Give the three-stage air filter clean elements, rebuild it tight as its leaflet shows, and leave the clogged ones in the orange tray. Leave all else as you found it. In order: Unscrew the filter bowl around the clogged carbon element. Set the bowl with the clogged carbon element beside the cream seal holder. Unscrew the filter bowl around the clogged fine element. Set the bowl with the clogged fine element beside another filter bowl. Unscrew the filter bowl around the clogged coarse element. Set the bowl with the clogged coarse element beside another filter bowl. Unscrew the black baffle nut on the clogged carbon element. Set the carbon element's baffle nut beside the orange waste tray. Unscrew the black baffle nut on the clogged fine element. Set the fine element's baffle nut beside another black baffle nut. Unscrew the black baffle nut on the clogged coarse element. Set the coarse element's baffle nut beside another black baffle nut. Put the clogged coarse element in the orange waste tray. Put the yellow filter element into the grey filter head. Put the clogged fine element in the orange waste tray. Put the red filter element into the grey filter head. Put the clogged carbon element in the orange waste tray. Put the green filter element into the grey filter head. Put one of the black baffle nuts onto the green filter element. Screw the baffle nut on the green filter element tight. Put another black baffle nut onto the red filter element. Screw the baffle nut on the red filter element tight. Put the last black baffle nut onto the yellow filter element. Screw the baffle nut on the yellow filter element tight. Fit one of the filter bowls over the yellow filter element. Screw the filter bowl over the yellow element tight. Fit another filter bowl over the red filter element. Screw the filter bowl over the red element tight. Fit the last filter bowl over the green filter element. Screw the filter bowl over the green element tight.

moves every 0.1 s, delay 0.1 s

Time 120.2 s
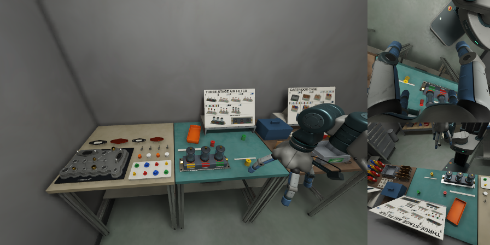C534 R591614323500600500405500531160t500407658i593500658m500593658r407500658e590558254 E518534

hold
E505511
E518536
E535567
E547590
E549594
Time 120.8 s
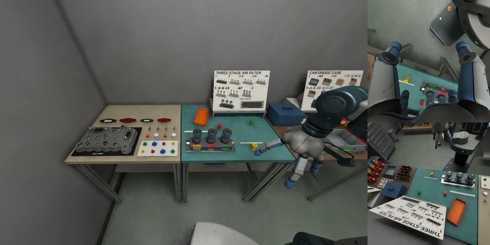C548 R602609313500600500410500543160t500407658i593500658m500593658r407500658e592553245 E525548

E539576
hold
hold
hold
hold
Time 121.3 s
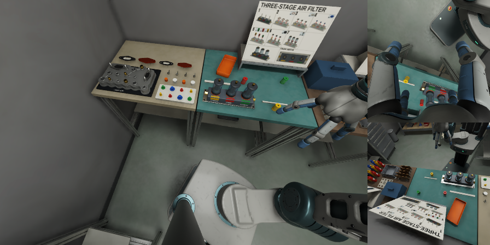C563 R612605301500600500416500555160t500407658i593500658m500593658r407500658e593548235 E533563

hold
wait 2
B503500500
B513500500
B528500500
B541500500
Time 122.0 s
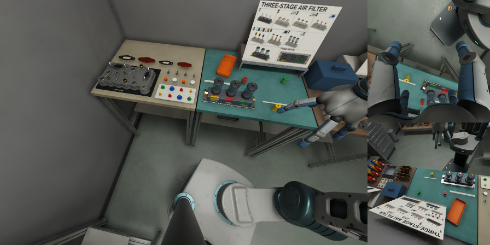C563 R613604301500600500416500555160t500407658i593500658m500593658r407500658e592548233 E533563

B547500500
B546500501
B538500501
B523500500
B509500502
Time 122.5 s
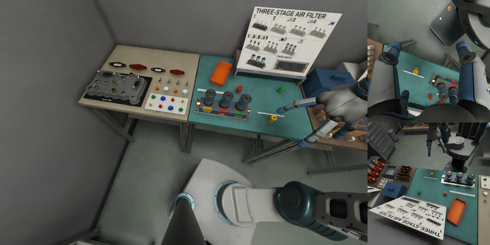C563 R612605301500600500416500555160t500407658i593500658m500593658r407500658e593548234 E533563

B505500512
B508500528
B514501544
R499500502 B518501556
B520501563
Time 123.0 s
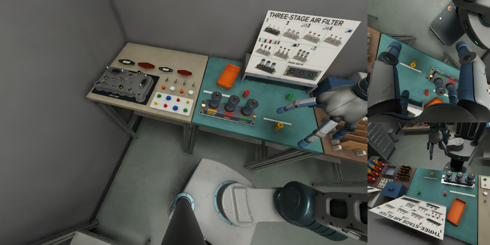C563 R612605301500600500416500555160t500407658i593500658m500593658r407500658e593548233 E533563

B522501566
B522501567
B521501563
B518501554
B514501542
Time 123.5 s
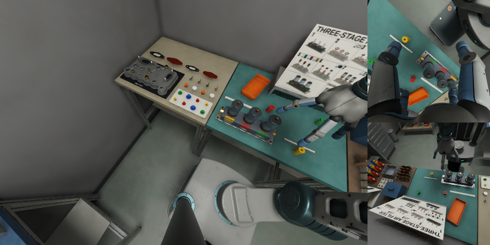C563 R612605301500600500416500555160t500407658i593500658m500593658r407500658e593548235 E533563

B509501527
R500500499 B504500511
R501500498
hold
hold
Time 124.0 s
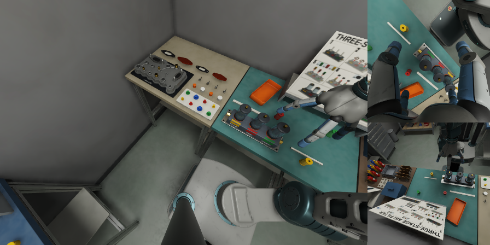C563 R613605301500600500416500555160t500407658i593500658m500593658r407500658e593548235 E533563

hold
hold
R501503503500506500500t500504500i496500500m500496500r504500500e485502501
R501508505500511500500t500512500i488500500m500488500r512500500e476505503
R499512507500514500500t500512500
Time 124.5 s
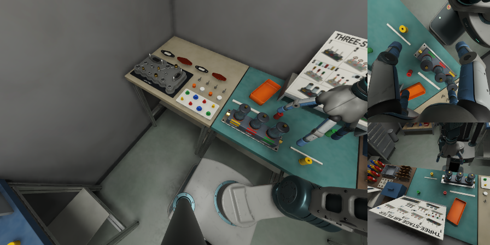C563 R613607302499600500421499561157t500412658i588500658m500588658r412500658e588549235 E533563

R500511505500517499500t500511499i489500499m500489499r511500499e490503507
R503514506500519499500t500511499i490500499m500490499r510500499
R501518510500518499500t500512500i489500500m500489500r511500500
R501518509500518500500t500513500i488500500m500488500r512500500
R501517508500519500500t500513500i488500500m500488500r512500500
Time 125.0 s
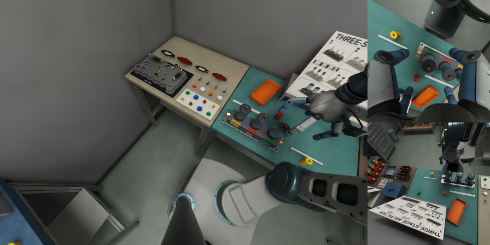C563 R614616306500600500445500584120t500432657i571500658m500571658r429500658e586550240 E533563

R501518508500519500500t500512500i488500500m500488500r512500500
R501519507500518499500t500512500i488500500m500488500r512500500
R501519505501518499500t500505500i488500500m500488500r512500500
R501519503501517500500t500505500i495500500m500495500r505500500
R500519502500513500500i495500500m500495500r505500500
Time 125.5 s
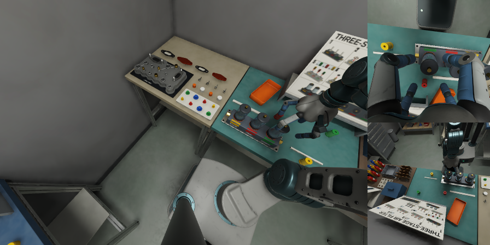C563 R614627310500600500479500598088t500447657i555500658m500555658r445500658e586549244 E533563

R500519501500507500500t500505499i495500499m500495499r505500499
R500518501t500501500i498500500m500498500r502500500
R500518500i499500500m500499500r501500500
R500519500
R500518500
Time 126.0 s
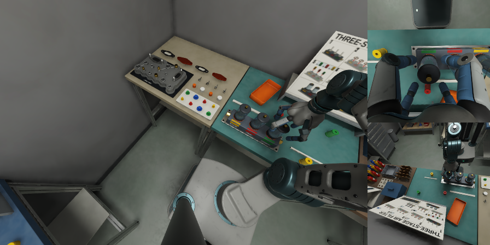C563 R614636310500600500483500599084t500449657i552500657m500552657r448500657e587549247 E533563

R500513500
R500506500
R500502500
hold
hold
Rt500505500i495500500m500495500r505500500
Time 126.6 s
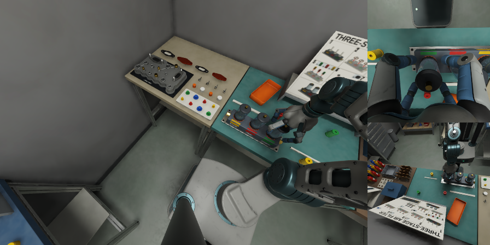C563 R614640310500600500483500599084t500449657i552500657m500552657r448500657e587549248 E533563

hold
Rt500505500i495500500m500495500r505500500
Rt500505500i495500500m500495500r505500500
Rt500505500i495500500m500495500r505500500
Rt500505500i495500500m500495500r505500500
Rt500505500i495500500m500495500r505500500
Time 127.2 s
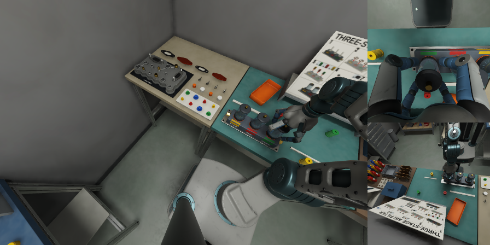C563 R614640310500600500483500599067t500458657i544500657m500544657r456500657e587549248 E533563

Rt500505500i495500500m500495500r505500500
Rt500505500i495500500m500495500r505500500
Rt500505500i495500500m500495500r505500500
Rt500505500i495500500m500495500r505500500
Rt500499500i495500500m500495500r505500500
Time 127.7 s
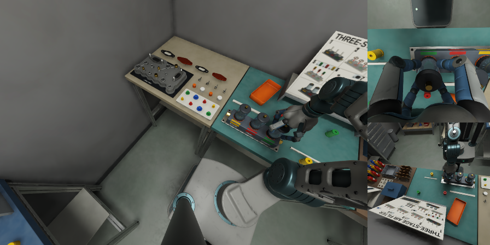C563 R614640310500600500483500599053t500464658i537500657m500537657r463500657e587549248 E533563

Ri501500500m500495500r505500500
Rt500505499i495500499m500496499r504500499
Rt500515495i480500493m500482493r518500493
Rt500524491i467500485m500469485r531500485
Rt500526488i462500480m500463480r536500480
R500499500
R500498500r535500481
R500496500m500465481
R500495500
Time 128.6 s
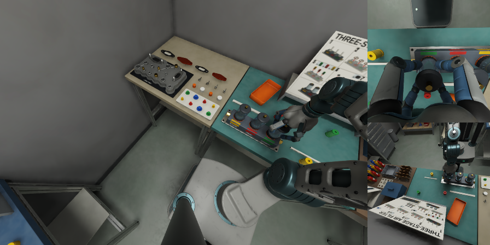C563 R614640310500600500483500599047t500466657i535500657m500533657r468500657e587549248 E533563

R500494500
R500492500
R500491500
R500490500
R500489500
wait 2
R500493500500494500500
R500496500500489500500
R500497499500487500500
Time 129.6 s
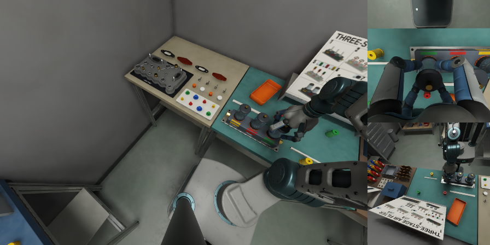C563 R614640310500600500478500597047t500466657i535500657m500533657r468500657e587549248 E533563

R500496499500486499500
R500496499500486499500
R500496499500486500500
R500496499500486500500
R500497499500486500500
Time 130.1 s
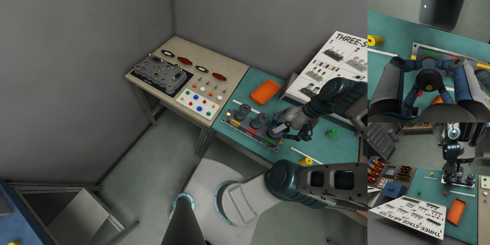C563 R614640310500600500452500588047t500466657i535500657m500533657r468500657e588549247 E533563

R500496499500487500500
R500496499500488500500
R500496499500492499500
hold
hold
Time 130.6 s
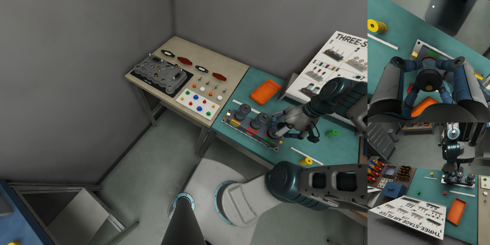C563 R614640310500600501438500578047t500466657i535500657m500533657r468500657e589549247 E533563

R501496499500492500500
R501496499500484500500
R501496499500482500500
R501496499500482500500
R501496499500481499500
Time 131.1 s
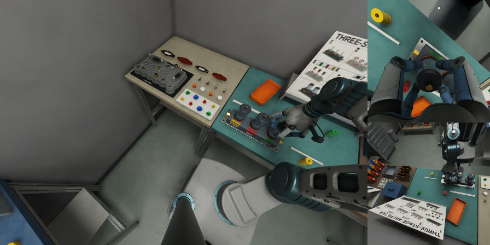C563 R614640310499600500420499561047t500466657i535500657m500533657r468500657e590548247 E533563

R501496499500481499500
R500496499500481499500
R501496499500482499500
R501496499500488499500
hold
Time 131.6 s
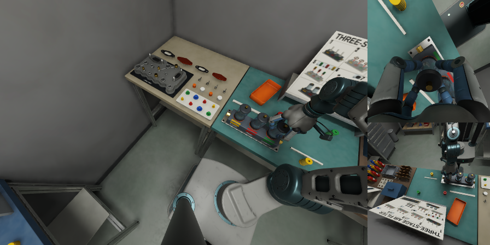C563 R614640310500600500406499535047t500466657i535500657m500533657r468500657e591548247 E533563

hold
R501496499500492500500
R501496499500484500500
R501496499500482499500
R501496499500482499500
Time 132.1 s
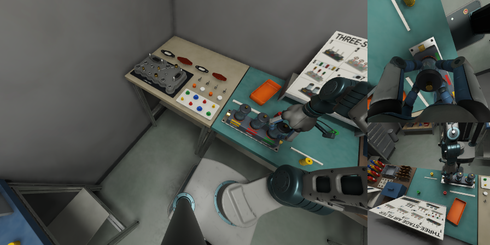C563 R614640310500600500401500516047t500466657i535500657m500533657r468500657e591548246 E533563

R501496499500481500500
R501496499500481500500
R501496499500481499500
R501496499501482499500
R501496499501489500500
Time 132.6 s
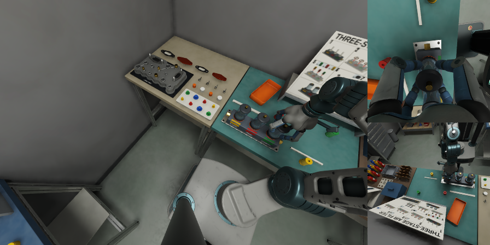C563 R614640310500600500401500484047t500466657i535500657m500533657r468500657e592548246 E533563

R501496499500496500500
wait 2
R501495500
R501494500
R501493500
R501491500
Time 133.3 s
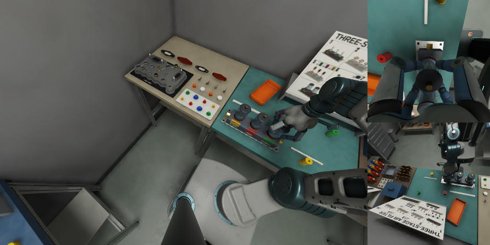C563 R614640310500600500403500478047t500466657i535500657m500533657r468500657e592548246 E533563

R501490499
hold
R501490499
hold
hold
R501489500
R501488500
R501487499
R501486499
R501485499
R501484499
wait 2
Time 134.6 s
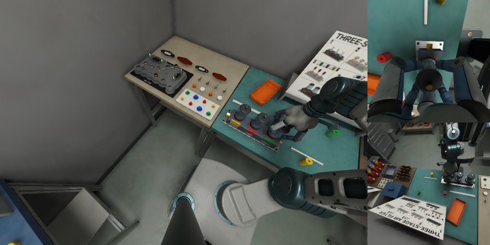C563 R614639309499600500403499478048t500466657i535500658m500533657r468500657e592548245 E533563

R501488499
R502492499
R501495499
R501498499
R501498499
R501498499
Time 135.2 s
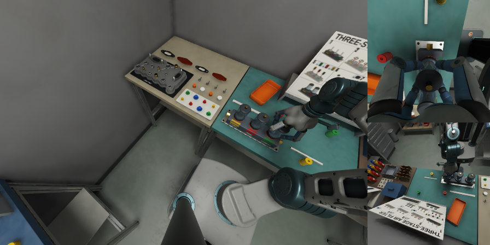C563 R614640310500600500403500478047t500467657i534500657m500533657r468500657e592548246 E533563

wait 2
Rt500513495i480500492m500481492r519500492
Rt500501500i501500500m500501500r501500500
Rt500498500i502500500m500502500r498500500
Rt500496500i504500500m500504500r496500500
Rt500492500i507500500m500507500r491500500
Rm500508499r491500499
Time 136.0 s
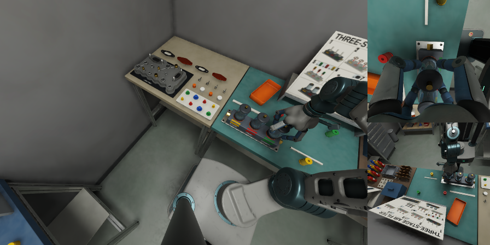C563 R614639310500600500402500478058t500462657i539500658m500539658r463500657e592548246 E533563

Ri504500500m500505500r494500500
hold
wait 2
R500498500
R500493499
R500489499
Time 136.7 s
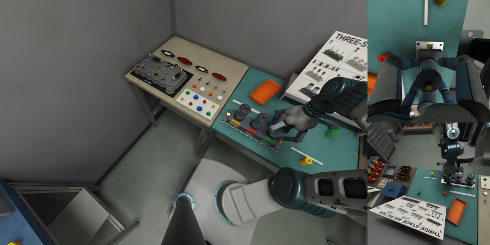C563 R614638310500600500403500478068t500457657i543500658m500544658r457500657e592548245 E533563

R499487500
R500490501500512500500
R500495501500533500500
R500499500500548500500
R500501499500552500500
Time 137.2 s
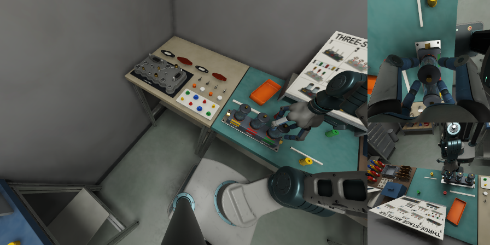C563 R614634310500600501402500519068t500457657i543500658m500544658r457500657e590549245 E533563

R500500499500553501500
R500499500500553501500e497501502
R500500501500553500500
R500500500500553500500
R499500500500553501500
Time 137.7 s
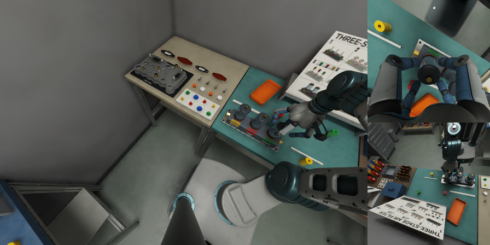C563 R614634310500600501454500589068t500457657i543500658m500544658r457500657e587549245 E533563

R500500500500553501500
R500500500500553500500
R500500500500552500500
R500500500500552500500
R500500500500553501500
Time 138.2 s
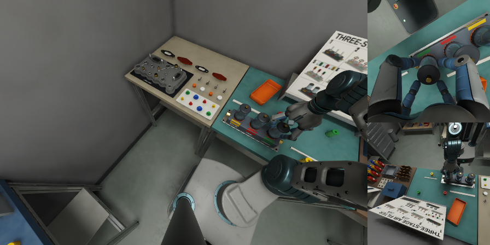C563 R614634310500600501549499587068t500457657i543500658m500544658r457500657e582550248 E533563

R500500500500553501500
R500500500500553500500
R500500500500553500500e491500505
R500499500500553500500
R501499500500552500500
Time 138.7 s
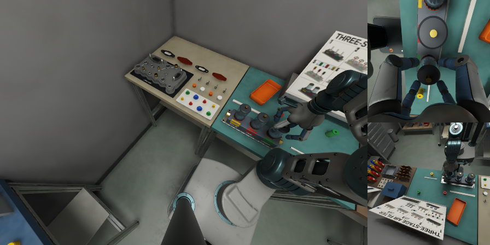C563 R614634310500600500600500507068t500457657i543500658m500544658r457500657e577550251 E533563

R500500501500552500500
R500500500500553500500
R500500499500553500500
R500500499500553500500
R500500500500553500500e490501508
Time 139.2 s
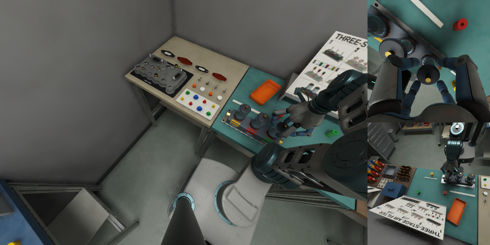C563 R614634310500600500560500420068t500457657i543500658m500544658r457500657e569550256 E533563

R500502500500541500500
R500507500500520500500
R500510500
R500510500
R500507499
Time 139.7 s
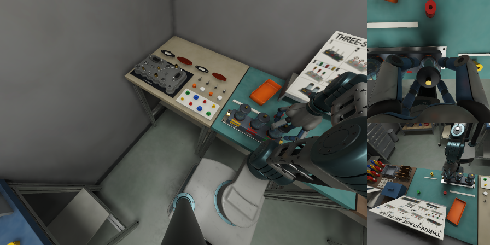C563 R614637310500600500517500401068t500457657i543500658m500544658r457500657e568550259 E533563

R500503500
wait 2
R500500500
Rt500505500i494500500m500495500r505500500
hold
Rt500505500i494500500m500495500r505500500
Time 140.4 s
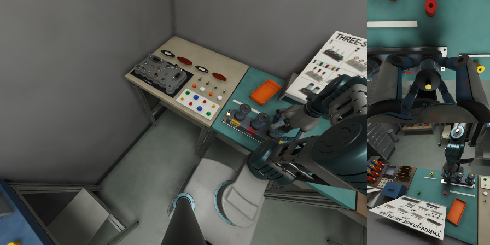C563 R614639310500600500517500401061t500461657i539500658m500540658r460500657e568550259 E533563

Rt500505500i494500500m500495500r505500500
Rt500505500i494500500m500495500r505500500
Rt500505500i494500500m500495500r505500500
Rt500499500i499500500m500495500r499500500
Rt500505498i492500497m500493498r507500498
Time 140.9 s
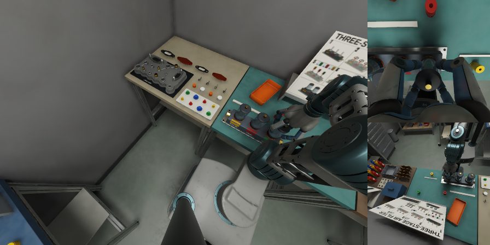C563 R614639310500600500517500401050t500465657i534500658m500534658r465500657e568550259 E533563

Rt500515494i477500490m500479491r522500491
Rt500524490i465500482m500467483r535500483
Rt500525489i462500480m500464481r537500481
Ri463500480
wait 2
R500497500
R500494500500497500500
R500494500500482500500
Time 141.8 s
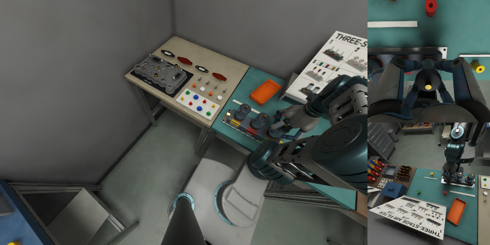C563 R614639310500600500519500402047t500467657i532500657m500533657r466500657e568550259 E533563

R500494499500467500500
R500494499500459500500
R500494499501458500500
R500494500501458500500
R500494500500458500500
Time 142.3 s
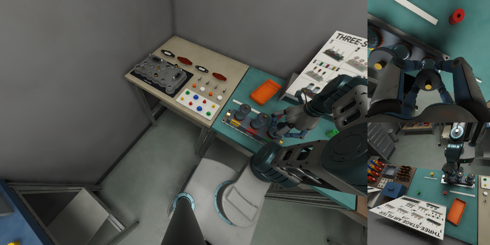C563 R614639309500600500573500432047t500467657i532500657m500533657r466500657e572550255 E533563

R500494500500458500500
R500494499500458500500
R500494499500458500500e511500490
R500495500500462500500
R500495499501476500500
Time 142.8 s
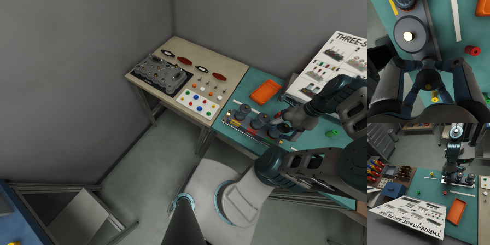C563 R614638310500600500600500510047t500467657i532500657m500533657r466500657e578550252 E533563

hold
R500495499500499500500
hold
R500495500500497500500
R500495499500483500500
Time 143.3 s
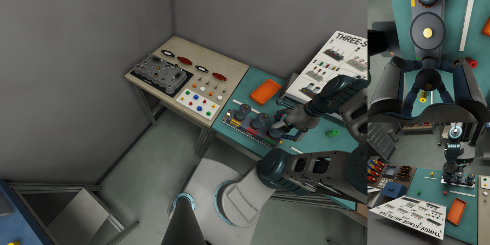C563 R614638310500600500598500518047t500467657i532500657m500533657r466500657e579550251 E533563

R500494499500467500500
R500494499500459500500
R501494499500458500500
R501494499500458500500
R501495500501458500500
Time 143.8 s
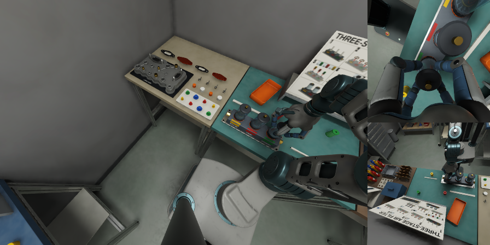C563 R614638310500600500568500573047t500467657i532500657m500533657r466500657e583549249 E533563

R501495500501458500500
R501495500500458499500
R501495500500458499500
R501494500500461500500
R501495500500476500500
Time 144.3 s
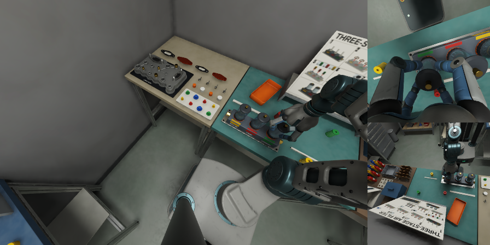C563 R614638310500600500497500600047t500467657i532500657m500533657r466500657e587549247 E533563

hold
R501495500501499500500
hold
hold
R501495500500483499500
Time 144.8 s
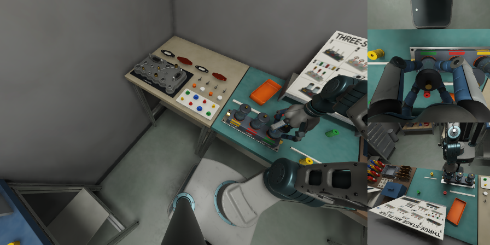C563 R614638310500600500482500598047t500467657i532500657m500533657r466500657e587549247 E533563

R501495500500466499500
R501495500500459500500
R501495500500458500500
R501495500501458500500
R501495500501458500500
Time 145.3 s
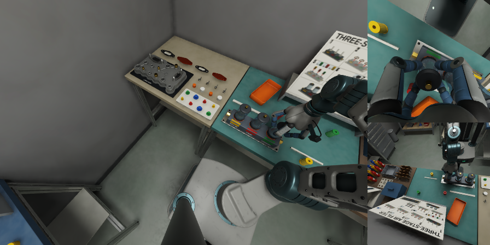C563 R614638310500600500427500568047t500467657i532500657m500533657r466500657e589549246 E533563

R501495501500458499500
R501496501500458499500
R501496501501458500500
R501496501501461500500
R501496501500475500500
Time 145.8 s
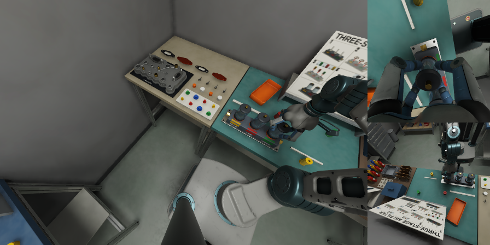C563 R614638310500600500400500497047t500467657i532500657m500533657r466500657e591548246 E533563

hold
hold
hold
R500496501501487500500
R500495500501473500500
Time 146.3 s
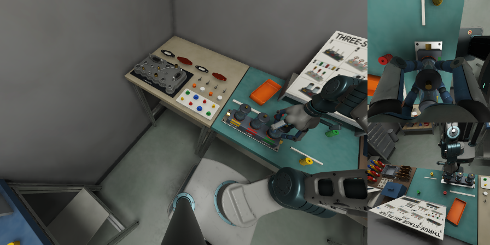C563 R614638310500600500402500480047t500467657i532500657m500533657r466500657e592548245 E533563

R500496500500467499500
R500496500500469499500
R500496500500480500500
hold
hold
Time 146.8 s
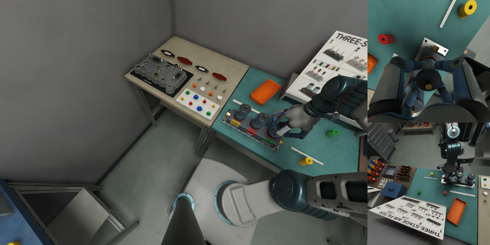C563 R614638310500600500422500437047t500467657i532500657m500533657r466500657e593548245 E533563

hold
R500498500t500512495i480500492m500481492r519500492
R500500500t500501500i501500500m500501500r501500500
Rt500498500i502500500m500502500r498500500
Rt500496500i504500500m500504500r496500500
R500497500t500494500i507500500m500506500r494500500
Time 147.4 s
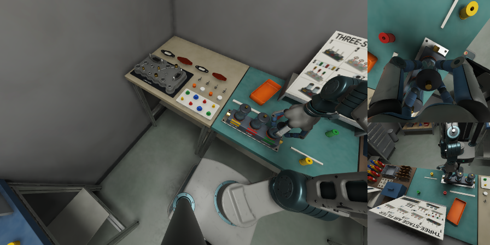C563 R614638310500600500422500438052t500465657i535500658m500536657r464500657e593548245 E533563

R500493499t500494500i507500500m500506500r494500500
R500491499i504500500m500504500r497500500
R500491499500503500500m500501500
R500494500500521500500
R500497501500540500500
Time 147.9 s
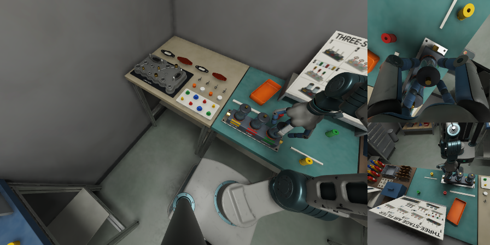C563 R614634310500600500414501448064t500458657i541500658m500541657r459500657e592548244 E533563

R499500501500549501500t500500501
R499500500500551501500
R500500499500551500500
R500500500500551500500e498499501
R500500500500551500500
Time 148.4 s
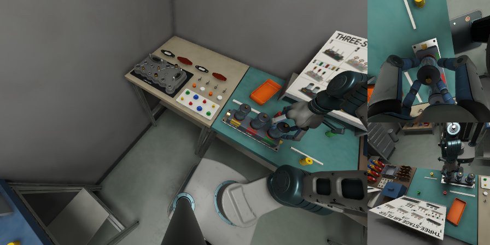C563 R614634310500600501404500529064t500458658i541500658m500541657r459500657e590548244 E533563

R501500500500550500500
R500500500500550500500
R500500500500551501500
R500500500500551501500
R500499500500551500500
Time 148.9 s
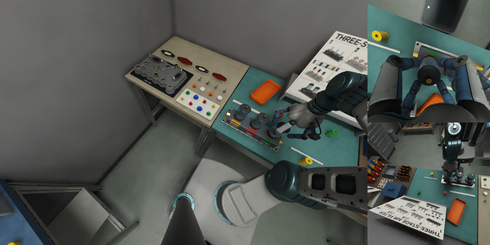C563 R614635310500600501469499595064t500458658i541500658m500541657r459500657e587549246 E533563

R500499500500551500500
R500500500500550500500
R500500500500550501500
R500500500500551501500
R500500500500551500500
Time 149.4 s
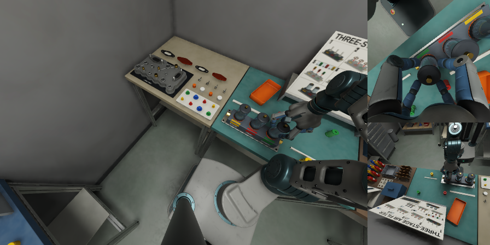C563 R614634310500600500559500581064t500458658i541500658m500541657r459500657e582550248 E533563

R500500500500550500500
R500499500500550500500e492501504
R500499500500551500500
R500499500500551500500
R500500500500551500500
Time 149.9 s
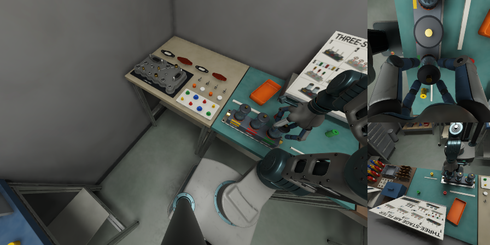C563 R614634310500600500600500499064t500458658i541500658m500541657r459500657e576550251 E533563

R500500500500551500500
R500500500500550500500
R500500500500550500500
R500500500500551500500e490501508
R500500500500551500500
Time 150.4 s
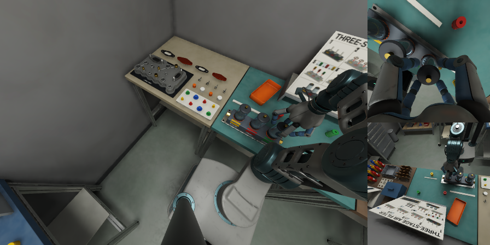C563 R614634310500600500557500418064t500458658i541500658m500541657r459500657e570550256 E533563

R500500500500550500500
R500500500500550500500
R500501500500547500500
R500504500500530500500
R500508500
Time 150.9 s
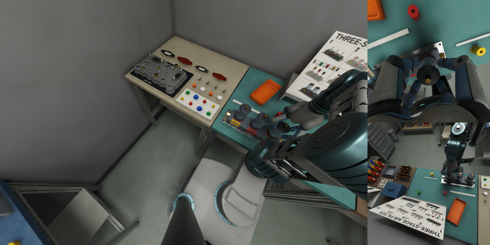C563 R614634310500600501472501404064t500458658i541500658m500541657r459500657e564550261 E533563

R500509500
R500508500
R500504500
hold
hold
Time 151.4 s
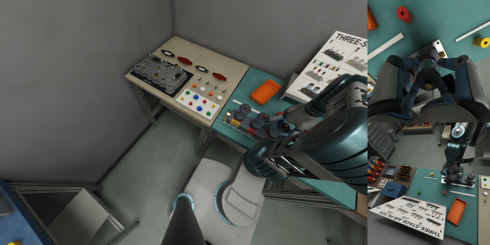C563 R614638310500600500468500405064t500458658i541500658m500541657r459500657e565550262 E533563

Rt500506500i494500500m500495500r505500500
hold
Rt500506500i494500500m500495500
Rt500506500i494500500m500495500r504500500
Rt500503500i494500500m500495500r504500500
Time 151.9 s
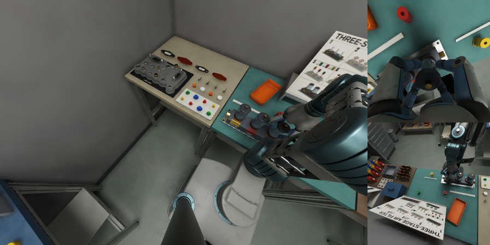C563 R614638310500600501468500405051t500465658i534500658m500535658r464500658e565550262 E533563

Rt500500499i499500500m500495500r501500500
Rt500511496i486500495m500487495r513500496
Rt500521492i472500487m500474488r527500489
Rt500527487i462500479m500464480r537500481
Rt500526488
hold
R500498500
R500495499
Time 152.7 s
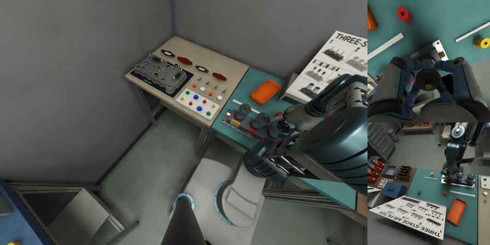C563 R614638310500600500469500405047t500467657i532500657m500533657r466500657e565550262 E533563

R500494499500490500500
R500494500500471499500e507500490
R500494500500457499500
R500494500500453500500
R500494500500452500500
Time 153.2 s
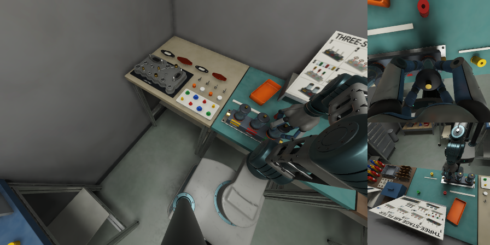C563 R614638310500600500522500403047t500467657i532500657m500533657r466500657e569550258 E533563

R500494499501452500500
R500494499501453500500
R500494500500453500500
R500494500500463500500
R500494500500482500500
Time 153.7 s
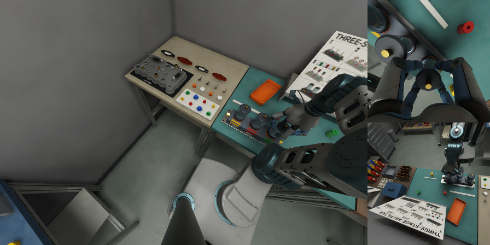C563 R614638310500600500589500454047t500467657i532500657m500533657r466500657e574550254 E533563

hold
hold
R500494499501480500500
R500494499501460500500
R500494499500453500500e512500489
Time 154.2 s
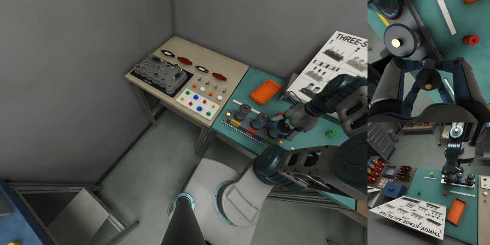C563 R614638310500600500598500482047t500467657i532500657m500533657r466500657e576550253 E533563

R500494499500453499500
R500494499500452500500
R500494499500452500500
R501494499500452500500
R501494500501456500500
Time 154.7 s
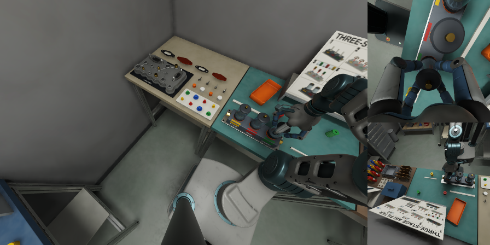C563 R614638310500600500570500572047t500467657i532500657m500533657r466500657e582549249 E533563

R501494500500473500500
R501494500500490500500
hold
hold
R501495500501481500500
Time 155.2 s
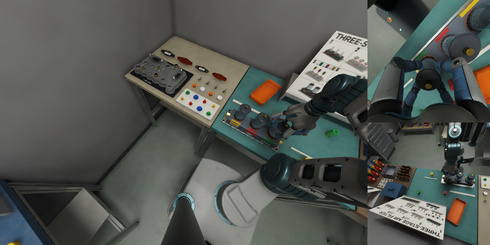C563 R614638310500600500554500584047t500467657i532500657m500533657r466500657e583549248 E533563

R501495500500461500500
R501495500500453500500
R501495500500453500500
R501495500501453500500
R501495500501453500500
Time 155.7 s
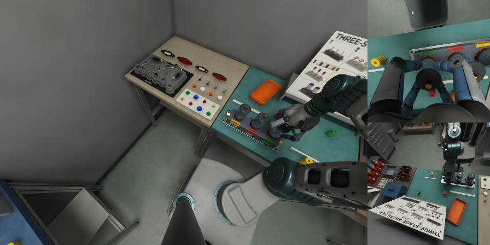C563 R614638310500600500479500598047t500467657i532500657m500533657r466500657e587549247 E533563

R501494500500452499500
R501494500500455499500
R501495500500472500500
hold
hold
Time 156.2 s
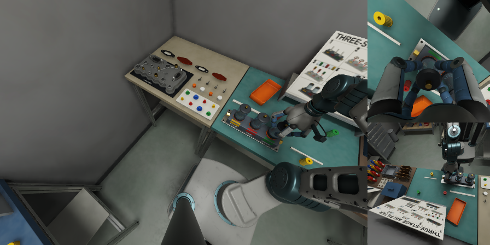C563 R614638310500600500427500568047t500467657i532500657m500533657r466500657e589549246 E533563

hold
R501494500501481500500
R501494501501461500500
R501494501500453500500
R500495501500452499500
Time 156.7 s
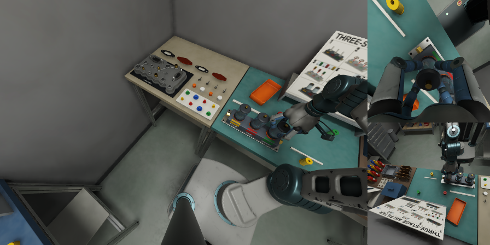C563 R614638310500600500402500520047t500467657i532500657m500533657r466500657e590548246 E533563

R500495500501452499500
R501495501501453500500
R501495501500453500500
R500495501500455500500
R500495500500472500500
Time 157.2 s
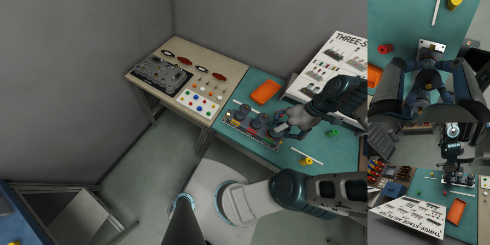C563 R614637310500600500420500440047t500467657i532500657m500533657r466500657e592548245 E533563

hold
hold
R500495500501500499500
hold
R500495500500500500500
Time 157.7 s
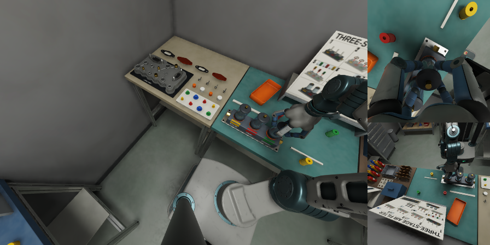C563 R614637310500600501422501438047t500467657i532500657m500533657r466500657e592548244 E533563

hold
hold
R500497501t500519492i472500486m500472487r527500487
R500499501t500507498i490500497m500490497r510500497
Rt500499500i501500500m500501500r499500500
Rt500497500i503500500m500503500r497500500
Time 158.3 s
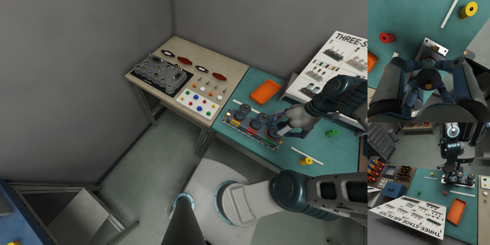C563 R614638310500600500422500438049t500467657i533500658m500534658r466500657e593548245 E533563

R500496500t500495500i504500500m500504500r495500500
R500493500t500493500i507500500m500506500r493500500
R499492499m500505499r495500500
R499493499500503500500m500503500r498500500
R500495500500521500500i501500500
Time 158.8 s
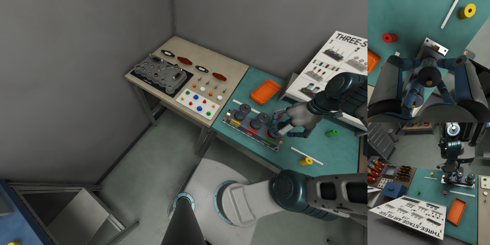C563 R614634310500600501421501438064t500459657i541500658m500541657r459500657e592548244 E533563

R500498500500540500500
R499500500499549501500
R499501499500551501500
R500501499500551500500
R501500500500551500500
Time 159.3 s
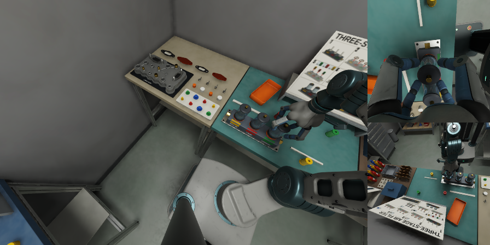C563 R614634310500600501401500511065t500458657i542500658m500542658r459500657e590549244 E533563

R500500500500551500500e499500502
R500500500500551501500
R501500499500551501500
R500500500500550500500
R499500500500550500500
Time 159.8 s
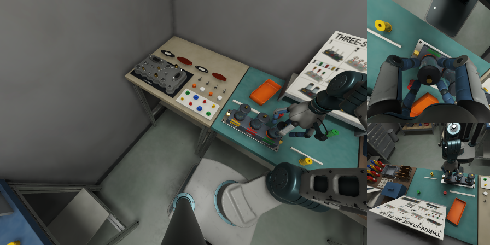C563 R614634310500600501460500592065t500458657i542500658m500542658r459500657e588549245 E533563

R500499500500551501500
R500499500500551501500
R500500500500551500500
R500500500500550500500
R500500500500550500500
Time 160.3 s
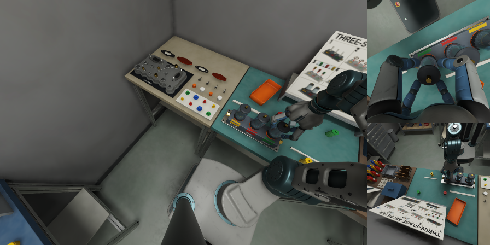C563 R614634310500600501551499586065t500458657i542500658m500542658r459500657e583549247 E533563

R500500500500551500500
R500499500500551500500
R500500500500550501500
R500500500500550501500
R500500500500551500500
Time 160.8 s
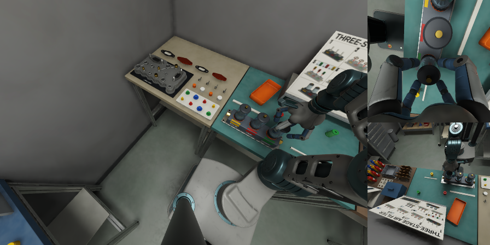C563 R614634310500600500598500518065t500458657i542500658m500542658r459500657e577550251 E533563

R500499500500551500500e490501505
R500500500500551500500
R500500500500550500500
R499500501500550500500
R500499500500551500500
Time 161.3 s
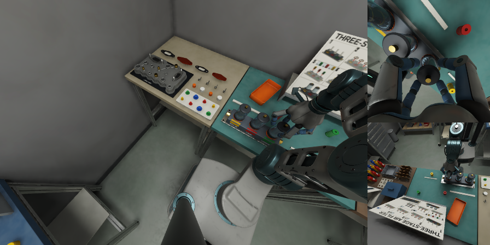C563 R614634310500600501571500430065t500458657i542500658m500542658r459500657e571550255 E533563

R500499500500551500500
R500500500500550500500
R500500500500550500500e491499508
R500501500500547500500
R500504500500530500500
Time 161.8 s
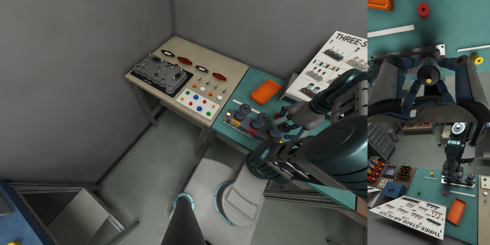C563 R614634310500600501477501403065t500458657i542500658m500542658r459500657e565550260 E533563

R500507500
R501509500
R501508500
R500505500
hold
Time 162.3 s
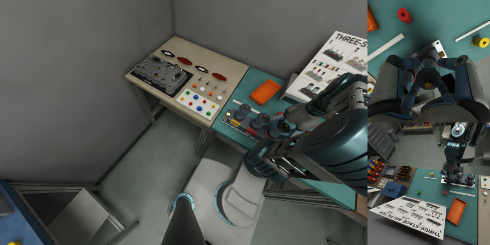C563 R614638310500600501468501405065t500458657i542500658m500542658r459500657e565550261 E533563

hold
hold
Rt500505500i494500500m500494500r505500500
hold
Rt500505500i494500500m500494500r505500500
Rt500505500i494500500m500494500r505500500
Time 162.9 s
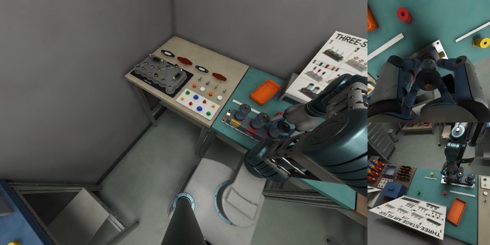C563 R614638310500600501468501405054t500463657i536500658m500537658r463500657e565550261 E533563

Rt500505500i494500500m500494500r505500500
Rt500502500i497500500m500499500r500500499
Rt500508497i485500494m500485494r514500495
Rt500517492i472500486m500471486r528500487
Rt500524488i462500479m500462479r538500481
Rm500463480
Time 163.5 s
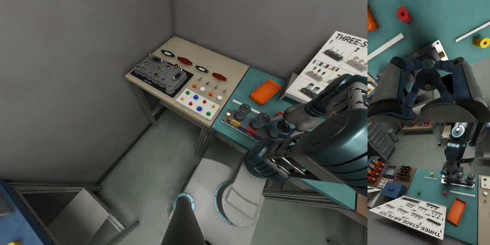C563 R614638310500600501468501405047t500467656i532500657m500533657r466500657e565550261 E533563

Rt500523490i464500480
hold
R500499500500500500500
hold
R500498501
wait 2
R500495500
R499492500500497500500
R500491500500480500500
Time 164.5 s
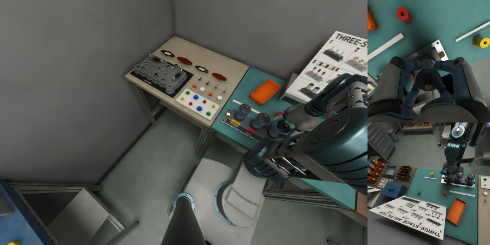C563 R614638310500600500468500405047t500467656i532500657m500533657r466500657e565550261 E533563

R500492500501462499500
R500492500501454499500
R499498500500453500500
R500501501499452500500e514501490
R500501500499452500500
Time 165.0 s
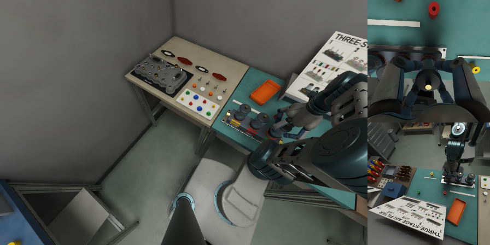C563 R614636310501600501539500408047t500467656i532500657m500533657r466500657e570550256 E533563

R500500499500453501500
R500500500500456501500
R500500499500472500500
hold
hold
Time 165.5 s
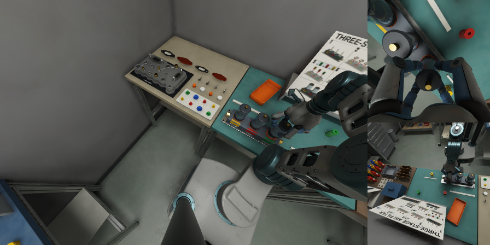C563 R614636310500600500589500455047t500467656i532500657m500533657r466500657e574550253 E533563

hold
hold
hold
R500496500
R500492499
R500489499
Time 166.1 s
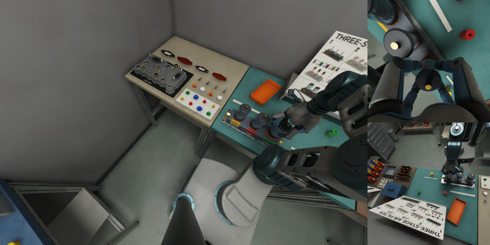C563 R614634310500600500589500455047t500467656i532500657m500533657r466500657e574550253 E533563

R500486500
R500480501
R500474500
R501466500
R504461498
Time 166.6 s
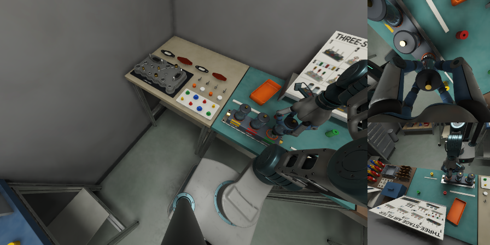C563 R614621310500600501589500454047t500467656i532500657m500533657r466500657e572551251 E533563

R516467494500501500500
R530477489500503500500
R541491486499508501500
R545501486500513500500e522495509
R546506486500516500500
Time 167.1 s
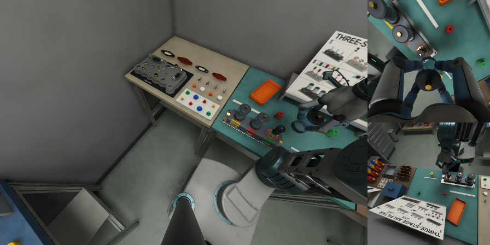C563 R628611305500600500585500447047t500467656i532500657m500533657r466500657e578549254 E533563

R546506485500516500500
R546506486500515499500
R546506486500515499500
R546506485500515499500
R546507484500516499500
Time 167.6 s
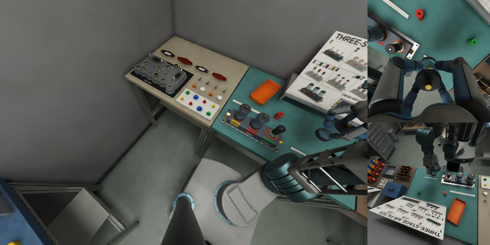C563 R653615297499600500566501425047t500467656i532500657m500533657r466500657e593549260 E533563

R546507484500516499500
R546508484500515499500
R546512486500515499500
R544517487500516499500
R537526490500516499500
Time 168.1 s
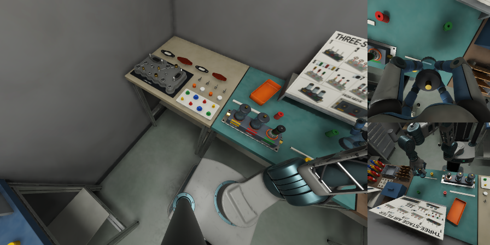C563 R680621288499600500539500408047t500467656i532500657m500533657r466500657e613553263 E533563

R529535492500515499500
R519539496500514499500
R510539499500512499500
R503534501500507499500
R499528502
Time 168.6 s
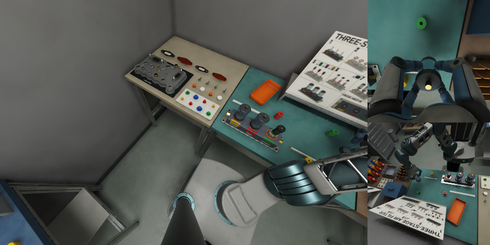C563 R689639285499600500518500402047t500467656i532500657m500533657r466500657e623558265 E533563

R498520501
R498513501
R499509500
R499508500
R500505500
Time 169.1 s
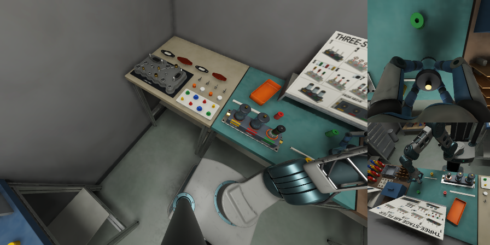C563 R688648286500600500517500402047t500467656i532500657m500533657r466500657e624559265 E533563

hold
hold
hold
R500501500
R500503500
hold
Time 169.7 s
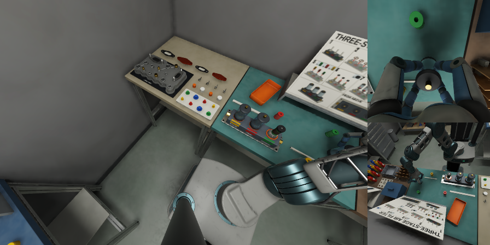C563 R689649286500600500517500402047t500467656i532500657m500533657r466500657e624559266 E533563

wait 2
R499499500t500512495i481500492m500480492r519500492
R500498500t500500501i501500500m500500501r501500500
R500498500t500498500i502500500m500502500r498500500
Rt500496500i504500500m500504500r496500500
Rt500494500i508500500m500507499r494500500
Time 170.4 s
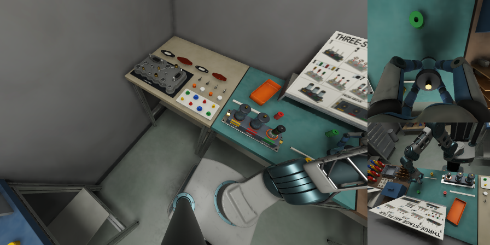C563 R689649286500600500517500402052t500465657i535500658m500536658r464500657e624559266 E533563

Rt500493500i508500500r494500500
Rt500496501i505500500r496500500
Rr499500500
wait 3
R500501500
hold
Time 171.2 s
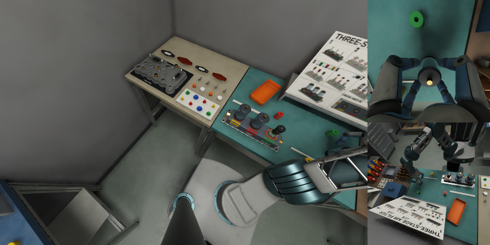C563 R689649286500600500517500402065t500458658i542500658m500542657r458500657e624559266 E533563

hold
hold
R500493500
R500485499
R499476499
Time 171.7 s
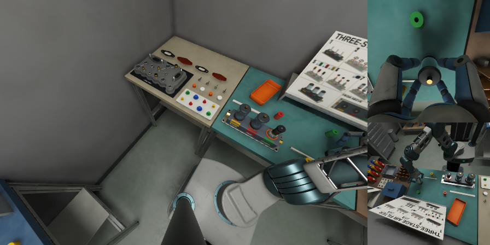C563 R688646286500600500517500402065t500458658i542500658m500542657r458500657e623558265 E533563

R499471499
R498465500
R495461502e491494494
R483463507
R470469511500501500500
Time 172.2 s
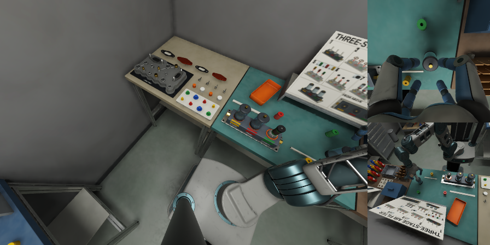C563 R685628287500600500517500402065t500458658i542500658m500542657r458500657e617555263 E533563

R459480516500504500500
R452491517500508501500
R450498519500510501500
R450499522500511501500
R450499522500511501500
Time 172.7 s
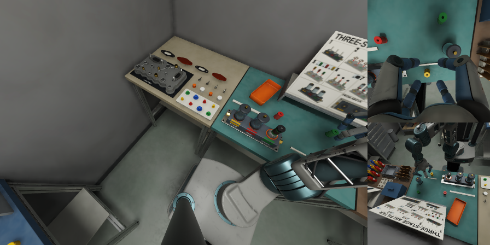C563 R660622296501600501503501400065t500458658i542500658m500542657r458500657e596549264 E533563

R451500520500510501500
R452500519500510501500
R451500519500510501500
R451501520500510501500
R451501520500510501500e472503495
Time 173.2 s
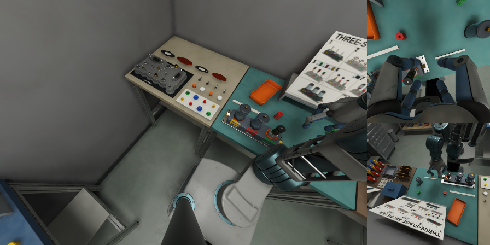C563 R631622308501600501482501402065t500458658i542500658m500542657r458500657e576549263 E533563

R451500520500510501500
R451499519500510501500
R451499519500510500500
R452500518500510500500
R458503516500507501500
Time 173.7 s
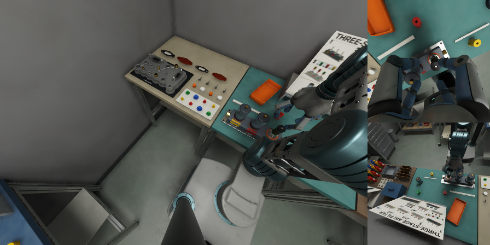C563 R605622318501600501464501407065t500458658i542500658m500542657r458500657e562550261 E533563

R465508515e484500505
R476517511500501501500e484499509
R485522506e487498510
R494521502e491498510
R499518501
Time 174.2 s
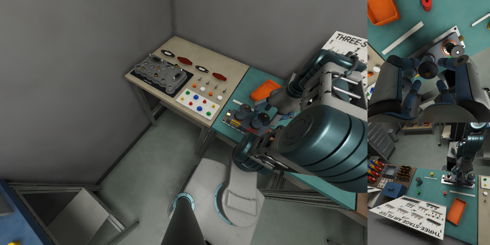C563 R595631322500600500462500407065t500458658i542500658m500542657r458500657e555550265 E533563

R500515500e496499508
R500513500
R500512500e497499507
R501511500
R500507500
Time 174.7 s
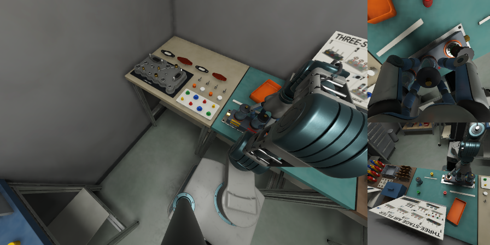C563 R595639322500600500462500407065t500458658i542500658m500542657r458500657e554549268 E533563

hold
hold
Rt500506500i494500500m500496500r505500500
hold
Rt500506500m500496500r505500500
Rt500506500i494500500m500496500r505500500
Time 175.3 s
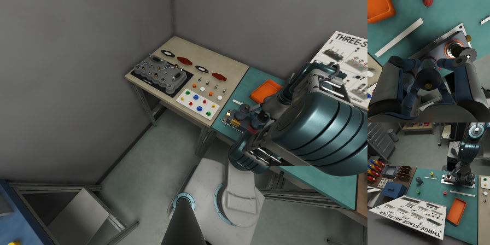C563 R595639322500600501462501407056t500464658i537500658m500539657r463500657e554549268 E533563

Rt500503500i494500500m500496500r505500500
Rt500500499m500496500r501500500
Ri500500499m500496500r499500500
Rt500507498i491500497m500494499r508500498
Rt500518494i477500490m500480492r523500491
Rt500525489i464500482m500468484r536500482
Rt500526488i462500479m500465481r538500480
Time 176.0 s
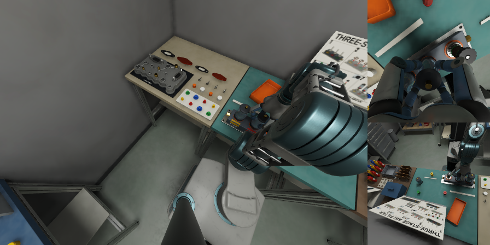C563 R595639322500600501462501407047t500467657i533500657m500533657r467500657e554549268 E533563

hold
R500498500i463500480
R500498500500498500500
R500498500500488500500
R500498500500476500500
R500498500500463500500
R500498499500454500500
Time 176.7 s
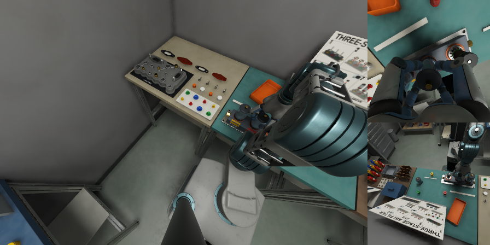C563 R595639323500600500494500400047t500468657i533500657m500534657r467500657e555549267 E533563

R500498499500449500500
R500498499500448500500
R500498499500448500500
R500498499500448500500
R500498499500448500500
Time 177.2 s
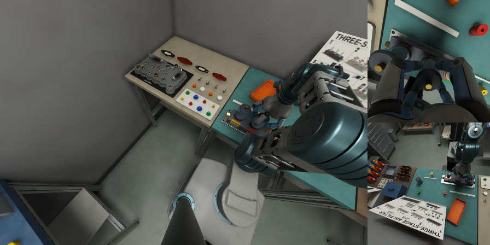C563 R595639322500600500579500438047t500467657i533500657m500533657r467500657e561550263 E533563

R500498499500448500500
R500498499500448500500
R500498499500449500500
R500498499500449500500
R500498499500448500500
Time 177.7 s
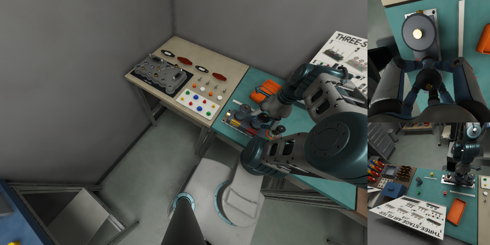C563 R595639322500600500598500520047t500468657i533500657m500534657r467500657e568550260 E533563

R500498499500448500500
R501498499500448500500
R501498499500448500500
R500498500500448500500
R500498500500448500500
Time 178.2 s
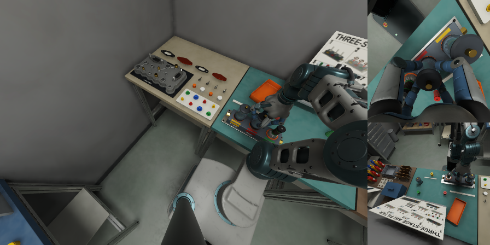C563 R595639322500600500529500596047t500468657i533500657m500534657r467500657e575549257 E533563

R500498499501448500500
R501498499501449500500
R500498500500449500500
R500498500500448499500
R500498499500448500500
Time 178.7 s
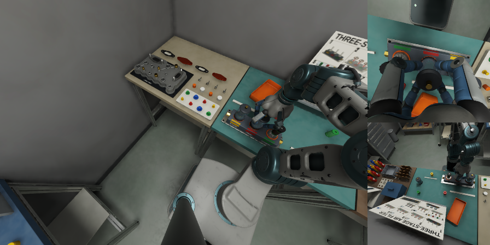C563 R595639322500600500437500578047t500468657i533500657m500534657r467500657e581549256 E533563

R500498499500448500500
R500499499500448500500
R500499500500448500500
R500498500500448500500
R500498500500448500500
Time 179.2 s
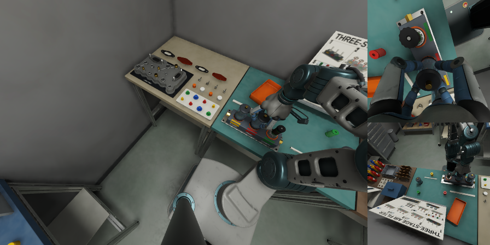C563 R595638322500600500400500492047t500468657i533500657m500534657r467500657e586549255 E533563

R500499500500448500500
R499498499500448500500t500524490i463499480m500465481r537499480
R499498499501448500500
R499498499500448500500
R499498499500452500500i463499480r537499480
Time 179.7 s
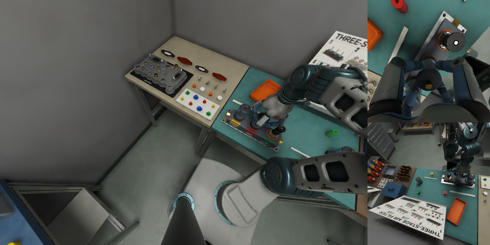C563 R595638322500600501442501418047t500467657i533500657m500533657r467500657e588548255 E533563

R499498499500470500500i463499480r537499480
R499498499500489500500i463499480r537499480
Ri463499480r537499480
Ri463499480r537499480
Rt500519492i471499486m500473487r529499486
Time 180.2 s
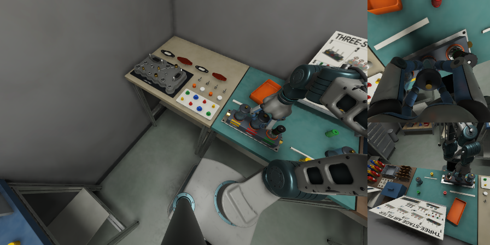C563 R595638322500600500476501403049t500466657i534500658m500534657r466500657e589548255 E533563

Rt500506498i490500497m500490497r510500497
Rt500499500i501500500m500501500r499500500
Rt500497500i503500500m500503500r497500500
Rt500496500i505500500m500505500r495500500
Rt500494500i506500500m500507500r494500500
Rt500495500m500504500
Rt500497500r498500500
hold
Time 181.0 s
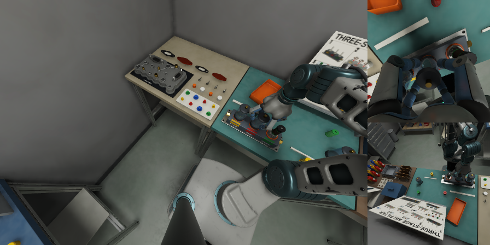C563 R595638322500600500475500403063t500459657i541500658m500541657r459500658e589548254 E533563

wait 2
R500497500
R500493500
R500491500
R500491500500503500500
R500495500500521500500
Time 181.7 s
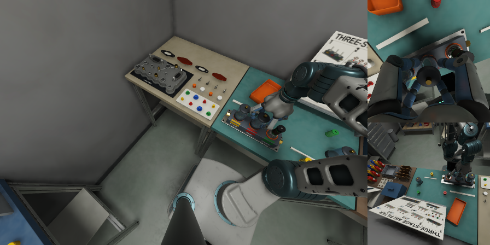C563 R595635322500600500475500403063t500459657i541500658m500541657r459500658e589548253 E533563

R500499500500540500500
R500500500500549500500
R501500500500550500500
R501500500500550501500
R500500500500550501500
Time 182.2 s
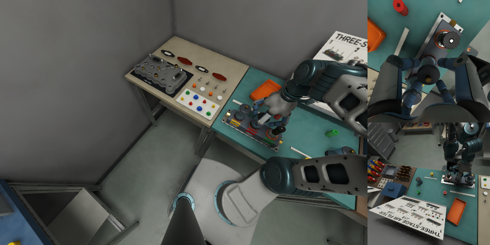C563 R595634322500600500415501448063t500459657i541500658m500541657r459500658e587549253 E533563

R500500500500551500500
R500500500500551500500
R500500500500550500500
R500500500500550500500
R499500500500550500500
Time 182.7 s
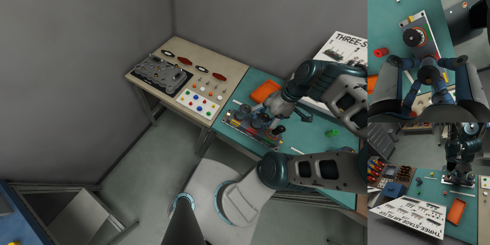C563 R596634322500600501412500547063t500459657i541500658m500541657r459500658e583549254 E533563

R499500500500550501500
R500500500500550501500
R500499500500550500500
R500499500500550500500
R500500500500550501500
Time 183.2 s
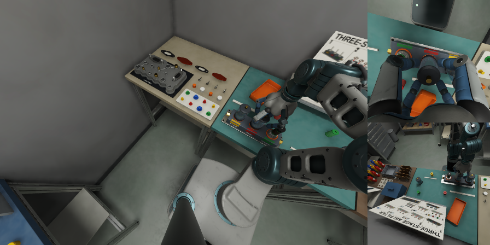C563 R595634322501600501477499597063t500459657i541500658m500541657r459500658e577550254 E533563

R501501500500550501500
R500500500500551500500
R500500500500551500500
R500500500500550500500
R500500500500550500500
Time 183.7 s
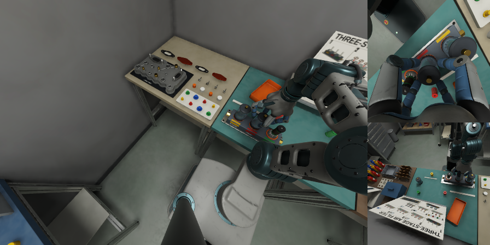C563 R596634322500600501573500569063t500459657i541500658m500541657r459500658e571550257 E533563

R500500500500550500500
R500500500500550500500
R500500500500550500500
R500500500500550500500
R500500500500550500500
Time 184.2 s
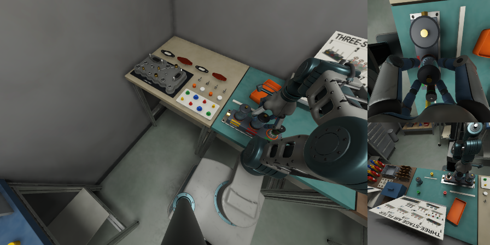C563 R595634322500600500598500482063t500459657i541500658m500541657r459500658e563550260 E533563

R500500500500550500500e490500505
R500500500500550500500
R500500500500550500500
R499500500500550500500
R500500500500550500500
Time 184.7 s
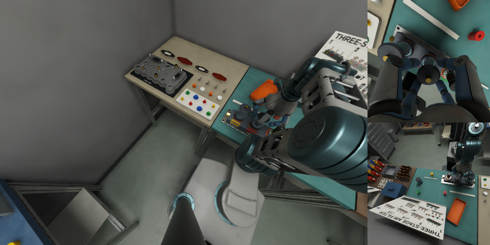C563 R595634322500600500543500410063t500459657i541500658m500541657r459500658e557550264 E533563

R500500500500550500500
R500500500500550499500
R500500500500547499500
R500503500500530500500
R500507500
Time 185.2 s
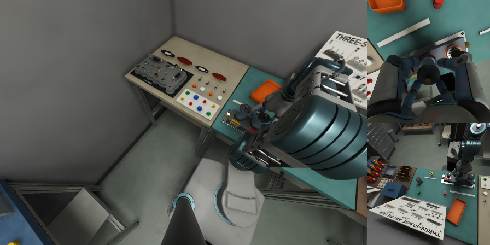C563 R595635322500600500463500407063t500459657i541500658m500541657r459500658e552549268 E533563

R500509500500501500500
R499508500
hold
R500502500
hold
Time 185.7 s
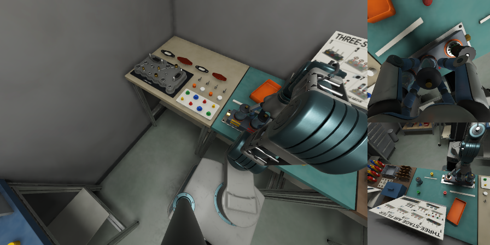C563 R595638322500600500462500407063t500459657i541500658m500541657r459500658e552549269 E533563

hold
Rt500505500i494500500m500496500r505500500
hold
Rt500505500i494500500m500496500r505500500
Rt500505500i494500500m500496501r505500500
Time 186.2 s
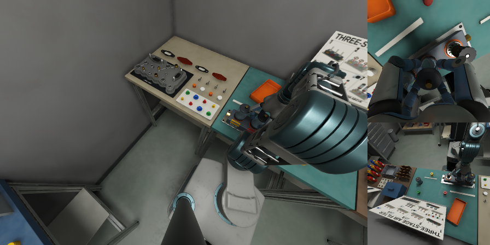C563 R595638322500600500462500407055t500463657i536500658m500537657r464500658e552549269 E533563

Rt500505500i499500499m500496500r505500500
Rt500499500m500496500r505500500
Rt500501500i497500499m500499500r501500500
R500500499t500511496i482500494m500486495r514500494
Rt500521492i469500487m500473488r528500487
Rt500526488i461500480m500464481r537500480
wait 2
R500496499
R500494499500498500500
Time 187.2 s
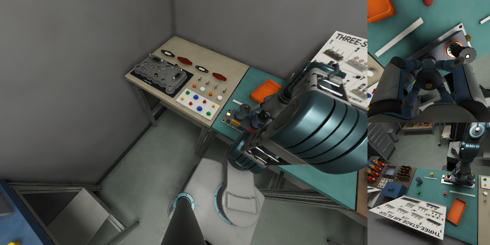C563 R595638322500600500462500407047t500467657i534500657m500532657r468500657e552549269 E533563

R500494499500489500500
R500494499501477500500
R500494500501464500500
R501494500500453500500e511501490
R501494500500448500500
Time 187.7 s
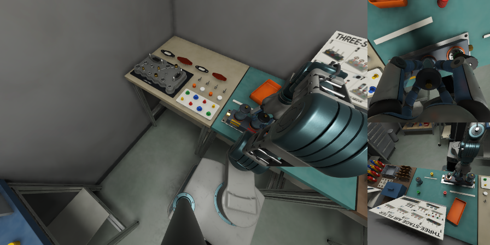C563 R595638322500600500512500401047t500467657i534500657m500532657r468500657e556550267 E533563

R501494500501448500500
R501494500501448500500
R500494500501448500500
R500494500500448500500
R500495500500448500500
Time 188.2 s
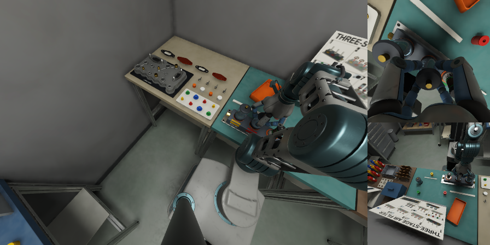C563 R595638322500600500589500454047t500467657i534500657m500532657r468500657e562550262 E533563

R500495500500448500500
R500495500500448500500
R499495500500448500500
R499495500500448500500e516500491
R499495500500448500500
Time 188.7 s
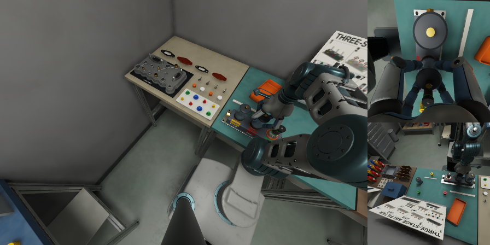C563 R595638322501600500592499539047t500467657i534500657m500532657r468500657e569550258 E533563

R499495500500448501500
R499495499500448500500
R499495499500448500500
R499495499500449500500
R499495499500449500500
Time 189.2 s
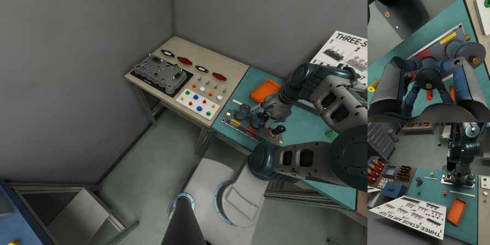C563 R595638322500600500510500599047t500467657i533500657m500532657r468500657e576549256 E533563

R499495499500448500500
R499495499500448500500
R499495499500448500500
R500495499500448499500
R500495499500448499500
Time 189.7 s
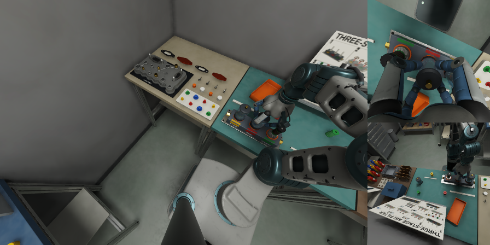C563 R595638322500600500423500564047t500467657i533500657m500532657r468500657e582549255 E533563

R500495499500449500500
R500495499500449500500
R500495499500448500500
R500495499500448500500
R500495499500448499500
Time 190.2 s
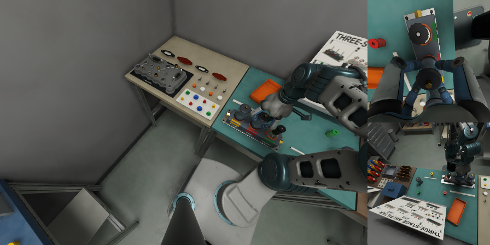C563 R595638322500600500404500473047t500467657i533500657m500532657r468500657e586549255 E533563

R500496499501448499500
R500496499501448500500
R501496499500448500500
R501496499500452500500
R501496499500470500500
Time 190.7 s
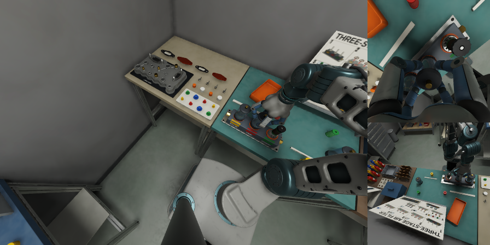C563 R595638322500600500466500406047t500467657i533500657m500532657r468500657e589548254 E533563

hold
hold
R499501500500500500500
R500500500
R500496500
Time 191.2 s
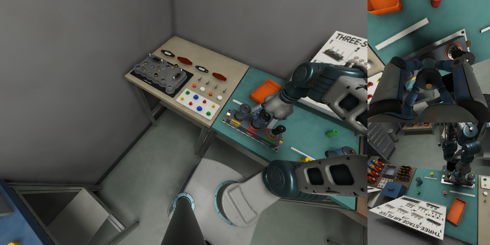C563 R595637322500600500475500403047t500467657i534500657m500532657r468500657e589548254 E533563

R500492500
R500488499
R500485499
R499480500
R499473500500502500500
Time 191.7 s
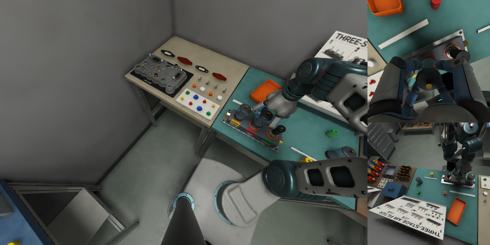C563 R595631322500600500475500403047t500467657i533500657m500532657r468500657e589549252 E533563

R499465500500509500500
R501460500499518500500
R509462498499525500500
R519469495500530500500
R531483490500535500500
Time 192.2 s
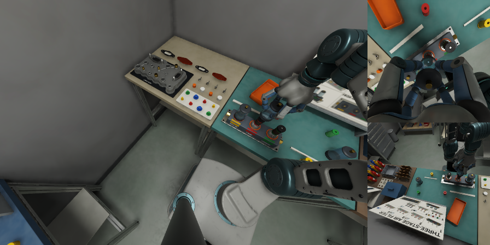C563 R598612322500600501448501414047t500467657i533500657m500532657r468500657e588549249 E533563

R538496488499538500500
R541503488499540500500
R542504488500542500500
R542504488500544500500
R542503488500545500500
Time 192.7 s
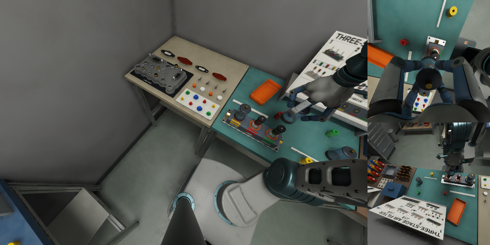C563 R619610315500600500404500472047t500467657i533500657m500532657r468500657e588549250 E533563

R541503487500545500500
R540503486500545499500
R540504486500544499500
R539504487500543500500
R540504486500541500500
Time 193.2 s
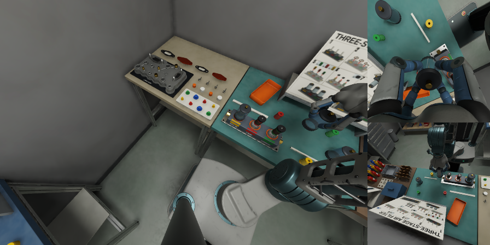C563 R641612308500600500415500553047t500467657i533500657m500532657r468500657e593548255 E533563

R541504485500539499500
R541505486500536499500
R539508487500532499500
R535517488500528500500
R529526491500523500500
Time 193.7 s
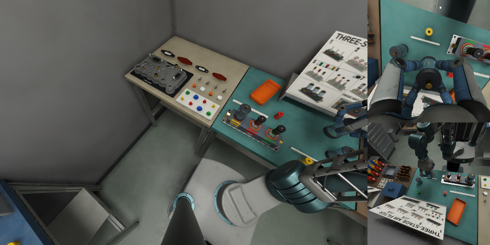C563 R662616301500600500467500594047t500467657i533500657m500532657r468500657e604550260 E533563

R520534495500513499500
R510540497
R503542499
R501540501
R500534501
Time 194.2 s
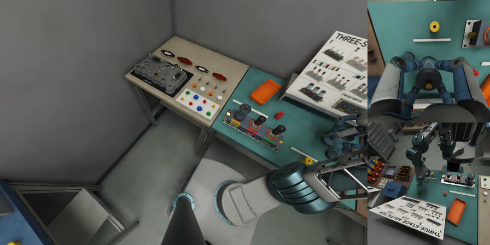C563 R670638298500600500484500599047t500467657i533500657m500532657r468500657e611552263 E533563

R500527500
R500519500
R500513500
R499510500
R500508500
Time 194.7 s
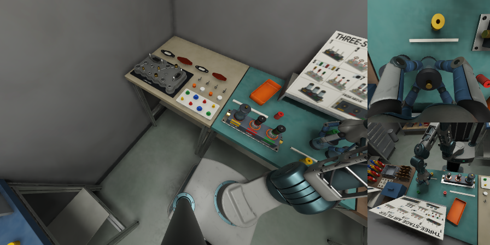C563 R670648298500600500483500599047t500467657i533500657m500532657r468500657e614554264 E533563

R500504500
hold
hold
hold
Rt500519492i471500486m500472487r528500486
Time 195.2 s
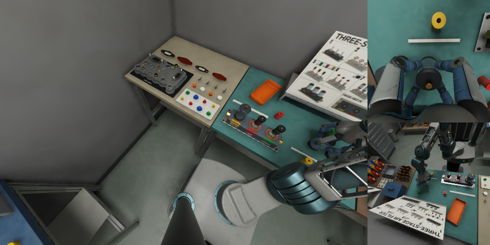C563 R670649298500600500483500599049t500465657i535500658m500534657r467500658e614554264 E533563

Rt500506498i490500497m500490497r510500497
Rt500499500i501500500m500501500r499500500
Rt500497500i503500500m500503500r497500500
Rt500495500i505500500m500505500r495500500
Rt500493500i507500500m500507500r492500500
hold
Rt500498501i503500500r496500500
hold
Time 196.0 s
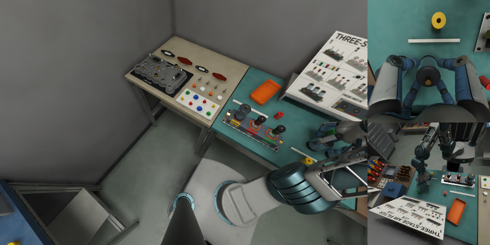C563 R670649298500600500483500599064t500458657i542500658m500541658r458500658e614554264 E533563

hold
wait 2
R499492500
R499484499
R499476499
R500471499
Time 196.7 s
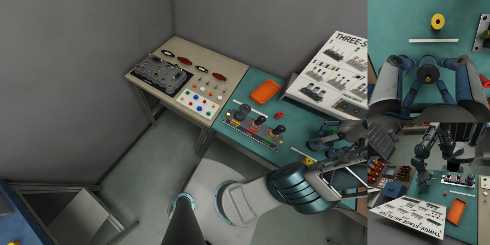C563 R670645298500600500483500599064t500459658i542500658m500542658r458500658e612553263 E533563

R500469500
R499467501500501500500
R494468503500508501500
R488471505500516501500
R480479509500522500500
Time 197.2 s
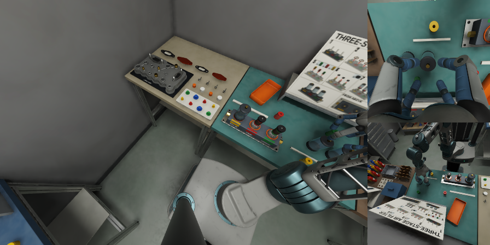C563 R668628299500600501491499600064t500459658i542500658m500542658r458500658e606551261 E533563

R474486512500527500500
R469493512500531501500
R468498512500534501500
R469500512500536501500
R469501513500539501500
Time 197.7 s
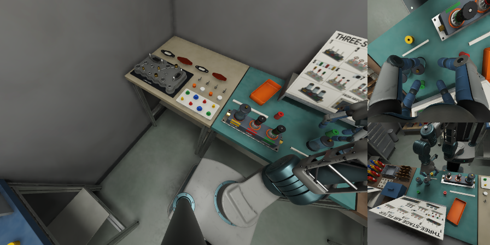C563 R653622305500600501545499589064t500459658i542500658m500542658r458500658e593549263 E533563

R469500512500541501500
R469500511499543501500
R469500511499544501500
R469500512500545500500e478500502
R468499512500545500500
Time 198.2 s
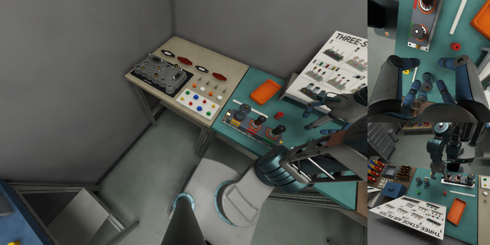C563 R636623311500600500595500530064t500459658i542500658m500542658r458500658e580548265 E533563

R468499512500545500500
R469500513500546501500
R470500514500546501500
R470500513500544500500
R470500512500543500500
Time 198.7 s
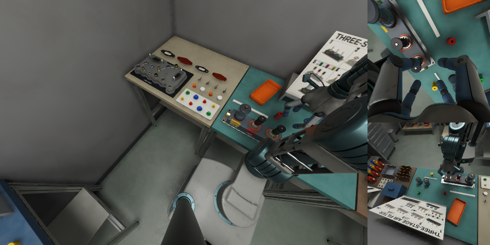C563 R619623318500600500585500448064t500459658i542500658m500542658r458500658e568549267 E533563

R469500512501542500500
R470501512501540500500
R469500513500537500500
R469499513500535501500
R469499512500532501500
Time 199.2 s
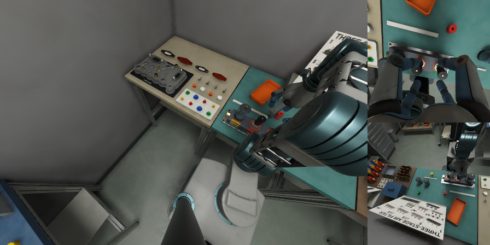C563 R601623325500600500522500402064t500459658i542500658m500542658r458500658e556549269 E533563

R469499511500528500500
R469500512500523500500
R469501512500518500500
R470503513500510500500
R472506513
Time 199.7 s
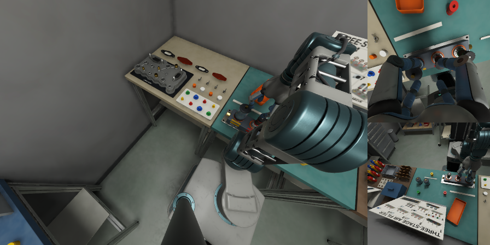C563 R584623332501600500483500401064t500459658i542500658m500542658r458500658e549549270 E533563

R477513510
R484520506
R492521503
R497519501
R500516500
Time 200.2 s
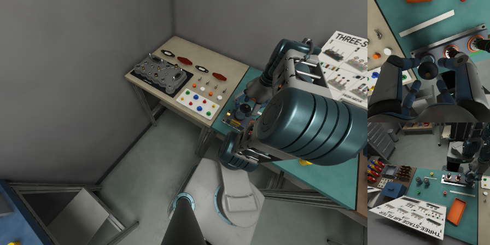C563 R577632335501600500483500401064t500459658i542500658m500542658r458500658e547549272 E533563

R500513499
R500512499
R500511499
R500507499
hold
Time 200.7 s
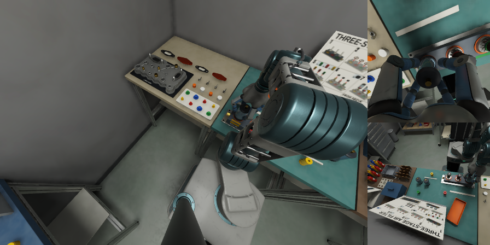C563 R577638335500600500483500401064t500459658i542500658m500542658r458500658e548549273 E533563

hold
Rt500506500i494500500m500495500r506500500
hold
Rt500506500i494500500m500495500r506500500
Rt500501500i494500500m500495500r506500500
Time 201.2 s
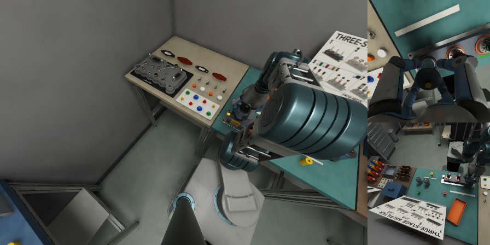C563 R577638335500600500483500401054t500464658i536500658m500537657r464500658e548549273 E533563

Ri494500500m500495500r506500500
Ri499500500m500495500r501500500
Rt500501499m500498500
Rt500512496i484500494m500487495r516500494
Rt500521492i470500487m500473488r530500487
Rt500527488i460500479m500463480r540500479
hold
Ri462500479m500465481r538500479
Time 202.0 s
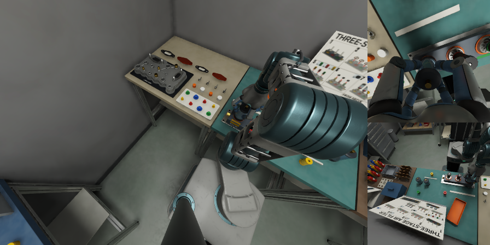C563 R577639335500600500484500401047t500466657i533500658m500532657r467500658e548549273 E533563

R500498500
R500498500500498500500
R500498500500489500500
R500497500500478500500
R500497500500464500500
R500498500500453500500
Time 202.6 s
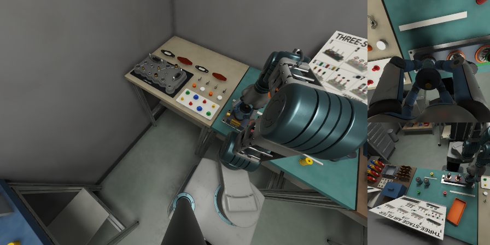C563 R577638335500600500515500401047t500466657i533500658m500532657r467500658e550549273 E533563

R500498500501449500500e514500493
R499498500500448500500
R499498500500448500500
R499498500500448501500
R499498500500448501500
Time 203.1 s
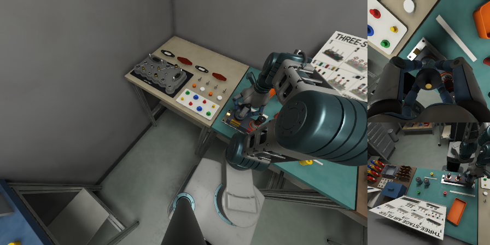C563 R577639335500600500590500456047t500466657i533500658m500532657r467500657e557549270 E533563

R499498500500448500500
R499498500500448500500
R499498499500448500500
R499498499500448500500
R499498499499448500500
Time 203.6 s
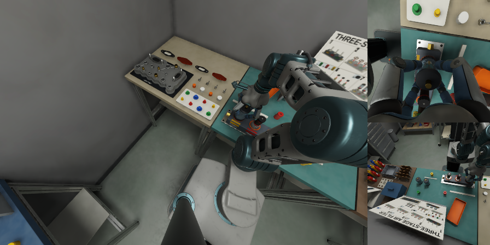C563 R577639335501600501587499550047t500466657i533500658m500532657r467500657e563549268 E533563

R499498499499448500500
R499498499500448500500t500524490m500464480
R499498499500448500500
R499498499499448500500
R499499499499448500500
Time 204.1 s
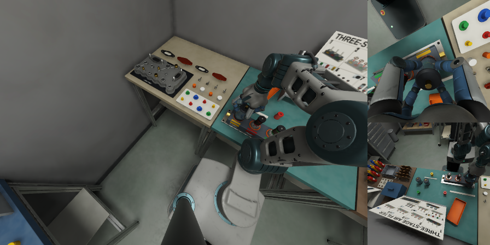C563 R577639335500600501508499600047t500466657i533500657m500532657r467500658e570549267 E533563

R500499499500448500500
R500499498500448500500
R500499498500449500500
R501499499499449500500
R501499499500448499500
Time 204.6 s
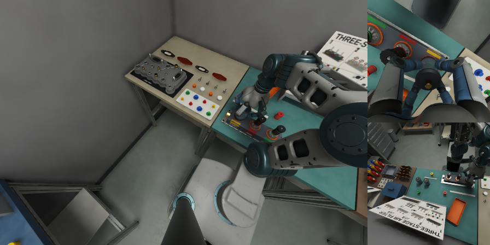C563 R577638335500600500416500555047t500466657i533500657m500532657r467500657e576548267 E533563

R501499499500448499500
R501499499500448500500
R501499499500449500500
R501499499500449500500
R501499500500448499500
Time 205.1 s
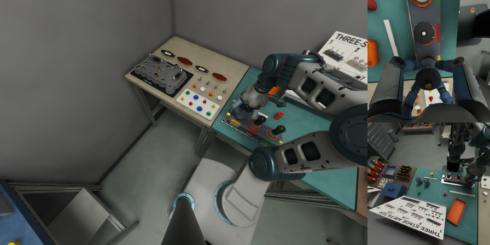C563 R577638335500600500404500471047t500466657i533500657m500532657r467500658e580548267 E533563

R501499500500448499500
R501499500501448500500
R501500500500448500500
R500500500500448500500
R500500500500452500500
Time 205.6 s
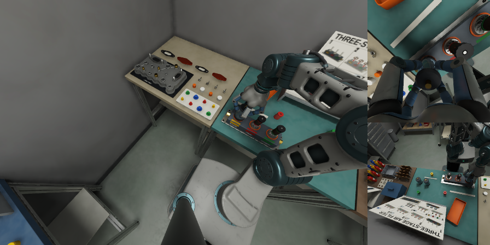C563 R577638335500600500479500402047t500466657i533500657m500532657r467500657e583548268 E533563

R500500500501470500500
R500500500501489500500
hold
hold
Rt500518493i470500486m500472486r530500486
Rt500506498i489500496m500490496r511500496
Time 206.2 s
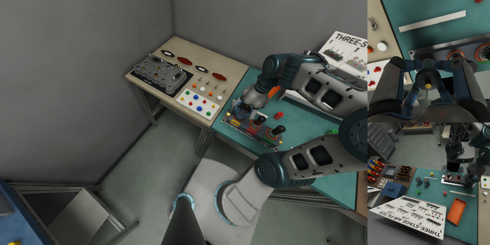C563 R577638335500600501497501400051t500464657i535500658m500534657r465500658e584548267 E533563

Rt500499500i501500500m500501500r499500500
Rt500497500i503500500m500503500r497500500
Rt500495500i505500500m500505500r495500500
Rt500493500i508500500m500508500r492500500
Rt500496500i506500500r494500500
Ri503500500m500504500
hold
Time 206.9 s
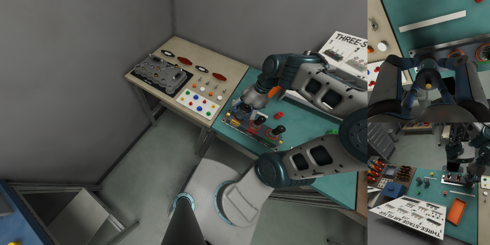C563 R577638335500600501497501400065t500458657i542500658m500542657r458500658e584548267 E533563

hold
R500499500
R500496500
R500493500
R500491500
R500492500500504500500
R500495500499521500500
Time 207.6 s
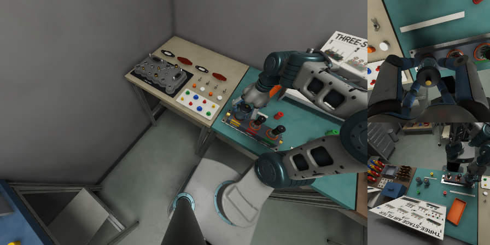C563 R577635335500600501496501400065t500458657i542500658m500542657r458500658e584548266 E533563

R500498501500540500500
R500500501500549500500
R501500500500550500500
R501500500500550500500
R500500500500550500500
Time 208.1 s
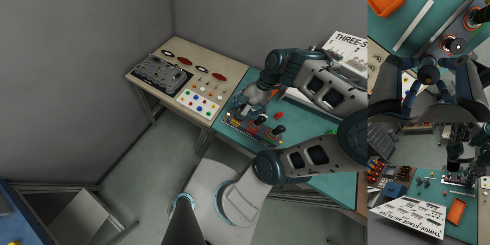C563 R577635335500600500428501431065t500458657i542500658m500542657r458500658e581548266 E533563

R499500500500550500500
R500501500500550501500
R500500500500550501500
R500500500500551500500
R500500500500551500500
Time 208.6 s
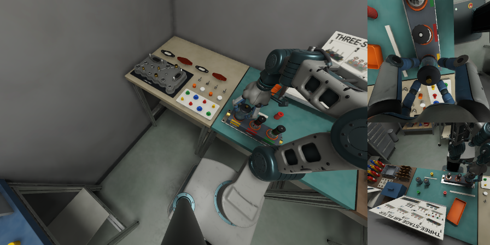C563 R577635335500600501404500527065t500458657i542500658m500542657r458500658e578548266 E533563

R500500500500550500500
R500500500500550500500
R499500500500550500500
R500500500500550501500
R500500499500550501500
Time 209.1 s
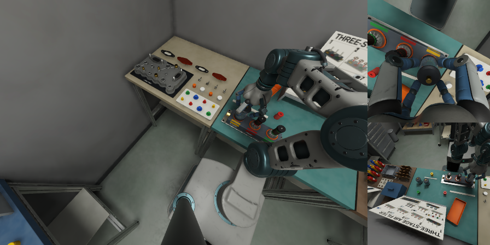C563 R577635335500600501466499594065t500458657i542500658m500542657r458500658e573549266 E533563

R500500500500550500500
R500500500500550500500
R500500500500550500500
R500500499500550500500
R499500500500550501500
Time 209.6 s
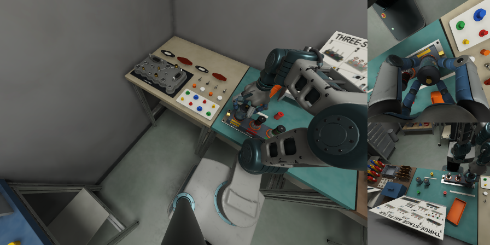C563 R577635335500600500556499583065t500458657i542500658m500542657r458500658e567549266 E533563

R500500500500550501500
R501500500500551500500
R500500499500551500500
R500500500500550500500
R501500500500550500500
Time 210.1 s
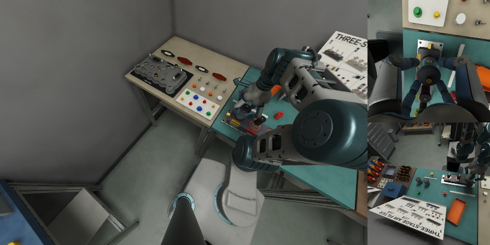C563 R577635335500600500600500503065t500458657i542500658m500542657r458500658e560549268 E533563

R500500500500550500500
R500499500500550500500
R500499500500550500500
R500500500500550500500
R500500500500550500500
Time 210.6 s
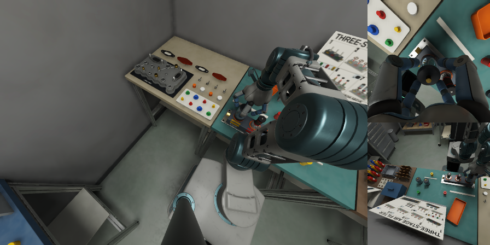C563 R577635335500600500568500427065t500458657i542500658m500542657r458500658e553549270 E533563

R500500500500550500500
R500500500500550500500
R500500500500547500500
R500503500500530499500
R500506500
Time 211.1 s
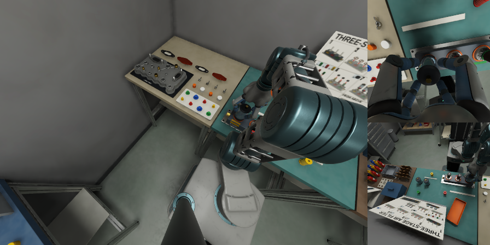C563 R577635335500600500484501401065t500458657i542500658m500542657r458500658e548549272 E533563

R500508500500501500500
R500508500
R501505500
hold
hold
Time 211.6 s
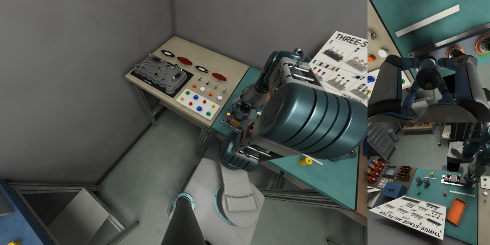C563 R577638335500600500483500401065t500458657i542500658m500542657r458500658e548549273 E533563

hold
Rt500504500i494500499m500495500r506500499
hold
Rt500504500i495500500r505500500
Rt500504500i496500500m500495500r504500500
Rt500504500i496500500m500495500r504500500
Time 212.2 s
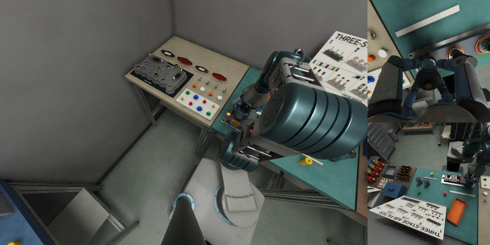C563 R577638335500600500483500401053t500464657i536500657m500536657r464500657e548549273 E533563

Rt500504500i495500500r505500500
Rt500499500i499500500m500499500r501500500
Rt500508497i486500495m500486495r514500495
Rt500518493i473500488m500472488r528500488
Rt500524489i464500480m500463480r537500480
Ri465500481m500464481r536500481
Rt500522490
hold
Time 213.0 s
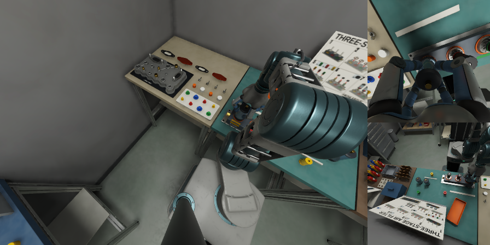C563 R577638335500600500483500401047t500467656i533500657m500533657r466500657e548549273 E533563

hold
R500496500
R500494500500498500500
R500494500500489500500
R500494500501477500500e506501494
R500494499501463500500
R500494499500453500500
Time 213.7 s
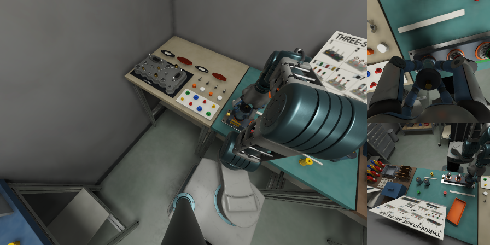C563 R577638335500600500516500401047t500467656i533500657m500533657r466500657e551549272 E533563

R500494499500449500500
R500494499501448500500
R500494499501448500500
R500494499500448500500
R500494499500448500500
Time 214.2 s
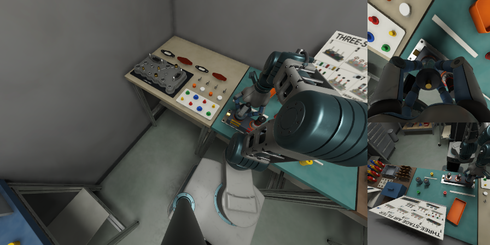C563 R577638335500600500585500448047t500467656i533500657m500533657r467500657e557549269 E533563

R500494499500448500500
R500494499500448500500
R500494499500448500500
R500494499500449500500
R500494499500449500500
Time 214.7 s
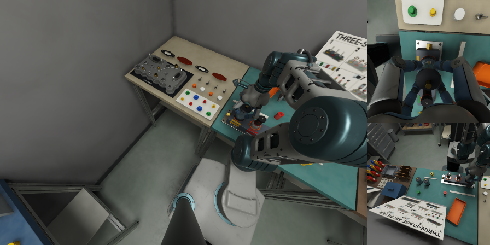C563 R577638335501600500591499541047t500467656i533500657m500533657r467500657e563549268 E533563

R499494499500448500500
R499495499500448500500
R500495499500448500500
R500495499500448500500
R500495499500448500500
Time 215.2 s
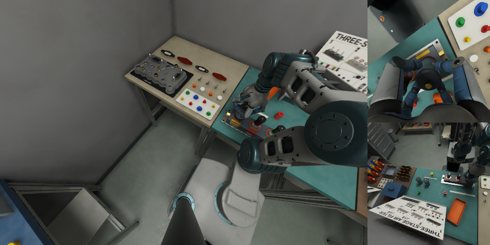C563 R577638335500600501508499600047t500467656i533500657m500533657r466500657e570549267 E533563

R500495499500448500500
R500495499500448500500
R500495499500448500500
R500495499500449500500
R500495499500449500500
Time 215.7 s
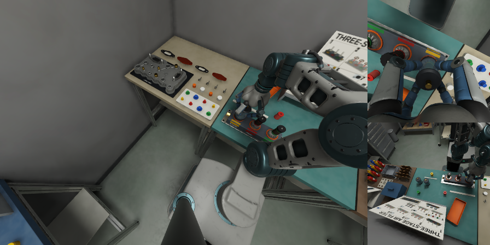C563 R577638335500600500428500570047t500467656i533500657m500533657r466500657e576548266 E533563

R500495499500448499500
R500496500500448499500
R500496500500448500500
R500496500500448500500
R500496500500448500500
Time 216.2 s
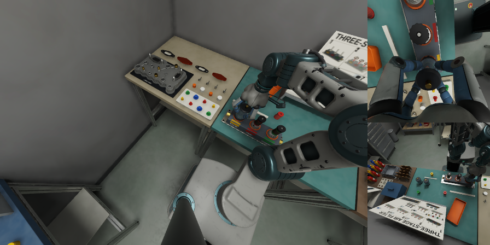C563 R577638335500600500404500471047t500467656i533500657m500533657r467500657e580548267 E533563

R500496500500448500500
R500496500501448500500
R500496500501448500500
R500496499500448500500
R499496499500452500500
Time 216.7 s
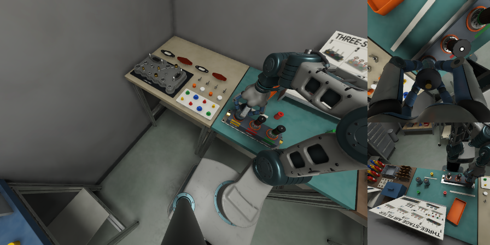C563 R577638335500600500461500408047t500467656i533500657m500533657r467500657e583548267 E533563

R499496499501470500500
R500497499500489500500
hold
hold
hold
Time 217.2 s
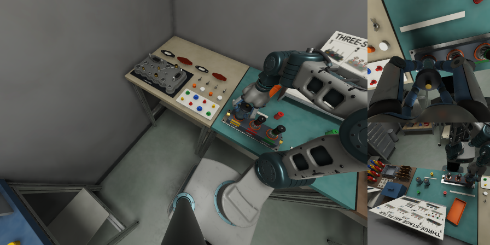C563 R577637335500600500497500400047t500467656i533500657m500533657r467500657e584548267 E533563

hold
R500497500
R500492499
R500489499
R500486500
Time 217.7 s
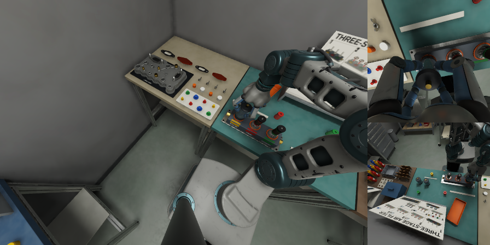C563 R577634335500600500497500400047t500467656i533500657m500533657r467500657e584548266 E533563

R500479500
R500472500500501500500
R500466500500507500500
R501463500500515500500
R506464498500523500500
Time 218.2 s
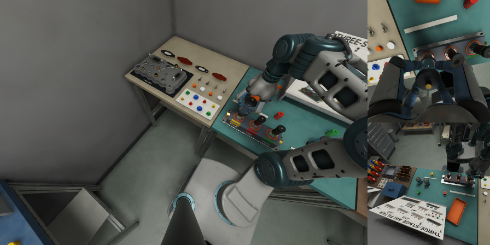C563 R577620335500600501489501401047t500467656i533500657m500533657r467500657e583548263 E533563

R514468496500528500500
R526481492499533500500
R536494489499537500500
R540501488499540500500
R539502488500542500500
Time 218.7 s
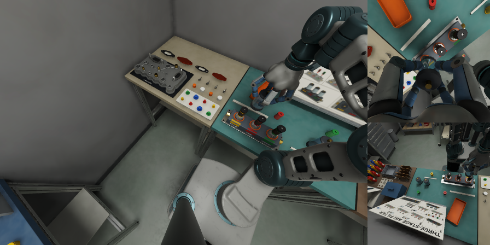C563 R589610331500600500435500424047t500467656i533500657m500533657r467500657e584549259 E533563

R537502488500544500500
R537502487500545500500
R537502487500546500500
R538502487500546500500
R538503487499546500500
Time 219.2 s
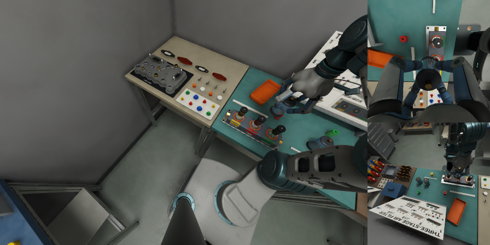C563 R610611324500600501400500497047t500467656i533500657m500533657r467500657e584549257 E533563

R538503486499545500500
R538502487500544499500
R538501487500543499500
R538501488500540500500
R538504488500537500500
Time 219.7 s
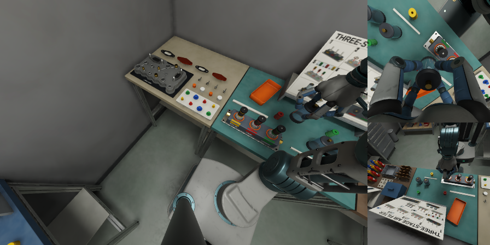C563 R633612316499600500436499577047t500467656i532500657m500533657r467500657e588548260 E533563

R537507488500534499500
R536510488500530499500
R530519491500523500500
R523529493500517500500
R513536496500509499500
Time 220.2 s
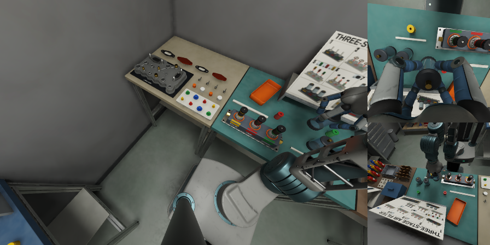C563 R649619311499600500478500598047t500467656i532500657m500533657r467500657e595549264 E533563

R505540498
R501540500
R500538501
R499533500
R500527500
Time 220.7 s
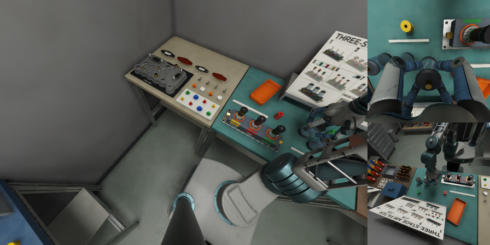C563 R652640311500600500483500599047t500467656i532500657m500533657r467500657e600550267 E533563

R500519501
R500513501
R499509501
R499508500
R500505500
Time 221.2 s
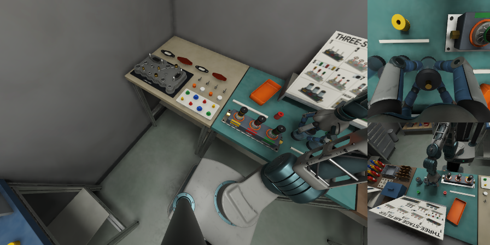C563 R652649311500600500483500599047t500467656i532500657m500533657r467500657e602551269 E533563

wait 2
Rt500517493i473500487m500472487r528500487
Rt500506498i490500497m500490497r510500497
R500500501t500499500i501500500m500501500r499500500
Rt500497500i503500500m500503500r497500500
Rt500495500i505500500m500505500r495500500
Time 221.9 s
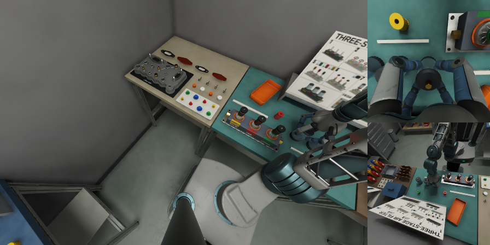C563 R652650311500600500483500599053t500464656i535500657m500536657r464500657e602551270 E533563

Rt500494501i507500500m500507500r494500500
hold
hold
Rm500501500
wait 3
R500493500
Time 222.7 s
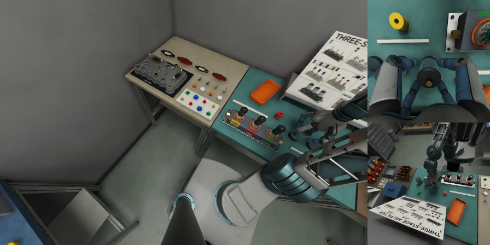C563 R652650311500600500483500599064t500459657i542500657m500542658r458500657e602551270 E533563

R500485500
R500480500
R500479500500502500500
R500478500500508500500
R499478499500516501500
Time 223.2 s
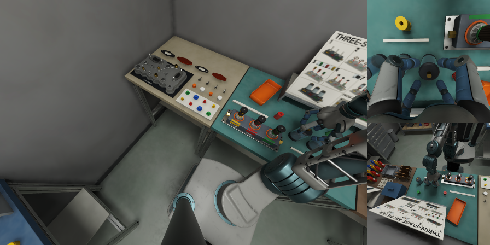C563 R652641311501600501486499599064t500459657i542500657m500542658r458500657e599550267 E533563

R498477500500524501500
R497478500500531500500
R493480500499536500500
R488483500500540501500
R483488500500544501500
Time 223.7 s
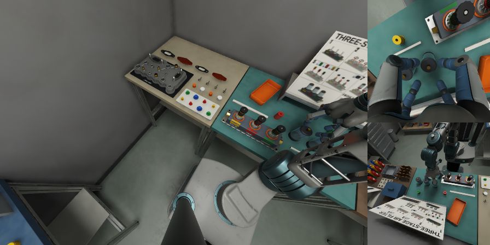C563 R649628311500600501546499589064t500459657i542500657m500542658r458500657e593549267 E533563

R479492499500546500500
R477496499500548500500
R477499499500551501500
R477501499500552501500
R477501499500553501500
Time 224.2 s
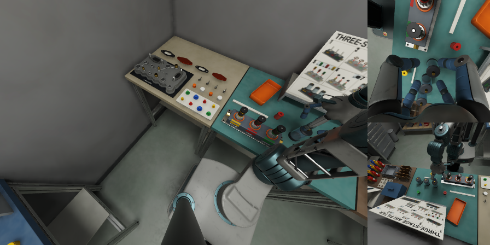C563 R638626310500600501596500526064t500459657i542500657m500542658r458500657e580548267 E533563

R477500499500554501500
R478499500500554501500
R478499500499553500500
R478500500499552500500
R478500499500551500500
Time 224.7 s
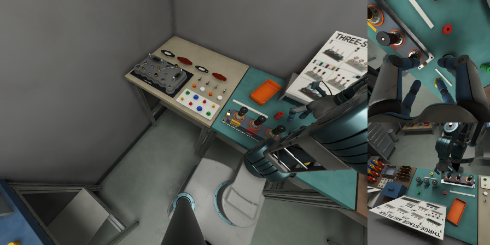C563 R626626310500600500574500433064t500459657i542500657m500542658r458500657e567549268 E533563

R478502498500550500500
R479506499500548501500
R482510500500545501500
R488515500500542500500
R493518500500538500500
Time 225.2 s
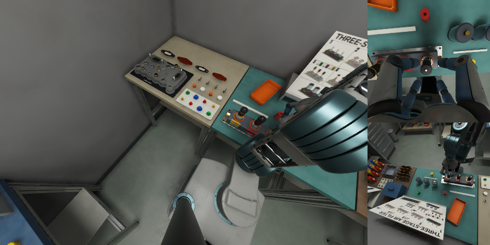C563 R615631310500600501487501401064t500459657i542500657m500542658r458500657e556549270 E533563

R497516500500534500500
R500513500500529500500
R500511500500520500500
R500510499500510500500
R500506499
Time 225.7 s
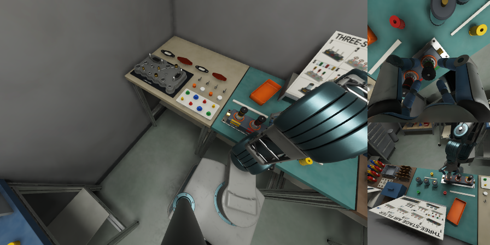C563 R614638310500600500445500417064t500459657i542500657m500542658r458500657e556549273 E533563

hold
R500500500500500500500
hold
Rt500504500i496500500m500495500r505500500
R500500500
R500501500t500504500i496500500m500495500r505500500
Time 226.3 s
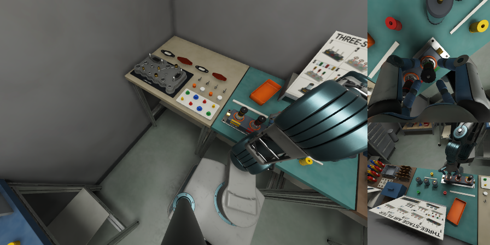C563 R614638310500600500444500417057t500462657i539500657m500538658r462500657e556549273 E533563

Rt500504500i496500500m500495500r505500500
Rt500504500i496500500m500495500r505500500
Rt500504500i496500500m500495500r505500500
Rt500504500i496500500m500495500r505500500
Rt500504500i496500500m500495500r505500500
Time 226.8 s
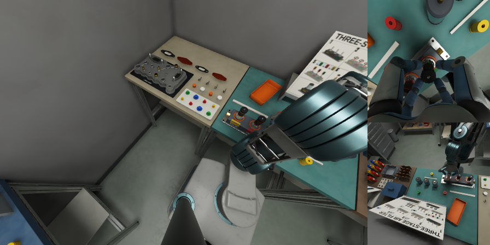C563 R614639310500600500444500417044t500468657i533500657m500531658r469500657e556549273 E533563

Rt500504500i496500500m500495500r505500500
Rt500504500i496500500m500495500r505500500
Rt500504500i496500500m500495500r505500500
Rt500504500i496500500m500495500r505500500
Rt500504500i496500500m500495500r501500500
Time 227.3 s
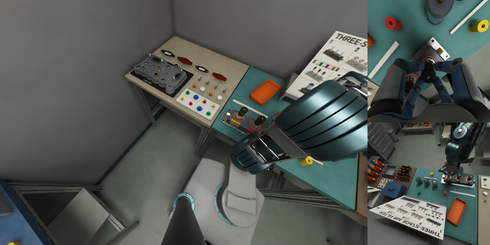C563 R614639310500600500444500417032t500473657i528500657m500524658r475500658e556549273 E533563

Rt500499500i496500500m500495500
Ri496500501m500500499r499500500
R500498500t500509496i489500495m500487494r514500494
R500497501500499500500t500518492i477500487m500475486r527500486
R500497501500490500500t500520491i473500485m500471484r530500484
R501498502500478499500t500520490i475500484m500473483r528500483
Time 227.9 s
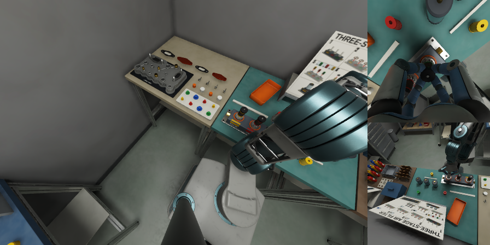C563 R614638310500600501449501414022t500476656i521500655m500516655r481500656e556549273 E533563

R502500503499464500500t500522488i473500483m500473482r529500481
R502501503500453500500t500523488i471500482m500471480r531500480
R501501503500448500500e509501490
R500502503500447500500
R500502504500447500500r530500480
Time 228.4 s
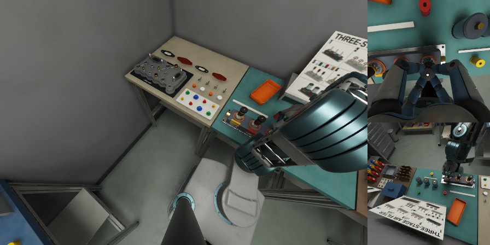C563 R614637309500600500537500407021t500476656i520500655m500516655r481500655e559549269 E533563

R499502504500447500500
R498502503500446500500
R498502503500446500500
R497502503500447500500
R496502502500447500500
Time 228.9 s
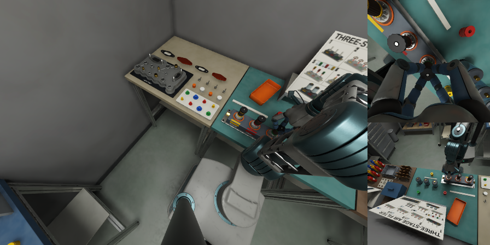C563 R615637309501600501595499468021t500476656i520500655m500516655r481500655e563550263 E533563

R496502502499446501500
R495502501499446501500
R495502500499447500500
R495502499500447500500
R495502498499447501500
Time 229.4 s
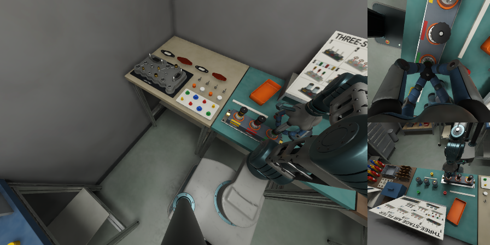C563 R615637310501600501579499561021t500476656i520500655m500516655r481500655e569550258 E533563

R495502497499447501500
R496502497499447500500
R496502497499447500500
R497502496499447500500
R498502495499448501500
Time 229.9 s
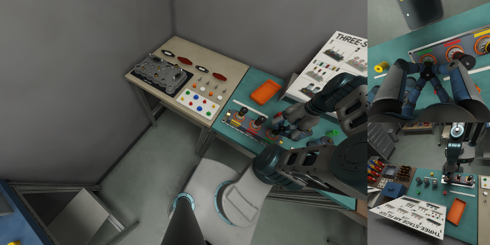C563 R614637311501600501484499599021t500476656i520500655m500516655r481500655e575550253 E533563

R499502495499448501500
R500502495499448500500
R501502495500448500500
R502502496500448500500
R502502496500448500500
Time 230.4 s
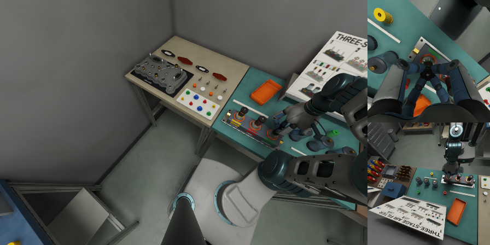C563 R614637310500600501410500543021t500476656i520500655m500516655r481500655e582549249 E533563

R503502496500448500500
R503502497499448500500
R504502498500448500500
R504502499500448500500
R504502500500449500500
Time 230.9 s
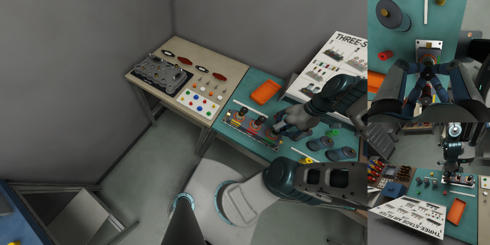C563 R613637310500600500409500458021t500476656i520500655m500516655r481500655e587549247 E533563

R504502500500459500500
R503502501501472500500
R503502502501478500500
R503502502500479500500
R503502502500480500500e511499498
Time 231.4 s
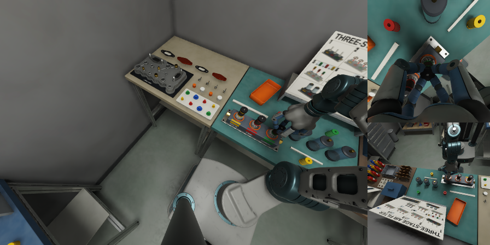C563 R613637309500600500449500414021t500476656i520500655m500516655r481500655e589549246 E533563

R503502502500487500500
hold
R502503503
hold
Rt500520490i475500485m500475484r526500484
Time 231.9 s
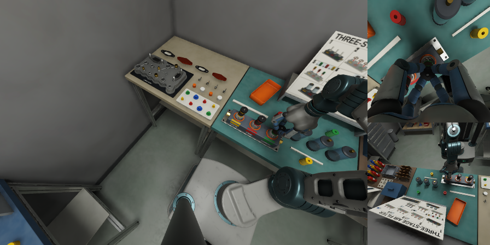C563 R613637309500600500456500410021t500476656i520500655m500516655r481500655e592548245 E533563

Rt500508496i489500494m500489494r512500494
Rt500499500i501500500m500501500r499500500
Rt500497500i503500500m500503500r497500500
Rt500496500i504500500m500504500r496500500
Rt500491501i509500501m500514501r489500501
Rt500493501i512500502m500516501r487500501
Rt500497501i510500502m500514502r489500501
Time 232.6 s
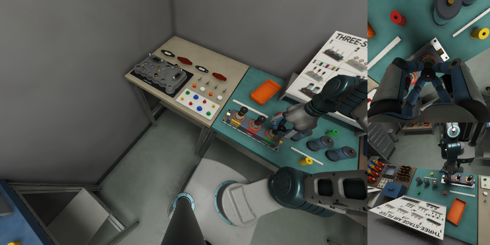C563 R614638310500600500456500410043t500467657i530500656m500529656r470500656e591548246 E533563

Ri504500501m500505501r495500500
Rr499500501
hold
Rt500499500
Rr501500500
R501501500
R501503500500501500500
R501504500500516500500e503500500
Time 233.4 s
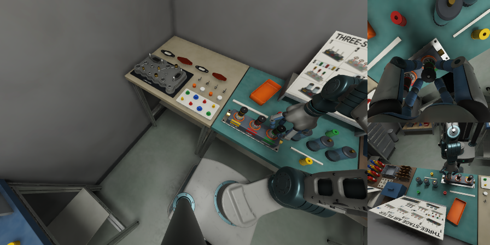C563 R614638310500600500455500411049t500466657i534500657m500534657r466500658e592548246 E533563

R500502501500536500500
R500500501500548500500
R499500500500551500500
R500500500500551500500
R500500499500550500500
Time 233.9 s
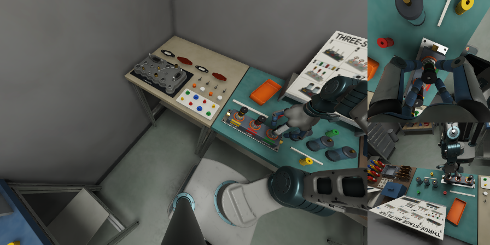C563 R614639310500600500404500472049t500466657i534500657m500534657r466500657e590548246 E533563

R500500500500550500500
R500499500500550500500
R500500500500550500500
R500500500500550500500
R500500500500551500500
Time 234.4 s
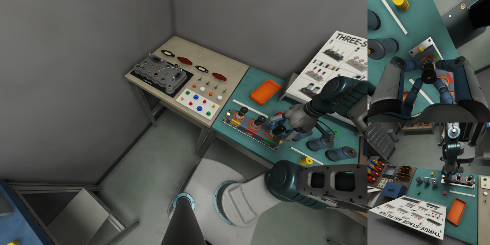C563 R614639310500600501415500553049t500466657i534500657m500534657r466500657e587549247 E533563

R500500500500551501500
R500500500500550501500
R500500500500550500500
R500500500500550500500
R500500500500550500500
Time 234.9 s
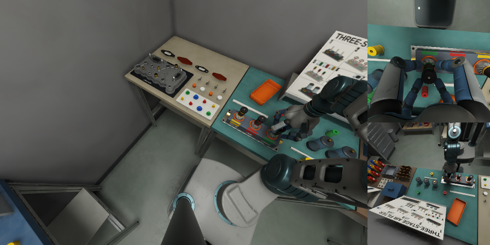C563 R614639310500600501503499600049t500466657i534500657m500534657r466500657e582549249 E533563

R500501500500550501500
R500500500500550501500
R500500500500550500500
R500500500500550500500
R500500500500551500500
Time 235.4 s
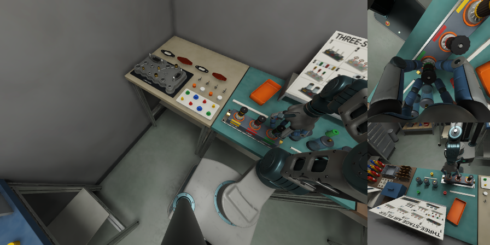C563 R614639310500600501583500556049t500466657i534500657m500534657r466500657e576550253 E533563

R500500500500551500500
R500500500500550500500e492500507
R500500500500550500500
R501500500500550500500
R500500501500550500500
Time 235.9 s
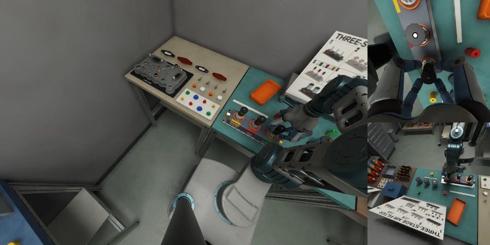C563 R614639310500600500594500465049t500466657i534500657m500534657r466500657e570550257 E533563

R500500501500550500500
R500499500500550500500
R500499500500550500500
R499500500500550500500
R500500499500550500500
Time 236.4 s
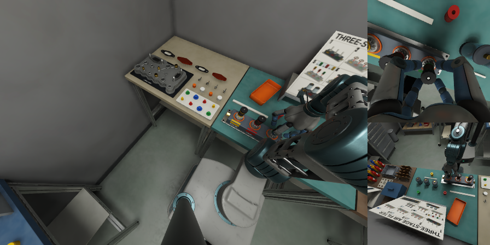C563 R614639310500600500527500404049t500466657i534500657m500534657r466500657e565550263 E533563

R500500499500550500500
R500500500500551500500
R500500500500549500500e494499507
R500500500500533500500
R500500500500513500500
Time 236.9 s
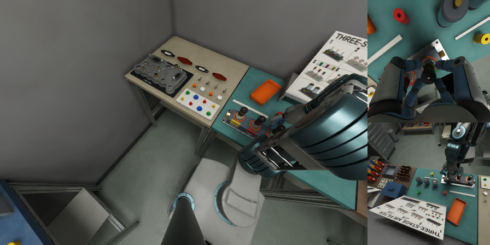C563 R614639310500600501449500414049t500466657i534500657m500534657r466500657e561549267 E533563

hold
hold
Rt500503500i498500500m500498500r504500500
Rt500505500i496500500m500496500r505500500
Rr505500500
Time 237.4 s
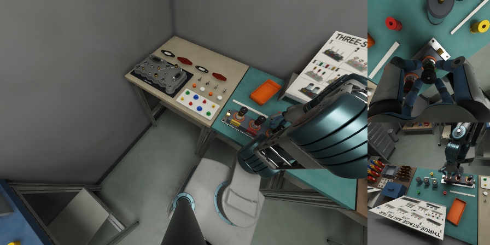C563 R614639310500600501444500417045t500468657i533500657m500532657r469500657e561549268 E533563

Rt500505500i496500500m500496500r505500500
Rt500505500i496500500m500496500r505500500
Rt500505500r505500500
Rt500505500i496500500m500496500r505500500
Rt500505500i496500501m500496501r505500500
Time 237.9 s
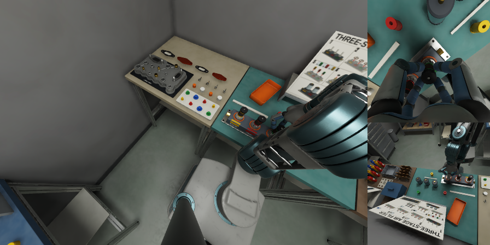C563 R614639310500600501445500417032t500476658i527500657m500527657r475500658e561549268 E533563

Rt500501500r501500500
Rt500499499i496500500m500496500
Rt500499500i494500500m500494500
Rt500503499i497500498m500497498r505500498
Rt500509497i491500496m500491496r512500495
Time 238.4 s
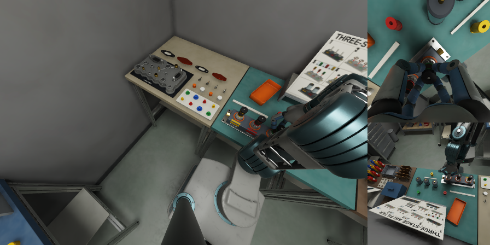C563 R614639310500600501445500417028t500476658i523500658m500523658r476500658e561549268 E533563

Rt500512495i485500492m500485492r518500492
Rt500511495
Ri485500492m500485492r517500492
R500498500500492500500i485500493m500485493
R500498499500480499500m500484493
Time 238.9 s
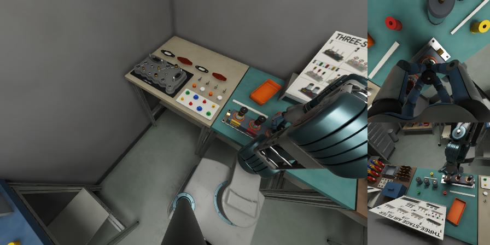C563 R614639310500600501452500412025t500478657i522500657m500522657r478500657e561549267 E533563

R500498499500466499500t500511495i484500492m500484492r518500491
R500498499500456500500i483500492m500483492
R500498500500451500500
R500498500500450500500
R500498499500450500500e511501487
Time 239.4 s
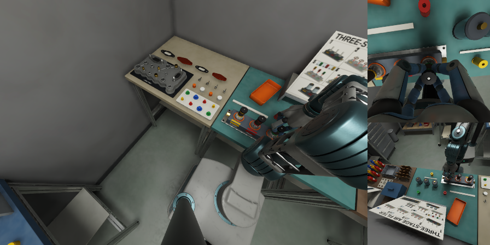C563 R614639310500600500525500403024t500479657i522500657m500522657r478500657e564550263 E533563

R500498499500450500500
R500498500500450500500
R500498500500450500500
R500498500500450500500
R500498500500450500500
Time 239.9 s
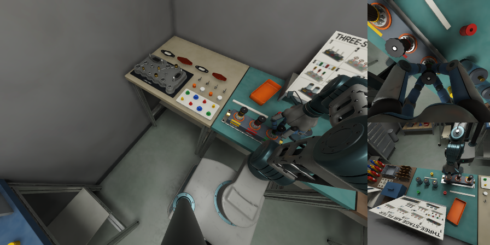C563 R614639310500600500596500471024t500479657i522500657m500522657r478500657e570550258 E533563

R500498500500450500500
R500498500501450500500
R500498500501450500500
R500498500500450500500
R500498500500450500500
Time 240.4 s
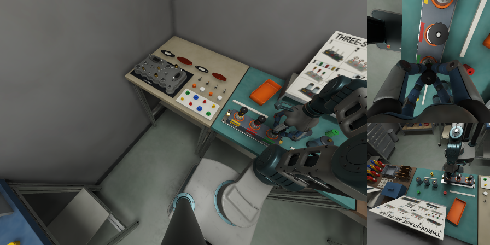C563 R614639310500600500580500560024t500479657i522500657m500522657r478500657e576550253 E533563

R500498500500451500500i484499492m499484492r518499491
R500498500500467500500i484499492m499484492r518499491
R500498500500487500500i484499492m499484492r518499491
Ri484499492m499484492r518499491
Ri484499492m499484492r518499491
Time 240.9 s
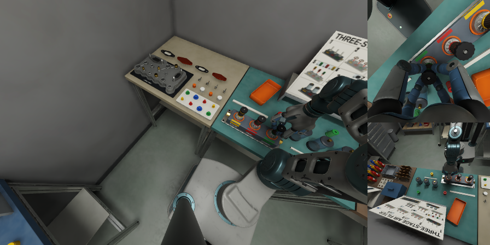C563 R614639310500600501551500586024t500479657i522500657m500521657r479500657e579550251 E533563

Ri484499492m499484492r518499491
Ri484498492m499484492r518498491
R500497500i484498492m499484492r518498491
R500496500i484498492m499484492r518498491
Ri484498492m499484492r518498491
Ri484498492m499484492r518498491
Ri484498492m499484492r518498491
Ri484498492m499484492r518498491
Rt500507497i490499495m499490495r511499495
Rt500501499i498500499m500498499r502500499
Rt500498500i502500500m500502500r498500500
Rt500496500i504500500m500504500r496500500
Rt500492500i507500500m500508500r492500500
Rt500489500i511500500m500511500r489500499
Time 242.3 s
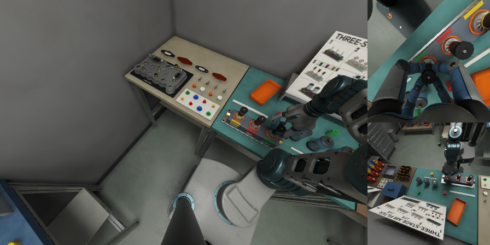C563 R614638310500600501551499586034t500473657i527500657m500526657r473500658e579550251 E533563

Rt500491500i508500500
Rt500496500i504500500m500504500r496500500
hold
Rt500501500
R500499500
R500495500
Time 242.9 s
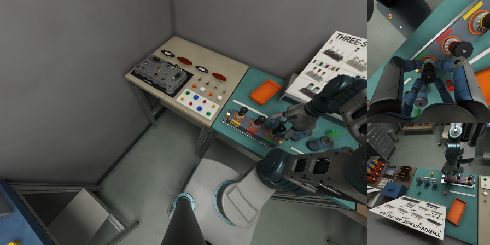C563 R614638310500600501551500586049t500466657i534500657m500534657r466500657e579550251 E533563

R500493499500508500500
R500496499500528500500
R500499500500546500500e493501505
R500500501500553500500
R500500500500554500500
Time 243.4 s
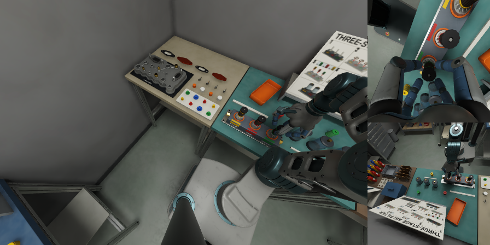C563 R614636310500600500590500544049t500466657i534500657m500534657r466500657e575550252 E533563

R500500500500553500500
R500500501500553500500
R500499500500553500500
R500499500500553500500
R500500500500553500500
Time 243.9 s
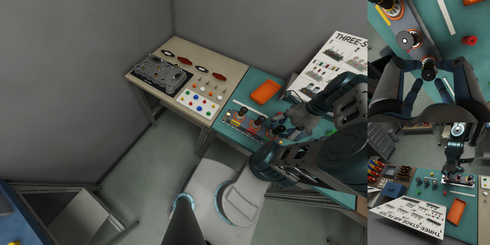C563 R614636310500600500586500448049t500466657i534500657m500534657r466500657e568550258 E533563

R500500500500554500500
R500500500500554500500
R500500500500553500500
R500500500500553500500e491500508
R500500500500553500500
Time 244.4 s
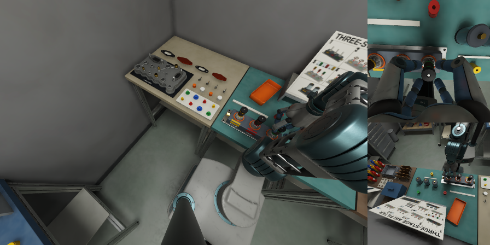C563 R614636310500600500492500400049t500466657i534500657m500534657r466500657e563550264 E533563

R500500500500553500500
R499500500500545500500
R499500500500524500500
R500500500500507499500
hold
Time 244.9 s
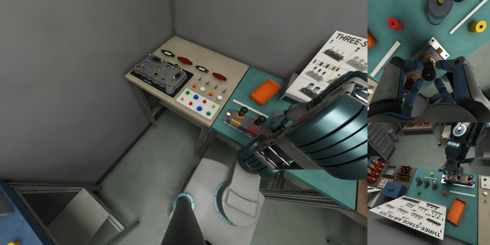C563 R614636310500600500444501417049t500466657i534500657m500534657r466500657e559550267 E533563

hold
Rt500504500i495500500m500495500r505500500
hold
Rt500504500i495500500r505500500
Rt500504500i495500500m500495500r505500500
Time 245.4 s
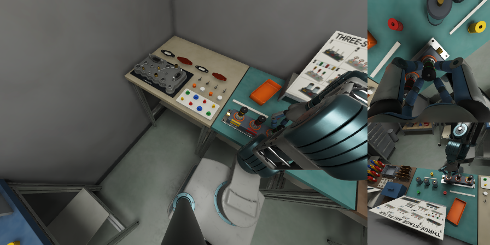C563 R614636310501600500444501417041t500470657i530500657m500530657r470500657e559550267 E533563

Rt500504500i495500500m500495500r505500500
Rt500504500i495500500m500495500r505500500
Rt500504500i495500500m500495500r505500500
Rt500502500i500500499m500501500r501500500
Rt500502499i495500498m500495498r505500498
Rt500505497i489500495m500489495r511500495
Rt500508496i485500493m500485493r515500493
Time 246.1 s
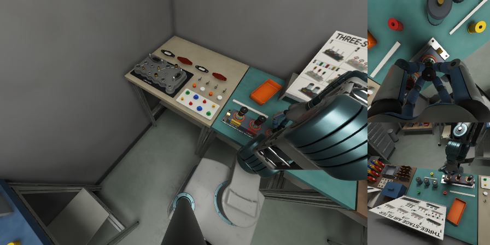C563 R614636310501600500444501417030t500475656i525500657m500524657r476500657e559550267 E533563

Ri486500494m500486494
hold
hold
hold
hold
hold
R500500500
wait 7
R501500500500489500500
R501500500500476500500
R500500500500463500500
R500500500500454500500
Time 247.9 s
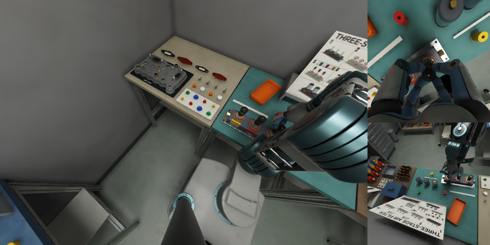C563 R614636310500600500474500404030t500475656i525500657m500524657r476500657e561550266 E533563

R501500500500449500500e511500488
R501500500500448500500
R500500500500448500500
R500500500500448500500
R500500500500448500500
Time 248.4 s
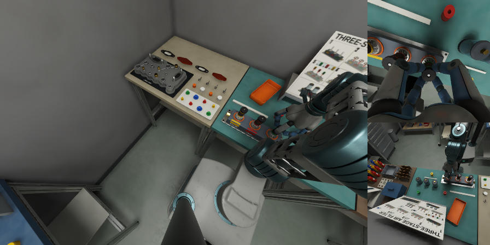C563 R614636310501600500564500423030t500475656i525500657m500524657r476500657e566550260 E533563

R500500500500449500500
R500500500500449500500
R500500500500448500500e515500489
R500500500500448500500
R500500500500448500500
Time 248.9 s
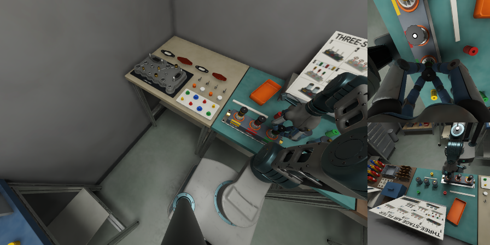C563 R614636310501600501600499509030t500475656i525500657m500524657r476500657e573550254 E533563

R500500500499448500500
R500500500499448500500
R500500500500449501500
R500500500500449501500
R500501500500448500500
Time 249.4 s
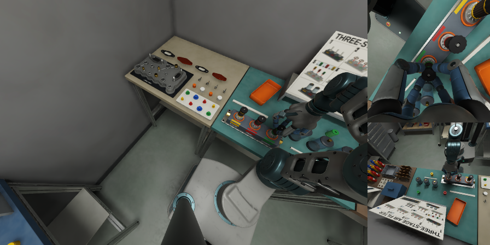C563 R614636310500600500549500587030t500475656i525500657m500524657r476500657e579550250 E533563

R500501500500448500500
R500500500500448500500
R500500500500449500500
R500501499500449500500
R500501499500448500500
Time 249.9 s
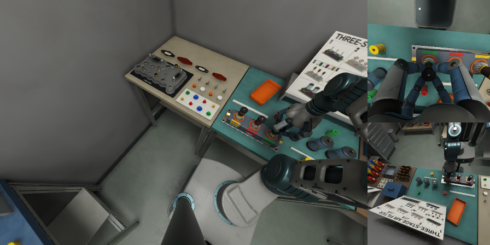C563 R614636310500600500447500585030t500475656i525500657m500524657r476500657e585549248 E533563

R500500500500448500500
R500500500500448499500
R500501499500448499500
R500501499500449500500
R500501499500449500500
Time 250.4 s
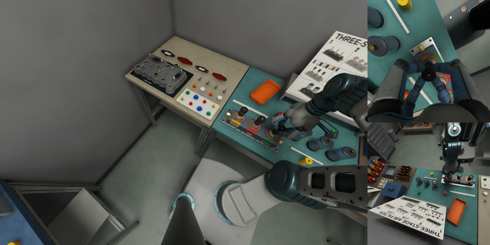C563 R614636310500600500401500514030t500475656i524500657m500524657r476500657e589549246 E533563

R500501499500448500500
R500501499500448500500
R500501499500448500500
R500501500500449500500
R500501500500452500500
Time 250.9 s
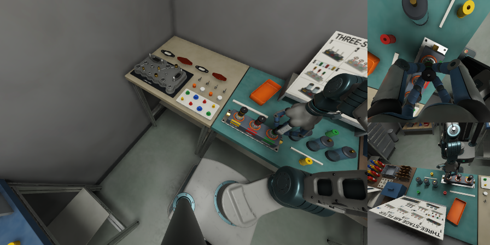C563 R614636310500600500432500427030t500475656i525500657m500524657r476500657e592548245 E533563

R501499500500470500500
R501497500500489500500
R501496500
R501495499
hold
hold
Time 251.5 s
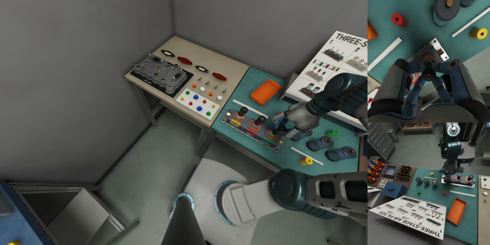C563 R614636309500600500455500411030t500475656i524500657m500524657r476500657e592548244 E533563

R501498500t500503499i493500497m500493497r507500497
R500500500t500501500i501500500m500501500r501500500
R500500500t500498500i502500500m500502500r498500500
R500500500500504500500t500496500i504500500m500504500r496500500
R500501500500522500500t500494500i506500500m500506500r493500500
R500501500500542500500
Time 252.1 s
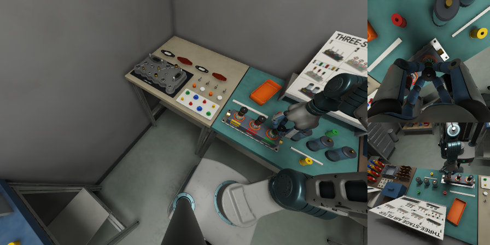C563 R614636310500600500449500414037t500472657i528500657m500528657r472500658e592548245 E533563

R500500500500552500500
R500499499500553500500
R500499499500553500500
R500500500500554500500
R500500501500554500500
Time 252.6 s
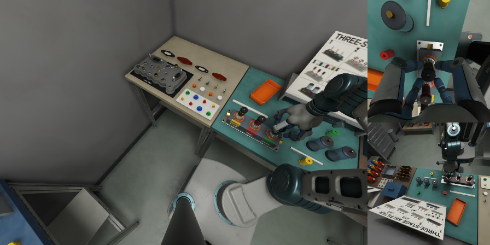C563 R614636310500600501400500503045t500468657i532500657m500532657r467500658e589549245 E533563

R500500501500553500500
R500500500500553501500
R500500500500553501500
R500500500500553500500
R500500500500553500500
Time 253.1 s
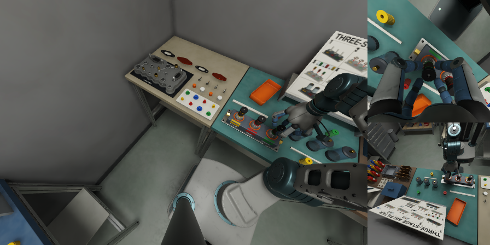C563 R614636310500600501440500580045t500468657i532500657m500532658r467500658e584549247 E533563

R500500500500554500500e494501504
R500500500500554501500
R500500500500553501500
R500500500500553500500
R500500500500553500500
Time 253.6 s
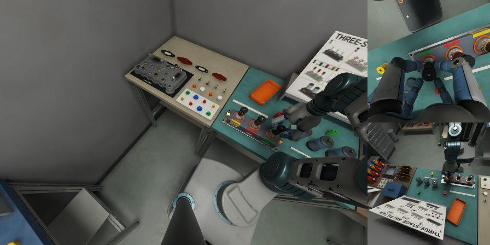C563 R614636310500600500544500590045t500468657i532500657m500532658r467500658e580550249 E533563

R500500500500553500500
R500500500500553500500
R500500500500553500500
R500500500500553500500
R500500500500554500500
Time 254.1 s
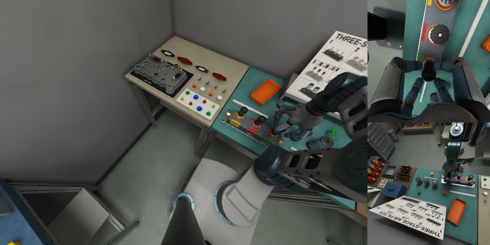C563 R614636310500600500598500522045t500468657i532500657m500532658r467500658e573550254 E533563

R500500500500554500500
R499500500500553500500
R500500500500553500500
R500500500500553500500
R500500501500553500500e491500508
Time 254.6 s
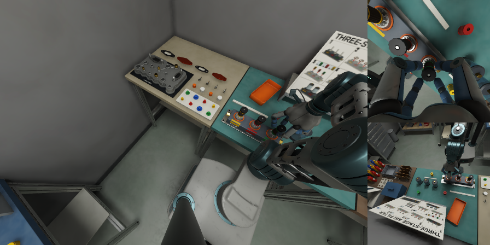C563 R614636310500600500563500423045t500468657i532500657m500532658r467500658e566550260 E533563

R500500501500553500500
R501500500500553500500
R500499500500553500500
R500499500500553500500
R500500500500550500500
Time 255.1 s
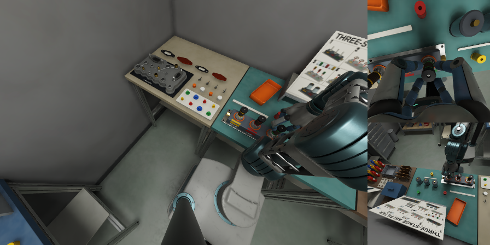C563 R614636310500600500479500402045t500468657i532500657m500532658r467500658e561550266 E533563

R500500500500531499500
R500500500500511499500
hold
hold
Rt500504501i495500500m500495500r506500500
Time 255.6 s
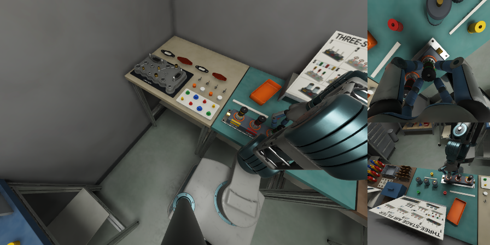C563 R614636310500600500444501417045t500468657i532500657m500532658r467500658e560550267 E533563

hold
Rt500504500i495500500m500495500r506500499
Rt500506500i495500500m500495500r506500500
Rt500506500i495500500m500495500r506500500
Rt500505500i495500500m500499500r501500500
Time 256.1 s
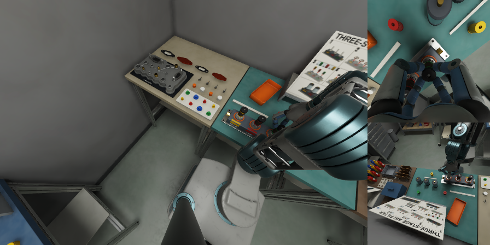C563 R614636310500600500444501417033t500475658i525500658m500527658r475500658e560550267 E533563

Rt500503499i497500499m500496498r504500498
Rt500506497i492500497m500490496r509500496
Rt500507496i490500495m500488495r512500495
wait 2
R500497500
R500495500500497500500
R500495500500478500500
R500496500500458500500t500508497i489500495m500487495r513500495
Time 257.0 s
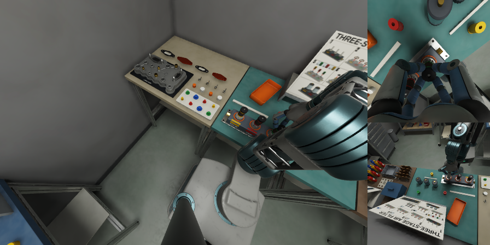C563 R614636310500600500449500414031t500475657i524500657m500526658r475500658e560550266 E533563

R500496500500448500500t500509497i487500495m500485494r514500494e510501487
R500496499500446500500t500509496i487500494m500485493r515500493
R500496499500446500500
R500496499500447500500
R500496499501447500500
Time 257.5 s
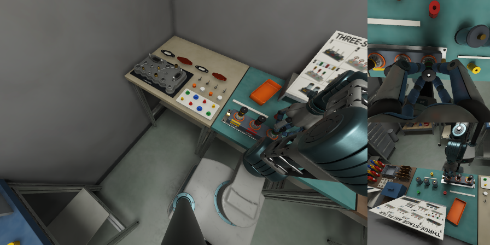C563 R614636310500600500550500414031t500476657i524500657m500525658r476500658e565550260 E533563

R500496499501450500500
R500496499500469500500
R500496500500489500500
hold
hold
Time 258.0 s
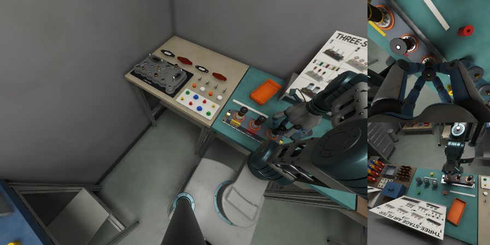C563 R614636310500600500585500447031t500476657i524500657m500525658r476500658e568550257 E533563

R500496499500478500500
R501496499500456500500
R501496499500447500500e515499488
R501496500500447500500
R501496500500447500500
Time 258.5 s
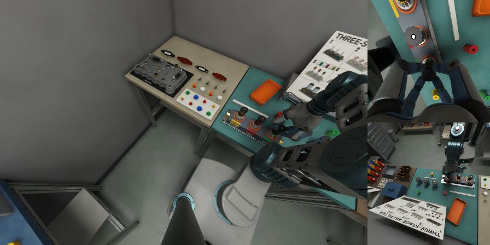C563 R614636310500600500599500516031t500475657i524500657m500525658r476500658e573550253 E533563

R500496500500447500500
R500496500500446500500
R500497500500450500500
R500497500500469500500
R500499499500489500500
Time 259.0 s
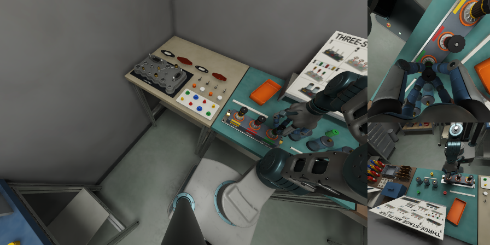C563 R614635310500600500552500585031t500476657i524500657m500525657r476500658e579550250 E533563

hold
Rt500506498i491500496m499490496r510500496
hold
hold
hold
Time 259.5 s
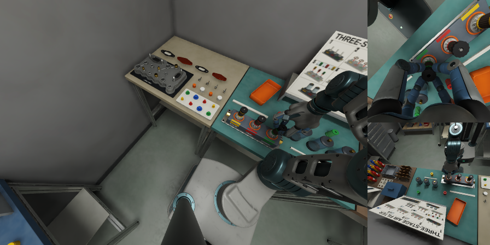C563 R614635310500600500551500586031t500475657i524500657m500525657r476500658e579550250 E533563

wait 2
R500497500
R500494500
R500491500
R500490501
R500486503500505500500
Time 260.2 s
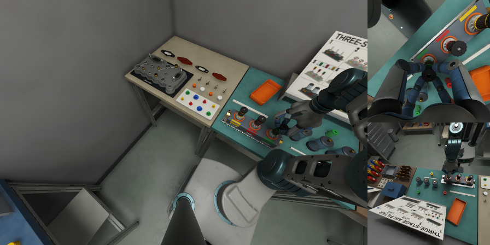C563 R614631310500600500552500585031t500475657i524500657m500525657r476500658e578550249 E533563

R501484507500512500500
R501489514500522500500
R502496522500529500500t500507497i489500495m499488495r512500495
R502500526500535500500t500508497i488500495m499487495r513500494
R501502525500539500500t500509496i486500494m499485494r515500493
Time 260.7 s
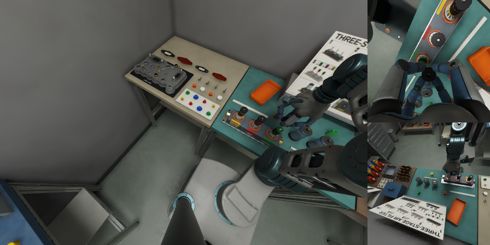C563 R615627320500600500587500550031t500476657i524500657m500525658r476500658e578549258 E533563

R501502524500542500500m499485494
R502502525500545500500m499485494
R502503525501547500500
R502504525501547499500
R501504525500547499500
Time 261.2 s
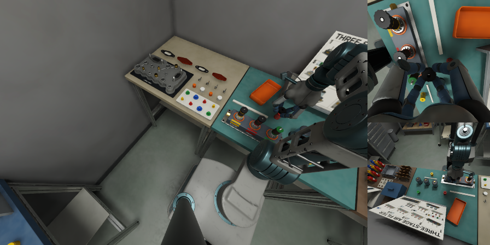C563 R616629332500600500597500476031t500476657i524500657m500525658r476500658e577548273 E533563

R501505525500546500500
R502508523501545500500
R502512520501543499500
R501517516500539499500e504503517
R501522513500535500500
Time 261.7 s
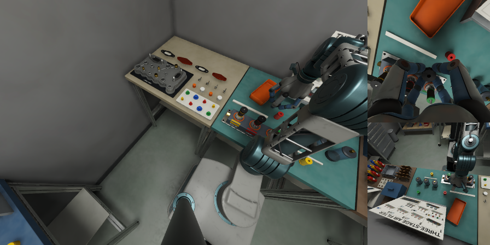C563 R616634343500600500549500413031t500476657i524500657m500525658r476500657e579550285 E533563

R501524507501529500500
R499524504501523500500
R499524502501513499500
R501524500
R500523500
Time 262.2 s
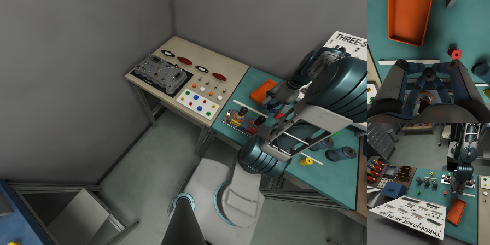C563 R617649346500600500516500401031t500476657i524500657m500525658r476500657e580552291 E533563

R499523500500500500500
R499523500
R500521500t500507498i488501495m499487495r512501495
R500515500t500508497i487501494m499486494r514501494
R500511500t500507498i488501495m499487495r512501495
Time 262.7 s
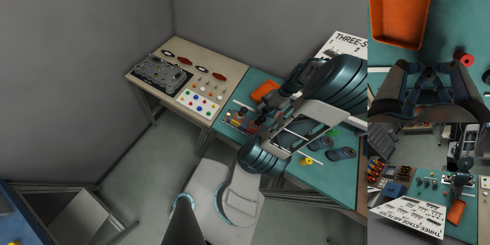C563 R616660346500600500516500401031t500476657i524500657m500525658r476500658e583554296 E533563

R501509500t500506498i490501496m499488495r511501495
R501507500m499489496r510501496
hold
R500501500
hold
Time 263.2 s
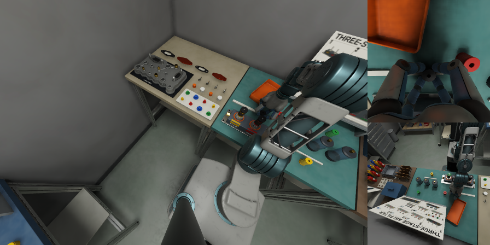C563 R617662346500600500516500401031t500475658i524500657m500526658r476500658e584554297 E533563

hold
R500501499
R499502499
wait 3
R501501499
R501502499
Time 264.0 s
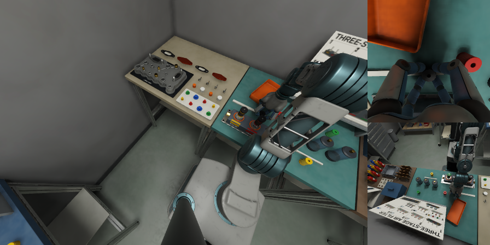C563 R616663346500600500516500401031t500475658i524500657m500526658r476500658e584554298 E533563

hold
Rm499488495r511501495
Rt500507497i488501495m499487494r513501494
Rt500508497i487501494m499485493r514501494
Rt500506497i490500495m499489495r511500495
R500500500t500502500i497500499m500496499r504500499
R500499500t500499500i501500500m500501500r499500500
Rt500497500i503500500m500503500r497500500
Rt500495500i505500500m500505500r495500500
Rt500492500i508500500m500508500r491500500
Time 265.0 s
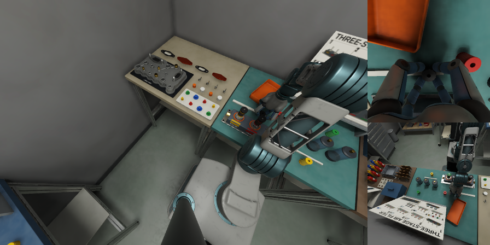C563 R616663346500600500516500401036t500473658i527500657m500528658r473500658e584554298 E533563

Rt500494500i506500500m500505500r494500500
Rt500497500
Ri501500500
hold
R500495499
R500490499
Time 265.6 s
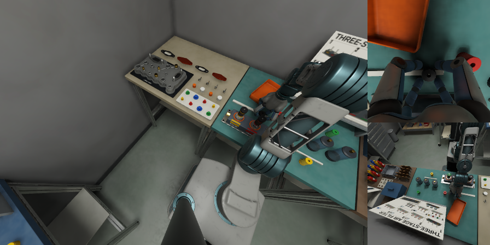C563 R616663346500600500516500401048t500466658i533500657m500533658r467500658e584554297 E533563

R500485499
R500480500
R499473501
R499466501
R500461500500502500500
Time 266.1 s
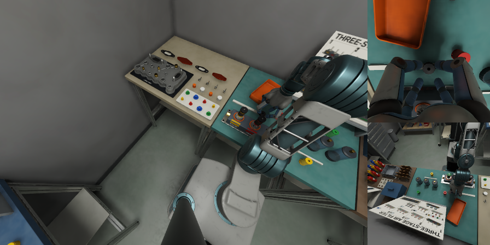C563 R616651346500600501516500401048t500466658i533500657m500533658r467500658e580552292 E533563

R500457500500506500500
R497457496500510501500
R491460491499512501500
R483470482499514500500
R476481475499516500500
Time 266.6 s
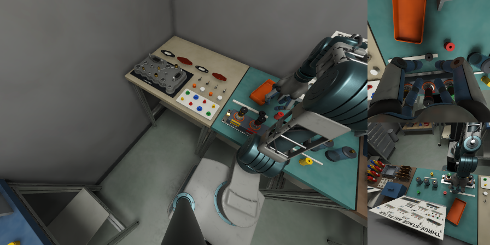C563 R614630343500600501501501400048t500466658i533500657m500533658r467500658e572549282 E533563

R473491470500517500500
R473498468499516501500
R473502470499515501500
R475505473499514501500
R482512480499512500500
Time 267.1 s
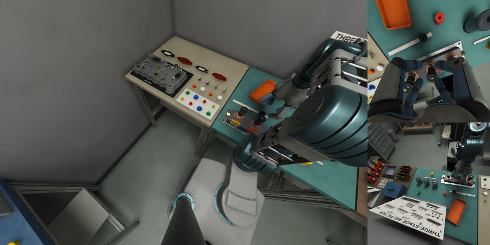C563 R600627327500600501472501404048t500466658i533500657m500533658r467500658e557549267 E533563

R490517488499509500500
R495517495
R498514498e496499505
R500512499
R499511500500500500500
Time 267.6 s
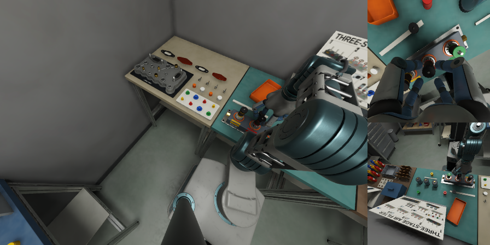C563 R595635322500600500462500408048t500466658i533500657m500533658r467500658e554550267 E533563

R500507500
Re497500503
hold
hold
Rt500506500i495500500m500494500r506500500
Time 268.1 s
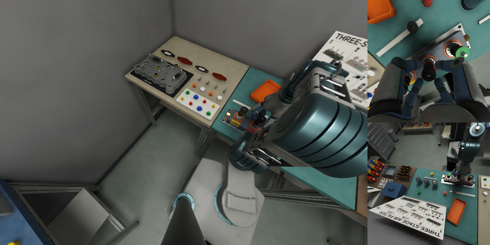C563 R595637322500600500462500408048t500466658i533500657m500533658r467500658e553549268 E533563

hold
Rt500506500i495500500m500494500r506500500
Rt500506500i495500500m500494500r506500500
Rt500506500i495500500m500494500r506500500
Rt500501499i495500500m500494499r506500499
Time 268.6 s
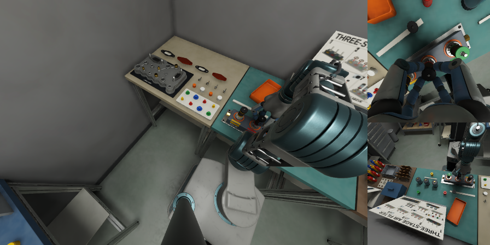C563 R595637323500600500462500408033t500474658i527500657m500526658r474500658e553549268 E533563

Rt500503498i498500499m500496498r503500498
Rt500507497i493500497m500491496r508500496
Rt500511496i488500494m500487494r513500494
Rt500512495i486500493m500485493r515500493
Rt500511496i487500494r514500494
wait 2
R500499500500498500500
R500499500500489500500
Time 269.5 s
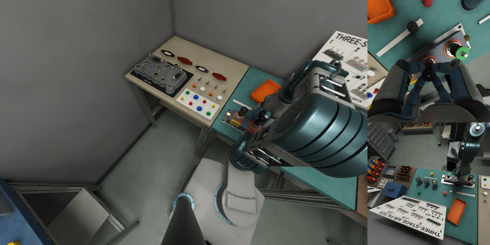C563 R595637322500600500463500407030t500475658i525500657m500524658r476500657e553549268 E533563

R500499500500477500500
R500499500500463500500
R501499500500453500500
R500499500500449500500
R500499500500448500500
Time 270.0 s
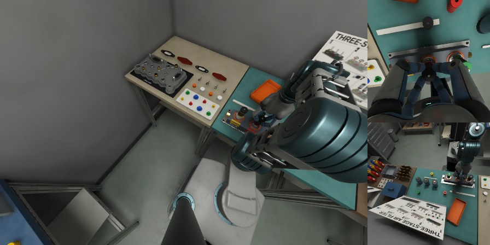C563 R595637322500600500522500402030t500475658i525500657m500524658r476500657e557550265 E533563

R500499500500448500500
R500499500500448500500
R500499500500448500500e516500491
R500500500500448500500
R500500500500448500500
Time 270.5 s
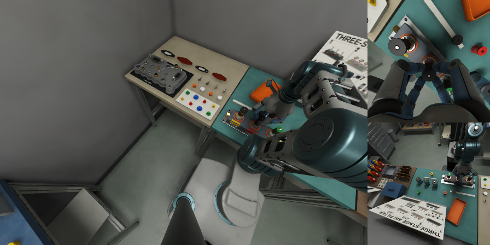C563 R595637322500600500596500472030t500476658i525500657m500524658r476500657e564550261 E533563

R500499501500448500500
R500499501500448500500
R500500500500448500500
R500500500500449500500
R500500501500449500500
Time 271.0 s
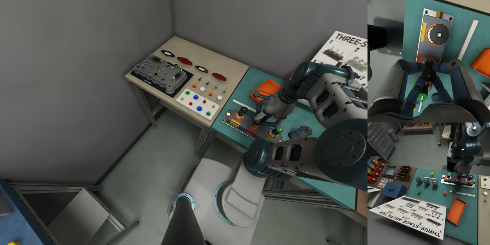C563 R596637322500600500577499563030t500476658i525500657m500525658r476500657e572550258 E533563

R500500500500448500500
R500500500500448500500
R499500500500448500500
R499500500500448500500
R499500500500448500500
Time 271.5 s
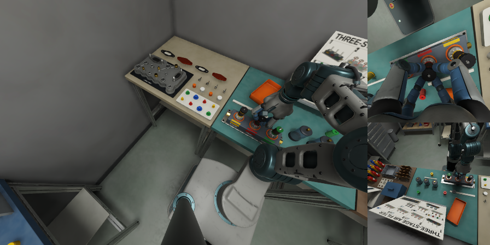C563 R595637323500600501501499600030t500476658i525500657m500524658r476500657e578549256 E533563

R499500500500448500500
R499500500500448500500
R499500500500448500500
R499500500500448500500
R499500500500448500500
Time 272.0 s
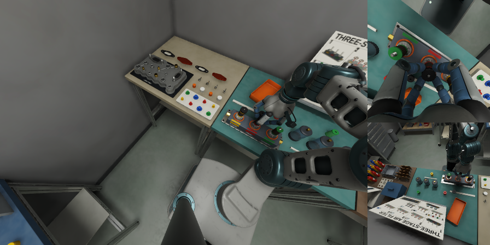C563 R595637323500600501418500557030t500476658i525500657m500524658r476500657e583549255 E533563

R499500500500448499500
R499500500500448499500
R499500500500448500500
R500500500500448500500
R500500500500448500500
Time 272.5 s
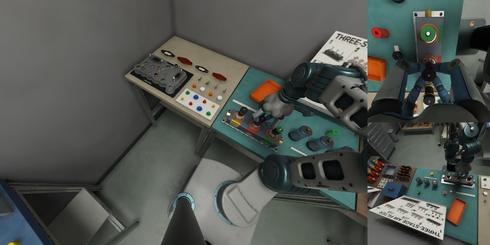C563 R595637323500600500407500464030t500475658i525500657m500524658r476500657e587549254 E533563

R500500500500449500500
R500500499500448500500
R500500499500452500500
R500500500500470500500
R500500500500489500500
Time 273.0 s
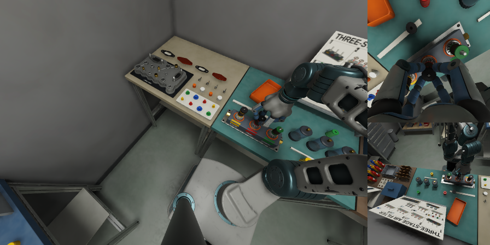C563 R595637323500600500471500404030t500475658i525500657m500524658r476500657e589548254 E533563

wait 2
Rt500508497i490500496m500489495r511500496
Rt500503499i497500499m500496499r504500499
Rt500499500i501500500m500501500r499500500
Rt500497500i503500500m500503500r497500500
Rt500495500i505500500m500505500r495500500
Rt500493500i508500500m500507500r492500500
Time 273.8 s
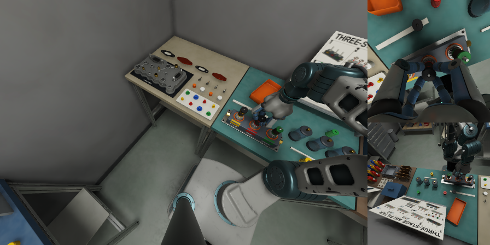C563 R595637323500600500475500403036t500472658i528500657m500528658r473500658e589548254 E533563

Ri504500500r494500499
Rt500498499m500503499
hold
hold
R500500500500503500500
R500500500500521500500
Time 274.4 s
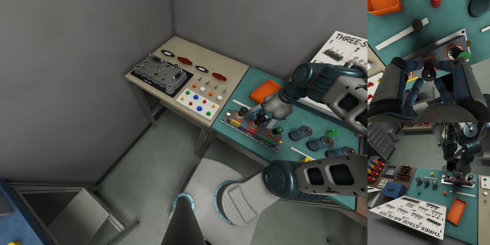C563 R595637323500600500474500403046t500468657i532500657m500533657r467500657e589548254 E533563

R500500500500540500500
R500500500500549500500
R500500500500550500500
R500500500500550500500
R500500500500550500500
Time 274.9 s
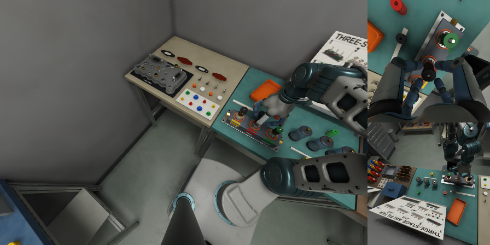C563 R595637323500600500414500449046t500468657i532500657m500533657r467500657e587549254 E533563

R500500500500551500500
R500500500500551500500
R500500500500550501500
R500500500500550501500
R500500500500550500500
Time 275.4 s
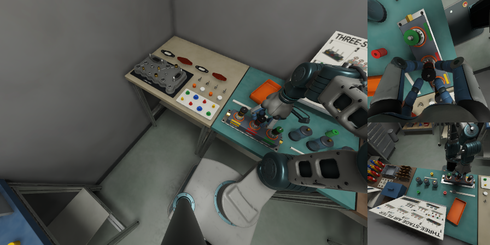C563 R595637323500600501412500548046t500468657i532500657m500533657r467500657e583549255 E533563

R500500500500550500500
R500500500500550500500
R501500500500551500500
R500500500500551501500
R500500500500550501500
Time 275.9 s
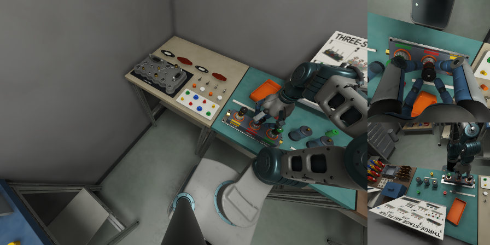C563 R596637323500600501479499598046t500468657i532500657m500533657r467500657e578549256 E533563

R500500500500550500500
R500500500500550500500
R500500500500550500500
R500500500500550500500
R500499500500550500500
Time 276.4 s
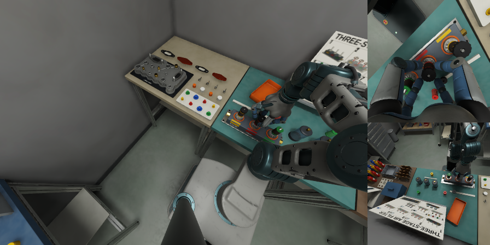C563 R596637323500600500566499575046t500468657i532500657m500533657r467500657e572550258 E533563

R500499500500550501500
R500500500500550500500e490501505
R500501500500551500500
R500500500500551500500
R500499500500550500500
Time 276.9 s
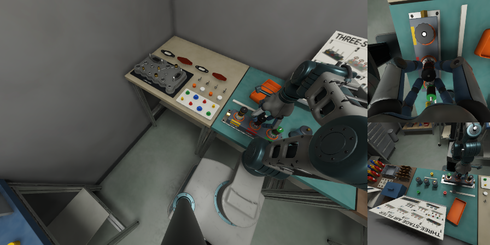C563 R595637322500600500599500490046t500468657i532500657m500533657r467500657e565550261 E533563

R500500500500550500500
R501500500500550500500
R500500500500550500500
R500500500500550500500
R500500500500550499500
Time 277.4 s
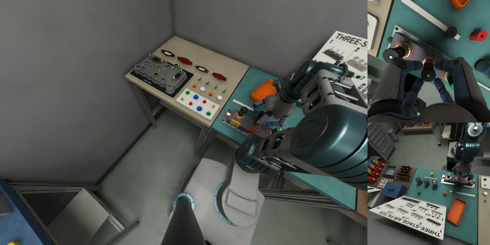C563 R595637322499600500550500414046t500468657i532500657m500533657r467500657e558550265 E533563

R500500500500550499500
R500500500500550500500e492499505
R500500500500547500500
R500500500500530500500
hold
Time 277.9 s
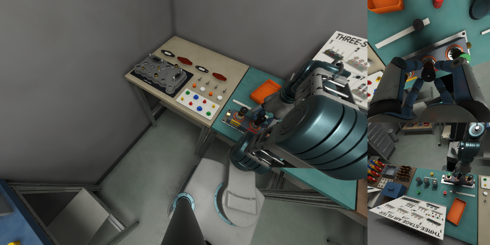C563 R596637323500600500465500406046t500468657i532500657m500533657r467500657e553549268 E533563

hold
hold
Rt500504500i496500500m500496500r504500500
hold
Rt500504500i496500500
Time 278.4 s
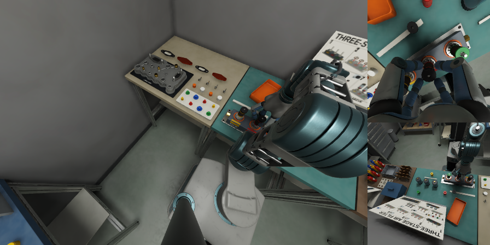C563 R595637323500600500462500408042t500470657i531500657m500531657r469500657e554549268 E533563

Rt500504500i496500500m500496500r504500500
Rt500504500i496500500
Rt500504500i496500500m500496500r504500500
Rt500504500i495500500m500496500r504500500
Rt500499500i501500500m500499500r499500500
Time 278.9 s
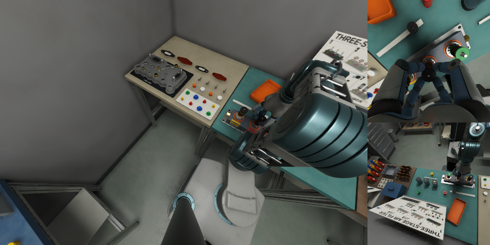C563 R595637323500600500462500408030t500476657i525500657m500525657r474500657e554549268 E533563

Rt500503498i495500497m500496498r504500498
Rt500506497i489500495m500491496r510500496
Rt500509496i485500494m500487494r514500494
Ri487500495
Rr512500495
hold
R500499500
R500499500500494500500
R500499500500484500500
R500499500500471500500
R500499500500458500500
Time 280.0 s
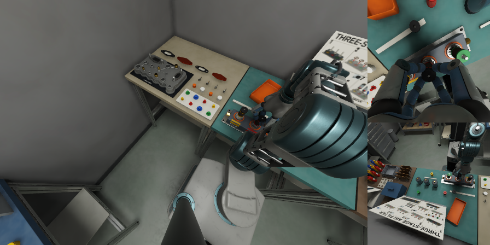C563 R595637323500600500478500403030t500476656i525500657m500525657r475500657e555550267 E533563

R500499500500450500500
R500499500500448500500
R500499500500448500500
R501499499500448500500
R501499499500448500500e515501490
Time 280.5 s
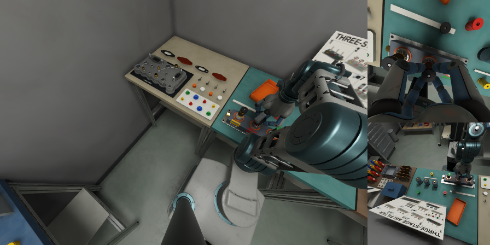C563 R595637323500600500565500424030t500476656i524500657m500525657r475500657e560550263 E533563

R501499499500448500500
R501499499500448500500
R500499499500449500500
R500499500500449500500
R500499500500448500500
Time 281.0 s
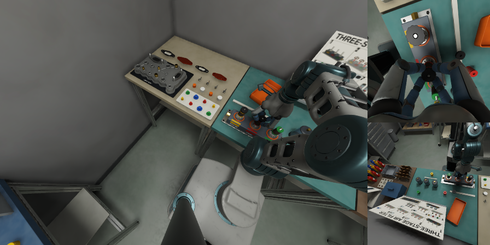C563 R595637322501600501598499519029t500476656i525500657m500525657r475500657e568550259 E533563

R500499500499448500500
R501499500499448500500
R501499500500448500500
R500499500500448500500
R500500500500448500500
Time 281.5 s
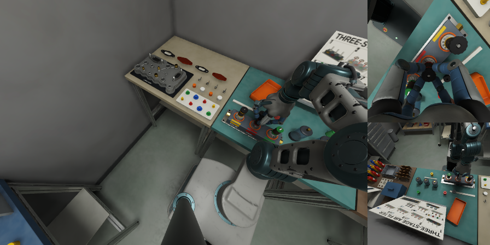C563 R595637323500600500539499592029t500476656i525500657m500525657r475500657e575550257 E533563

R500500500500448500500
R500499500500448500500
R500500500500449500500
R500500500500449500500
R500499500500448500500
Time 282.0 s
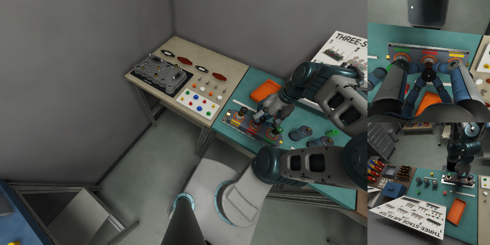C563 R595637323500600501446500584029t500476656i524500657m500525657r475500657e581549255 E533563

R500500500500448500500
R500500500500448499500
R500499500500448499500
R500500500500448500500
R500500500500448500500
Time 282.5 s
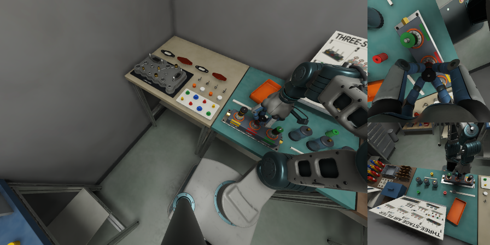C563 R595637322500600500401500513029t500476656i524500657m500525656r475500657e586549255 E533563

R500500500500448500500t500507497i487499494r512499495
R500500500500448500500
R500500500500448500500
R500500500500448500500
R500500500500448500500
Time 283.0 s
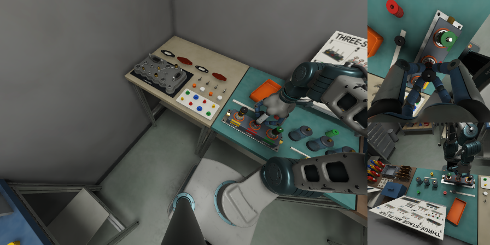C563 R595637323500600500441500419029t500476656i524500657m500525656r475500657e589548255 E533563

R500500500501460500500
R500500500501481500500
R500501500500495500500
hold
hold
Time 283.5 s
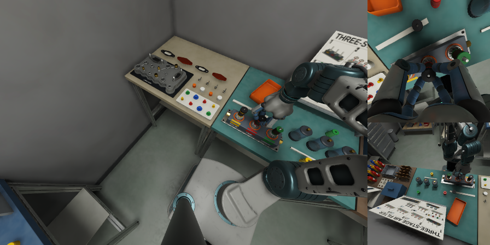C563 R595637323500600500475500403030t500476657i525500657m500525657r474500657e589548254 E533563

R500500500t500503499i493499498m500494498r506499498
Rt500500501i501500500m500499500r501500500
Rt500498500i502500500m500502500r498500500
Rt500496500i504500500m500504500r496500500
Rt500496499i504500499m500504499r496500499
Ri503500500m500503500r497500500
Rt500497500i503500500m500503500r498500500
Rt500497501m500502501r498500501
Ri502500501m500502501
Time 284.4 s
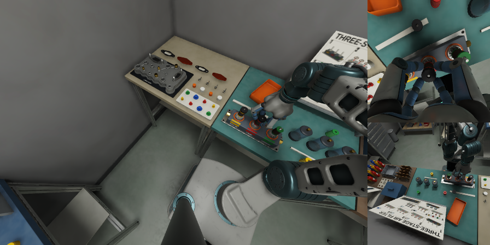C563 R595637323500600500474500403043t500469657i531500657m500531657r469500657e589548254 E533563

hold
R500500500500511500500i501500500
R500500500500531500500r499500500
R499500500500546500500
R499499500500550500500
R500499500500550500500
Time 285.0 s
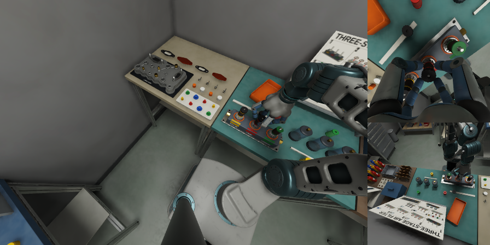C563 R595636323500600500425500434044t500468657i532500657m500532657r468500657e588548254 E533563

R500500500500550500500
R500500500500551500500
R500500500500551500500
R500500500500550500500
R500500500500550500500
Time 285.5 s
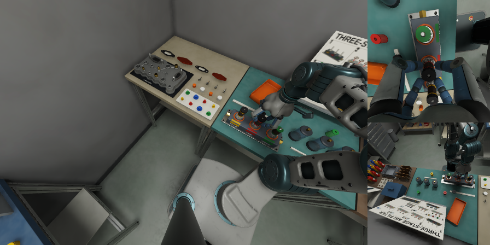C563 R595637323500600500401500513044t500468657i532500657m500532658r468500657e585549254 E533563

R500500500500550501500
R500500500500550501500
R500499500500550500500
R500499500500550500500
R500500500500551500500
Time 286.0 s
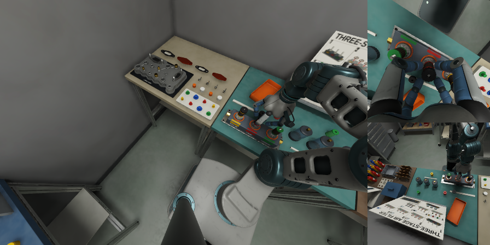C563 R595636323500600501452500588044t500468657i532500657m500532658r468500657e580549255 E533563

R500501500500551500500
R500500500500550500500
R500500500500550501500
R500500500500550501500
R500500500500550500500
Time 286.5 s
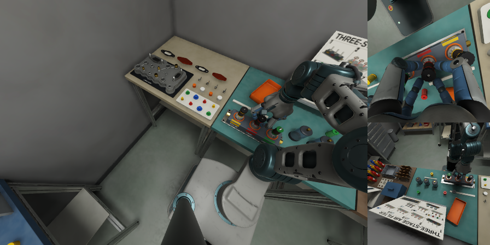C563 R595636323500600500543500590044t500468657i532500657m500532658r468500657e574550257 E533563

R500500500500550500500e491500502
R500500500500550500500
R501500500500550500500
R500500500500551500500
R500500500500551500500
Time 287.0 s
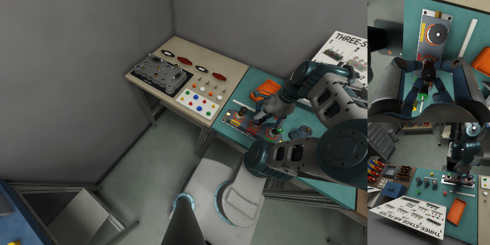C563 R596637322500600500600500509044t500468657i532500657m500532658r468500657e568550259 E533563

R500500500500550500500
R500500500500550500500
R500500500500550500500
R500500500500550500500
R499499500500550500500
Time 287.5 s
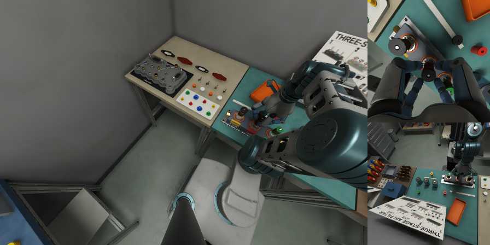C563 R595637322500600500566500424044t500468657i532500657m500532658r468500657e560550263 E533563

R499499500500550499500
R500500500500550499500
R500500500500550500500
R500500500500550500500e492499506
R500500500500539500500
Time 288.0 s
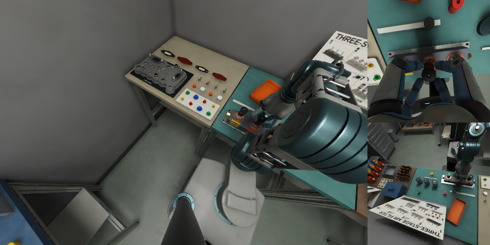C563 R595637322500600500478500403044t500468657i532500657m500532658r468500657e554550267 E533563

R501500500500519500500
R501500500500505500500
R500500500
hold
Rt500505500i496500500m500495500r505500500
hold
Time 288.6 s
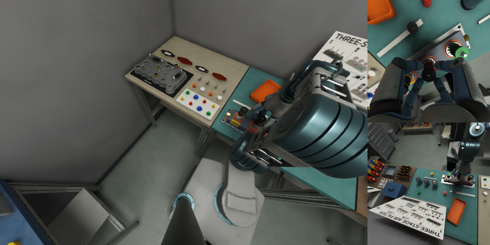C563 R595637323500600500461500408042t500469657i531500657m500531658r469500657e554549268 E533563

Rt500505500i496500500m500495500r505500500
Rt500505500i495500500m500495500r505500500
Rt500505500m500495500r505500500
Rt500499500i495500500m500498500r505500500
Rt500502499i497500499m500495498r504500498
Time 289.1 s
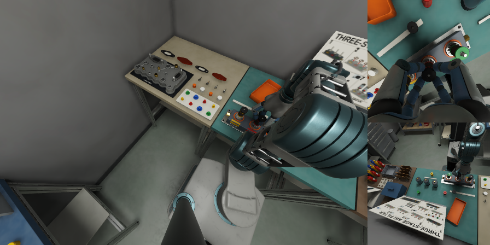C563 R595637323500600500461500408032t500474658i526500658m500526658r474500658e554549268 E533563

Rt500506497i492500496m500490496r509500496
Rt500510495i487500493m500486493r514500493
Rt500509496i487500494
hold
R500498500
R500495500
R500495500500494500500
R500495500500483500500
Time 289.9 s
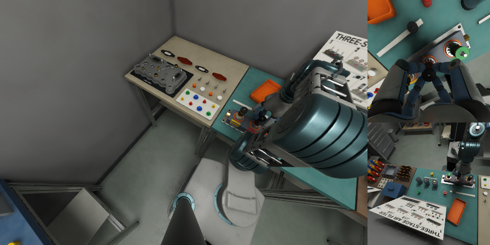C563 R595636322500600500464500407029t500476657i525500657m500524657r475500657e554549267 E533563

R500495500500470500500
R500495500501458500500
R500495500501451500500
R501495500500448500500
R501496500500448500500
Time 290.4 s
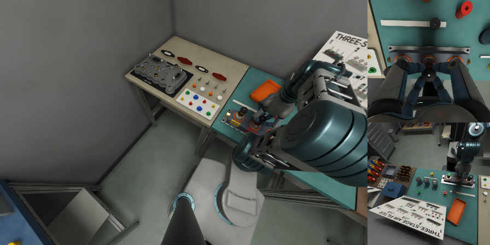C563 R595636322500600500540500408030t500476657i525500657m500525657r475500657e558550264 E533563

R501496499501448500500e514501489
R500495499501448500500
R500496500500448500500
R500496500500448500500
R500496500500448500500
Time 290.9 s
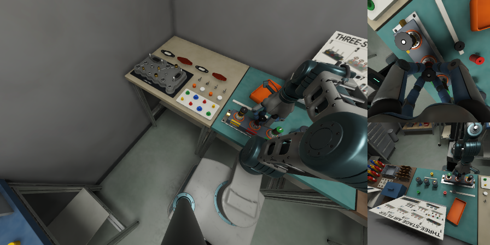C563 R595636322500600500600500491029t500476657i525500657m500524657r475500657e565550260 E533563

R500496500500448500500
R500496500500449500500
R500496500500449500500
R500496500500448500500
R500496500500448500500
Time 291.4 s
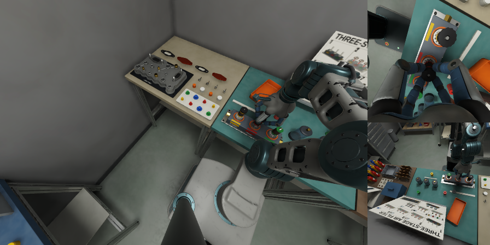C563 R595636322500600500571500570029t500476657i525500657m500524657r475500657e572550257 E533563

R500496500500448500500
R500496500500448500500
R500496500500448500500
R500496500500448500500
R500497500500448500500
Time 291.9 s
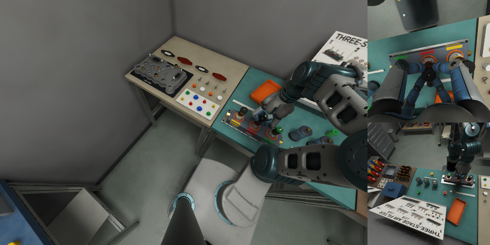C563 R595636322500600500482500598029t500476657i525500657m500524657r475500657e579549255 E533563

R500497500500448500500
R500496500500448500500
R500496500500448500500
R500496500500449500500
R500496499500449500500
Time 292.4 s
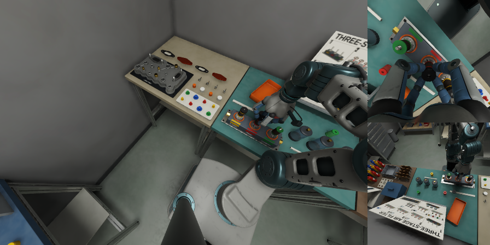C563 R595636323500600500409500541029t500476657i525500657m500524657r475500657e584549255 E533563

R500497500500448500500
R500497500500448500500
R500496500501448500500
R500496500501448500500
R500496500500448500500
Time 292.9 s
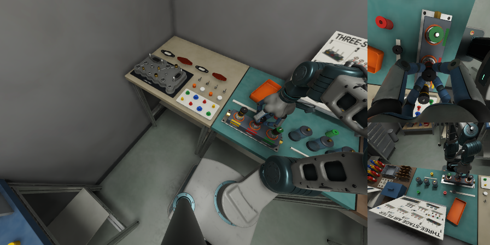C563 R595636323500600500420500439029t500476657i525500657m500525657r475500657e588548254 E533563

R500496500500448500500
R500496500500448500500
R500496500501460500500
R500499499500480500500
hold
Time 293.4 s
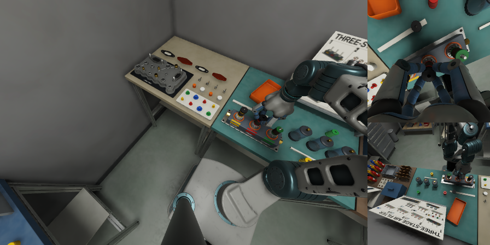C563 R595635323500600500474500403029t500476657i525500657m500524657r475500657e589548254 E533563

hold
hold
R500496500
R500493500
R500491500
R500490500500501500500
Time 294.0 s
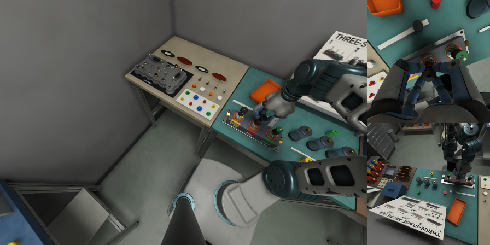C563 R595633323500600500474500403029t500476657i525500657m500524657r475500657e589548253 E533563

R500487501500503500500
R500485503500507500500
R501489508500516500500
R503494513500525500500
R504499516499532500500
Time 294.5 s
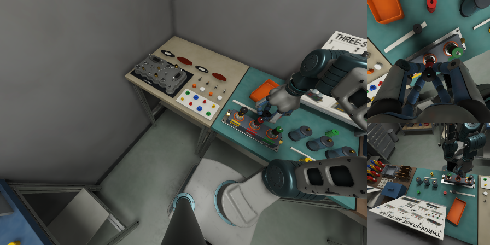C563 R596627325500600501458501409029t500476657i525500657m500524657r475500657e589548255 E533563

R504501516500537500500
R503501516500541500500
R503501516500544500500
R504502517500547500500
R504502517500549500500
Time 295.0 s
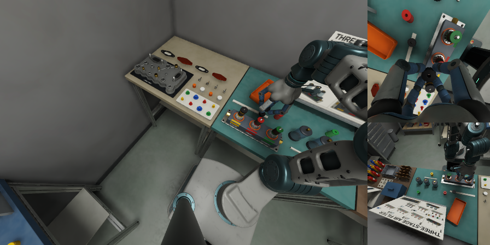C563 R598628334500600500407500462029t500476657i525500657m500524657r475500657e587549265 E533563

R503502516500551499500
R503502516501552499500
R503502516501554500500
R504502516501555500500
R504503517500555500500t500507498i487500494
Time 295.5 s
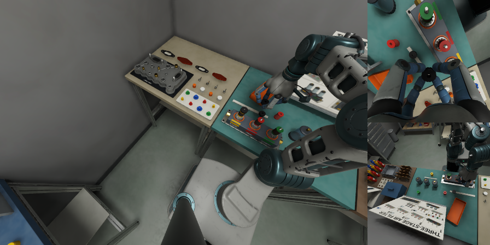C563 R600629344500600500423500564029t500476657i525500657m500524657r475500657e584549274 E533563

R503504517500555500500
R503506515500555500500
R503507514501555500500
R503510513501553500500
R502512511500552500500
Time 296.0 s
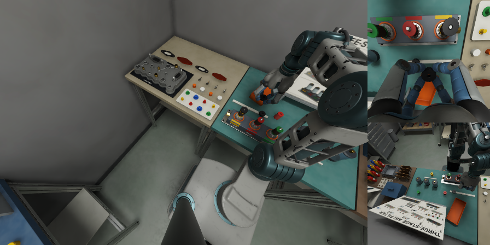C563 R602632351500600500505500600029t500476657i525500657m500524657r475500657e582550284 E533563

R502513509500550500500
R501515507501547500500
R501516505501544500500
R501516503500541500500
R501516501500537500500
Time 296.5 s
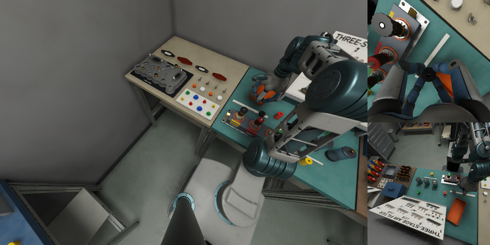C563 R602640355500600500580500560029t500476657i525500657m500524657r475500657e579551291 E533563

R500517501501532500500
R500517500501524500500
R499516500500516500500
R500516499500508500500
R500516499
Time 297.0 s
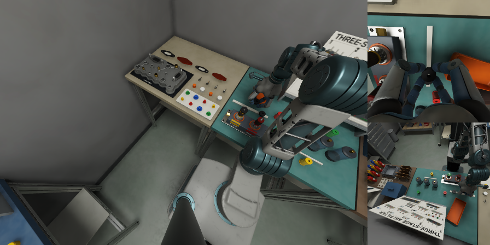C563 R602649355500600500599500517029t500476657i525500657m500524657r475500657e579552295 E533563

R500516500
R500517500
R500517500
R500516500
R500513500
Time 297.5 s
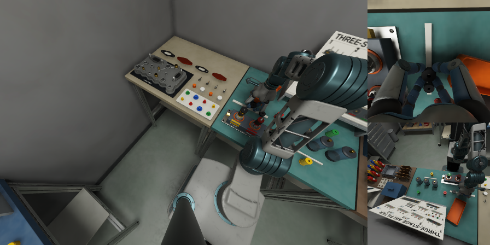C563 R603658355500600500599500517029t500476657i525500657m500524657r475500657e581554299 E533563

R500510500
R500508499
R499507500
R499504500500501500500
hold
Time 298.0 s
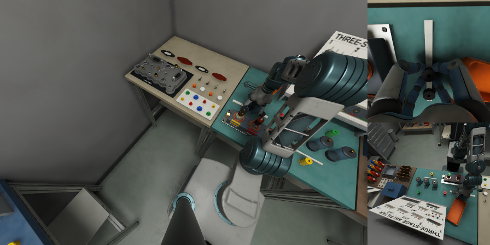C563 R602663355500600500599500517029t500476657i525500657m500524657r475500657e581555301 E533563

hold
R500499500t500506498i490499496m500491497r510499496
Rt500502499i497500499m500497499r503500499
Rt500499500i501500500m500501500r499500500
Rt500497500i503500500m500503500r497500500
Rt500495500i505500500m500505500r495500500
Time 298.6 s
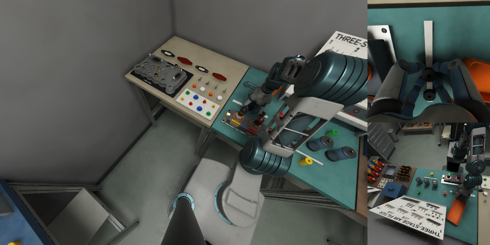C563 R602663355500600500599500516033t500474658i527500657m500526657r473500658e581555301 E533563

Rt500492500i508500500m500508500r492500500
Rt500494500i505500500m500505500r495500500
Ri502500500m500503500
R501499500
R501495500
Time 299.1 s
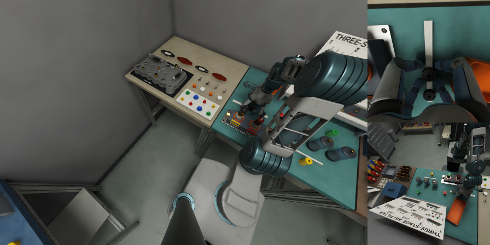C563 R602663355500600500599500516047t500467658i533500657m500533658r467500658e581555301 E533563

R500490500
R500484500e500497491
R500479500
R501472500500502500500
R500466501500506500500
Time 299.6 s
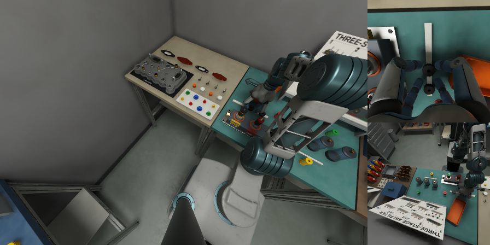C563 R602653355500600501599500515047t500467658i533500657m500533658r467500658e580553296 E533563

R500461501500516500500
R500459499499526500500
R496458497499535500500
R489461493500540501500
R480471485500544501500
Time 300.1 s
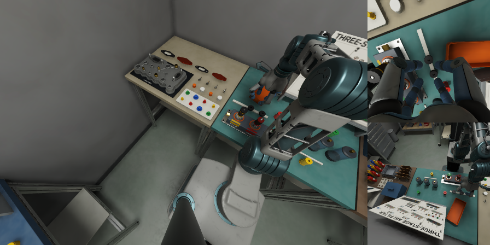C563 R601633354500600501596500472047t500467658i533500657m500533658r467500658e574550288 E533563

R473481478499546500500
R467491474499547500500
R465498472499547500500
R467502474500546500500
R470506477500543501500
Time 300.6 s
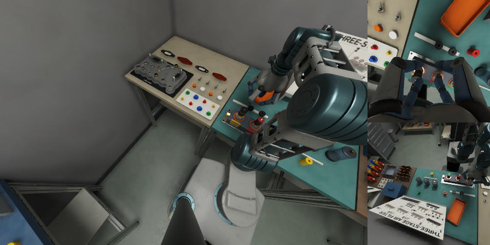C563 R585627342501600501542501409047t500467658i533500657m500533658r467500658e558549274 E533563

R478512483499538501500
R487517490499532501500
R494517496499522500500
R498514498500512500500
R500511499500505500500
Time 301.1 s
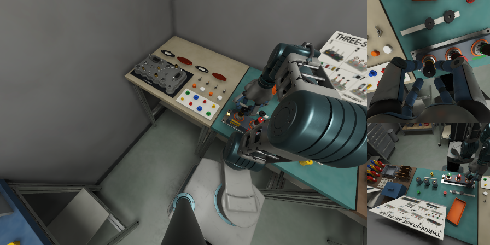C563 R577634335500600500485500401047t500467658i533500657m500533658r467500658e552549271 E533563

R500510499
hold
R500502500
hold
hold
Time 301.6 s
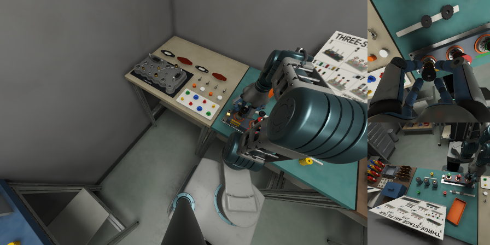C563 R577637335500600500482500402047t500467658i533500657m500533658r467500658e552549272 E533563

Rt500505500i496500500m500495500r505500500
hold
Rt500505500i496500500m500495500r505500500
Rt500505500i496500500m500495500r505500500
Rt500505500i496500500m500495500r505500500
Rt500505500i496500500m500495500r505500500
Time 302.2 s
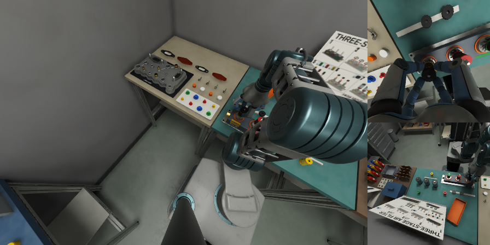C563 R577637335500600500483500402034t500474658i528500657m500527658r474500658e552549272 E533563

Rt500500499i496500500m500500499r502500500
Rt500503499i498500499m500496498r503500499
Rt500506497i493500497m500490496r508500496
Rt500510496i488500495m500485494r514500494
Ri487500494m500484493r514500493
R501499500t500510496m500485494
hold
R501498500500498500500
R501498500500489500500t500509496e506500497
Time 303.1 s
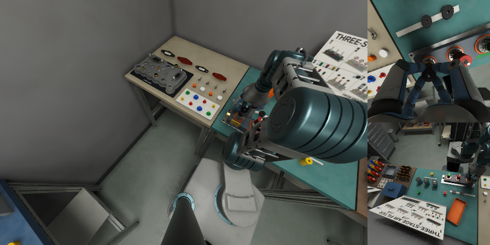C563 R577637335500600500484500401030t500476657i525500657m500525658r476500657e552549272 E533563

R501498500500478500500
R501498500500464500500
R501498500500453500500
R501501499500449500500
R502501498500448500500
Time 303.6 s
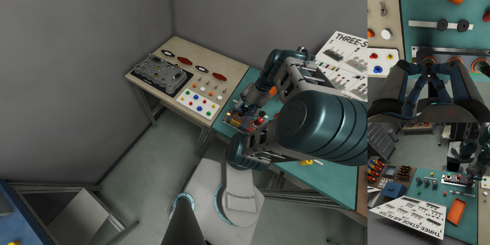C563 R577636336500600500542500409023t500480655i522500655m500523657r478500656e557549270 E533563

R502501498500448500500
R502501499500448500500
R502501499500448500500m500489495
R502501499500448500500
R502501499500449500500
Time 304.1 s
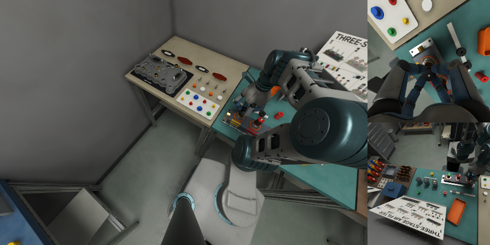C563 R577636335500600501600500493023t500480655i521500655m500522657r478500656e564549267 E533563

R502501500500449500500
R502501500499448500500
R502501500499448500500
R502501500500448500500
R502501500500448500500
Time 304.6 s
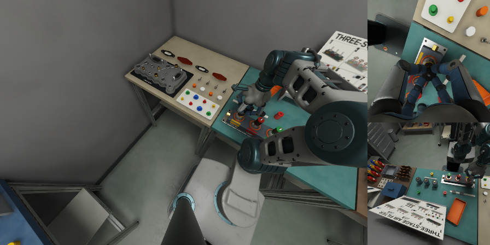C563 R577636335500600500562500579023t500480655i522500655m500522657r479500656e570549267 E533563

R502501501500448500500
R502502501500448500500
R501502501500449500500
R501502501500449500500
R501502501500448500500
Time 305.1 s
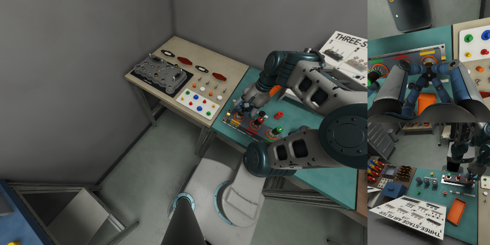C563 R577636335500600500471500596023t500480655i522500655m500522657r479500656e576549267 E533563

R500502501500448500500
R500502501500448500500
R500502501500448500500
R500502500500448499500
R500502500500448499500
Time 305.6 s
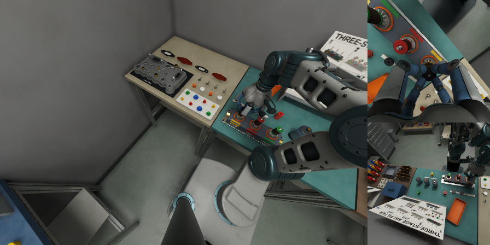C563 R577636335500600500405500530023t500480655i522500655m500522657r479500656e580548267 E533563

R500502500500448500500
R500502500500447500500
R499502500500447500500
R499502499500448500500
R500502499500448500500
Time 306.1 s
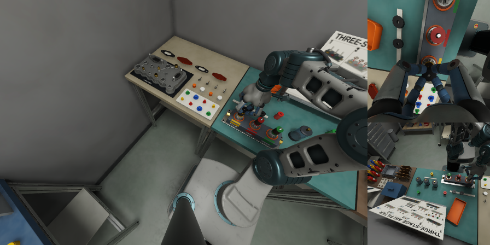C563 R577636336500600501416500445023t500480655i521500655m500522657r479500656e583548267 E533563

R500502499500448499500
R500502499500448499500
R500502498499452500500
R501502498499469500500
hold
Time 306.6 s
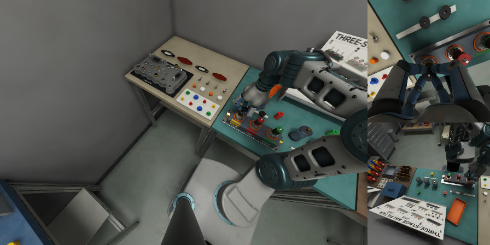C563 R577636335500600500492500400023t500480655i521500655m500522657r479500656e585549267 E533563

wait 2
Rt500503499i496499498m500494498r506499498
R501501498t500499500i501500500m500499500r501500500
Rt500498500i502500500m500502500r498500500
R501502498500504500500t500496500i504500500m500504500r496500500
R501502499500521500500t500492501i507500501m500508500r493500500
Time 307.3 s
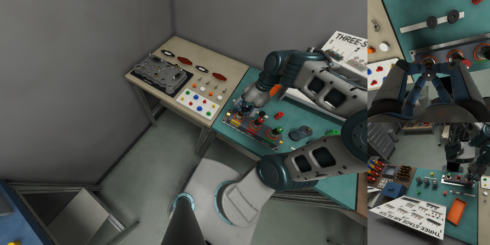C563 R577636335500600500494500400028t500477656i524500655m500524657r476500656e585549267 E533563

R500501500500540500500t500491501i508500501m500508500r492500500
R500500500500549500500t500492502i505500502r493500501
R500499500500551500500t500496501i503500501r497500501
R500500500500551500500t500499501
R500500501500550500500
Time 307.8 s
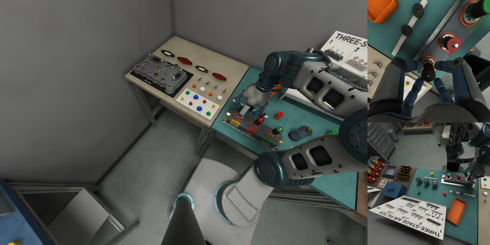C563 R577636335500600500415501447045t500468658i531500657m500532657r468500657e583548267 E533563

R500500501500550500500
R500500500500550500500
R500500500500550501500
R499500500500551501500i501500500
R500500500500551500500
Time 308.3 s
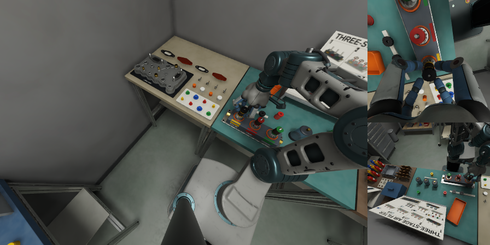C563 R577636335500600500407500537045t500468658i532500657m500532657r468500657e580548267 E533563

R500500500500550500500
R500500500500550500500
R500500500500550500500
R500500500500550500500e496500501
R500500500500550501500
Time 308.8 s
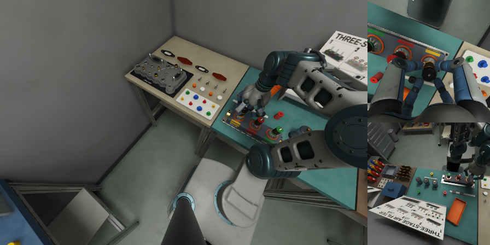C563 R577636335501600500466500594045t500468658i532500657m500532657r468500657e577548266 E533563

R501499499500551501500
R500500499500551500500
R499500500500550500500
R500500500500550500500
R500500500500550500500
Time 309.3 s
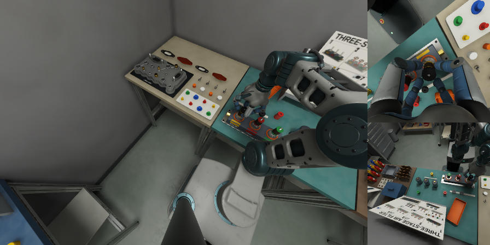C563 R577636335500600500564500577045t500468658i532500657m500532657r468500657e572549267 E533563

R500500500500550500500
R500500500500550500500
R500500499500550500500
R500500499500551500500
R500500500500551500500
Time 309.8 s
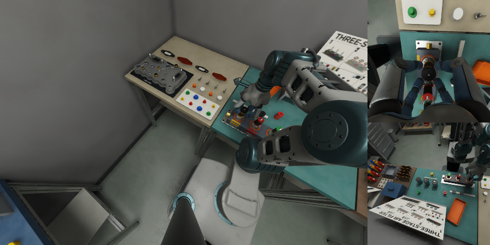C563 R577636335500600500600500493045t500468658i532500657m500532657r468500657e565549267 E533563

R500500500500550500500
R500500500501550500500
R500500500501550500500
R500500500500550500500
R500500500500550500500
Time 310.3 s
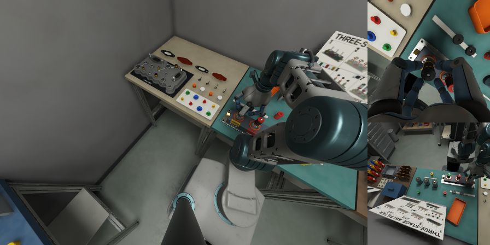C563 R577637335500600500560500420045t500468658i532500657m500532657r468500657e558549269 E533563

R500499500500550500500
R500499500500550500500
R500500500500547500500e492500504
R500500500500529500500
R500500500500510500500
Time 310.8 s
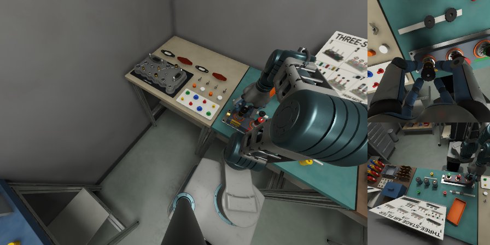C563 R577636335500600501482501402045t500468658i532500657m500532657r468500657e553549271 E533563

hold
hold
Rt500506499i496500500m500496500r505500500
R500500500500500500500
Rt500505500i496500500r505500500
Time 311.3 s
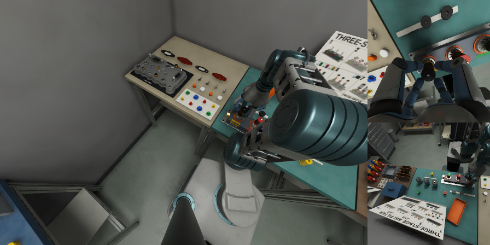C563 R577636335500600500482500402037t500473657i529500657m500529657r472500657e553549271 E533563

Rt500504500i496500500m500496500r505500500
Rt500504500i496500500r505500500
Rt500499500i496500500m500496500r500500499
Rt500499500i496500501m500496501r499500500
Rt500502500i499500500m500499500r504500499
Rt500506498i494500497m500495497r510500497
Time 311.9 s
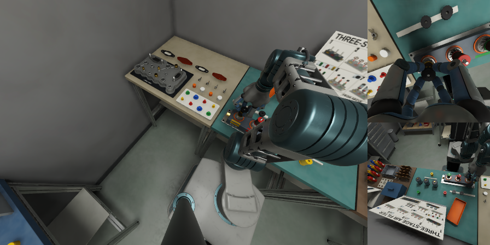C563 R577636335500600501482501402030t500475657i524500657m500525657r475500657e553549271 E533563

Rt500508497i491500495m500492495r513500495
Rm500491496r511500496
hold
Rm500492497
R501499499500498500500e496500501
R501499499500489500500
R500499500500478500500t500507497r512500495
R500499500500464499500r511500496
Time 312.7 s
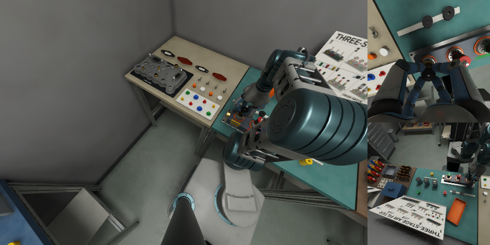C563 R577636335500600501493501400030t500475657i524500657m500525657r475500658e553549271 E533563

R500499500500453499500i491501496m500491496r512501495
R501500499500449500500t500508497i489501496m500489496r514501494
R501500499500448500500t500509497i488501495m501488495r515501494
R501499499500448500500t500509496i488501495r515501493
R501500499500448500500m501489495r515501493
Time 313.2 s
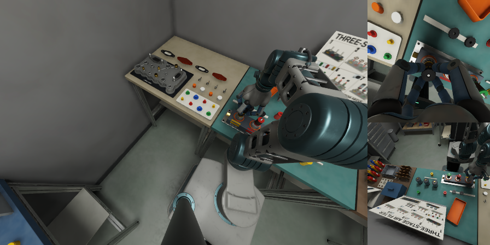C563 R577636335500600501573500432030t500476657i524500657m500524657r475500657e558549269 E533563

R501500499500448500500i488501494m501489495r515501493
R501499499500448500500
R501499500500448500500
R501499500500448500500
R501499500500448499500
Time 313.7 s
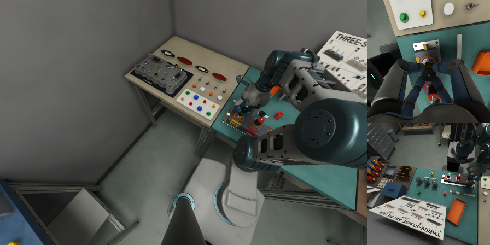C563 R577636335500600501595500532030t500476657i525500657m500524657r476500657e565549267 E533563

R501499500500449499500i488501495m501489495r514501493
R501499500500449500500i488501495m501489495r514501493
R501499500500448500500i488501495m502489495r514501493
R501499500500448500500i488501495m502489495r514501494
R501499500500448500500i488501495m502489495r514501494
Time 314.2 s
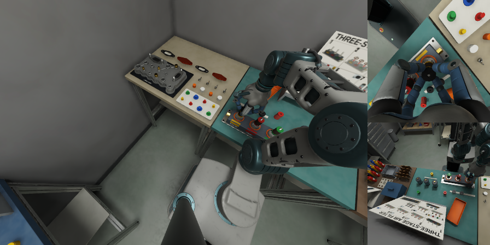C563 R577636335500600501537499593030t500476657i525500657m500525657r476500657e572549266 E533563

R501499500500448500500i488501495m502489495r514501494
R501499500500448500500i488502495m502489495r514502494e515499500
R501499500500448500500i488502495m502488495r514502494
R501499500500448500500i488502495m502488495r514502494
R501500500500449499500i487502495m502488495r514502494
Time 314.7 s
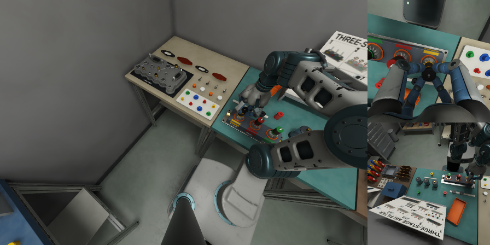C563 R577636335500600500444500583030t500476657i525500657m500525657r476500657e578548266 E533563

R501500500500449499500i487502495m502488495r514502494
R501500500500448500500i487502495m502488495r514502494
R501500500500448500500i488502495m502488495r514502494
R501500500500448500500i487502495m502488495r514502494
R501500500500448500500i487502495m502488495r515502494
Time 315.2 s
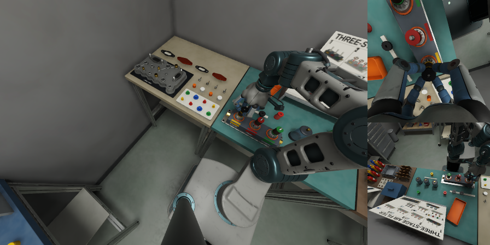C563 R577636335500600500400500501030t500476657i524500657m500525657r476500657e582548267 E533563

R501500500500448500500i487502495m502488495r515502494
R501500500500448500500i488502495m502488495r515502494
R501500500500448500500i488502494m502488495r515502493
R501500500500448500500i488502494m502488495r515502493
R501500499501449500500i488502494m503488495r515502493
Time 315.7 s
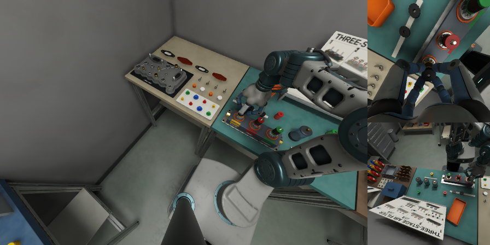C563 R577636335500600500443500418030t500476657i524500657m500525657r475500657e584548267 E533563

R501500499501452500500t500508497i488502495m503488495r515502493
R501500499500470499500i488502495m503488495r515502493
R501500500500489499500i488502495m503488495r515502493
Ri488502495m503488495r515502493
Ri488502495m503488495r515502494
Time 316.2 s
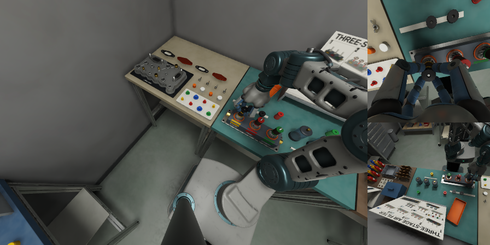C563 R577636335500600500496500400030t500476657i524500657m500525657r475500657e585549267 E533563

Rt500506497i491502496m502491496r511502495
R501500499t500502500i497501499m501497499r504501499
Rt500499500i501500500m500501500r499500500
Rt500497500i503500500m500503500r497500500
Rt500495500i505500500m500505500r495500500
Rt500494500i506500500m500506500r494500499
hold
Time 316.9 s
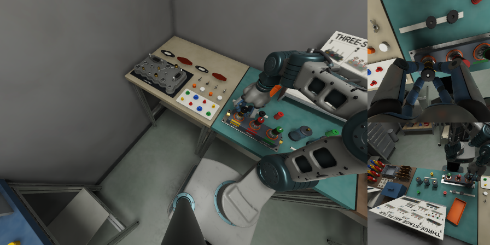C563 R577636335500600501496501400042t500469657i530500657m500530657r469500657e585549267 E533563

Rr498500500
hold
hold
R500500500500503500500
R500500500500521500500
R500500500500540501500
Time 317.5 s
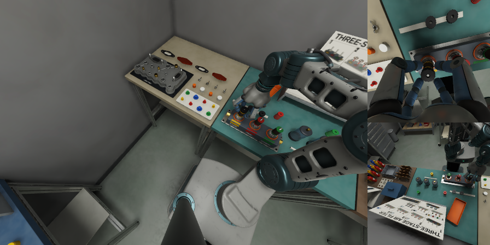C563 R577636335501600501490501400045t500468657i532500657m500532657r468500657e585549267 E533563

R499499500500549501500
R499499501500550500500
R500500501500550500500
R500501500500551500500
R500500500500551500500
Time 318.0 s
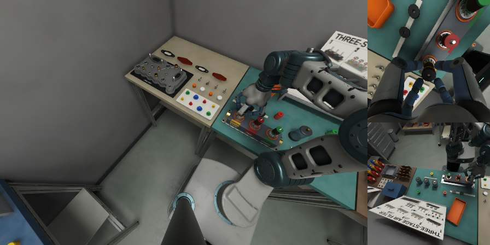C563 R577636335500600501416500446045t500468657i532500657m500532657r468500658e583548266 E533563

R500500500500550500500
R500500500500550501500
R500500500500550501500
R500500500499550500500
R500500500499550500500
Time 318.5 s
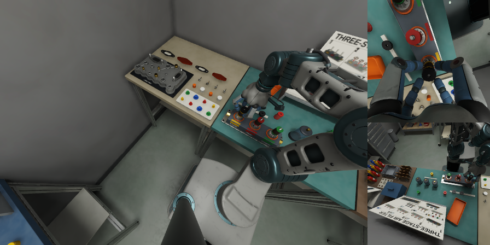C563 R577636335500600501407500537045t500468657i532500657m500532657r468500657e579548267 E533563

R501500500500551500500
R501499499500551500500
R500499500500550500500
R500500500500550500500
R500500500500550500500
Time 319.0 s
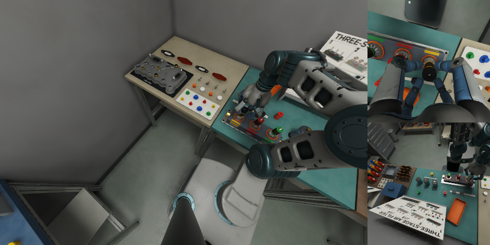C563 R577636335500600500476500597045t500468657i532500657m500532657r468500658e575549266 E533563

R500500500500550500500
R500500500500550500500
R500500500500551500500
R500500500500551500500
R500500500501550500500
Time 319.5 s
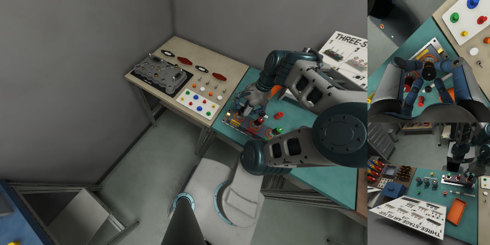C563 R577636335500600500572500570045t500468657i532500657m500532657r468500658e569549267 E533563

R500500500501550500500
R500499499500550500500
R499500500500550500500
R499500500500550500500
R500500500500550500500
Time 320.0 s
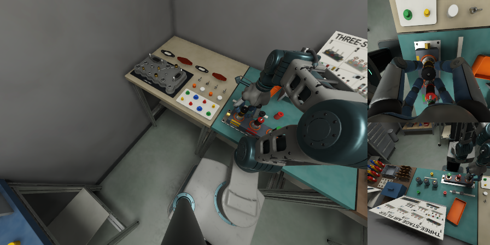C563 R577636335500600500600500493045t500468657i532500657m500532657r468500658e562549268 E533563

R500500500500550500500
R500500500500550500500e490501502
R500500500500550500500
R500500500500550500500
R500500500500551500500
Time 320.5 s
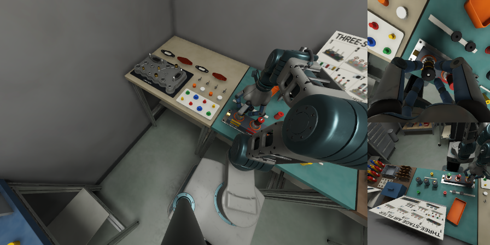C563 R577636335500600500545500411045t500468657i532500657m500532657r468500657e556549270 E533563

R500500500500551500500
R500499500500547500500
R500499500500529499500
R500500500500510499500
hold
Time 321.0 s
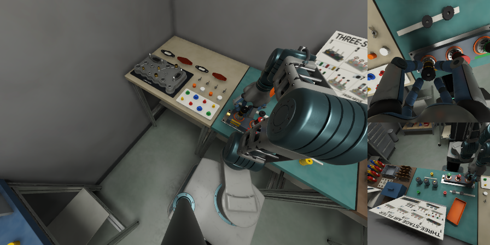C563 R577636335500600500482500402045t500468657i532500657m500532657r468500657e552549271 E533563

hold
Rt500505500i496500500m500496500r505500500
hold
Rt500505500r505500500
Rt500505500i496500500m500496500r505500500
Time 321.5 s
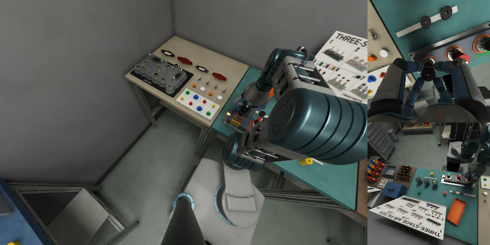C563 R577636335500600500482500402037t500472657i528500657m500529657r472500658e551549271 E533563

Rt500505500i496500500r505500500
Rt500499500m500496501r505500500
Ri496500501m500499501r500500499
Rt500502499i500500501r503500499
Rt500507498i495500498m500495497r508500497
Rt500510497i491500495m500490495r513500495
Rt500508497
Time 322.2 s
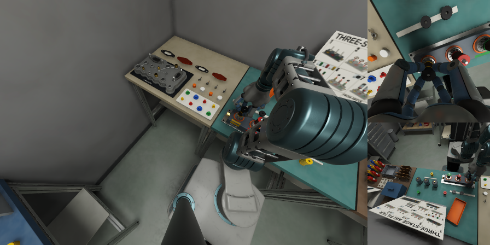C563 R577636335500600500482500402031t500475657i524500657m500525657r475500658e552549271 E533563

hold
R500497499
R500495499500498500500
R500495499500489500500
R501495499500477500500t500509497i490500496m500490496r513500495
R501496499500464500500t500510496i488500495m500488495r515500493
R501496499500453500500r516500493e514500494
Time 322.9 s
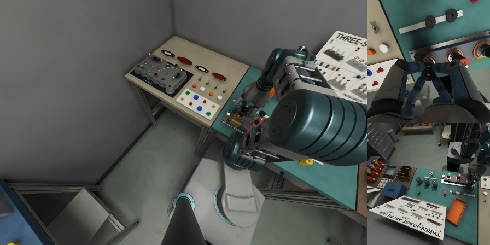C563 R577636335500600500514500401031t500475658i524500657m500525657r475500658e553549270 E533563

R500496499501448500500
R500496499501447500500
R500496499500448500500
R501496500500448500500
R501496499500447500500
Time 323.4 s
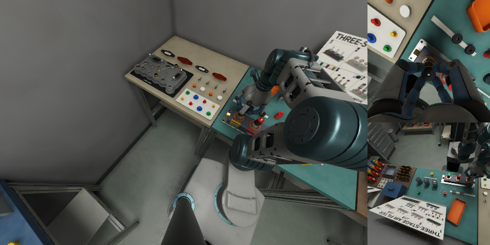C563 R577636335500600500584500446031t500475658i524500657m500525657r476500658e561549268 E533563

R501496499500447500500
R501497499500447500500
R501497499500447500500
R501497499500448500500
R500497500500448500500
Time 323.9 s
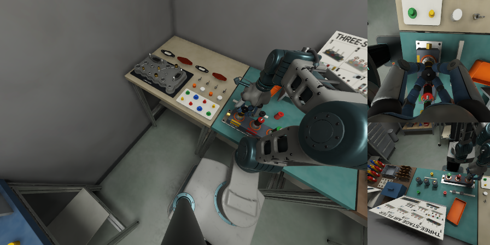C563 R577636335500600500592500540031t500475658i524500657m500525657r476500658e567549266 E533563

R500497499500447500500
R501497499500447500500
R501497499500448500500
R501497499500448500500
R501497499500448500500
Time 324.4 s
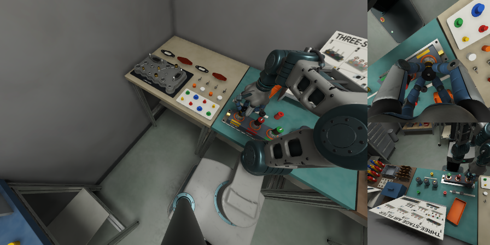C563 R577635335500600501519499598031t500475658i524500657m500525657r476500658e574549266 E533563

R501497500500448499500
R501497500500448499500
R501497500500448500500
R501497500500448500500t500510496i488501495m501488495r516501493
R501497500500448500500i488501495m501488495r516501493
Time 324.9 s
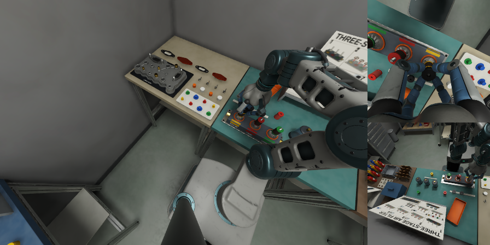C563 R577635335500600500429500571031t500475657i524500657m500525657r476500658e578548266 E533563

R501497499500449500500i488501495m501488495r516501493
R501497499500449500500i488501495m501488495r516501493
R501497499501448499500i488502495m502488495r516502493
R501497499501448499500i489502495m502488495r516502492
R501497499500448500500i489502495m502488495r516502492
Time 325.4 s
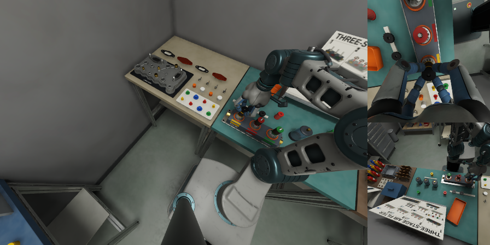C563 R577635335500600500402500482031t500476657i524500657m500525657r475500658e582548266 E533563

R501497500500448500500t500510495i489502495m502488495r516502492
R501497499500448500500i489502495m502488495r516502492
R500497499500448500500i489502495m502488495r516502492
R501497499500448500500i489502495m502488495r517502492
R501497499501452500500i489502495m502488495r517502492
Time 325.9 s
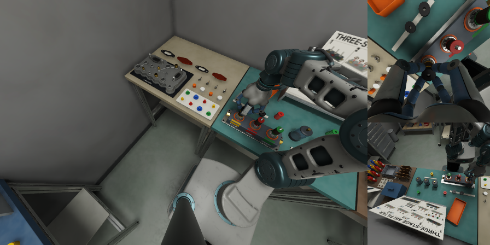C563 R577635335500600500460500408031t500475657i524500657m500525657r475500658e584548267 E533563

R501497499501470500500i489502495m502488495r517502492
R501497499501489500500i489502495m502488495r517502492
Rt500510496i489502495m502488495r516502492
Ri489502495m502488495r516502492
Rt500507497i493502497m502492496r512502494
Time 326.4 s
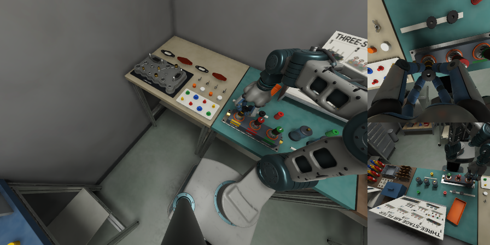C563 R577635335500600501496501400031t500476657i524500657m500525657r476500657e585548266 E533563

R500496500t500508497i492502497m502490496r513502494
R500493500t500509496i490502495m502489495r515502493
R500491500500503500500t500508497i491502496m502490496r513502494
R501490500499507500500t500507498i492502497m502492497r512502495
R501485503499514500500i493502497m502491497r512502495
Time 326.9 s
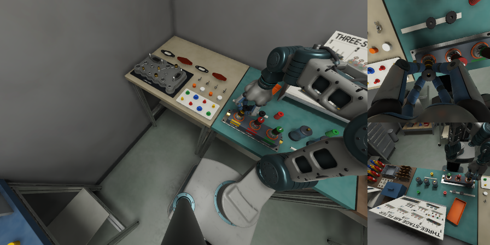C563 R577631335500600500491500400031t500475657i524500657m500525657r476500657e585548265 E533563

R503482508500521500500i492502497m502491496r512502495
R507489519500526500500t500508497i492502497m502491497r512502495
R511499531500529500500t500509496i490502496m502489496r514502494
R514505537500532500500t500510496i489503495m502488495r515503493
R515506538500534500500i488503495m502487495r516503493
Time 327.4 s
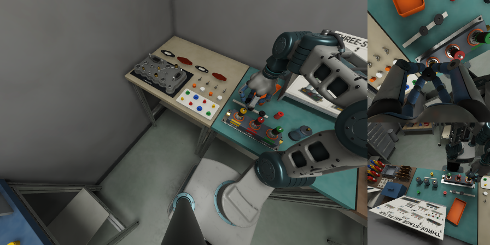C563 R582627347500600500444500417031t500476657i524500657m500525657r476500657e583549276 E533563

R514508536500534499500i488503495m502487495r516503493
R513512534500533499500i488503495m502487494r516503493
R510521529501531500500i488503495m502487494r516503493
R508529522501529500500i488503495m502487495r516503493
R504536513501526499500i488503495m502489495r516503493
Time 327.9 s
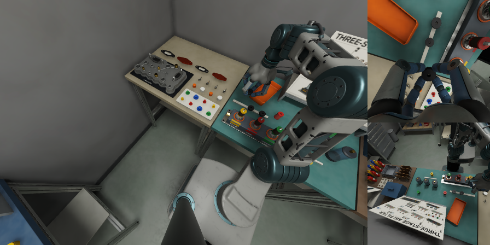C563 R588635363500600499409499458030t500476657i524500657m500525657r476500657e583554294 E533563

R501539506501521499500i488503495m502489495r515503493
R500539501501513500500i488503495m502488495r515503493
R500536499501506500500i488503495m502487495r515503493
R500530499i488503495m502487495r515503493
R499524500i488503495m502487495r515503493
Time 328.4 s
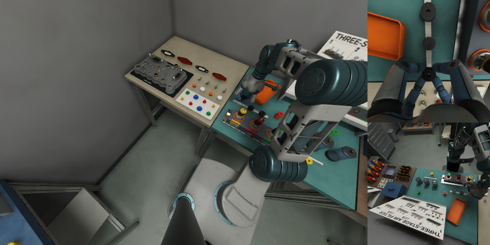C563 R588654365500600500401500484031t500476657i524500657m500525657r476500657e583557301 E533563

R500517500i488503495m502487495r515503493
R500512500500500500500t500508496i490503496m502489495r513503494
R500509500t500507497i491503496m502491496r511503495
R500507500i492502496m502491496r511503495
R500504499i492502497m502491497r511503496
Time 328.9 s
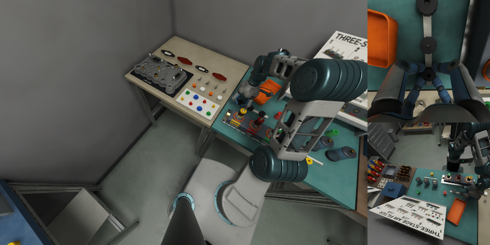C563 R588662365500600500401500484031t500476657i524500657m500525657r476500657e583559304 E533563

Ri491502496m503491496r512503495
Rt500508496i490502496m503489495r513503494
Rt500509496i489503495m503488495r515503493
Rt500507497i491502496m502490496r512502495
R501500500t500502499i497501499m501497499r504501499
Rt500499500i501500500m500501500r499500500
Rt500497500i503500500m500503500r497500500
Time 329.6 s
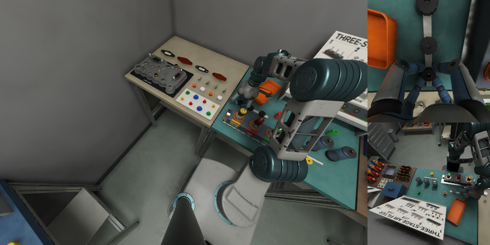C563 R589663365500600500401500484033t500474657i525500657m500526657r475500658e583559304 E533563

R500500500t500495500i505500500m500505500r495500500
Rt500493500i508500500m500508500r492500499
Ri506500501m500505501r494500500
Rr497500500
hold
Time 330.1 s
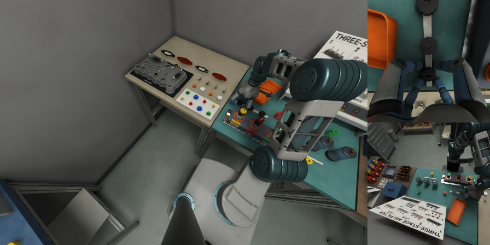C563 R588663365500600500401500484048t500467657i533500657m500533658r467500657e583559304 E533563

R500499500
R501494500
R501489500
R500483500
R499479500
R500471500500502500500
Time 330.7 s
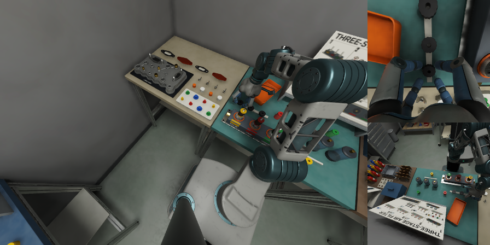C563 R589654365500600500401500485048t500467657i533500658m500533658r467500657e583557301 E533563

R501463500500506500500
R500458499500515500500
R499457497500525500500
R496458491499533500500
R493462482499538501500
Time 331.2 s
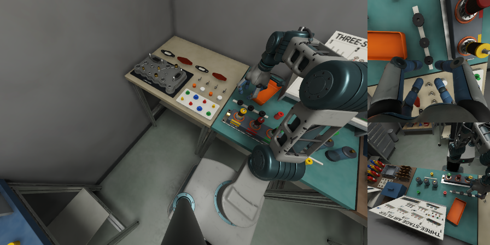C563 R588634364500600501402500519048t500467657i533500658m500533658r467500657e580553293 E533563

R488474472500541501500
R486487463499544500500
R484496458499545500500
R483502457499544501500
R485509461499543501500e495499464
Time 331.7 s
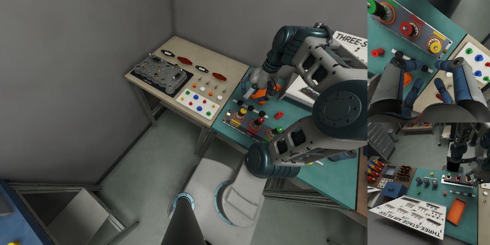C563 R580627342500600501453499588048t500467657i533500658m500533658r467500657e576548273 E533563

R488516468499541501500
R492522481499536501500
R496523492499530501500
R499520498499521500500
R501515500500512500500
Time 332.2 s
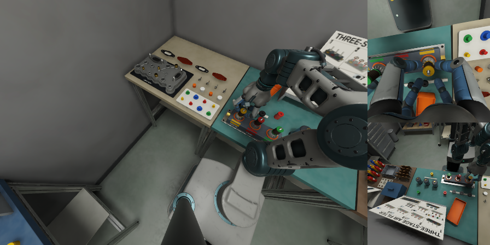C563 R577637335500600500504500600048t500467657i533500658m500533658r467500657e573549267 E533563

R500512500
R500510500
R500507500500500500500
hold
hold
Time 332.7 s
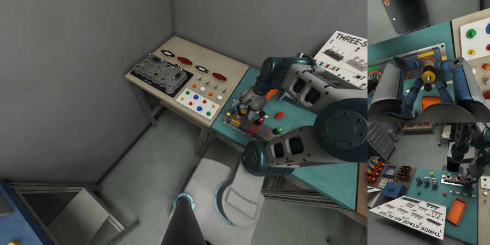C563 R577642335500600500508500600048t500467657i533500658m500533658r467500657e573549269 E533563

hold
Rt500504500i495500500m500494499r505500500
hold
Rt500504500i495500500m500494500r505500500
Rt500504500i495500500m500495500r505500500
Rt500504500i495500500m500496500r505500500
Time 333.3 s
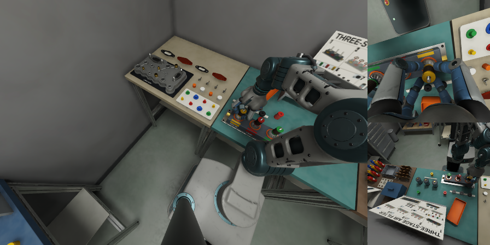C563 R577642335500600500508500600036t500471657i527500658m500527657r473500657e573548269 E533563

Rt500504500i495500500m500495500r505500500
Rt500504500i495500500m500495500r505500500
Rt500504500i495500500m500495500r505500500
Rt500499500i498500499m500499499r501500499
Rt500503499i493500497m500494497r506500497
Rt500506497i488500494m500488494r511500494
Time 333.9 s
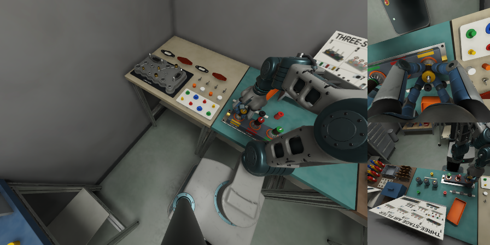C563 R577641335500600500508500600029t500475657i523500658m500523658r477500658e573549269 E533563

Rt500509496i486500493m500486493r514500493
Rm500487494
Rt500507497r513500494
hold
hold
R500496500
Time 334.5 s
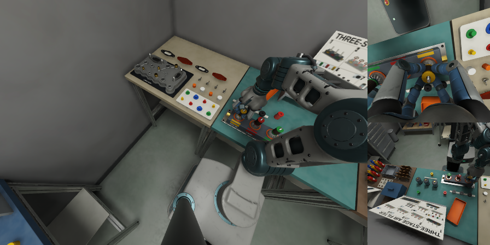C563 R577642335500600500508500600026t500477657i522500657m500522657r478500657e573548269 E533563

R500493499
R500492499
R500492500
R500492500
R500491500
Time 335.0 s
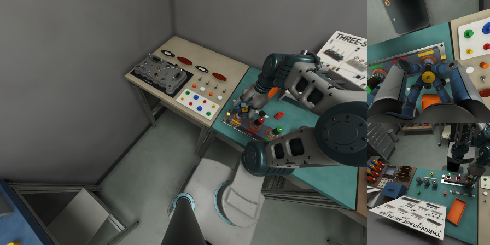C563 R577638335500600500508500600026t500477657i522500657m500522657r478500657e573549267 E533563

R501489500
R501484500
R501477500
R502472500
R510476508
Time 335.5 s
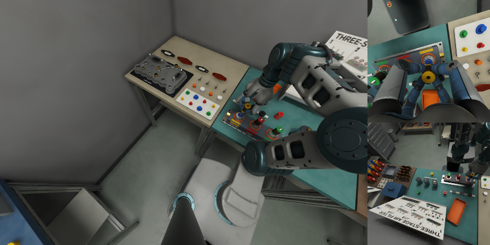C563 R578626336500600501508499600026t500477657i522500657m500522657r478500657e573549264 E533563

R521484518
R530498527
R535508531
R536511532
R536511532
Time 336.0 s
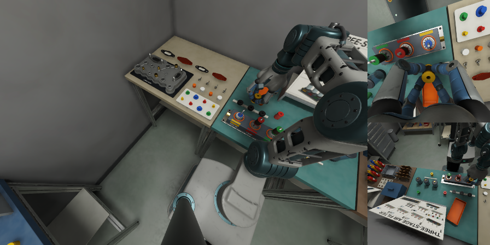C563 R595626351500600500508500600026t500477657i522500657m500522657r478500657e577549279 E533563

R536511531
R536511532
R535511532
R535511532
R536511532
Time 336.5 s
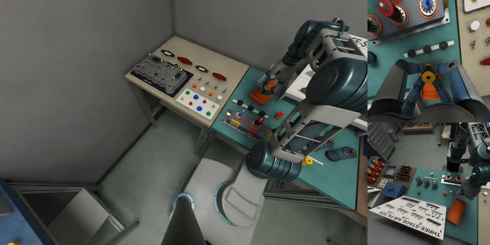C563 R612631366499600499508501600026t500477657i522500657m500522657r478500657e587556299 E533563

R536511533
R536511533
R536512531
R534517529
R529522527
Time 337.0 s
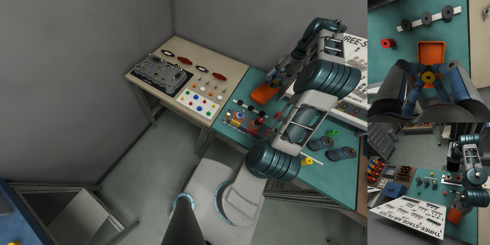C563 R631638382499600499508501600026t500477657i522500657m500522657r478500657e599574318 E533563

R520528520
R512532512
R506529507
R502523504
R500516502
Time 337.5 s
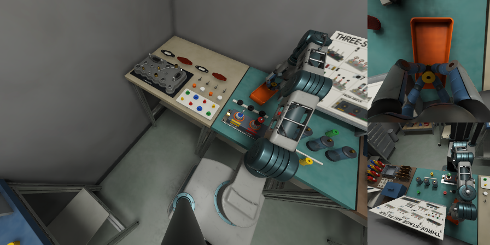C563 R638653388500600500508500600026t500477657i522500657m500522657r478500657e604587324 E533563

R500511500
R500509500
R500507500
R500504500
hold
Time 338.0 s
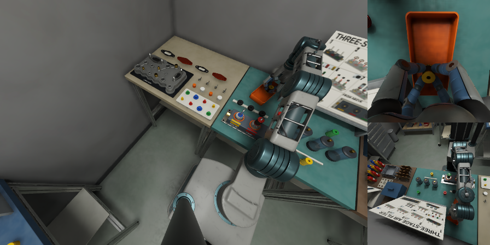C563 R638657388500600500508500600026t500477657i522500657m500522657r478500657e604587324 E533563

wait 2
Rt500504498i493500497m500494497r506500497
R499500500t500499500i499500500m500499500r499500500
Rt500498500i502500500m500502500r498500500
R500500500t500496500i504500500m500504500r496500500
Rt500493500i509500500m500508500r493500500
Ri508500500
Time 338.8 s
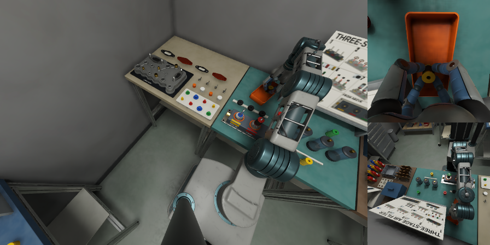C563 R637658388500600500508500600032t500473657i525500657m500525657r475500657e604587324 E533563

Rt500497501i505500500
hold
Rm500501500r499500500
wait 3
R500495500
R499490500
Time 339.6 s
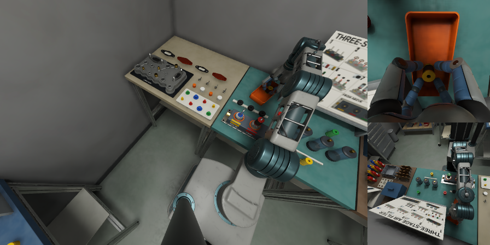C563 R638657388500600500508500600043t500469658i531500658m500531657r469500657e604587324 E533563

R500485499
R500482499
R500477498
R499473495
R500471486
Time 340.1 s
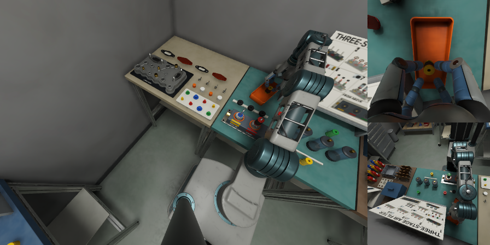C563 R637647387500600501508499600043t500469658i531500658m500531657r469500657e603584323 E533563

R501473474
R501478461e500457463
R501483452
R501484447
R500484447
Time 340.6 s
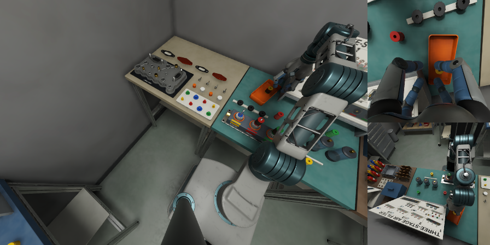C563 R638636369501600501508499600043t500469658i531500658m500531657r469500657e601563303 E533563

R500486447
R502488445
R505491444
R508493443
R509497444499499501500
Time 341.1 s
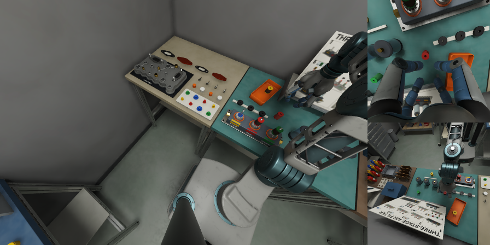C563 R640629337501600501508499600043t500469658i531500658m500531657r469500657e597552279 E533563

R509499445
R508500446
R508500446
R508500446
R509500446
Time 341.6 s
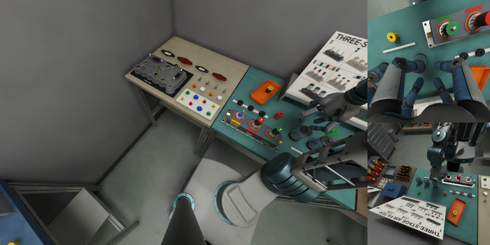C563 R644629310500600501507499600043t500469658i531500658m500531657r469500657e592549258 E533563

R509500446499500500500
R508503446
R506514452
R505525461
R504533474
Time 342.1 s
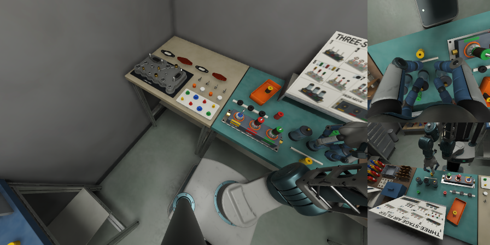C563 R648635281500600501507499600043t500469658i531500658m500531657r469500657e588549246 E533563

R503535486
R502533495
R501529500
R500523501
R500517500
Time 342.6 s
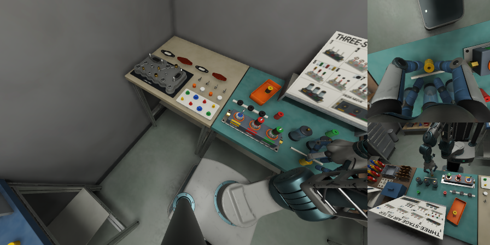C563 R649651277500600500507500600043t500469658i531500658m500531657r469500657e595548248 E533563

R500513500
R500512500
R500512501
R500510501
R500506500500499500500
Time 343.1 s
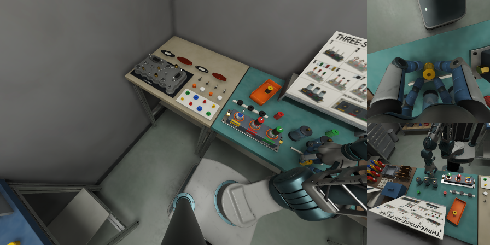C563 R649658277500600500507500600043t500469658i531500658m500531657r469500657e599549250 E533563

hold
hold
hold
Rt500505500i495500500m500495500r504500500
hold
Rt500505500i495500500m500495500r504500500
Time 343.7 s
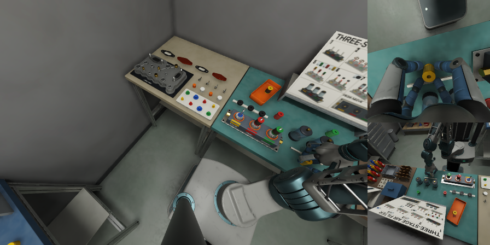C563 R649659277500600500506500600038t500471658i529500658m500529657r471500657e599549250 E533563

Rt500505500i495500500m500495500r504500500
Rt500505500i495500500m500495500r504500500
Rt500505500i495500500m500495500r504500500
Rt500501500i498500500m500499500r504500500
Rt500502499i498500499m500498499r501500500
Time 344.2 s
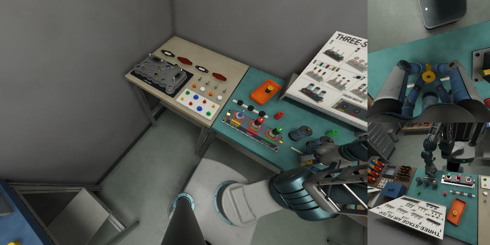C563 R649659277500600500506500600027t500478658i523500658m500524658r476500658e599549250 E533563

Rt500505497i492500496m500492496r506500497
Rt500509496i487500494m500487494r511500495
Rt500510495i485500493m500485493r514500493
Rt500509496r513500494
hold
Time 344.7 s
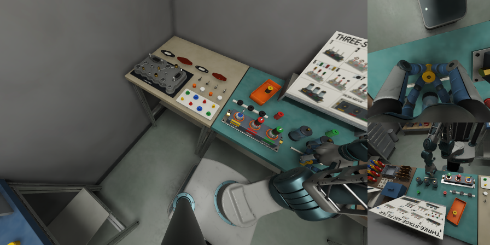C563 R649659277500600500506500600024t500479657i522500657m500523657r477500657e599549250 E533563

Rt500507497i488500495m500488495r510500496
Rt500506498i491500496m500490496r508500497
hold
hold
R500497500r509500496
R500493500
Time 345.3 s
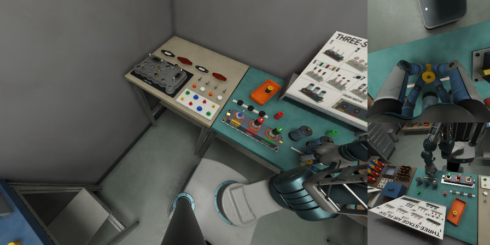C563 R649658277500600500506500600025t500479657i522500657m500523657r477500657e599549250 E533563

R500490500
R500488500
R499483500
R499477500
R499469500
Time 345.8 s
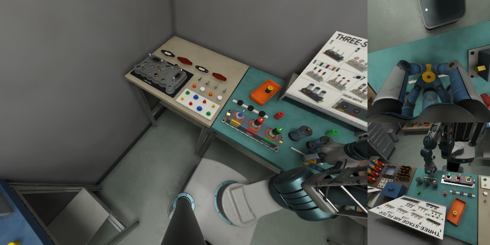C563 R649652277500600500506500600025t500479657i522500657m500523657r477500657e594548248 E533563

R500463500t500507497i488500495m500487495r511500495
R499456502t500508496i487500494m500486494r512500494
R495452505t500509496m500485493r513500494
R484456513
R472466523i486501494
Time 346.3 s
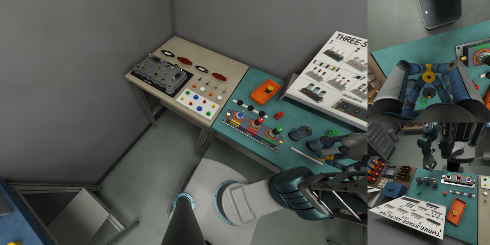C563 R645627280501600501506499600024t500479657i522500657m500523657r477500657e584549244 E533563

R463479530
R459491533
R456498534
R455499535
R455500536
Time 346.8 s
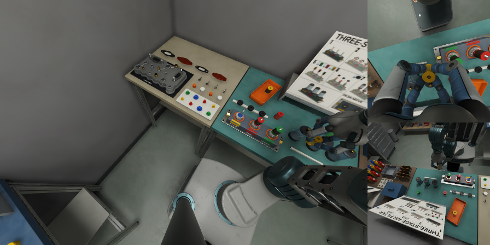C563 R626621295501600500507500600024t500479657i522500657m500522657r477500657e575551244 E533563

R456502536
R457502535
R457500535
R457499535
R458499535
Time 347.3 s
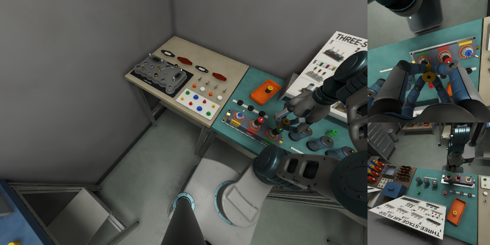C563 R603622314501600500506500600024t500479657i522500657m500522657r477500657e572551250 E533563

R460500534
R462500532
R467500528
R472501523501501500500
R479505517
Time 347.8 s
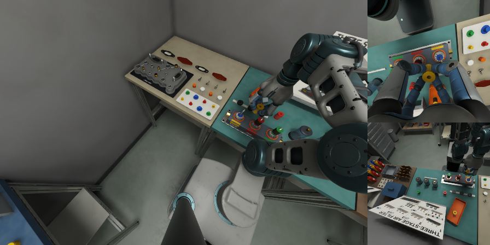C563 R583621331500600500507500600024t500479657i522500657m500522657r477500657e570550261 E533563

R486510512t500507497i488501495m500487494r511501495
R493512506t500506498i489501496m500488495r510501496
R498511502t500505498i491501496m500489495r508501496
R499508500i491501496r508501496
R500507500i491501495r509501496
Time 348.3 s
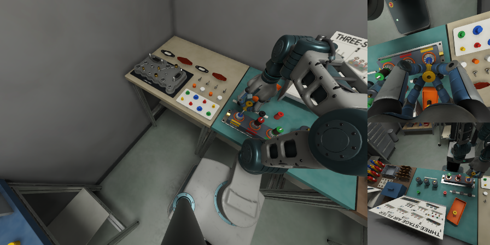C563 R577627335501600500507500600025t500479657i522500658m500523657r477500657e569549264 E533563

R500504500i491501496r509501497
Ri491501496r509501497
R500500500i491501496r509501496
Ri491501496r509501496
Ri491501496r509501496
R500502500i491501496r509501496
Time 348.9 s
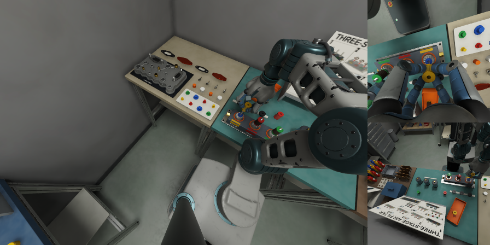C563 R577628335500600500507500600025t500479657i522500657m500523657r477500657e569549265 E533563

R500504500i491501496r509501496
R500505500i491501496r509501496
R500505500i491501496r509501496
R501505500i491501496r509501496
R501505501i491501496r509501496
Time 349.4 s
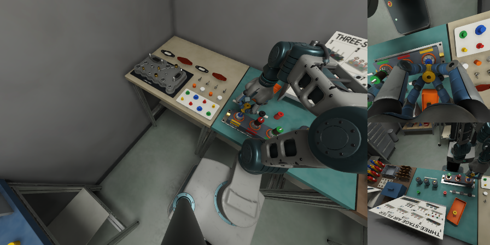C563 R577630335500600500507500600025t500479657i522500657m500523657r477500657e569549265 E533563

Ri491501496r509501496
Ri491501496r509501496
Rt500506497i489501495m500488494r510501495
Rt500507497i488501495m500486494r512501495
R500501500t500508497i487501494m500485493r513501494
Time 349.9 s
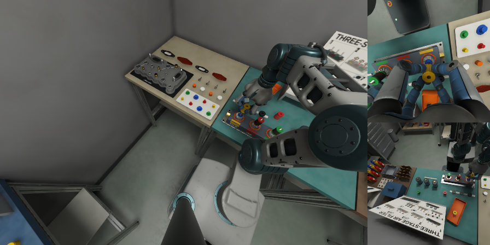C563 R577631335500600500507500600024t500479657i522500657m500522657r477500657e569549266 E533563

R500505500i487501494r513501494
R501508500i487501494r513501494
R501511500i487501494r513501494
R501512500t500507497i489502495m500487494r510501495
R500513501t500508497i487501495m500486494r512501495
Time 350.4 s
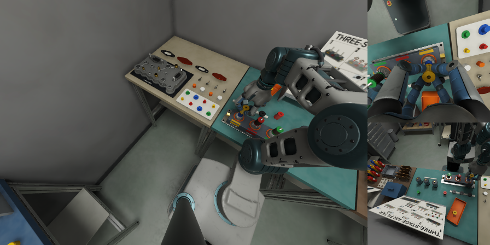C563 R577635335500600500507500600024t500479657i522500657m500522657r477500657e569549267 E533563

R500512501i487502495r512501495
R500511501i486502494m500485493r512501494
R500510501t500508496i487502493r513501494
R500508501i487502493r513502494
R500506501i487502493m500486493r512501494
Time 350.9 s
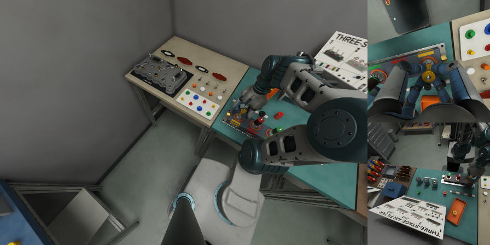C563 R577641336500600500507500600024t500479657i522500657m500522657r477500657e570549269 E533563

R500505501i487501494r512501494
Ri487501495r512501495
Rt500508497i487501495m500486494r512501495
Ri487501495r512501495
Rt500506498i490501496m500490496r509501496
R500503501t500502499i497500499m500496499r503500499
R500502501t500499500i501500500m500501500r499500500
Rt500497500i503500500m500503500r497500500
Rt500495500i505500500m500505500r495500500
Rt500490500i509500500m500509500r490500500
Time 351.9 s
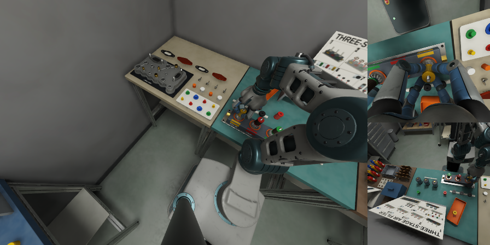C563 R577642336500600500507499600029t500476657i524500657m500524657r475500657e570549269 E533563

Rm500507500r493500501
Rt500495500i505500500r497500501
Rt500499500
R500499499
R501495499
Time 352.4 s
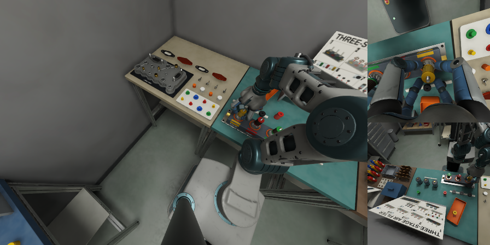C563 R577641335500600500507500600045t500467657i532500657m500532657r468500658e570549269 E533563

R501491500
R500486500
R501481499
R504476497
R509475494
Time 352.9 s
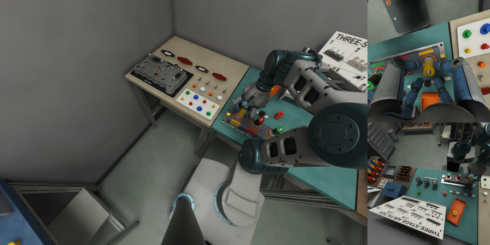C563 R578633335500600501507499600045t500467657i532500657m500532657r468500658e569549265 E533563

R517482488
R524491484
R528498481
R528501480499499500500
R525508482
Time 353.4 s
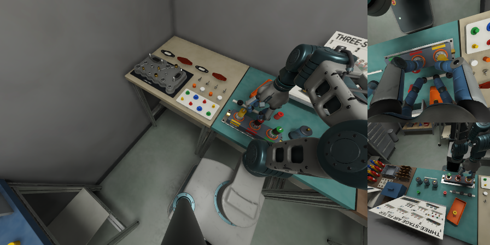C563 R590628326500600500507500600045t500467657i532500657m500532657r468500658e572550258 E533563

R520515486
R512520492500500500500
R504521498
R500518500
R500513500
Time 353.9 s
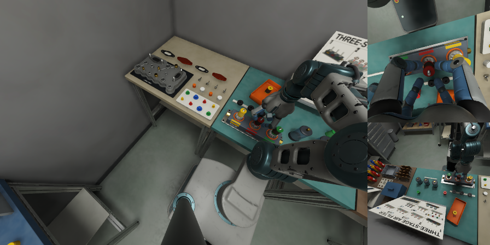C563 R596638323500600500506500600045t500467657i532500657m500532657r468500658e573550258 E533563

R500511500
R500510500
hold
hold
R500500500
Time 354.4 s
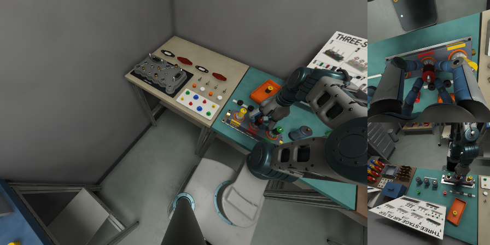C563 R596642323500600500506500600045t500467657i532500657m500532657r468500658e574549259 E533563

hold
Rt500504500i496500500m500496500r505500500
hold
Rt500504500i496500500m500496500r505500500
Rt500504500i496500500m500496500r505500500
Rt500504500i496500500m500496500r505500500
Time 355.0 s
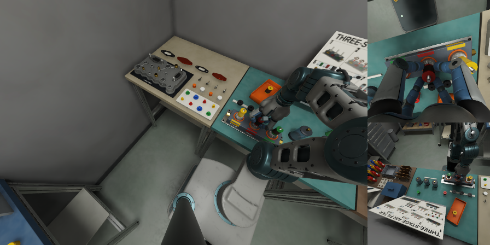C563 R596642323500600500506500600036t500472657i528500657m500527657r474500658e574549259 E533563

Rt500504500i496500500m500496500r505500500
Rt500505500i496500500m500496500r505500500
Rt500505500i495500500m500496500r505500500
Rt500499500i501500500m500496500r500500499
Rt500502499i496500498m500498499r504500498
Rt500506497i491500496m500493496r510500495
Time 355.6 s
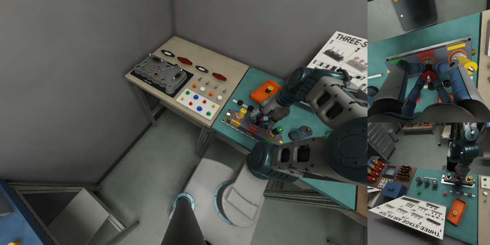C563 R596642323500600500506500600027t500476658i524500657m500523657r478500658e574549259 E533563

Rt500510496i486500494m500489495r515500494
Ri486500494m500488494r515500493
Ri486500494
R500497500
R500494500
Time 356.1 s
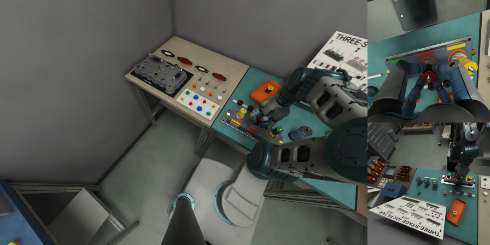C563 R596641323500600500506500600025t500478657i523500657m500522657r479500657e574549259 E533563

R500492499
R499491500
R499491500
R500492500
R500489500
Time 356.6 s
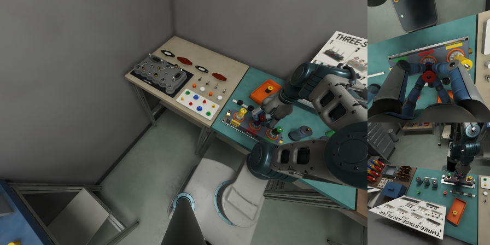C563 R596636323500600500506500600025t500478657i523500657m500522657r479500657e573550257 E533563

R500485500
R500478500
R501473503
R507477513
R515486526
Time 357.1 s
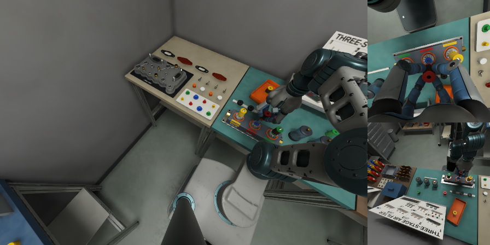C563 R597625325500600501506499600025t500478657i523500657m500522657r479500657e573550257 E533563

R521497537
R524506542
R525510543
R524510543
R524511543
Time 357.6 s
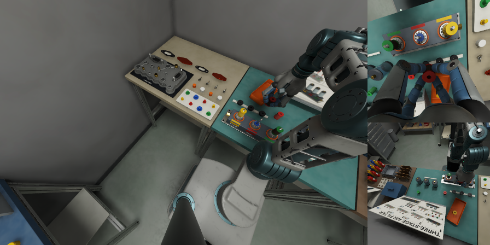C563 R609627346499600499506501600025t500478657i523500657m500522657r479500657e582549281 E533563

R524512543
R524512542
R523512541
R522512541
R522513541
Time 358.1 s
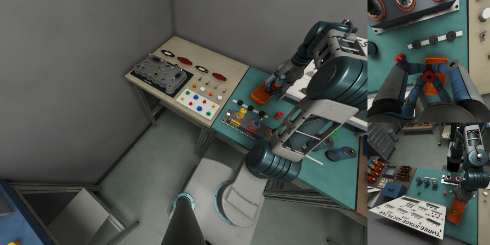C563 R623634371499600499506501600025t500478657i523500657m500522656r479500657e592559304 E533563

R520520537
R518529530
R512534519
R505534509
R501529503
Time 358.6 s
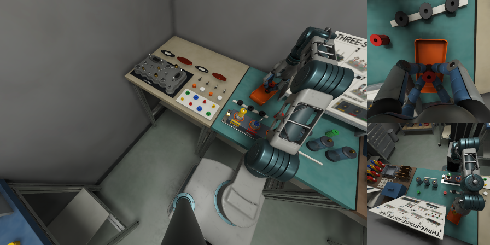C563 R629650382500600500506500600025t500478657i523500657m500522656r479500657e598573318 E533563

R500523500
R501517500
R501511499
R500508499
R500507500
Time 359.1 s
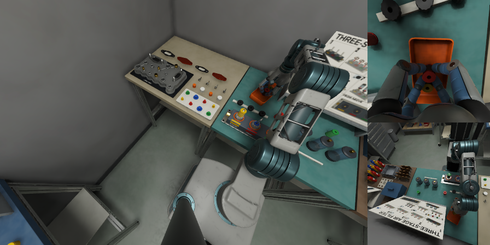C563 R629657382500600500506500600025t500478657i523500657m500522656r479500657e599574318 E533563

hold
R500501500
hold
hold
Rt500506497i489499495m500491496r510499495
Rt500502499i496500499m500497499r504500499
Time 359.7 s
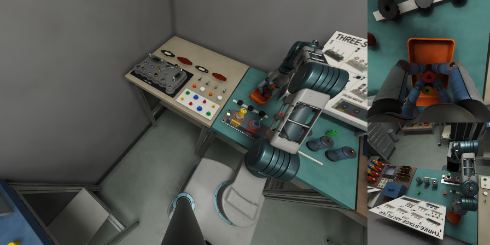C563 R629658382500600500506500600025t500478657i523500657m500522657r479500657e599575319 E533563

R500500499t500499500i501500500m500501500r499500500
Rt500497500i503500500m500503500r497500500
R500500500t500495500i505500500m500505500r495500500
Rt500492500i508500500m500509500r490500500
Ri505500500m500506501r492500500
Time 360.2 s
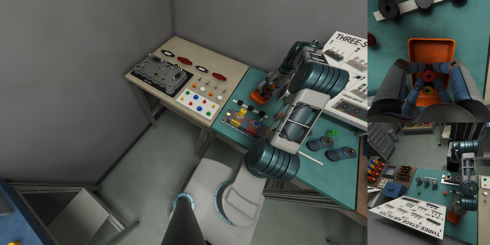C563 R629658382500600500506500600040t500470657i530500658m500529657r471500658e599575319 E533563

Rt500497501r495500500
Rt500499500m500501500
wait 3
R500495500
R500489500
R500484500
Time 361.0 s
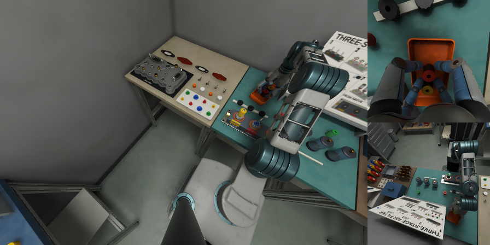C563 R629656382500600500506500600044t500468657i531500658m500531657r469500658e598574318 E533563

R499480500
R500474497
R501470491
R505476478
R508486466
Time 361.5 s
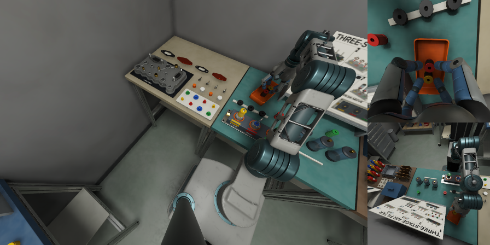C563 R629644379500600501506499600044t500468657i531500658m500531657r469500658e597568313 E533563

R509494459
R509498458
R509500458
R509500457
R509501457
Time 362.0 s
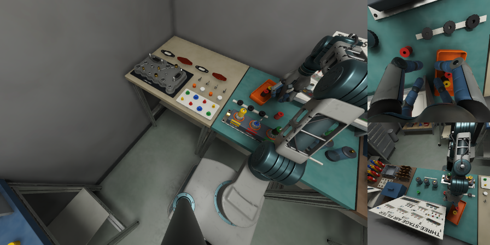C563 R635642355500600501506499600044t500468657i531500658m500531657r469500658e597557295 E533563

R509504459499501500500
R507515469
R504525481
R501527492
R500522498
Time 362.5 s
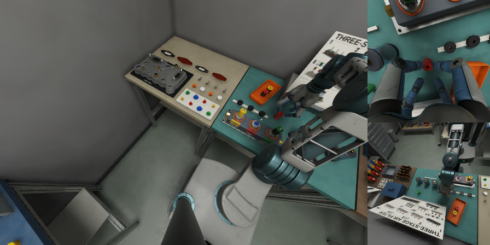C563 R638649341500600500507500600044t500468657i531500658m500531657r468500658e599554288 E533563

R500517500
R500514501
R500512501
R500510501
R500506500
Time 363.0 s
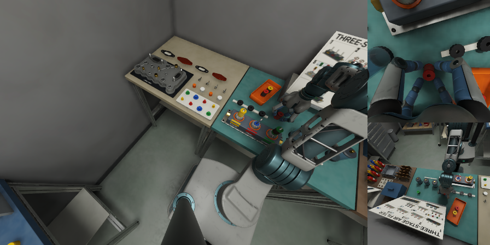C563 R638658341500600500507500600044t500468657i531500658m500531657r468500658e601556291 E533563

hold
hold
hold
R502500501t500504500i495500500m500496500r506500500
R503500501
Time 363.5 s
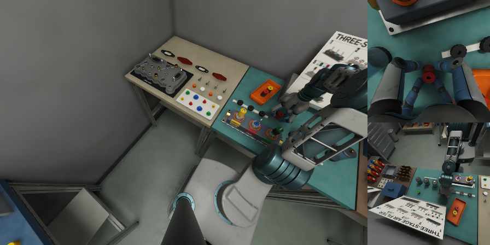C563 R638659341500600500507500600044t500468657i531500658m500531657r469500658e601556291 E533563

R502500501t500504500i495500500m500496500r506500500
Rt500504500i495500500m500496500r506500500
Rt500504500i495500500m500496500r506500500
Rt500504500i495500500m500496500r506500500
Rt500504500i500500499m500496500r501500499
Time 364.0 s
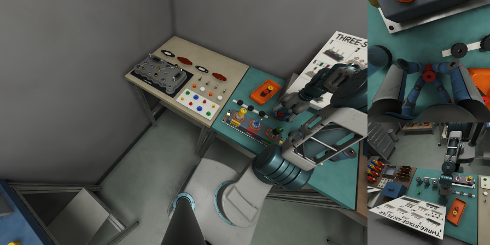C563 R638659341500600500507500600030t500475657i524500658m500525657r477500658e601557292 E533563

Rt500504500i500500499m500496500
Rt500500501i498500499m500499500r503500499
Rt500503499i491500498m500495498r509500497
Rt500506497i486500495m500489495r514500495
Rt500509495i484500493m500486493r517500492
hold
Rr516500493
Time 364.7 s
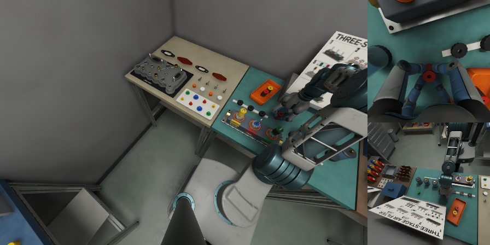C563 R638659341500600500507500600025t500479657i523500658m500522657r479500658e601557292 E533563

R500497500
R500493500t500507497
R500489500
R500487500
R500481500
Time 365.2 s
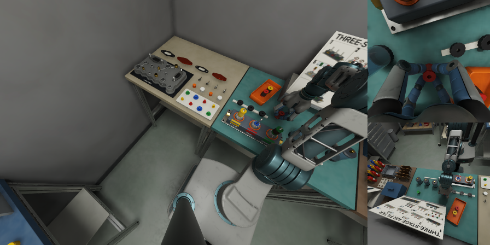C563 R638656341500600500507500600025t500479657i523500658m500522657r479500658e600556290 E533563

R500474500
R500466500
R500460501
R496456500
R491455497
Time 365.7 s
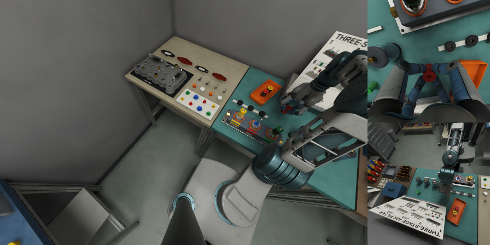C563 R638636341500600500507500600025t500479657i523500658m500522657r479500658e596553285 E533563

R480461492
R470470486e481492476
R461481483
R457490481500499501500
R454497481
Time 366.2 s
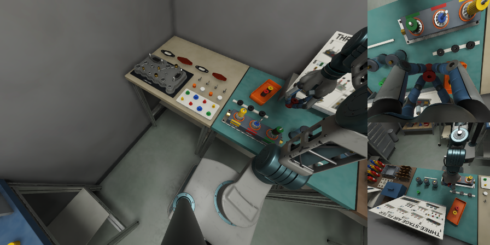C563 R621621334501600501507499600025t500479657i523500658m500522657r479500658e584549272 E533563

R454500480
R457501480
R461502483
R468505486
R475509489
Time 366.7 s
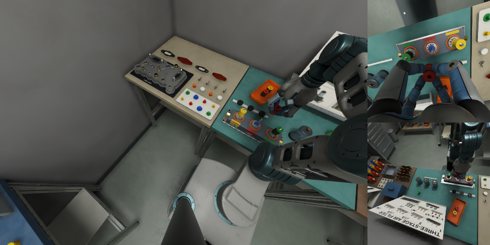C563 R600622325501600501507499600025t500479657i523500658m500522657r479500658e573550257 E533563

R485511493
R493511497
R498510499
R499509500
hold
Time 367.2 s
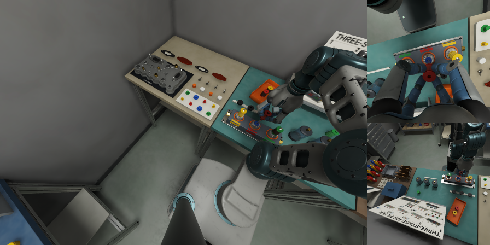C563 R596627323500600501506499600025t500479657i523500658m500522657r479500658e572550255 E533563

R500502500
hold
hold
R501503499
R502505498
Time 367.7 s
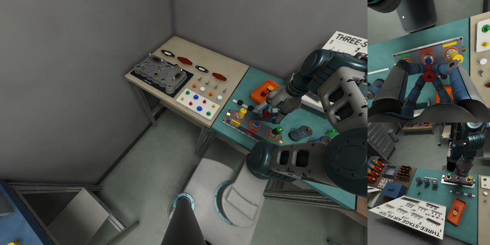C563 R596629323500600501506499600025t500479657i523500658m500522657r479500658e572550255 E533563

R501506498
R500504499
R500504500
R500505500
hold
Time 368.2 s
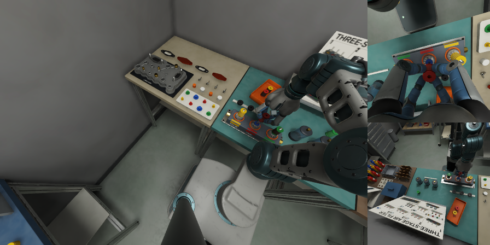C563 R596631322500600501506499600025t500479657i523500658m500522657r479500658e572550255 E533563

hold
hold
R500504500
R500508499
R500512500
R501513500
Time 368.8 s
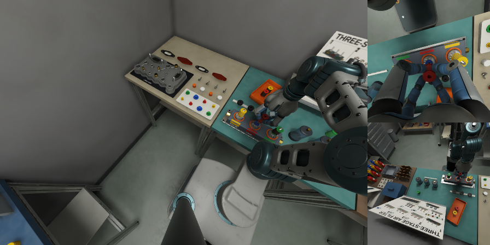C563 R596634322500600501506499600025t500479657i523500658m500522657r479500658e573550256 E533563

R501513500
R501512499
R501510499
R501509499
R501507500
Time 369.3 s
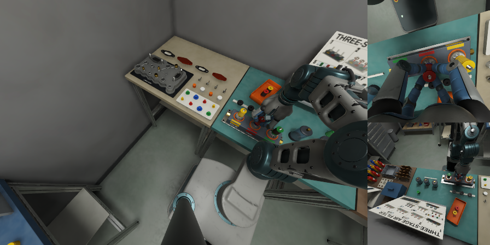C563 R596640322500600501506499600025t500479657i523500658m500522657r479500658e573550258 E533563

R501505500
R500504499
hold
hold
R501503500t500503499i493500497m500493497r508500497
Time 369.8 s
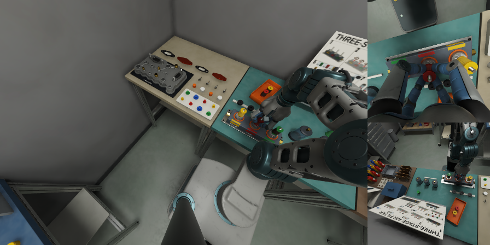C563 R596641322500600501506499600024t500479657i523500658m500522657r479500658e574549259 E533563

R501502500t500499500i501500500m500499500r501500500
Rt500498500i502500500m500502500r498500500
Rt500496500i504500500m500504500r496500500
Rt500491500i508500499m500509500r488500499
Ri508500499m500509500
Ri505500500m500505501r493500500
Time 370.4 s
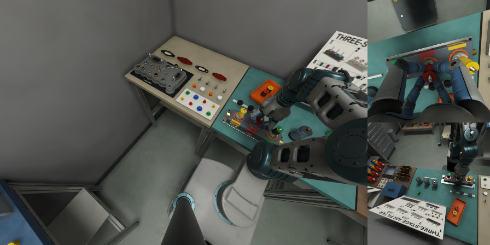C563 R596642322500600501506499600041t500470657i531500657m500530657r469500658e574549259 E533563

Ri501500500m500502500r498500500
R500499500
R499495500t500500501
R499491500
R499485500
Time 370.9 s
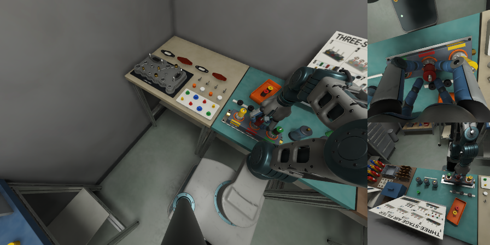C563 R596639322500600501506499600045t500468658i532500657m500532657r467500658e573550258 E533563

R501481500
R504477498
R509475495
R517481488
R525491482
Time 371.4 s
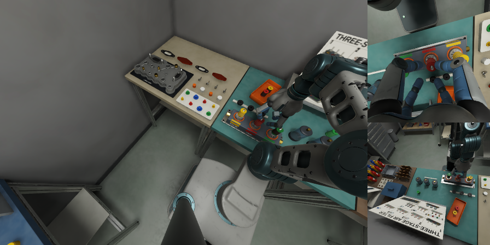C563 R600628320500600501506499600045t500468658i532500657m500532657r467500658e573550253 E533563

R528497480
R527501481
R524509483
R520517485
R512521491
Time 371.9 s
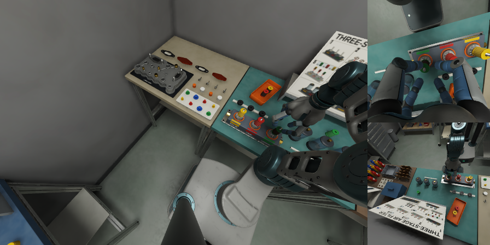C563 R613631310499600501506499600045t500468658i532500657m500532657r467500658e575550251 E533563

R504521496
R500517499
R499513500
R499511500
R500510501
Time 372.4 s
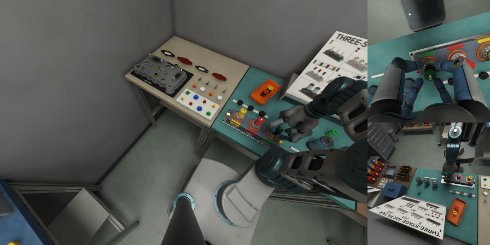C563 R614640309500600501506499600045t500468658i532500657m500532657r467500658e577550252 E533563

R500506500
R500502500
hold
hold
Rt500506500i496500500m500496500r505500500
hold
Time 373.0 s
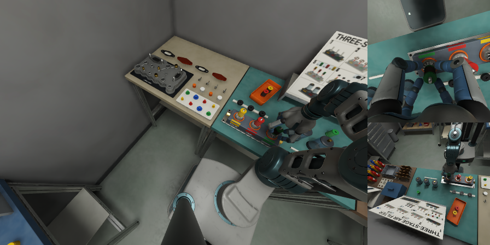C563 R614642309500600501506499600040t500471658i531500657m500531657r469500658e577550253 E533563

Rt500506500i496500500m500496500r505500500
Rt500506500i496500500m500496500r506500500
Rt500506500i496500500m500496500r505500500
Rt500506499i496500500m500496500r505500499
Ri496500500m500495500r506500499
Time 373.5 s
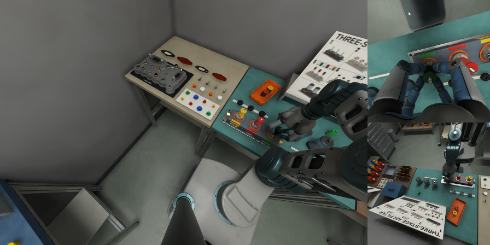C563 R614642309500600501506499600028t500479658i525500657m500526658r477500657e577550253 E533563

Rt500500499i496500500m500501500r505500500
Ri498500500r499500500
Rt500505498i496500498m500493497r504500498
Rt500508497i491500495m500487495r509500495
Ri491500496m500488496
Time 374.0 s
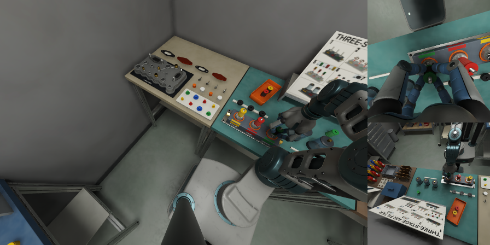C563 R614642309500600501506499600026t500480657i523500657m500525657r479500657e577550253 E533563

hold
R500498500m500490496
R500495500
R500493501
R500492501
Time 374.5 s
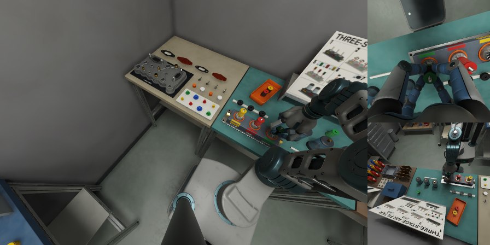C563 R614640309500600501506499600026t500480657i523500657m500525657r479500657e577550252 E533563

R500492500
R500492500
R500490501t500507497i490500496m500489495r509500496
R500487501m500488495
R500481501r510500496
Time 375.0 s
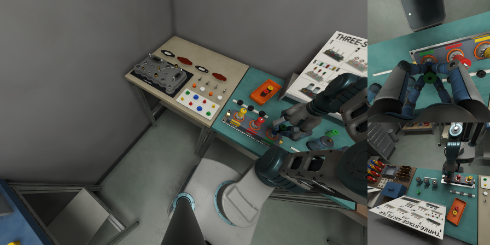C563 R614634309500600501506499600026t500480657i523500657m500525657r479500657e576550251 E533563

R500474501t500508497i489500495m500488495
R501473508m500487495r511500495
R502478522t500509496i487500494m500486494r512500494
R504489534
R506501541
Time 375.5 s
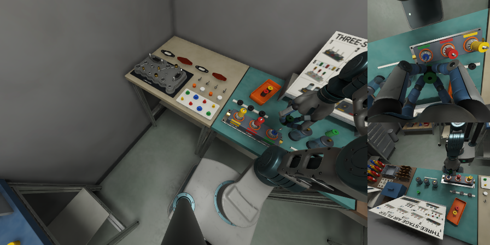C563 R615623318500600500506500600026t500481657i523500657m500525657r479500657e578549257 E533563

R507509545
R507512547
R506513548
R506512548
R506512548
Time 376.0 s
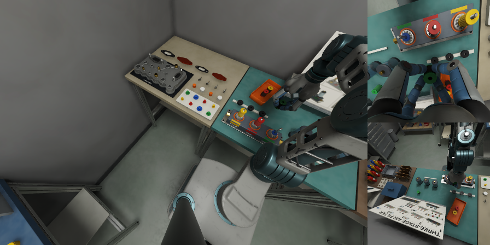C563 R618629343499600500506500600025t500481657i523500657m500525657r479500656e586550280 E533563

R505511547
R505511547
R506511547
R506517545
R505526539
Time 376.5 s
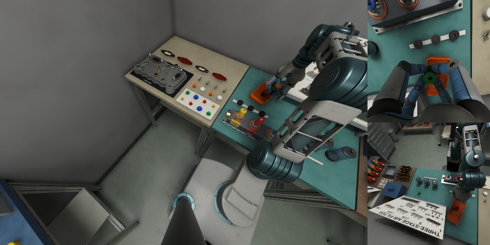C563 R622637370499600499506501600025t500481657i523500657m500525657r479500656e592559303 E533563

R503532527
R501535513
R500532503
R500526500
R500519500
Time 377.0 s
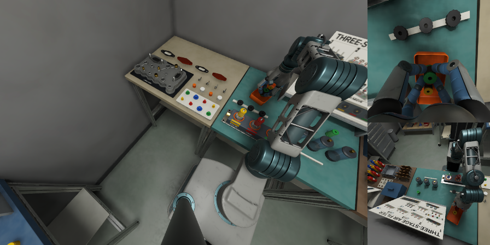C563 R622653375500600500506500600025t500481657i523500657m500525657r479500656e594566312 E533563

R499514500
R499510499
R500508500
R500506500
hold
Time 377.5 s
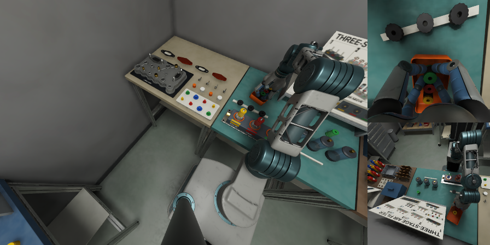C563 R622658375500600500506500600025t500481657i523500657m500525657r479500656e595567313 E533563

R500500500
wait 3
Rt500506497i490499495m500489495r509499496
Rt500502499i497500499m500496499r503500499
Rt500499500i501500500m500501500r499500500
Rt500497500i503500500m500503500r497500500
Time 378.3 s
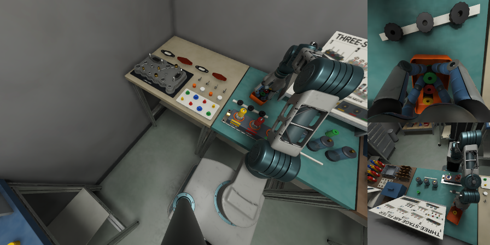C563 R622658375500600501506499600029t500479657i524500657m500527658r478500657e595567313 E533563

Rt500495500i505500500m500505500r495500500
Rt500489500i509500500m500508500r491500500
Rt500491500i505500500m500505499r493500500
Rt500495500m500501499
Rm500498500
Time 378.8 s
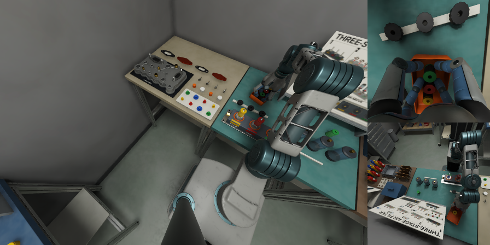C563 R622658375500600501506499600044t500469657i531500657m500532657r469500657e595567313 E533563

hold
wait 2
R500495501
R500489501r499500501
R499484500
R499480499
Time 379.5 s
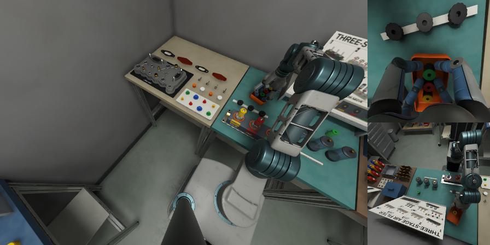C563 R622655375500600501506499600043t500469657i531500657m500531658r469500657e594566312 E533563

R500473499
R502469497
R511471488
R521476477
R530486467
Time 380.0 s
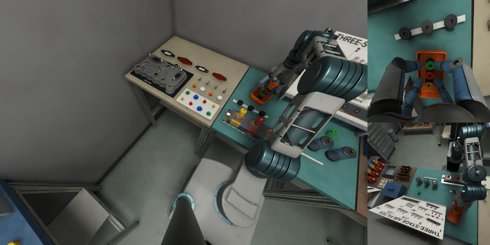C563 R626639370500600501506499600043t500469657i531500657m500531658r468500658e595562306 E533563

R535495461499499500500
R537500460499498500500
R538500461500497500500
R539500463500497500500
R541501464499497500500
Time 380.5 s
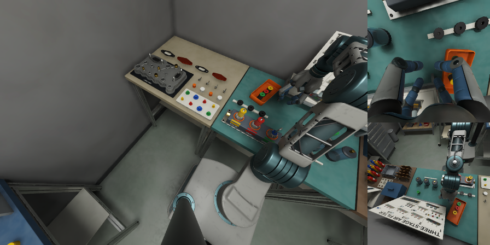C563 R646638350500600501502499600043t500469657i531500657m500531658r468500658e603558293 E533563

R543501467499497500500
R544500469500497500500
R545500471500497500500
R546500472500497500500
R545501473500497500500
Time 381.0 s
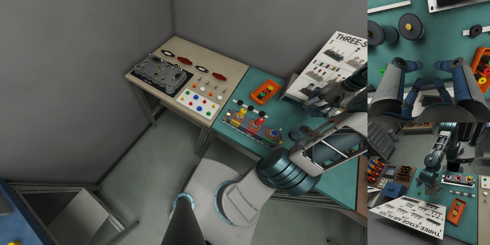C563 R670638333499600500496500600043t500469657i531500657m500531658r468500658e616561286 E533563

R545501472500496499500
R545501472500497499500
R545501472500497499500
R541508474500497499500
R534516478500498500500
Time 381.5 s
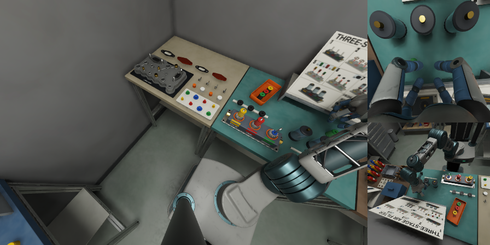C563 R692639319500600500491500600043t500469657i531500657m500531658r468500658e631570281 E533563

R521524488500498500500
R510528496
R503525500
R501520500500500499500
R501516499
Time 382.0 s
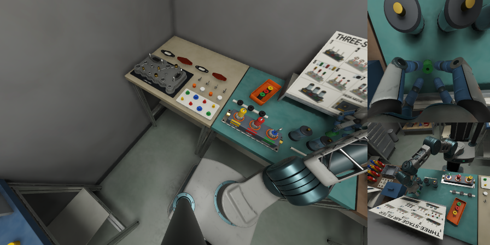C563 R700652315499600500488500599043t500469657i531500657m500531658r468500658e637576281 E533563

R500513500
R500512500
R500511500
R500507500
hold
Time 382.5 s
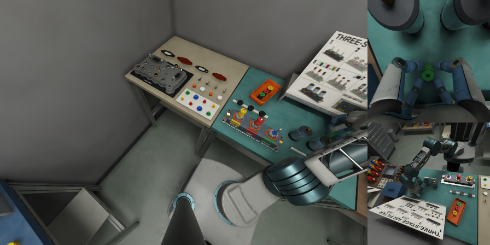C563 R700659314500600500488500599043t500469657i531500657m500531658r468500658e638577281 E533563

hold
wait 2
Rt500504500i496500500m500495500r506500500
hold
Rt500504501i496500501m500495500r506500500
Rt500504501i496500501m500495500r506500500
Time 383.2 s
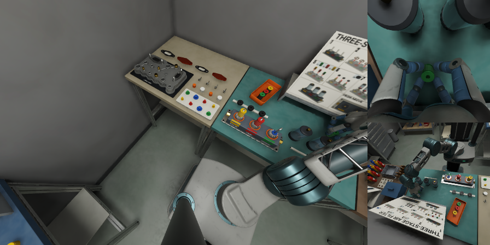C563 R700659314500600500488500599035t500473657i528500657m500527658r474500658e638577281 E533563

Rt500505500i495500500m500495500r506500500
Rt500506500i494500500m500495500r506500500
Rt500506500i494500500m500495500r503500500
Rt500502498i496500498m500497498r504500498
Rt500505497i491500496m500492496r510500495
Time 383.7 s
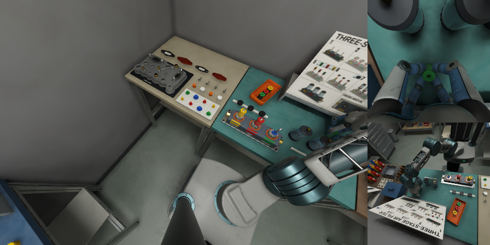C563 R700659314500600500488500599027t500477658i524500658m500522658r478500658e638577281 E533563

Rt500509495i486500493m500487493r515500493
Rt500510496i485500493m500486494r515500493
hold
Rt500509496m500487494
hold
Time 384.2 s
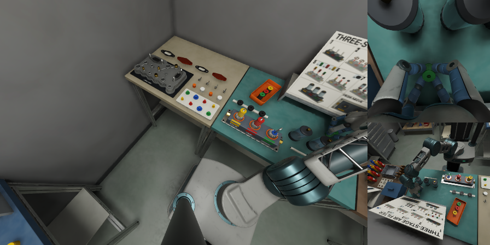C563 R700659314500600500488500599025t500478657i523500658m500521657r479500658e638577281 E533563

hold
R500497500
R500494500
R500492500
R500492500
R501488500
R500483500
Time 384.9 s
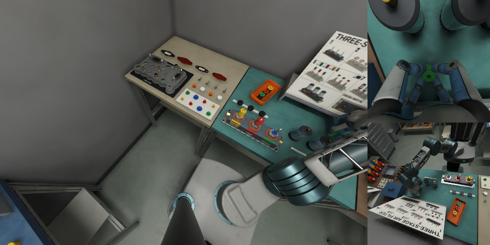C563 R700654314500600500488500599025t500478657i523500658m500521657r479500658e637576281 E533563

R497475501
R491470502
R481468505
R471468508500501500500
R465468510500502500500
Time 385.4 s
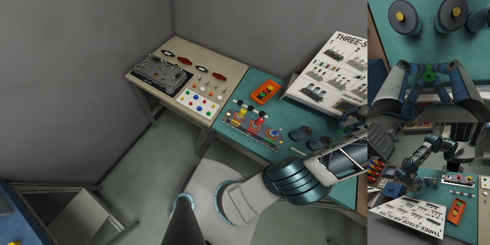C563 R694641316500600500488500599025t500478657i523500658m500521657r479500658e630568280 E533563

R462468510500503501500
R459469509500503501500
R455472508499503501500
R451479503499503501500
R449486498500503501500
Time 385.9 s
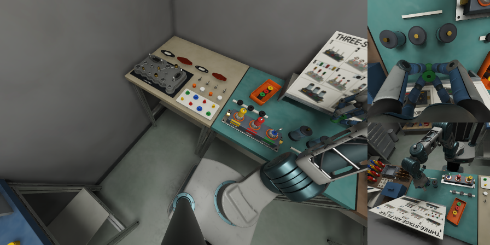C563 R672625321501600500494500600025t500478657i523500658m500521657r479500658e611556277 E533563

R448492492500503501500
R447496490500504501500
R447499491499504501500
R448499491499503501500
R448499490499503501500
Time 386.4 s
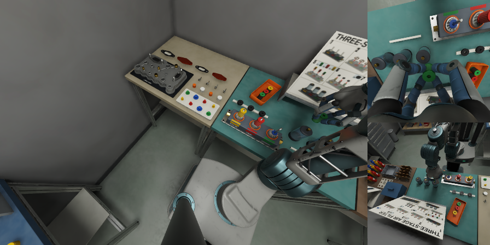C563 R642622316501600501501499600025t500478657i523500658m500521657r479500658e589549266 E533563

R449500490500503501500e468500474
R454501491500503501500
R461502492
R469504495499502501500
R476506496
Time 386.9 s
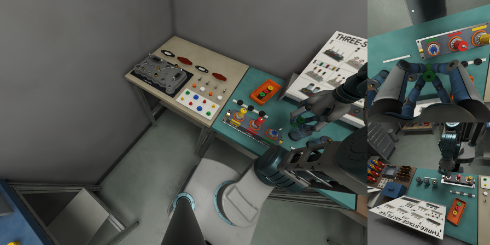C563 R619622311501600501506499600025t500478657i523500658m500521657r479500658e574550254 E533563

R485507497
R493508498500500501500
R498507500
R499507499
R500506499
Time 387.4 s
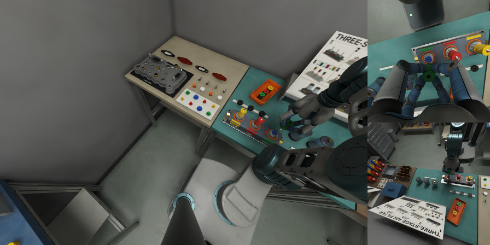C563 R614626310500600500507500600025t500478657i523500658m500521657r479500658e572550253 E533563

R500505500
R500503500
R500501500
hold
hold
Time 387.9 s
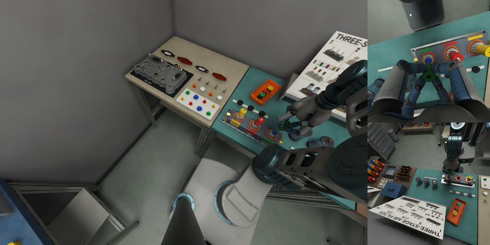C563 R615628310500600500507500600024t500478657i523500658m500522657r479500658e572550253 E533563

R500502499
R500504498
R500505498
R500505500
R499505500
R500504500
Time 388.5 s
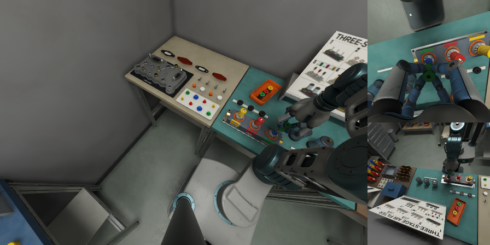C563 R614630310500600500507500600024t500478657i523500658m500522657r479500658e572550253 E533563

R500502500
hold
hold
R500504500
R500509500
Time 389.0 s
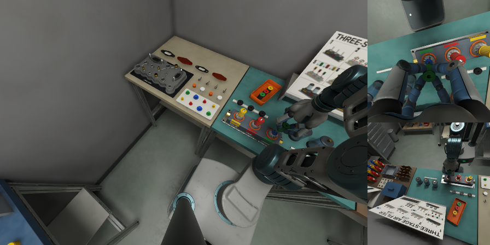C563 R614632310500600500507500600024t500478657i523500658m500522657r479500658e573550253 E533563

R500512499t500507497i486501493m499486494r515501493
R500512499
R500513499
R500513500
R500511500
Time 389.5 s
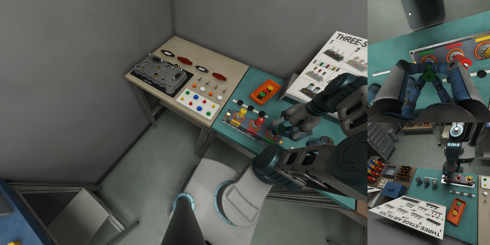C563 R614639310500600500507500600025t500478657i523500657m500521657r479500658e574550254 E533563

R500509500
R501507500
R501505500
hold
hold
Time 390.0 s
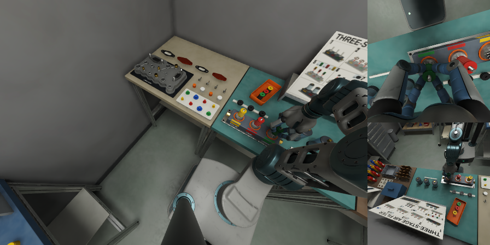C563 R615641310500600501506499600025t500478657i523500657m500521657r479500658e575550256 E533563

R500501500t500506498i489501495m499490495r511501495
R500500500t500502499i496500498m500497498r504500498
Rt500499500i501500500m500501500r499500500
R501500500t500497500i503500500m500503500r497500500
Rt500495500i505500500m500505500r495500500
Rt500489500i510500500m500511500r488500500
Rt500492500i508500500m500509500r490500500
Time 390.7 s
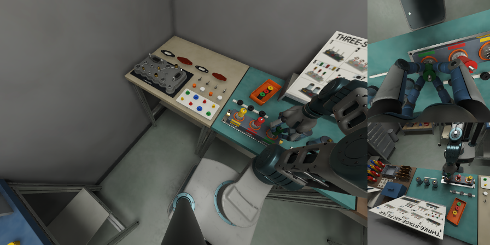C563 R615641310500600500507500600037t500471657i529500657m500528657r473500658e575550255 E533563

Rt500496500i504500500r494500500
R500499500m500502500
R500496500
R499493500
R499489499
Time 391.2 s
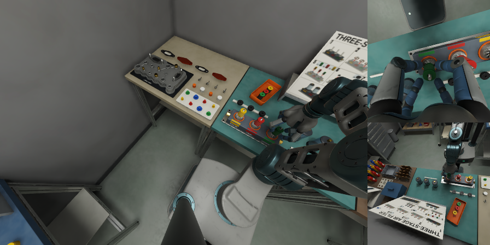C563 R615639310500600500507500600047t500467657i533500658m500533657r467500658e574550255 E533563

R500485500
R501478503500496500500
R501475507500491500500
R501481518500482500500
R502491530499473500500
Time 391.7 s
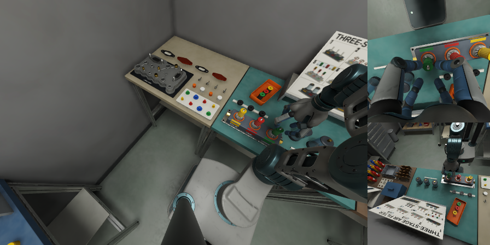C563 R615628315500600501487499599047t500467657i533500658m500533657r467500658e575550255 E533563

R503499537499465500500
R502502537500460500500
R501503536501457500500
R501505537501455500500
R502510536501455500500
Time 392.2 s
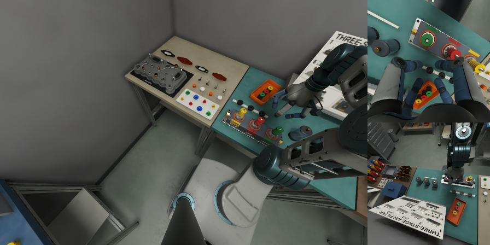C563 R616630333500600500426500568047t500467657i533500658m500533657r467500658e585549270 E533563

R502515533501456500500
R502523526501458500500
R502531518501460499500
R502536508501465499500
R501537501501472500500
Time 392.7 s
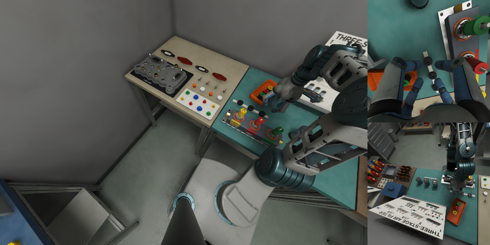C563 R617643345500600499400500498047t500467657i533500658m500533657r467500658e592552283 E533563

R501534500501484500500
R501529500501494500500
R500523499
R500517499
R500512501
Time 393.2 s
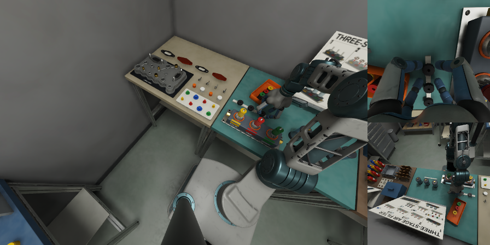C563 R617658345500600500401500483047t500467657i533500658m500533657r467500658e595554288 E533563

R500510501
R500509501
R500507500
R500504500
hold
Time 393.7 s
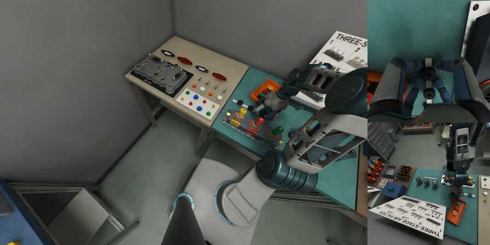C563 R617662346500600500401500483047t500467657i533500658m500533657r467500658e596555290 E533563

hold
R500501500t500505500i495500500m500495500r506500500
hold
R500501500t500505500i495500500m500495500r506500500
Rt500505500i495500500m500495500r506500500
Rt500505500i495500500m500495500r506500500
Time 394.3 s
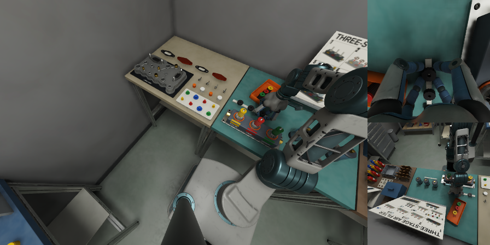C563 R617662346500600500401500483035t500473657i528500658m500528657r474500658e596556290 E533563

Rt500505500i495500500m500495500r506500500
Rt500501500i499500500m500499500r502500499
Rt500503498i493500497m500494497r507500496
Rt500507497i488500495m500489495r513500494
Rt500509496i485500493m500485493r516500493
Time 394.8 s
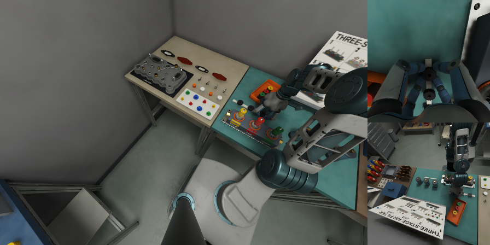C563 R617662346500600500401500483030t500477657i526500658m500525657r476500658e596556290 E533563

Rm500486494
hold
hold
R500497500
R500495500
R500493500
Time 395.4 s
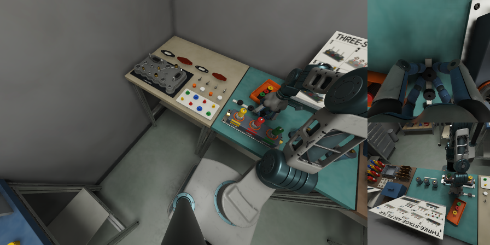C563 R617662346500600500401500483029t500477657i525500657m500525657r476500658e596555290 E533563

R500492500
R500488500
R500483500
R500476500500499500500
R499470500500498500500
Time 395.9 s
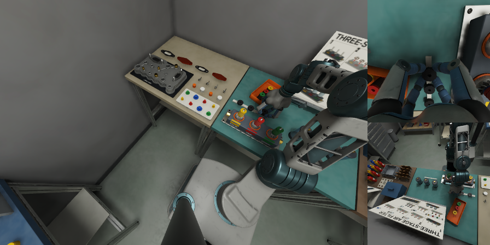C563 R617655346500600501401500483029t500477657i525500657m500525657r476500658e594553286 E533563

R499463500499493500500
R500459499499488500500
R500459493500484500500
R500461485500482500500
R499469474500479500500
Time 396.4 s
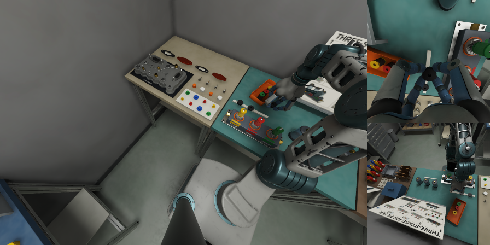C563 R616632343500600501408501461029t500477657i525500657m500525657r476500658e591550276 E533563

R497478465499478500500
R496488459499477500500
R497495457499477500500
R498499458499478501500
R498500462499479501500
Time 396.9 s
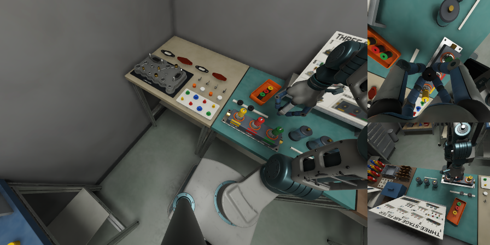C563 R615626324501600501429501429029t500477657i525500657m500525657r476500658e588548255 E533563

R497503468499481500500
R498506475500484500500
R499508485500489500500e503500485
R500508492499494501500
R500508497e507499498
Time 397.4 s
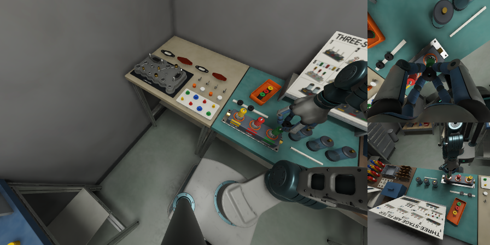C563 R614629310501600501452501412029t500477657i525500657m500525657r476500658e588549244 E533563

R500507500
R500507500
R500506500
R500504500
hold
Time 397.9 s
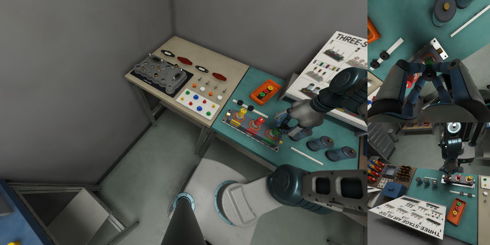C563 R614632310500600500453500412029t500477657i525500657m500525657r476500658e590549245 E533563

hold
hold
R500502500
R500503499
R500504500
R500504500
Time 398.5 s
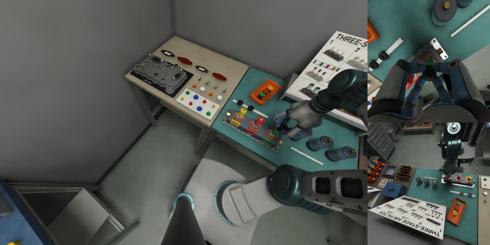C563 R614634310500600500453500412029t500477657i525500657m500525657r476500658e590549245 E533563

R500505500
R500507500
R500508500t500507497i486501494r514501494
R500509500
R500509500
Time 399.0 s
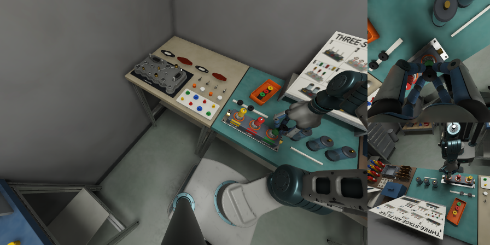C563 R614634310500600501453501412029t500477656i525500657m500525657r477500657e590549245 E533563

R500509500
hold
hold
R500506500
R500504500
R500502500
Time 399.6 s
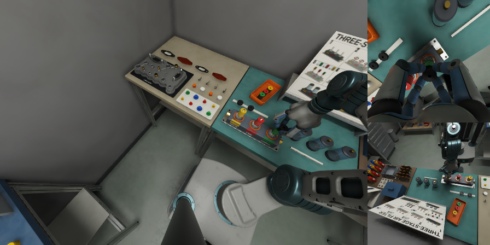C563 R614634310500600500453500412029t500477656i525500657m500525657r477500657e590549245 E533563

R500500501
R500500501
R500500501
R500500501
R500501501
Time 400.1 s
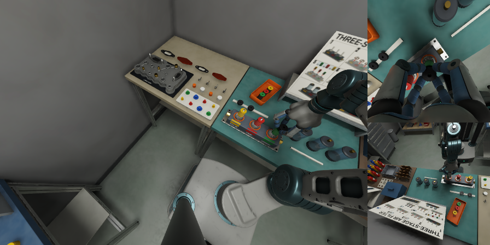C563 R614634310500600500453500412029t500477657i525500657m500525657r476500658e590549245 E533563

R500503500
R500503500
Rr515500493
hold
hold
R500502500
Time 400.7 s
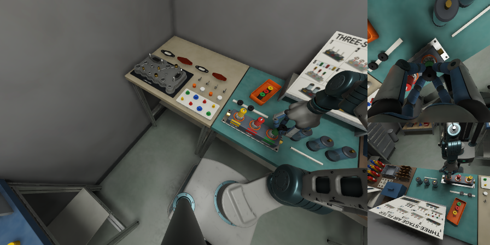C563 R614635310500600500453500412029t500477657i525500657m500525657r476500657e590549246 E533563

R500504499
R500504499
R500503500
hold
hold
R500502499
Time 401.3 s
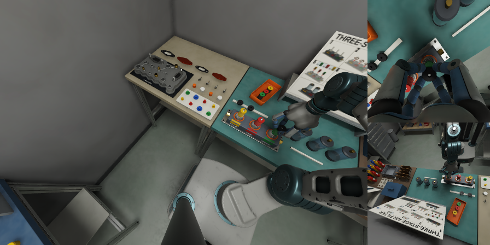C563 R614636310500600500453500412029t500477657i525500657m500525657r476500657e590548246 E533563

R500502499500502500500
R500502499500511500500
R500502499500523500500
R500502499500536500500
R500502499500546500500
R500502499500551500500
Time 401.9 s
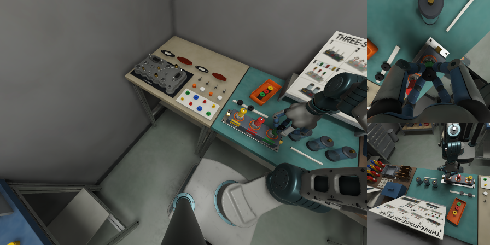C563 R614636310500600501422500437029t500477657i525500657m500525657r476500657e589549246 E533563

R500502499500553500500
R500502499500553500500
R500502499499552501500
R500502499499552501500
R500501499500552500500
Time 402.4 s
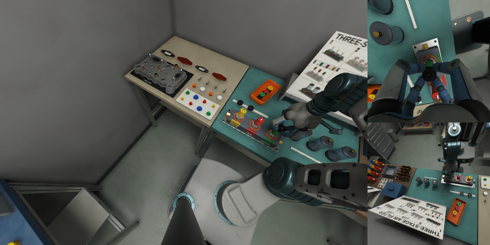C563 R614636310500600500404500528029t500477657i525500657m500525657r476500657e585549248 E533563

R499501500500552500500
R499501500500553500500
R499501500500552500500
R499501501500552500500
R499501501500552501500
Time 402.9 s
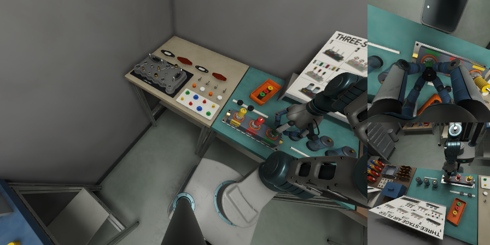C563 R614636310500600501469499595029t500477657i525500657m500525657r476500657e579550250 E533563

R500501501500552501500
R500501501500551500500t500508496i487499494m499488495r515499493
R500501501500551500500
R500501501500552500500
R500501501500552500500
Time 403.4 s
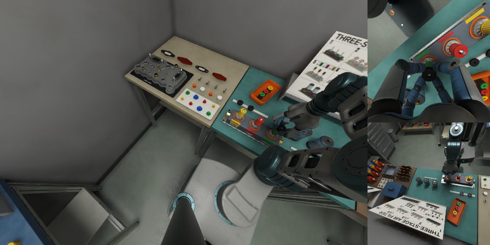C563 R614636310500600501561500580029t500477656i526500657m500525657r476500657e573550254 E533563

R500501502500552500500
R500501502500552500500
R500501502500552500500
R501501501500552500500
R501501501500552500500t500508497i487499495m499487495r516499493
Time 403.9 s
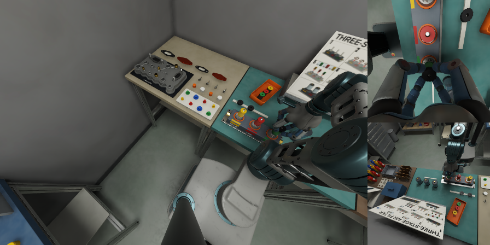C563 R614636310500600500599500485029t500477656i525500657m500525657r476500657e566550260 E533563

R501501501501552500500
R501501501501551500500
R501500501500551500500
R502500501500552500500
R502501500500552500500i487499495m499487495r516499493
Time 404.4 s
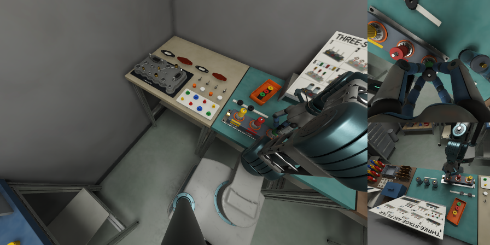C563 R614636310500600500553500415029t500477656i525500657m500525657r476500657e561550266 E533563

R502501500500552500500i487499495m499488495r516499493
R502501500500552500500i487499495m499488495r516499493
R501501500500552499500i487499495m499488495r516499493
R501501500500548499500i487499495m499488495r516499493
R501501499500530500500i487499495m499488495r516499493
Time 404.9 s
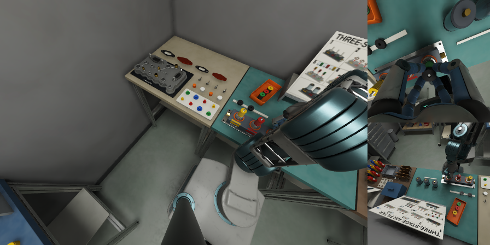C563 R614636310500600500461500408029t500477656i525500657m500525657r476500657e557549271 E533563

R501501499500511500500i487498495m499488495r516498493
Ri487498495m499488495r516498493
Ri487498495m499488495r516498493
Rt500506497i490499496m499491496r512499495
Rt500502499i497500499m500497499r504500498
R501502499t500499500i501500500m500501500r499500500
Rt500497500i503500500m500503500r497500500
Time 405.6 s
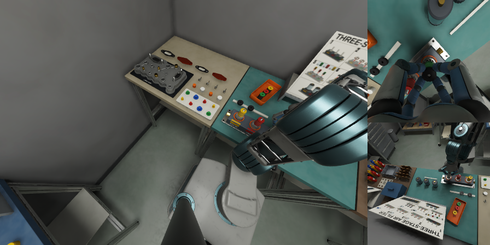C563 R614636310500600500445500417031t500476657i526500657m500526657r475500658e557549271 E533563

Rt500495500i505500500m500505500r495500500
Rt500493501i506500500m500506500r493500500
Ri504500500m500504500
Rr497500500
hold
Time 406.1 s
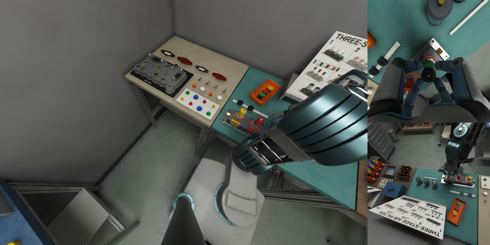C563 R614637310500600500445500416045t500468657i532500657m500532657r467500658e557549271 E533563

hold
R500500500500496500500
R500499500500478500500
R500499499500458500500
R500500499500449500500e508501489
R500500500500447500500
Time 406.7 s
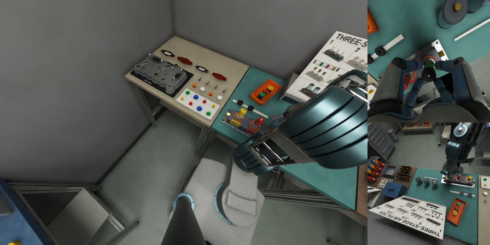C563 R614637310500600500484500401045t500468658i532500657m500532657r467500658e559549269 E533563

R500500500500447500500
R500500500500447500500
R500500500500447500500
R500500500500447500500
R500500500500447500500
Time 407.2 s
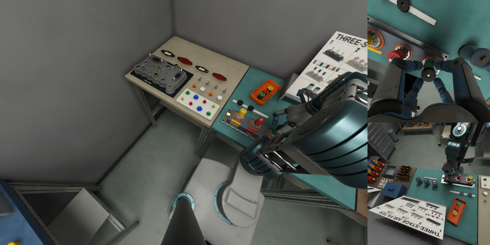C563 R614637310501600500574500433045t500468658i532500657m500532657r467500658e563550263 E533563

R500500500500446500500
R500500500500447500500
R500500500500447500500
R500500501499447500500
R500500501499447500500
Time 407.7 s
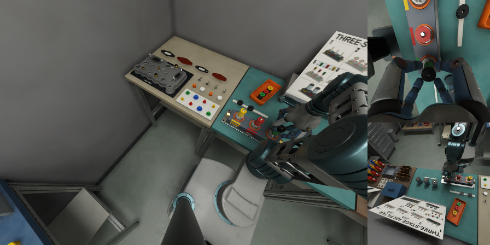C563 R614637310501600500594499535045t500468658i532500657m500532657r467500658e569550258 E533563

R500500500500447500500
R500499499500447501500
R500499500500447500500
R500500500500447500500
R500500500500447500500
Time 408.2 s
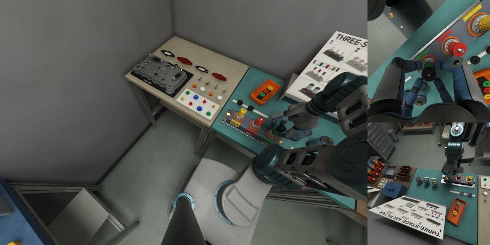C563 R614637310500600500521500598045t500468658i532500657m500532657r467500658e575550252 E533563

R501500500500447500500
R501500500500447500500
R500500500500447500500
R499500500500447500500
R500500500500447500500
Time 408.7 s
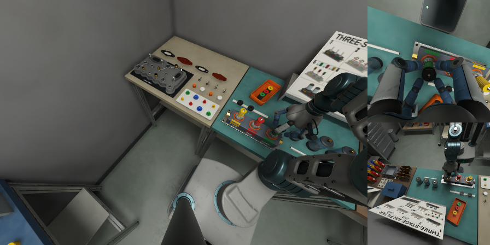C563 R614637310500600500437500578045t500468658i532500657m500532657r467500658e582549249 E533563

R500500500500447500500
R500500499500447500500
R500500499500447500500
R500500500500447500500
R500500500501447500500
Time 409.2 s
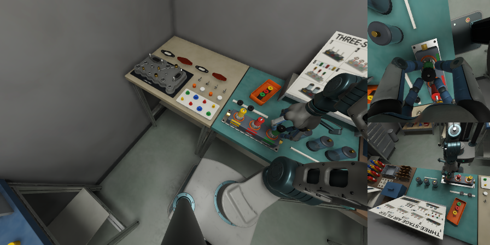C563 R614637310500600500402500479045t500468658i532500657m500532657r467500658e587549247 E533563

R500500500501447500500
R500500500500447499500
R500500501500450499500
R500500500500469500500
R500500499500489500500
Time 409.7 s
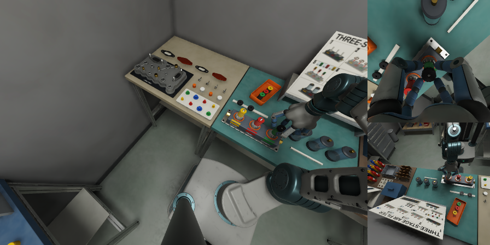C563 R614637310500600500452500412045t500468658i532500657m500532657r467500658e590549246 E533563

hold
hold
Rt500505500i495500500m500495500r506500500
hold
Rt500505500i495500500r506500500
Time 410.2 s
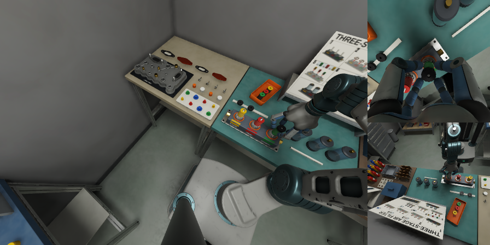C563 R614637310501600500453500412040t500471658i530500657m500530657r470500658e590549245 E533563

Rt500505500i495500500m500495500r506500500
Rt500505500i495500500m500495500r506500500
Rt500501500i495500500r501500500
R500500500t500503499i497500499m500497499r505500498
Rt500506497i492500496m500492496r510500495
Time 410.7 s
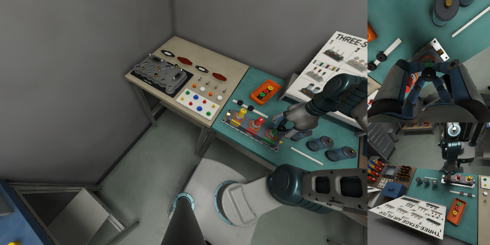C563 R614637310500600500453500412031t500475658i525500658m500525657r475500658e590549245 E533563

Rt500508496i490500495m500491495r512500494
Rt500507497m500491496r511500495
Ri491500496
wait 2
R500500500
R500501500500502500500
R500500500500511500500
R500500500500522500500
R500500500500536501500t500507497i490500496m500490496r512500495
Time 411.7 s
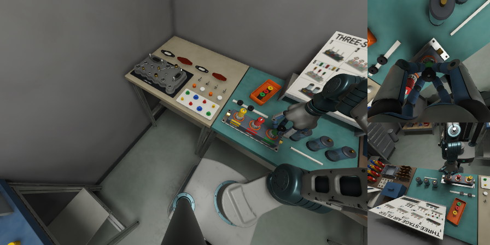C563 R614637310501600500439500421030t500476657i525500657m500525657r475500657e590549246 E533563

R501500500500547501500t500508497i488500495m500488496r513500495
R500500500500551500500t500509496i487500494m500487494r515500493
R500500500500551500500
R501500500500551500500
R501500500500552500500r514500494
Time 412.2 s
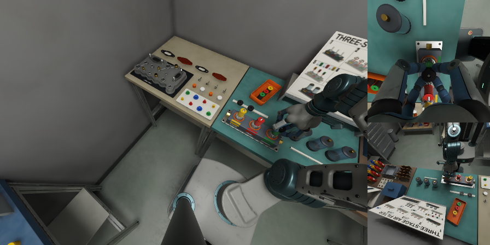C563 R614637310500600500400500500030t500476657i524500657m500525657r476500657e586549247 E533563

R500500500500552500500
R500500500500552500500
R501500500500552500500
R501500500500552500500
R501500500500551500500
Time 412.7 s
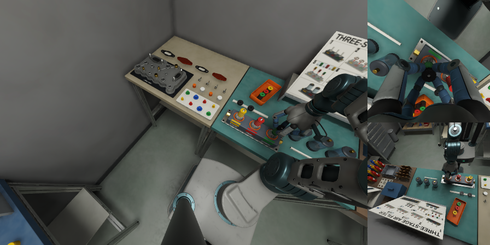C563 R614637310500600501452500588030t500476657i524500657m500525657r476500657e581549249 E533563

R501500500500551501500
R501500500500552501500
R501500500500552500500
R500500500500552500500
R500500500500552500500
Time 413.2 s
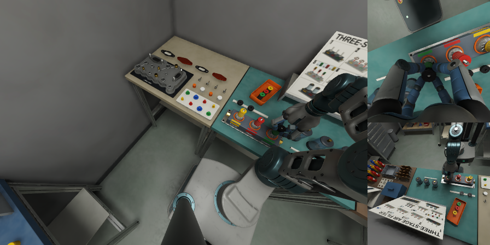C563 R614637310500600501536499593030t500476657i524500657m500525657r476500657e575550253 E533563

R501500500500551500500
R501500500500551500500
R501500500500552500500
R501500500500552500500
R501500500500551500500
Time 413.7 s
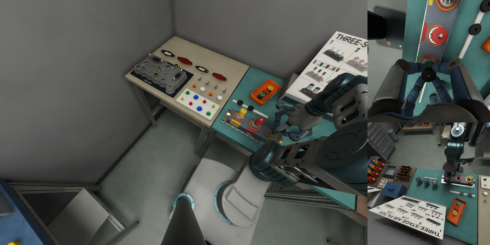C563 R614637310500600500599500514030t500476657i524500657m500525657r476500657e569550258 E533563

R501500500500551500500
R501500500500552500500
R501500500500552500500
R501500500500552500500
R501500500500551499500
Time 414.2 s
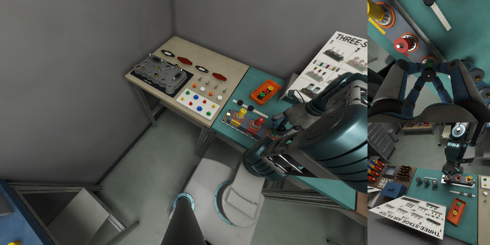C563 R614637310500600500568500427030t500476657i524500657m500524657r476500657e563550264 E533563

R501500501500551499500
R501499501500552500500
R501499500500552500500
R500499500500551500500e494500505
R500499500500551499500
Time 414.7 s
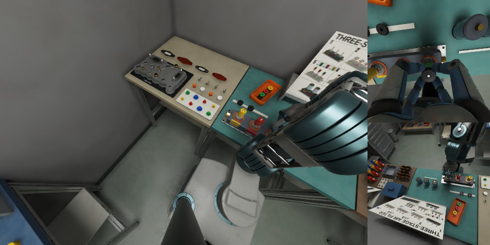C563 R614637310500600500488500401030t500476657i524500657m500525657r476500657e559549269 E533563

R500499500500548500500
R500499500500530500500
R500499500500511500500
Rt500507498i489500496m500490496r512500495
Rt500505498i491500496m500492497r510500496
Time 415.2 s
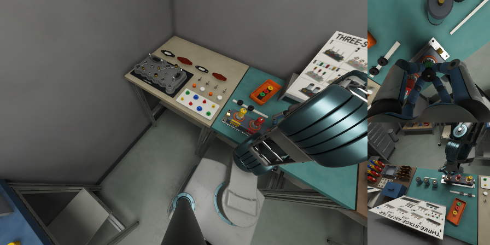C563 R614637310500600500445500417030t500476657i525500657m500525657r475500658e557549271 E533563

hold
Rt500506498
hold
R501499500
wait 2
Rt500503499i495500498m500495498r505500498
Rt500499500i501500500m500499500r501500500
R500499500t500498500i502500500m500502500r498500500
Rt500496500i504500500m500504500r496500500
Rt500493500i507500500m500507500r493500500
Ri505500500r494500499
Rt500497500m500503500r497500499
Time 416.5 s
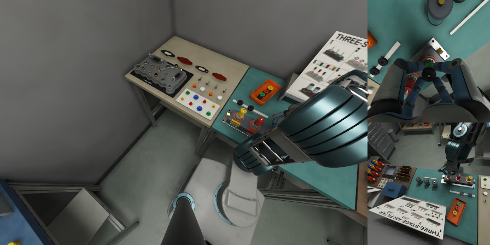C563 R614637310500600500445500417044t500468658i531500657m500532657r469500658e558549271 E533563

hold
hold
hold
R500500500500488500500
R500500500500467500500
R501500500500452500500
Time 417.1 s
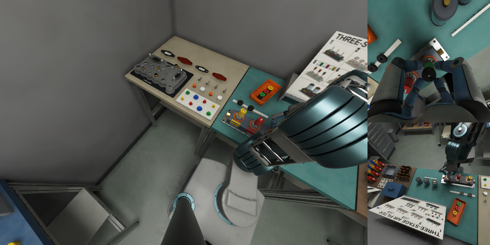C563 R614637310500600500465500406046t500468658i532500657m500532657r468500657e558549270 E533563

R500500500500447500500
R500500500500447500500
R500500500500447500500
R500500500500447500500
R500500500500447500500
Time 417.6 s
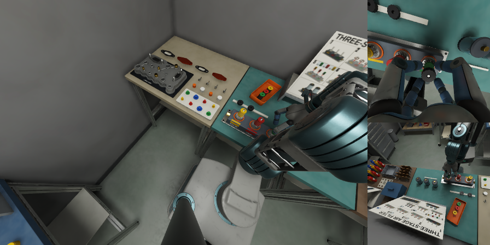C563 R614637310500600500559500419046t500468658i532500657m500532657r468500657e562550265 E533563

R500500500500447500500e511501486
R501500500500446500500
R501500500500446500500
R500499500500447500500
R499499500500447500500
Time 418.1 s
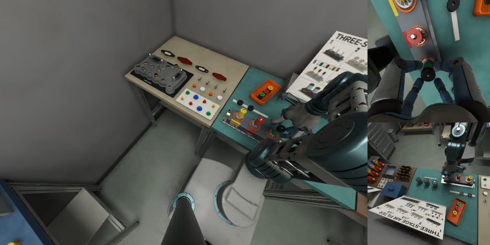C563 R614637310501600500600499506046t500468658i532500657m500532657r468500657e568550259 E533563

R500500499500447501500
R500500500500447501500
R501500500500447500500
R500500500500447500500
R500500500500447500500
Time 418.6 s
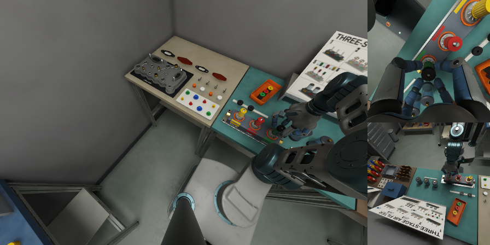C563 R614637310500600500549500587046t500468658i532500657m500532657r468500657e574550254 E533563

R500500500500447500500
R500500500500447500500
R500500500500447500500
R500500500500447500500
R500500500500447500500
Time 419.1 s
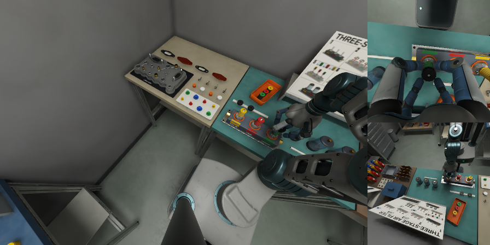C563 R614637310500600500445500583046t500468658i532500657m500532657r468500657e581549250 E533563

R500500500500447500500
R500500500500447500500
R500500500500447500500
R500500500500447500500
R500500500500447500500
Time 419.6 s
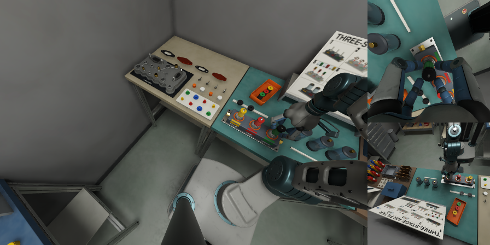C563 R614637310500600500400500509046t500468658i532500657m500532657r468500657e586549247 E533563

R500500500501447500500
R500500500501447500500
R500500500500447500500
R500500500500447499500
R500500500500459500500
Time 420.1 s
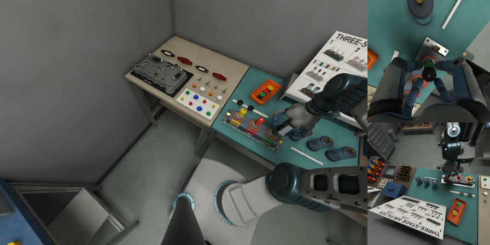C563 R614637310500600500445500417046t500468658i532500657m500532657r468500657e590549246 E533563

R500499499500480500500
hold
R500500500
hold
hold
hold
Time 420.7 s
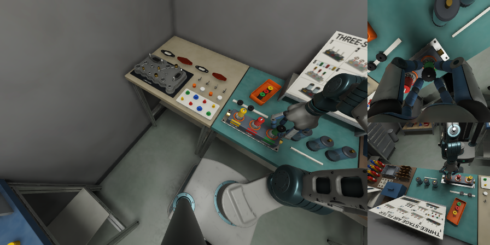C563 R614637310500600500453500412046t500468658i532500657m500532657r468500657e590549246 E533563

R500500500
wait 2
Rt500506500i496500500m500495500r504500500
hold
Rt500506500i496500500m500495500r504500500
Rt500506500i496500500m500495500r504500500
Rt500506500i496500500m500495500r504500500
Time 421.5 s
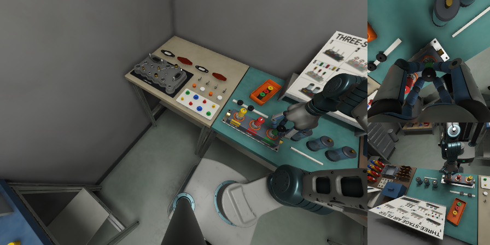C563 R614637310500600500453500412033t500475658i527500657m500527658r473500657e590548246 E533563

Rt500501499i496500500m500500499r504500500
Ri495500500m500500499r504500500
R500501500t500505498i497500499m500494498r503500499
Rt500510497i491500496m500487496r509500496
Rt500514494i485500492m500481492r516500492
Rt500515494i483500491m500480491r518500491
Rt500514494m500480491r517500492
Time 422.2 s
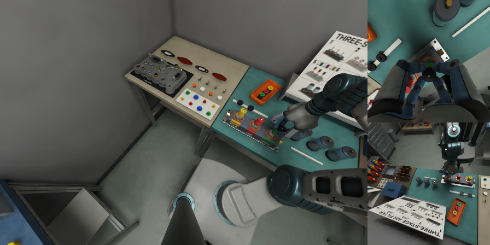C563 R614637310500600500453500412030t500477658i524500657m500526657r476500657e590548246 E533563

hold
R500500500500506500500i484500492
R500500500500516500500
R500500500500529500500
R500500500500542500500
R500500500500549500500
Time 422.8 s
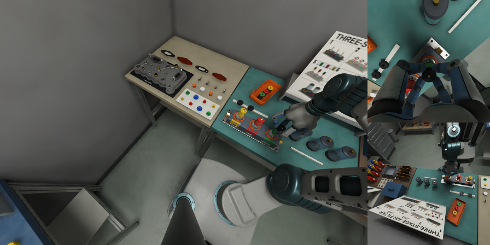C563 R614637310500600500428500431030t500477658i524500657m500526657r476500657e589549246 E533563

R499500500500551500500
R499500500500552500500
R500500500500552500500
R499500501500552500500
R499500501500551500500
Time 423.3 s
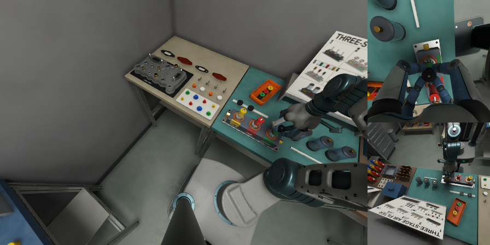C563 R614637310500600500402500520030t500477658i524500657m500526657r476500657e585549247 E533563

R500500501500551500500
R500500501500552500500
R500500501500552501500
R500500501500551501500
R500500502500551500500
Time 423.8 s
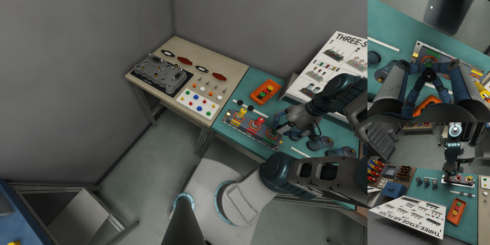C563 R614637310500600500469500595030t500477658i524500657m500526657r476500657e580550250 E533563

R500500502500552500500
R500500502500552500500
R501500502500551500500
R501500502500551500500
R501500501501552500500
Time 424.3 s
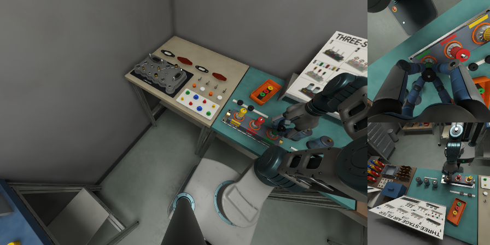C563 R614637310500600500553500585030t500477658i524500657m500526657r476500657e574550254 E533563

R501500501501552499500
R501500501500552499500
R501500501500552500500
R501500501500551500500
R501500500500551500500
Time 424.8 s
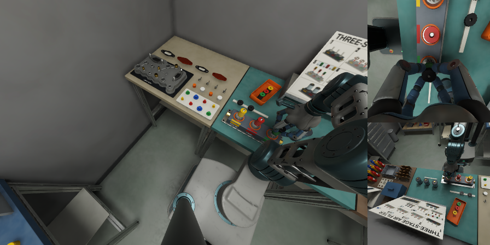C563 R614637310500600500600500505030t500477658i524500657m500526657r476500657e567550259 E533563

R501500500500552500500
R501500500500552500500
R501500500500552500500
R501500500500551499500
R501500500500551499500
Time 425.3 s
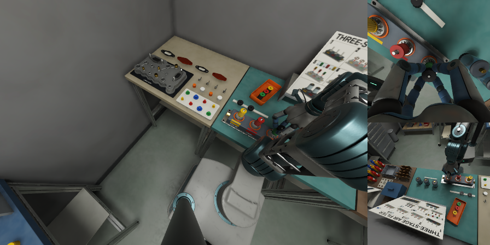C563 R614637310500600500561500421030t500477658i524500657m500526657r476500657e562550265 E533563

R501500499500552500500
R500500499500552500500
R500500499500551500500
R500500500500551500500t500510496m500486494r515500493
R499501500500540500500t500511495i487500494m500484493r514500493
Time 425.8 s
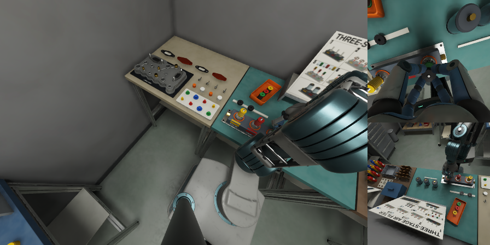C563 R614637310500600501470501405023t500480656i520500655m500522656r478500656e558549271 E533563

R499501500500520500500
hold
hold
hold
R499503498t500508496i488500494m500485493r512500494
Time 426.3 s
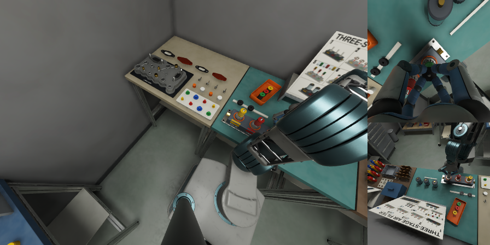C563 R614636310500600501445501417023t500482656i521500655m500524657r479500655e557549271 E533563

R499503498t500499499i496500498m500493496r503500498
Rt500489501i507500501m500503499r493500501
R498502498500496500500t500486502i511500502m500508501r489500503
R499501499500477500500t500487502i511500502m500510502r489500503
R500500500500457500500t500494501m500507501e506501490
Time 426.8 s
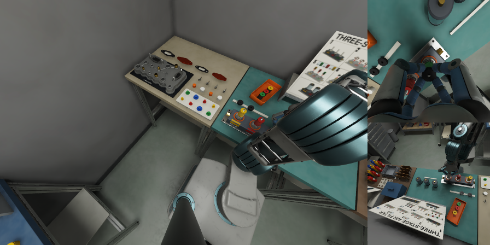C563 R614637310500600500457500410042t500469657i530500657m500530657r470500657e558549271 E533563

R501500500500448500500i502500501m500502501r498500501
R501500499500446500500
R500500500500446500500t500501500
R500499500500447500500
R501499500500447500500
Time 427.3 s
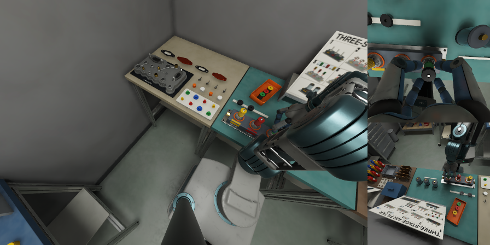C563 R614637310500600500543500410046t500468657i532500658m500532658r468500658e562550265 E533563

R500500500500450500500
R500502500500469500500
R500503500500489500500
hold
R500501500
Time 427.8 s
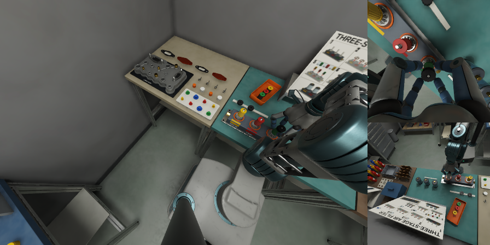C563 R614637310500600500585500448045t500468657i532500658m500532658r468500658e564550263 E533563

hold
hold
Rt500504501i494500500m500494500r506500500
hold
Rt500505500i494500500m500494500r506500500
Rt500506500i494500500m500494500r506500500
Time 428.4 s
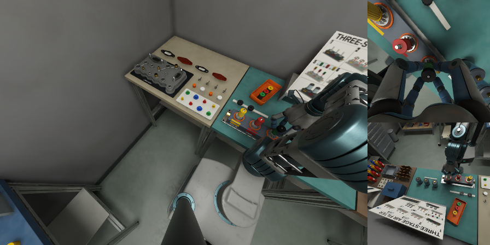C563 R614637310500600500585500448035t500473658i526500658m500526658r474500658e564550263 E533563

Rt500506500i494500500m500494500r506500500
Rt500502499i498500499m500497499r502500499
Rt500506496i491500495m500490495r510500495
Rt500511494i483500492m500482491r518500491
Rt500516493i477500489m500476488r524500488
Rt500512495i482500491m500480490r521500490
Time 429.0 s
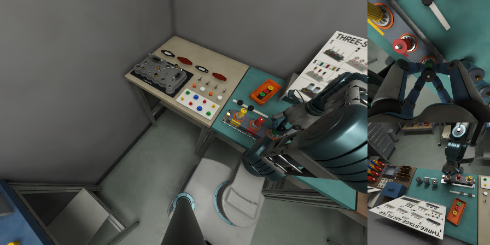C563 R614637310500600500585500448024t500478656i520500656m500521657r478500656e564550263 E533563

hold
hold
hold
R498503497501507500500
R498502497501514500500
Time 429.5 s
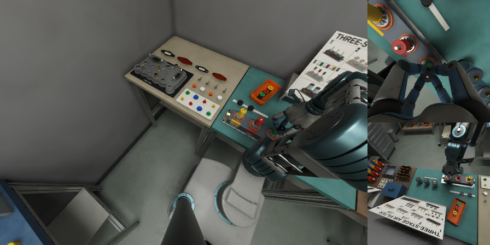C563 R615637310500600500585500447022t500479656i517500655m500520656r476500657e564550263 E533563

R498503498500518500500
R498503498499517501500
R498503498500510501500
R498503498500504500500
hold
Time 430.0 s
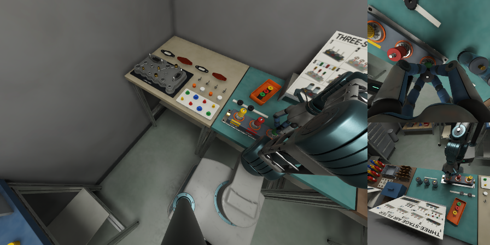C563 R615637310500600501569500428021t500479656i517500654m500520656r475500658e563550264 E533563

hold
R497502498499509501500
R497502498500518501500
R497503498500522500500
R497503498500523500500
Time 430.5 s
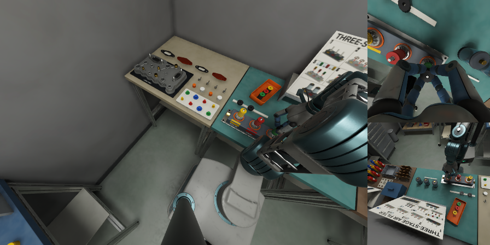C563 R615637310500600501555501417021t500479656i516500654m500520656r475500658e562550266 E533563

R497503499500523500500
R497503499500523500500
R497503499500522500500
R496503500500521501500
R496503500500513500500
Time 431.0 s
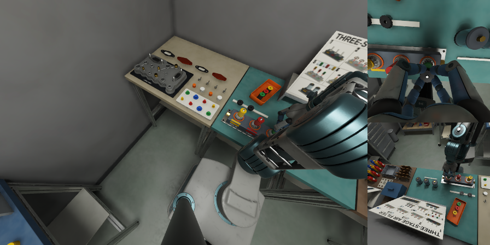C563 R615637310500600501517501401021t500479656i516500654m500519656r475500658e560549268 E533563

hold
hold
R496505501499500501500
Rt500499500i502500501m500497499r507500497
Rt500504498i494500498m500490495r515500493
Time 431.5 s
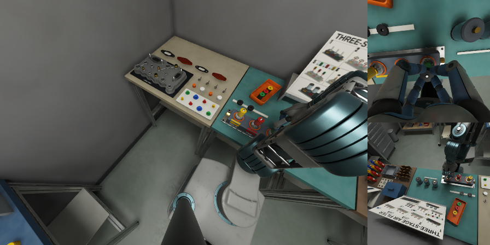C563 R615636310500600500508500400021t500479656i516500653m500519656r474500658e560549269 E533563

Rt500507497i491500497m500489494r518500492
R496504501t500503499i497500499m500497498r508500498
R496502501t500497501i505500502m500505501r498500501
R496501501t500489501i513500502m500512501r492500500
R497501501500498499500t500488501i515500502m500513501
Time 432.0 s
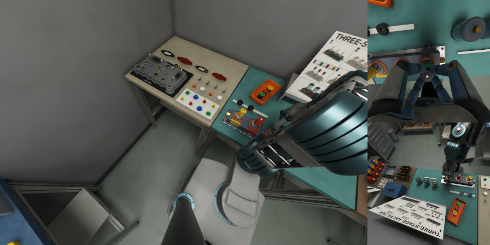C563 R614636310499600500509500400031t500475656i522500656m500525657r472500657e560549268 E533563

R499500500500483499500i512500502m500511501r495500500
R501500500500463500500t500498501i505500501m500504500e507500490
R501500500500452500500m500499500
R501500499500449500500m500498500r501500500
R500500499500449500500
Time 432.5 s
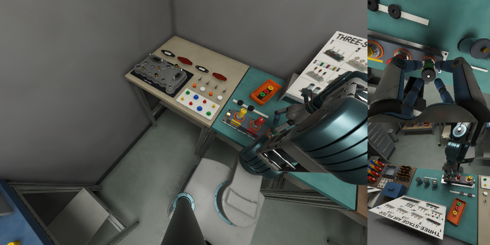C563 R614637310500600500560500420047t500467658i532500657m500533657r467500657e563550264 E533563

R500500500500449500500
R500500500500450500500
R499500500500450500500
R500500500500449500500
R500500500500449500500
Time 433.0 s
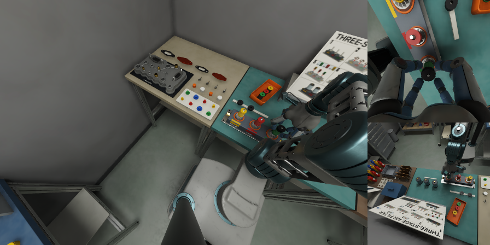C563 R614636310501600500600499502046t500467658i532500657m500532657r468500657e568550258 E533563

R500500500500449501500
R500500500500449501500
R501500500500450500500
R501500500500450500500
R500500500500449500500
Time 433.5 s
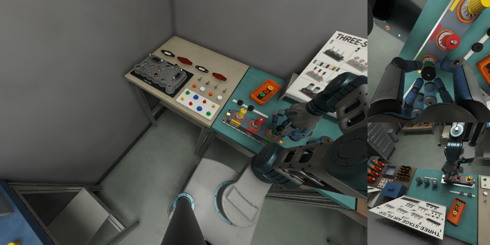C563 R614636310500600500548500588046t500467658i532500657m500532657r468500657e574550254 E533563

R500500500500449500500
R500500500500449500500
R500500500500450500500
R500500500500450500500
R500500500500449500500
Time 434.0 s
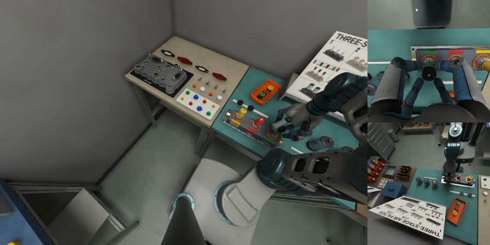C563 R614637310500600500465500594046t500467658i532500657m500532657r468500657e580549250 E533563

R500500500500449500500
R500500500500450500500
R500500500501450500500
R500500500501449500500
R500500499500449499500
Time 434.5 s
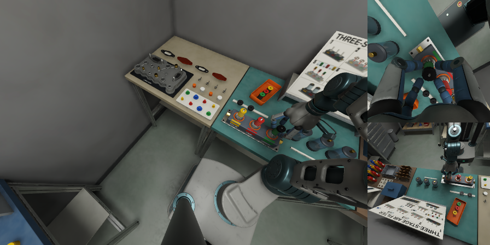C563 R614637310500600500403500526046t500467658i532500657m500532657r468500657e586549247 E533563

R500500500500449499500
R500499500500450500500
R500499500500450500500
R500500500500449500500
R500501500500450500500
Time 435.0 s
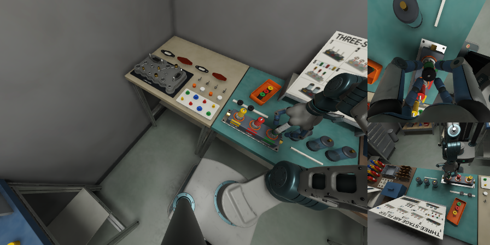C563 R614636310500600500429500429046t500467658i532500657m500532657r468500657e589549246 E533563

R500502500500466500500
R500502500
hold
R500501500
R500501500500500500500
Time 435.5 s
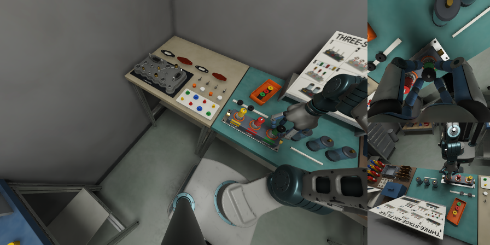C563 R614637310500600500453500412046t500467658i532500657m500532657r468500657e590548246 E533563

hold
Rt500504500i497500500m500496500r503500500
Rt500506500i495500500m500495500r505500500
Rt500506500m500495500
Rt500506500i495500500m500495500r505500500
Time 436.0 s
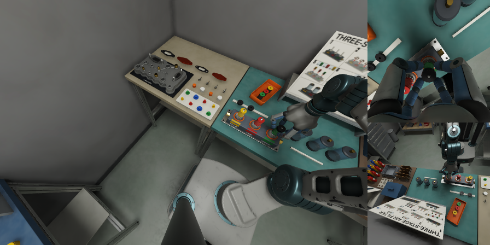C563 R614637310500600500454500411038t500472658i529500657m500529658r471500657e590548246 E533563

Rt500506500i495500500m500495500r505500500
Rt500501500m500499500r505500500
Ri495500500r499500500
R500500500t500505498i496500499m500494498r504500498
Rt500509496i492500496m500488495r510500496
Rt500510496i491500495m500487495r511500495
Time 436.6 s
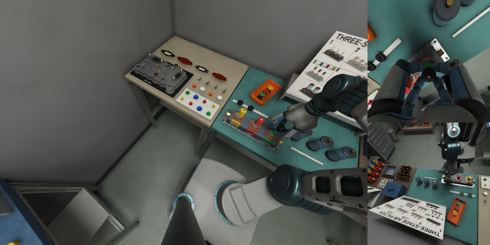C563 R614637310500600500454500411032t500475658i525500658m500527658r474500657e590548246 E533563

Ri491500496r510500496
Rt500506498i490500496m500489495r510500496
R499503499500507500500m500489495
R499503499500523500500t500506498i490500496m500488495r510500496
R499503499500536500500m500487495
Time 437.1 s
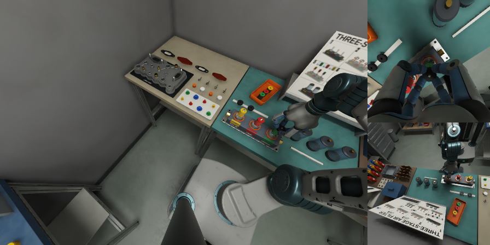C563 R614636310500600501446501416024t500481656i522500656m500523656r479500656e590549246 E533563

R499503499500541501500t500506497
R500503499500543501500t500507497i489500496
R500503500499543501500r511500496
R500504500499542500500r510500496
R500504499499542501500i488500494r509500496
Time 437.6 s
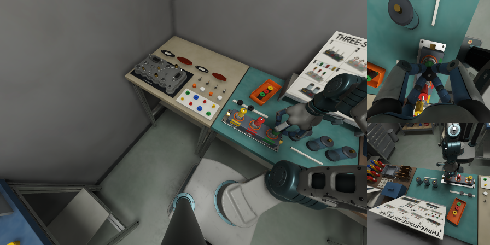C563 R614636311500600501403501476024t500479657i524500657m500522656r480500655e587549247 E533563

R500504498500543501500i487500494m500488495r509500496
R500504499500542501500
R499504501500535500500
R498504502500520500500
R498504502i490500496
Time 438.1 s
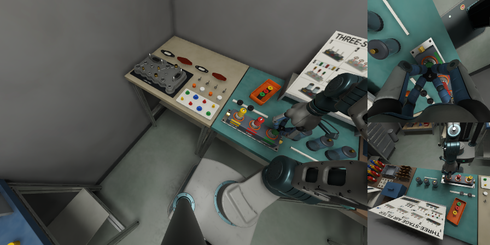C563 R615636310500600501411500546023t500482656i521500655m500525657r479500656e584549248 E533563

hold
hold
R497503503t500502499i492500497m500487495r508500497
R497502503t500499500i497500499m500494498r502500499
Rt500495501i503500501m500502500r497500501
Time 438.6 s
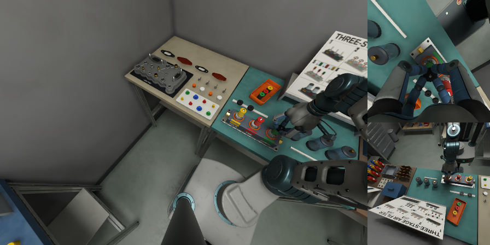C563 R615636310500600501412500547024t500482655i521500656m500525657r480500656e584549248 E533563

Rt500492501i507500500m500506500r492500501
R498502502t500489501i511500501m500508500r489500501
R499503501i510500501m500504500
R500503499t500495501i504500501r496500501
R500503499r499500500
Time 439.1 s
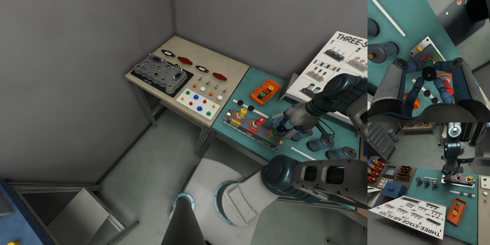C563 R614637310500600500412500547043t500470657i532500657m500532657r469500657e584549248 E533563

Ri499500500
R501500500i499500500
hold
hold
Rt500505500i495500500m500495500r504500500
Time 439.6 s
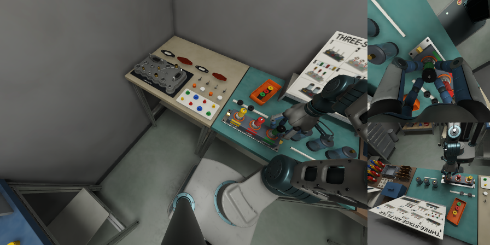C563 R614638310500600501411500547044t500469658i531500658m500531657r469500657e584549248 E533563

hold
Rt500505500i495500500m500495500r504500500
Rt500504500i495500500m500495500r504500500
Rt500503500i499500500r504500500
Rt500503499i495500498m500495498r504500499
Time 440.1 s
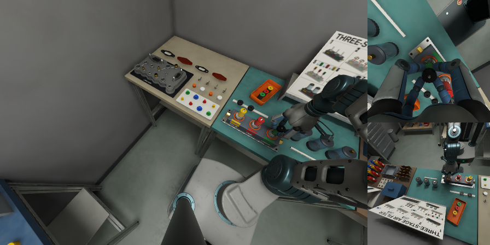C563 R614638310500600501411500547032t500475658i527500658m500526658r474500657e584549248 E533563

Rt500505497i489500495m500490495r508500496
Rt500506497i488500495m500489495r509500496
Rt500506498m500489496r509500497
R498503501t500507497i488500495m500486495r511500496
Rt500507497i486500494m500482493r512500495
Ri486500494m500480492r512500494
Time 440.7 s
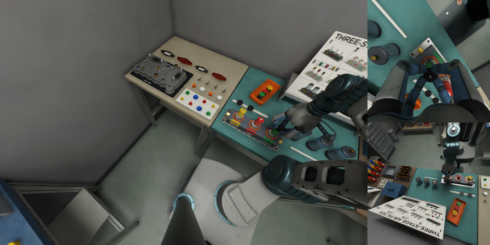C563 R615637310500600501412499547026t500482655i521500655m500527657r479500655e584549248 E533563

R496507503i488500495m500482492r511500495
R497506503499502500500t500503499r510500495
R498504502499516500500m500483493
R498503501500532500500
R499503500501541500500
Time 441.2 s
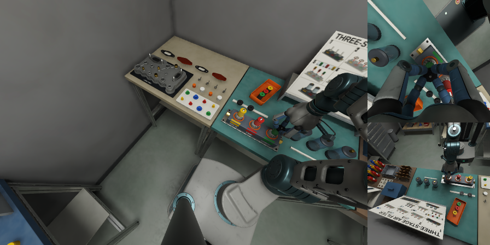C563 R615636309501600500425501566024t500483654i521500656m500525657r480500655e583549248 E533563

R499504500501543501500t500494503i503500501m500501500r495500502
R500503501500543501500t500498501i497500499m500495498r501500500
R500503500500543501500t500503499i491500497m500490496r507500498
R500501499500543500500t500508497i485500494m500485494r513500495
R499502501500543500500i485500493m500484493r513500494
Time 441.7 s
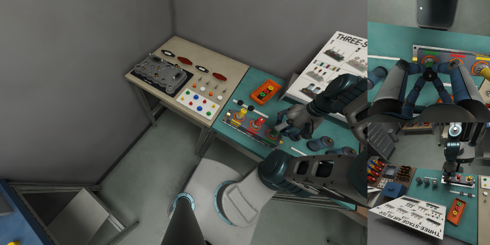C563 R615637309500600501487499599027t500480656i522500656m500526657r479500655e578550250 E533563

R500503503499543500500t500505498i487500494m500484494r510500496
R500503502500539500500t500503499i489500495m500486495r508500497
R500503501500525500500t500503499i490500496m500490496r507500497
Rt500503499i490500496r505500498
Ri491500497m500492497r505500498
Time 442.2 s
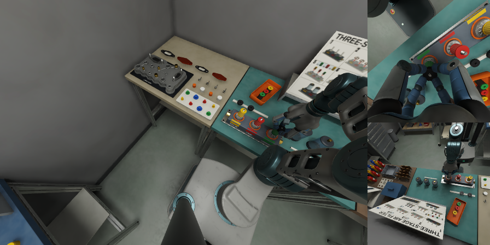C563 R614636309501600501546499589025t500480656i523500657m500524656r479500655e574550253 E533563

Rm500492497
R501503501500500500500t500501500i494500498m500494498r504500499
R501503501i495500498m500494498r503500499
Ri496500498m500495499
Rt500501500
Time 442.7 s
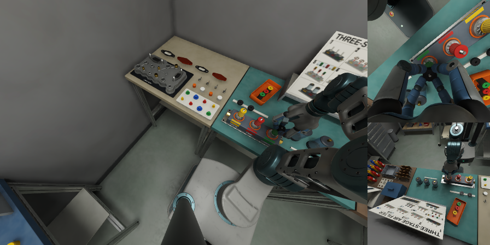C563 R614636309500600501547499588027t500480656i522500657m500526657r478500656e574550253 E533563

Ri495500498m500494498
hold
hold
R501502501t500500499i496500499m500495499r502500500
R501500501t500495501i502500500m500499500r497500501
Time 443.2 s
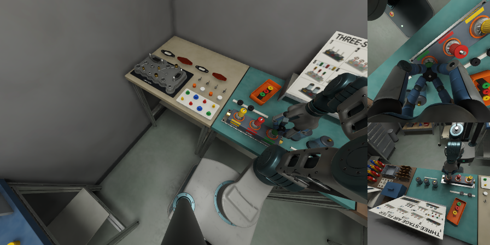C563 R614636309500600500546500589027t500480657i522500657m500526657r478500656e574550252 E533563

R502500503t500489501i508500500m500505500r491500501
R502499503t500488501i511500500m500508500r489500501
Ri510500501r491500501
Ri505500501
Rr498500500
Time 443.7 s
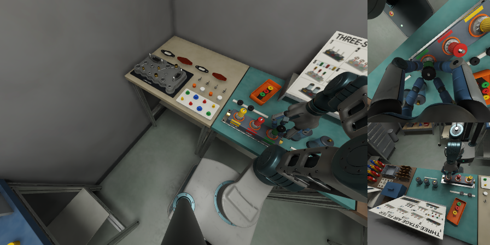C563 R614636310500600500546500589046t500468657i533500657m500532657r468500657e575550253 E533563

hold
R500499500
R500492501
R500484502
R498479506500497500500
R497479512500493500500
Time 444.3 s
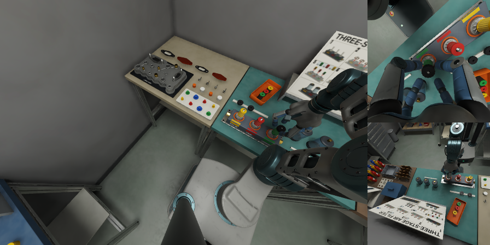C563 R614631311500600500546499589047t500467657i533500658m500533657r467500657e574550252 E533563

R496486520500485500500
R495494526500476500500
R495499529500469500500
R494501529500464500500
R494501528500460500500
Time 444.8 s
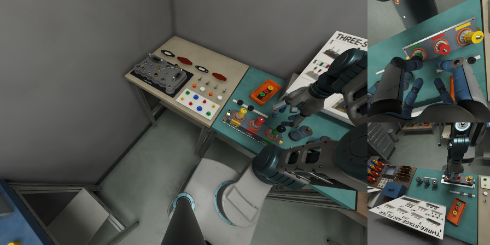C563 R611626324500600500499500600047t500467657i533500658m500533657r467500657e579549261 E533563

R494501528500458500500
R494503529500457500500
R495506529501455500500
R494509528501455500500
R493511526501456500500
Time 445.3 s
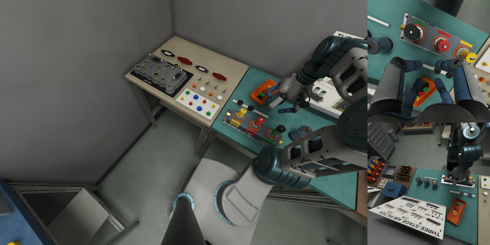C563 R609628338500600500432500574047t500467657i533500658m500533657r467500657e585549273 E533563

R492515525501457500500
R492518523500459500500
R492520520500463500500
R493522517501467500500
R495524514501473500500
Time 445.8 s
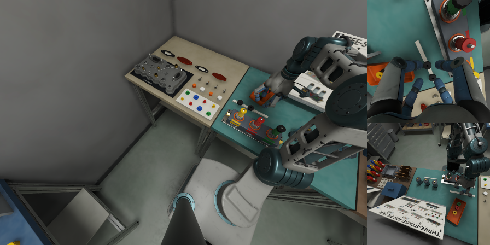C563 R604638351500600499400500507047t500467657i533500658m500533657r467500657e588552285 E533563

R497526512501480500500
R498528509501489499500
R499529505
R500527502501500500500
R500525500
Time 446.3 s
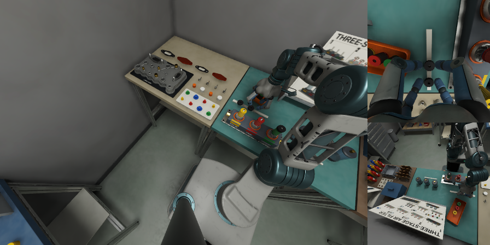C563 R603652356500600500402500482047t500467657i533500658m500533657r467500657e590555293 E533563

R500519499
R499514499
R499511500
R500510500
R500506500
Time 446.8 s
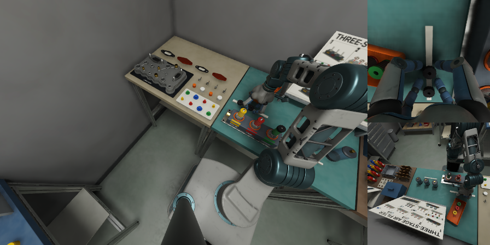C563 R603662356500600500402500482047t500467657i533500658m500533657r467500657e590557296 E533563

hold
hold
R500500500t500505500i494500500m500496500r505500500
hold
Rt500505500
Rt500505500i494500499m500496500r505500500
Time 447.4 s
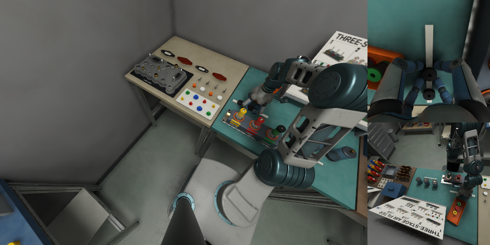C563 R603662356500600500402500482039t500472657i528500658m500530657r471500657e590557297 E533563

Rt500505500i494500499m500496500r505500500
Rt500505500i495500500m500496500r505500500
Rt500505500i501500500m500501500r499500500
Rt500501499i498500499m500498499r503500499
Rt500504498i492500496m500492497r509500496
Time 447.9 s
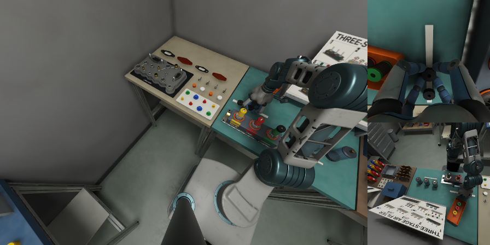C563 R603662356500600500402500482032t500477657i526500657m500528657r474500658e590557297 E533563

Rt500506496i486500494m500486494r514500494
Rt500508497i485500494m500485494r515500494
Rt500507497
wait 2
R500496500r514501494
R499492500
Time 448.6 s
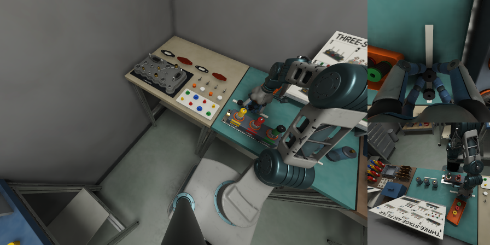C563 R603662356500600500402500482029t500478656i524500657m500527657r475500657e590557296 E533563

R499489500
R499486500500499500500
R500481499500492500500
R500475499500485500500
R501467498500479500500
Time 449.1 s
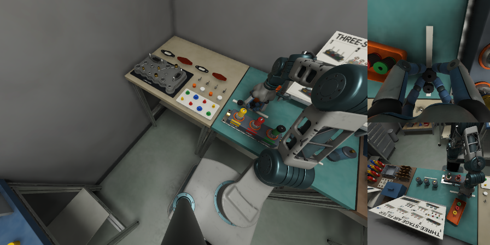C563 R602654356500600501403500474029t500479656i524500657m500527657r475500657e589555292 E533563

R500461495499475500500i486501494r514501494
R497457488499471500500i486501494r514501494
R494458479500469500500i486502494m500485494r514502494
R493463467500469500500i486502494r514502494
R492471458499470500500i486502494r514502494
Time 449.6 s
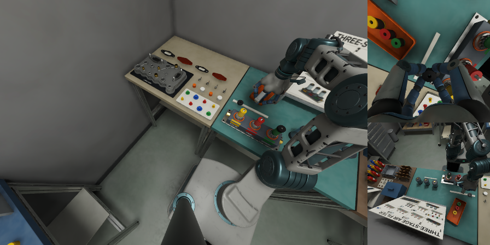C563 R601633349500600501428501431029t500479656i524500657m500527657r475500657e588550276 E533563

R491483455499471500500i486502494r514502494
R490493456499473500500i486502494r514502494
R491500462499476500500i486502494r514502494
R493504471499481501500t500506498i486502494r514502494
R496508482499489501500i486502494r514502494
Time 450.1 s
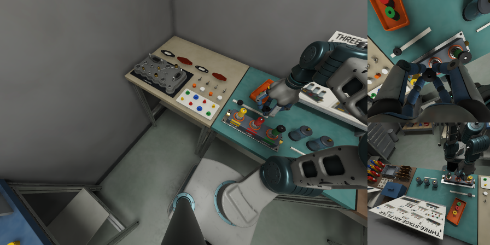C563 R596627327501600501470502405029t500479656i524500657m500527657r475500657e588548255 E533563

R499511490i486502494r514502494
R499511496t500506497i486502494r514502494
R500509499i486502494r514502494
Ri486503494r514503494
Ri486503494r514503494
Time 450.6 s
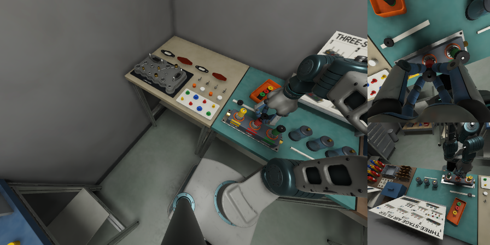C563 R595632323500600501476501403029t500479656i524500657m500527657r475500657e588548253 E533563

R500500499i486503494r514503494
Rt500505498i486503494r514503494
Ri486503494r514503494
Ri486503494r514503494
Ri486503494r514503494
Ri486503494r514503494
Ri486503494r514503494
Ri486503494r514503494
Ri486503494r514503494
Ri486503494r514503494
R501502501i486503494r514503494
R501503501i486503494r514503494
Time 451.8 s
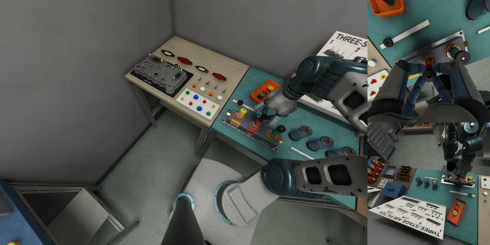C563 R595632323500600501476501403029t500478656i524500657m500527657r475500657e588548253 E533563

R501504500i486503494r514503494
R501505500i486503494r514503494
R500505500i486503494r514503494
R500505500i486503494r514503494
Ri486503494r514503494
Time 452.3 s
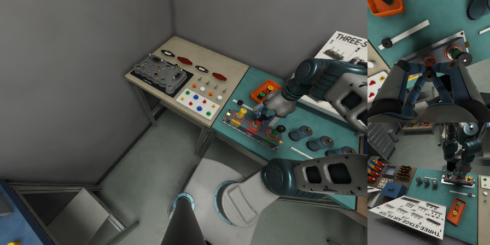C563 R596635323500600501476500403029t500478656i524500657m500527657r475500657e588548254 E533563

Ri486503494r514503494
Rt500504498i486503494r514503494
Ri486503494r514504494
Ri486504493r514504494
R500502500i486504493r514504494
R500503500i486504494r514504494
R501503499i487504494r514504494
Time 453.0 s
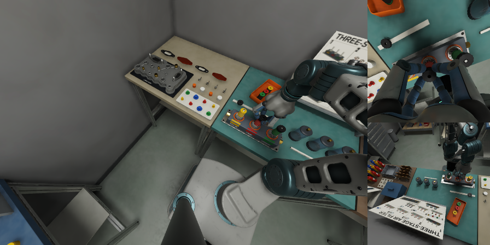C563 R596635323500600501476501403030t500478656i524500657m500527657r475500657e589548255 E533563

R501502499i486504494r514504494
R501502500i486504494r514504494
Ri486504494r514504494
Ri486504494r514504494
Ri486504494r514504494
R501502500500503500500t500504499i486504494r514504494
R501502499500521500500i486504494r514504494
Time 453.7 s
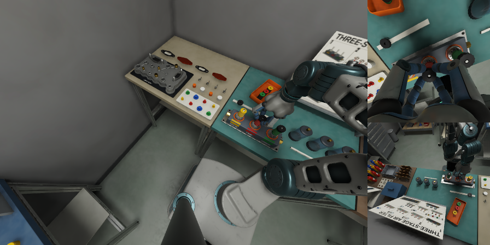C563 R596636323500600501474500403030t500478656i524500657m500527657r475500657e589548255 E533563

R501502499500540500500i487504494r514504494
R501502499499549500500i487504494r514504494
R501502499499551500500i487504494r514504494
R500502499500551500500i486504494r514504494
R500502499500551500500i487504494r514504494
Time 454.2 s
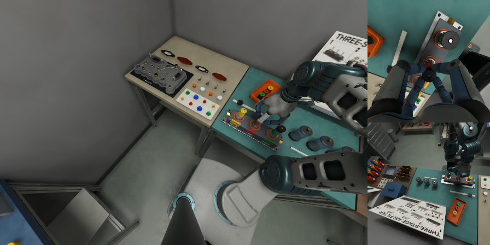C563 R596636323500600501411500455030t500478657i524500657m500527657r475500657e586549254 E533563

R500502499500551500500i487504494r514504494
R500502500499552500500i487504494r514504494
R500502500499552500500i487504494r514504494
R500502500500551500500i487504494r514504494
R500502500500551500500i486504494r513504494
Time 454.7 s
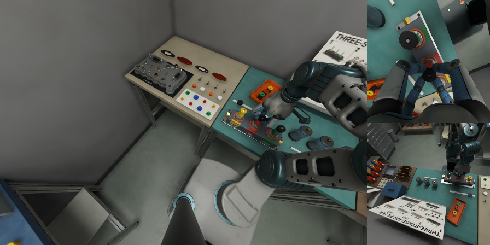C563 R596636322500600501411500546030t500478657i524500657m500527657r475500657e582549255 E533563

R499502500500551500500i486504494r513504494
R499502500500551500500i486504494r513504494
R500502500500551500500i486504494r513504494
R500501501500551501500i487504494r513504494
R500501501500551501500i486504494r513504494
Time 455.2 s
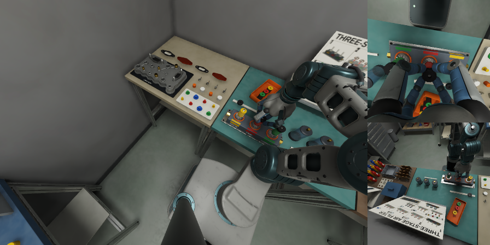C563 R596636322500600501494499600029t500478657i524500657m500526657r475500657e576550255 E533563

R500501501500551500500i486504494m501485493r513504494
R500501501499552500500i486504494r513504494
R500501501500552500500i486504494r513504494
R500501501500551500500i486504494r513504494
R500501501500551500500i486504494m501486494r513504495
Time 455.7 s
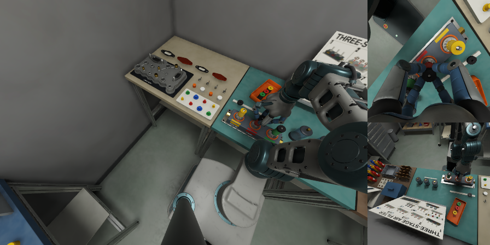C563 R595636322500600500578500563029t500478657i524500657m500526657r475500657e569550258 E533563

R501501501500551500500i486504494r513504495
R501501501500551500500i486504494m501486494r513504495
R501501500500551500500i486504494r513504494e490500506
R501501500500551500500i486504494m501486494r513504494
R501501500500551500500i486504494m501486494r513504494
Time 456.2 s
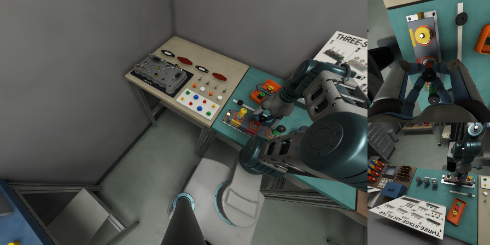C563 R595636323500600500599500483029t500478657i524500657m500526657r475500657e563550262 E533563

R501501500500551500500i486504494m501485494r513504495
R502501500500551500500i486504494m501486494r513504495
R502501500500551500500i486504494m501486494r513504495
R502501500500551500500i486504494m501485493r513504494
R501501499500551500500i486504494m501485494r513504494
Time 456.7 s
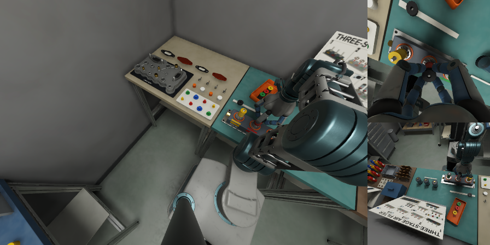C563 R596636323499600500544501410029t500478657i524500657m500526657r475500657e557550266 E533563

R501501499500551499500i486504494m501486494r513504494
R501501499500551499500i487504494m501486494r513504494
R501501499500548500500i487504494m501486494r513504494
R501501499500530500500i487504494m501486494r513504495
R501501499500511500500i486504494m501486494r513505495
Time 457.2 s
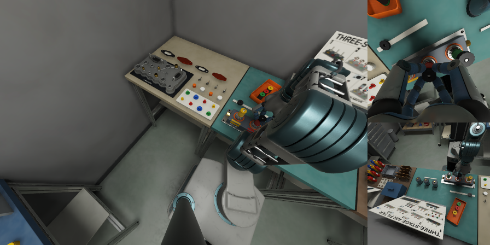C563 R596636323500600501463501407029t500478657i524500657m500526657r475500657e552549270 E533563

Ri486504494m501486494r513505495
Ri486504494m501486494r514505494
Rt500503499i490503496m500489496r510503496
R500501499t500501500i497501499m500496499r504501499
R499501498t500499500i501500500m500501500r499500500
Rt500497500i503500500m500503500r497500500
R499501499499496500500t500495500i505500500m500505500r495500500
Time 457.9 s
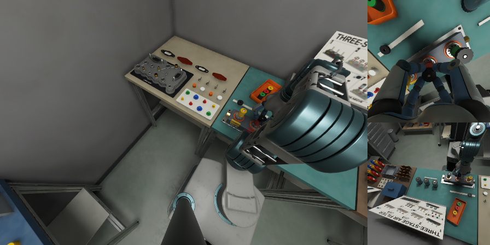C563 R596636323500600501463501407034t500475657i526500657m500528657r472500658e551549269 E533563

R500501499499479500500t500491500i507500500m500507500r493500500
R500500500500460500500i505500500m500503500r496500500e510501493
R500500500500451500500t500496500
R500500500500449500500
R500500500500449500500t500501500
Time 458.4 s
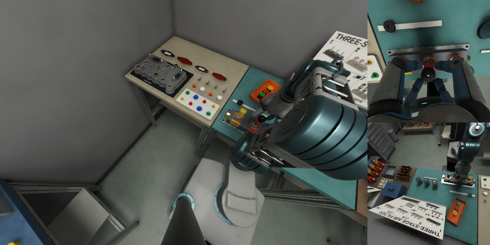C563 R596636323500600500530500404046t500467657i532500657m500532657r467500658e555550266 E533563

R500500500500450500500
R500500500500450500500
R500500501500450500500
R500500501500450500500
R501500500500450500500
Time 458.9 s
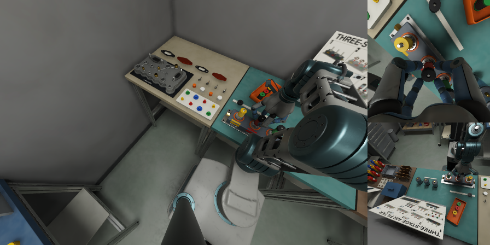C563 R596636323500600500595500468045t500468657i532500657m500532657r467500658e561550263 E533563

R500500500500449500500
R500500500500449500500
R500500499500450500500e517500492
R500499499500450500500
R501499500500450500500
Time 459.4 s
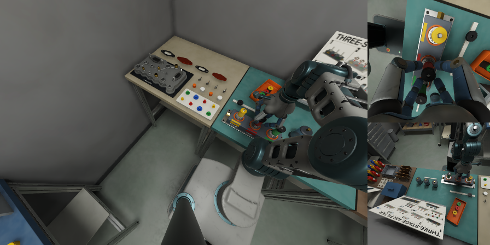C563 R596636322501600501581499558045t500468657i532500657m500532657r467500658e569550258 E533563

R500500501499450500500
R500500500499450500500
R500500500500450500500
R500500500500450500500
R500500500500450500500
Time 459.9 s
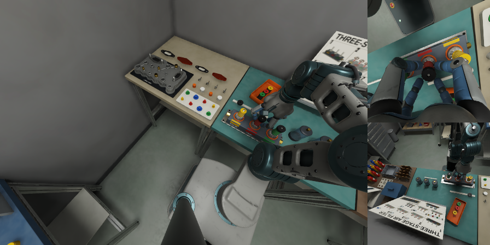C563 R596636323500600500492500600045t500468657i532500657m500532657r467500658e576550256 E533563

R500500500500450500500
R501500500500450500500
R500500500500450500500
R500500499500449500500
R500500499500449500500
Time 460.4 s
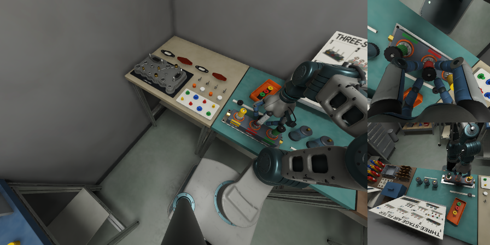C563 R596636323500600501414500551045t500468657i532500657m500532657r467500658e582549255 E533563

R500500500500450500500
R500500500500450499500
R500500500500450499500
R500500500500450500500
R500500500500450500500
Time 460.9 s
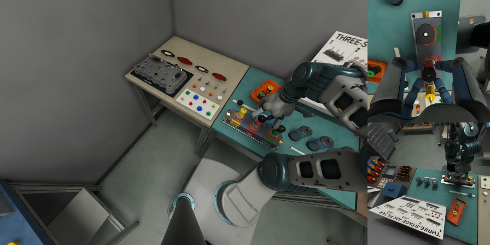C563 R596636323500600500405500470045t500468657i532500657m500532657r467500658e586549255 E533563

R500500500500450500500
R500499500500450500500
R500500500500449500500
R500500499500453500500
R500500499500471500500
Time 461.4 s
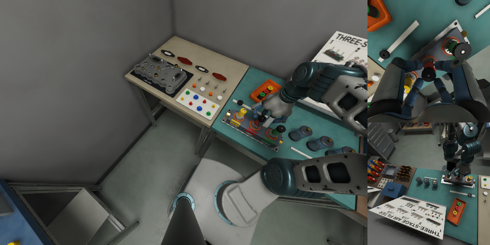C563 R596636322500600500472500404045t500468657i532500657m500532657r467500658e589548254 E533563

R501500500500489500500
hold
hold
Rt500505500i496500500m500496500r505500500
hold
Rt500505500i496500500r505500500
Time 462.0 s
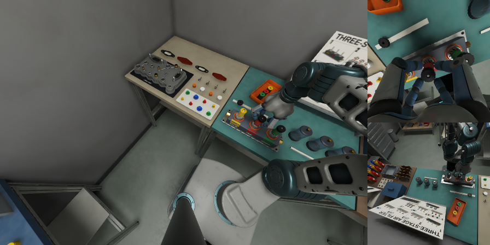C563 R596636322500600500476500403041t500471658i530500657m500531657r469500658e589548254 E533563

Rt500505500i496500500m500496500r505500500
Rt500505500i496500501r505500500
Rt500503500i496500501m500496501r500500499
Rt500500499i495500500m500496500r500500499
Rt500502499i498500499m500499500r503500499
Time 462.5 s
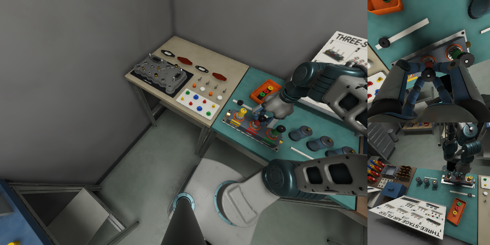C563 R596636322500600500476500403032t500475658i524500658m500526658r472500658e589548254 E533563

Rt500506498i494500497m500495498r510500497
Rt500509497i490500496m500491496r513500496
Ri490500496
Rm500491496
hold
R500500500500502500500t500508497i490500495m500491496r512500495
R500501499500512500500
R500501499500523500500i489500495m500490496r513500495
R500500500500536500500t500509496m500489495
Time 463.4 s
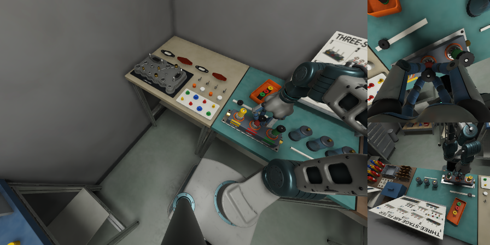C563 R596637322500600500460500408030t500476658i524500657m500525657r474500658e589548254 E533563

R500500500500547500500t500510496i487500495m499488495r515500494
R500500500500551500500i487500494
R500500500500552500500m499487494
R500500501500552500500m499487494
R500500501500552500500
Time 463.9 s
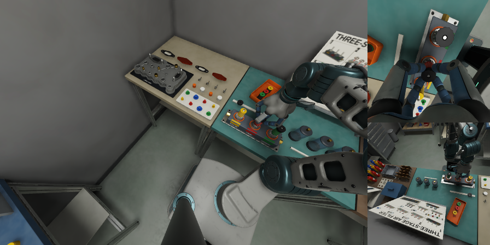C563 R596637322500600501405500468029t500477657i523500657m500525657r474500658e586549254 E533563

R500500501500552500500
R500500501500552500500
R500500501500552500500
R500500501500552500500
R501500501500552500500
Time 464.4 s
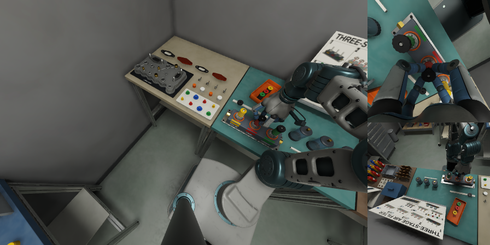C563 R596637322500600501420500560029t500477657i524500657m500525657r474500658e581549255 E533563

R501500501500552501500
R501500501500552501500
R501500501500552500500
R501500501500552500500
R501500501500552500500
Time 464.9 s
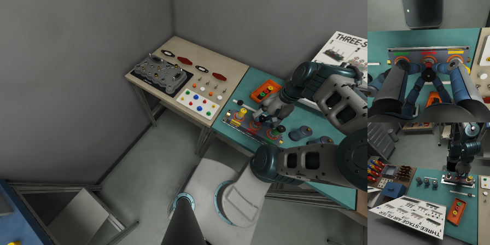C563 R595637322500600500504500600029t500477657i524500657m500525657r474500658e576550257 E533563

R502500500500552500500
R502499500500552500500
R502499500500552500500
R502500500500552500500
R502499500501553500500
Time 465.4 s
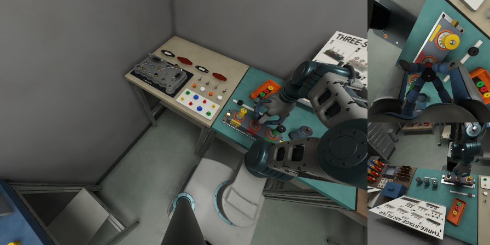C563 R596637323500600500589500545029t500477657i524500657m500525657r475500658e568550259 E533563

R501499499501553499500
R501499499500552499500
R501499499500552500500
R501499499500552500500
R501499499500552500500
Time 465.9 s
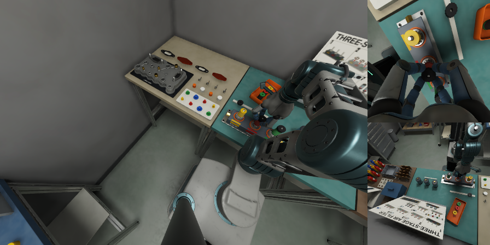C563 R595637323500600500587500451029t500476658i524500657m500525657r475500658e561550263 E533563

R501499499500552500500
R501499499500552500500
R501499499500552500500
R500499499500552500500
R500499499500552499500
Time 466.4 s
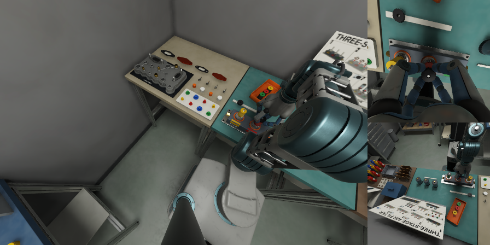C563 R596637322500600501509501400029t500476658i524500657m500525657r474500658e554549268 E533563

R500499499500548499500
R500499499500530500500
R501499500500511500500
hold
R500499500i487499495m499487494r515499494
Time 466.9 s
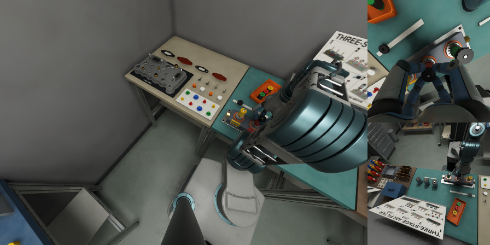C563 R596637322500600501463501407029t500477658i524500657m500525657r474500658e551549270 E533563

Rt500507497i490499496m499490496r511499496
Rt500502499i497500499m500497499r504500499
Rt500499500i501500500m500501500r499500500
Rt500497500i503500500m500503500r497500500
Rt500495500i505500500m500505500r495500500
Rt500492500i507500500m500508500r493500500
Rt500494500m500504500r496500499
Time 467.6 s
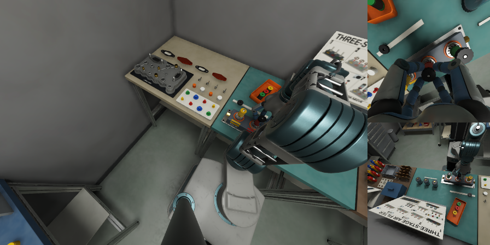C563 R596637323500600501463501407041t500470658i529500658m500530657r469500658e551549269 E533563

Rt500497500i503500500r499500499
hold
hold
R500500499500497500500
R500500499500479500500e507501495
R500500500500460500500
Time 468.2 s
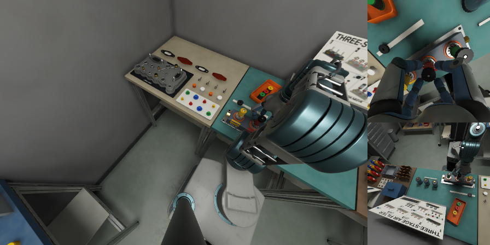C563 R596637322500600501468501405046t500467658i532500658m500532657r468500657e552549268 E533563

R501500500500452500500
R500500500500450500500
R500500500500449500500
R500500500500450500500
R500500500500450500500
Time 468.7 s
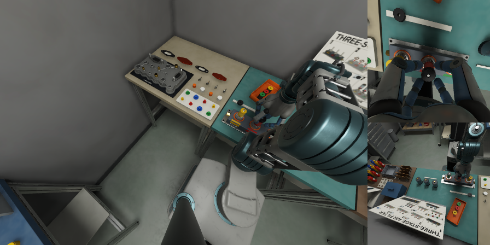C563 R596637322500600501563500422046t500467658i532500658m500532657r468500657e558550265 E533563

R500500500500450500500
R500500500500450500500
R500500500500450500500
R500500500500449500500
R500500500500449500500
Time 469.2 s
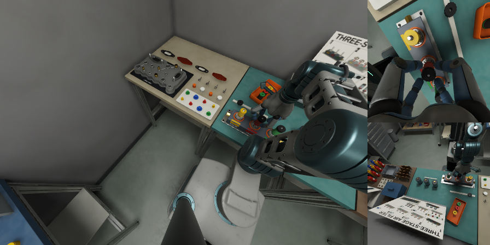C563 R596637322500600501600500505046t500467658i532500658m500532657r468500657e564550261 E533563

R500500500500450500500e517500493
R501500500500450500500
R501500500500450500500
R500500500500450500500
R499500501500450500500
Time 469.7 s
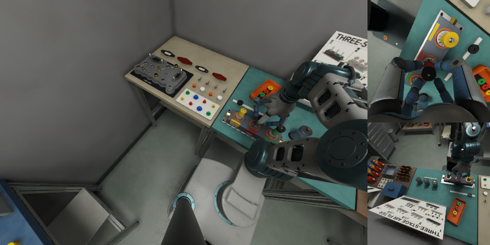C563 R596637322500600501562500579046t500467658i532500658m500532657r468500657e572550257 E533563

R500500501500450500500
R500500500500450500500
R500500499500450500500
R500499499500450500500
R501500500500449500500
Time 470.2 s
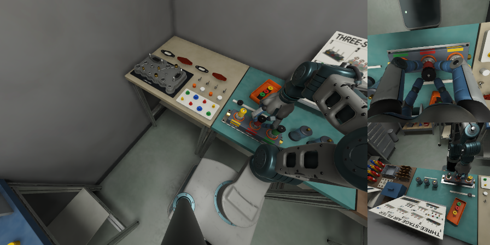C563 R596637323500600500473499596046t500467658i532500658m500532657r468500657e579549256 E533563

R501500500500449499500
R500500500500450499500
R500500500500450500500
R500500500500450500500
R500499500500450500500
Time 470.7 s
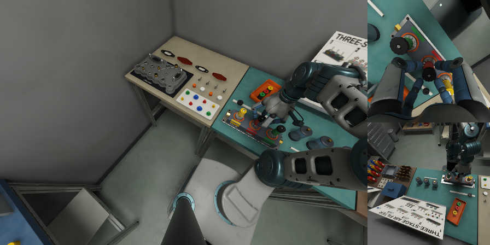C563 R596637323500600500403500525046t500467658i532500658m500532657r468500657e584549255 E533563

R500499500500450500500
R500500500500450500500
R500500500500450500500
R500500499500449500500
R500500500500449500500
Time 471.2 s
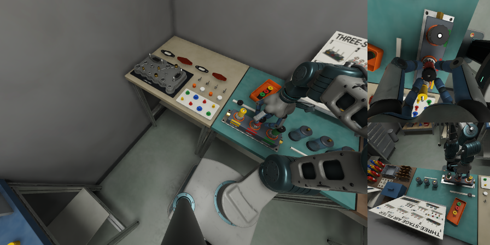C563 R596637323500600500417500444046t500467658i532500658m500532657r468500657e587548255 E533563

R500500500501450500500
R500500500501454500500
R500500500500471500500
R500500500500489500500
R500500500
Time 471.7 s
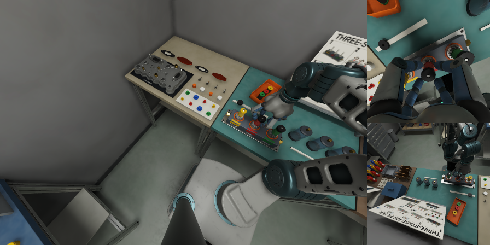C563 R596637323500600500476500403046t500467658i532500658m500532657r468500657e589548254 E533563

hold
Rt500506500i494500500m500495500r505500500
hold
Rt500506500i494500500
Rt500506500i494500500m500495500r505500500
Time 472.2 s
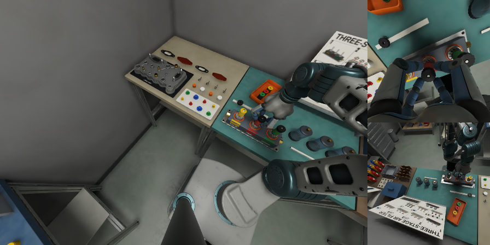C563 R596637322500600500476500403037t500473658i527500658m500529657r472500657e589548254 E533563

Rt500506500i494500500r505500500
Rt500501499i494500499m500495500r502500500
Rt500504498i496500498m500496498r504500498
Rt500507496i491500495m500491496r509500496
Rt500509497i490500495m500490496r511500496
Rt500508497m500491496r510500496
hold
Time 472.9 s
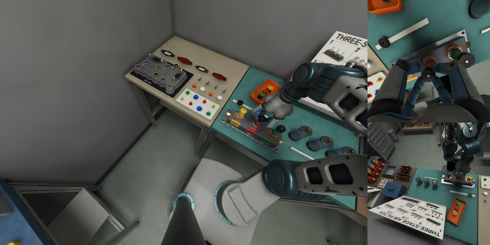C563 R596637322500600500476500403031t500476658i523500657m500526657r474500657e589548254 E533563

hold
Rm500490496
R500500500500502499500
R500500500500511500500
R500500500500523500500t500508497i489500496r511500496
R500500500500536500500i489500495m500489495r511500495
R500500500500546500500t500509496i488500494m500488494r513500494
R500500501500551500500t500510496i486500494m500486494r514500494
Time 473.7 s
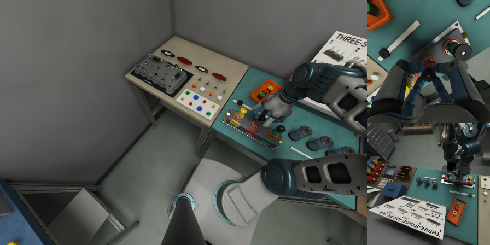C563 R596637322500600500432500427030t500476658i523500657m500526657r474500657e588548254 E533563

R500500501500552500500
R500500501500552500500
R500500501500552500500
R501500501500552500500
R501500501500552500500
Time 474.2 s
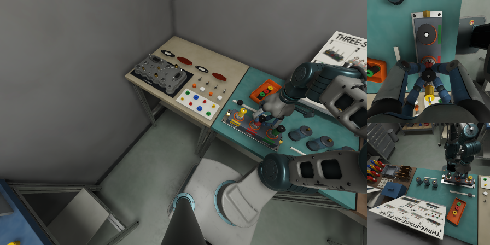C563 R596637322500600500400500505030t500476657i523500657m500526657r475500657e584549255 E533563

R501500501500553500500
R501500501500553500500
R501500501500552500500
R501500501500552500500
R501500501500552500500
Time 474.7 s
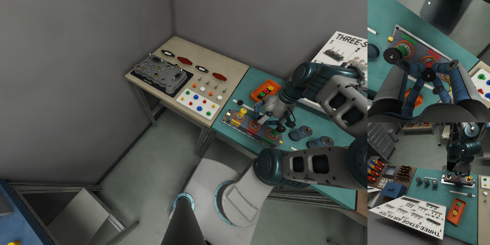C563 R596637322500600500448500586030t500476657i523500658m500526657r475500657e579549256 E533563

R501500501501552500500
R502500501501552500500
R502500501500552500500
R502500501500552500500
R502499500500552500500
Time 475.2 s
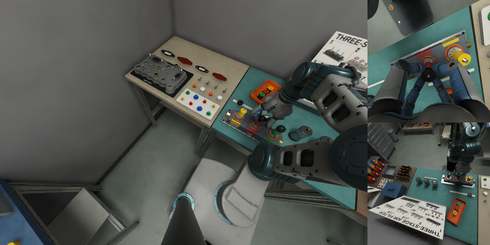C563 R595637323500600500541500591030t500476658i523500658m500525657r475500657e573550258 E533563

R502499500500553500500
R502500500500553500500
R502500499500552500500
R502500499500552500500
R501500499500552500500
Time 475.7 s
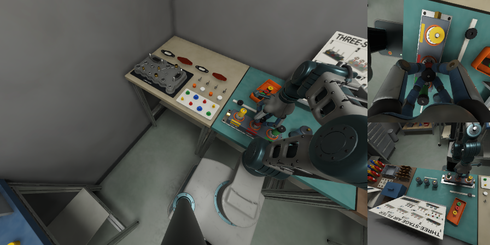C563 R596637323499600500599500517030t500476658i523500658m500525657r475500657e566550261 E533563

R501499499500552499500
R501499499500552499500
R501499499500552500500
R501499499500552500500
R501499499500552500500
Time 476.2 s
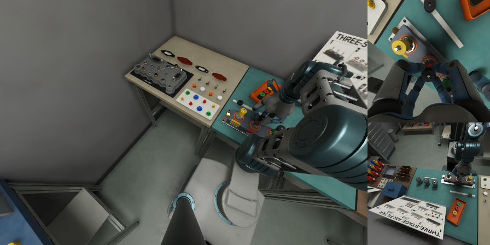C563 R596637323500600500570501428030t500476658i523500658m500525657r475500657e558550265 E533563

R501499499500552500500
R501499499500552500500
R499501500499552500500m500491496
R499501500499548500500i491500496r513500495
R499501500500530499500i490500495m500490496r512500495
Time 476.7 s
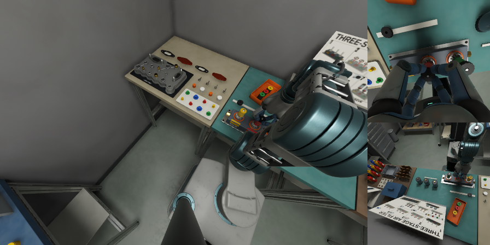C563 R596636322500600500472500404024t500479656i519500656m500522656r477500656e552549269 E533563

R499501500500511499500
hold
hold
Ri490500495m500491496r510500495
Rt500503499i496500498m500496498r505500498
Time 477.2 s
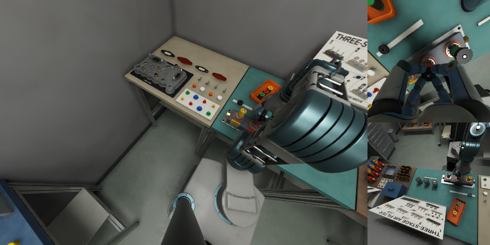C563 R596636323500600500463500407024t500479656i519500656m500522656r477500656e551549270 E533563

Rt500499500i502500500m500501500r499500500
R499500500t500496500i504500500m500502500r497500500
Rt500493500i508500500m500506500r494500500
Rt500490501i512500501m500510501r491500501
Ri509500501m500507501r494500501
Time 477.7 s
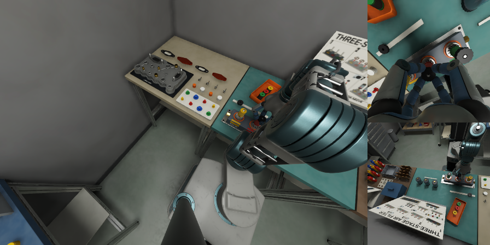C563 R596637322500600500463500407034t500474657i525500656m500526656r473500656e551549270 E533563

Ri505500501
Rt500499500
hold
hold
R501499500500484500500e506501495
R500499500500463500500
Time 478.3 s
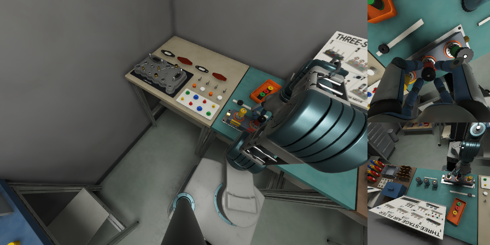C563 R596636322501600500472500404045t500468657i532500657m500532657r468500657e553549269 E533563

R501500500500450500500
R500500500500447500500
R500500500500447500500
R501500500500447500500
R501500500500446500500
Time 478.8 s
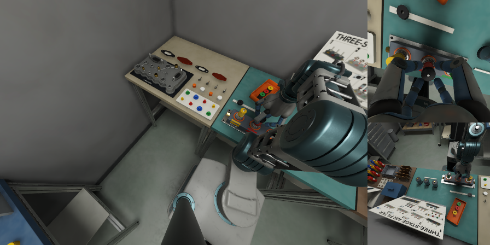C563 R596636323501600500563500422045t500468657i532500657m500532657r468500657e558550265 E533563

R500500500500446500500
R500500500500447500500
R500500500500447500500
R500501500499447500500e517499492
R500500500499447500500
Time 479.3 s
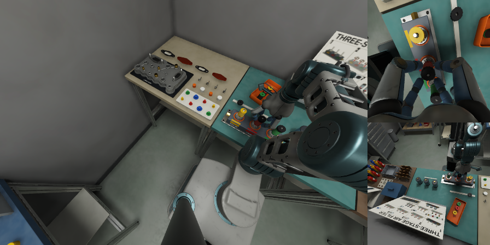C563 R596637322501600500598499521045t500468657i532500657m500532657r468500657e565550260 E533563

R500500500500447501500
R500500500500447501500
R500500500500447500500
R500500500500447500500
R500500500500446500500
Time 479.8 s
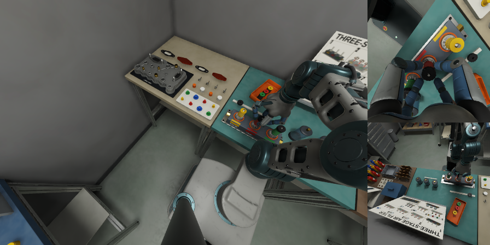C563 R596637323500600500544500590045t500468657i532500657m500532657r468500657e573550257 E533563

R500500499500447500500
R500500499500463500500
R500500500500484500500
hold
R500500500
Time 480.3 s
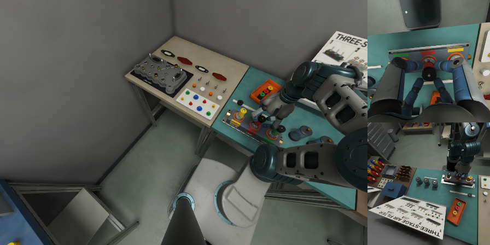C563 R596637322500600500491500600045t500468657i532500657m500532657r468500657e577549256 E533563

Rt500502500i498500500m500499500r501500500
Rt500505500i496500500m500496500r504500500
Ri496500500
Rt500505500i496500500m500496500r504500500
Rt500505500i496500500m500496500r504500500
Rt500505500i496500500m500496500
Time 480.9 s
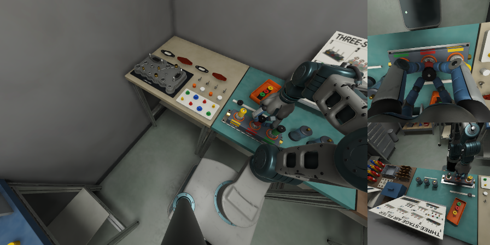C563 R596637322500600500492500600032t500476658i527500658m500526658r474500657e577549256 E533563

Rt500501500i501500500m500496500r504500500
Rt500501500i499500500m500499500r501500500
Rt500505498i493500498m500494498r505500498
Rt500508497i488500496m500491496r509500496
Ri490500496
Rm500491496
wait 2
R500500500500520500500
R500500501500539500500
R500500501500547500500
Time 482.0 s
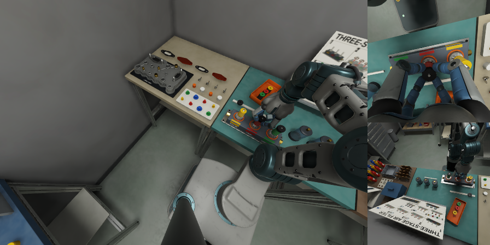C563 R596637322500600500520500598030t500477658i525500657m500525657r475500657e575550257 E533563

R500500501500547500500
R501500501500548500500t500508496i488500495m500489495r510500496
R501500501500548500500t500509496i487500494m500488495r511500495
R501500501500548500500m500487494
R501500501500548500500
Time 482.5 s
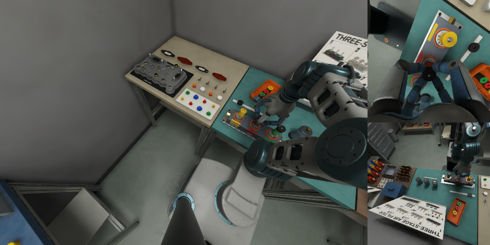C563 R596637322500600500588501547030t500476657i525500657m500525657r477500656e568550260 E533563

R501499501501548499500r509500496
R501499501500548499500m500488495
R501499500500548500500
R501500500500549500500
R501500501501549500500
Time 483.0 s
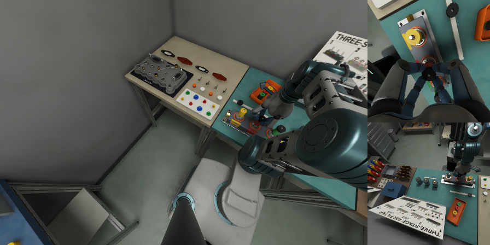C563 R596637322500600500593500462030t500476658i525500657m500525657r476500656e561550263 E533563

R501500500500545500500
R501500500500529499500r512500495
hold
Ri490499496
R501500499500501500500
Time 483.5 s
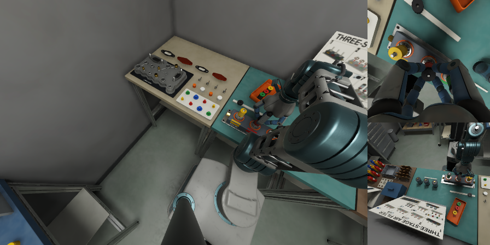C563 R596637323500600500569500428030t500475658i524500656m500525657r475500656e558550264 E533563

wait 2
Rt500505498i495500498m500494498r506500498
Rt500501500i499500500m500501500r499500500
Rt500498500i502500500m500502500r498500500
R501500500t500496500i504500500m500504500r496500500
Rt500492499i508500500m500507500r493500500
Rt500493499m500505500r493500500
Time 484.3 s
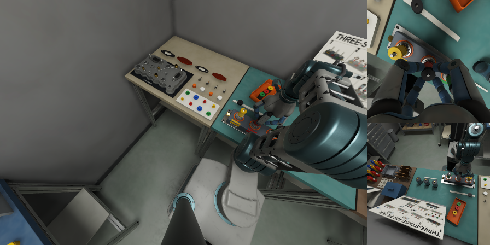C563 R596637322500600500568500427038t500471658i527500657m500528657r472500657e558550265 E533563

Rt500496499r497500500
Rm500501500
Rt500501500m500501500
Rr500500501
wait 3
R500492499i500500501
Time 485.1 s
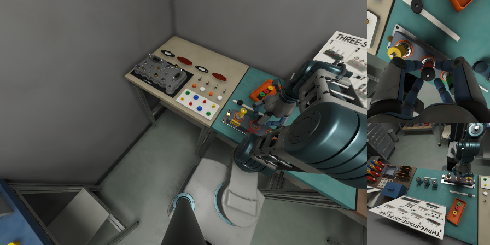C563 R596637323500600500568500427047t500467657i533500657m500533657r467500658e558550265 E533563

R500485499500499500500e501501494
R500482501500495500500
R500483504500490500500
R500486510500481500500
R500489514500473500500
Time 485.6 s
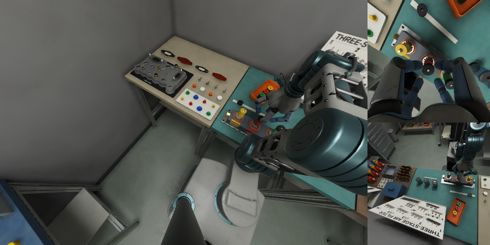C563 R596628324501600501579500439047t500467657i533500658m500533657r467500658e560550263 E533563

R499495517499466500500
R498498519499462500500
R498500520500459500500
R499500519501457501500
R498500519500454501500
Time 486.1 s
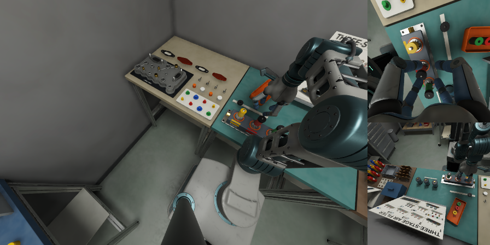C563 R595627334500600500600500506047t500467657i533500658m500533657r467500658e567549269 E533563

R498501519500451500500
R498502519501449500500
R498503518501448500500
R499503518500447500500
R498504519500447500500
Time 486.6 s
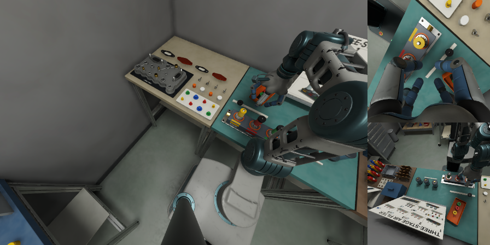C563 R594628345500600500552500585047t500467657i533500658m500533657r467500658e574548277 E533563

R497506519500446500500
R497507518501446500500
R496507517501447500500
R496508516500448500500
R496510515500450500500
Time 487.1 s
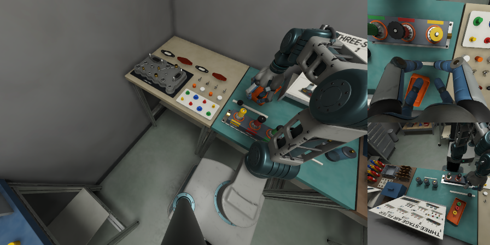C563 R592632355500600500449500586047t500467657i533500658m500533657r467500658e579550285 E533563

R495512514501451500500
R495514513501453500500
R495515513501456500500
R495515512500459500500
R495515510500462499500
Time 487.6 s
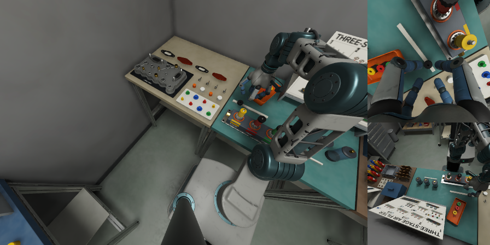C563 R589639361500600500404500527047t500467657i533500658m500533657r467500658e581553293 E533563

R496516509501467499500
R497517508501472500500
R498518506500481500500
R499518504500490500500
R499519502
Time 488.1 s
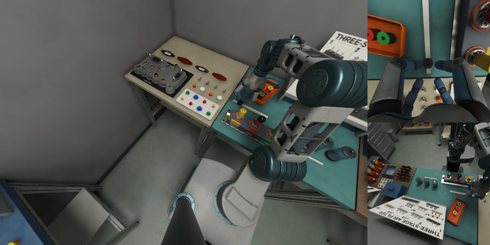C563 R588649365500600500402500482047t500467657i533500658m500533657r467500658e582556299 E533563

R500519500
R500519500501500500500
R500518501
R500516500
R500513500
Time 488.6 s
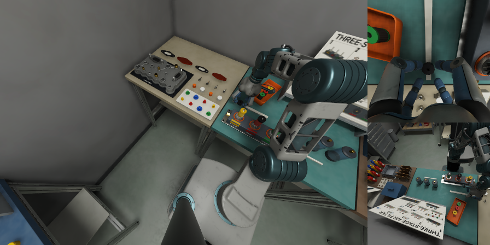C563 R588659366500600500402500482047t500467657i533500658m500533657r467500658e582558302 E533563

R500512499
R500511499
R501506500
hold
R500500500
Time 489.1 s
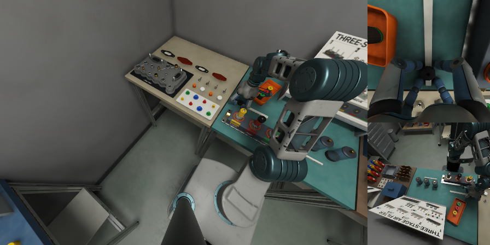C563 R588663365500600501402500482047t500467657i533500658m500533657r467500658e583559304 E533563

hold
Rt500504501i494500500m500496501r506500500
hold
Rt500505500i494500500m500495500r506500500
Rt500506500i494500500m500494500r506500500
Rt500506500i494500500m500494500r506500500
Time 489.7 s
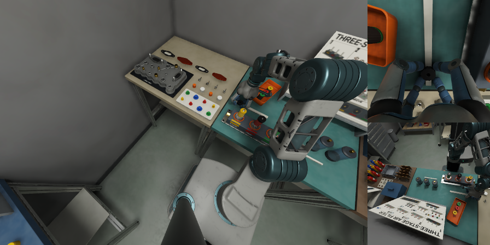C563 R588663365500600501402500482034t500473658i526500658m500527658r474500658e583559304 E533563

Rt500506500i497500500m500494500r506500500
Rt500502499i496500499m500498499r503500499
Rt500505497i491500496m500493496r508500496
Rt500509495i486500493m500488494r513500493
Rt500511495i484500492m500485493r516500492
Rt500510496m500486494r515500493
R500499500
R501496500
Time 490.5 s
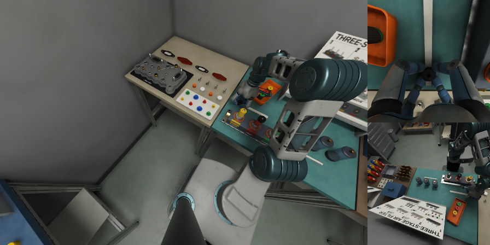C563 R588663365500600501402500482030t500475657i524500658m500524657r476500658e583559304 E533563

R501492500
R501490500
R500487500500498500500
R500481500499491500500
R500474499499482500500
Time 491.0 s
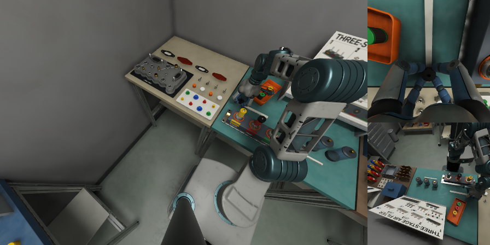C563 R588656365500600500403500477030t500475657i524500658m500524657r476500658e583558301 E533563

R499467498500475500500
R498461495500470500500
R495457489500466500500
R492457481500464500500
R489463469499463500500
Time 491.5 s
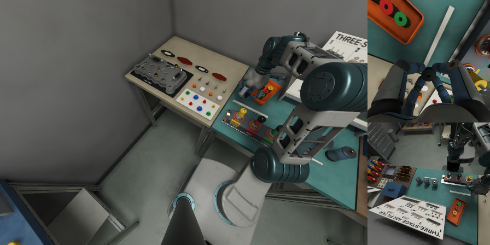C563 R586635361500600501431501428030t500475657i524500658m500524657r476500658e582553290 E533563

R487472461499463500500
R486483458499465500500
R485492460499467500500
R487500466499472500500
R490504473499478500500
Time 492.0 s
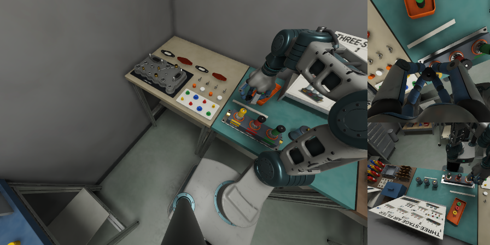C563 R579627340501600501486501401030t500475657i524500658m500524657r476500658e584549269 E533563

R494508482499487500500
R497511491
R499511497
R499509499
hold
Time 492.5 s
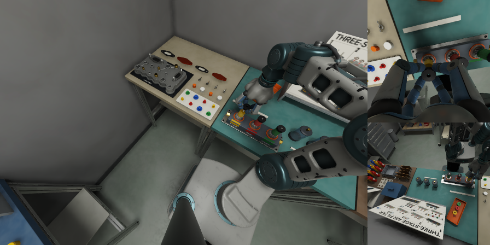C563 R577632335501600500498501400030t500475657i524500658m500524657r476500658e584548266 E533563

hold
R500500500
hold
R500501500
R500502500
R500503499
R500504499
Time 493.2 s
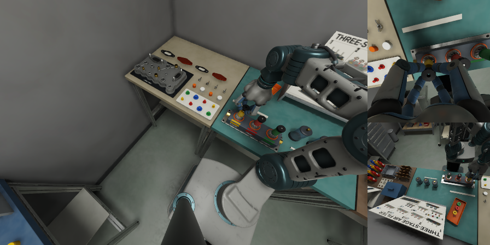C563 R577633335501600500498500400030t500475657i524500658m500524657r476500658e584548266 E533563

R500505500
R500505501
R500504500
R500502500
R500501500
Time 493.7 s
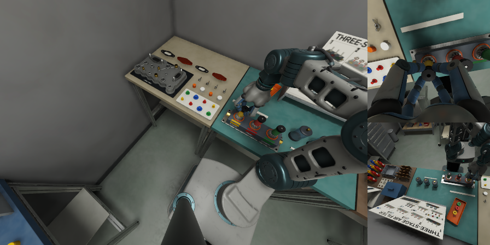C563 R577635335501600500498500400030t500475657i524500658m500524657r476500658e584549267 E533563

hold
hold
R500501500
R500503500
R500503500
R500503500
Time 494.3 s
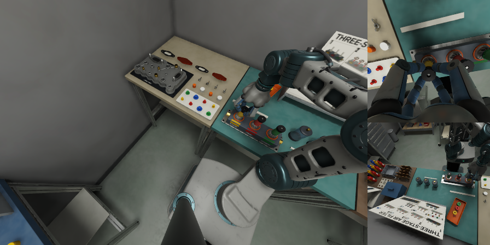C563 R577636335501600500498500400030t500475657i524500658m500524657r476500658e584549267 E533563

hold
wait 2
R500502500500502500500
R500502500500511500500
R500502500500522500500
R500502500500536500500e502501501
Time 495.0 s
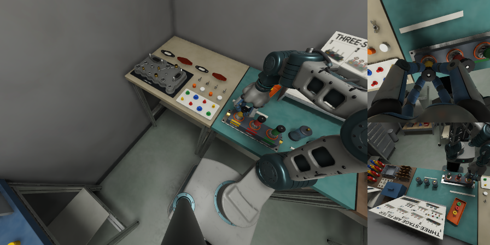C563 R577636335500600501482501402030t500475657i524500658m500524657r476500657e584548267 E533563

R501502500500547501500
R501502500500552501500
R500502500500553500500
R500502500500553500500
R500502500499553500500
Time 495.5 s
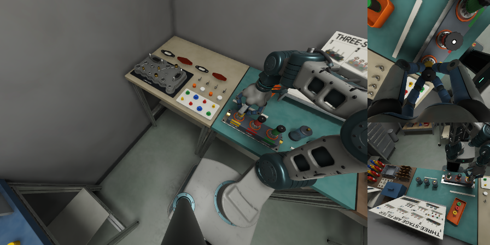C563 R577636335500600501411501455030t500475657i524500657m500524657r476500657e584548267 E533563

R500502500499553500500
R500502500500553500500
R500502500500553500500
R500502500500553500500
R500502500500553501500
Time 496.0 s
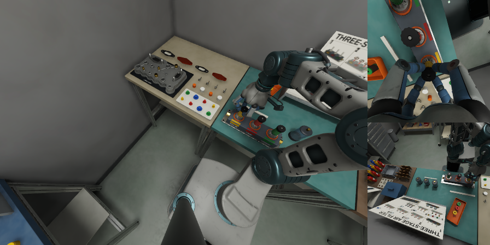C563 R577636335501600501413500549030t500475657i524500657m500524657r476500657e581548267 E533563

R500502500500553501500
R500502500499552500500
R500502500499552500500
R500502500500553500500
R500502499500553500500
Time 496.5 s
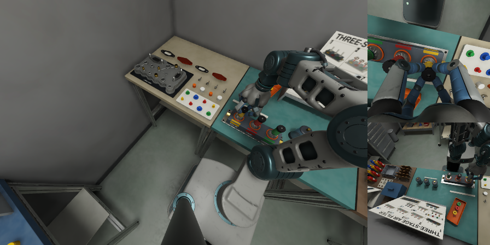C563 R577636335500600500481500598030t500475657i524500657m500524657r476500657e577548267 E533563

R500502500500553500500
R500502500500553501500
R500502500500553501500
R500502500500552500500
R500502500500552500500
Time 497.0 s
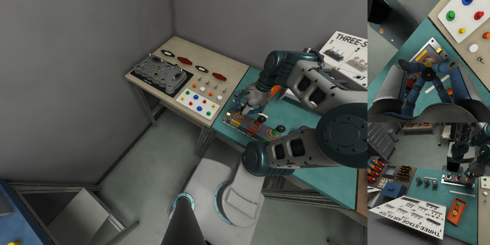C563 R577636335500600500577500564030t500475657i524500657m500524657r476500657e571549267 E533563

R500501500500553500500
R500501500500553500500
R500502500500553500500
R500501500500553500500
R500501500500553500500
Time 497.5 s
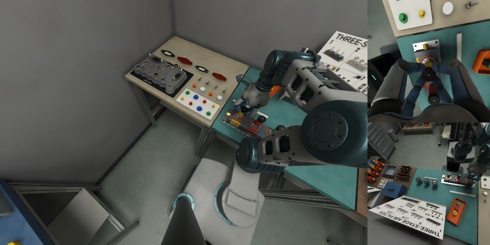C563 R577636335500600500598500482030t500475657i524500657m500524657r476500657e564549268 E533563

R500501500500553500500
R500501500500553500500
R500501500500552500500
R500501500500552500500
R500501500500552500500
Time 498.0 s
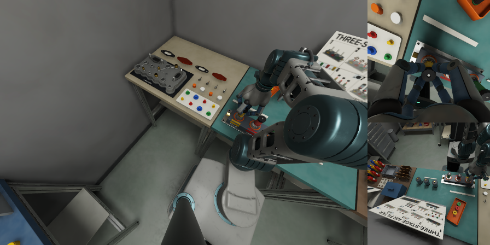C563 R577636335500600500531500405030t500475657i524500657m500524657r476500657e557549270 E533563

R500501500500549500500
R500501500500531499500
hold
R500501500500502500500
hold
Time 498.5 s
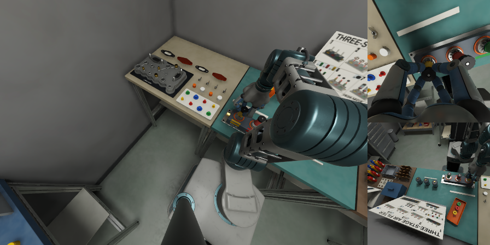C563 R577636335500600501484501401030t500475657i524500657m500524657r476500657e553549271 E533563

hold
Rt500507498i489500496m500489496r512500495
Rt500502500i496500499m500496499r504500499
Rt500499500i501500500m500501500r499500500
Rt500497500i503500500m500503500r497500500
R500501500t500495499i505500499m500505499r495500499
Rt500493499i507500499m500507499r492500499
Rt500496500i505500500m500505500r494500500
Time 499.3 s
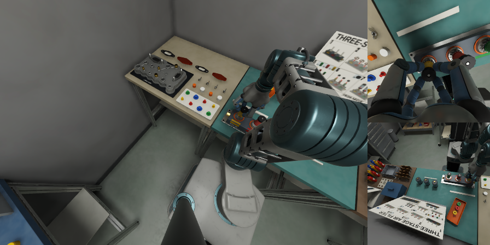C563 R577637335500600500484500401041t500470657i530500657m500530657r471500657e553549271 E533563

Rr497500500
hold
hold
R501500500500496500500
R501500500500479500500
R500499500500460500500
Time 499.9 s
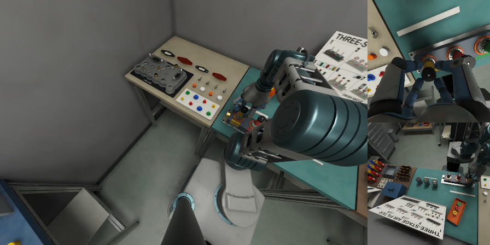C563 R577637335500600500490500400045t500468657i532500658m500532657r468500657e554549270 E533563

R500499500500451500500
R500500500500450500500
R500501500500450500500
R501500499500450500500
R500500499500450500500
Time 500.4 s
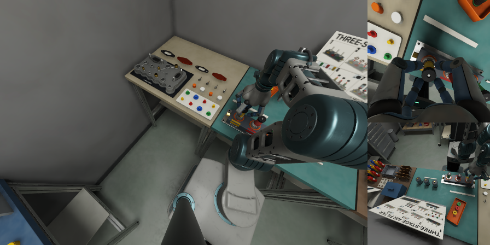C563 R577636335500600500572500431045t500468657i532500658m500532657r468500657e560549268 E533563

R500500500500449500500
R500500500500449500500
R500500500500450500500
R500500500500450500500
R501500500500450500500
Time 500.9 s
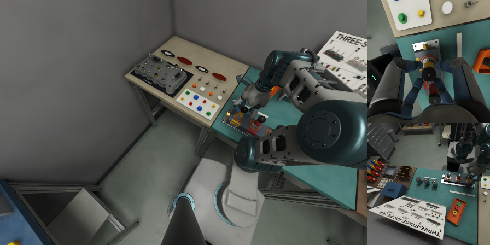C563 R577636335500600500596500527045t500468657i532500658m500532657r468500657e567549267 E533563

R501500500500450500500
R500500500500450500500
R500500500500450500500
R500499500500450500500
R500499500500450500500
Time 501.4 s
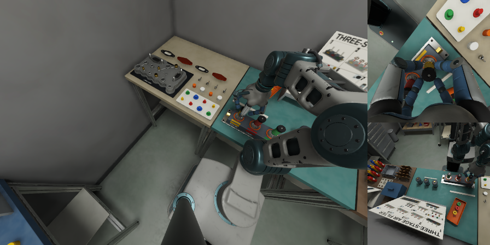C563 R577636335500600501543499590045t500468657i532500658m500532657r468500657e573549266 E533563

R500500500499449500500
R500500500500449500500
R500500500500450500500
R500500500500450500500
R500500500500450500500
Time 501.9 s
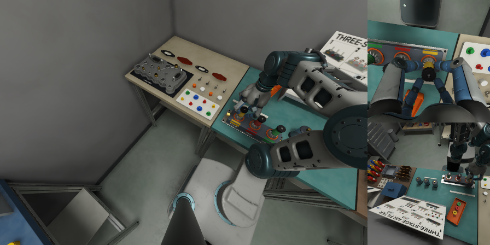C563 R577636335500600500452500588045t500468657i532500658m500532657r468500657e577548267 E533563

R500500500500450500500
R500500500500450499500
R500500500500450499500
R500500500500450500500
R500500500500449500500
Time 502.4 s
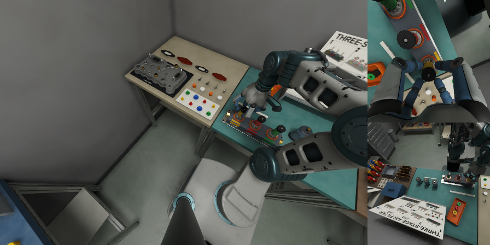C563 R577636335500600500400500504045t500468657i532500658m500532657r468500657e581548267 E533563

R500500500500449500500
R500500500500450500500
R500500500500450500500
R500500500500450500500
R500500499500450500500
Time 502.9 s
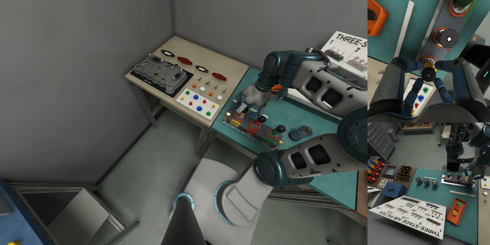C563 R577636335500600500432500427045t500468657i532500658m500532657r468500657e583548267 E533563

R500500499500450500500
R500500500500453500500
R500500501500470500500
R500500500
hold
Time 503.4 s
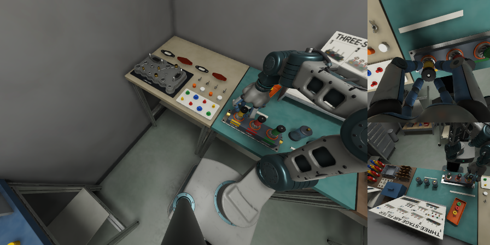C563 R577636335500600500498500400045t500468657i532500658m500532657r468500657e585549267 E533563

hold
Rt500505500i495500500m500496500r504500500
hold
Rt500505500i494500500m500496500r504500500
Rt500505500i495500500m500496500r504500500
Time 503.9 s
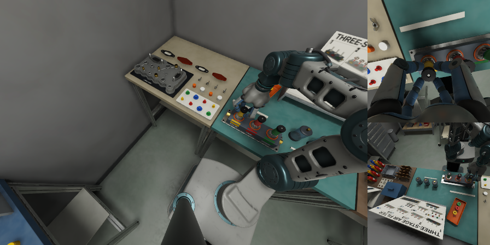C563 R577636335500600500498500400036t500473658i527500658m500528657r472500657e585549267 E533563

Rt500505500i495500500m500496500r504500500
Rt500500499i499500500m500496500r504500500
Rt500499499m500496500r502500500
Rt500502499i498500499m500500499r501500500
Rt500506499i492500497m500496498r505500498
Rt500509497i487500495m500491496r511500496
Rt500511496i484500493m500487495r514500494
Rt500510496
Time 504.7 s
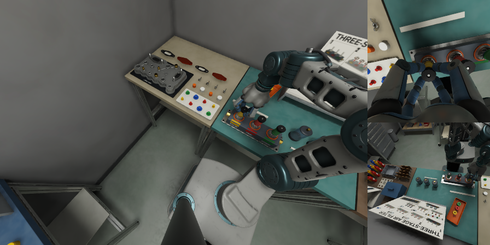C563 R577637335500600500498500400029t500476657i525500658m500524657r475500657e585549267 E533563

Rm500488495
R500500500500501500500
R500501500500511500500
R500501500500523500500
R500500500500536500500
R500500500500546500500
R500500500500551500500
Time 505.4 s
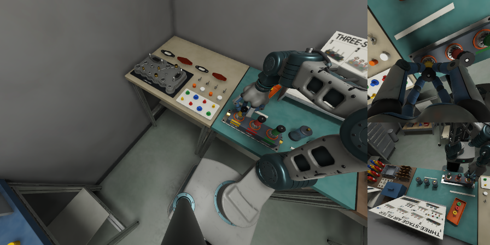C563 R577637335500600500450500414029t500476657i525500658m500524657r475500657e584548267 E533563

R500500500500552500500
R500500500500552500500
R500500500500552500500
R500500500500552500500
R500500500500552500500
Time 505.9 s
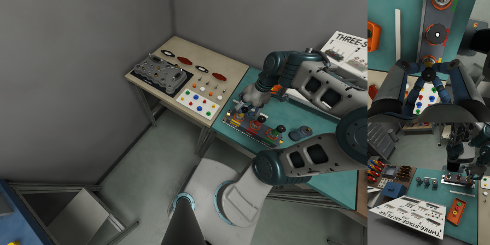C563 R577637335500600500400500493029t500476657i525500658m500524657r475500657e581548267 E533563

R500500500500552500500
R500500501500552500500
R500500500500552500500
R500500500500552500500
R500500500500552500500e496500500
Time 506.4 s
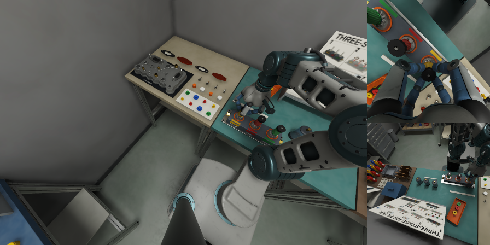C563 R577637335500600500431500572029t500476657i525500658m500524657r475500657e578548267 E533563

R500500500500552500500
R500500500500552500500
R500500500500552500500
R500500500501552500500
R500500500501552500500
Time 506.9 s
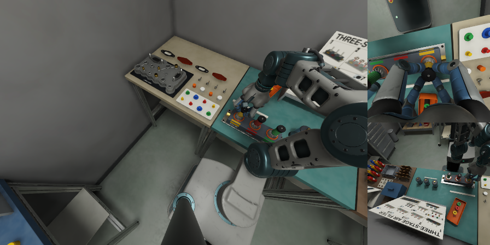C563 R577637335500600500521500598029t500476657i525500658m500524657r475500657e574549267 E533563

R500500500500552501500i485499494r514499494
R500500500500552501500
R500500500500552500500
R500500500500552500500
R500500500500551500500
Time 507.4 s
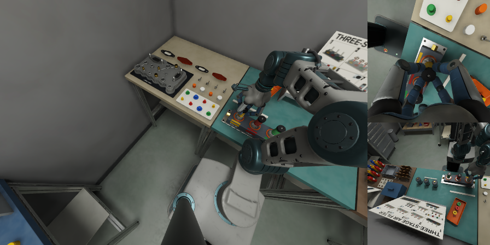C563 R577637335500600500596500529029t500476657i525500658m500524657r475500657e567549267 E533563

R500500500500551500500
R500499500500552500500
R500499500500552500500
R500499500500552500500
R500499500500552500500
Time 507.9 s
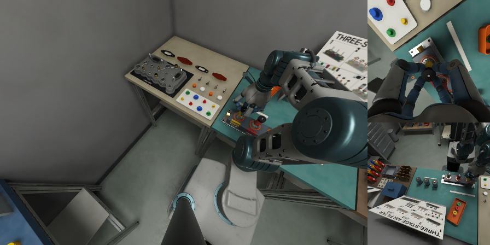C563 R577637335500600500584500445029t500476657i525500658m500524657r475500657e560549269 E533563

R500499500500552500500e490500503
R500499500500552499500
R500499500500552500500
R500499500500548500500
R500499500500530500500
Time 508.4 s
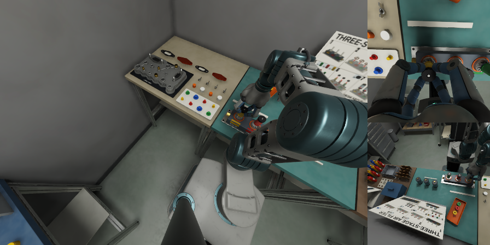C563 R577637335500600500494500400029t500476657i525500658m500524657r475500657e554549271 E533563

R500499500500511500500
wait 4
R500498500
hold
hold
Rt500504498i492499497m500494497r507499497
Rt500499500i499500500m500499500r499500500
Rt500498500i502500500m500502500r498500500
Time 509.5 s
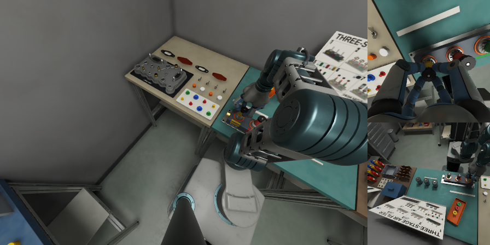C563 R577637335500600500485500401031t500475657i525500658m500525657r474500657e553549271 E533563

Rt500496500i504500500m500504500r496500500
Rt500493500i507500499m500507500r494500500
Rt500494500r495500500
Rt500497500m500503500
Ri501500500m500501500
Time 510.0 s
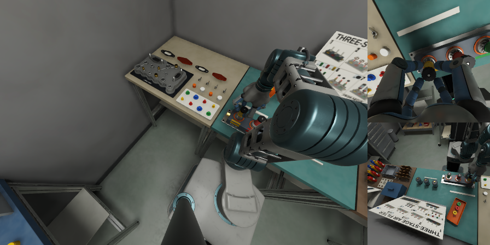C563 R577636335500600500485500401045t500468657i533500658m500532657r468500658e553549271 E533563

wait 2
R500500500500489500500
R500500499500469499500
R500500499500455499500
R500499500500450500500
R500500500500449500500
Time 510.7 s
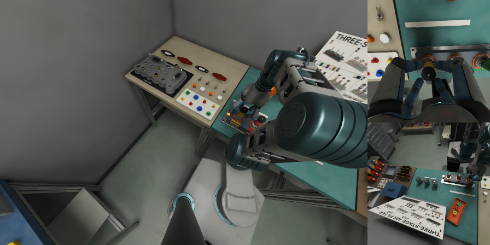C563 R577636335501600500533500405045t500468657i532500658m500532657r468500658e557549269 E533563

R501500500500449500500e516500496
R501500500500450500500
R501500500500450500500
R500500500500450500500
R500500500499450500500
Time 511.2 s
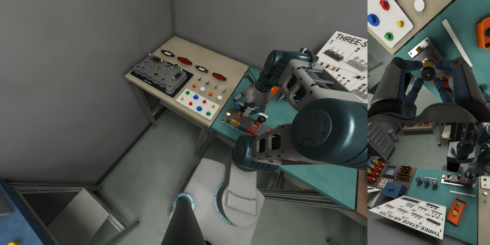C563 R577636335501600501596500472045t500468657i532500658m500532657r468500658e564549267 E533563

R500500500499450500500
R500500500500450500500
R500500500500449500500
R500500500500449500500
R500500500500450500500
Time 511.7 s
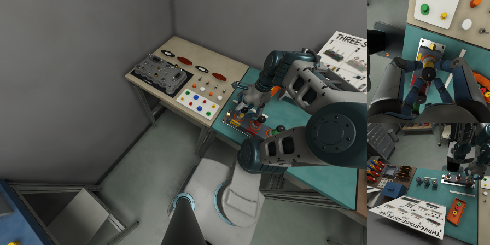C563 R577636335501600500579499561045t500468657i532500658m500532657r468500658e570549267 E533563

R500500500500450500500
R500500500499450500500
R500500500499450500500
R500500500500450500500
R500500499500450500500
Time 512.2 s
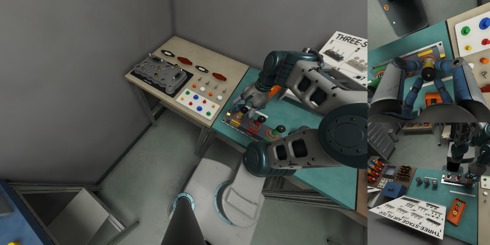C563 R577636335500600500497500600045t500468657i532500658m500532657r468500658e576549266 E533563

R500499500500450500500
R500499500500450500500
R500500500500449500500
R500500500500449500500
R500500500500450500500
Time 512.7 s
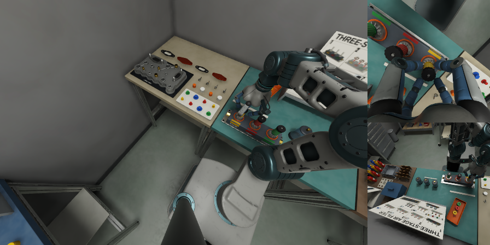C563 R577636335500600500417500556045t500468657i532500658m500532657r468500658e580548267 E533563

R500500500500450500500
R500501500500450500500
R500501500500450499500
R500500500500450499500
R500499500500450500500
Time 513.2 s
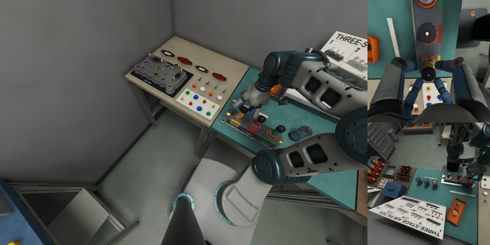C563 R577637335501600500409500458045t500468657i532500658m500532657r468500658e583548267 E533563

R500499500500449500500
R500500500500449500500
R500500500500450500500
R500500500500450500500
R500500499500461500500
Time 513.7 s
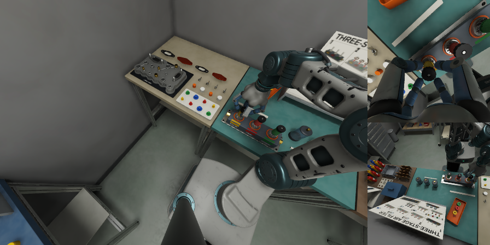C563 R577636335500600500472500404045t500468657i532500658m500532657r468500658e585549267 E533563

R500500499500481500500
hold
hold
hold
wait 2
R500501500
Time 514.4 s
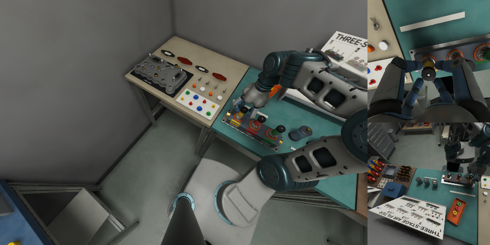C563 R577636335500600500498500400045t500468657i532500658m500532657r468500658e585549267 E533563

hold
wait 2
Rt500505500i494500500m500495500r505500500
hold
Rt500505500i494500500m500495500r505500500
Rt500505500i494500500m500495500r505500500
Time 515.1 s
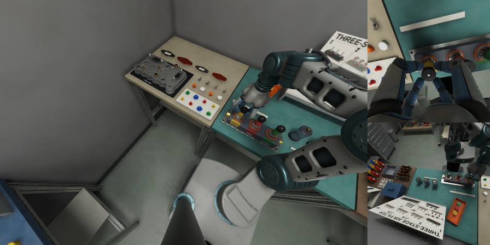C563 R577637335500600500498500400036t500473657i527500658m500528657r472500658e585549267 E533563

Rt500505500i499500500m500495500r505500500
Rt500500499m500495500r505500500
Rt500502499i495500498m500498499r503500499
R500500500t500506498i489500496m500494497r507500497
Rt500509497i487500495m500491496r510500495
Rm500491496
Rt500507497
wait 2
R500500500500506500500
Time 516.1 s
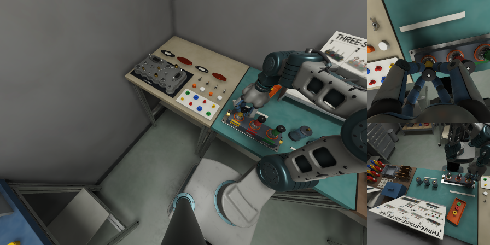C563 R577637335500600500498500400030t500475657i525500658m500524657r475500657e585549267 E533563

R500500500500516500500
R500500500500529500500
R500500500500542500500
R500499500501550500500t500508497i486500494m500489495r512500495
R500499500501552500500t500509496i485500493m500488494r513500494
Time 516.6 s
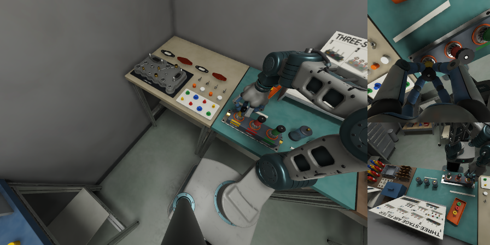C563 R577637335500600500450500414030t500475657i525500658m500524657r475500657e584548267 E533563

R500500500500552501500i484500493m500487494r514500494
R500499500500552501500
R500499500500552500500i485500494
R500500499500552500500
R500499499500552500500
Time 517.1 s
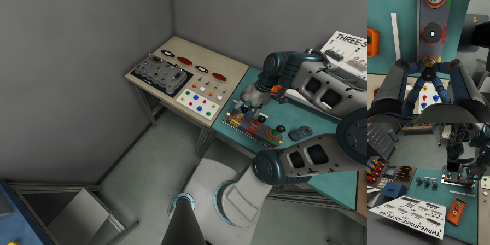C563 R577637335500600501400500503029t500475657i525500658m500524657r475500657e581548266 E533563

R500499499500552500500
R500500499500552500500
R501499499500552501500
R501499499500552501500
R500500499500552500500
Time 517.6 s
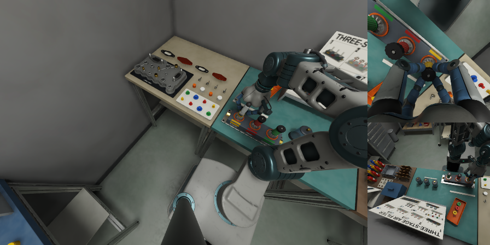C563 R577637335500600501446499584029t500476657i525500658m500524657r475500657e578548266 E533563

R500499499499552500500
R500499499500552500500e495500500
R500499499500552500500
R500499499500552500500
R500499499500552501500
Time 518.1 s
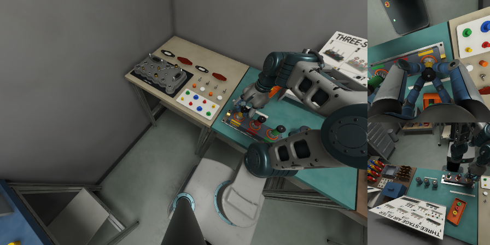C563 R577637335500600500539500592029t500476657i525500658m500524657r475500657e574549267 E533563

R500499499500552500500
R500499499500552500500
R500499500500552500500
R500499500500552500500
R500499500500552500500
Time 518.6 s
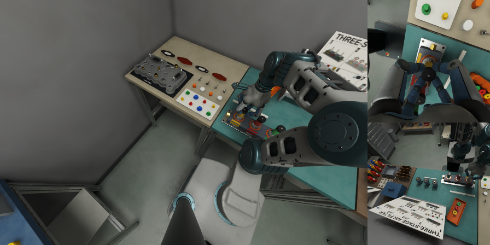C563 R577637335500600500596500529029t500476657i525500658m500524657r475500657e567549267 E533563

R500499500500552500500
R500498500500552500500
R500498500500551500500
R500499500500551500500
R500499500500552499500
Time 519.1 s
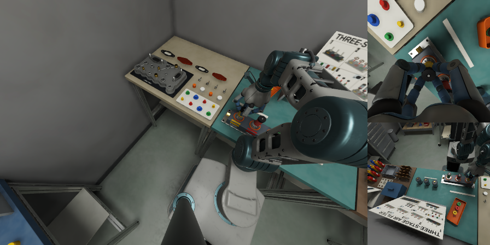C563 R577637335500600500572500430029t500476657i525500658m500524657r475500657e560549269 E533563

R500499500500552499500e489501502
R500500500500552500500
R500502501500552500500
R500501501500540500500
R499501500500520500500
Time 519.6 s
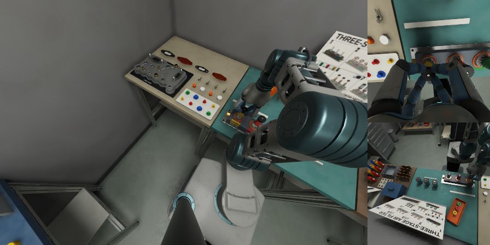C563 R577636335500600500494500400024t500478656i520500656m500521656r478500656e554549271 E533563

hold
Rt500505498i491500496m500492496r509500496
Ri493500497m500493498r507500497
Rt500503499i496500498m500496498r504500498
Rt500501500i499500500m500499500r500500501
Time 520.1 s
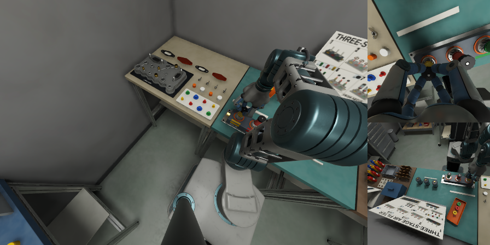C563 R577636335500600500484500401026t500478656i522500657m500522656r479500656e553549271 E533563

Rt500497500i504500500m500503500r496500501
Rt500492500i508500500m500507500r491500501
R501501500t500491501i509500500m500508501r491500501
hold
Rm500504501
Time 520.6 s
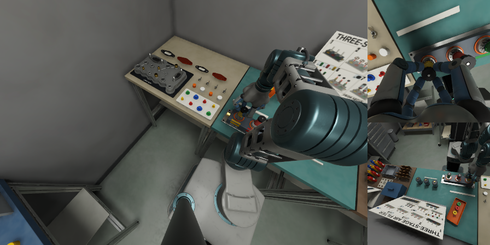C563 R577637335500600500485500401042t500469657i531500657m500530657r470500657e553549271 E533563

Rr498500500
hold
hold
R500500500500488500500
R500500500500467500500
R500500499500452500500
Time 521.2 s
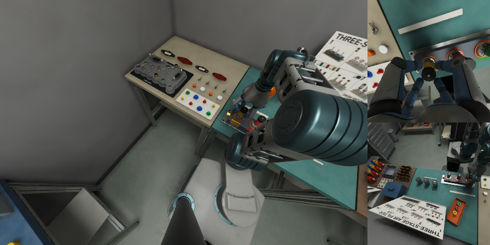C563 R577637335500600500507500400045t500468657i532500657m500532657r468500657e555549270 E533563

R500499499500447500500
R500499500500446500500
R500500500500446500500
R500500500500447500500
R500500500500447500500
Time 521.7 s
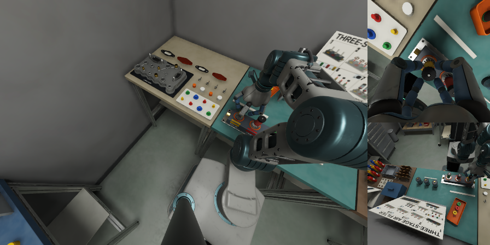C563 R577636335500600500588500452045t500468657i532500657m500532657r468500657e561549268 E533563

R500500501500447500500
R501500500500447500500
R501500500500447500500
R500500500500446500500
R500500500500446500500
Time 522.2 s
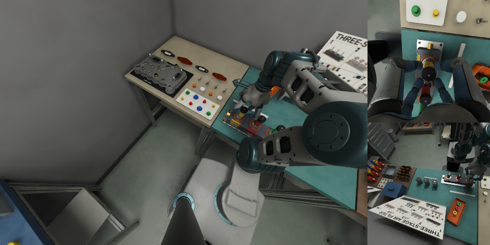C563 R577637335501600501588499548045t500468657i532500657m500532657r468500657e568549267 E533563

R500500500499447500500
R500500500499459500500
R500500500500480500500
hold
R500500500
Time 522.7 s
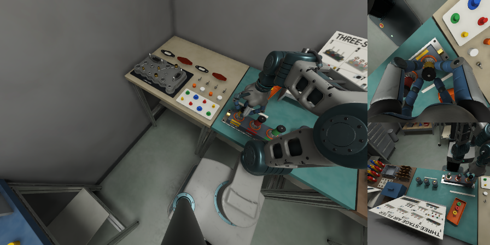C563 R577636335501600501547499588045t500468657i532500657m500532657r468500657e572549266 E533563

hold
Rt500504500i496500500m500495500r505500500
hold
Rt500504500m500495500r505500500
Rt500504500i496500500m500495500r505500500
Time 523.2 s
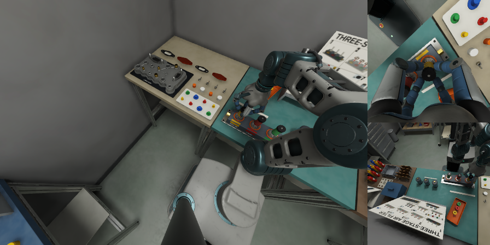C563 R577637335500600501548499588037t500472657i529500657m500527657r472500657e572549267 E533563

Rt500504500i496500500m500495500r505500500
Rt500504500i496500500m500495500r501500500
Rt500499500i501500500m500499499r501500499
Rt500503498i495500498m500494497r507500497
Rt500506497i491500496m500489495r512500495
hold
Rm500490496
Rr510500496
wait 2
R499500500500512501500
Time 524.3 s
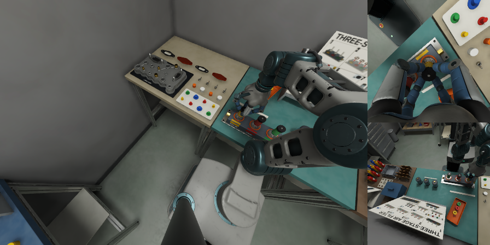C563 R577637335501600501548499588030t500475657i526500657m500524657r475500657e572549267 E533563

R499500500500524501500
R500499499500529500500
R500499499500530500500t500506498i490500496m500489495r512500495
R500499500500531500500t500505498i492500497m500490496r510500496
R500499500500528500500i491500497r511500496
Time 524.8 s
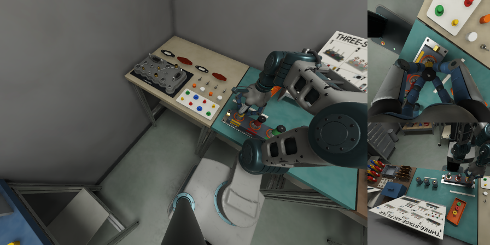C563 R577637335500600501581500558030t500475657i526500657m500524657r475500657e568549267 E533563

R499499500500518500500i492500497r510500496
Ri491500496r511500496
Rt500506498i490500496m500488495r512500495
Rt500507497i488500495m500487494r514500494
Rm500486494
hold
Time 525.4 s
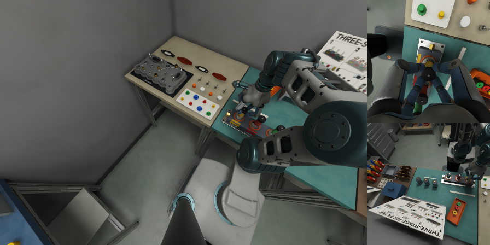C563 R577637335500600500592500540029t500476657i525500657m500524657r475500657e567549267 E533563

R500499500500503500500i488500495
R500500500500518500500
R500500500500534500500
R500500500500541500500
R500501499500542500500t500505498r511500495
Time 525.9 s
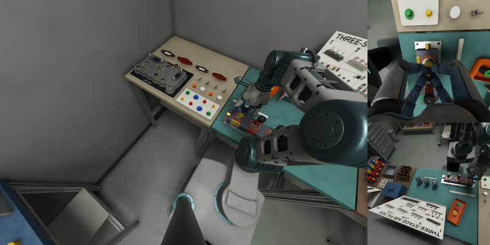C563 R577636335500600500600500492025t500477656i521500655m500521656r479500656e564549268 E533563

R499501499500542500500i493500497
R499501499500542500500e493500501
R499501500500542500500i490500495
R499501501500542500500i490500496
R499501501500542500500
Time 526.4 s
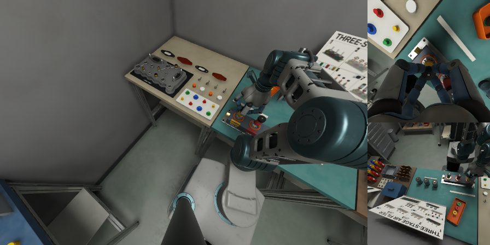C563 R577636335500600500571500429024t500478656i522500655m500521656r480500656e559549269 E533563

R500501500501540500500m500489495
R501501500500525500500
R501501500500509500500i491500496m500491496r507500497
Rt500504499i493500497m500493497r506500497
Rt500505498i491500496m500492496r508500496
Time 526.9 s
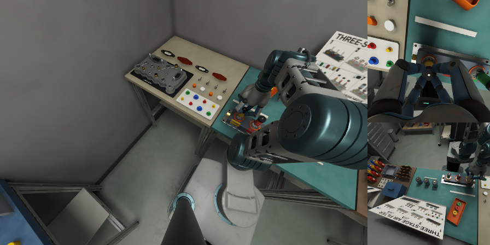C563 R577636335500600501540500408024t500477656i523500656m500520656r480500655e556549269 E533563

Rt500503499i494500498m500494498r505500498
hold
hold
hold
hold
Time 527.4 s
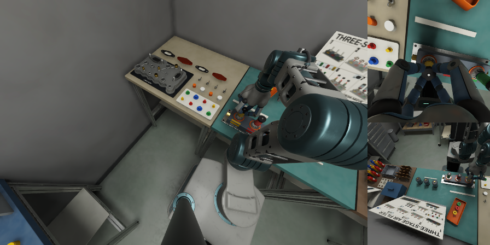C563 R577636335500600500540500408025t500477656i523500656m500520656r480500656e556549269 E533563

Rt500502500i497500499m500498499r502500499
Rt500499500i501500500m500503500r498500500
Rt500497500i503500500m500505500r496500500
Rt500495500i505500500m500507500r494500500
Rt500489501i511500501m500512501r488500501
Rt500480501i521500501m500521501r478500501
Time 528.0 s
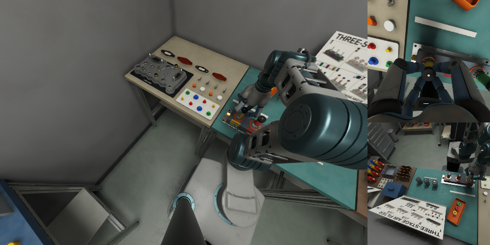C563 R577637335500600500540500408044t500468657i531500657m500531657r470500656e556549269 E533563

Rt500483501m500519501r481500501
Rt500489500
Ri505500500r494500500
hold
hold
Ri501500500
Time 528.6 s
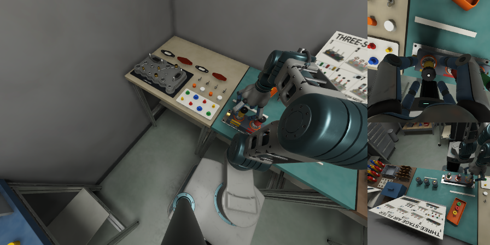C563 R577637335500600500540500408075t500453657i547500657m500547657r453500657e556549269 E533563

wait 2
R500492500
R501485501500499500500
R505478500500493500500
R510475499500485500500
R520479495500475500500
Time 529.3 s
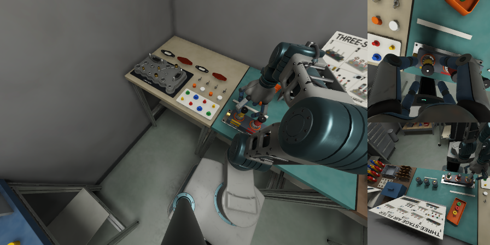C563 R579628335500600501550501413075t500453657i547500657m500547657r453500657e557549267 E533563

R530487492499467500500
R537494490499461500500
R538498490500457500500
R538499490500453500500
R538497491500450500500
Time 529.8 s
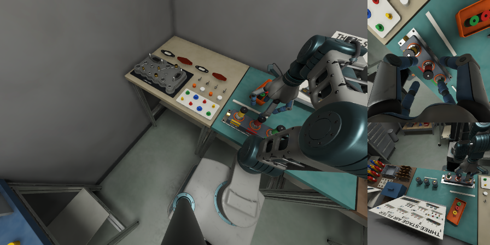C563 R599624329500600500598500479075t500453657i547500657m500547657r453500657e567549265 E533563

R537497491500448500500
R537498490500447499500
R537499489500447499500
R536499489500448500500
R535499488500449500500
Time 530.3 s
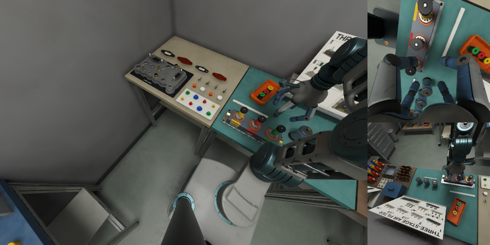C563 R617623324500600500578500562075t500453657i547500657m500547657r453500657e580548263 E533563

R535499487500451499500
R536501487500454499500
R537502487500457500500
R537502486500461500500
R537502485500467499500
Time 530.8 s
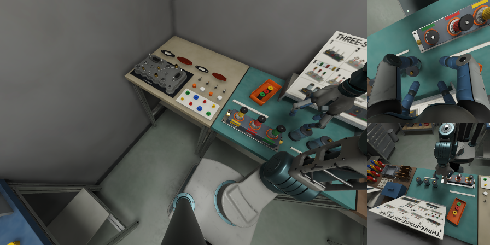C563 R637624317499600500506500600075t500453657i547500657m500547657r453500657e592549262 E533563

R535505486500477499500
R532510488500486499500
R523518492
R513523496
R505522499500500499500
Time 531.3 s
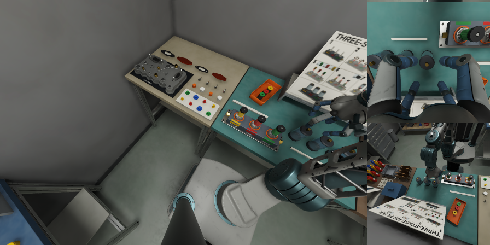C563 R651631312500600500482500598075t500453657i547500657m500547657r453500657e601550263 E533563

R501517499
R499508500
R499502500
hold
hold
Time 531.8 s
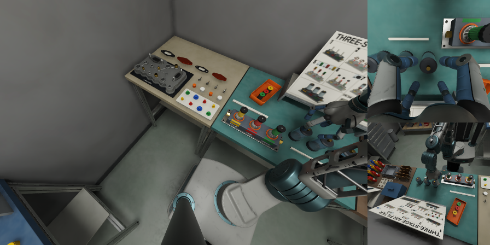C563 R652635312500600500482500598075t500453657i547500657m500547657r453500657e602550263 E533563

R500505499
R500510499
R500516499
R500519499
R500520499
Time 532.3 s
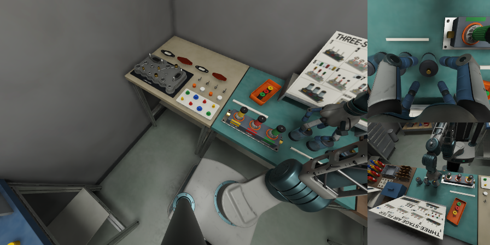C563 R652643311500600500482500598075t500453657i547500657m500547657r453500657e603551264 E533563

R500519499
R500516500
R501511500
R500506500
hold
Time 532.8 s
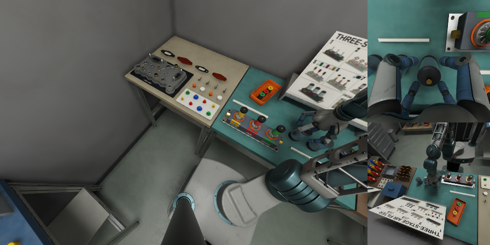C563 R652649311500600500482500598075t500453657i547500657m500547657r453500657e605551266 E533563

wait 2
Rt500505500i495500500m500495500r504500500
hold
Rm500495500r504500500
Rt500504500i495500500m500495500r504500500
Rt500504500m500495500r504500500
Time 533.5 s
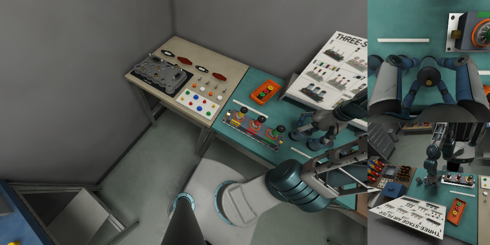C563 R652649311500600500482500598064t500459657i542500657m500541657r457500657e605551266 E533563

Rt500504500i496500500m500495500r504500500
Rt500504500i496500500m500495500r504500500
Rt500504500i496500500m500495500r504500500
Rt500504500i496500500m500495500r504500500
Rt500504500i496500500m500499500r504500500
Rt500499500i496500500r504500500
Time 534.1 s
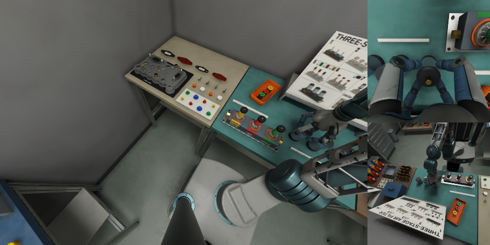C563 R652649311500600500482500598052t500464658i535500658m500536658r464500657e605551266 E533563

Rt500501500i499500500m500498499r500500501
Rt500510496i486500495m500483494r513500495
Rt500520492i472500488m500470487r527500488
Rt500525488i464500481m500462480r536500481
R500498500t500524489
R500495500
R500491500
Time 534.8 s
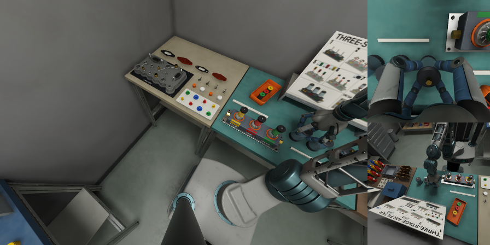C563 R652648311500600500482500598047t500467656i533500657m500533657r467500656e605551266 E533563

R500487500t500523490
R500483500
R500478500
R498472501500496501500
R495466504500489500500
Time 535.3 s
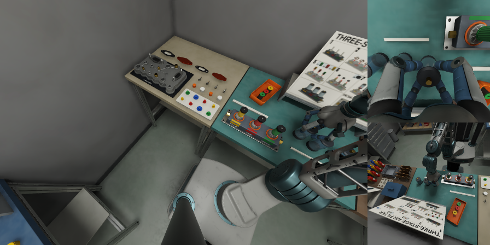C563 R652639311500600500481500598047t500467656i533500657m500533657r467500656e602550263 E533563

R489465506500480500500
R483465509500473500500
R479468511499469500500
R476473514499465500500e495499496
R473478515500461501500
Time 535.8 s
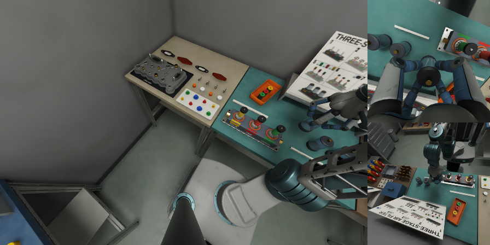C563 R642620317501600500434500575047t500467656i533500657m500533657r467500656e597549260 E533563

R470481514500459501500
R467484514500457500500
R465487514500455500500
R465491512500454500500
R464494511500454500500
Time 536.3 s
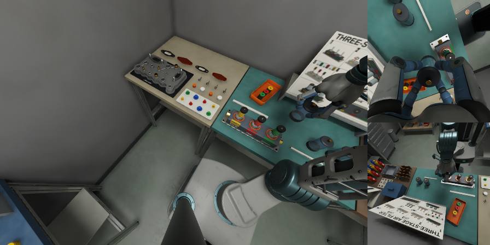C563 R626612323500600501401500512047t500467656i533500657m500533657r467500656e593549258 E533563

R462496510499454500500
R461496508499454500500
R461497508500455500500
R462498508500456501500
R462499509500458501500
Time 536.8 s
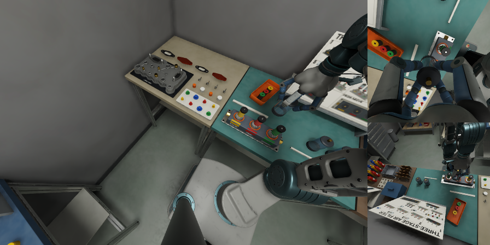C563 R603610329500600500432500427047t500467656i533500657m500533657r467500656e590548258 E533563

R462499510500461500500
R462500509500465500500
R462499509500468500500
R465501509500474501500
R470505508500481501500
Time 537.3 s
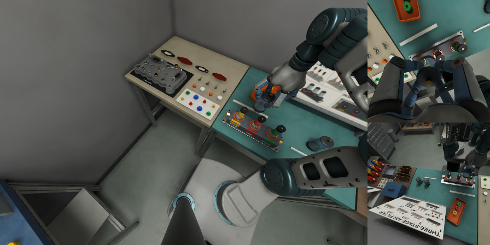C563 R583610334500600500488500401047t500467656i533500657m500533657r467500656e587548262 E533563

R479510506500489500500
R489513502
R496513500
R499511500501500501500
R500507500
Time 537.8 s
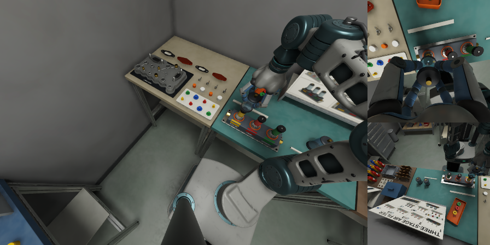C563 R577616335500600500498500400047t500467656i533500657m500533657r467500656e586548263 E533563

R500502500500500500500
R500500500
hold
hold
R500505500
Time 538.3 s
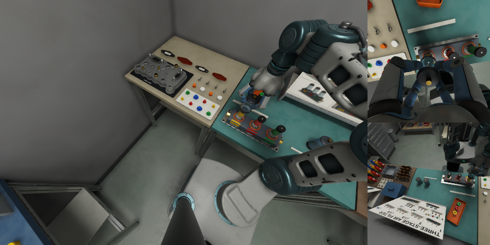C563 R577617335500600500498500400047t500467656i533500657m500533657r467500656e587549263 E533563

R500511500
R500514500
R500515500
R500515500
R500514500
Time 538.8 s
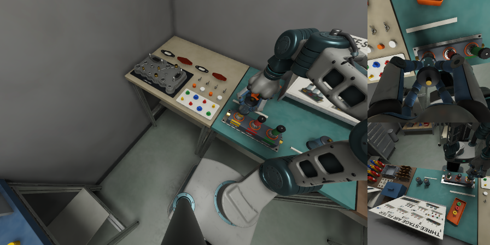C563 R577624335500600500498500400047t500467656i533500657m500533657r467500656e587549264 E533563

R500514500
R500513500
R500511500
R500508500
R500507500t500522491i465501481r535501482
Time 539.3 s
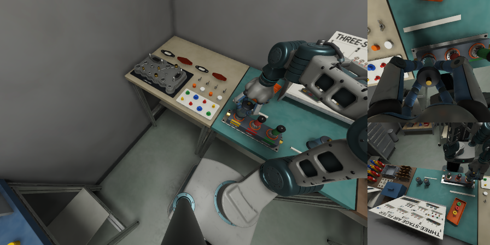C563 R577631335500600500498500400047t500467656i533500657m500533657r467500656e587549266 E533563

R500506500
R500505500
R501505500
hold
hold
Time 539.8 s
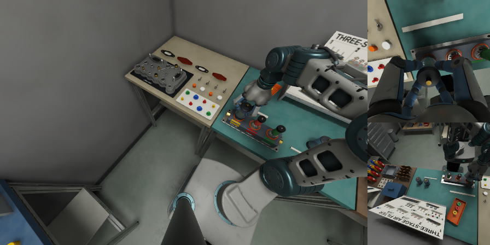C563 R577634335500600500498500400047t500467656i533500657m500533657r467500656e587549266 E533563

hold
R500500499
R500501498
R500503499
R500503500
R501503500
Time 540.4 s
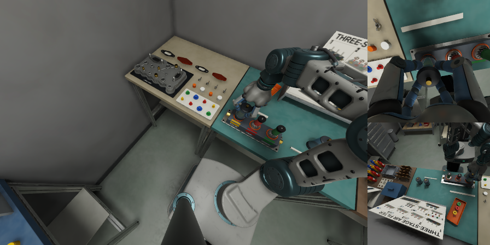C563 R577634335500600500498500400047t500467656i533500657m500533657r467500656e587549266 E533563

R501503499
hold
hold
R500502499
R500503499
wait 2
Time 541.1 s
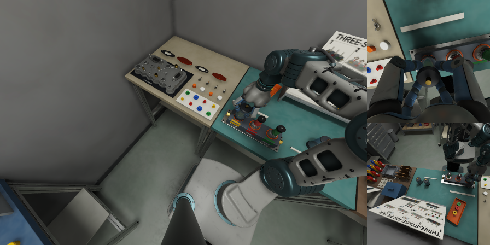C563 R577635335500600500498500400047t500467656i532500657m500533657r467500656e587549267 E533563

hold
R500503499500502500500
R500503499500511500500
R500503500500523500500
R500503500500536500500
R500503500500547500500
R500503500500552500500
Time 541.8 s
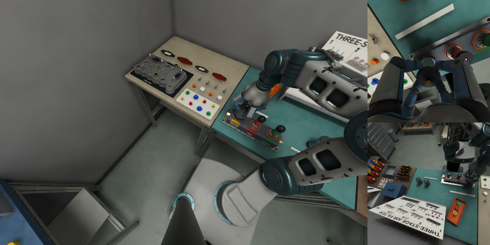C563 R577635335500600500459500409047t500467656i532500657m500533657r467500656e586549267 E533563

R501503500500553500500
R501503500500553500500
R500503500500553500500
R501503500500553500500
R501502500500553500500
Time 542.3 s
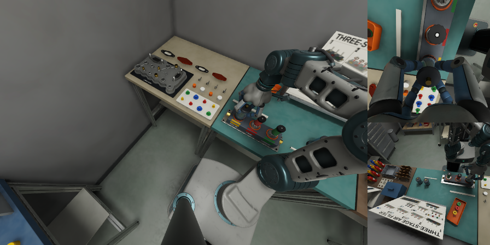C563 R577635335500600501400500492047t500467656i532500657m500533657r467500656e585548267 E533563

R501502500500553500500e500500501
R501502500499552500500
R501502499500552500500
R501502499500553500500
R501502499500553500500
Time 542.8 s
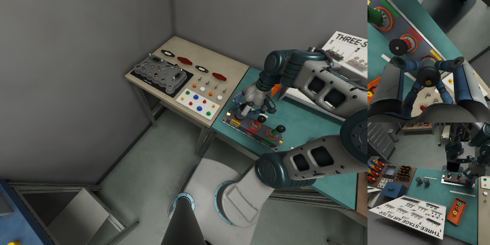C563 R577636335500600501437499578047t500467656i532500657m500533657r467500657e583548266 E533563

R501502499499553500500
R501502499499553500500
R501502499499553500500
R501502499500553500500
R501501498500553500500
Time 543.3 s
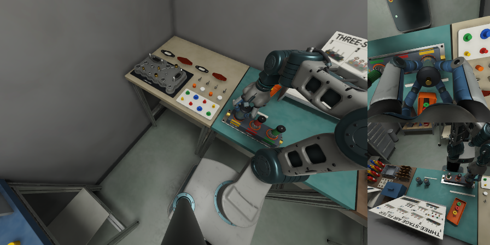C563 R577636335500600501519499598047t500467656i532500657m500533657r467500656e580548266 E533563

R501501498500553500500
R501501498499553501500
R501501498500553501500
R501501498500553500500
R501501498500553500500e494500501
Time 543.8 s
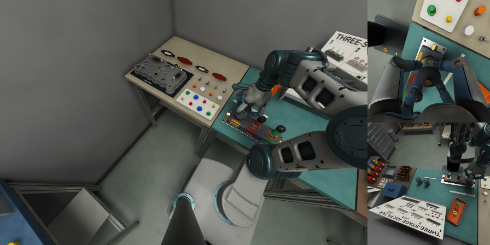C563 R577636335500600501592500539047t500467656i533500657m500533657r467500656e576549266 E533563

R501502499499552501500
R501502499500552501500
R501501499500553500500
R501502499500553500500
R501502499500553500500
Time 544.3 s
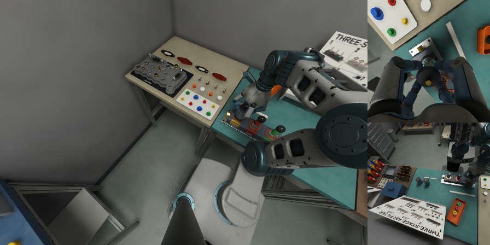C563 R577636335500600500579500438047t500467656i532500657m500533657r467500656e571549267 E533563

R501501499500553500500
R500501499500550500500e491501500
R500501499500539500500
R500501499500528500500
R500501499500522500500
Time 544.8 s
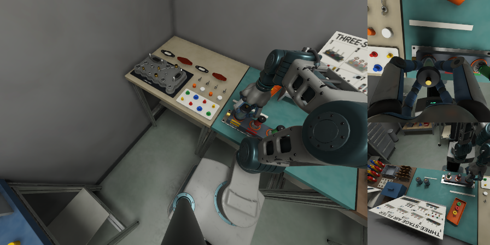C563 R577636335500600500511500401047t500467656i532500657m500533657r467500656e566549267 E533563

R500501499500520500500e487501501
R500501500500519500500e475501505
R500501500500513500500
Re489499502
hold
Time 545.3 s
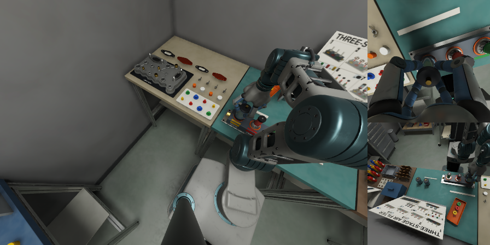C563 R577636335500600500485500401047t500467656i532500657m500533657r467500657e558549269 E533563

hold
Rt500518494i471500486m499470486r529500486
Rt500507498i488500496m500488496r512500496
Rt500499500i501500500m500501500r499500500
R501501499t500497500i503500500m500503500r497500500
Rt500495500i505500500m500504500r496500500
Rt500494500i507500500m500507500r494500500e496500500
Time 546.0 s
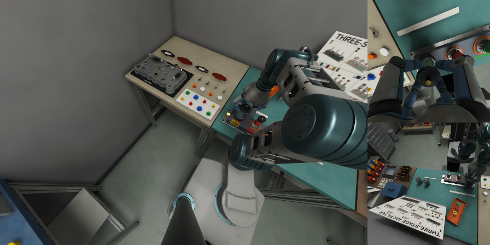C563 R577636335500600500485500401053t500464657i535500657m500535657r464500657e558549269 E533563

Rt500494500r494500500
Rt500497500r497500500
hold
hold
R499500501500498500500
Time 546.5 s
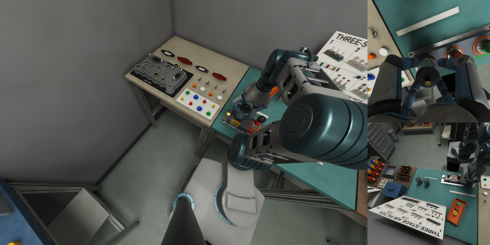C563 R577636335500600500485500401065t500458657i542500657m500542657r458500657e557549269 E533563

R499500501500482500500
R500500500500462500500
R501500499500452500500
R501500500500450500500
R500500500500449500500
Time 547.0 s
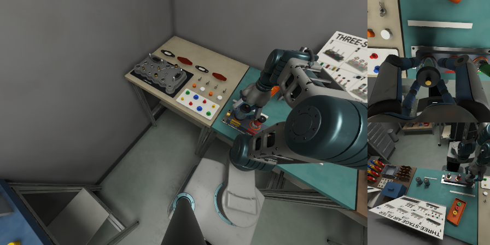C563 R577636335500600500540500408065t500458657i542500657m500542657r458500657e561549268 E533563

R500500500500449500500
R500500500500450500500
R500500500500450500500
R500500500500450500500
R501500500500450500500
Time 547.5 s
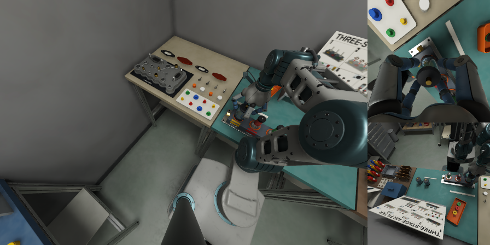C563 R577636335501600500598499479065t500458657i542500657m500542657r458500657e567549267 E533563

R501500500500450501500
R500500500500450501500
R500500500500450500500
R500500500500450500500
R500500500500450500500
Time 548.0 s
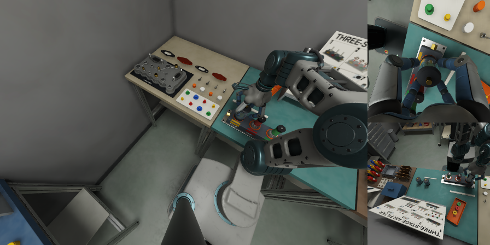C563 R577636335500600500574500567065t500458657i542500657m500542657r458500657e573549266 E533563

R500499499500449500500
R500499499500449500500
R500500500500450500500
R500501500500450500500
R500500500500450500500
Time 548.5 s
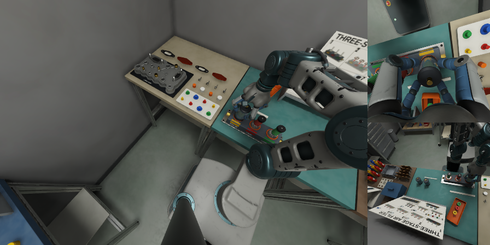C563 R577636335500600500489500599065t500458657i542500657m500542657r458500657e578548266 E533563

R500500500500450500500
R500500500500450499500
R500500500500450499500
R500500500500450500500
R500500500500450500500
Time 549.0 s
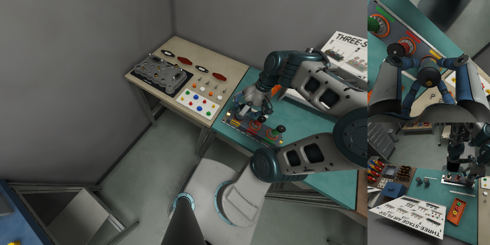C563 R577636335500600500409500541065t500458657i542500657m500542657r458500657e581548266 E533563

R500499500500450500500
R500499500500450500500
R500500500500449500500
R500500500500449500500
R500500500500450500500
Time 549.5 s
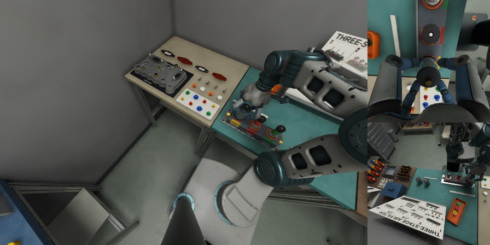C563 R577636335500600500413500450065t500458657i542500657m500542657r458500657e584548267 E533563

R500500500500450500500
R500500500501450500500
R500500500501450500500
R500500500500452500500
R500503500500469500500
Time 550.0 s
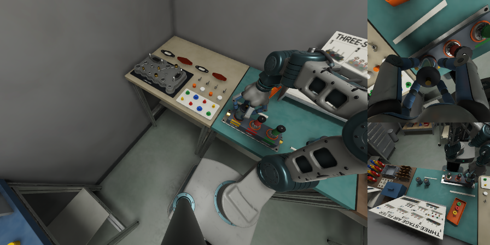C563 R577636335500600500480500402065t500458657i542500657m500542657r458500657e585549267 E533563

R500505500500488500500
R500504499
hold
hold
hold
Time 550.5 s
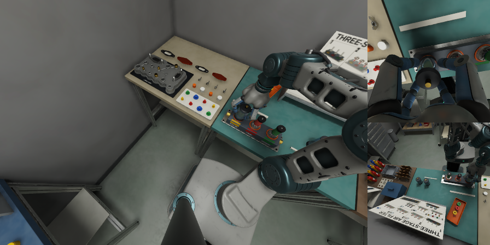C563 R577637335500600500499500400065t500458657i542500657m500542657r458500657e586549267 E533563

Rt500504500i496500500m500495500r504500500
hold
Ri496500500m500495500
Rt500504500i496500500m500495500r504500500
Ri496500500m500495500
Rt500504500i496500500m500495500r504500500
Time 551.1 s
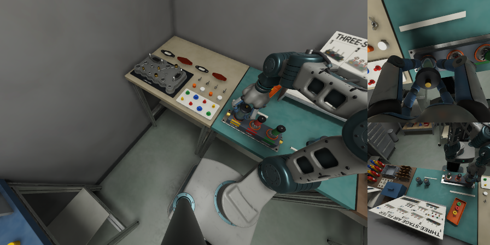C563 R577637335500600500499500400053t500463657i536500657m500535657r463500657e586549267 E533563

Rt500499500i496500500m500500501r504500500
Rt500503499i495500499m500494498r504500499
Rt500513496i481500493m500480492r518500494
Rt500522491i469500484m500467483r531500485
Rt500524489i464500481m500464480r535500482
hold
Rt500523490m500465481
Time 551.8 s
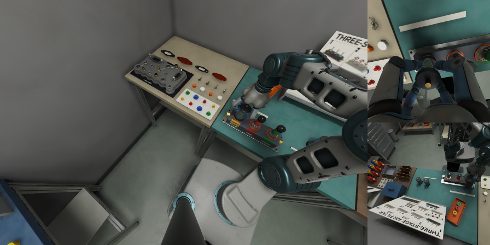C563 R577638335500600500499500400047t500465656i533500657m500532657r467500657e586549267 E533563

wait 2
R500500500
R500501500500502500500
R500501500500511500500
R500501500500523500500
R500501500500537500500
R500501500500547500500
R501501500500551500500
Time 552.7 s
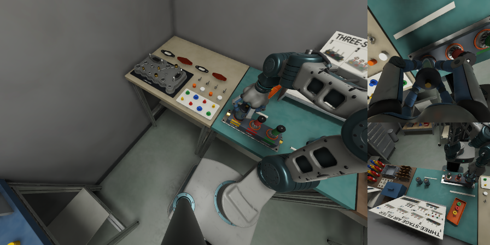C563 R577638335500600500450500414047t500465656i533500657m500532657r467500657e585549267 E533563

R501500500500552500500e500500500
R501500500500552500500
R502500500500552500500
R502500500500552500500
R502501500500552500500
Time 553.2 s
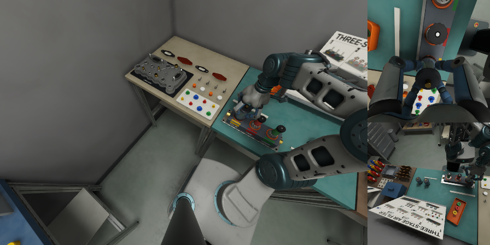C563 R577638335500600501400500492047t500466656i533500657m500532657r466500657e584548267 E533563

R501501500500553500500
R501500500499553500500
R502500499499552500500
R502500499500552500500
R501500499500552500500
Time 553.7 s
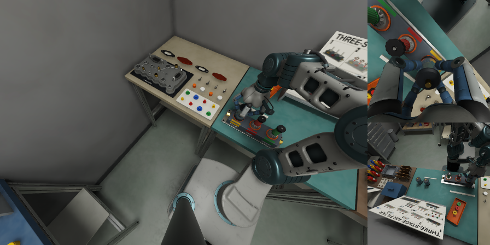C563 R577638335500600501438500578047t500466656i533500657m500532657r467500657e581548267 E533563

R501500498500552500500
R501500498500552500500
R501500498500552500500
R501500498499552501500
R501500498499552501500
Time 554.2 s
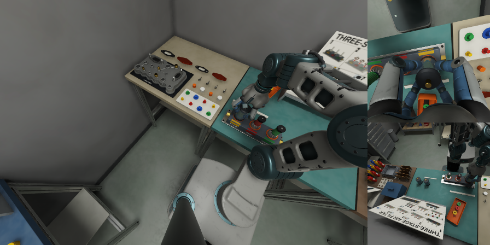C563 R577638335500600501529499596047t500466656i533500657m500532657r467500657e577548267 E533563

R501500498500552500500e495500500
R500499498500552500500
R500499498500552500500
R500499498500552500500
R500499499500552500500
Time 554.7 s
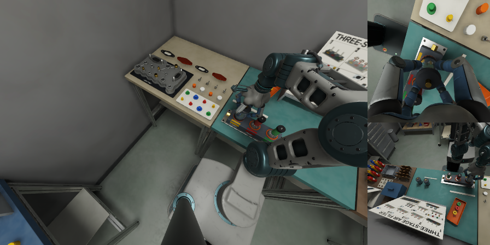C563 R577638335500600501596499530047t500466656i533500657m500532657r467500657e573549267 E533563

R500499499500552501500
R500499499500552500500
R500499499500552500500
R500499499500552500500
R500499500500552500500
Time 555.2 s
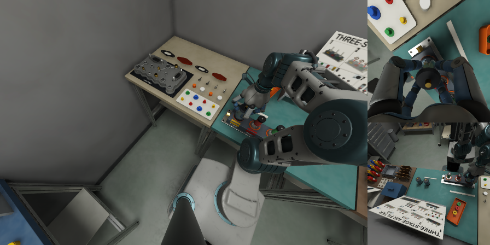C563 R577638335500600500584500445047t500466656i533500657m500532657r467500657e566549268 E533563

R500499500500552500500
R500499500501552500500e490501501
R500499501501552500500
R500498501500548500500e482500504
R500498501500530500500
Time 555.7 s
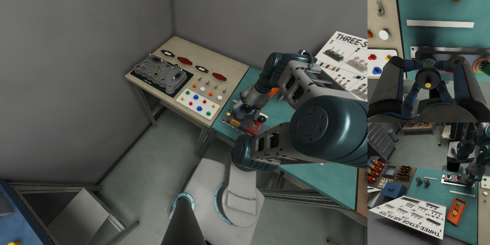C563 R577638335500600500495500400047t500466656i533500657m500532657r467500657e558549270 E533563

R500498501500511499500
hold
hold
Rt500517493i473500487m500473487r527500487
Rt500506498i490500497m500490497r510500497
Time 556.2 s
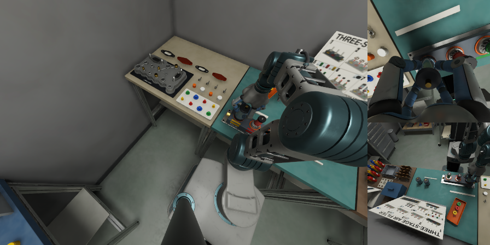C563 R577638335500600500485500401048t500465656i533500657m500532657r466500657e557549270 E533563

Rt500499500i501500500m500501500r499500500
Rt500497500i503500500m500503500r497500500
Rt500496500i504500500m500504500r496500500
hold
Rt500499500r498500500
Ri503500500m500504500r498500500
Rt500499501i503500500m500504500r497500500
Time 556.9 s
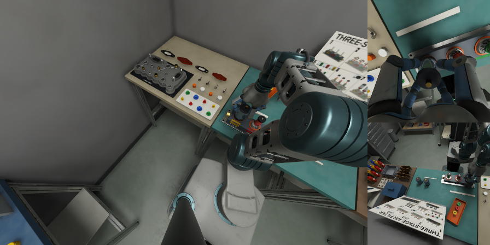C563 R577638335500600500485500401058t500461656i538500657m500538657r461500657e557549270 E533563

Rt500498501i503500500
R500500500500496500500m500502500
R500500500500478500500e496500501
R500500500500458500500t500499500
R500500500500448500500
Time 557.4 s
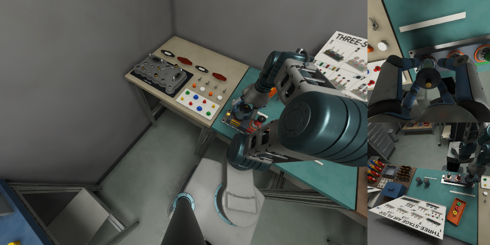C563 R577638335500600500517500401063t500459657i541500657m500541658r459500657e557549270 E533563

R501500499500447500500
R500500499500447500500
R500501500500447500500
R501501500500447500500
R501500499500447500500
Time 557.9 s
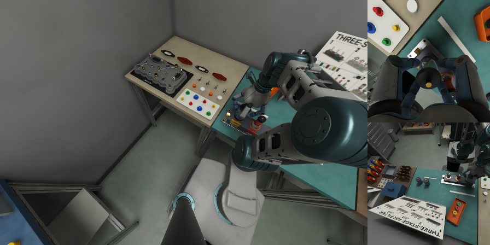C563 R577638335501600501592500461064t500458657i541500657m500541658r459500657e563549268 E533563

R500500499500446500500
R500500500499446500500
R500500501499447500500
R500499500500447500500
R500499500500447500500
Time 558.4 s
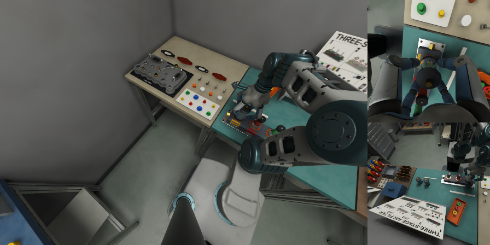C563 R577638335500600500582499557064t500458657i541500657m500541658r459500657e570549267 E533563

R500500500500447500500
R500501500500447500500
R500500500500447500500
R500499500499447500500
R500500501499450500500
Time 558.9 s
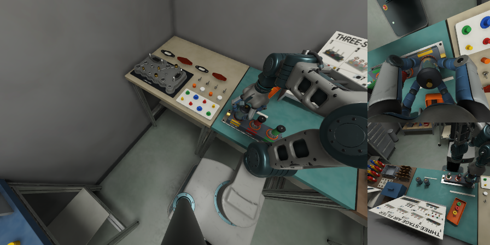C563 R577638335500600500488500599064t500458657i541500657m500541658r459500657e576549267 E533563

R500500500500469500500
R500500500501489500500
hold
hold
Rt500505500i495500500m500495500r504500500
hold
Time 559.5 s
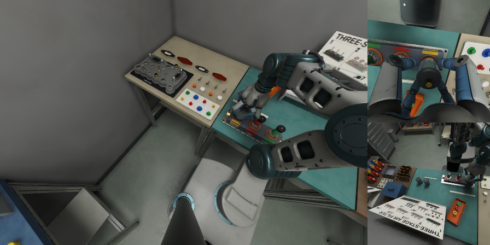C563 R577638335500600501469499595064t500458657i541500657m500541658r459500657e577548267 E533563

Rt500505500m500495500r504500500
Rt500505500i496500500m500495500r504500500
Rt500505500i496500500m500495500r504500500
Rt500502500i495500500m500495500r504500500
Rt500499500i501500500m500500499r504500501
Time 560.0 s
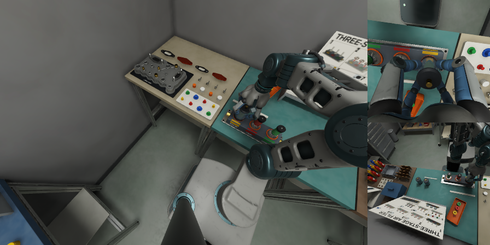C563 R577638335500600501470499595051t500465658i536500658m500535658r465500658e577548267 E533563

Rt500506498i493500498m500492497r506500498
Rt500516494i478500491m500477491r520500492
Rt500524490i465500483m500465483r532500484
Rt500525488i463500480m500462480r535500481
R500499500500503500500
R500499500500517500500i464500481
R500499500500532500500r534500482
R500499500499539500500t500524489
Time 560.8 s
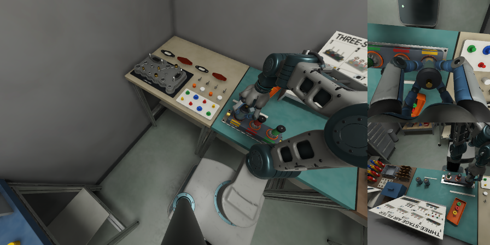C563 R577638335500600501485499599047t500467657i534500657m500533657r468500657e576549267 E533563

R500499500499538500500
R500499500500525500500
hold
R500499500500505500500
hold
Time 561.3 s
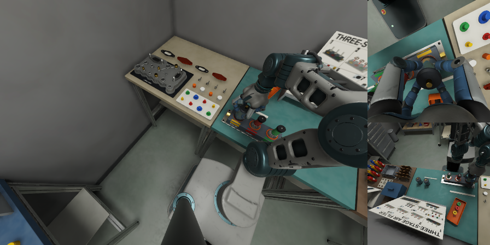C563 R577638335500600501524499597047t500467657i534500657m500533657r467500657e574549267 E533563

hold
R500498500500503500500
R500497500500501500500
R500496500
R500495500
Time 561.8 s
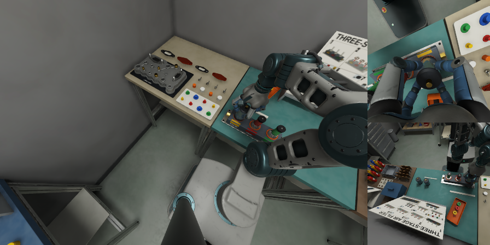C563 R577638335500600501522499598047t500467657i534500657m500533657r467500657e574549266 E533563

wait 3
R500496499t500513495i481500492m500480492r518500492
Rt500501500i499500500m500501500r501500500
R500497499t500498500i502500500m500502500r498500500
Rt500496500i504500500m500504500r496500500
Rt500490500i510500500m500510500r490500500
Rt500487500i512500499m500512499r488500500
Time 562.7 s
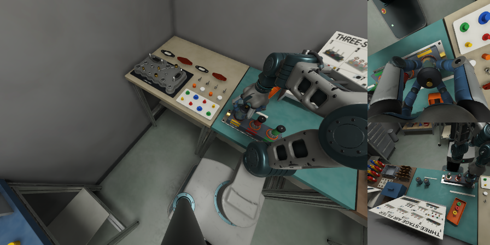C563 R577637335500600501524499597059t500462657i539500658m500539658r462500657e574549266 E533563

Rt500491500i508500500m500509500
Rm500504500
R500499500
R500492500
R500484500e504500496
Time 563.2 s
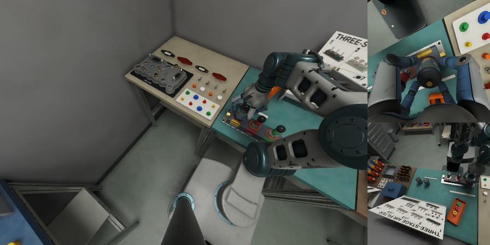C563 R577637335500600501525499597076t500453657i547500657m500547658r453500657e574549266 E533563

R502477499
R506473498
R517475495
R531480491499499500500
R543488489499498500500
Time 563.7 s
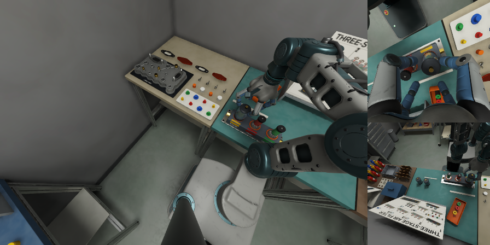C563 R585623333500600501524499597076t500453657i547500657m500548658r453500657e577549261 E533563

R548496488500496500500
R550499485500494500500
R551498483500493500500
R551499483500492500500
R551500484500491499500
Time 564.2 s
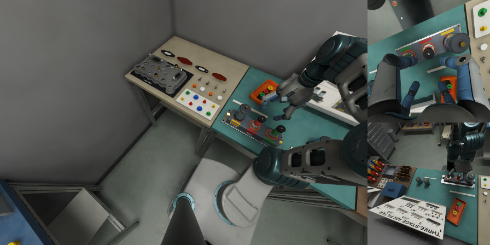C563 R608622326499600500515500599076t500453657i547500657m500548658r453500657e583549259 E533563

R550501483500491499500
R548500482500491499500
R548501481500491499500
R549503481500491499500
R549503480500491499500
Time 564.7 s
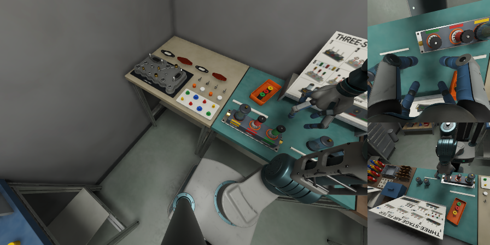C563 R635622316499600500497500600076t500453657i547500657m500548658r453500657e593549259 E533563

R548502478500492499500
R548503476500493499500
R548506476500494499500
R545511479500496499500
R539516483500497499500
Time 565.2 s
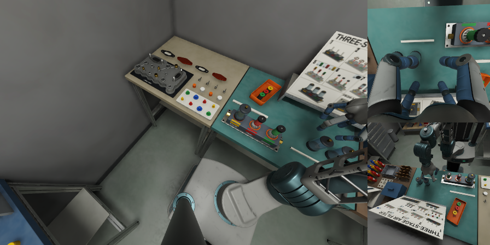C563 R664626303500600500483500598076t500453657i547500657m500548658r453500657e607551260 E533563

R526526489
R513534494
R504533498
R500528499
R499523499
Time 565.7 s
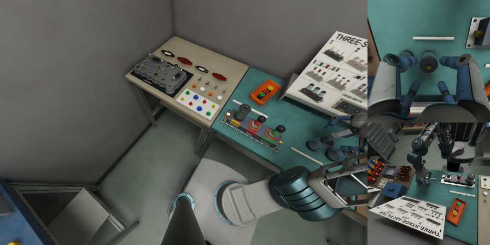C563 R671640299500600500481500598076t500453657i547500657m500548658r453500657e614554261 E533563

R499521500
R499518501
R499514501
R499508500
hold
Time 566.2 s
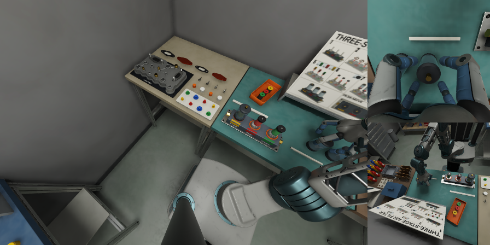C563 R671650299500600500481500598076t500453657i547500657m500548658r453500657e616555263 E533563

R500500500
hold
Rt500504500i495500500m500495500r505500500
hold
Rt500504500i495500500m500495500
Rt500504500i495500500m500495500r505500500
Rt500504500i495500500m500495500
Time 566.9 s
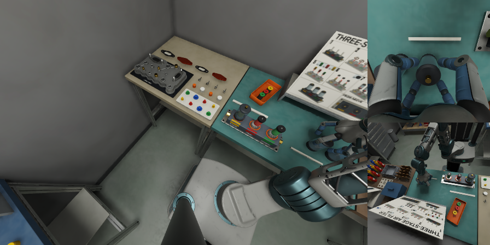C563 R671650299500600500481500598065t500458657i542500657m500542658r458500657e616555263 E533563

Rt500504500i495500500m500495500r504500500
Rt500504500i495500500m500495500r504500500
Rt500504500i495500500m500495500r504500500
Rt500499500i501500500m500495500r504500500
Ri502500500m500495500r504500500
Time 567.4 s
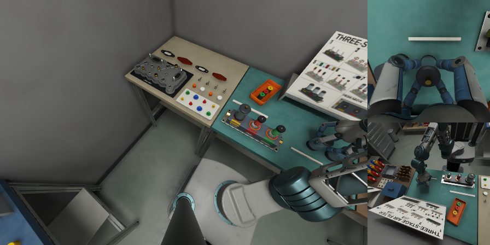C563 R671650299500600500481500598053t500461657i537500658m500534658r464500657e616555263 E533563

Rm500495500r504500500
Rm500495500r504500500
Rt500504499i493500498m500494498r505500498
Rt500514496i478500492m500481491r519500492
R500496500t500522492i466500485m500468483r531500485
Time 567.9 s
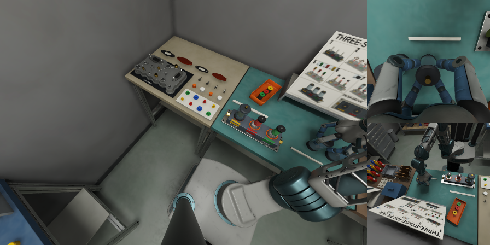C563 R671650299500600500481500598048t500462657i535500657m500529657r468500656e616555262 E533563

R499492500t500524490i464500482m500465480r535500481
R500489500
R500487499
R500482500
R499476500500498501500
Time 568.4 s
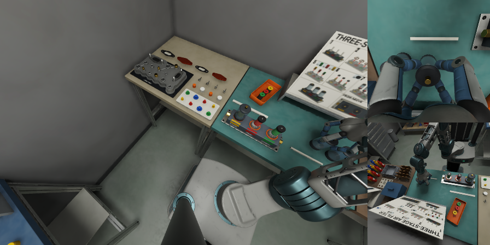C563 R671643299501600500481500598047t500463656i535500657m500529657r469500656e614554261 E533563

R496468501500490500500
R492463503500481500500
R485461506500473500500
R478464510499468500500
R472469513499465500500
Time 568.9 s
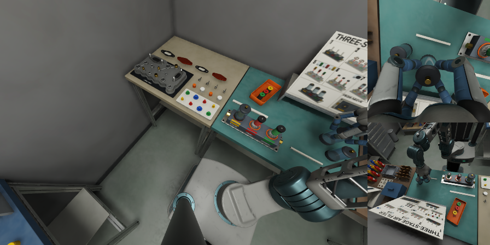C563 R665624302501600500446500584047t500463656i535500657m500529657r469500656e607551258 E533563

R467473515500462501500
R464478515500459501500
R461482514500457500500
R459487514500455500500
R458490513499455500500
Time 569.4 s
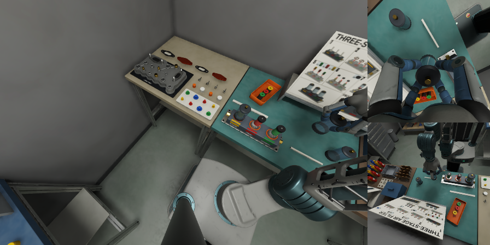C563 R643613310501600501401501514047t500463656i535500657m500529657r469500656e598549254 E533563

R457494512499455501500
R456496512500454501500
R456497510500455500500
R457497510500457500500
R457498512500459501500
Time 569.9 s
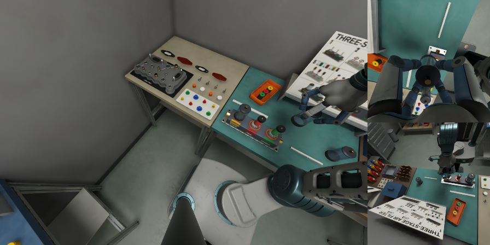C563 R619610316501600500423501436047t500463656i535500657m500529657r469500656e592548249 E533563

R457499512500462501500
R458500511500465500500
R460501510500469500500
R466504508500475500500
R474507505500482501500i465501482m499466480r534501482
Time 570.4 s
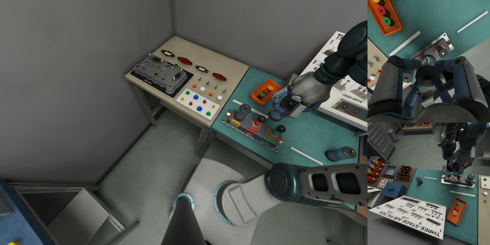C563 R598612321501600501470501405047t500463656i534500657m500529657r469500656e590549249 E533563

R484511502500490501500i465501482m499466480r534501482
R493512501i465501482m499466481r534501482
R498511500i465501482m499466481r534501482
R500508500i465501482m498466481r534501482
R500504500i465501482m498466481r534501482
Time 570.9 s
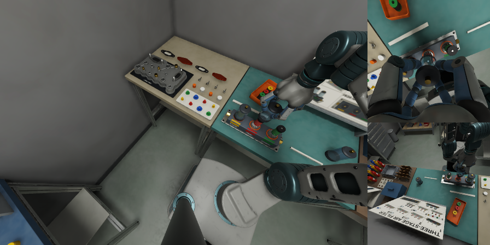C563 R595617322500600500476500403047t500463656i534500657m500529657r469500656e590549249 E533563

Ri465501482m498466481r534501482
R500500500i465502482m498466481r534501482
Ri465502482m498466481r534502482
R500501500i465502482m498466481r534502482
R500505500i465502482m498466481r534502482
R500510500i465502482m498466481r534502482
R500513500i465502482m498466481r534502482
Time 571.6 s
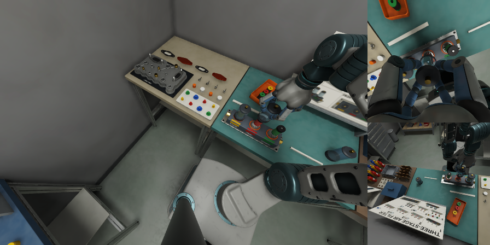C563 R595619322500600500475500403047t500463656i534500657m500529657r469500656e590549250 E533563

R500514500i465502482m498466481r534502482
R499515500i465502482m498466481r534502482
R499515500i465502482m498466481r534502482
R500515500i465502482m498466481r534502482
R500514500i465502482m498466481r534502482
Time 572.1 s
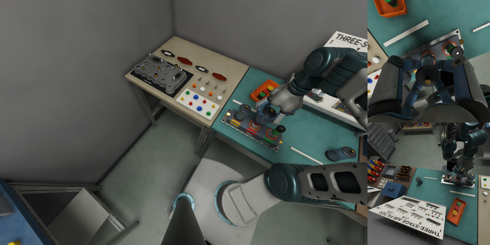C563 R595627322500600500475500403047t500463656i534500657m500529657r469500656e590548251 E533563

R500511500i465502482m498466481r534502482
R500508500i465502482m498466481r534502482
R500507500i465502482m498466481r534502482
R500506500i465502482m498466481r534502482
R500506500i465502482m497466481r534502482
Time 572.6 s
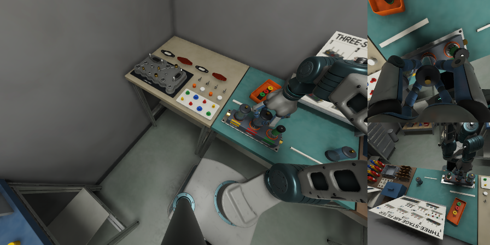C563 R595632322500600501475500403047t500463656i534500657m500529657r469500656e590548252 E533563

R501505500i465502482m497466481r534502482
Ri465502482m497466481r534502482
Ri465502482m497466480r534502481
R500500500i465502482m497466480r534502481
Ri465502482m497466480r534502481
Ri465502482m497466480r534502481
R500500499i465502482m497466480r534502481
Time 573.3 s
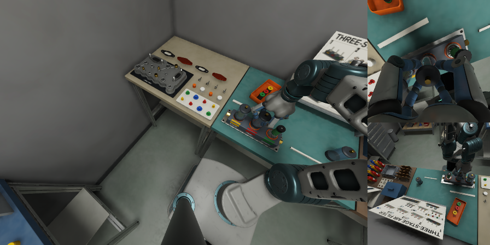C563 R595634322500600501475501403047t500463656i534500657m500529657r469500656e591548252 E533563

R500501498i465502482m497466480r534502481
R499503499i465502482m497466480r534502481
R499504500t500522491i465502482m497466480r534502481
R500504500i465502482m497466480r534502481
R500503499i465502482m497466480r534502481
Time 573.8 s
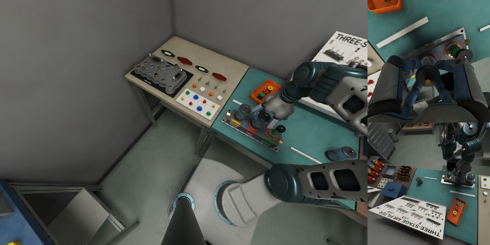C563 R595635321500600501475501403047t500463656i534500657m500529657r469500656e591548252 E533563

R500503499i465502482m497466480r534502481
R500503500i465503482m497466480r534502481
R500502499i465503482m497466481r534502481
Ri465503482m497466481r534502481
Ri465503482m497466481r534502481
Ri465503482m497466480r534502481
R500502499500503500500i465503482m497466480r534502481
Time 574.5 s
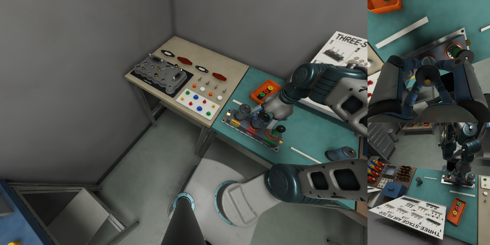C563 R595636322500600501475501403047t500463656i534500657m500528656r469500656e591548253 E533563

R499503499500520500500i465503482m497466481r534503481
R499503500500538500500i465503482m497466481r535503481e502500502
R499503500499546500500i465503482m497466481r535503481
R499503500500548501500i465503482m497466481r534503481
R499503501500549501500i466503482m497466480r534503481
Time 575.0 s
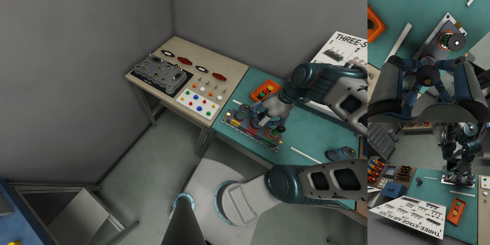C563 R594636322500600501423501436047t500463656i534500657m500528656r469500656e591548253 E533563

R500503501500549500500i466503482m497466481r535503481
R500503500499548500500i466503482m497466480r535503481
R500503500499548500500i466503482m497466480r534503481
R500503500500549501500i466503483m497466481r534503482
R501503500500549500500i466503483m497466481r534503482
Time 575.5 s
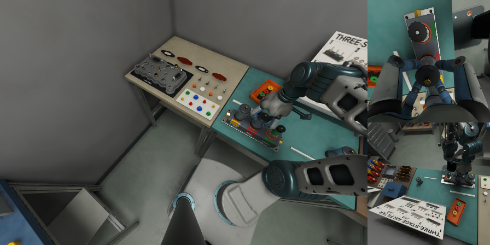C563 R594636323500600501402500521047t500463656i534500656m500528657r469500656e589548254 E533563

R501503500500548500500i466503483m497466481r534503482
R501503500499548501500i466503483m496466481r534503481
R501502499500548501500i466503483m496466481r535503481
R501502499500548500500i466503482m496466480r534503481
R501502499500549500500i466503483m496466481r534503482
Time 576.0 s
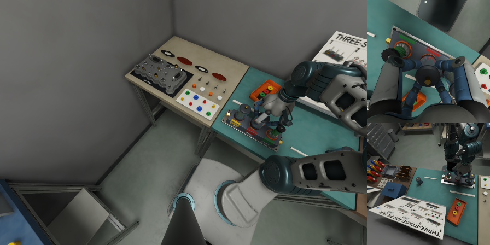C563 R595636324500600501454499589047t500463656i534500656m500529657r469500656e586549255 E533563

R501502499499549501500i466503483m496466481r534503482
R502502498499548501500i466503483m496466481r535503481
R502502498500548500500i466503483m496466480r535503481
R501502498500548500500i466503483m496466481r535503481
R501502498500549500500i466503483m496466481r535503481
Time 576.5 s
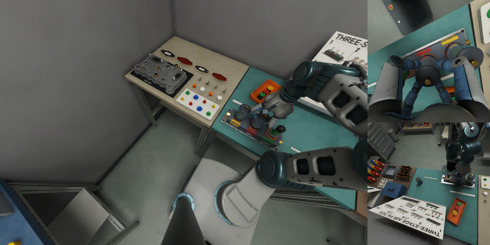C563 R596636323500600501540499591047t500463656i534500657m500529657r469500656e583549256 E533563

R501502498500549500500i466503483m496466481r534503481
R501502498500548500500i466503483m496466480r535503481e495501500
R501502497500548501500i466503483m496466480r535503481
R500502497500548501500i466503483m496466480r535503481
R500501497500549500500i466503482m496466480r535503480
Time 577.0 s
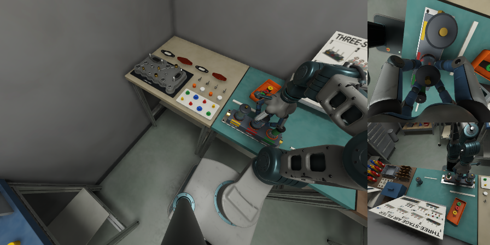C563 R597636322500600501599500517047t500463656i534500657m500529657r469500656e579549256 E533563

R500501497500549500500i466503483m496466481r535503481
R499501497500548500500i466503483m496466480r535503480
R499501498500548500500i466503483m496466480r535503480
R499501498500548500500i466503483m496466480r535503480
R498502498500548500500i466503483m496466480r535503481
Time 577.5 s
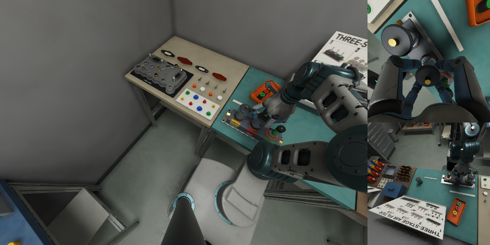C563 R596637321500600501575500434047t500463656i534500657m500528656r469500656e572550257 E533563

R498502499500548500500i466503483m496466481r535503481
R498502499500548500500i466503483m496466480r535503481e489501503
R498502499500549500500i466503483m496466480r534503481
R498502499500548500500i466503483m496466480r535503481
R498502500500548500500i467503483m496466481r534503482
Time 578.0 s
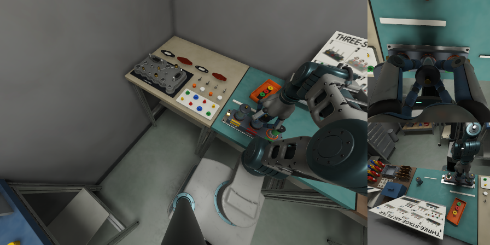C563 R595637321500600500496500400047t500463656i534500657m500528656r469500656e565550259 E533563

R498502500500545500500i466503483m496466481r535503481e474499515
R498502500500529500500i467503483m496466481r535503481
Ri467503483m496466480r534503481
Ri466503483m496466481r536503480
Ri467503483m496466480r534503481
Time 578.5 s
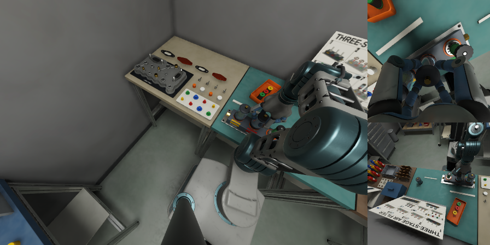C563 R595637322500600501462501407046t500463656i535500657m500528656r469500656e558550263 E533563

Rt500517494i474503488m497473486r527502487
R500501499t500506499i491501497m499491497r509501497e496500503
Rt500499500i501500500m500501500r499500500
R501500501t500497500i503500500m500503500r497500500e496500505
R503498502t500497500i503500500m500503500r497500500
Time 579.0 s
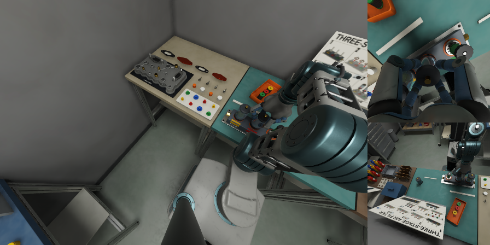C563 R595636322500600500462500407052t500460656i537500657m500531657r466500657e556550264 E533563

R503495502500500500500e496499505
R502493501500497500500t500501500
R500495500500479500500t500503500e497500501
R500498500500460500500m500499499
R501500500500451500500
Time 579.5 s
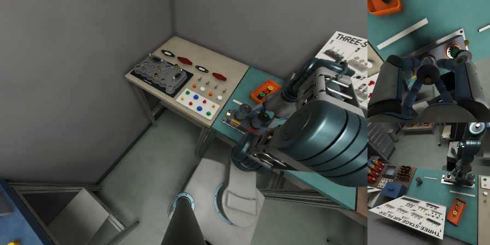C563 R595634322500600500501500400053t500462657i539500657m500534657r464500657e556550265 E533563

R501500500500450500500m500498499
R501500500500450500500
R500500500500449500500m500498499
R500500500500449500500
R500500501500450500500
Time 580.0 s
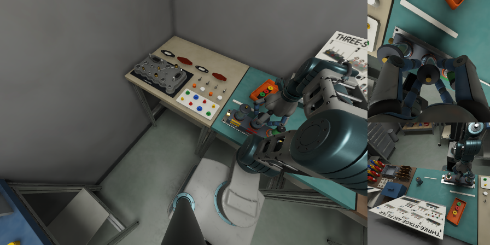C563 R595634322500600500576500435053t500462657i539500657m500533656r464500657e562550261 E533563

R500500501500450500500e520500491
R500500501500450500500m500497500
R500500500500450500500
R499500500500449500500
R499500500500449500500m500496499
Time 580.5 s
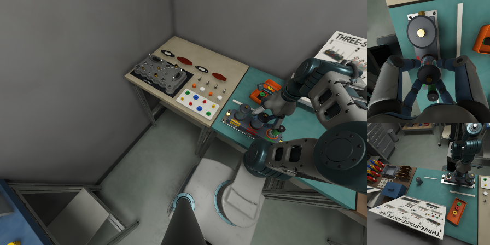C563 R596634322501600500595499532054t500462657i539500657m500534657r464500657e570550257 E533563

R499500501500450500500
R499500501500450500500m500495498
R499500500499449500500
R499500499499449500500m500494498
R499501499500450501500
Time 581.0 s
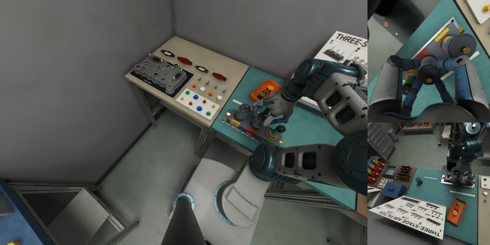C563 R596634322501600500538499592054t500462657i539500657m500534657r464500657e577550255 E533563

R499501499500450501500
R499500499499449500500
R499500499499449499500m500493498
R500500498500450500500
R500500498500450500500
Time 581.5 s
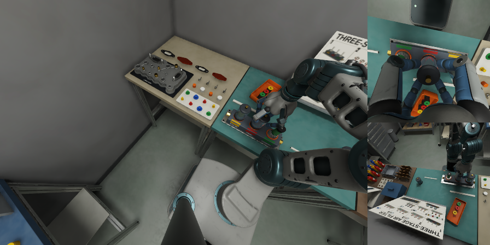C563 R595634323500600501447499585052t500462657i539500657m500533657r464500657e582549254 E533563

R500500498499450500500
R500501498499450500500
R501501499500450500500m500494498
R501500499500450500500m500494498r501500499
R501500498500450499500
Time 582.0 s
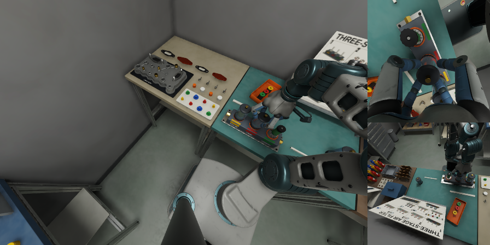C563 R595634323500600500400500507052t500462657i539500657m500532656r464500657e586549254 E533563

R501500498500450499500
R501500499500450500500
R502500500500450500500r501500500
R502500500500450500500
R501500500500450500500m500495499
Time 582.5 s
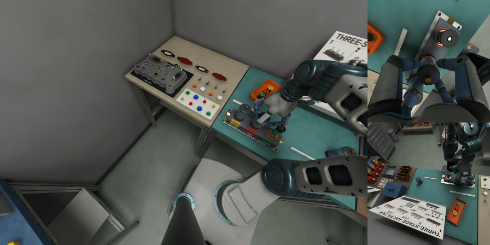C563 R595634322500600500436500423051t500462657i539500657m500532656r464500656e589548253 E533563

R501501500500453500500m500496499
R501503500500471499500t500500499
R501505500500490499500
R501507501500499500500
R501507501
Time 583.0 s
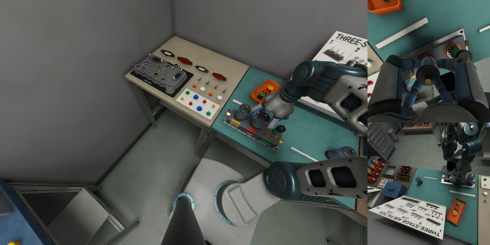C563 R595636322500600500476500403051t500461656i539500657m500532656r465500656e590548254 E533563

R501505501
Rm500497500
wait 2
Rt500496502i497500501m500502501r502500502
Rm500503501
Ri496500501r503500501
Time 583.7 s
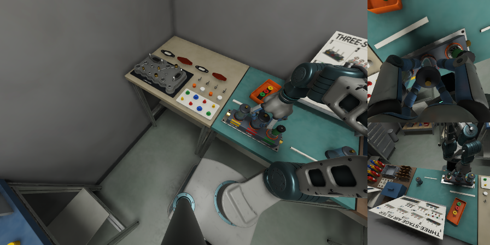C563 R595637322500600500476500403056t500458657i537500657m500534657r465500658e590548254 E533563

Ri495500500r498500500
Rt500501500i499500500m500499500r502500500
Rt500510497i485500495m500485495r516500494
Rt500520493i472500487m500472487r530500486
Rt500524490i463500480m500464480r539500479
Rt500520492
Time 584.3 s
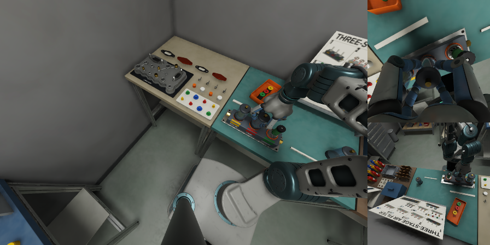C563 R595637322500600500475500403047t500465655i533500657m500531656r467500657e590548254 E533563

R500500500
R500501500
R500501500501507500500
R500501500500517500500
R500501500500531500500
R501501500500543500500
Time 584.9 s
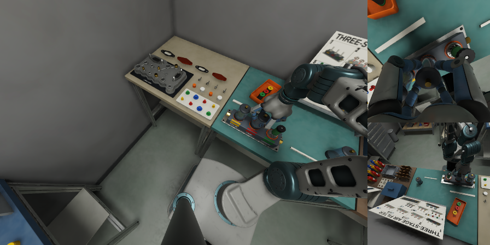C563 R595637322500600500458500409047t500465655i533500657m500531656r467500657e589548254 E533563

R501501500500550500500
R501501500500552500500
R501501500500553500500
R502501500500553500500
R502501499500553500500
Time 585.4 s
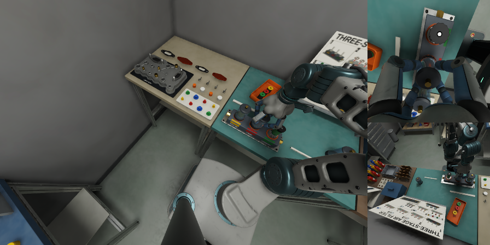C563 R595637323500600501401500488047t500465655i533500657m500531656r467500657e587548254 E533563

R502501499500552500500
R502501498499552500500
R502501498499553500500
R501501498500553500500
R501501497500553500500
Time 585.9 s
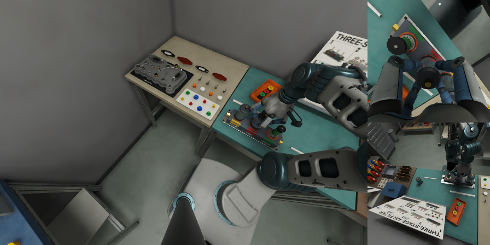C563 R595637323500600501427500569047t500465655i533500657m500531656r467500657e583549255 E533563

R501501497499552500500e495500501
R500501497499552501500
R500500497500552501500
R499500497499553500500
R499500497499553500500
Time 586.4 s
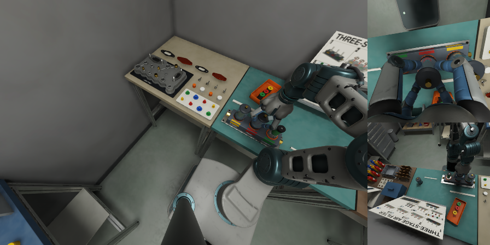C563 R596637323500600501526499597047t500465655i533500657m500531656r467500657e579549256 E533563

R499500497500552501500t500518493i464501481r538501479
R499500497500552501500i464501481r538501479
R498500498499552500500i464501481r538501479
R498500498499552500500i464501481r538501479
R498500498500552500500i464501481r538501479
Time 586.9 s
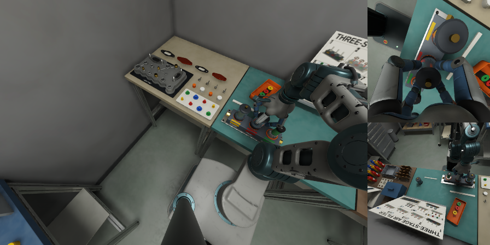C563 R596638322500600500594499533047t500465655i533500657m500531656r467500657e572550258 E533563

R498500498500552501500i464502481r538501479
R498500499500552501500i464502481r538502479
R498500499500552500500i464502481r538502479
R498500499500552500500i464502481r538502479
R498500500500552500500i464502481r538502479e488500505
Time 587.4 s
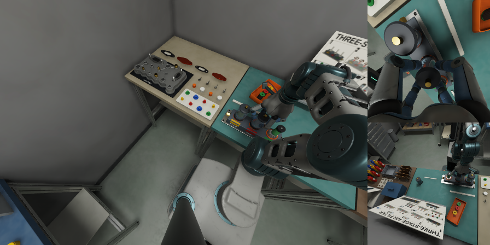C563 R596638322500600500586500449047t500465655i533500657m500531656r467500657e564550261 E533563

R498500500500552500500i464502481r538502479
R499499500500552500500i464502481r538502479
R499499501500552500500i464502481r538502479
R499499501500551500500i464502481r538502479
R500499501501551500500i464502481r538502479
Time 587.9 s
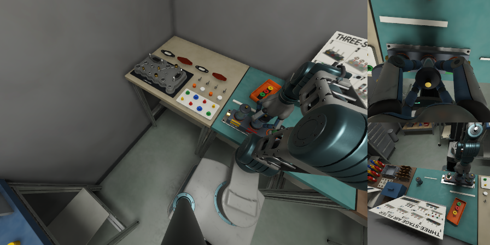C563 R595638322500600500497500400047t500465655i533500657m500531656r467500657e558550265 E533563

R500499501501538500500i464502481r538502479e486499509
R500499501500518499500i464502481r538502479
Ri464502481r538502479
Ri464502481r538502479
Rt500517493i466502482m500467482r536502480
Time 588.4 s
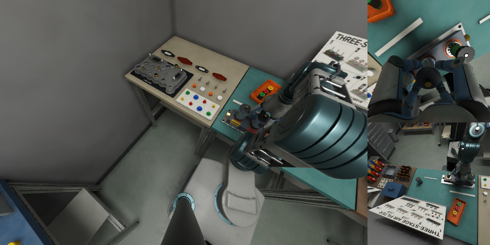C563 R595638322500600500462500407047t500465655i533500657m500531656r467500657e554549268 E533563

Rt500508497i483501493m500483493r519501492
Rt500499500i501500500m500501500r499500500
Rt500498500i502500500m500502500r498500500e497500503
Rt500497500i503500500m500503500r496500500
R501500500
Rt500499500
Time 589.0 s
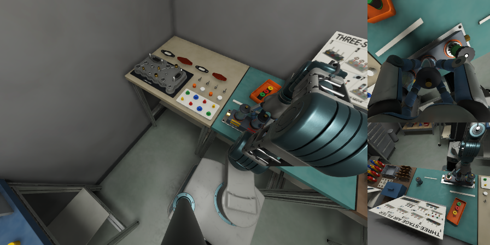C563 R595638322501600500462500407055t500461655i537500657m500535657r463500657e553549268 E533563

Rt500502500
hold
R500499500
R500496500
R500493500e495500501
R500491500
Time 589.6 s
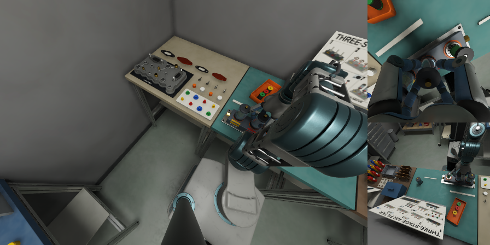C563 R595636322501600500463500407053t500463655i537500657m500535657r463500657e552549268 E533563

R500493500500487500500
R500497500500467500500
R500500500500454500500
R500500500500450500500
R500500500500450500500t500499500i503500500m500504500r497500500
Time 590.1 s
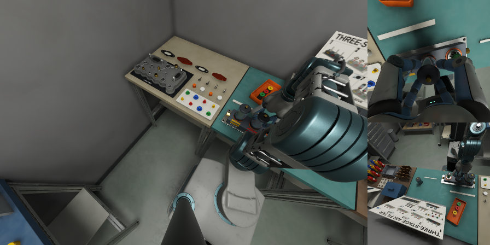C563 R595634322501600501522500402053t500463655i537500657m500535657r463500657e555550265 E533563

R500500500500450500500
R500500500500450500500t500499501m500504500r497500500
R500500500499450500500t500498501i502500500m500503500
R500500500499450500500t500497501e516501492
R500500500500450500500
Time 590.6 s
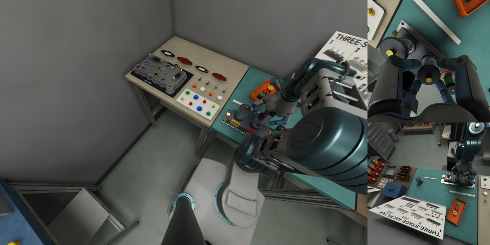C563 R595634322501600500587499451060t500461656i541500657m500540657r459500657e561550262 E533563

R500500499500450501500t500498501m500501501
R500500500500451500500e518499492
R500502500500464500500
R501505499500483500500
R500507500
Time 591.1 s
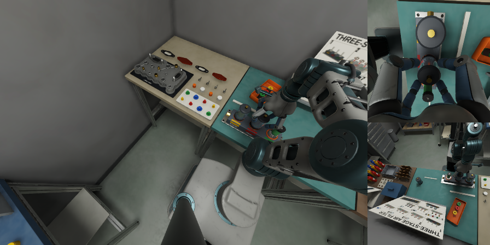C563 R595635322500600500596500528064t500459657i541500657m500541658r459500657e568550258 E533563

R500508501
R500505500
R500502500
hold
hold
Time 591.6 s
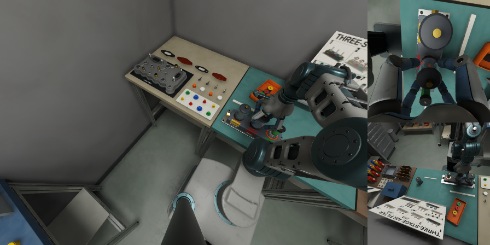C563 R595638322500600500596499529064t500459657i541500657m500541658r459500657e568550259 E533563

Rt500505500i496500500m500494500r505500500
hold
Rt500505500i496500500m500494500r505500500
Rt500505500i496500500m500494500r505500500
Rt500505500i496500500m500494500r505500500
Rt500501500i496500500m500499499r505500500
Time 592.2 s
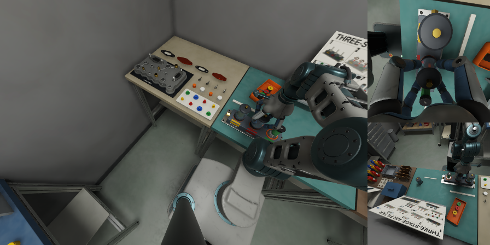C563 R596638322501600500596499529050t500465658i536500658m500535658r466500658e568550259 E533563

Rt500505498i493500498m500490497r508500498
Rt500515494i479500492m500476490r522500491
Rt500523489i466500483m500463481r534500482
Rt500525488i464500481m500462479r536500480
Rt500524489
R500499500500503501500
R500499500500515501500
R500499500500527500500
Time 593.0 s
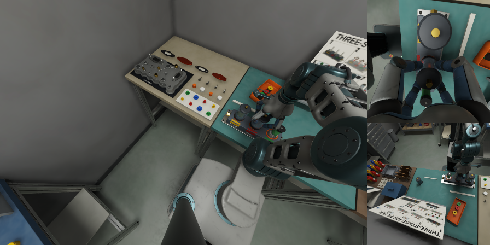C563 R595638322500600500598500520047t500467656i534500657m500533657r468500657e568550259 E533563

R500500499500533500500
R500500499500531500500
R500500499500518500500
R500500499500506500500
hold
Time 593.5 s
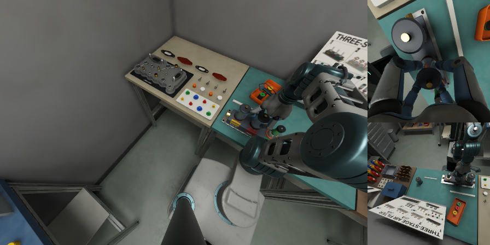C563 R595638322501600500598499479047t500467656i534500657m500533657r468500657e564550261 E533563

hold
R500500499500513501500
R500500499500527501500
R500500499500533500500
R500500499500531500500
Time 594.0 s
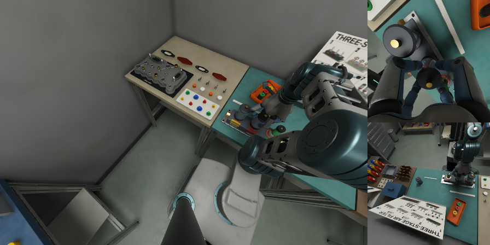C563 R595638322500600500586500450047t500467656i534500657m500533657r468500657e562550262 E533563

R500500499500520500500
hold
hold
hold
R500500499500514501500
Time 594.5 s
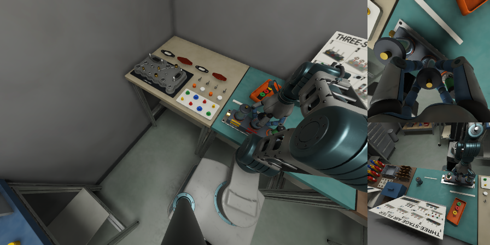C563 R595638322501600500576500435047t500467656i534500657m500533657r468500657e560550263 E533563

R500500499500528501500
R500500499500533500500
R500500499500531500500
R500500499500519500500
R500499499500507500500
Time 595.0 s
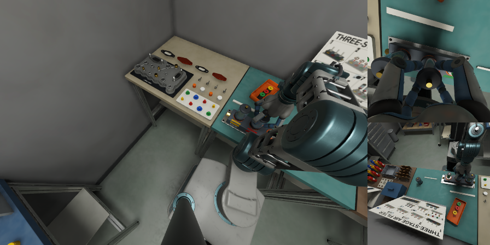C563 R595638322500600500537500407047t500467656i534500657m500533657r468500657e557550265 E533563

hold
hold
R500499499501513500500
R501499499501527500500
R501499499500533500500
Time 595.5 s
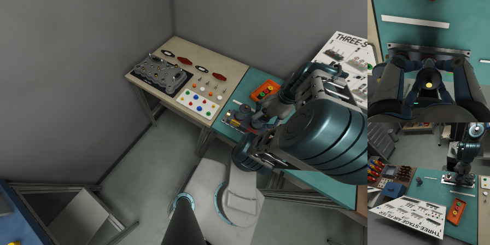C563 R595638322500600500511500401047t500467656i534500657m500533657r468500657e555550266 E533563

R501500499500532500500
R501499499500520500500
hold
hold
R500499499501500500500t500518493i473500487m500471486r528500486
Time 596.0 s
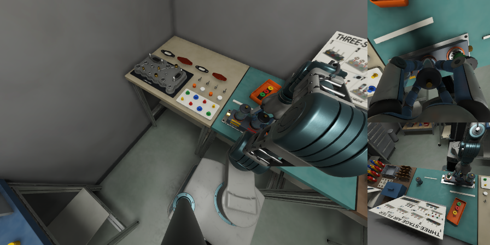C563 R595638322500600500487500401047t500467656i534500657m500533657r468500657e554549268 E533563

Rt500506498i490500497m500490497r510500497
R501499499t500499500i501500500m500501500r499500500
Rt500497500i503500500m500503500r497500500
Rt500496500i505500500m500505500r495500500
Rt500494500i507500500m500507500r493500500
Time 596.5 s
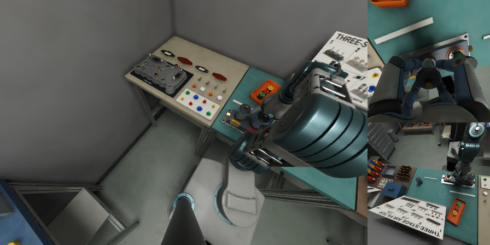C563 R595638322500600500486500401054t500463657i537500657m500536658r464500657e554549268 E533563

R500500500t500494500i504500500r494500500
Rt500497500m500503500
Rr499500500
R500498500
R500495500
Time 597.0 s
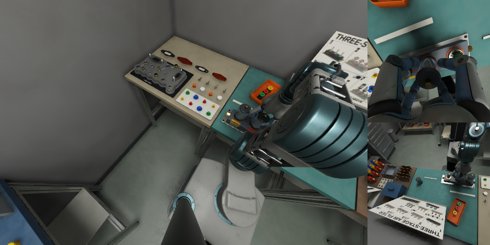C563 R595637322500600501487501401064t500458657i541500657m500541658r459500658e554550268 E533563

R501492500
R501491500500497500500
R500494500500479500500e507501494
R500498500499460500500
R501500500499451500500
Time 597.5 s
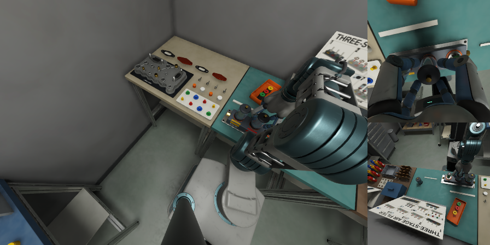C563 R596634322500600500526500403064t500458657i541500657m500541658r459500658e555550265 E533563

R500500500500450500500
R500500500500450500500
R500500500500450500500
R500501500500450500500
R500500500500450500500
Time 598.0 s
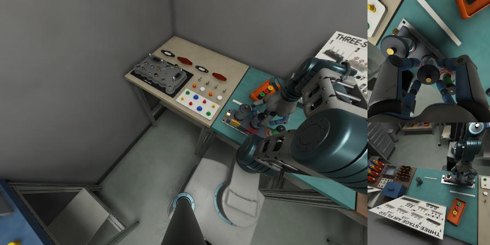C563 R596635322501600500593499464064t500458657i541500657m500541658r459500658e562550261 E533563

R500500500500450500500
R500500500500450501500
R500500500500450501500
R500500499500450500500
R500500499500450500500
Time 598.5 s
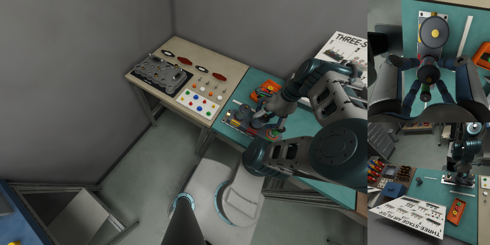C563 R595635322500600501584500555064t500458657i541500657m500541658r459500658e569550258 E533563

R500500500500450500500
R500500500500450500500
R500500500500450500500
R500499500500450500500
R501500500500450500500
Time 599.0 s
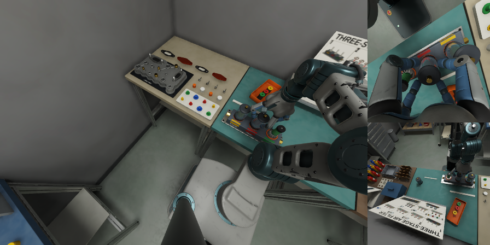C563 R596634322500600500505500600064t500458657i541500657m500541658r459500658e575550255 E533563

R500500500500450499500
R500500500500450499500
R500499500500450500500
R500500500500450500500
R500500500500450500500
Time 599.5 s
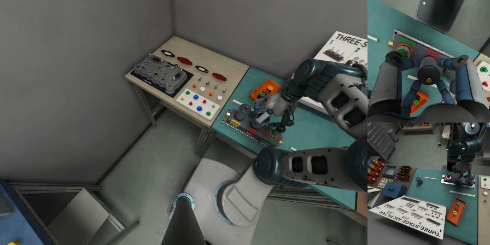C563 R595634322500600501429500570064t500458657i541500657m500541658r459500658e581549254 E533563

R499500500500450500500
R500500500500450500500
R500500500500453500500
R500503500500470500500
R500506500
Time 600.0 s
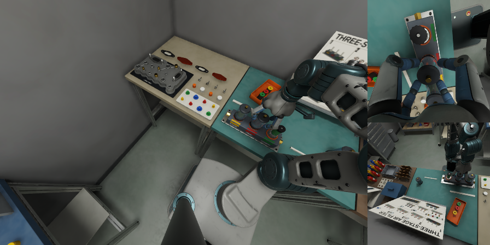C563 R595635322500600500400500495064t500458657i541500657m500541658r459500658e585549254 E533563

R500508500
R500507500
R500504500
hold
hold
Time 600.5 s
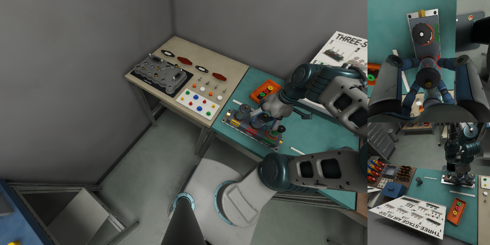C563 R595638322500600500400500495064t500458657i541500657m500541658r459500658e585549255 E533563

Rt500504501i496500501m500494500r505500500
hold
Rt500504500i496500500r505500500
Rt500506500i494500500m500494500r505500500
Rt500506500i494500500m500494500r505500500
Rt500501500i495500500m500499500r500500499
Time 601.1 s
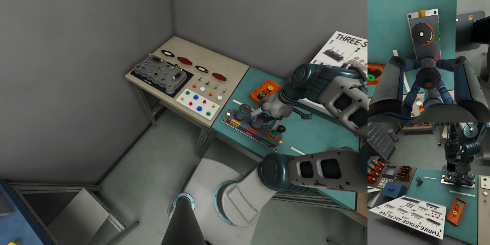C563 R595638322500600500400500495051t500465658i535500658m500535658r464500658e585549255 E533563

Rt500505498i492500497m500491497r508500497
Rt500515494i478500491m500477490r523500491
Rt500524489i466500483m500465482r536500483
Rt500525488i464500480m500462479r538500480
Rm500463480r537500481
Rt500524489
Ri465500481
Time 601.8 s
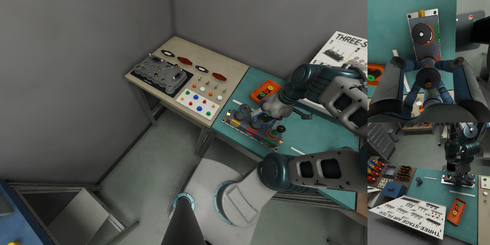C563 R595638322500600500400500495047t500466657i532500657m500533657r466500657e585549255 E533563

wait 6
R500499500500515499500
R501499500500531499500
R501499500500538500500
R501499500500538500500
R501499500500538500500
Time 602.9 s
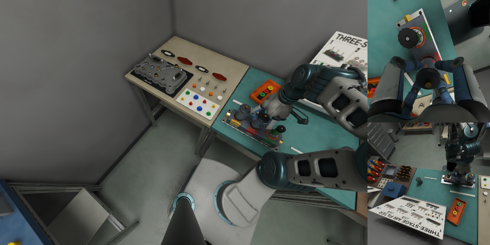C563 R595638322500600501410500544047t500467657i533500657m500533657r466500657e583549255 E533563

R501499500500535500500
R501499500499522500500
R501499500499508500500
hold
hold
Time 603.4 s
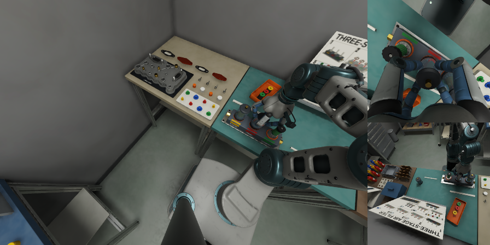C563 R595638322500600500430500571047t500467657i533500657m500533657r466500657e582549255 E533563

R501499500500516500500
R501499500500531500500
R501499500500537500500
R501499500500538500500m499463480
R501499499500538500500m499463480
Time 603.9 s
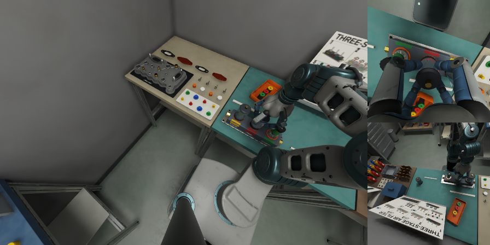C563 R595638323500600501467499594047t500467657i533500657m500533657r466500657e579549256 E533563

R501499499499536500500m499463480
R501499499499523500500m499463480
Rt500523490m499463480
Rm499463480
Rm499463480
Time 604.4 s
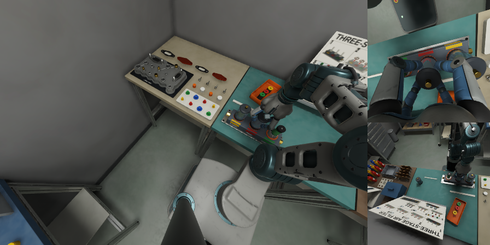C563 R595638322500600500508500600047t500467657i533500657m500533657r466500657e576549256 E533563

R501499499500502500500m499463480
R501499499500516500500m499463480e500501499
R501499499500530500500m498463480
R501499499500536501500m498463480
R501499499500538501500m498463480
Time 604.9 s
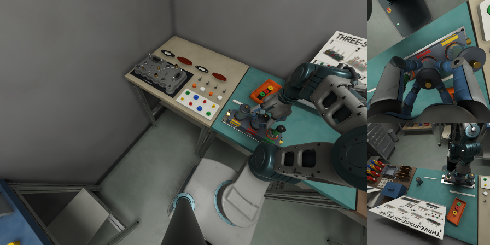C563 R596638323500600501549499587047t500467657i533500657m500533657r466500657e575550257 E533563

R501499499500538500500m498463480
R501499499500535500500m498463480
R500499499500523500500m498463480
Rm498463480
Rm498463480
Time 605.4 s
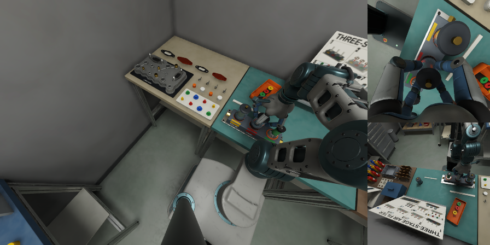C563 R595638323501600501579499561047t500467657i533500657m500533657r466500657e571550258 E533563

Rm498463480
R500498499500503501500i464501480m498463479
R500498499500517501500i464501480m498463479
R500499499500531500500i464501480m498463479r537501481
R500499499500538500500i464501480m498463480r536501481
R500499498500540500500i464501480m498463480r536501481
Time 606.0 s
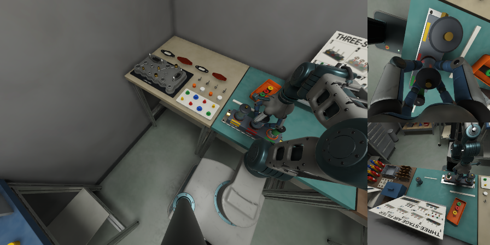C563 R596638323500600500595500530047t500467657i532500657m500533657r466500657e569550259 E533563

R500499498500541500500i464501480m498463480r536501481
R500499499500540500500i464501480m498463479r536501481
R500499499500528501500i464501480m498463480r536501481
Ri464501480m498463480r536501481
Ri464501480m498463480r536501481
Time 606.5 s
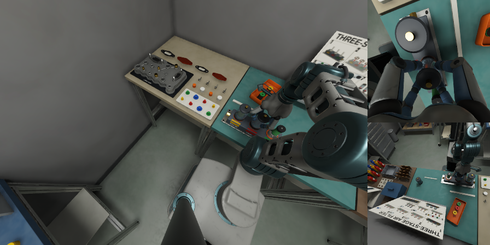C563 R595638322500600500599500487047t500467656i533500657m500533657r466500657e565550261 E533563

Ri464501480m498463480r536501481
R500499498500508500500i464501480m498463480r536501481
R500498499500505500500i464501480m498463480r536501481
R500496499500501500500i464501480m498463480r536501481
Ri464501480m498463480r536501481
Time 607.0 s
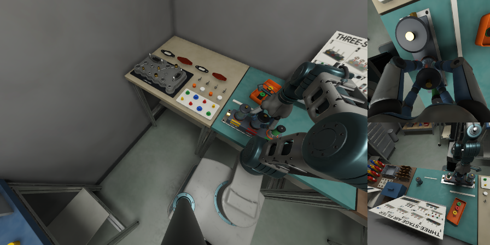C563 R595638322500600500600500492047t500467656i533500657m500533657r467500657e565550260 E533563

R500495499500505500500i464501480m498463480r536501481
Ri464501480m498463480r536501481
Ri464501480m498463480r536501481
Ri464501480m498463480r536501481
Ri464501480m498463480r536501481
Rt500522491i464501480m498463480r536501481
Ri464501480m498463480r536501481
Rt500517493i472501486m498471486r528501487
Rt500506498i490500496m499490496r510500496
R500496499t500499500i501500500m500501500r499500500
Rt500497500i503500500m500503500r497500500
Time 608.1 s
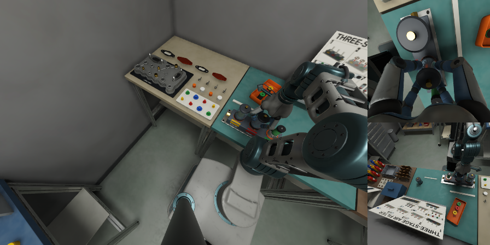C563 R595638322500600500600500490049t500466657i534500657m500534657r466500657e565550260 E533563

R500495499t500495500i504500500m500504500r495500500
Rt500492500i508500500m500508500r492500500
Ri508500500
Ri505500500r496500500
Rm500501500
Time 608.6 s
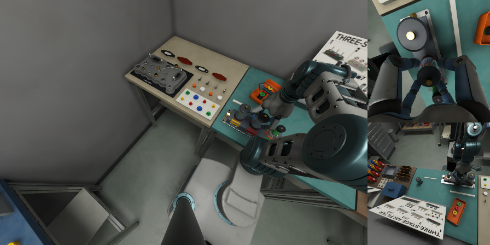C563 R595636322500600500599500487066t500457657i543500658m500543658r458500657e565550260 E533563

Rt500500501
hold
R500501500
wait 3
R500492500t500496500i504500500m500504500r496500500
R500483500
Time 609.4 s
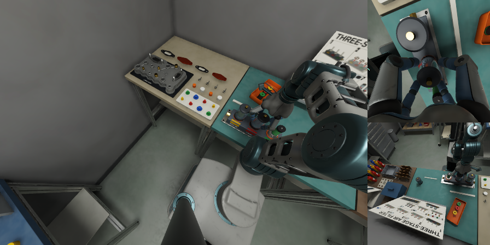C563 R595636322500600500599500487067t500457658i544500658m500543658r457500657e565550260 E533563

R501474499
R505471498500499500500
R520476494500497500500
R535483489499493500500
R545491486499485500500
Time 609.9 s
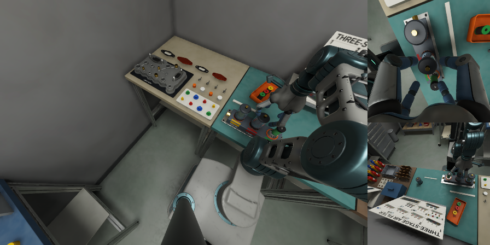C563 R603623320500600500600500492075t500453658i547500658m500547658r453500657e566550258 E533563

R549497484500478500500
R551499483500472500500
R551499484500468500500
R550499484500464499500
R549499483500462499500
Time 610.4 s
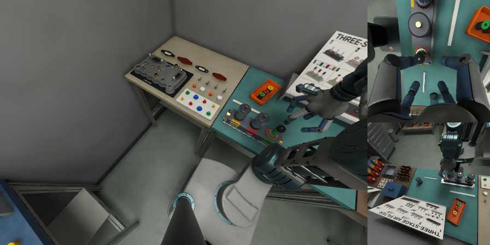C563 R628622312499600500592500538075t500453658i547500658m500547658r453500657e581549259 E533563

R549500482500461499500
R549502482500461499500
R548502480500461499500
R548502479500462499500
R547503478500464499500
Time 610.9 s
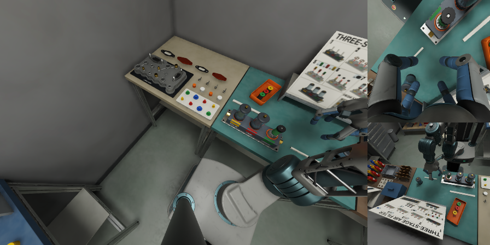C563 R654622302500600500544500590075t500453658i547500658m500547658r453500657e599549259 E533563

R547504478500466499500
R548504477500469499500
R547505478500474499500
R543511480500482499500
R536518483500490499500
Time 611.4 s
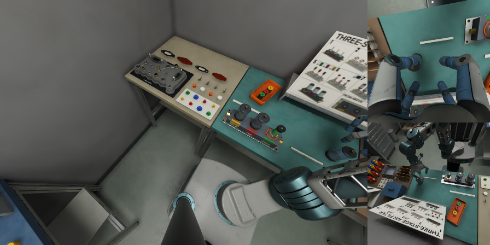C563 R682626289499600500486500599075t500453658i547500658m500547658r453500657e617554257 E533563

R523524489500496499500
R512527495
R504524499500500499500
R501518500
R500510500
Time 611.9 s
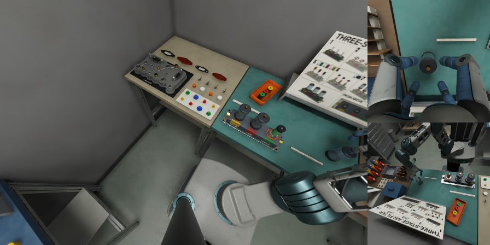C563 R689638285500600500482500598075t500453658i547500658m500547658r453500657e624557258 E533563

hold
hold
hold
R500505500
R500512499
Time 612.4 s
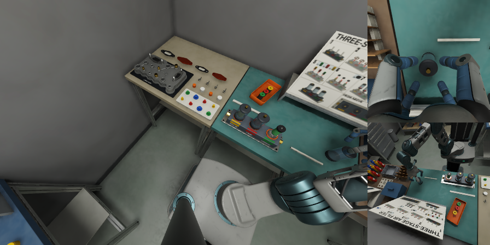C563 R689640285500600500482500598075t500453658i547500658m500547658r453500657e624557258 E533563

R501518499
R501519500
R501517500
R500514499
R500508499
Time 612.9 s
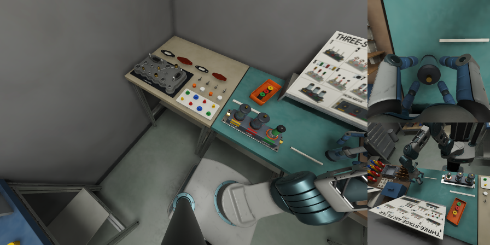C563 R689649285500600500483500598075t500453658i547500658m500547658r453500657e626559258 E533563

hold
hold
hold
Rt500506500i495500500m500495500r505500500
hold
Rt500506500i495500500m500495500
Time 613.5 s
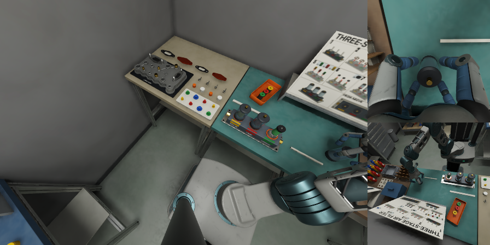C563 R689649285500600500483500598066t500458658i543500658m500543658r457500657e627559258 E533563

Rt500506500i495500500m500494500r505500500
Rt500506500i495500500m500495500
Rt500506500i495500500m500495500r504500500
Rt500506500i495500500m500495500r504500500
Rt500506500i495500500m500495500r504500500
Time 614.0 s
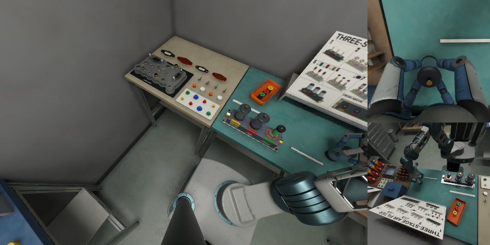C563 R689649285500600500483500598052t500466658i537500658m500537658r462500657e627559258 E533563

Rt500501500i495500500m500499500r504500501
Rt500500499i500500499r504500500
Ri500500499r505500500
Rt500503499i497500499m500497499r502500499
Rt500512496i482500494m500483494r514500494
Rt500521492i469500487m500469487r528500487
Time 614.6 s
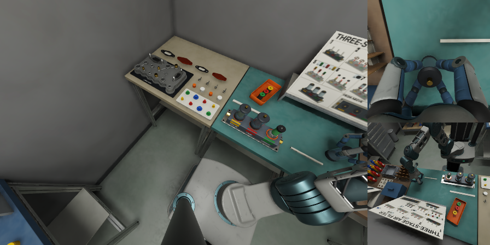C563 R689649285500600500483500598049t500468657i535500657m500536658r467500657e627559258 E533563

Rt500526488i461500480m500461480r537500481
R500498500r536500481
R500494501
R500491501
R500488501
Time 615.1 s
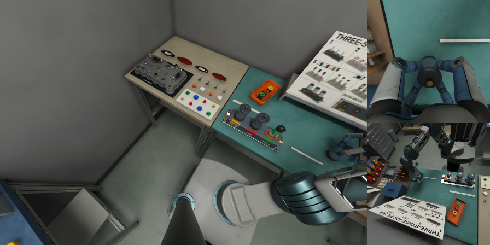C563 R689647285500600500482500598047t500469657i534500657m500535657r468500657e626559258 E533563

R500484500500499500500
R499478500500498500500
R497472501500492500500
R494465503500482500500
R487462507500474500500
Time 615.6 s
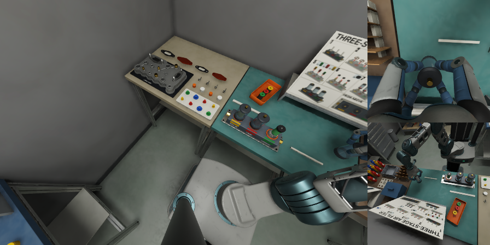C563 R688634286500600500469500595047t500469657i534500657m500535657r468500657e622556257 E533563

R478462511500469500500
R469465515500465500500
R463469517499462501500e478491493
R459474518499459501500
R455480517500457501500
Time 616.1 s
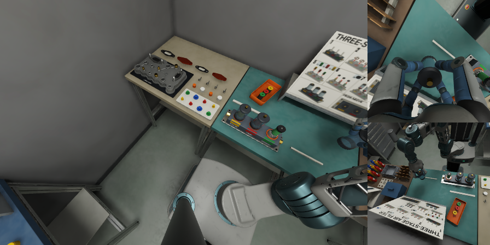C563 R668615295501600500412500548047t500469657i534500657m500535657r468500657e610552254 E533563

R451485517500456501500
R451489517500455500500
R450493516500455500500
R448497516500456501500
R448498515499458501500
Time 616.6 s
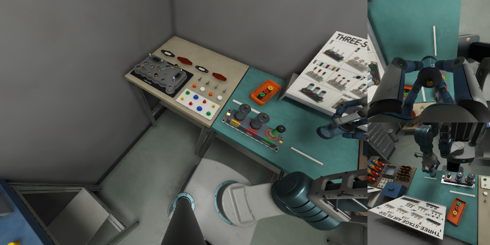C563 R644611303501600501403501476047t500469657i533500657m500535657r468500657e597549247 E533563

R449498513499459501500
R451498511500462501500
R455498511500465500500
R462502511500470500500
R470507510500475501500m501462479
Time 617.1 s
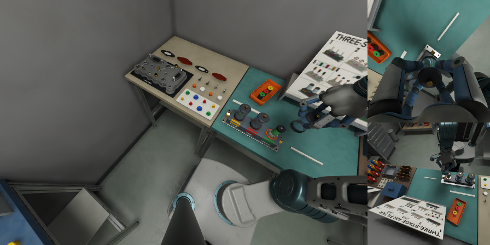C563 R618611309501600500444501417047t500469657i533500657m500535657r468500657e591548242 E533563

R481511506500483501500
R491513503
R497513502m501462480
R500510501
R501507500
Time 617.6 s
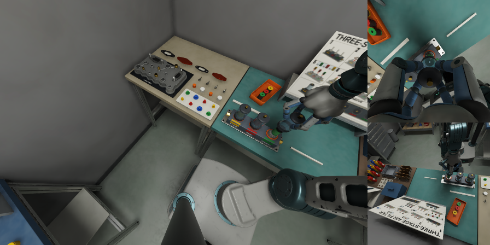C563 R614617311500600500453500412047t500469657i533500657m500535657r468500657e591549242 E533563

Rt500524489m501462480
Rm501462480
Rm501462480
Rm501462480
R500502499m501462480
R500507498m501462480
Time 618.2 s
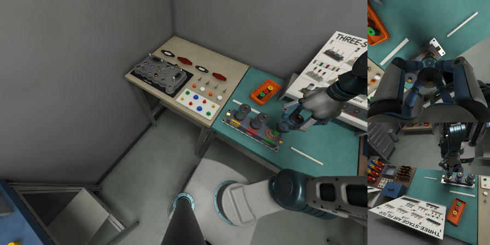C563 R614618311500600500453500412047t500469657i533500657m500535657r468500657e591549242 E533563

R500512498m501462480
R500514499m501462480
R500515499m502462480
R501515499m502462480
R501515499m502462480
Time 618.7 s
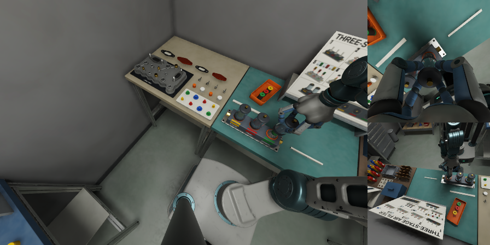C563 R614625310500600500453500412047t500469657i533500657m500535657r468500657e592548242 E533563

R500515500i463501480m502462480r535501481
R500513500i463501480m502462480r535501481
R500510500i463501480m502462480r535501481
R500507500i463501480m502462479r535501481
R499505500i463501480m502462479r535501481
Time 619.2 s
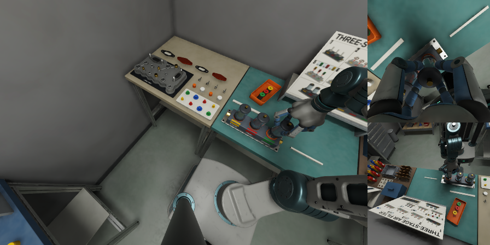C563 R614632310500600500453500412047t500469657i533500657m500535657r468500657e592548244 E533563

R499505500i463501480m502462479r535501481
R500505501i463501480m502462480r535501481
R500504501i463501480m502462480r535501481
Ri463501480m502462479r535501481
Ri463501480m502462479r535501481
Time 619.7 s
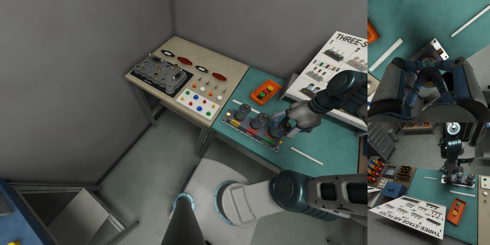C563 R614634310500600500453500412047t500469657i533500657m500535657r468500657e592548244 E533563

Ri463501480m502462479r535501481
Ri463501480m502462479r535501481
R500501500i463501480m502462479r535501481
R500503500i463501480m502462479r535501481
R499504500i463501480m502462479r535501481
R499504500i463501480m502462479r535501481
R500504500i463501480m502462479r535501481
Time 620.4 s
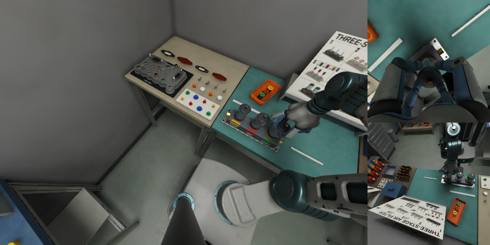C563 R614635310500600500453500412047t500469657i533500657m500535657r468500657e593548244 E533563

R500504500500499500500i463501480m502462479r535501481
R499503500i463501480m502462480r535501481
Ri463501480m502462480r535501481
Ri463501480m502462480r535501481
Ri463501480m502462480r535501481
Ri463501480m502462480r535501481
R499503500500511500500i463501480m502462480r535501481
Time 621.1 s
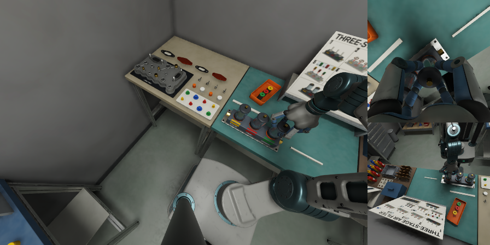C563 R614636310500600500453500412046t500469657i533500657m500534657r468500657e593548245 E533563

R500502500500529500500i463501480m502462480r535501481
R500502500500542500500i463501480m502462480r535501481
R500502500500547500500i463501480m502462480r535501481
R500502500500548500500i463501480m502462480r535501481
R500502500500548500500i463501480m502462480r535501481
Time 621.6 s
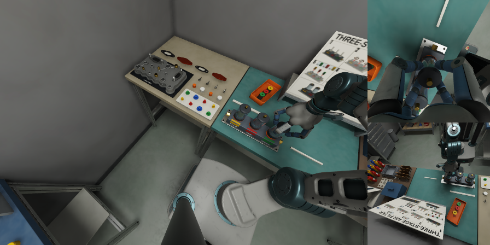C563 R614636310500600500407500464046t500469657i533500657m500534657r468500657e591548246 E533563

R500503500500548500500i463501480m503462480r535501481
R500503500500548500500i463501480m503462480r535501481
R499502500500548500500i463501480m503462480r535501481
R499502500500548500500i463501480m503462480r535501481
R499502500500548500500i463501480m503462480r535501481
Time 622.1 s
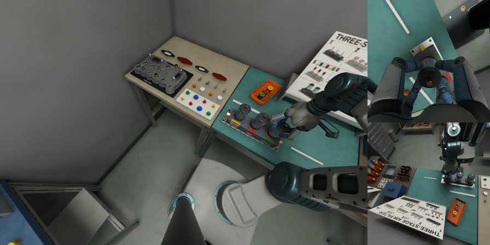C563 R614636310500600500413500550046t500469657i533500657m500534657r468500657e588549246 E533563

R499502500500548500500i463501480m503462480r535501481
R499502500500548500500i463501480m503462480r535501481
R499502500500548500500i463501480m503462480r535501481e496501502
R499502500500548500500i463501480m503462480r535501481
R499502500500548500500i463501480m503462480
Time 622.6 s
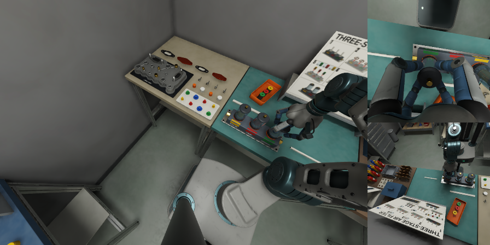C563 R614636310500600500484500599046t500469657i533500657m500534657r468500657e585549247 E533563

R499502500500548500500i463501480m503462480r535501481
R499501500500548501500i463501480m503462480
R499501500500548501500i463501480m503462480
R499502501500548500500i463501480m503462480r535501481
R499502501500548500500m503462480
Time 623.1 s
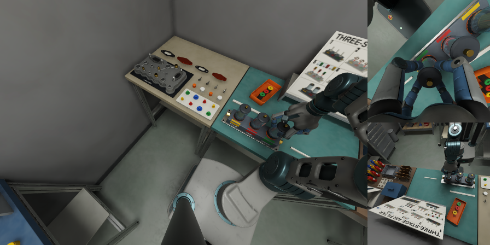C563 R614636310500600501573499568046t500469657i533500657m500534657r468500657e580550249 E533563

R500501501500548500500m503462480
R500501501500548500500m503462480
R499501501500548500500m503462480
R500501501500548500500m503462480
R500501501500548500500m503462479
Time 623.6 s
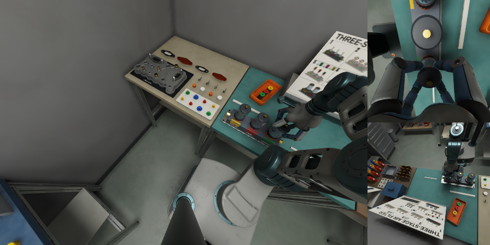C563 R614636310500600500600500495046t500469657i533500657m500534657r468500657e574550253 E533563

R500501501500547500500m503462479
R500501501500547500500m503462480e491500507
R500501501501547500500m503462480
R500501501501547500500m503462480
R500500501500548500500m503462480
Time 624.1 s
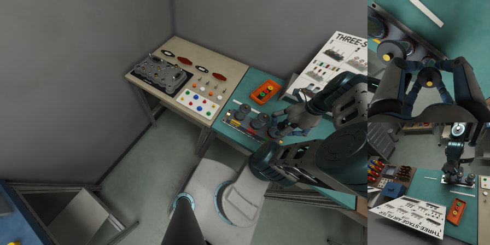C563 R614636310500600501560500420046t500469657i533500657m500534657r468500657e568550258 E533563

R500500501500548500500m503462480
R500500500500547500500m503462480
R500500500500547500500m503462480
R501500500500547500500m503462480
R501500500501547500500m503462480e494499507
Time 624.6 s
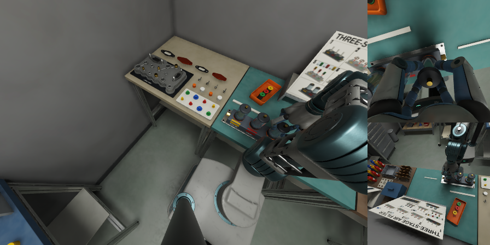C563 R614636310500600500467500406046t500469657i533500657m500534657r468500657e563550264 E533563

R500500500501537500500m503462480
R500500500500518500500m503462480
Rm503462480
Rm503462479
Rm503462479
Rt500512495i480500492m502479492r519500492
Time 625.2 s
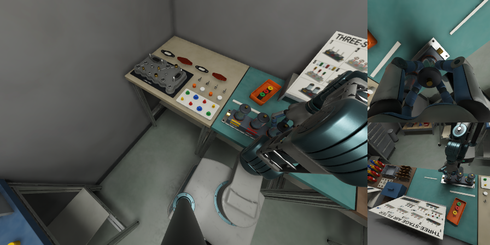C563 R614636310500600500445500417047t500468657i534500657m500535657r467500657e562550265 E533563

R500500499t500501500i499500500m500500501r499500500
R500499498t500498500i502500500m500502500r498500500e495500502
R500498498t500496500i504500500m500504500r496500500
R499497499t500492500i507500500m500507500r494500500
R500495499t500492500i507500500m500506500r493500500
R500496500500488500500i503500500m500502500r496500500
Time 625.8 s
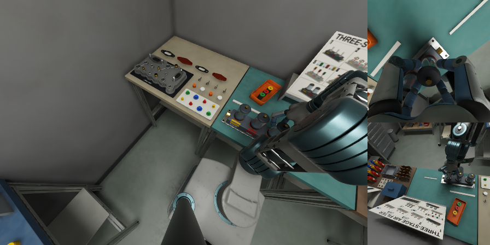C563 R614635310500600500445500417063t500460658i541500657m500541658r461500657e560550266 E533563

R500498501500467500500t500499500
R500499501500452500500
R501500500500447500500
R501500500500447500500
R500500499500447500500
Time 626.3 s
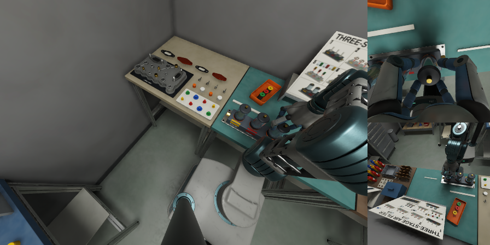C563 R614634310500600500523500403064t500459658i541500657m500541658r459500657e564550261 E533563

R500500499500447500500
R500500500500447500500
R500500501500447500500
R500500500500447500500e516500487
R500500500500447500500
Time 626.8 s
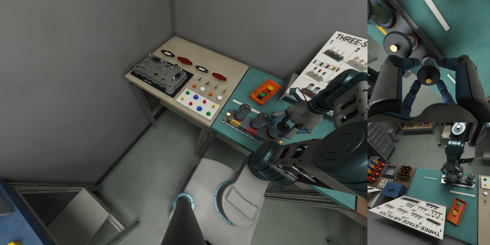C563 R614634310501600500594499467064t500459658i541500657m500541658r459500657e571550255 E533563

R501500499500447500500
R500500500500447500500
R500500500500447501500
R500500500500447501500
R500500500500447500500
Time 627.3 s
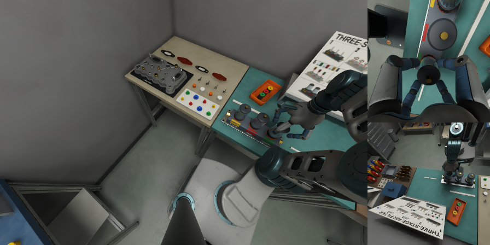C563 R614635310500600500579500561064t500459658i541500657m500541658r459500657e577550251 E533563

R500500500500447500500
R500500500500447500500
R501500500500447500500
R500500500500447500500
R500500500500447500500
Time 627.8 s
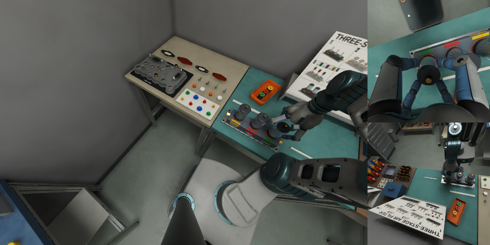C563 R614635310500600500491500600064t500459658i541500657m500541658r459500657e583549248 E533563

R500500500500447499500
R500500500500447499500
R500500500500447500500
R500500500500447500500
R500499500500447500500
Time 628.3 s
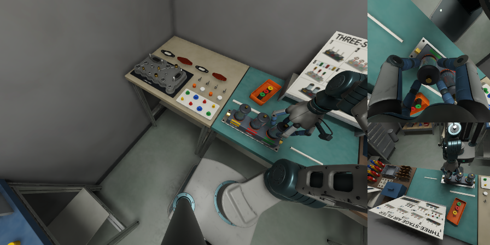C563 R614635310500600500407500538064t500459658i541500657m500541658r459500657e588549246 E533563

R500499500500447500500
R500500500500447500500
R500500500500447500500
R500500499500447500500
R500500500500447500500
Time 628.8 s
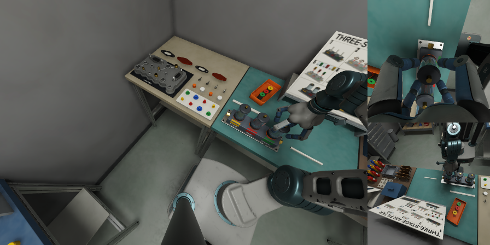C563 R614634310500600500413500451064t500459658i541500657m500541658r459500657e591548245 E533563

R500500500501447500500
R500502500501459500500
R500505500500480499500
R500507500
R500506500
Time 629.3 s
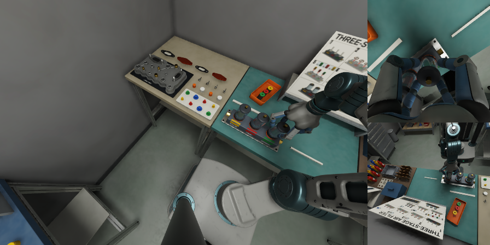C563 R614636310500600500454500411064t500459658i541500657m500541658r459500657e592548245 E533563

R500504499
hold
hold
hold
Rt500505500i495500500m500494500r504500500
hold
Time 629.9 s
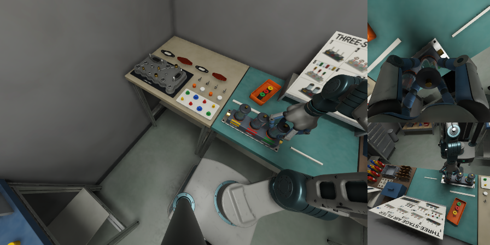C563 R614637310501600500453500412061t500460658i540500657m500540658r460500657e592548245 E533563

Rt500505500i495500500m500494500r504500500
Rt500505500i495500500m500494500r504500500
Rt500505500i495500500m500494500r504500500
Rt500500499i495500500m500499500r504500501
Rt500505498i494500498m500492497r505500498
Rt500515494i480500491m500477490r519500492
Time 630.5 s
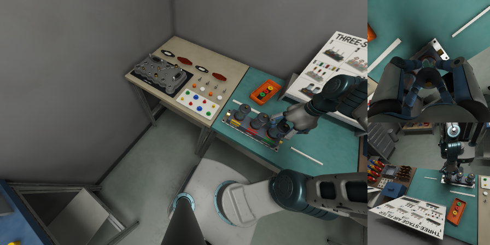C563 R614637310500600500453500412049t500465657i534500658m500534658r465500657e592548245 E533563

Rt500524490i467500483m500465482r532500484
Rt500526488i464500480m500462479r536500481
Rt500525489r535500482
Ri465500481
R500500501
R500500501500506500500
R500500501500516500500
R500501501501529500500
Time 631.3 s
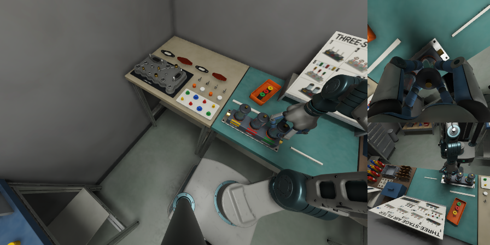C563 R614638310500600500444500417047t500467657i533500657m500533657r467500657e592548245 E533563

R500500501501542500500
R500500501500550500500
R500500501500552500500
R500500501500552500500
R500500501500553500500
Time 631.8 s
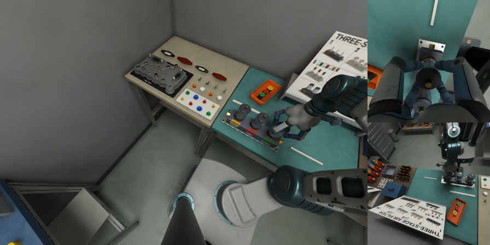C563 R614638310500600500402500480047t500467657i533500657m500533657r467500657e590549246 E533563

R500500501500553500500
R500500501501552500500
R500500501501552500500
R500500501500552500500e496501502
R500500501500552500500
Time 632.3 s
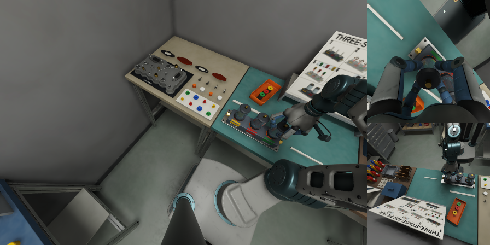C563 R614638310500600500428500570047t500467657i532500657m500533657r467500657e587549247 E533563

R501500501500552500500
R501500500500553500500
R500500500500552500500
R500500500500552500500
R500500500500552500500
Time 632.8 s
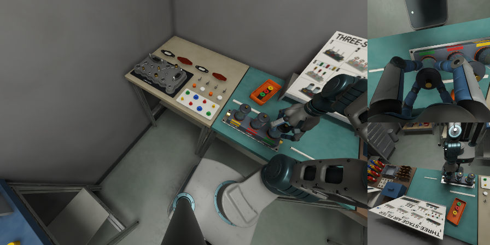C563 R614638310500600500517500599047t500467657i532500657m500533657r467500657e582549249 E533563

R500500500500552500500
R500500500500552500500
R500499500500551500500
R500499500500551500500
R500499500500552500500
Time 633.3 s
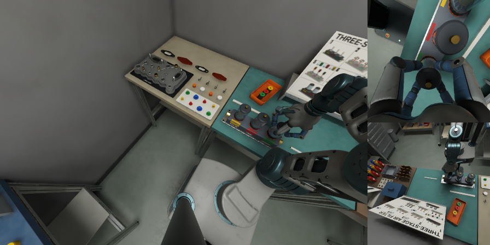C563 R614638310500600500591500542047t500467657i532500657m500533657r467500657e576550253 E533563

R500499500500552500500
R500499500500551500500e490500506
R500499500500551500500
R500499500500551500500
R500499500500552500500
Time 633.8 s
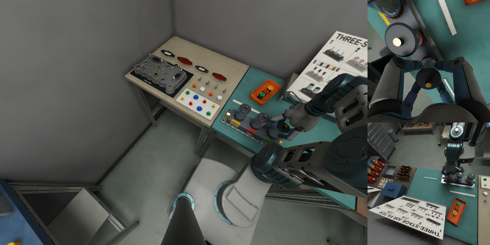C563 R614638310500600500581500441047t500467657i532500657m500533657r467500657e570550257 E533563

R500499500500552500500
R500499500500551500500
R500499500500551500500
R500499500500552500500
R500499500500552500500e492500508
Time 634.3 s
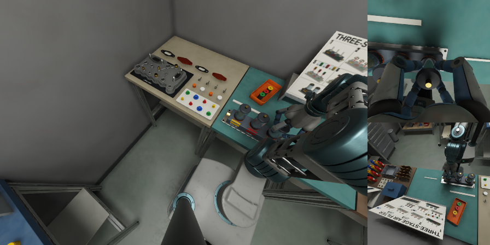C563 R614638310500600500497500400047t500467657i532500657m500533657r467500657e564550263 E533563

R500499501500551500500
R500499501500540500500
R500499501500520500500
Rt500523490r535500481
hold
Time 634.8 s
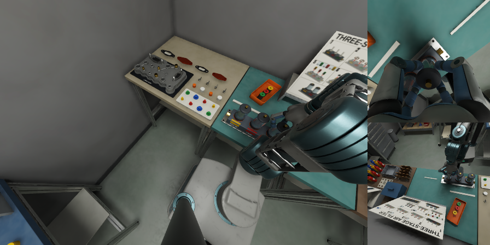C563 R614638310500600500444500417047t500467657i532500657m500533657r467500657e561550266 E533563

hold
Rt500512496i481500492m500480492r519500492
Rt500501500i499500500m500501500r499500500
Rt500498500i502500500m500502500r498500500
Rt500496500i504500500m500504500r496500500
Rt500494500i506500500m500506500r494500500
Rt500494500i507500499m500507499
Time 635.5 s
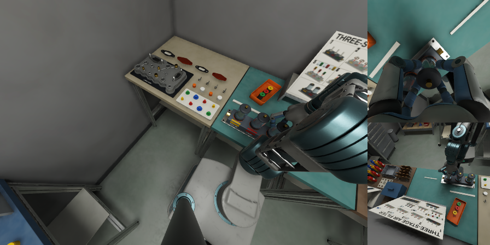C563 R614638310500600500445500417056t500462657i537500657m500538658r462500657e561550266 E533563

Ri504500500m500504499
Rm500501500
R499499500r498500501
R499497500
R499494500r497500501
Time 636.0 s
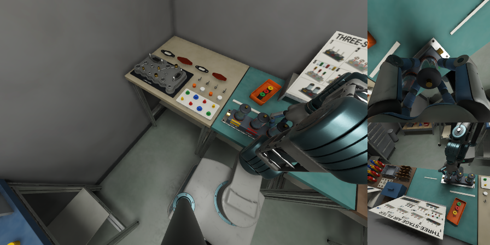C563 R614637310500600500445500417064t500459657i541500657m500541657r459500657e561550266 E533563

R500492500
R500493500500488500500r499500500
R500496500500467500500t500500501r501500500
R501499500500452499500
R501500500500447499500
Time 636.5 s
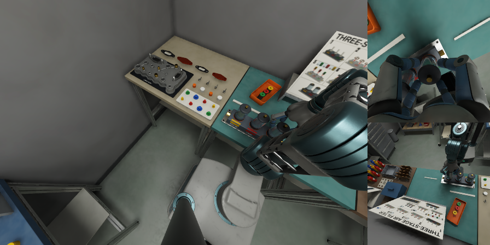C563 R614634310500600500484500401064t500458658i541500657m500541657r458500658e562550263 E533563

R500500500500446500500e513500487
R500500499500447500500
R500500499500447500500
R499500500500447500500
R500500500500447500500
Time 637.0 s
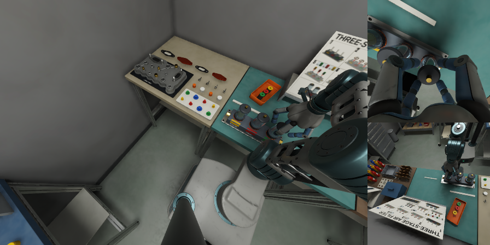C563 R614634310500600500581500441064t500458658i541500657m500541657r459500658e568550257 E533563

R501500500500447500500
R500500500500447500500
R500500500500446500500
R500500500500446500500
R501500500500447500500e516499491
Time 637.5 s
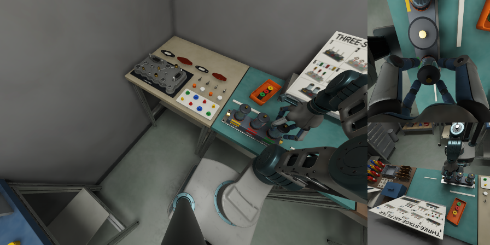C563 R614634310500600501593499536064t500458658i541500657m500541657r459500658e575550252 E533563

R500500500499447500500
R500500500499447500500
R500499501500447500500
R501500500500447500500
R501500499500447500500
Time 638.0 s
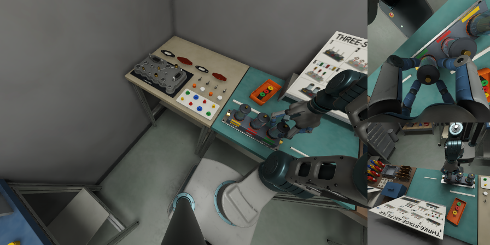C563 R614634310500600500520500598064t500458658i541500657m500541657r459500658e582549248 E533563

R500500500500447500500
R500500500500447500500
R500500500500447500500
R500500500500447500500
R500500500500447500500
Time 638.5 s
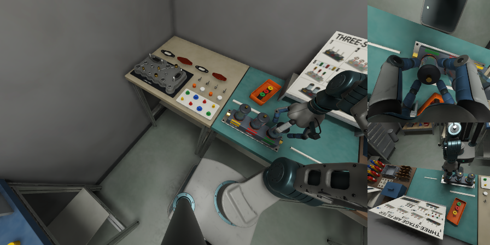C563 R614634310500600500429500570064t500458658i541500657m500541657r459500658e587549246 E533563

R500500500500447500500
R500500499500447500500
R499500499500446500500
R499500500500446499500
R500502500500459499500
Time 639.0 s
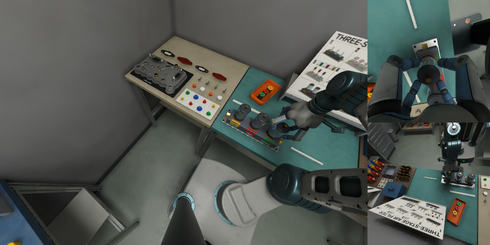C563 R614635310500600500401500487064t500458658i541500657m500541657r459500658e590549245 E533563

R500505500500480500500
R500507500
R501507500
R501506500
hold
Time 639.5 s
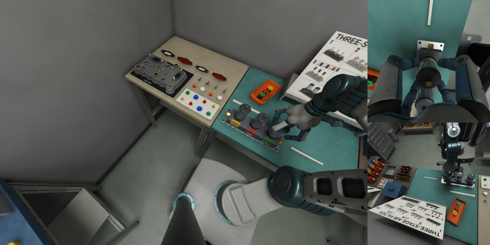C563 R614638310500600500405500470064t500458658i541500657m500541657r459500658e591548246 E533563

hold
hold
Rt500506500i496500500m500495500r506500500
hold
Rt500506500i496500501m500495500r506500500
Rt500506500i496500501m500495500r506500500
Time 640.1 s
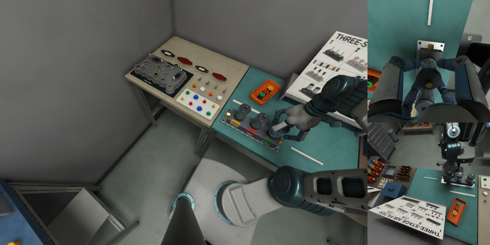C563 R614638310500600500405500470054t500464658i538500657m500537657r464500658e591548246 E533563

Rt500506500i495500500m500495500r506500500
Rt500501500i494500500m500500499r500500499
Rt500506498i493500498m500493498r508500498
Rt500516494i479500492m500478492r523500491
Rt500524488i467500483m500465483r536500482
Rt500527487i463500480m500462480r539500479
hold
R499499500500502500500t500525488
R499499500500514500500
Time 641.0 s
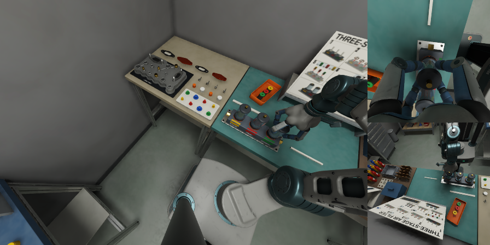C563 R614638310500600500404500471047t500468657i533500657m500534657r467500658e591548246 E533563

R499499500500528500500
R499499500500534500500
R499499500500536500500
R499499500500536500500
R499499500500534500500
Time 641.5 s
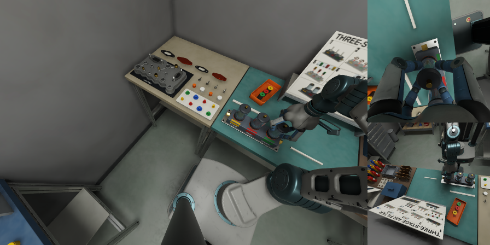C563 R614638310500600500402500522047t500468657i533500657m500534657r467500657e589549246 E533563

R499499500500523500500
R500499501500512500500
R500499500
hold
hold
R499498500500503500500
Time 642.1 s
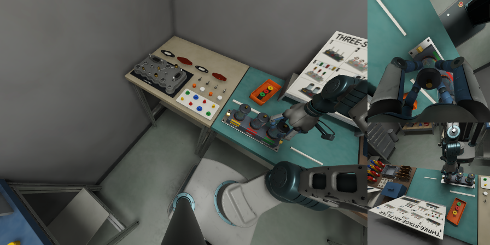C563 R614638310500600500409500542047t500468657i533500657m500534657r468500657e589549247 E533563

R499496500500501500500
R499495500500502500500
R499494501
hold
hold
hold
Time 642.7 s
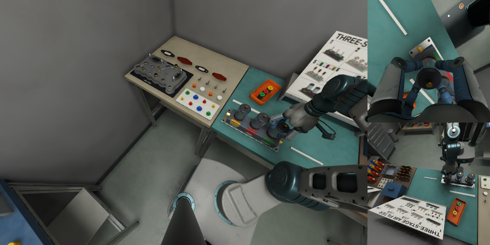C563 R614638310500600500408500539047t500468657i533500657m500534657r468500657e589549246 E533563

R499496500t500513495i480500492m500480492r520500492
Rt500499500i501500500m500500499r501500500
Rt500498500i502500500m500502500r498500500
R500494501t500497500i504500500m500504500r496500500
R500490500t500493499i507500499m500508500r492500499
R500487500t500493499m500506500
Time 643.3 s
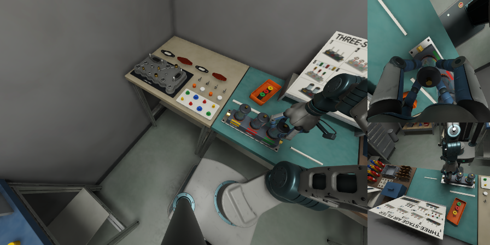C563 R614635310500600500409500541057t500463657i538500658m500538657r463500658e588549246 E533563

R500483499t500495500i504500500m500503500r496500500
R500479499t500499500i501500500r499500500
R500475499
R500474500t500501500
R500483500
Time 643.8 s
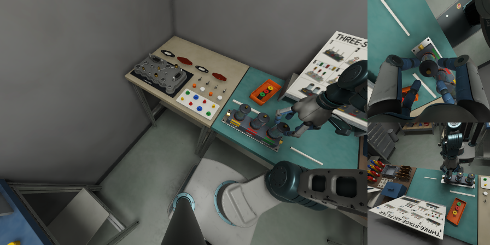C563 R614624310500600501409500542064t500458657i542500657m500541657r458500658e587549243 E533563

hold
hold
hold
R500492501t500487500i512500500m500513500r488500500
R500483500t500475500i524500500m500524500r476500500
R503476497500502500500t500466500i534500500m500534500r466500500
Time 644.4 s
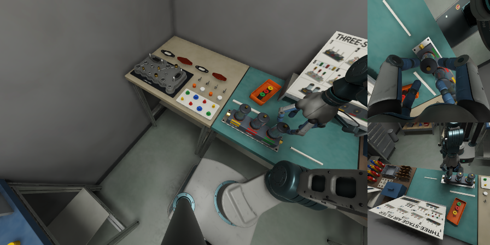C563 R614620310500600500409500542077t500452657i547500657m500547657r453500658e587549243 E533563

R507473492500506500500t500464500i538500500m500538500r462500500
R514473484500516500500t500475501i526500501m500527501
R521475476500527500500i519500499m500519499r481500499
R525478469499535500500t500494499
R527481466499538501500
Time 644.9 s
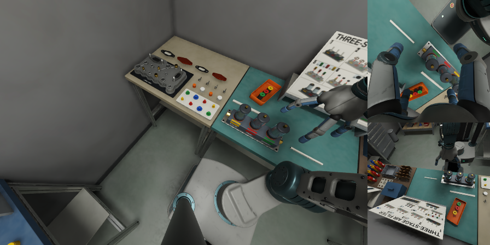C563 R621606302500600501426500567160t500410658i591500658m500591658r409500658e584550239 E533563

R527483466500539500500e497500492
R525484468500536500500t500499500
R523486471500527500500
R520489477499517500500
R516492483499509500500
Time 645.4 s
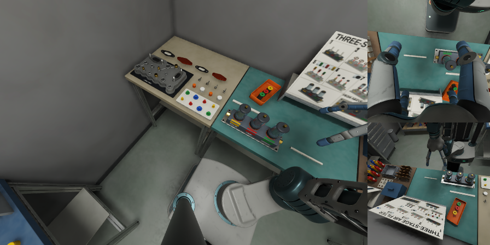C563 R635597284500600501480499598160t500407657i594500657m500594657r406500658e583550236 E533563

R513493486
R507496493
R502499498
hold
R500500500
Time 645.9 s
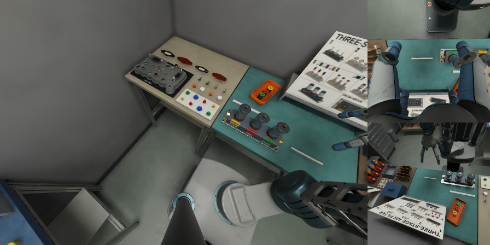C563 R639595280500600500483500599160t500407657i594500657m500594657r406500658e584549236 E533563

hold
hold
hold
hold
hold
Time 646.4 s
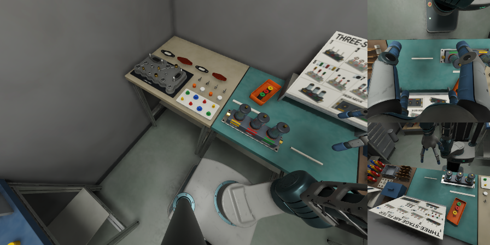C563 R639595280500600500483500598160t500407657i594500657m500594657r406500658e584549237 E533563

hold
hold
hold
hold
hold
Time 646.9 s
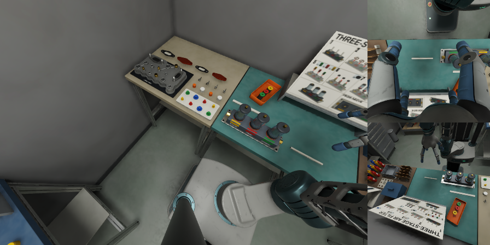C563 R639595280500600500483500598160t500407657i594500657m500594657r406500658e584549237 E533563

done
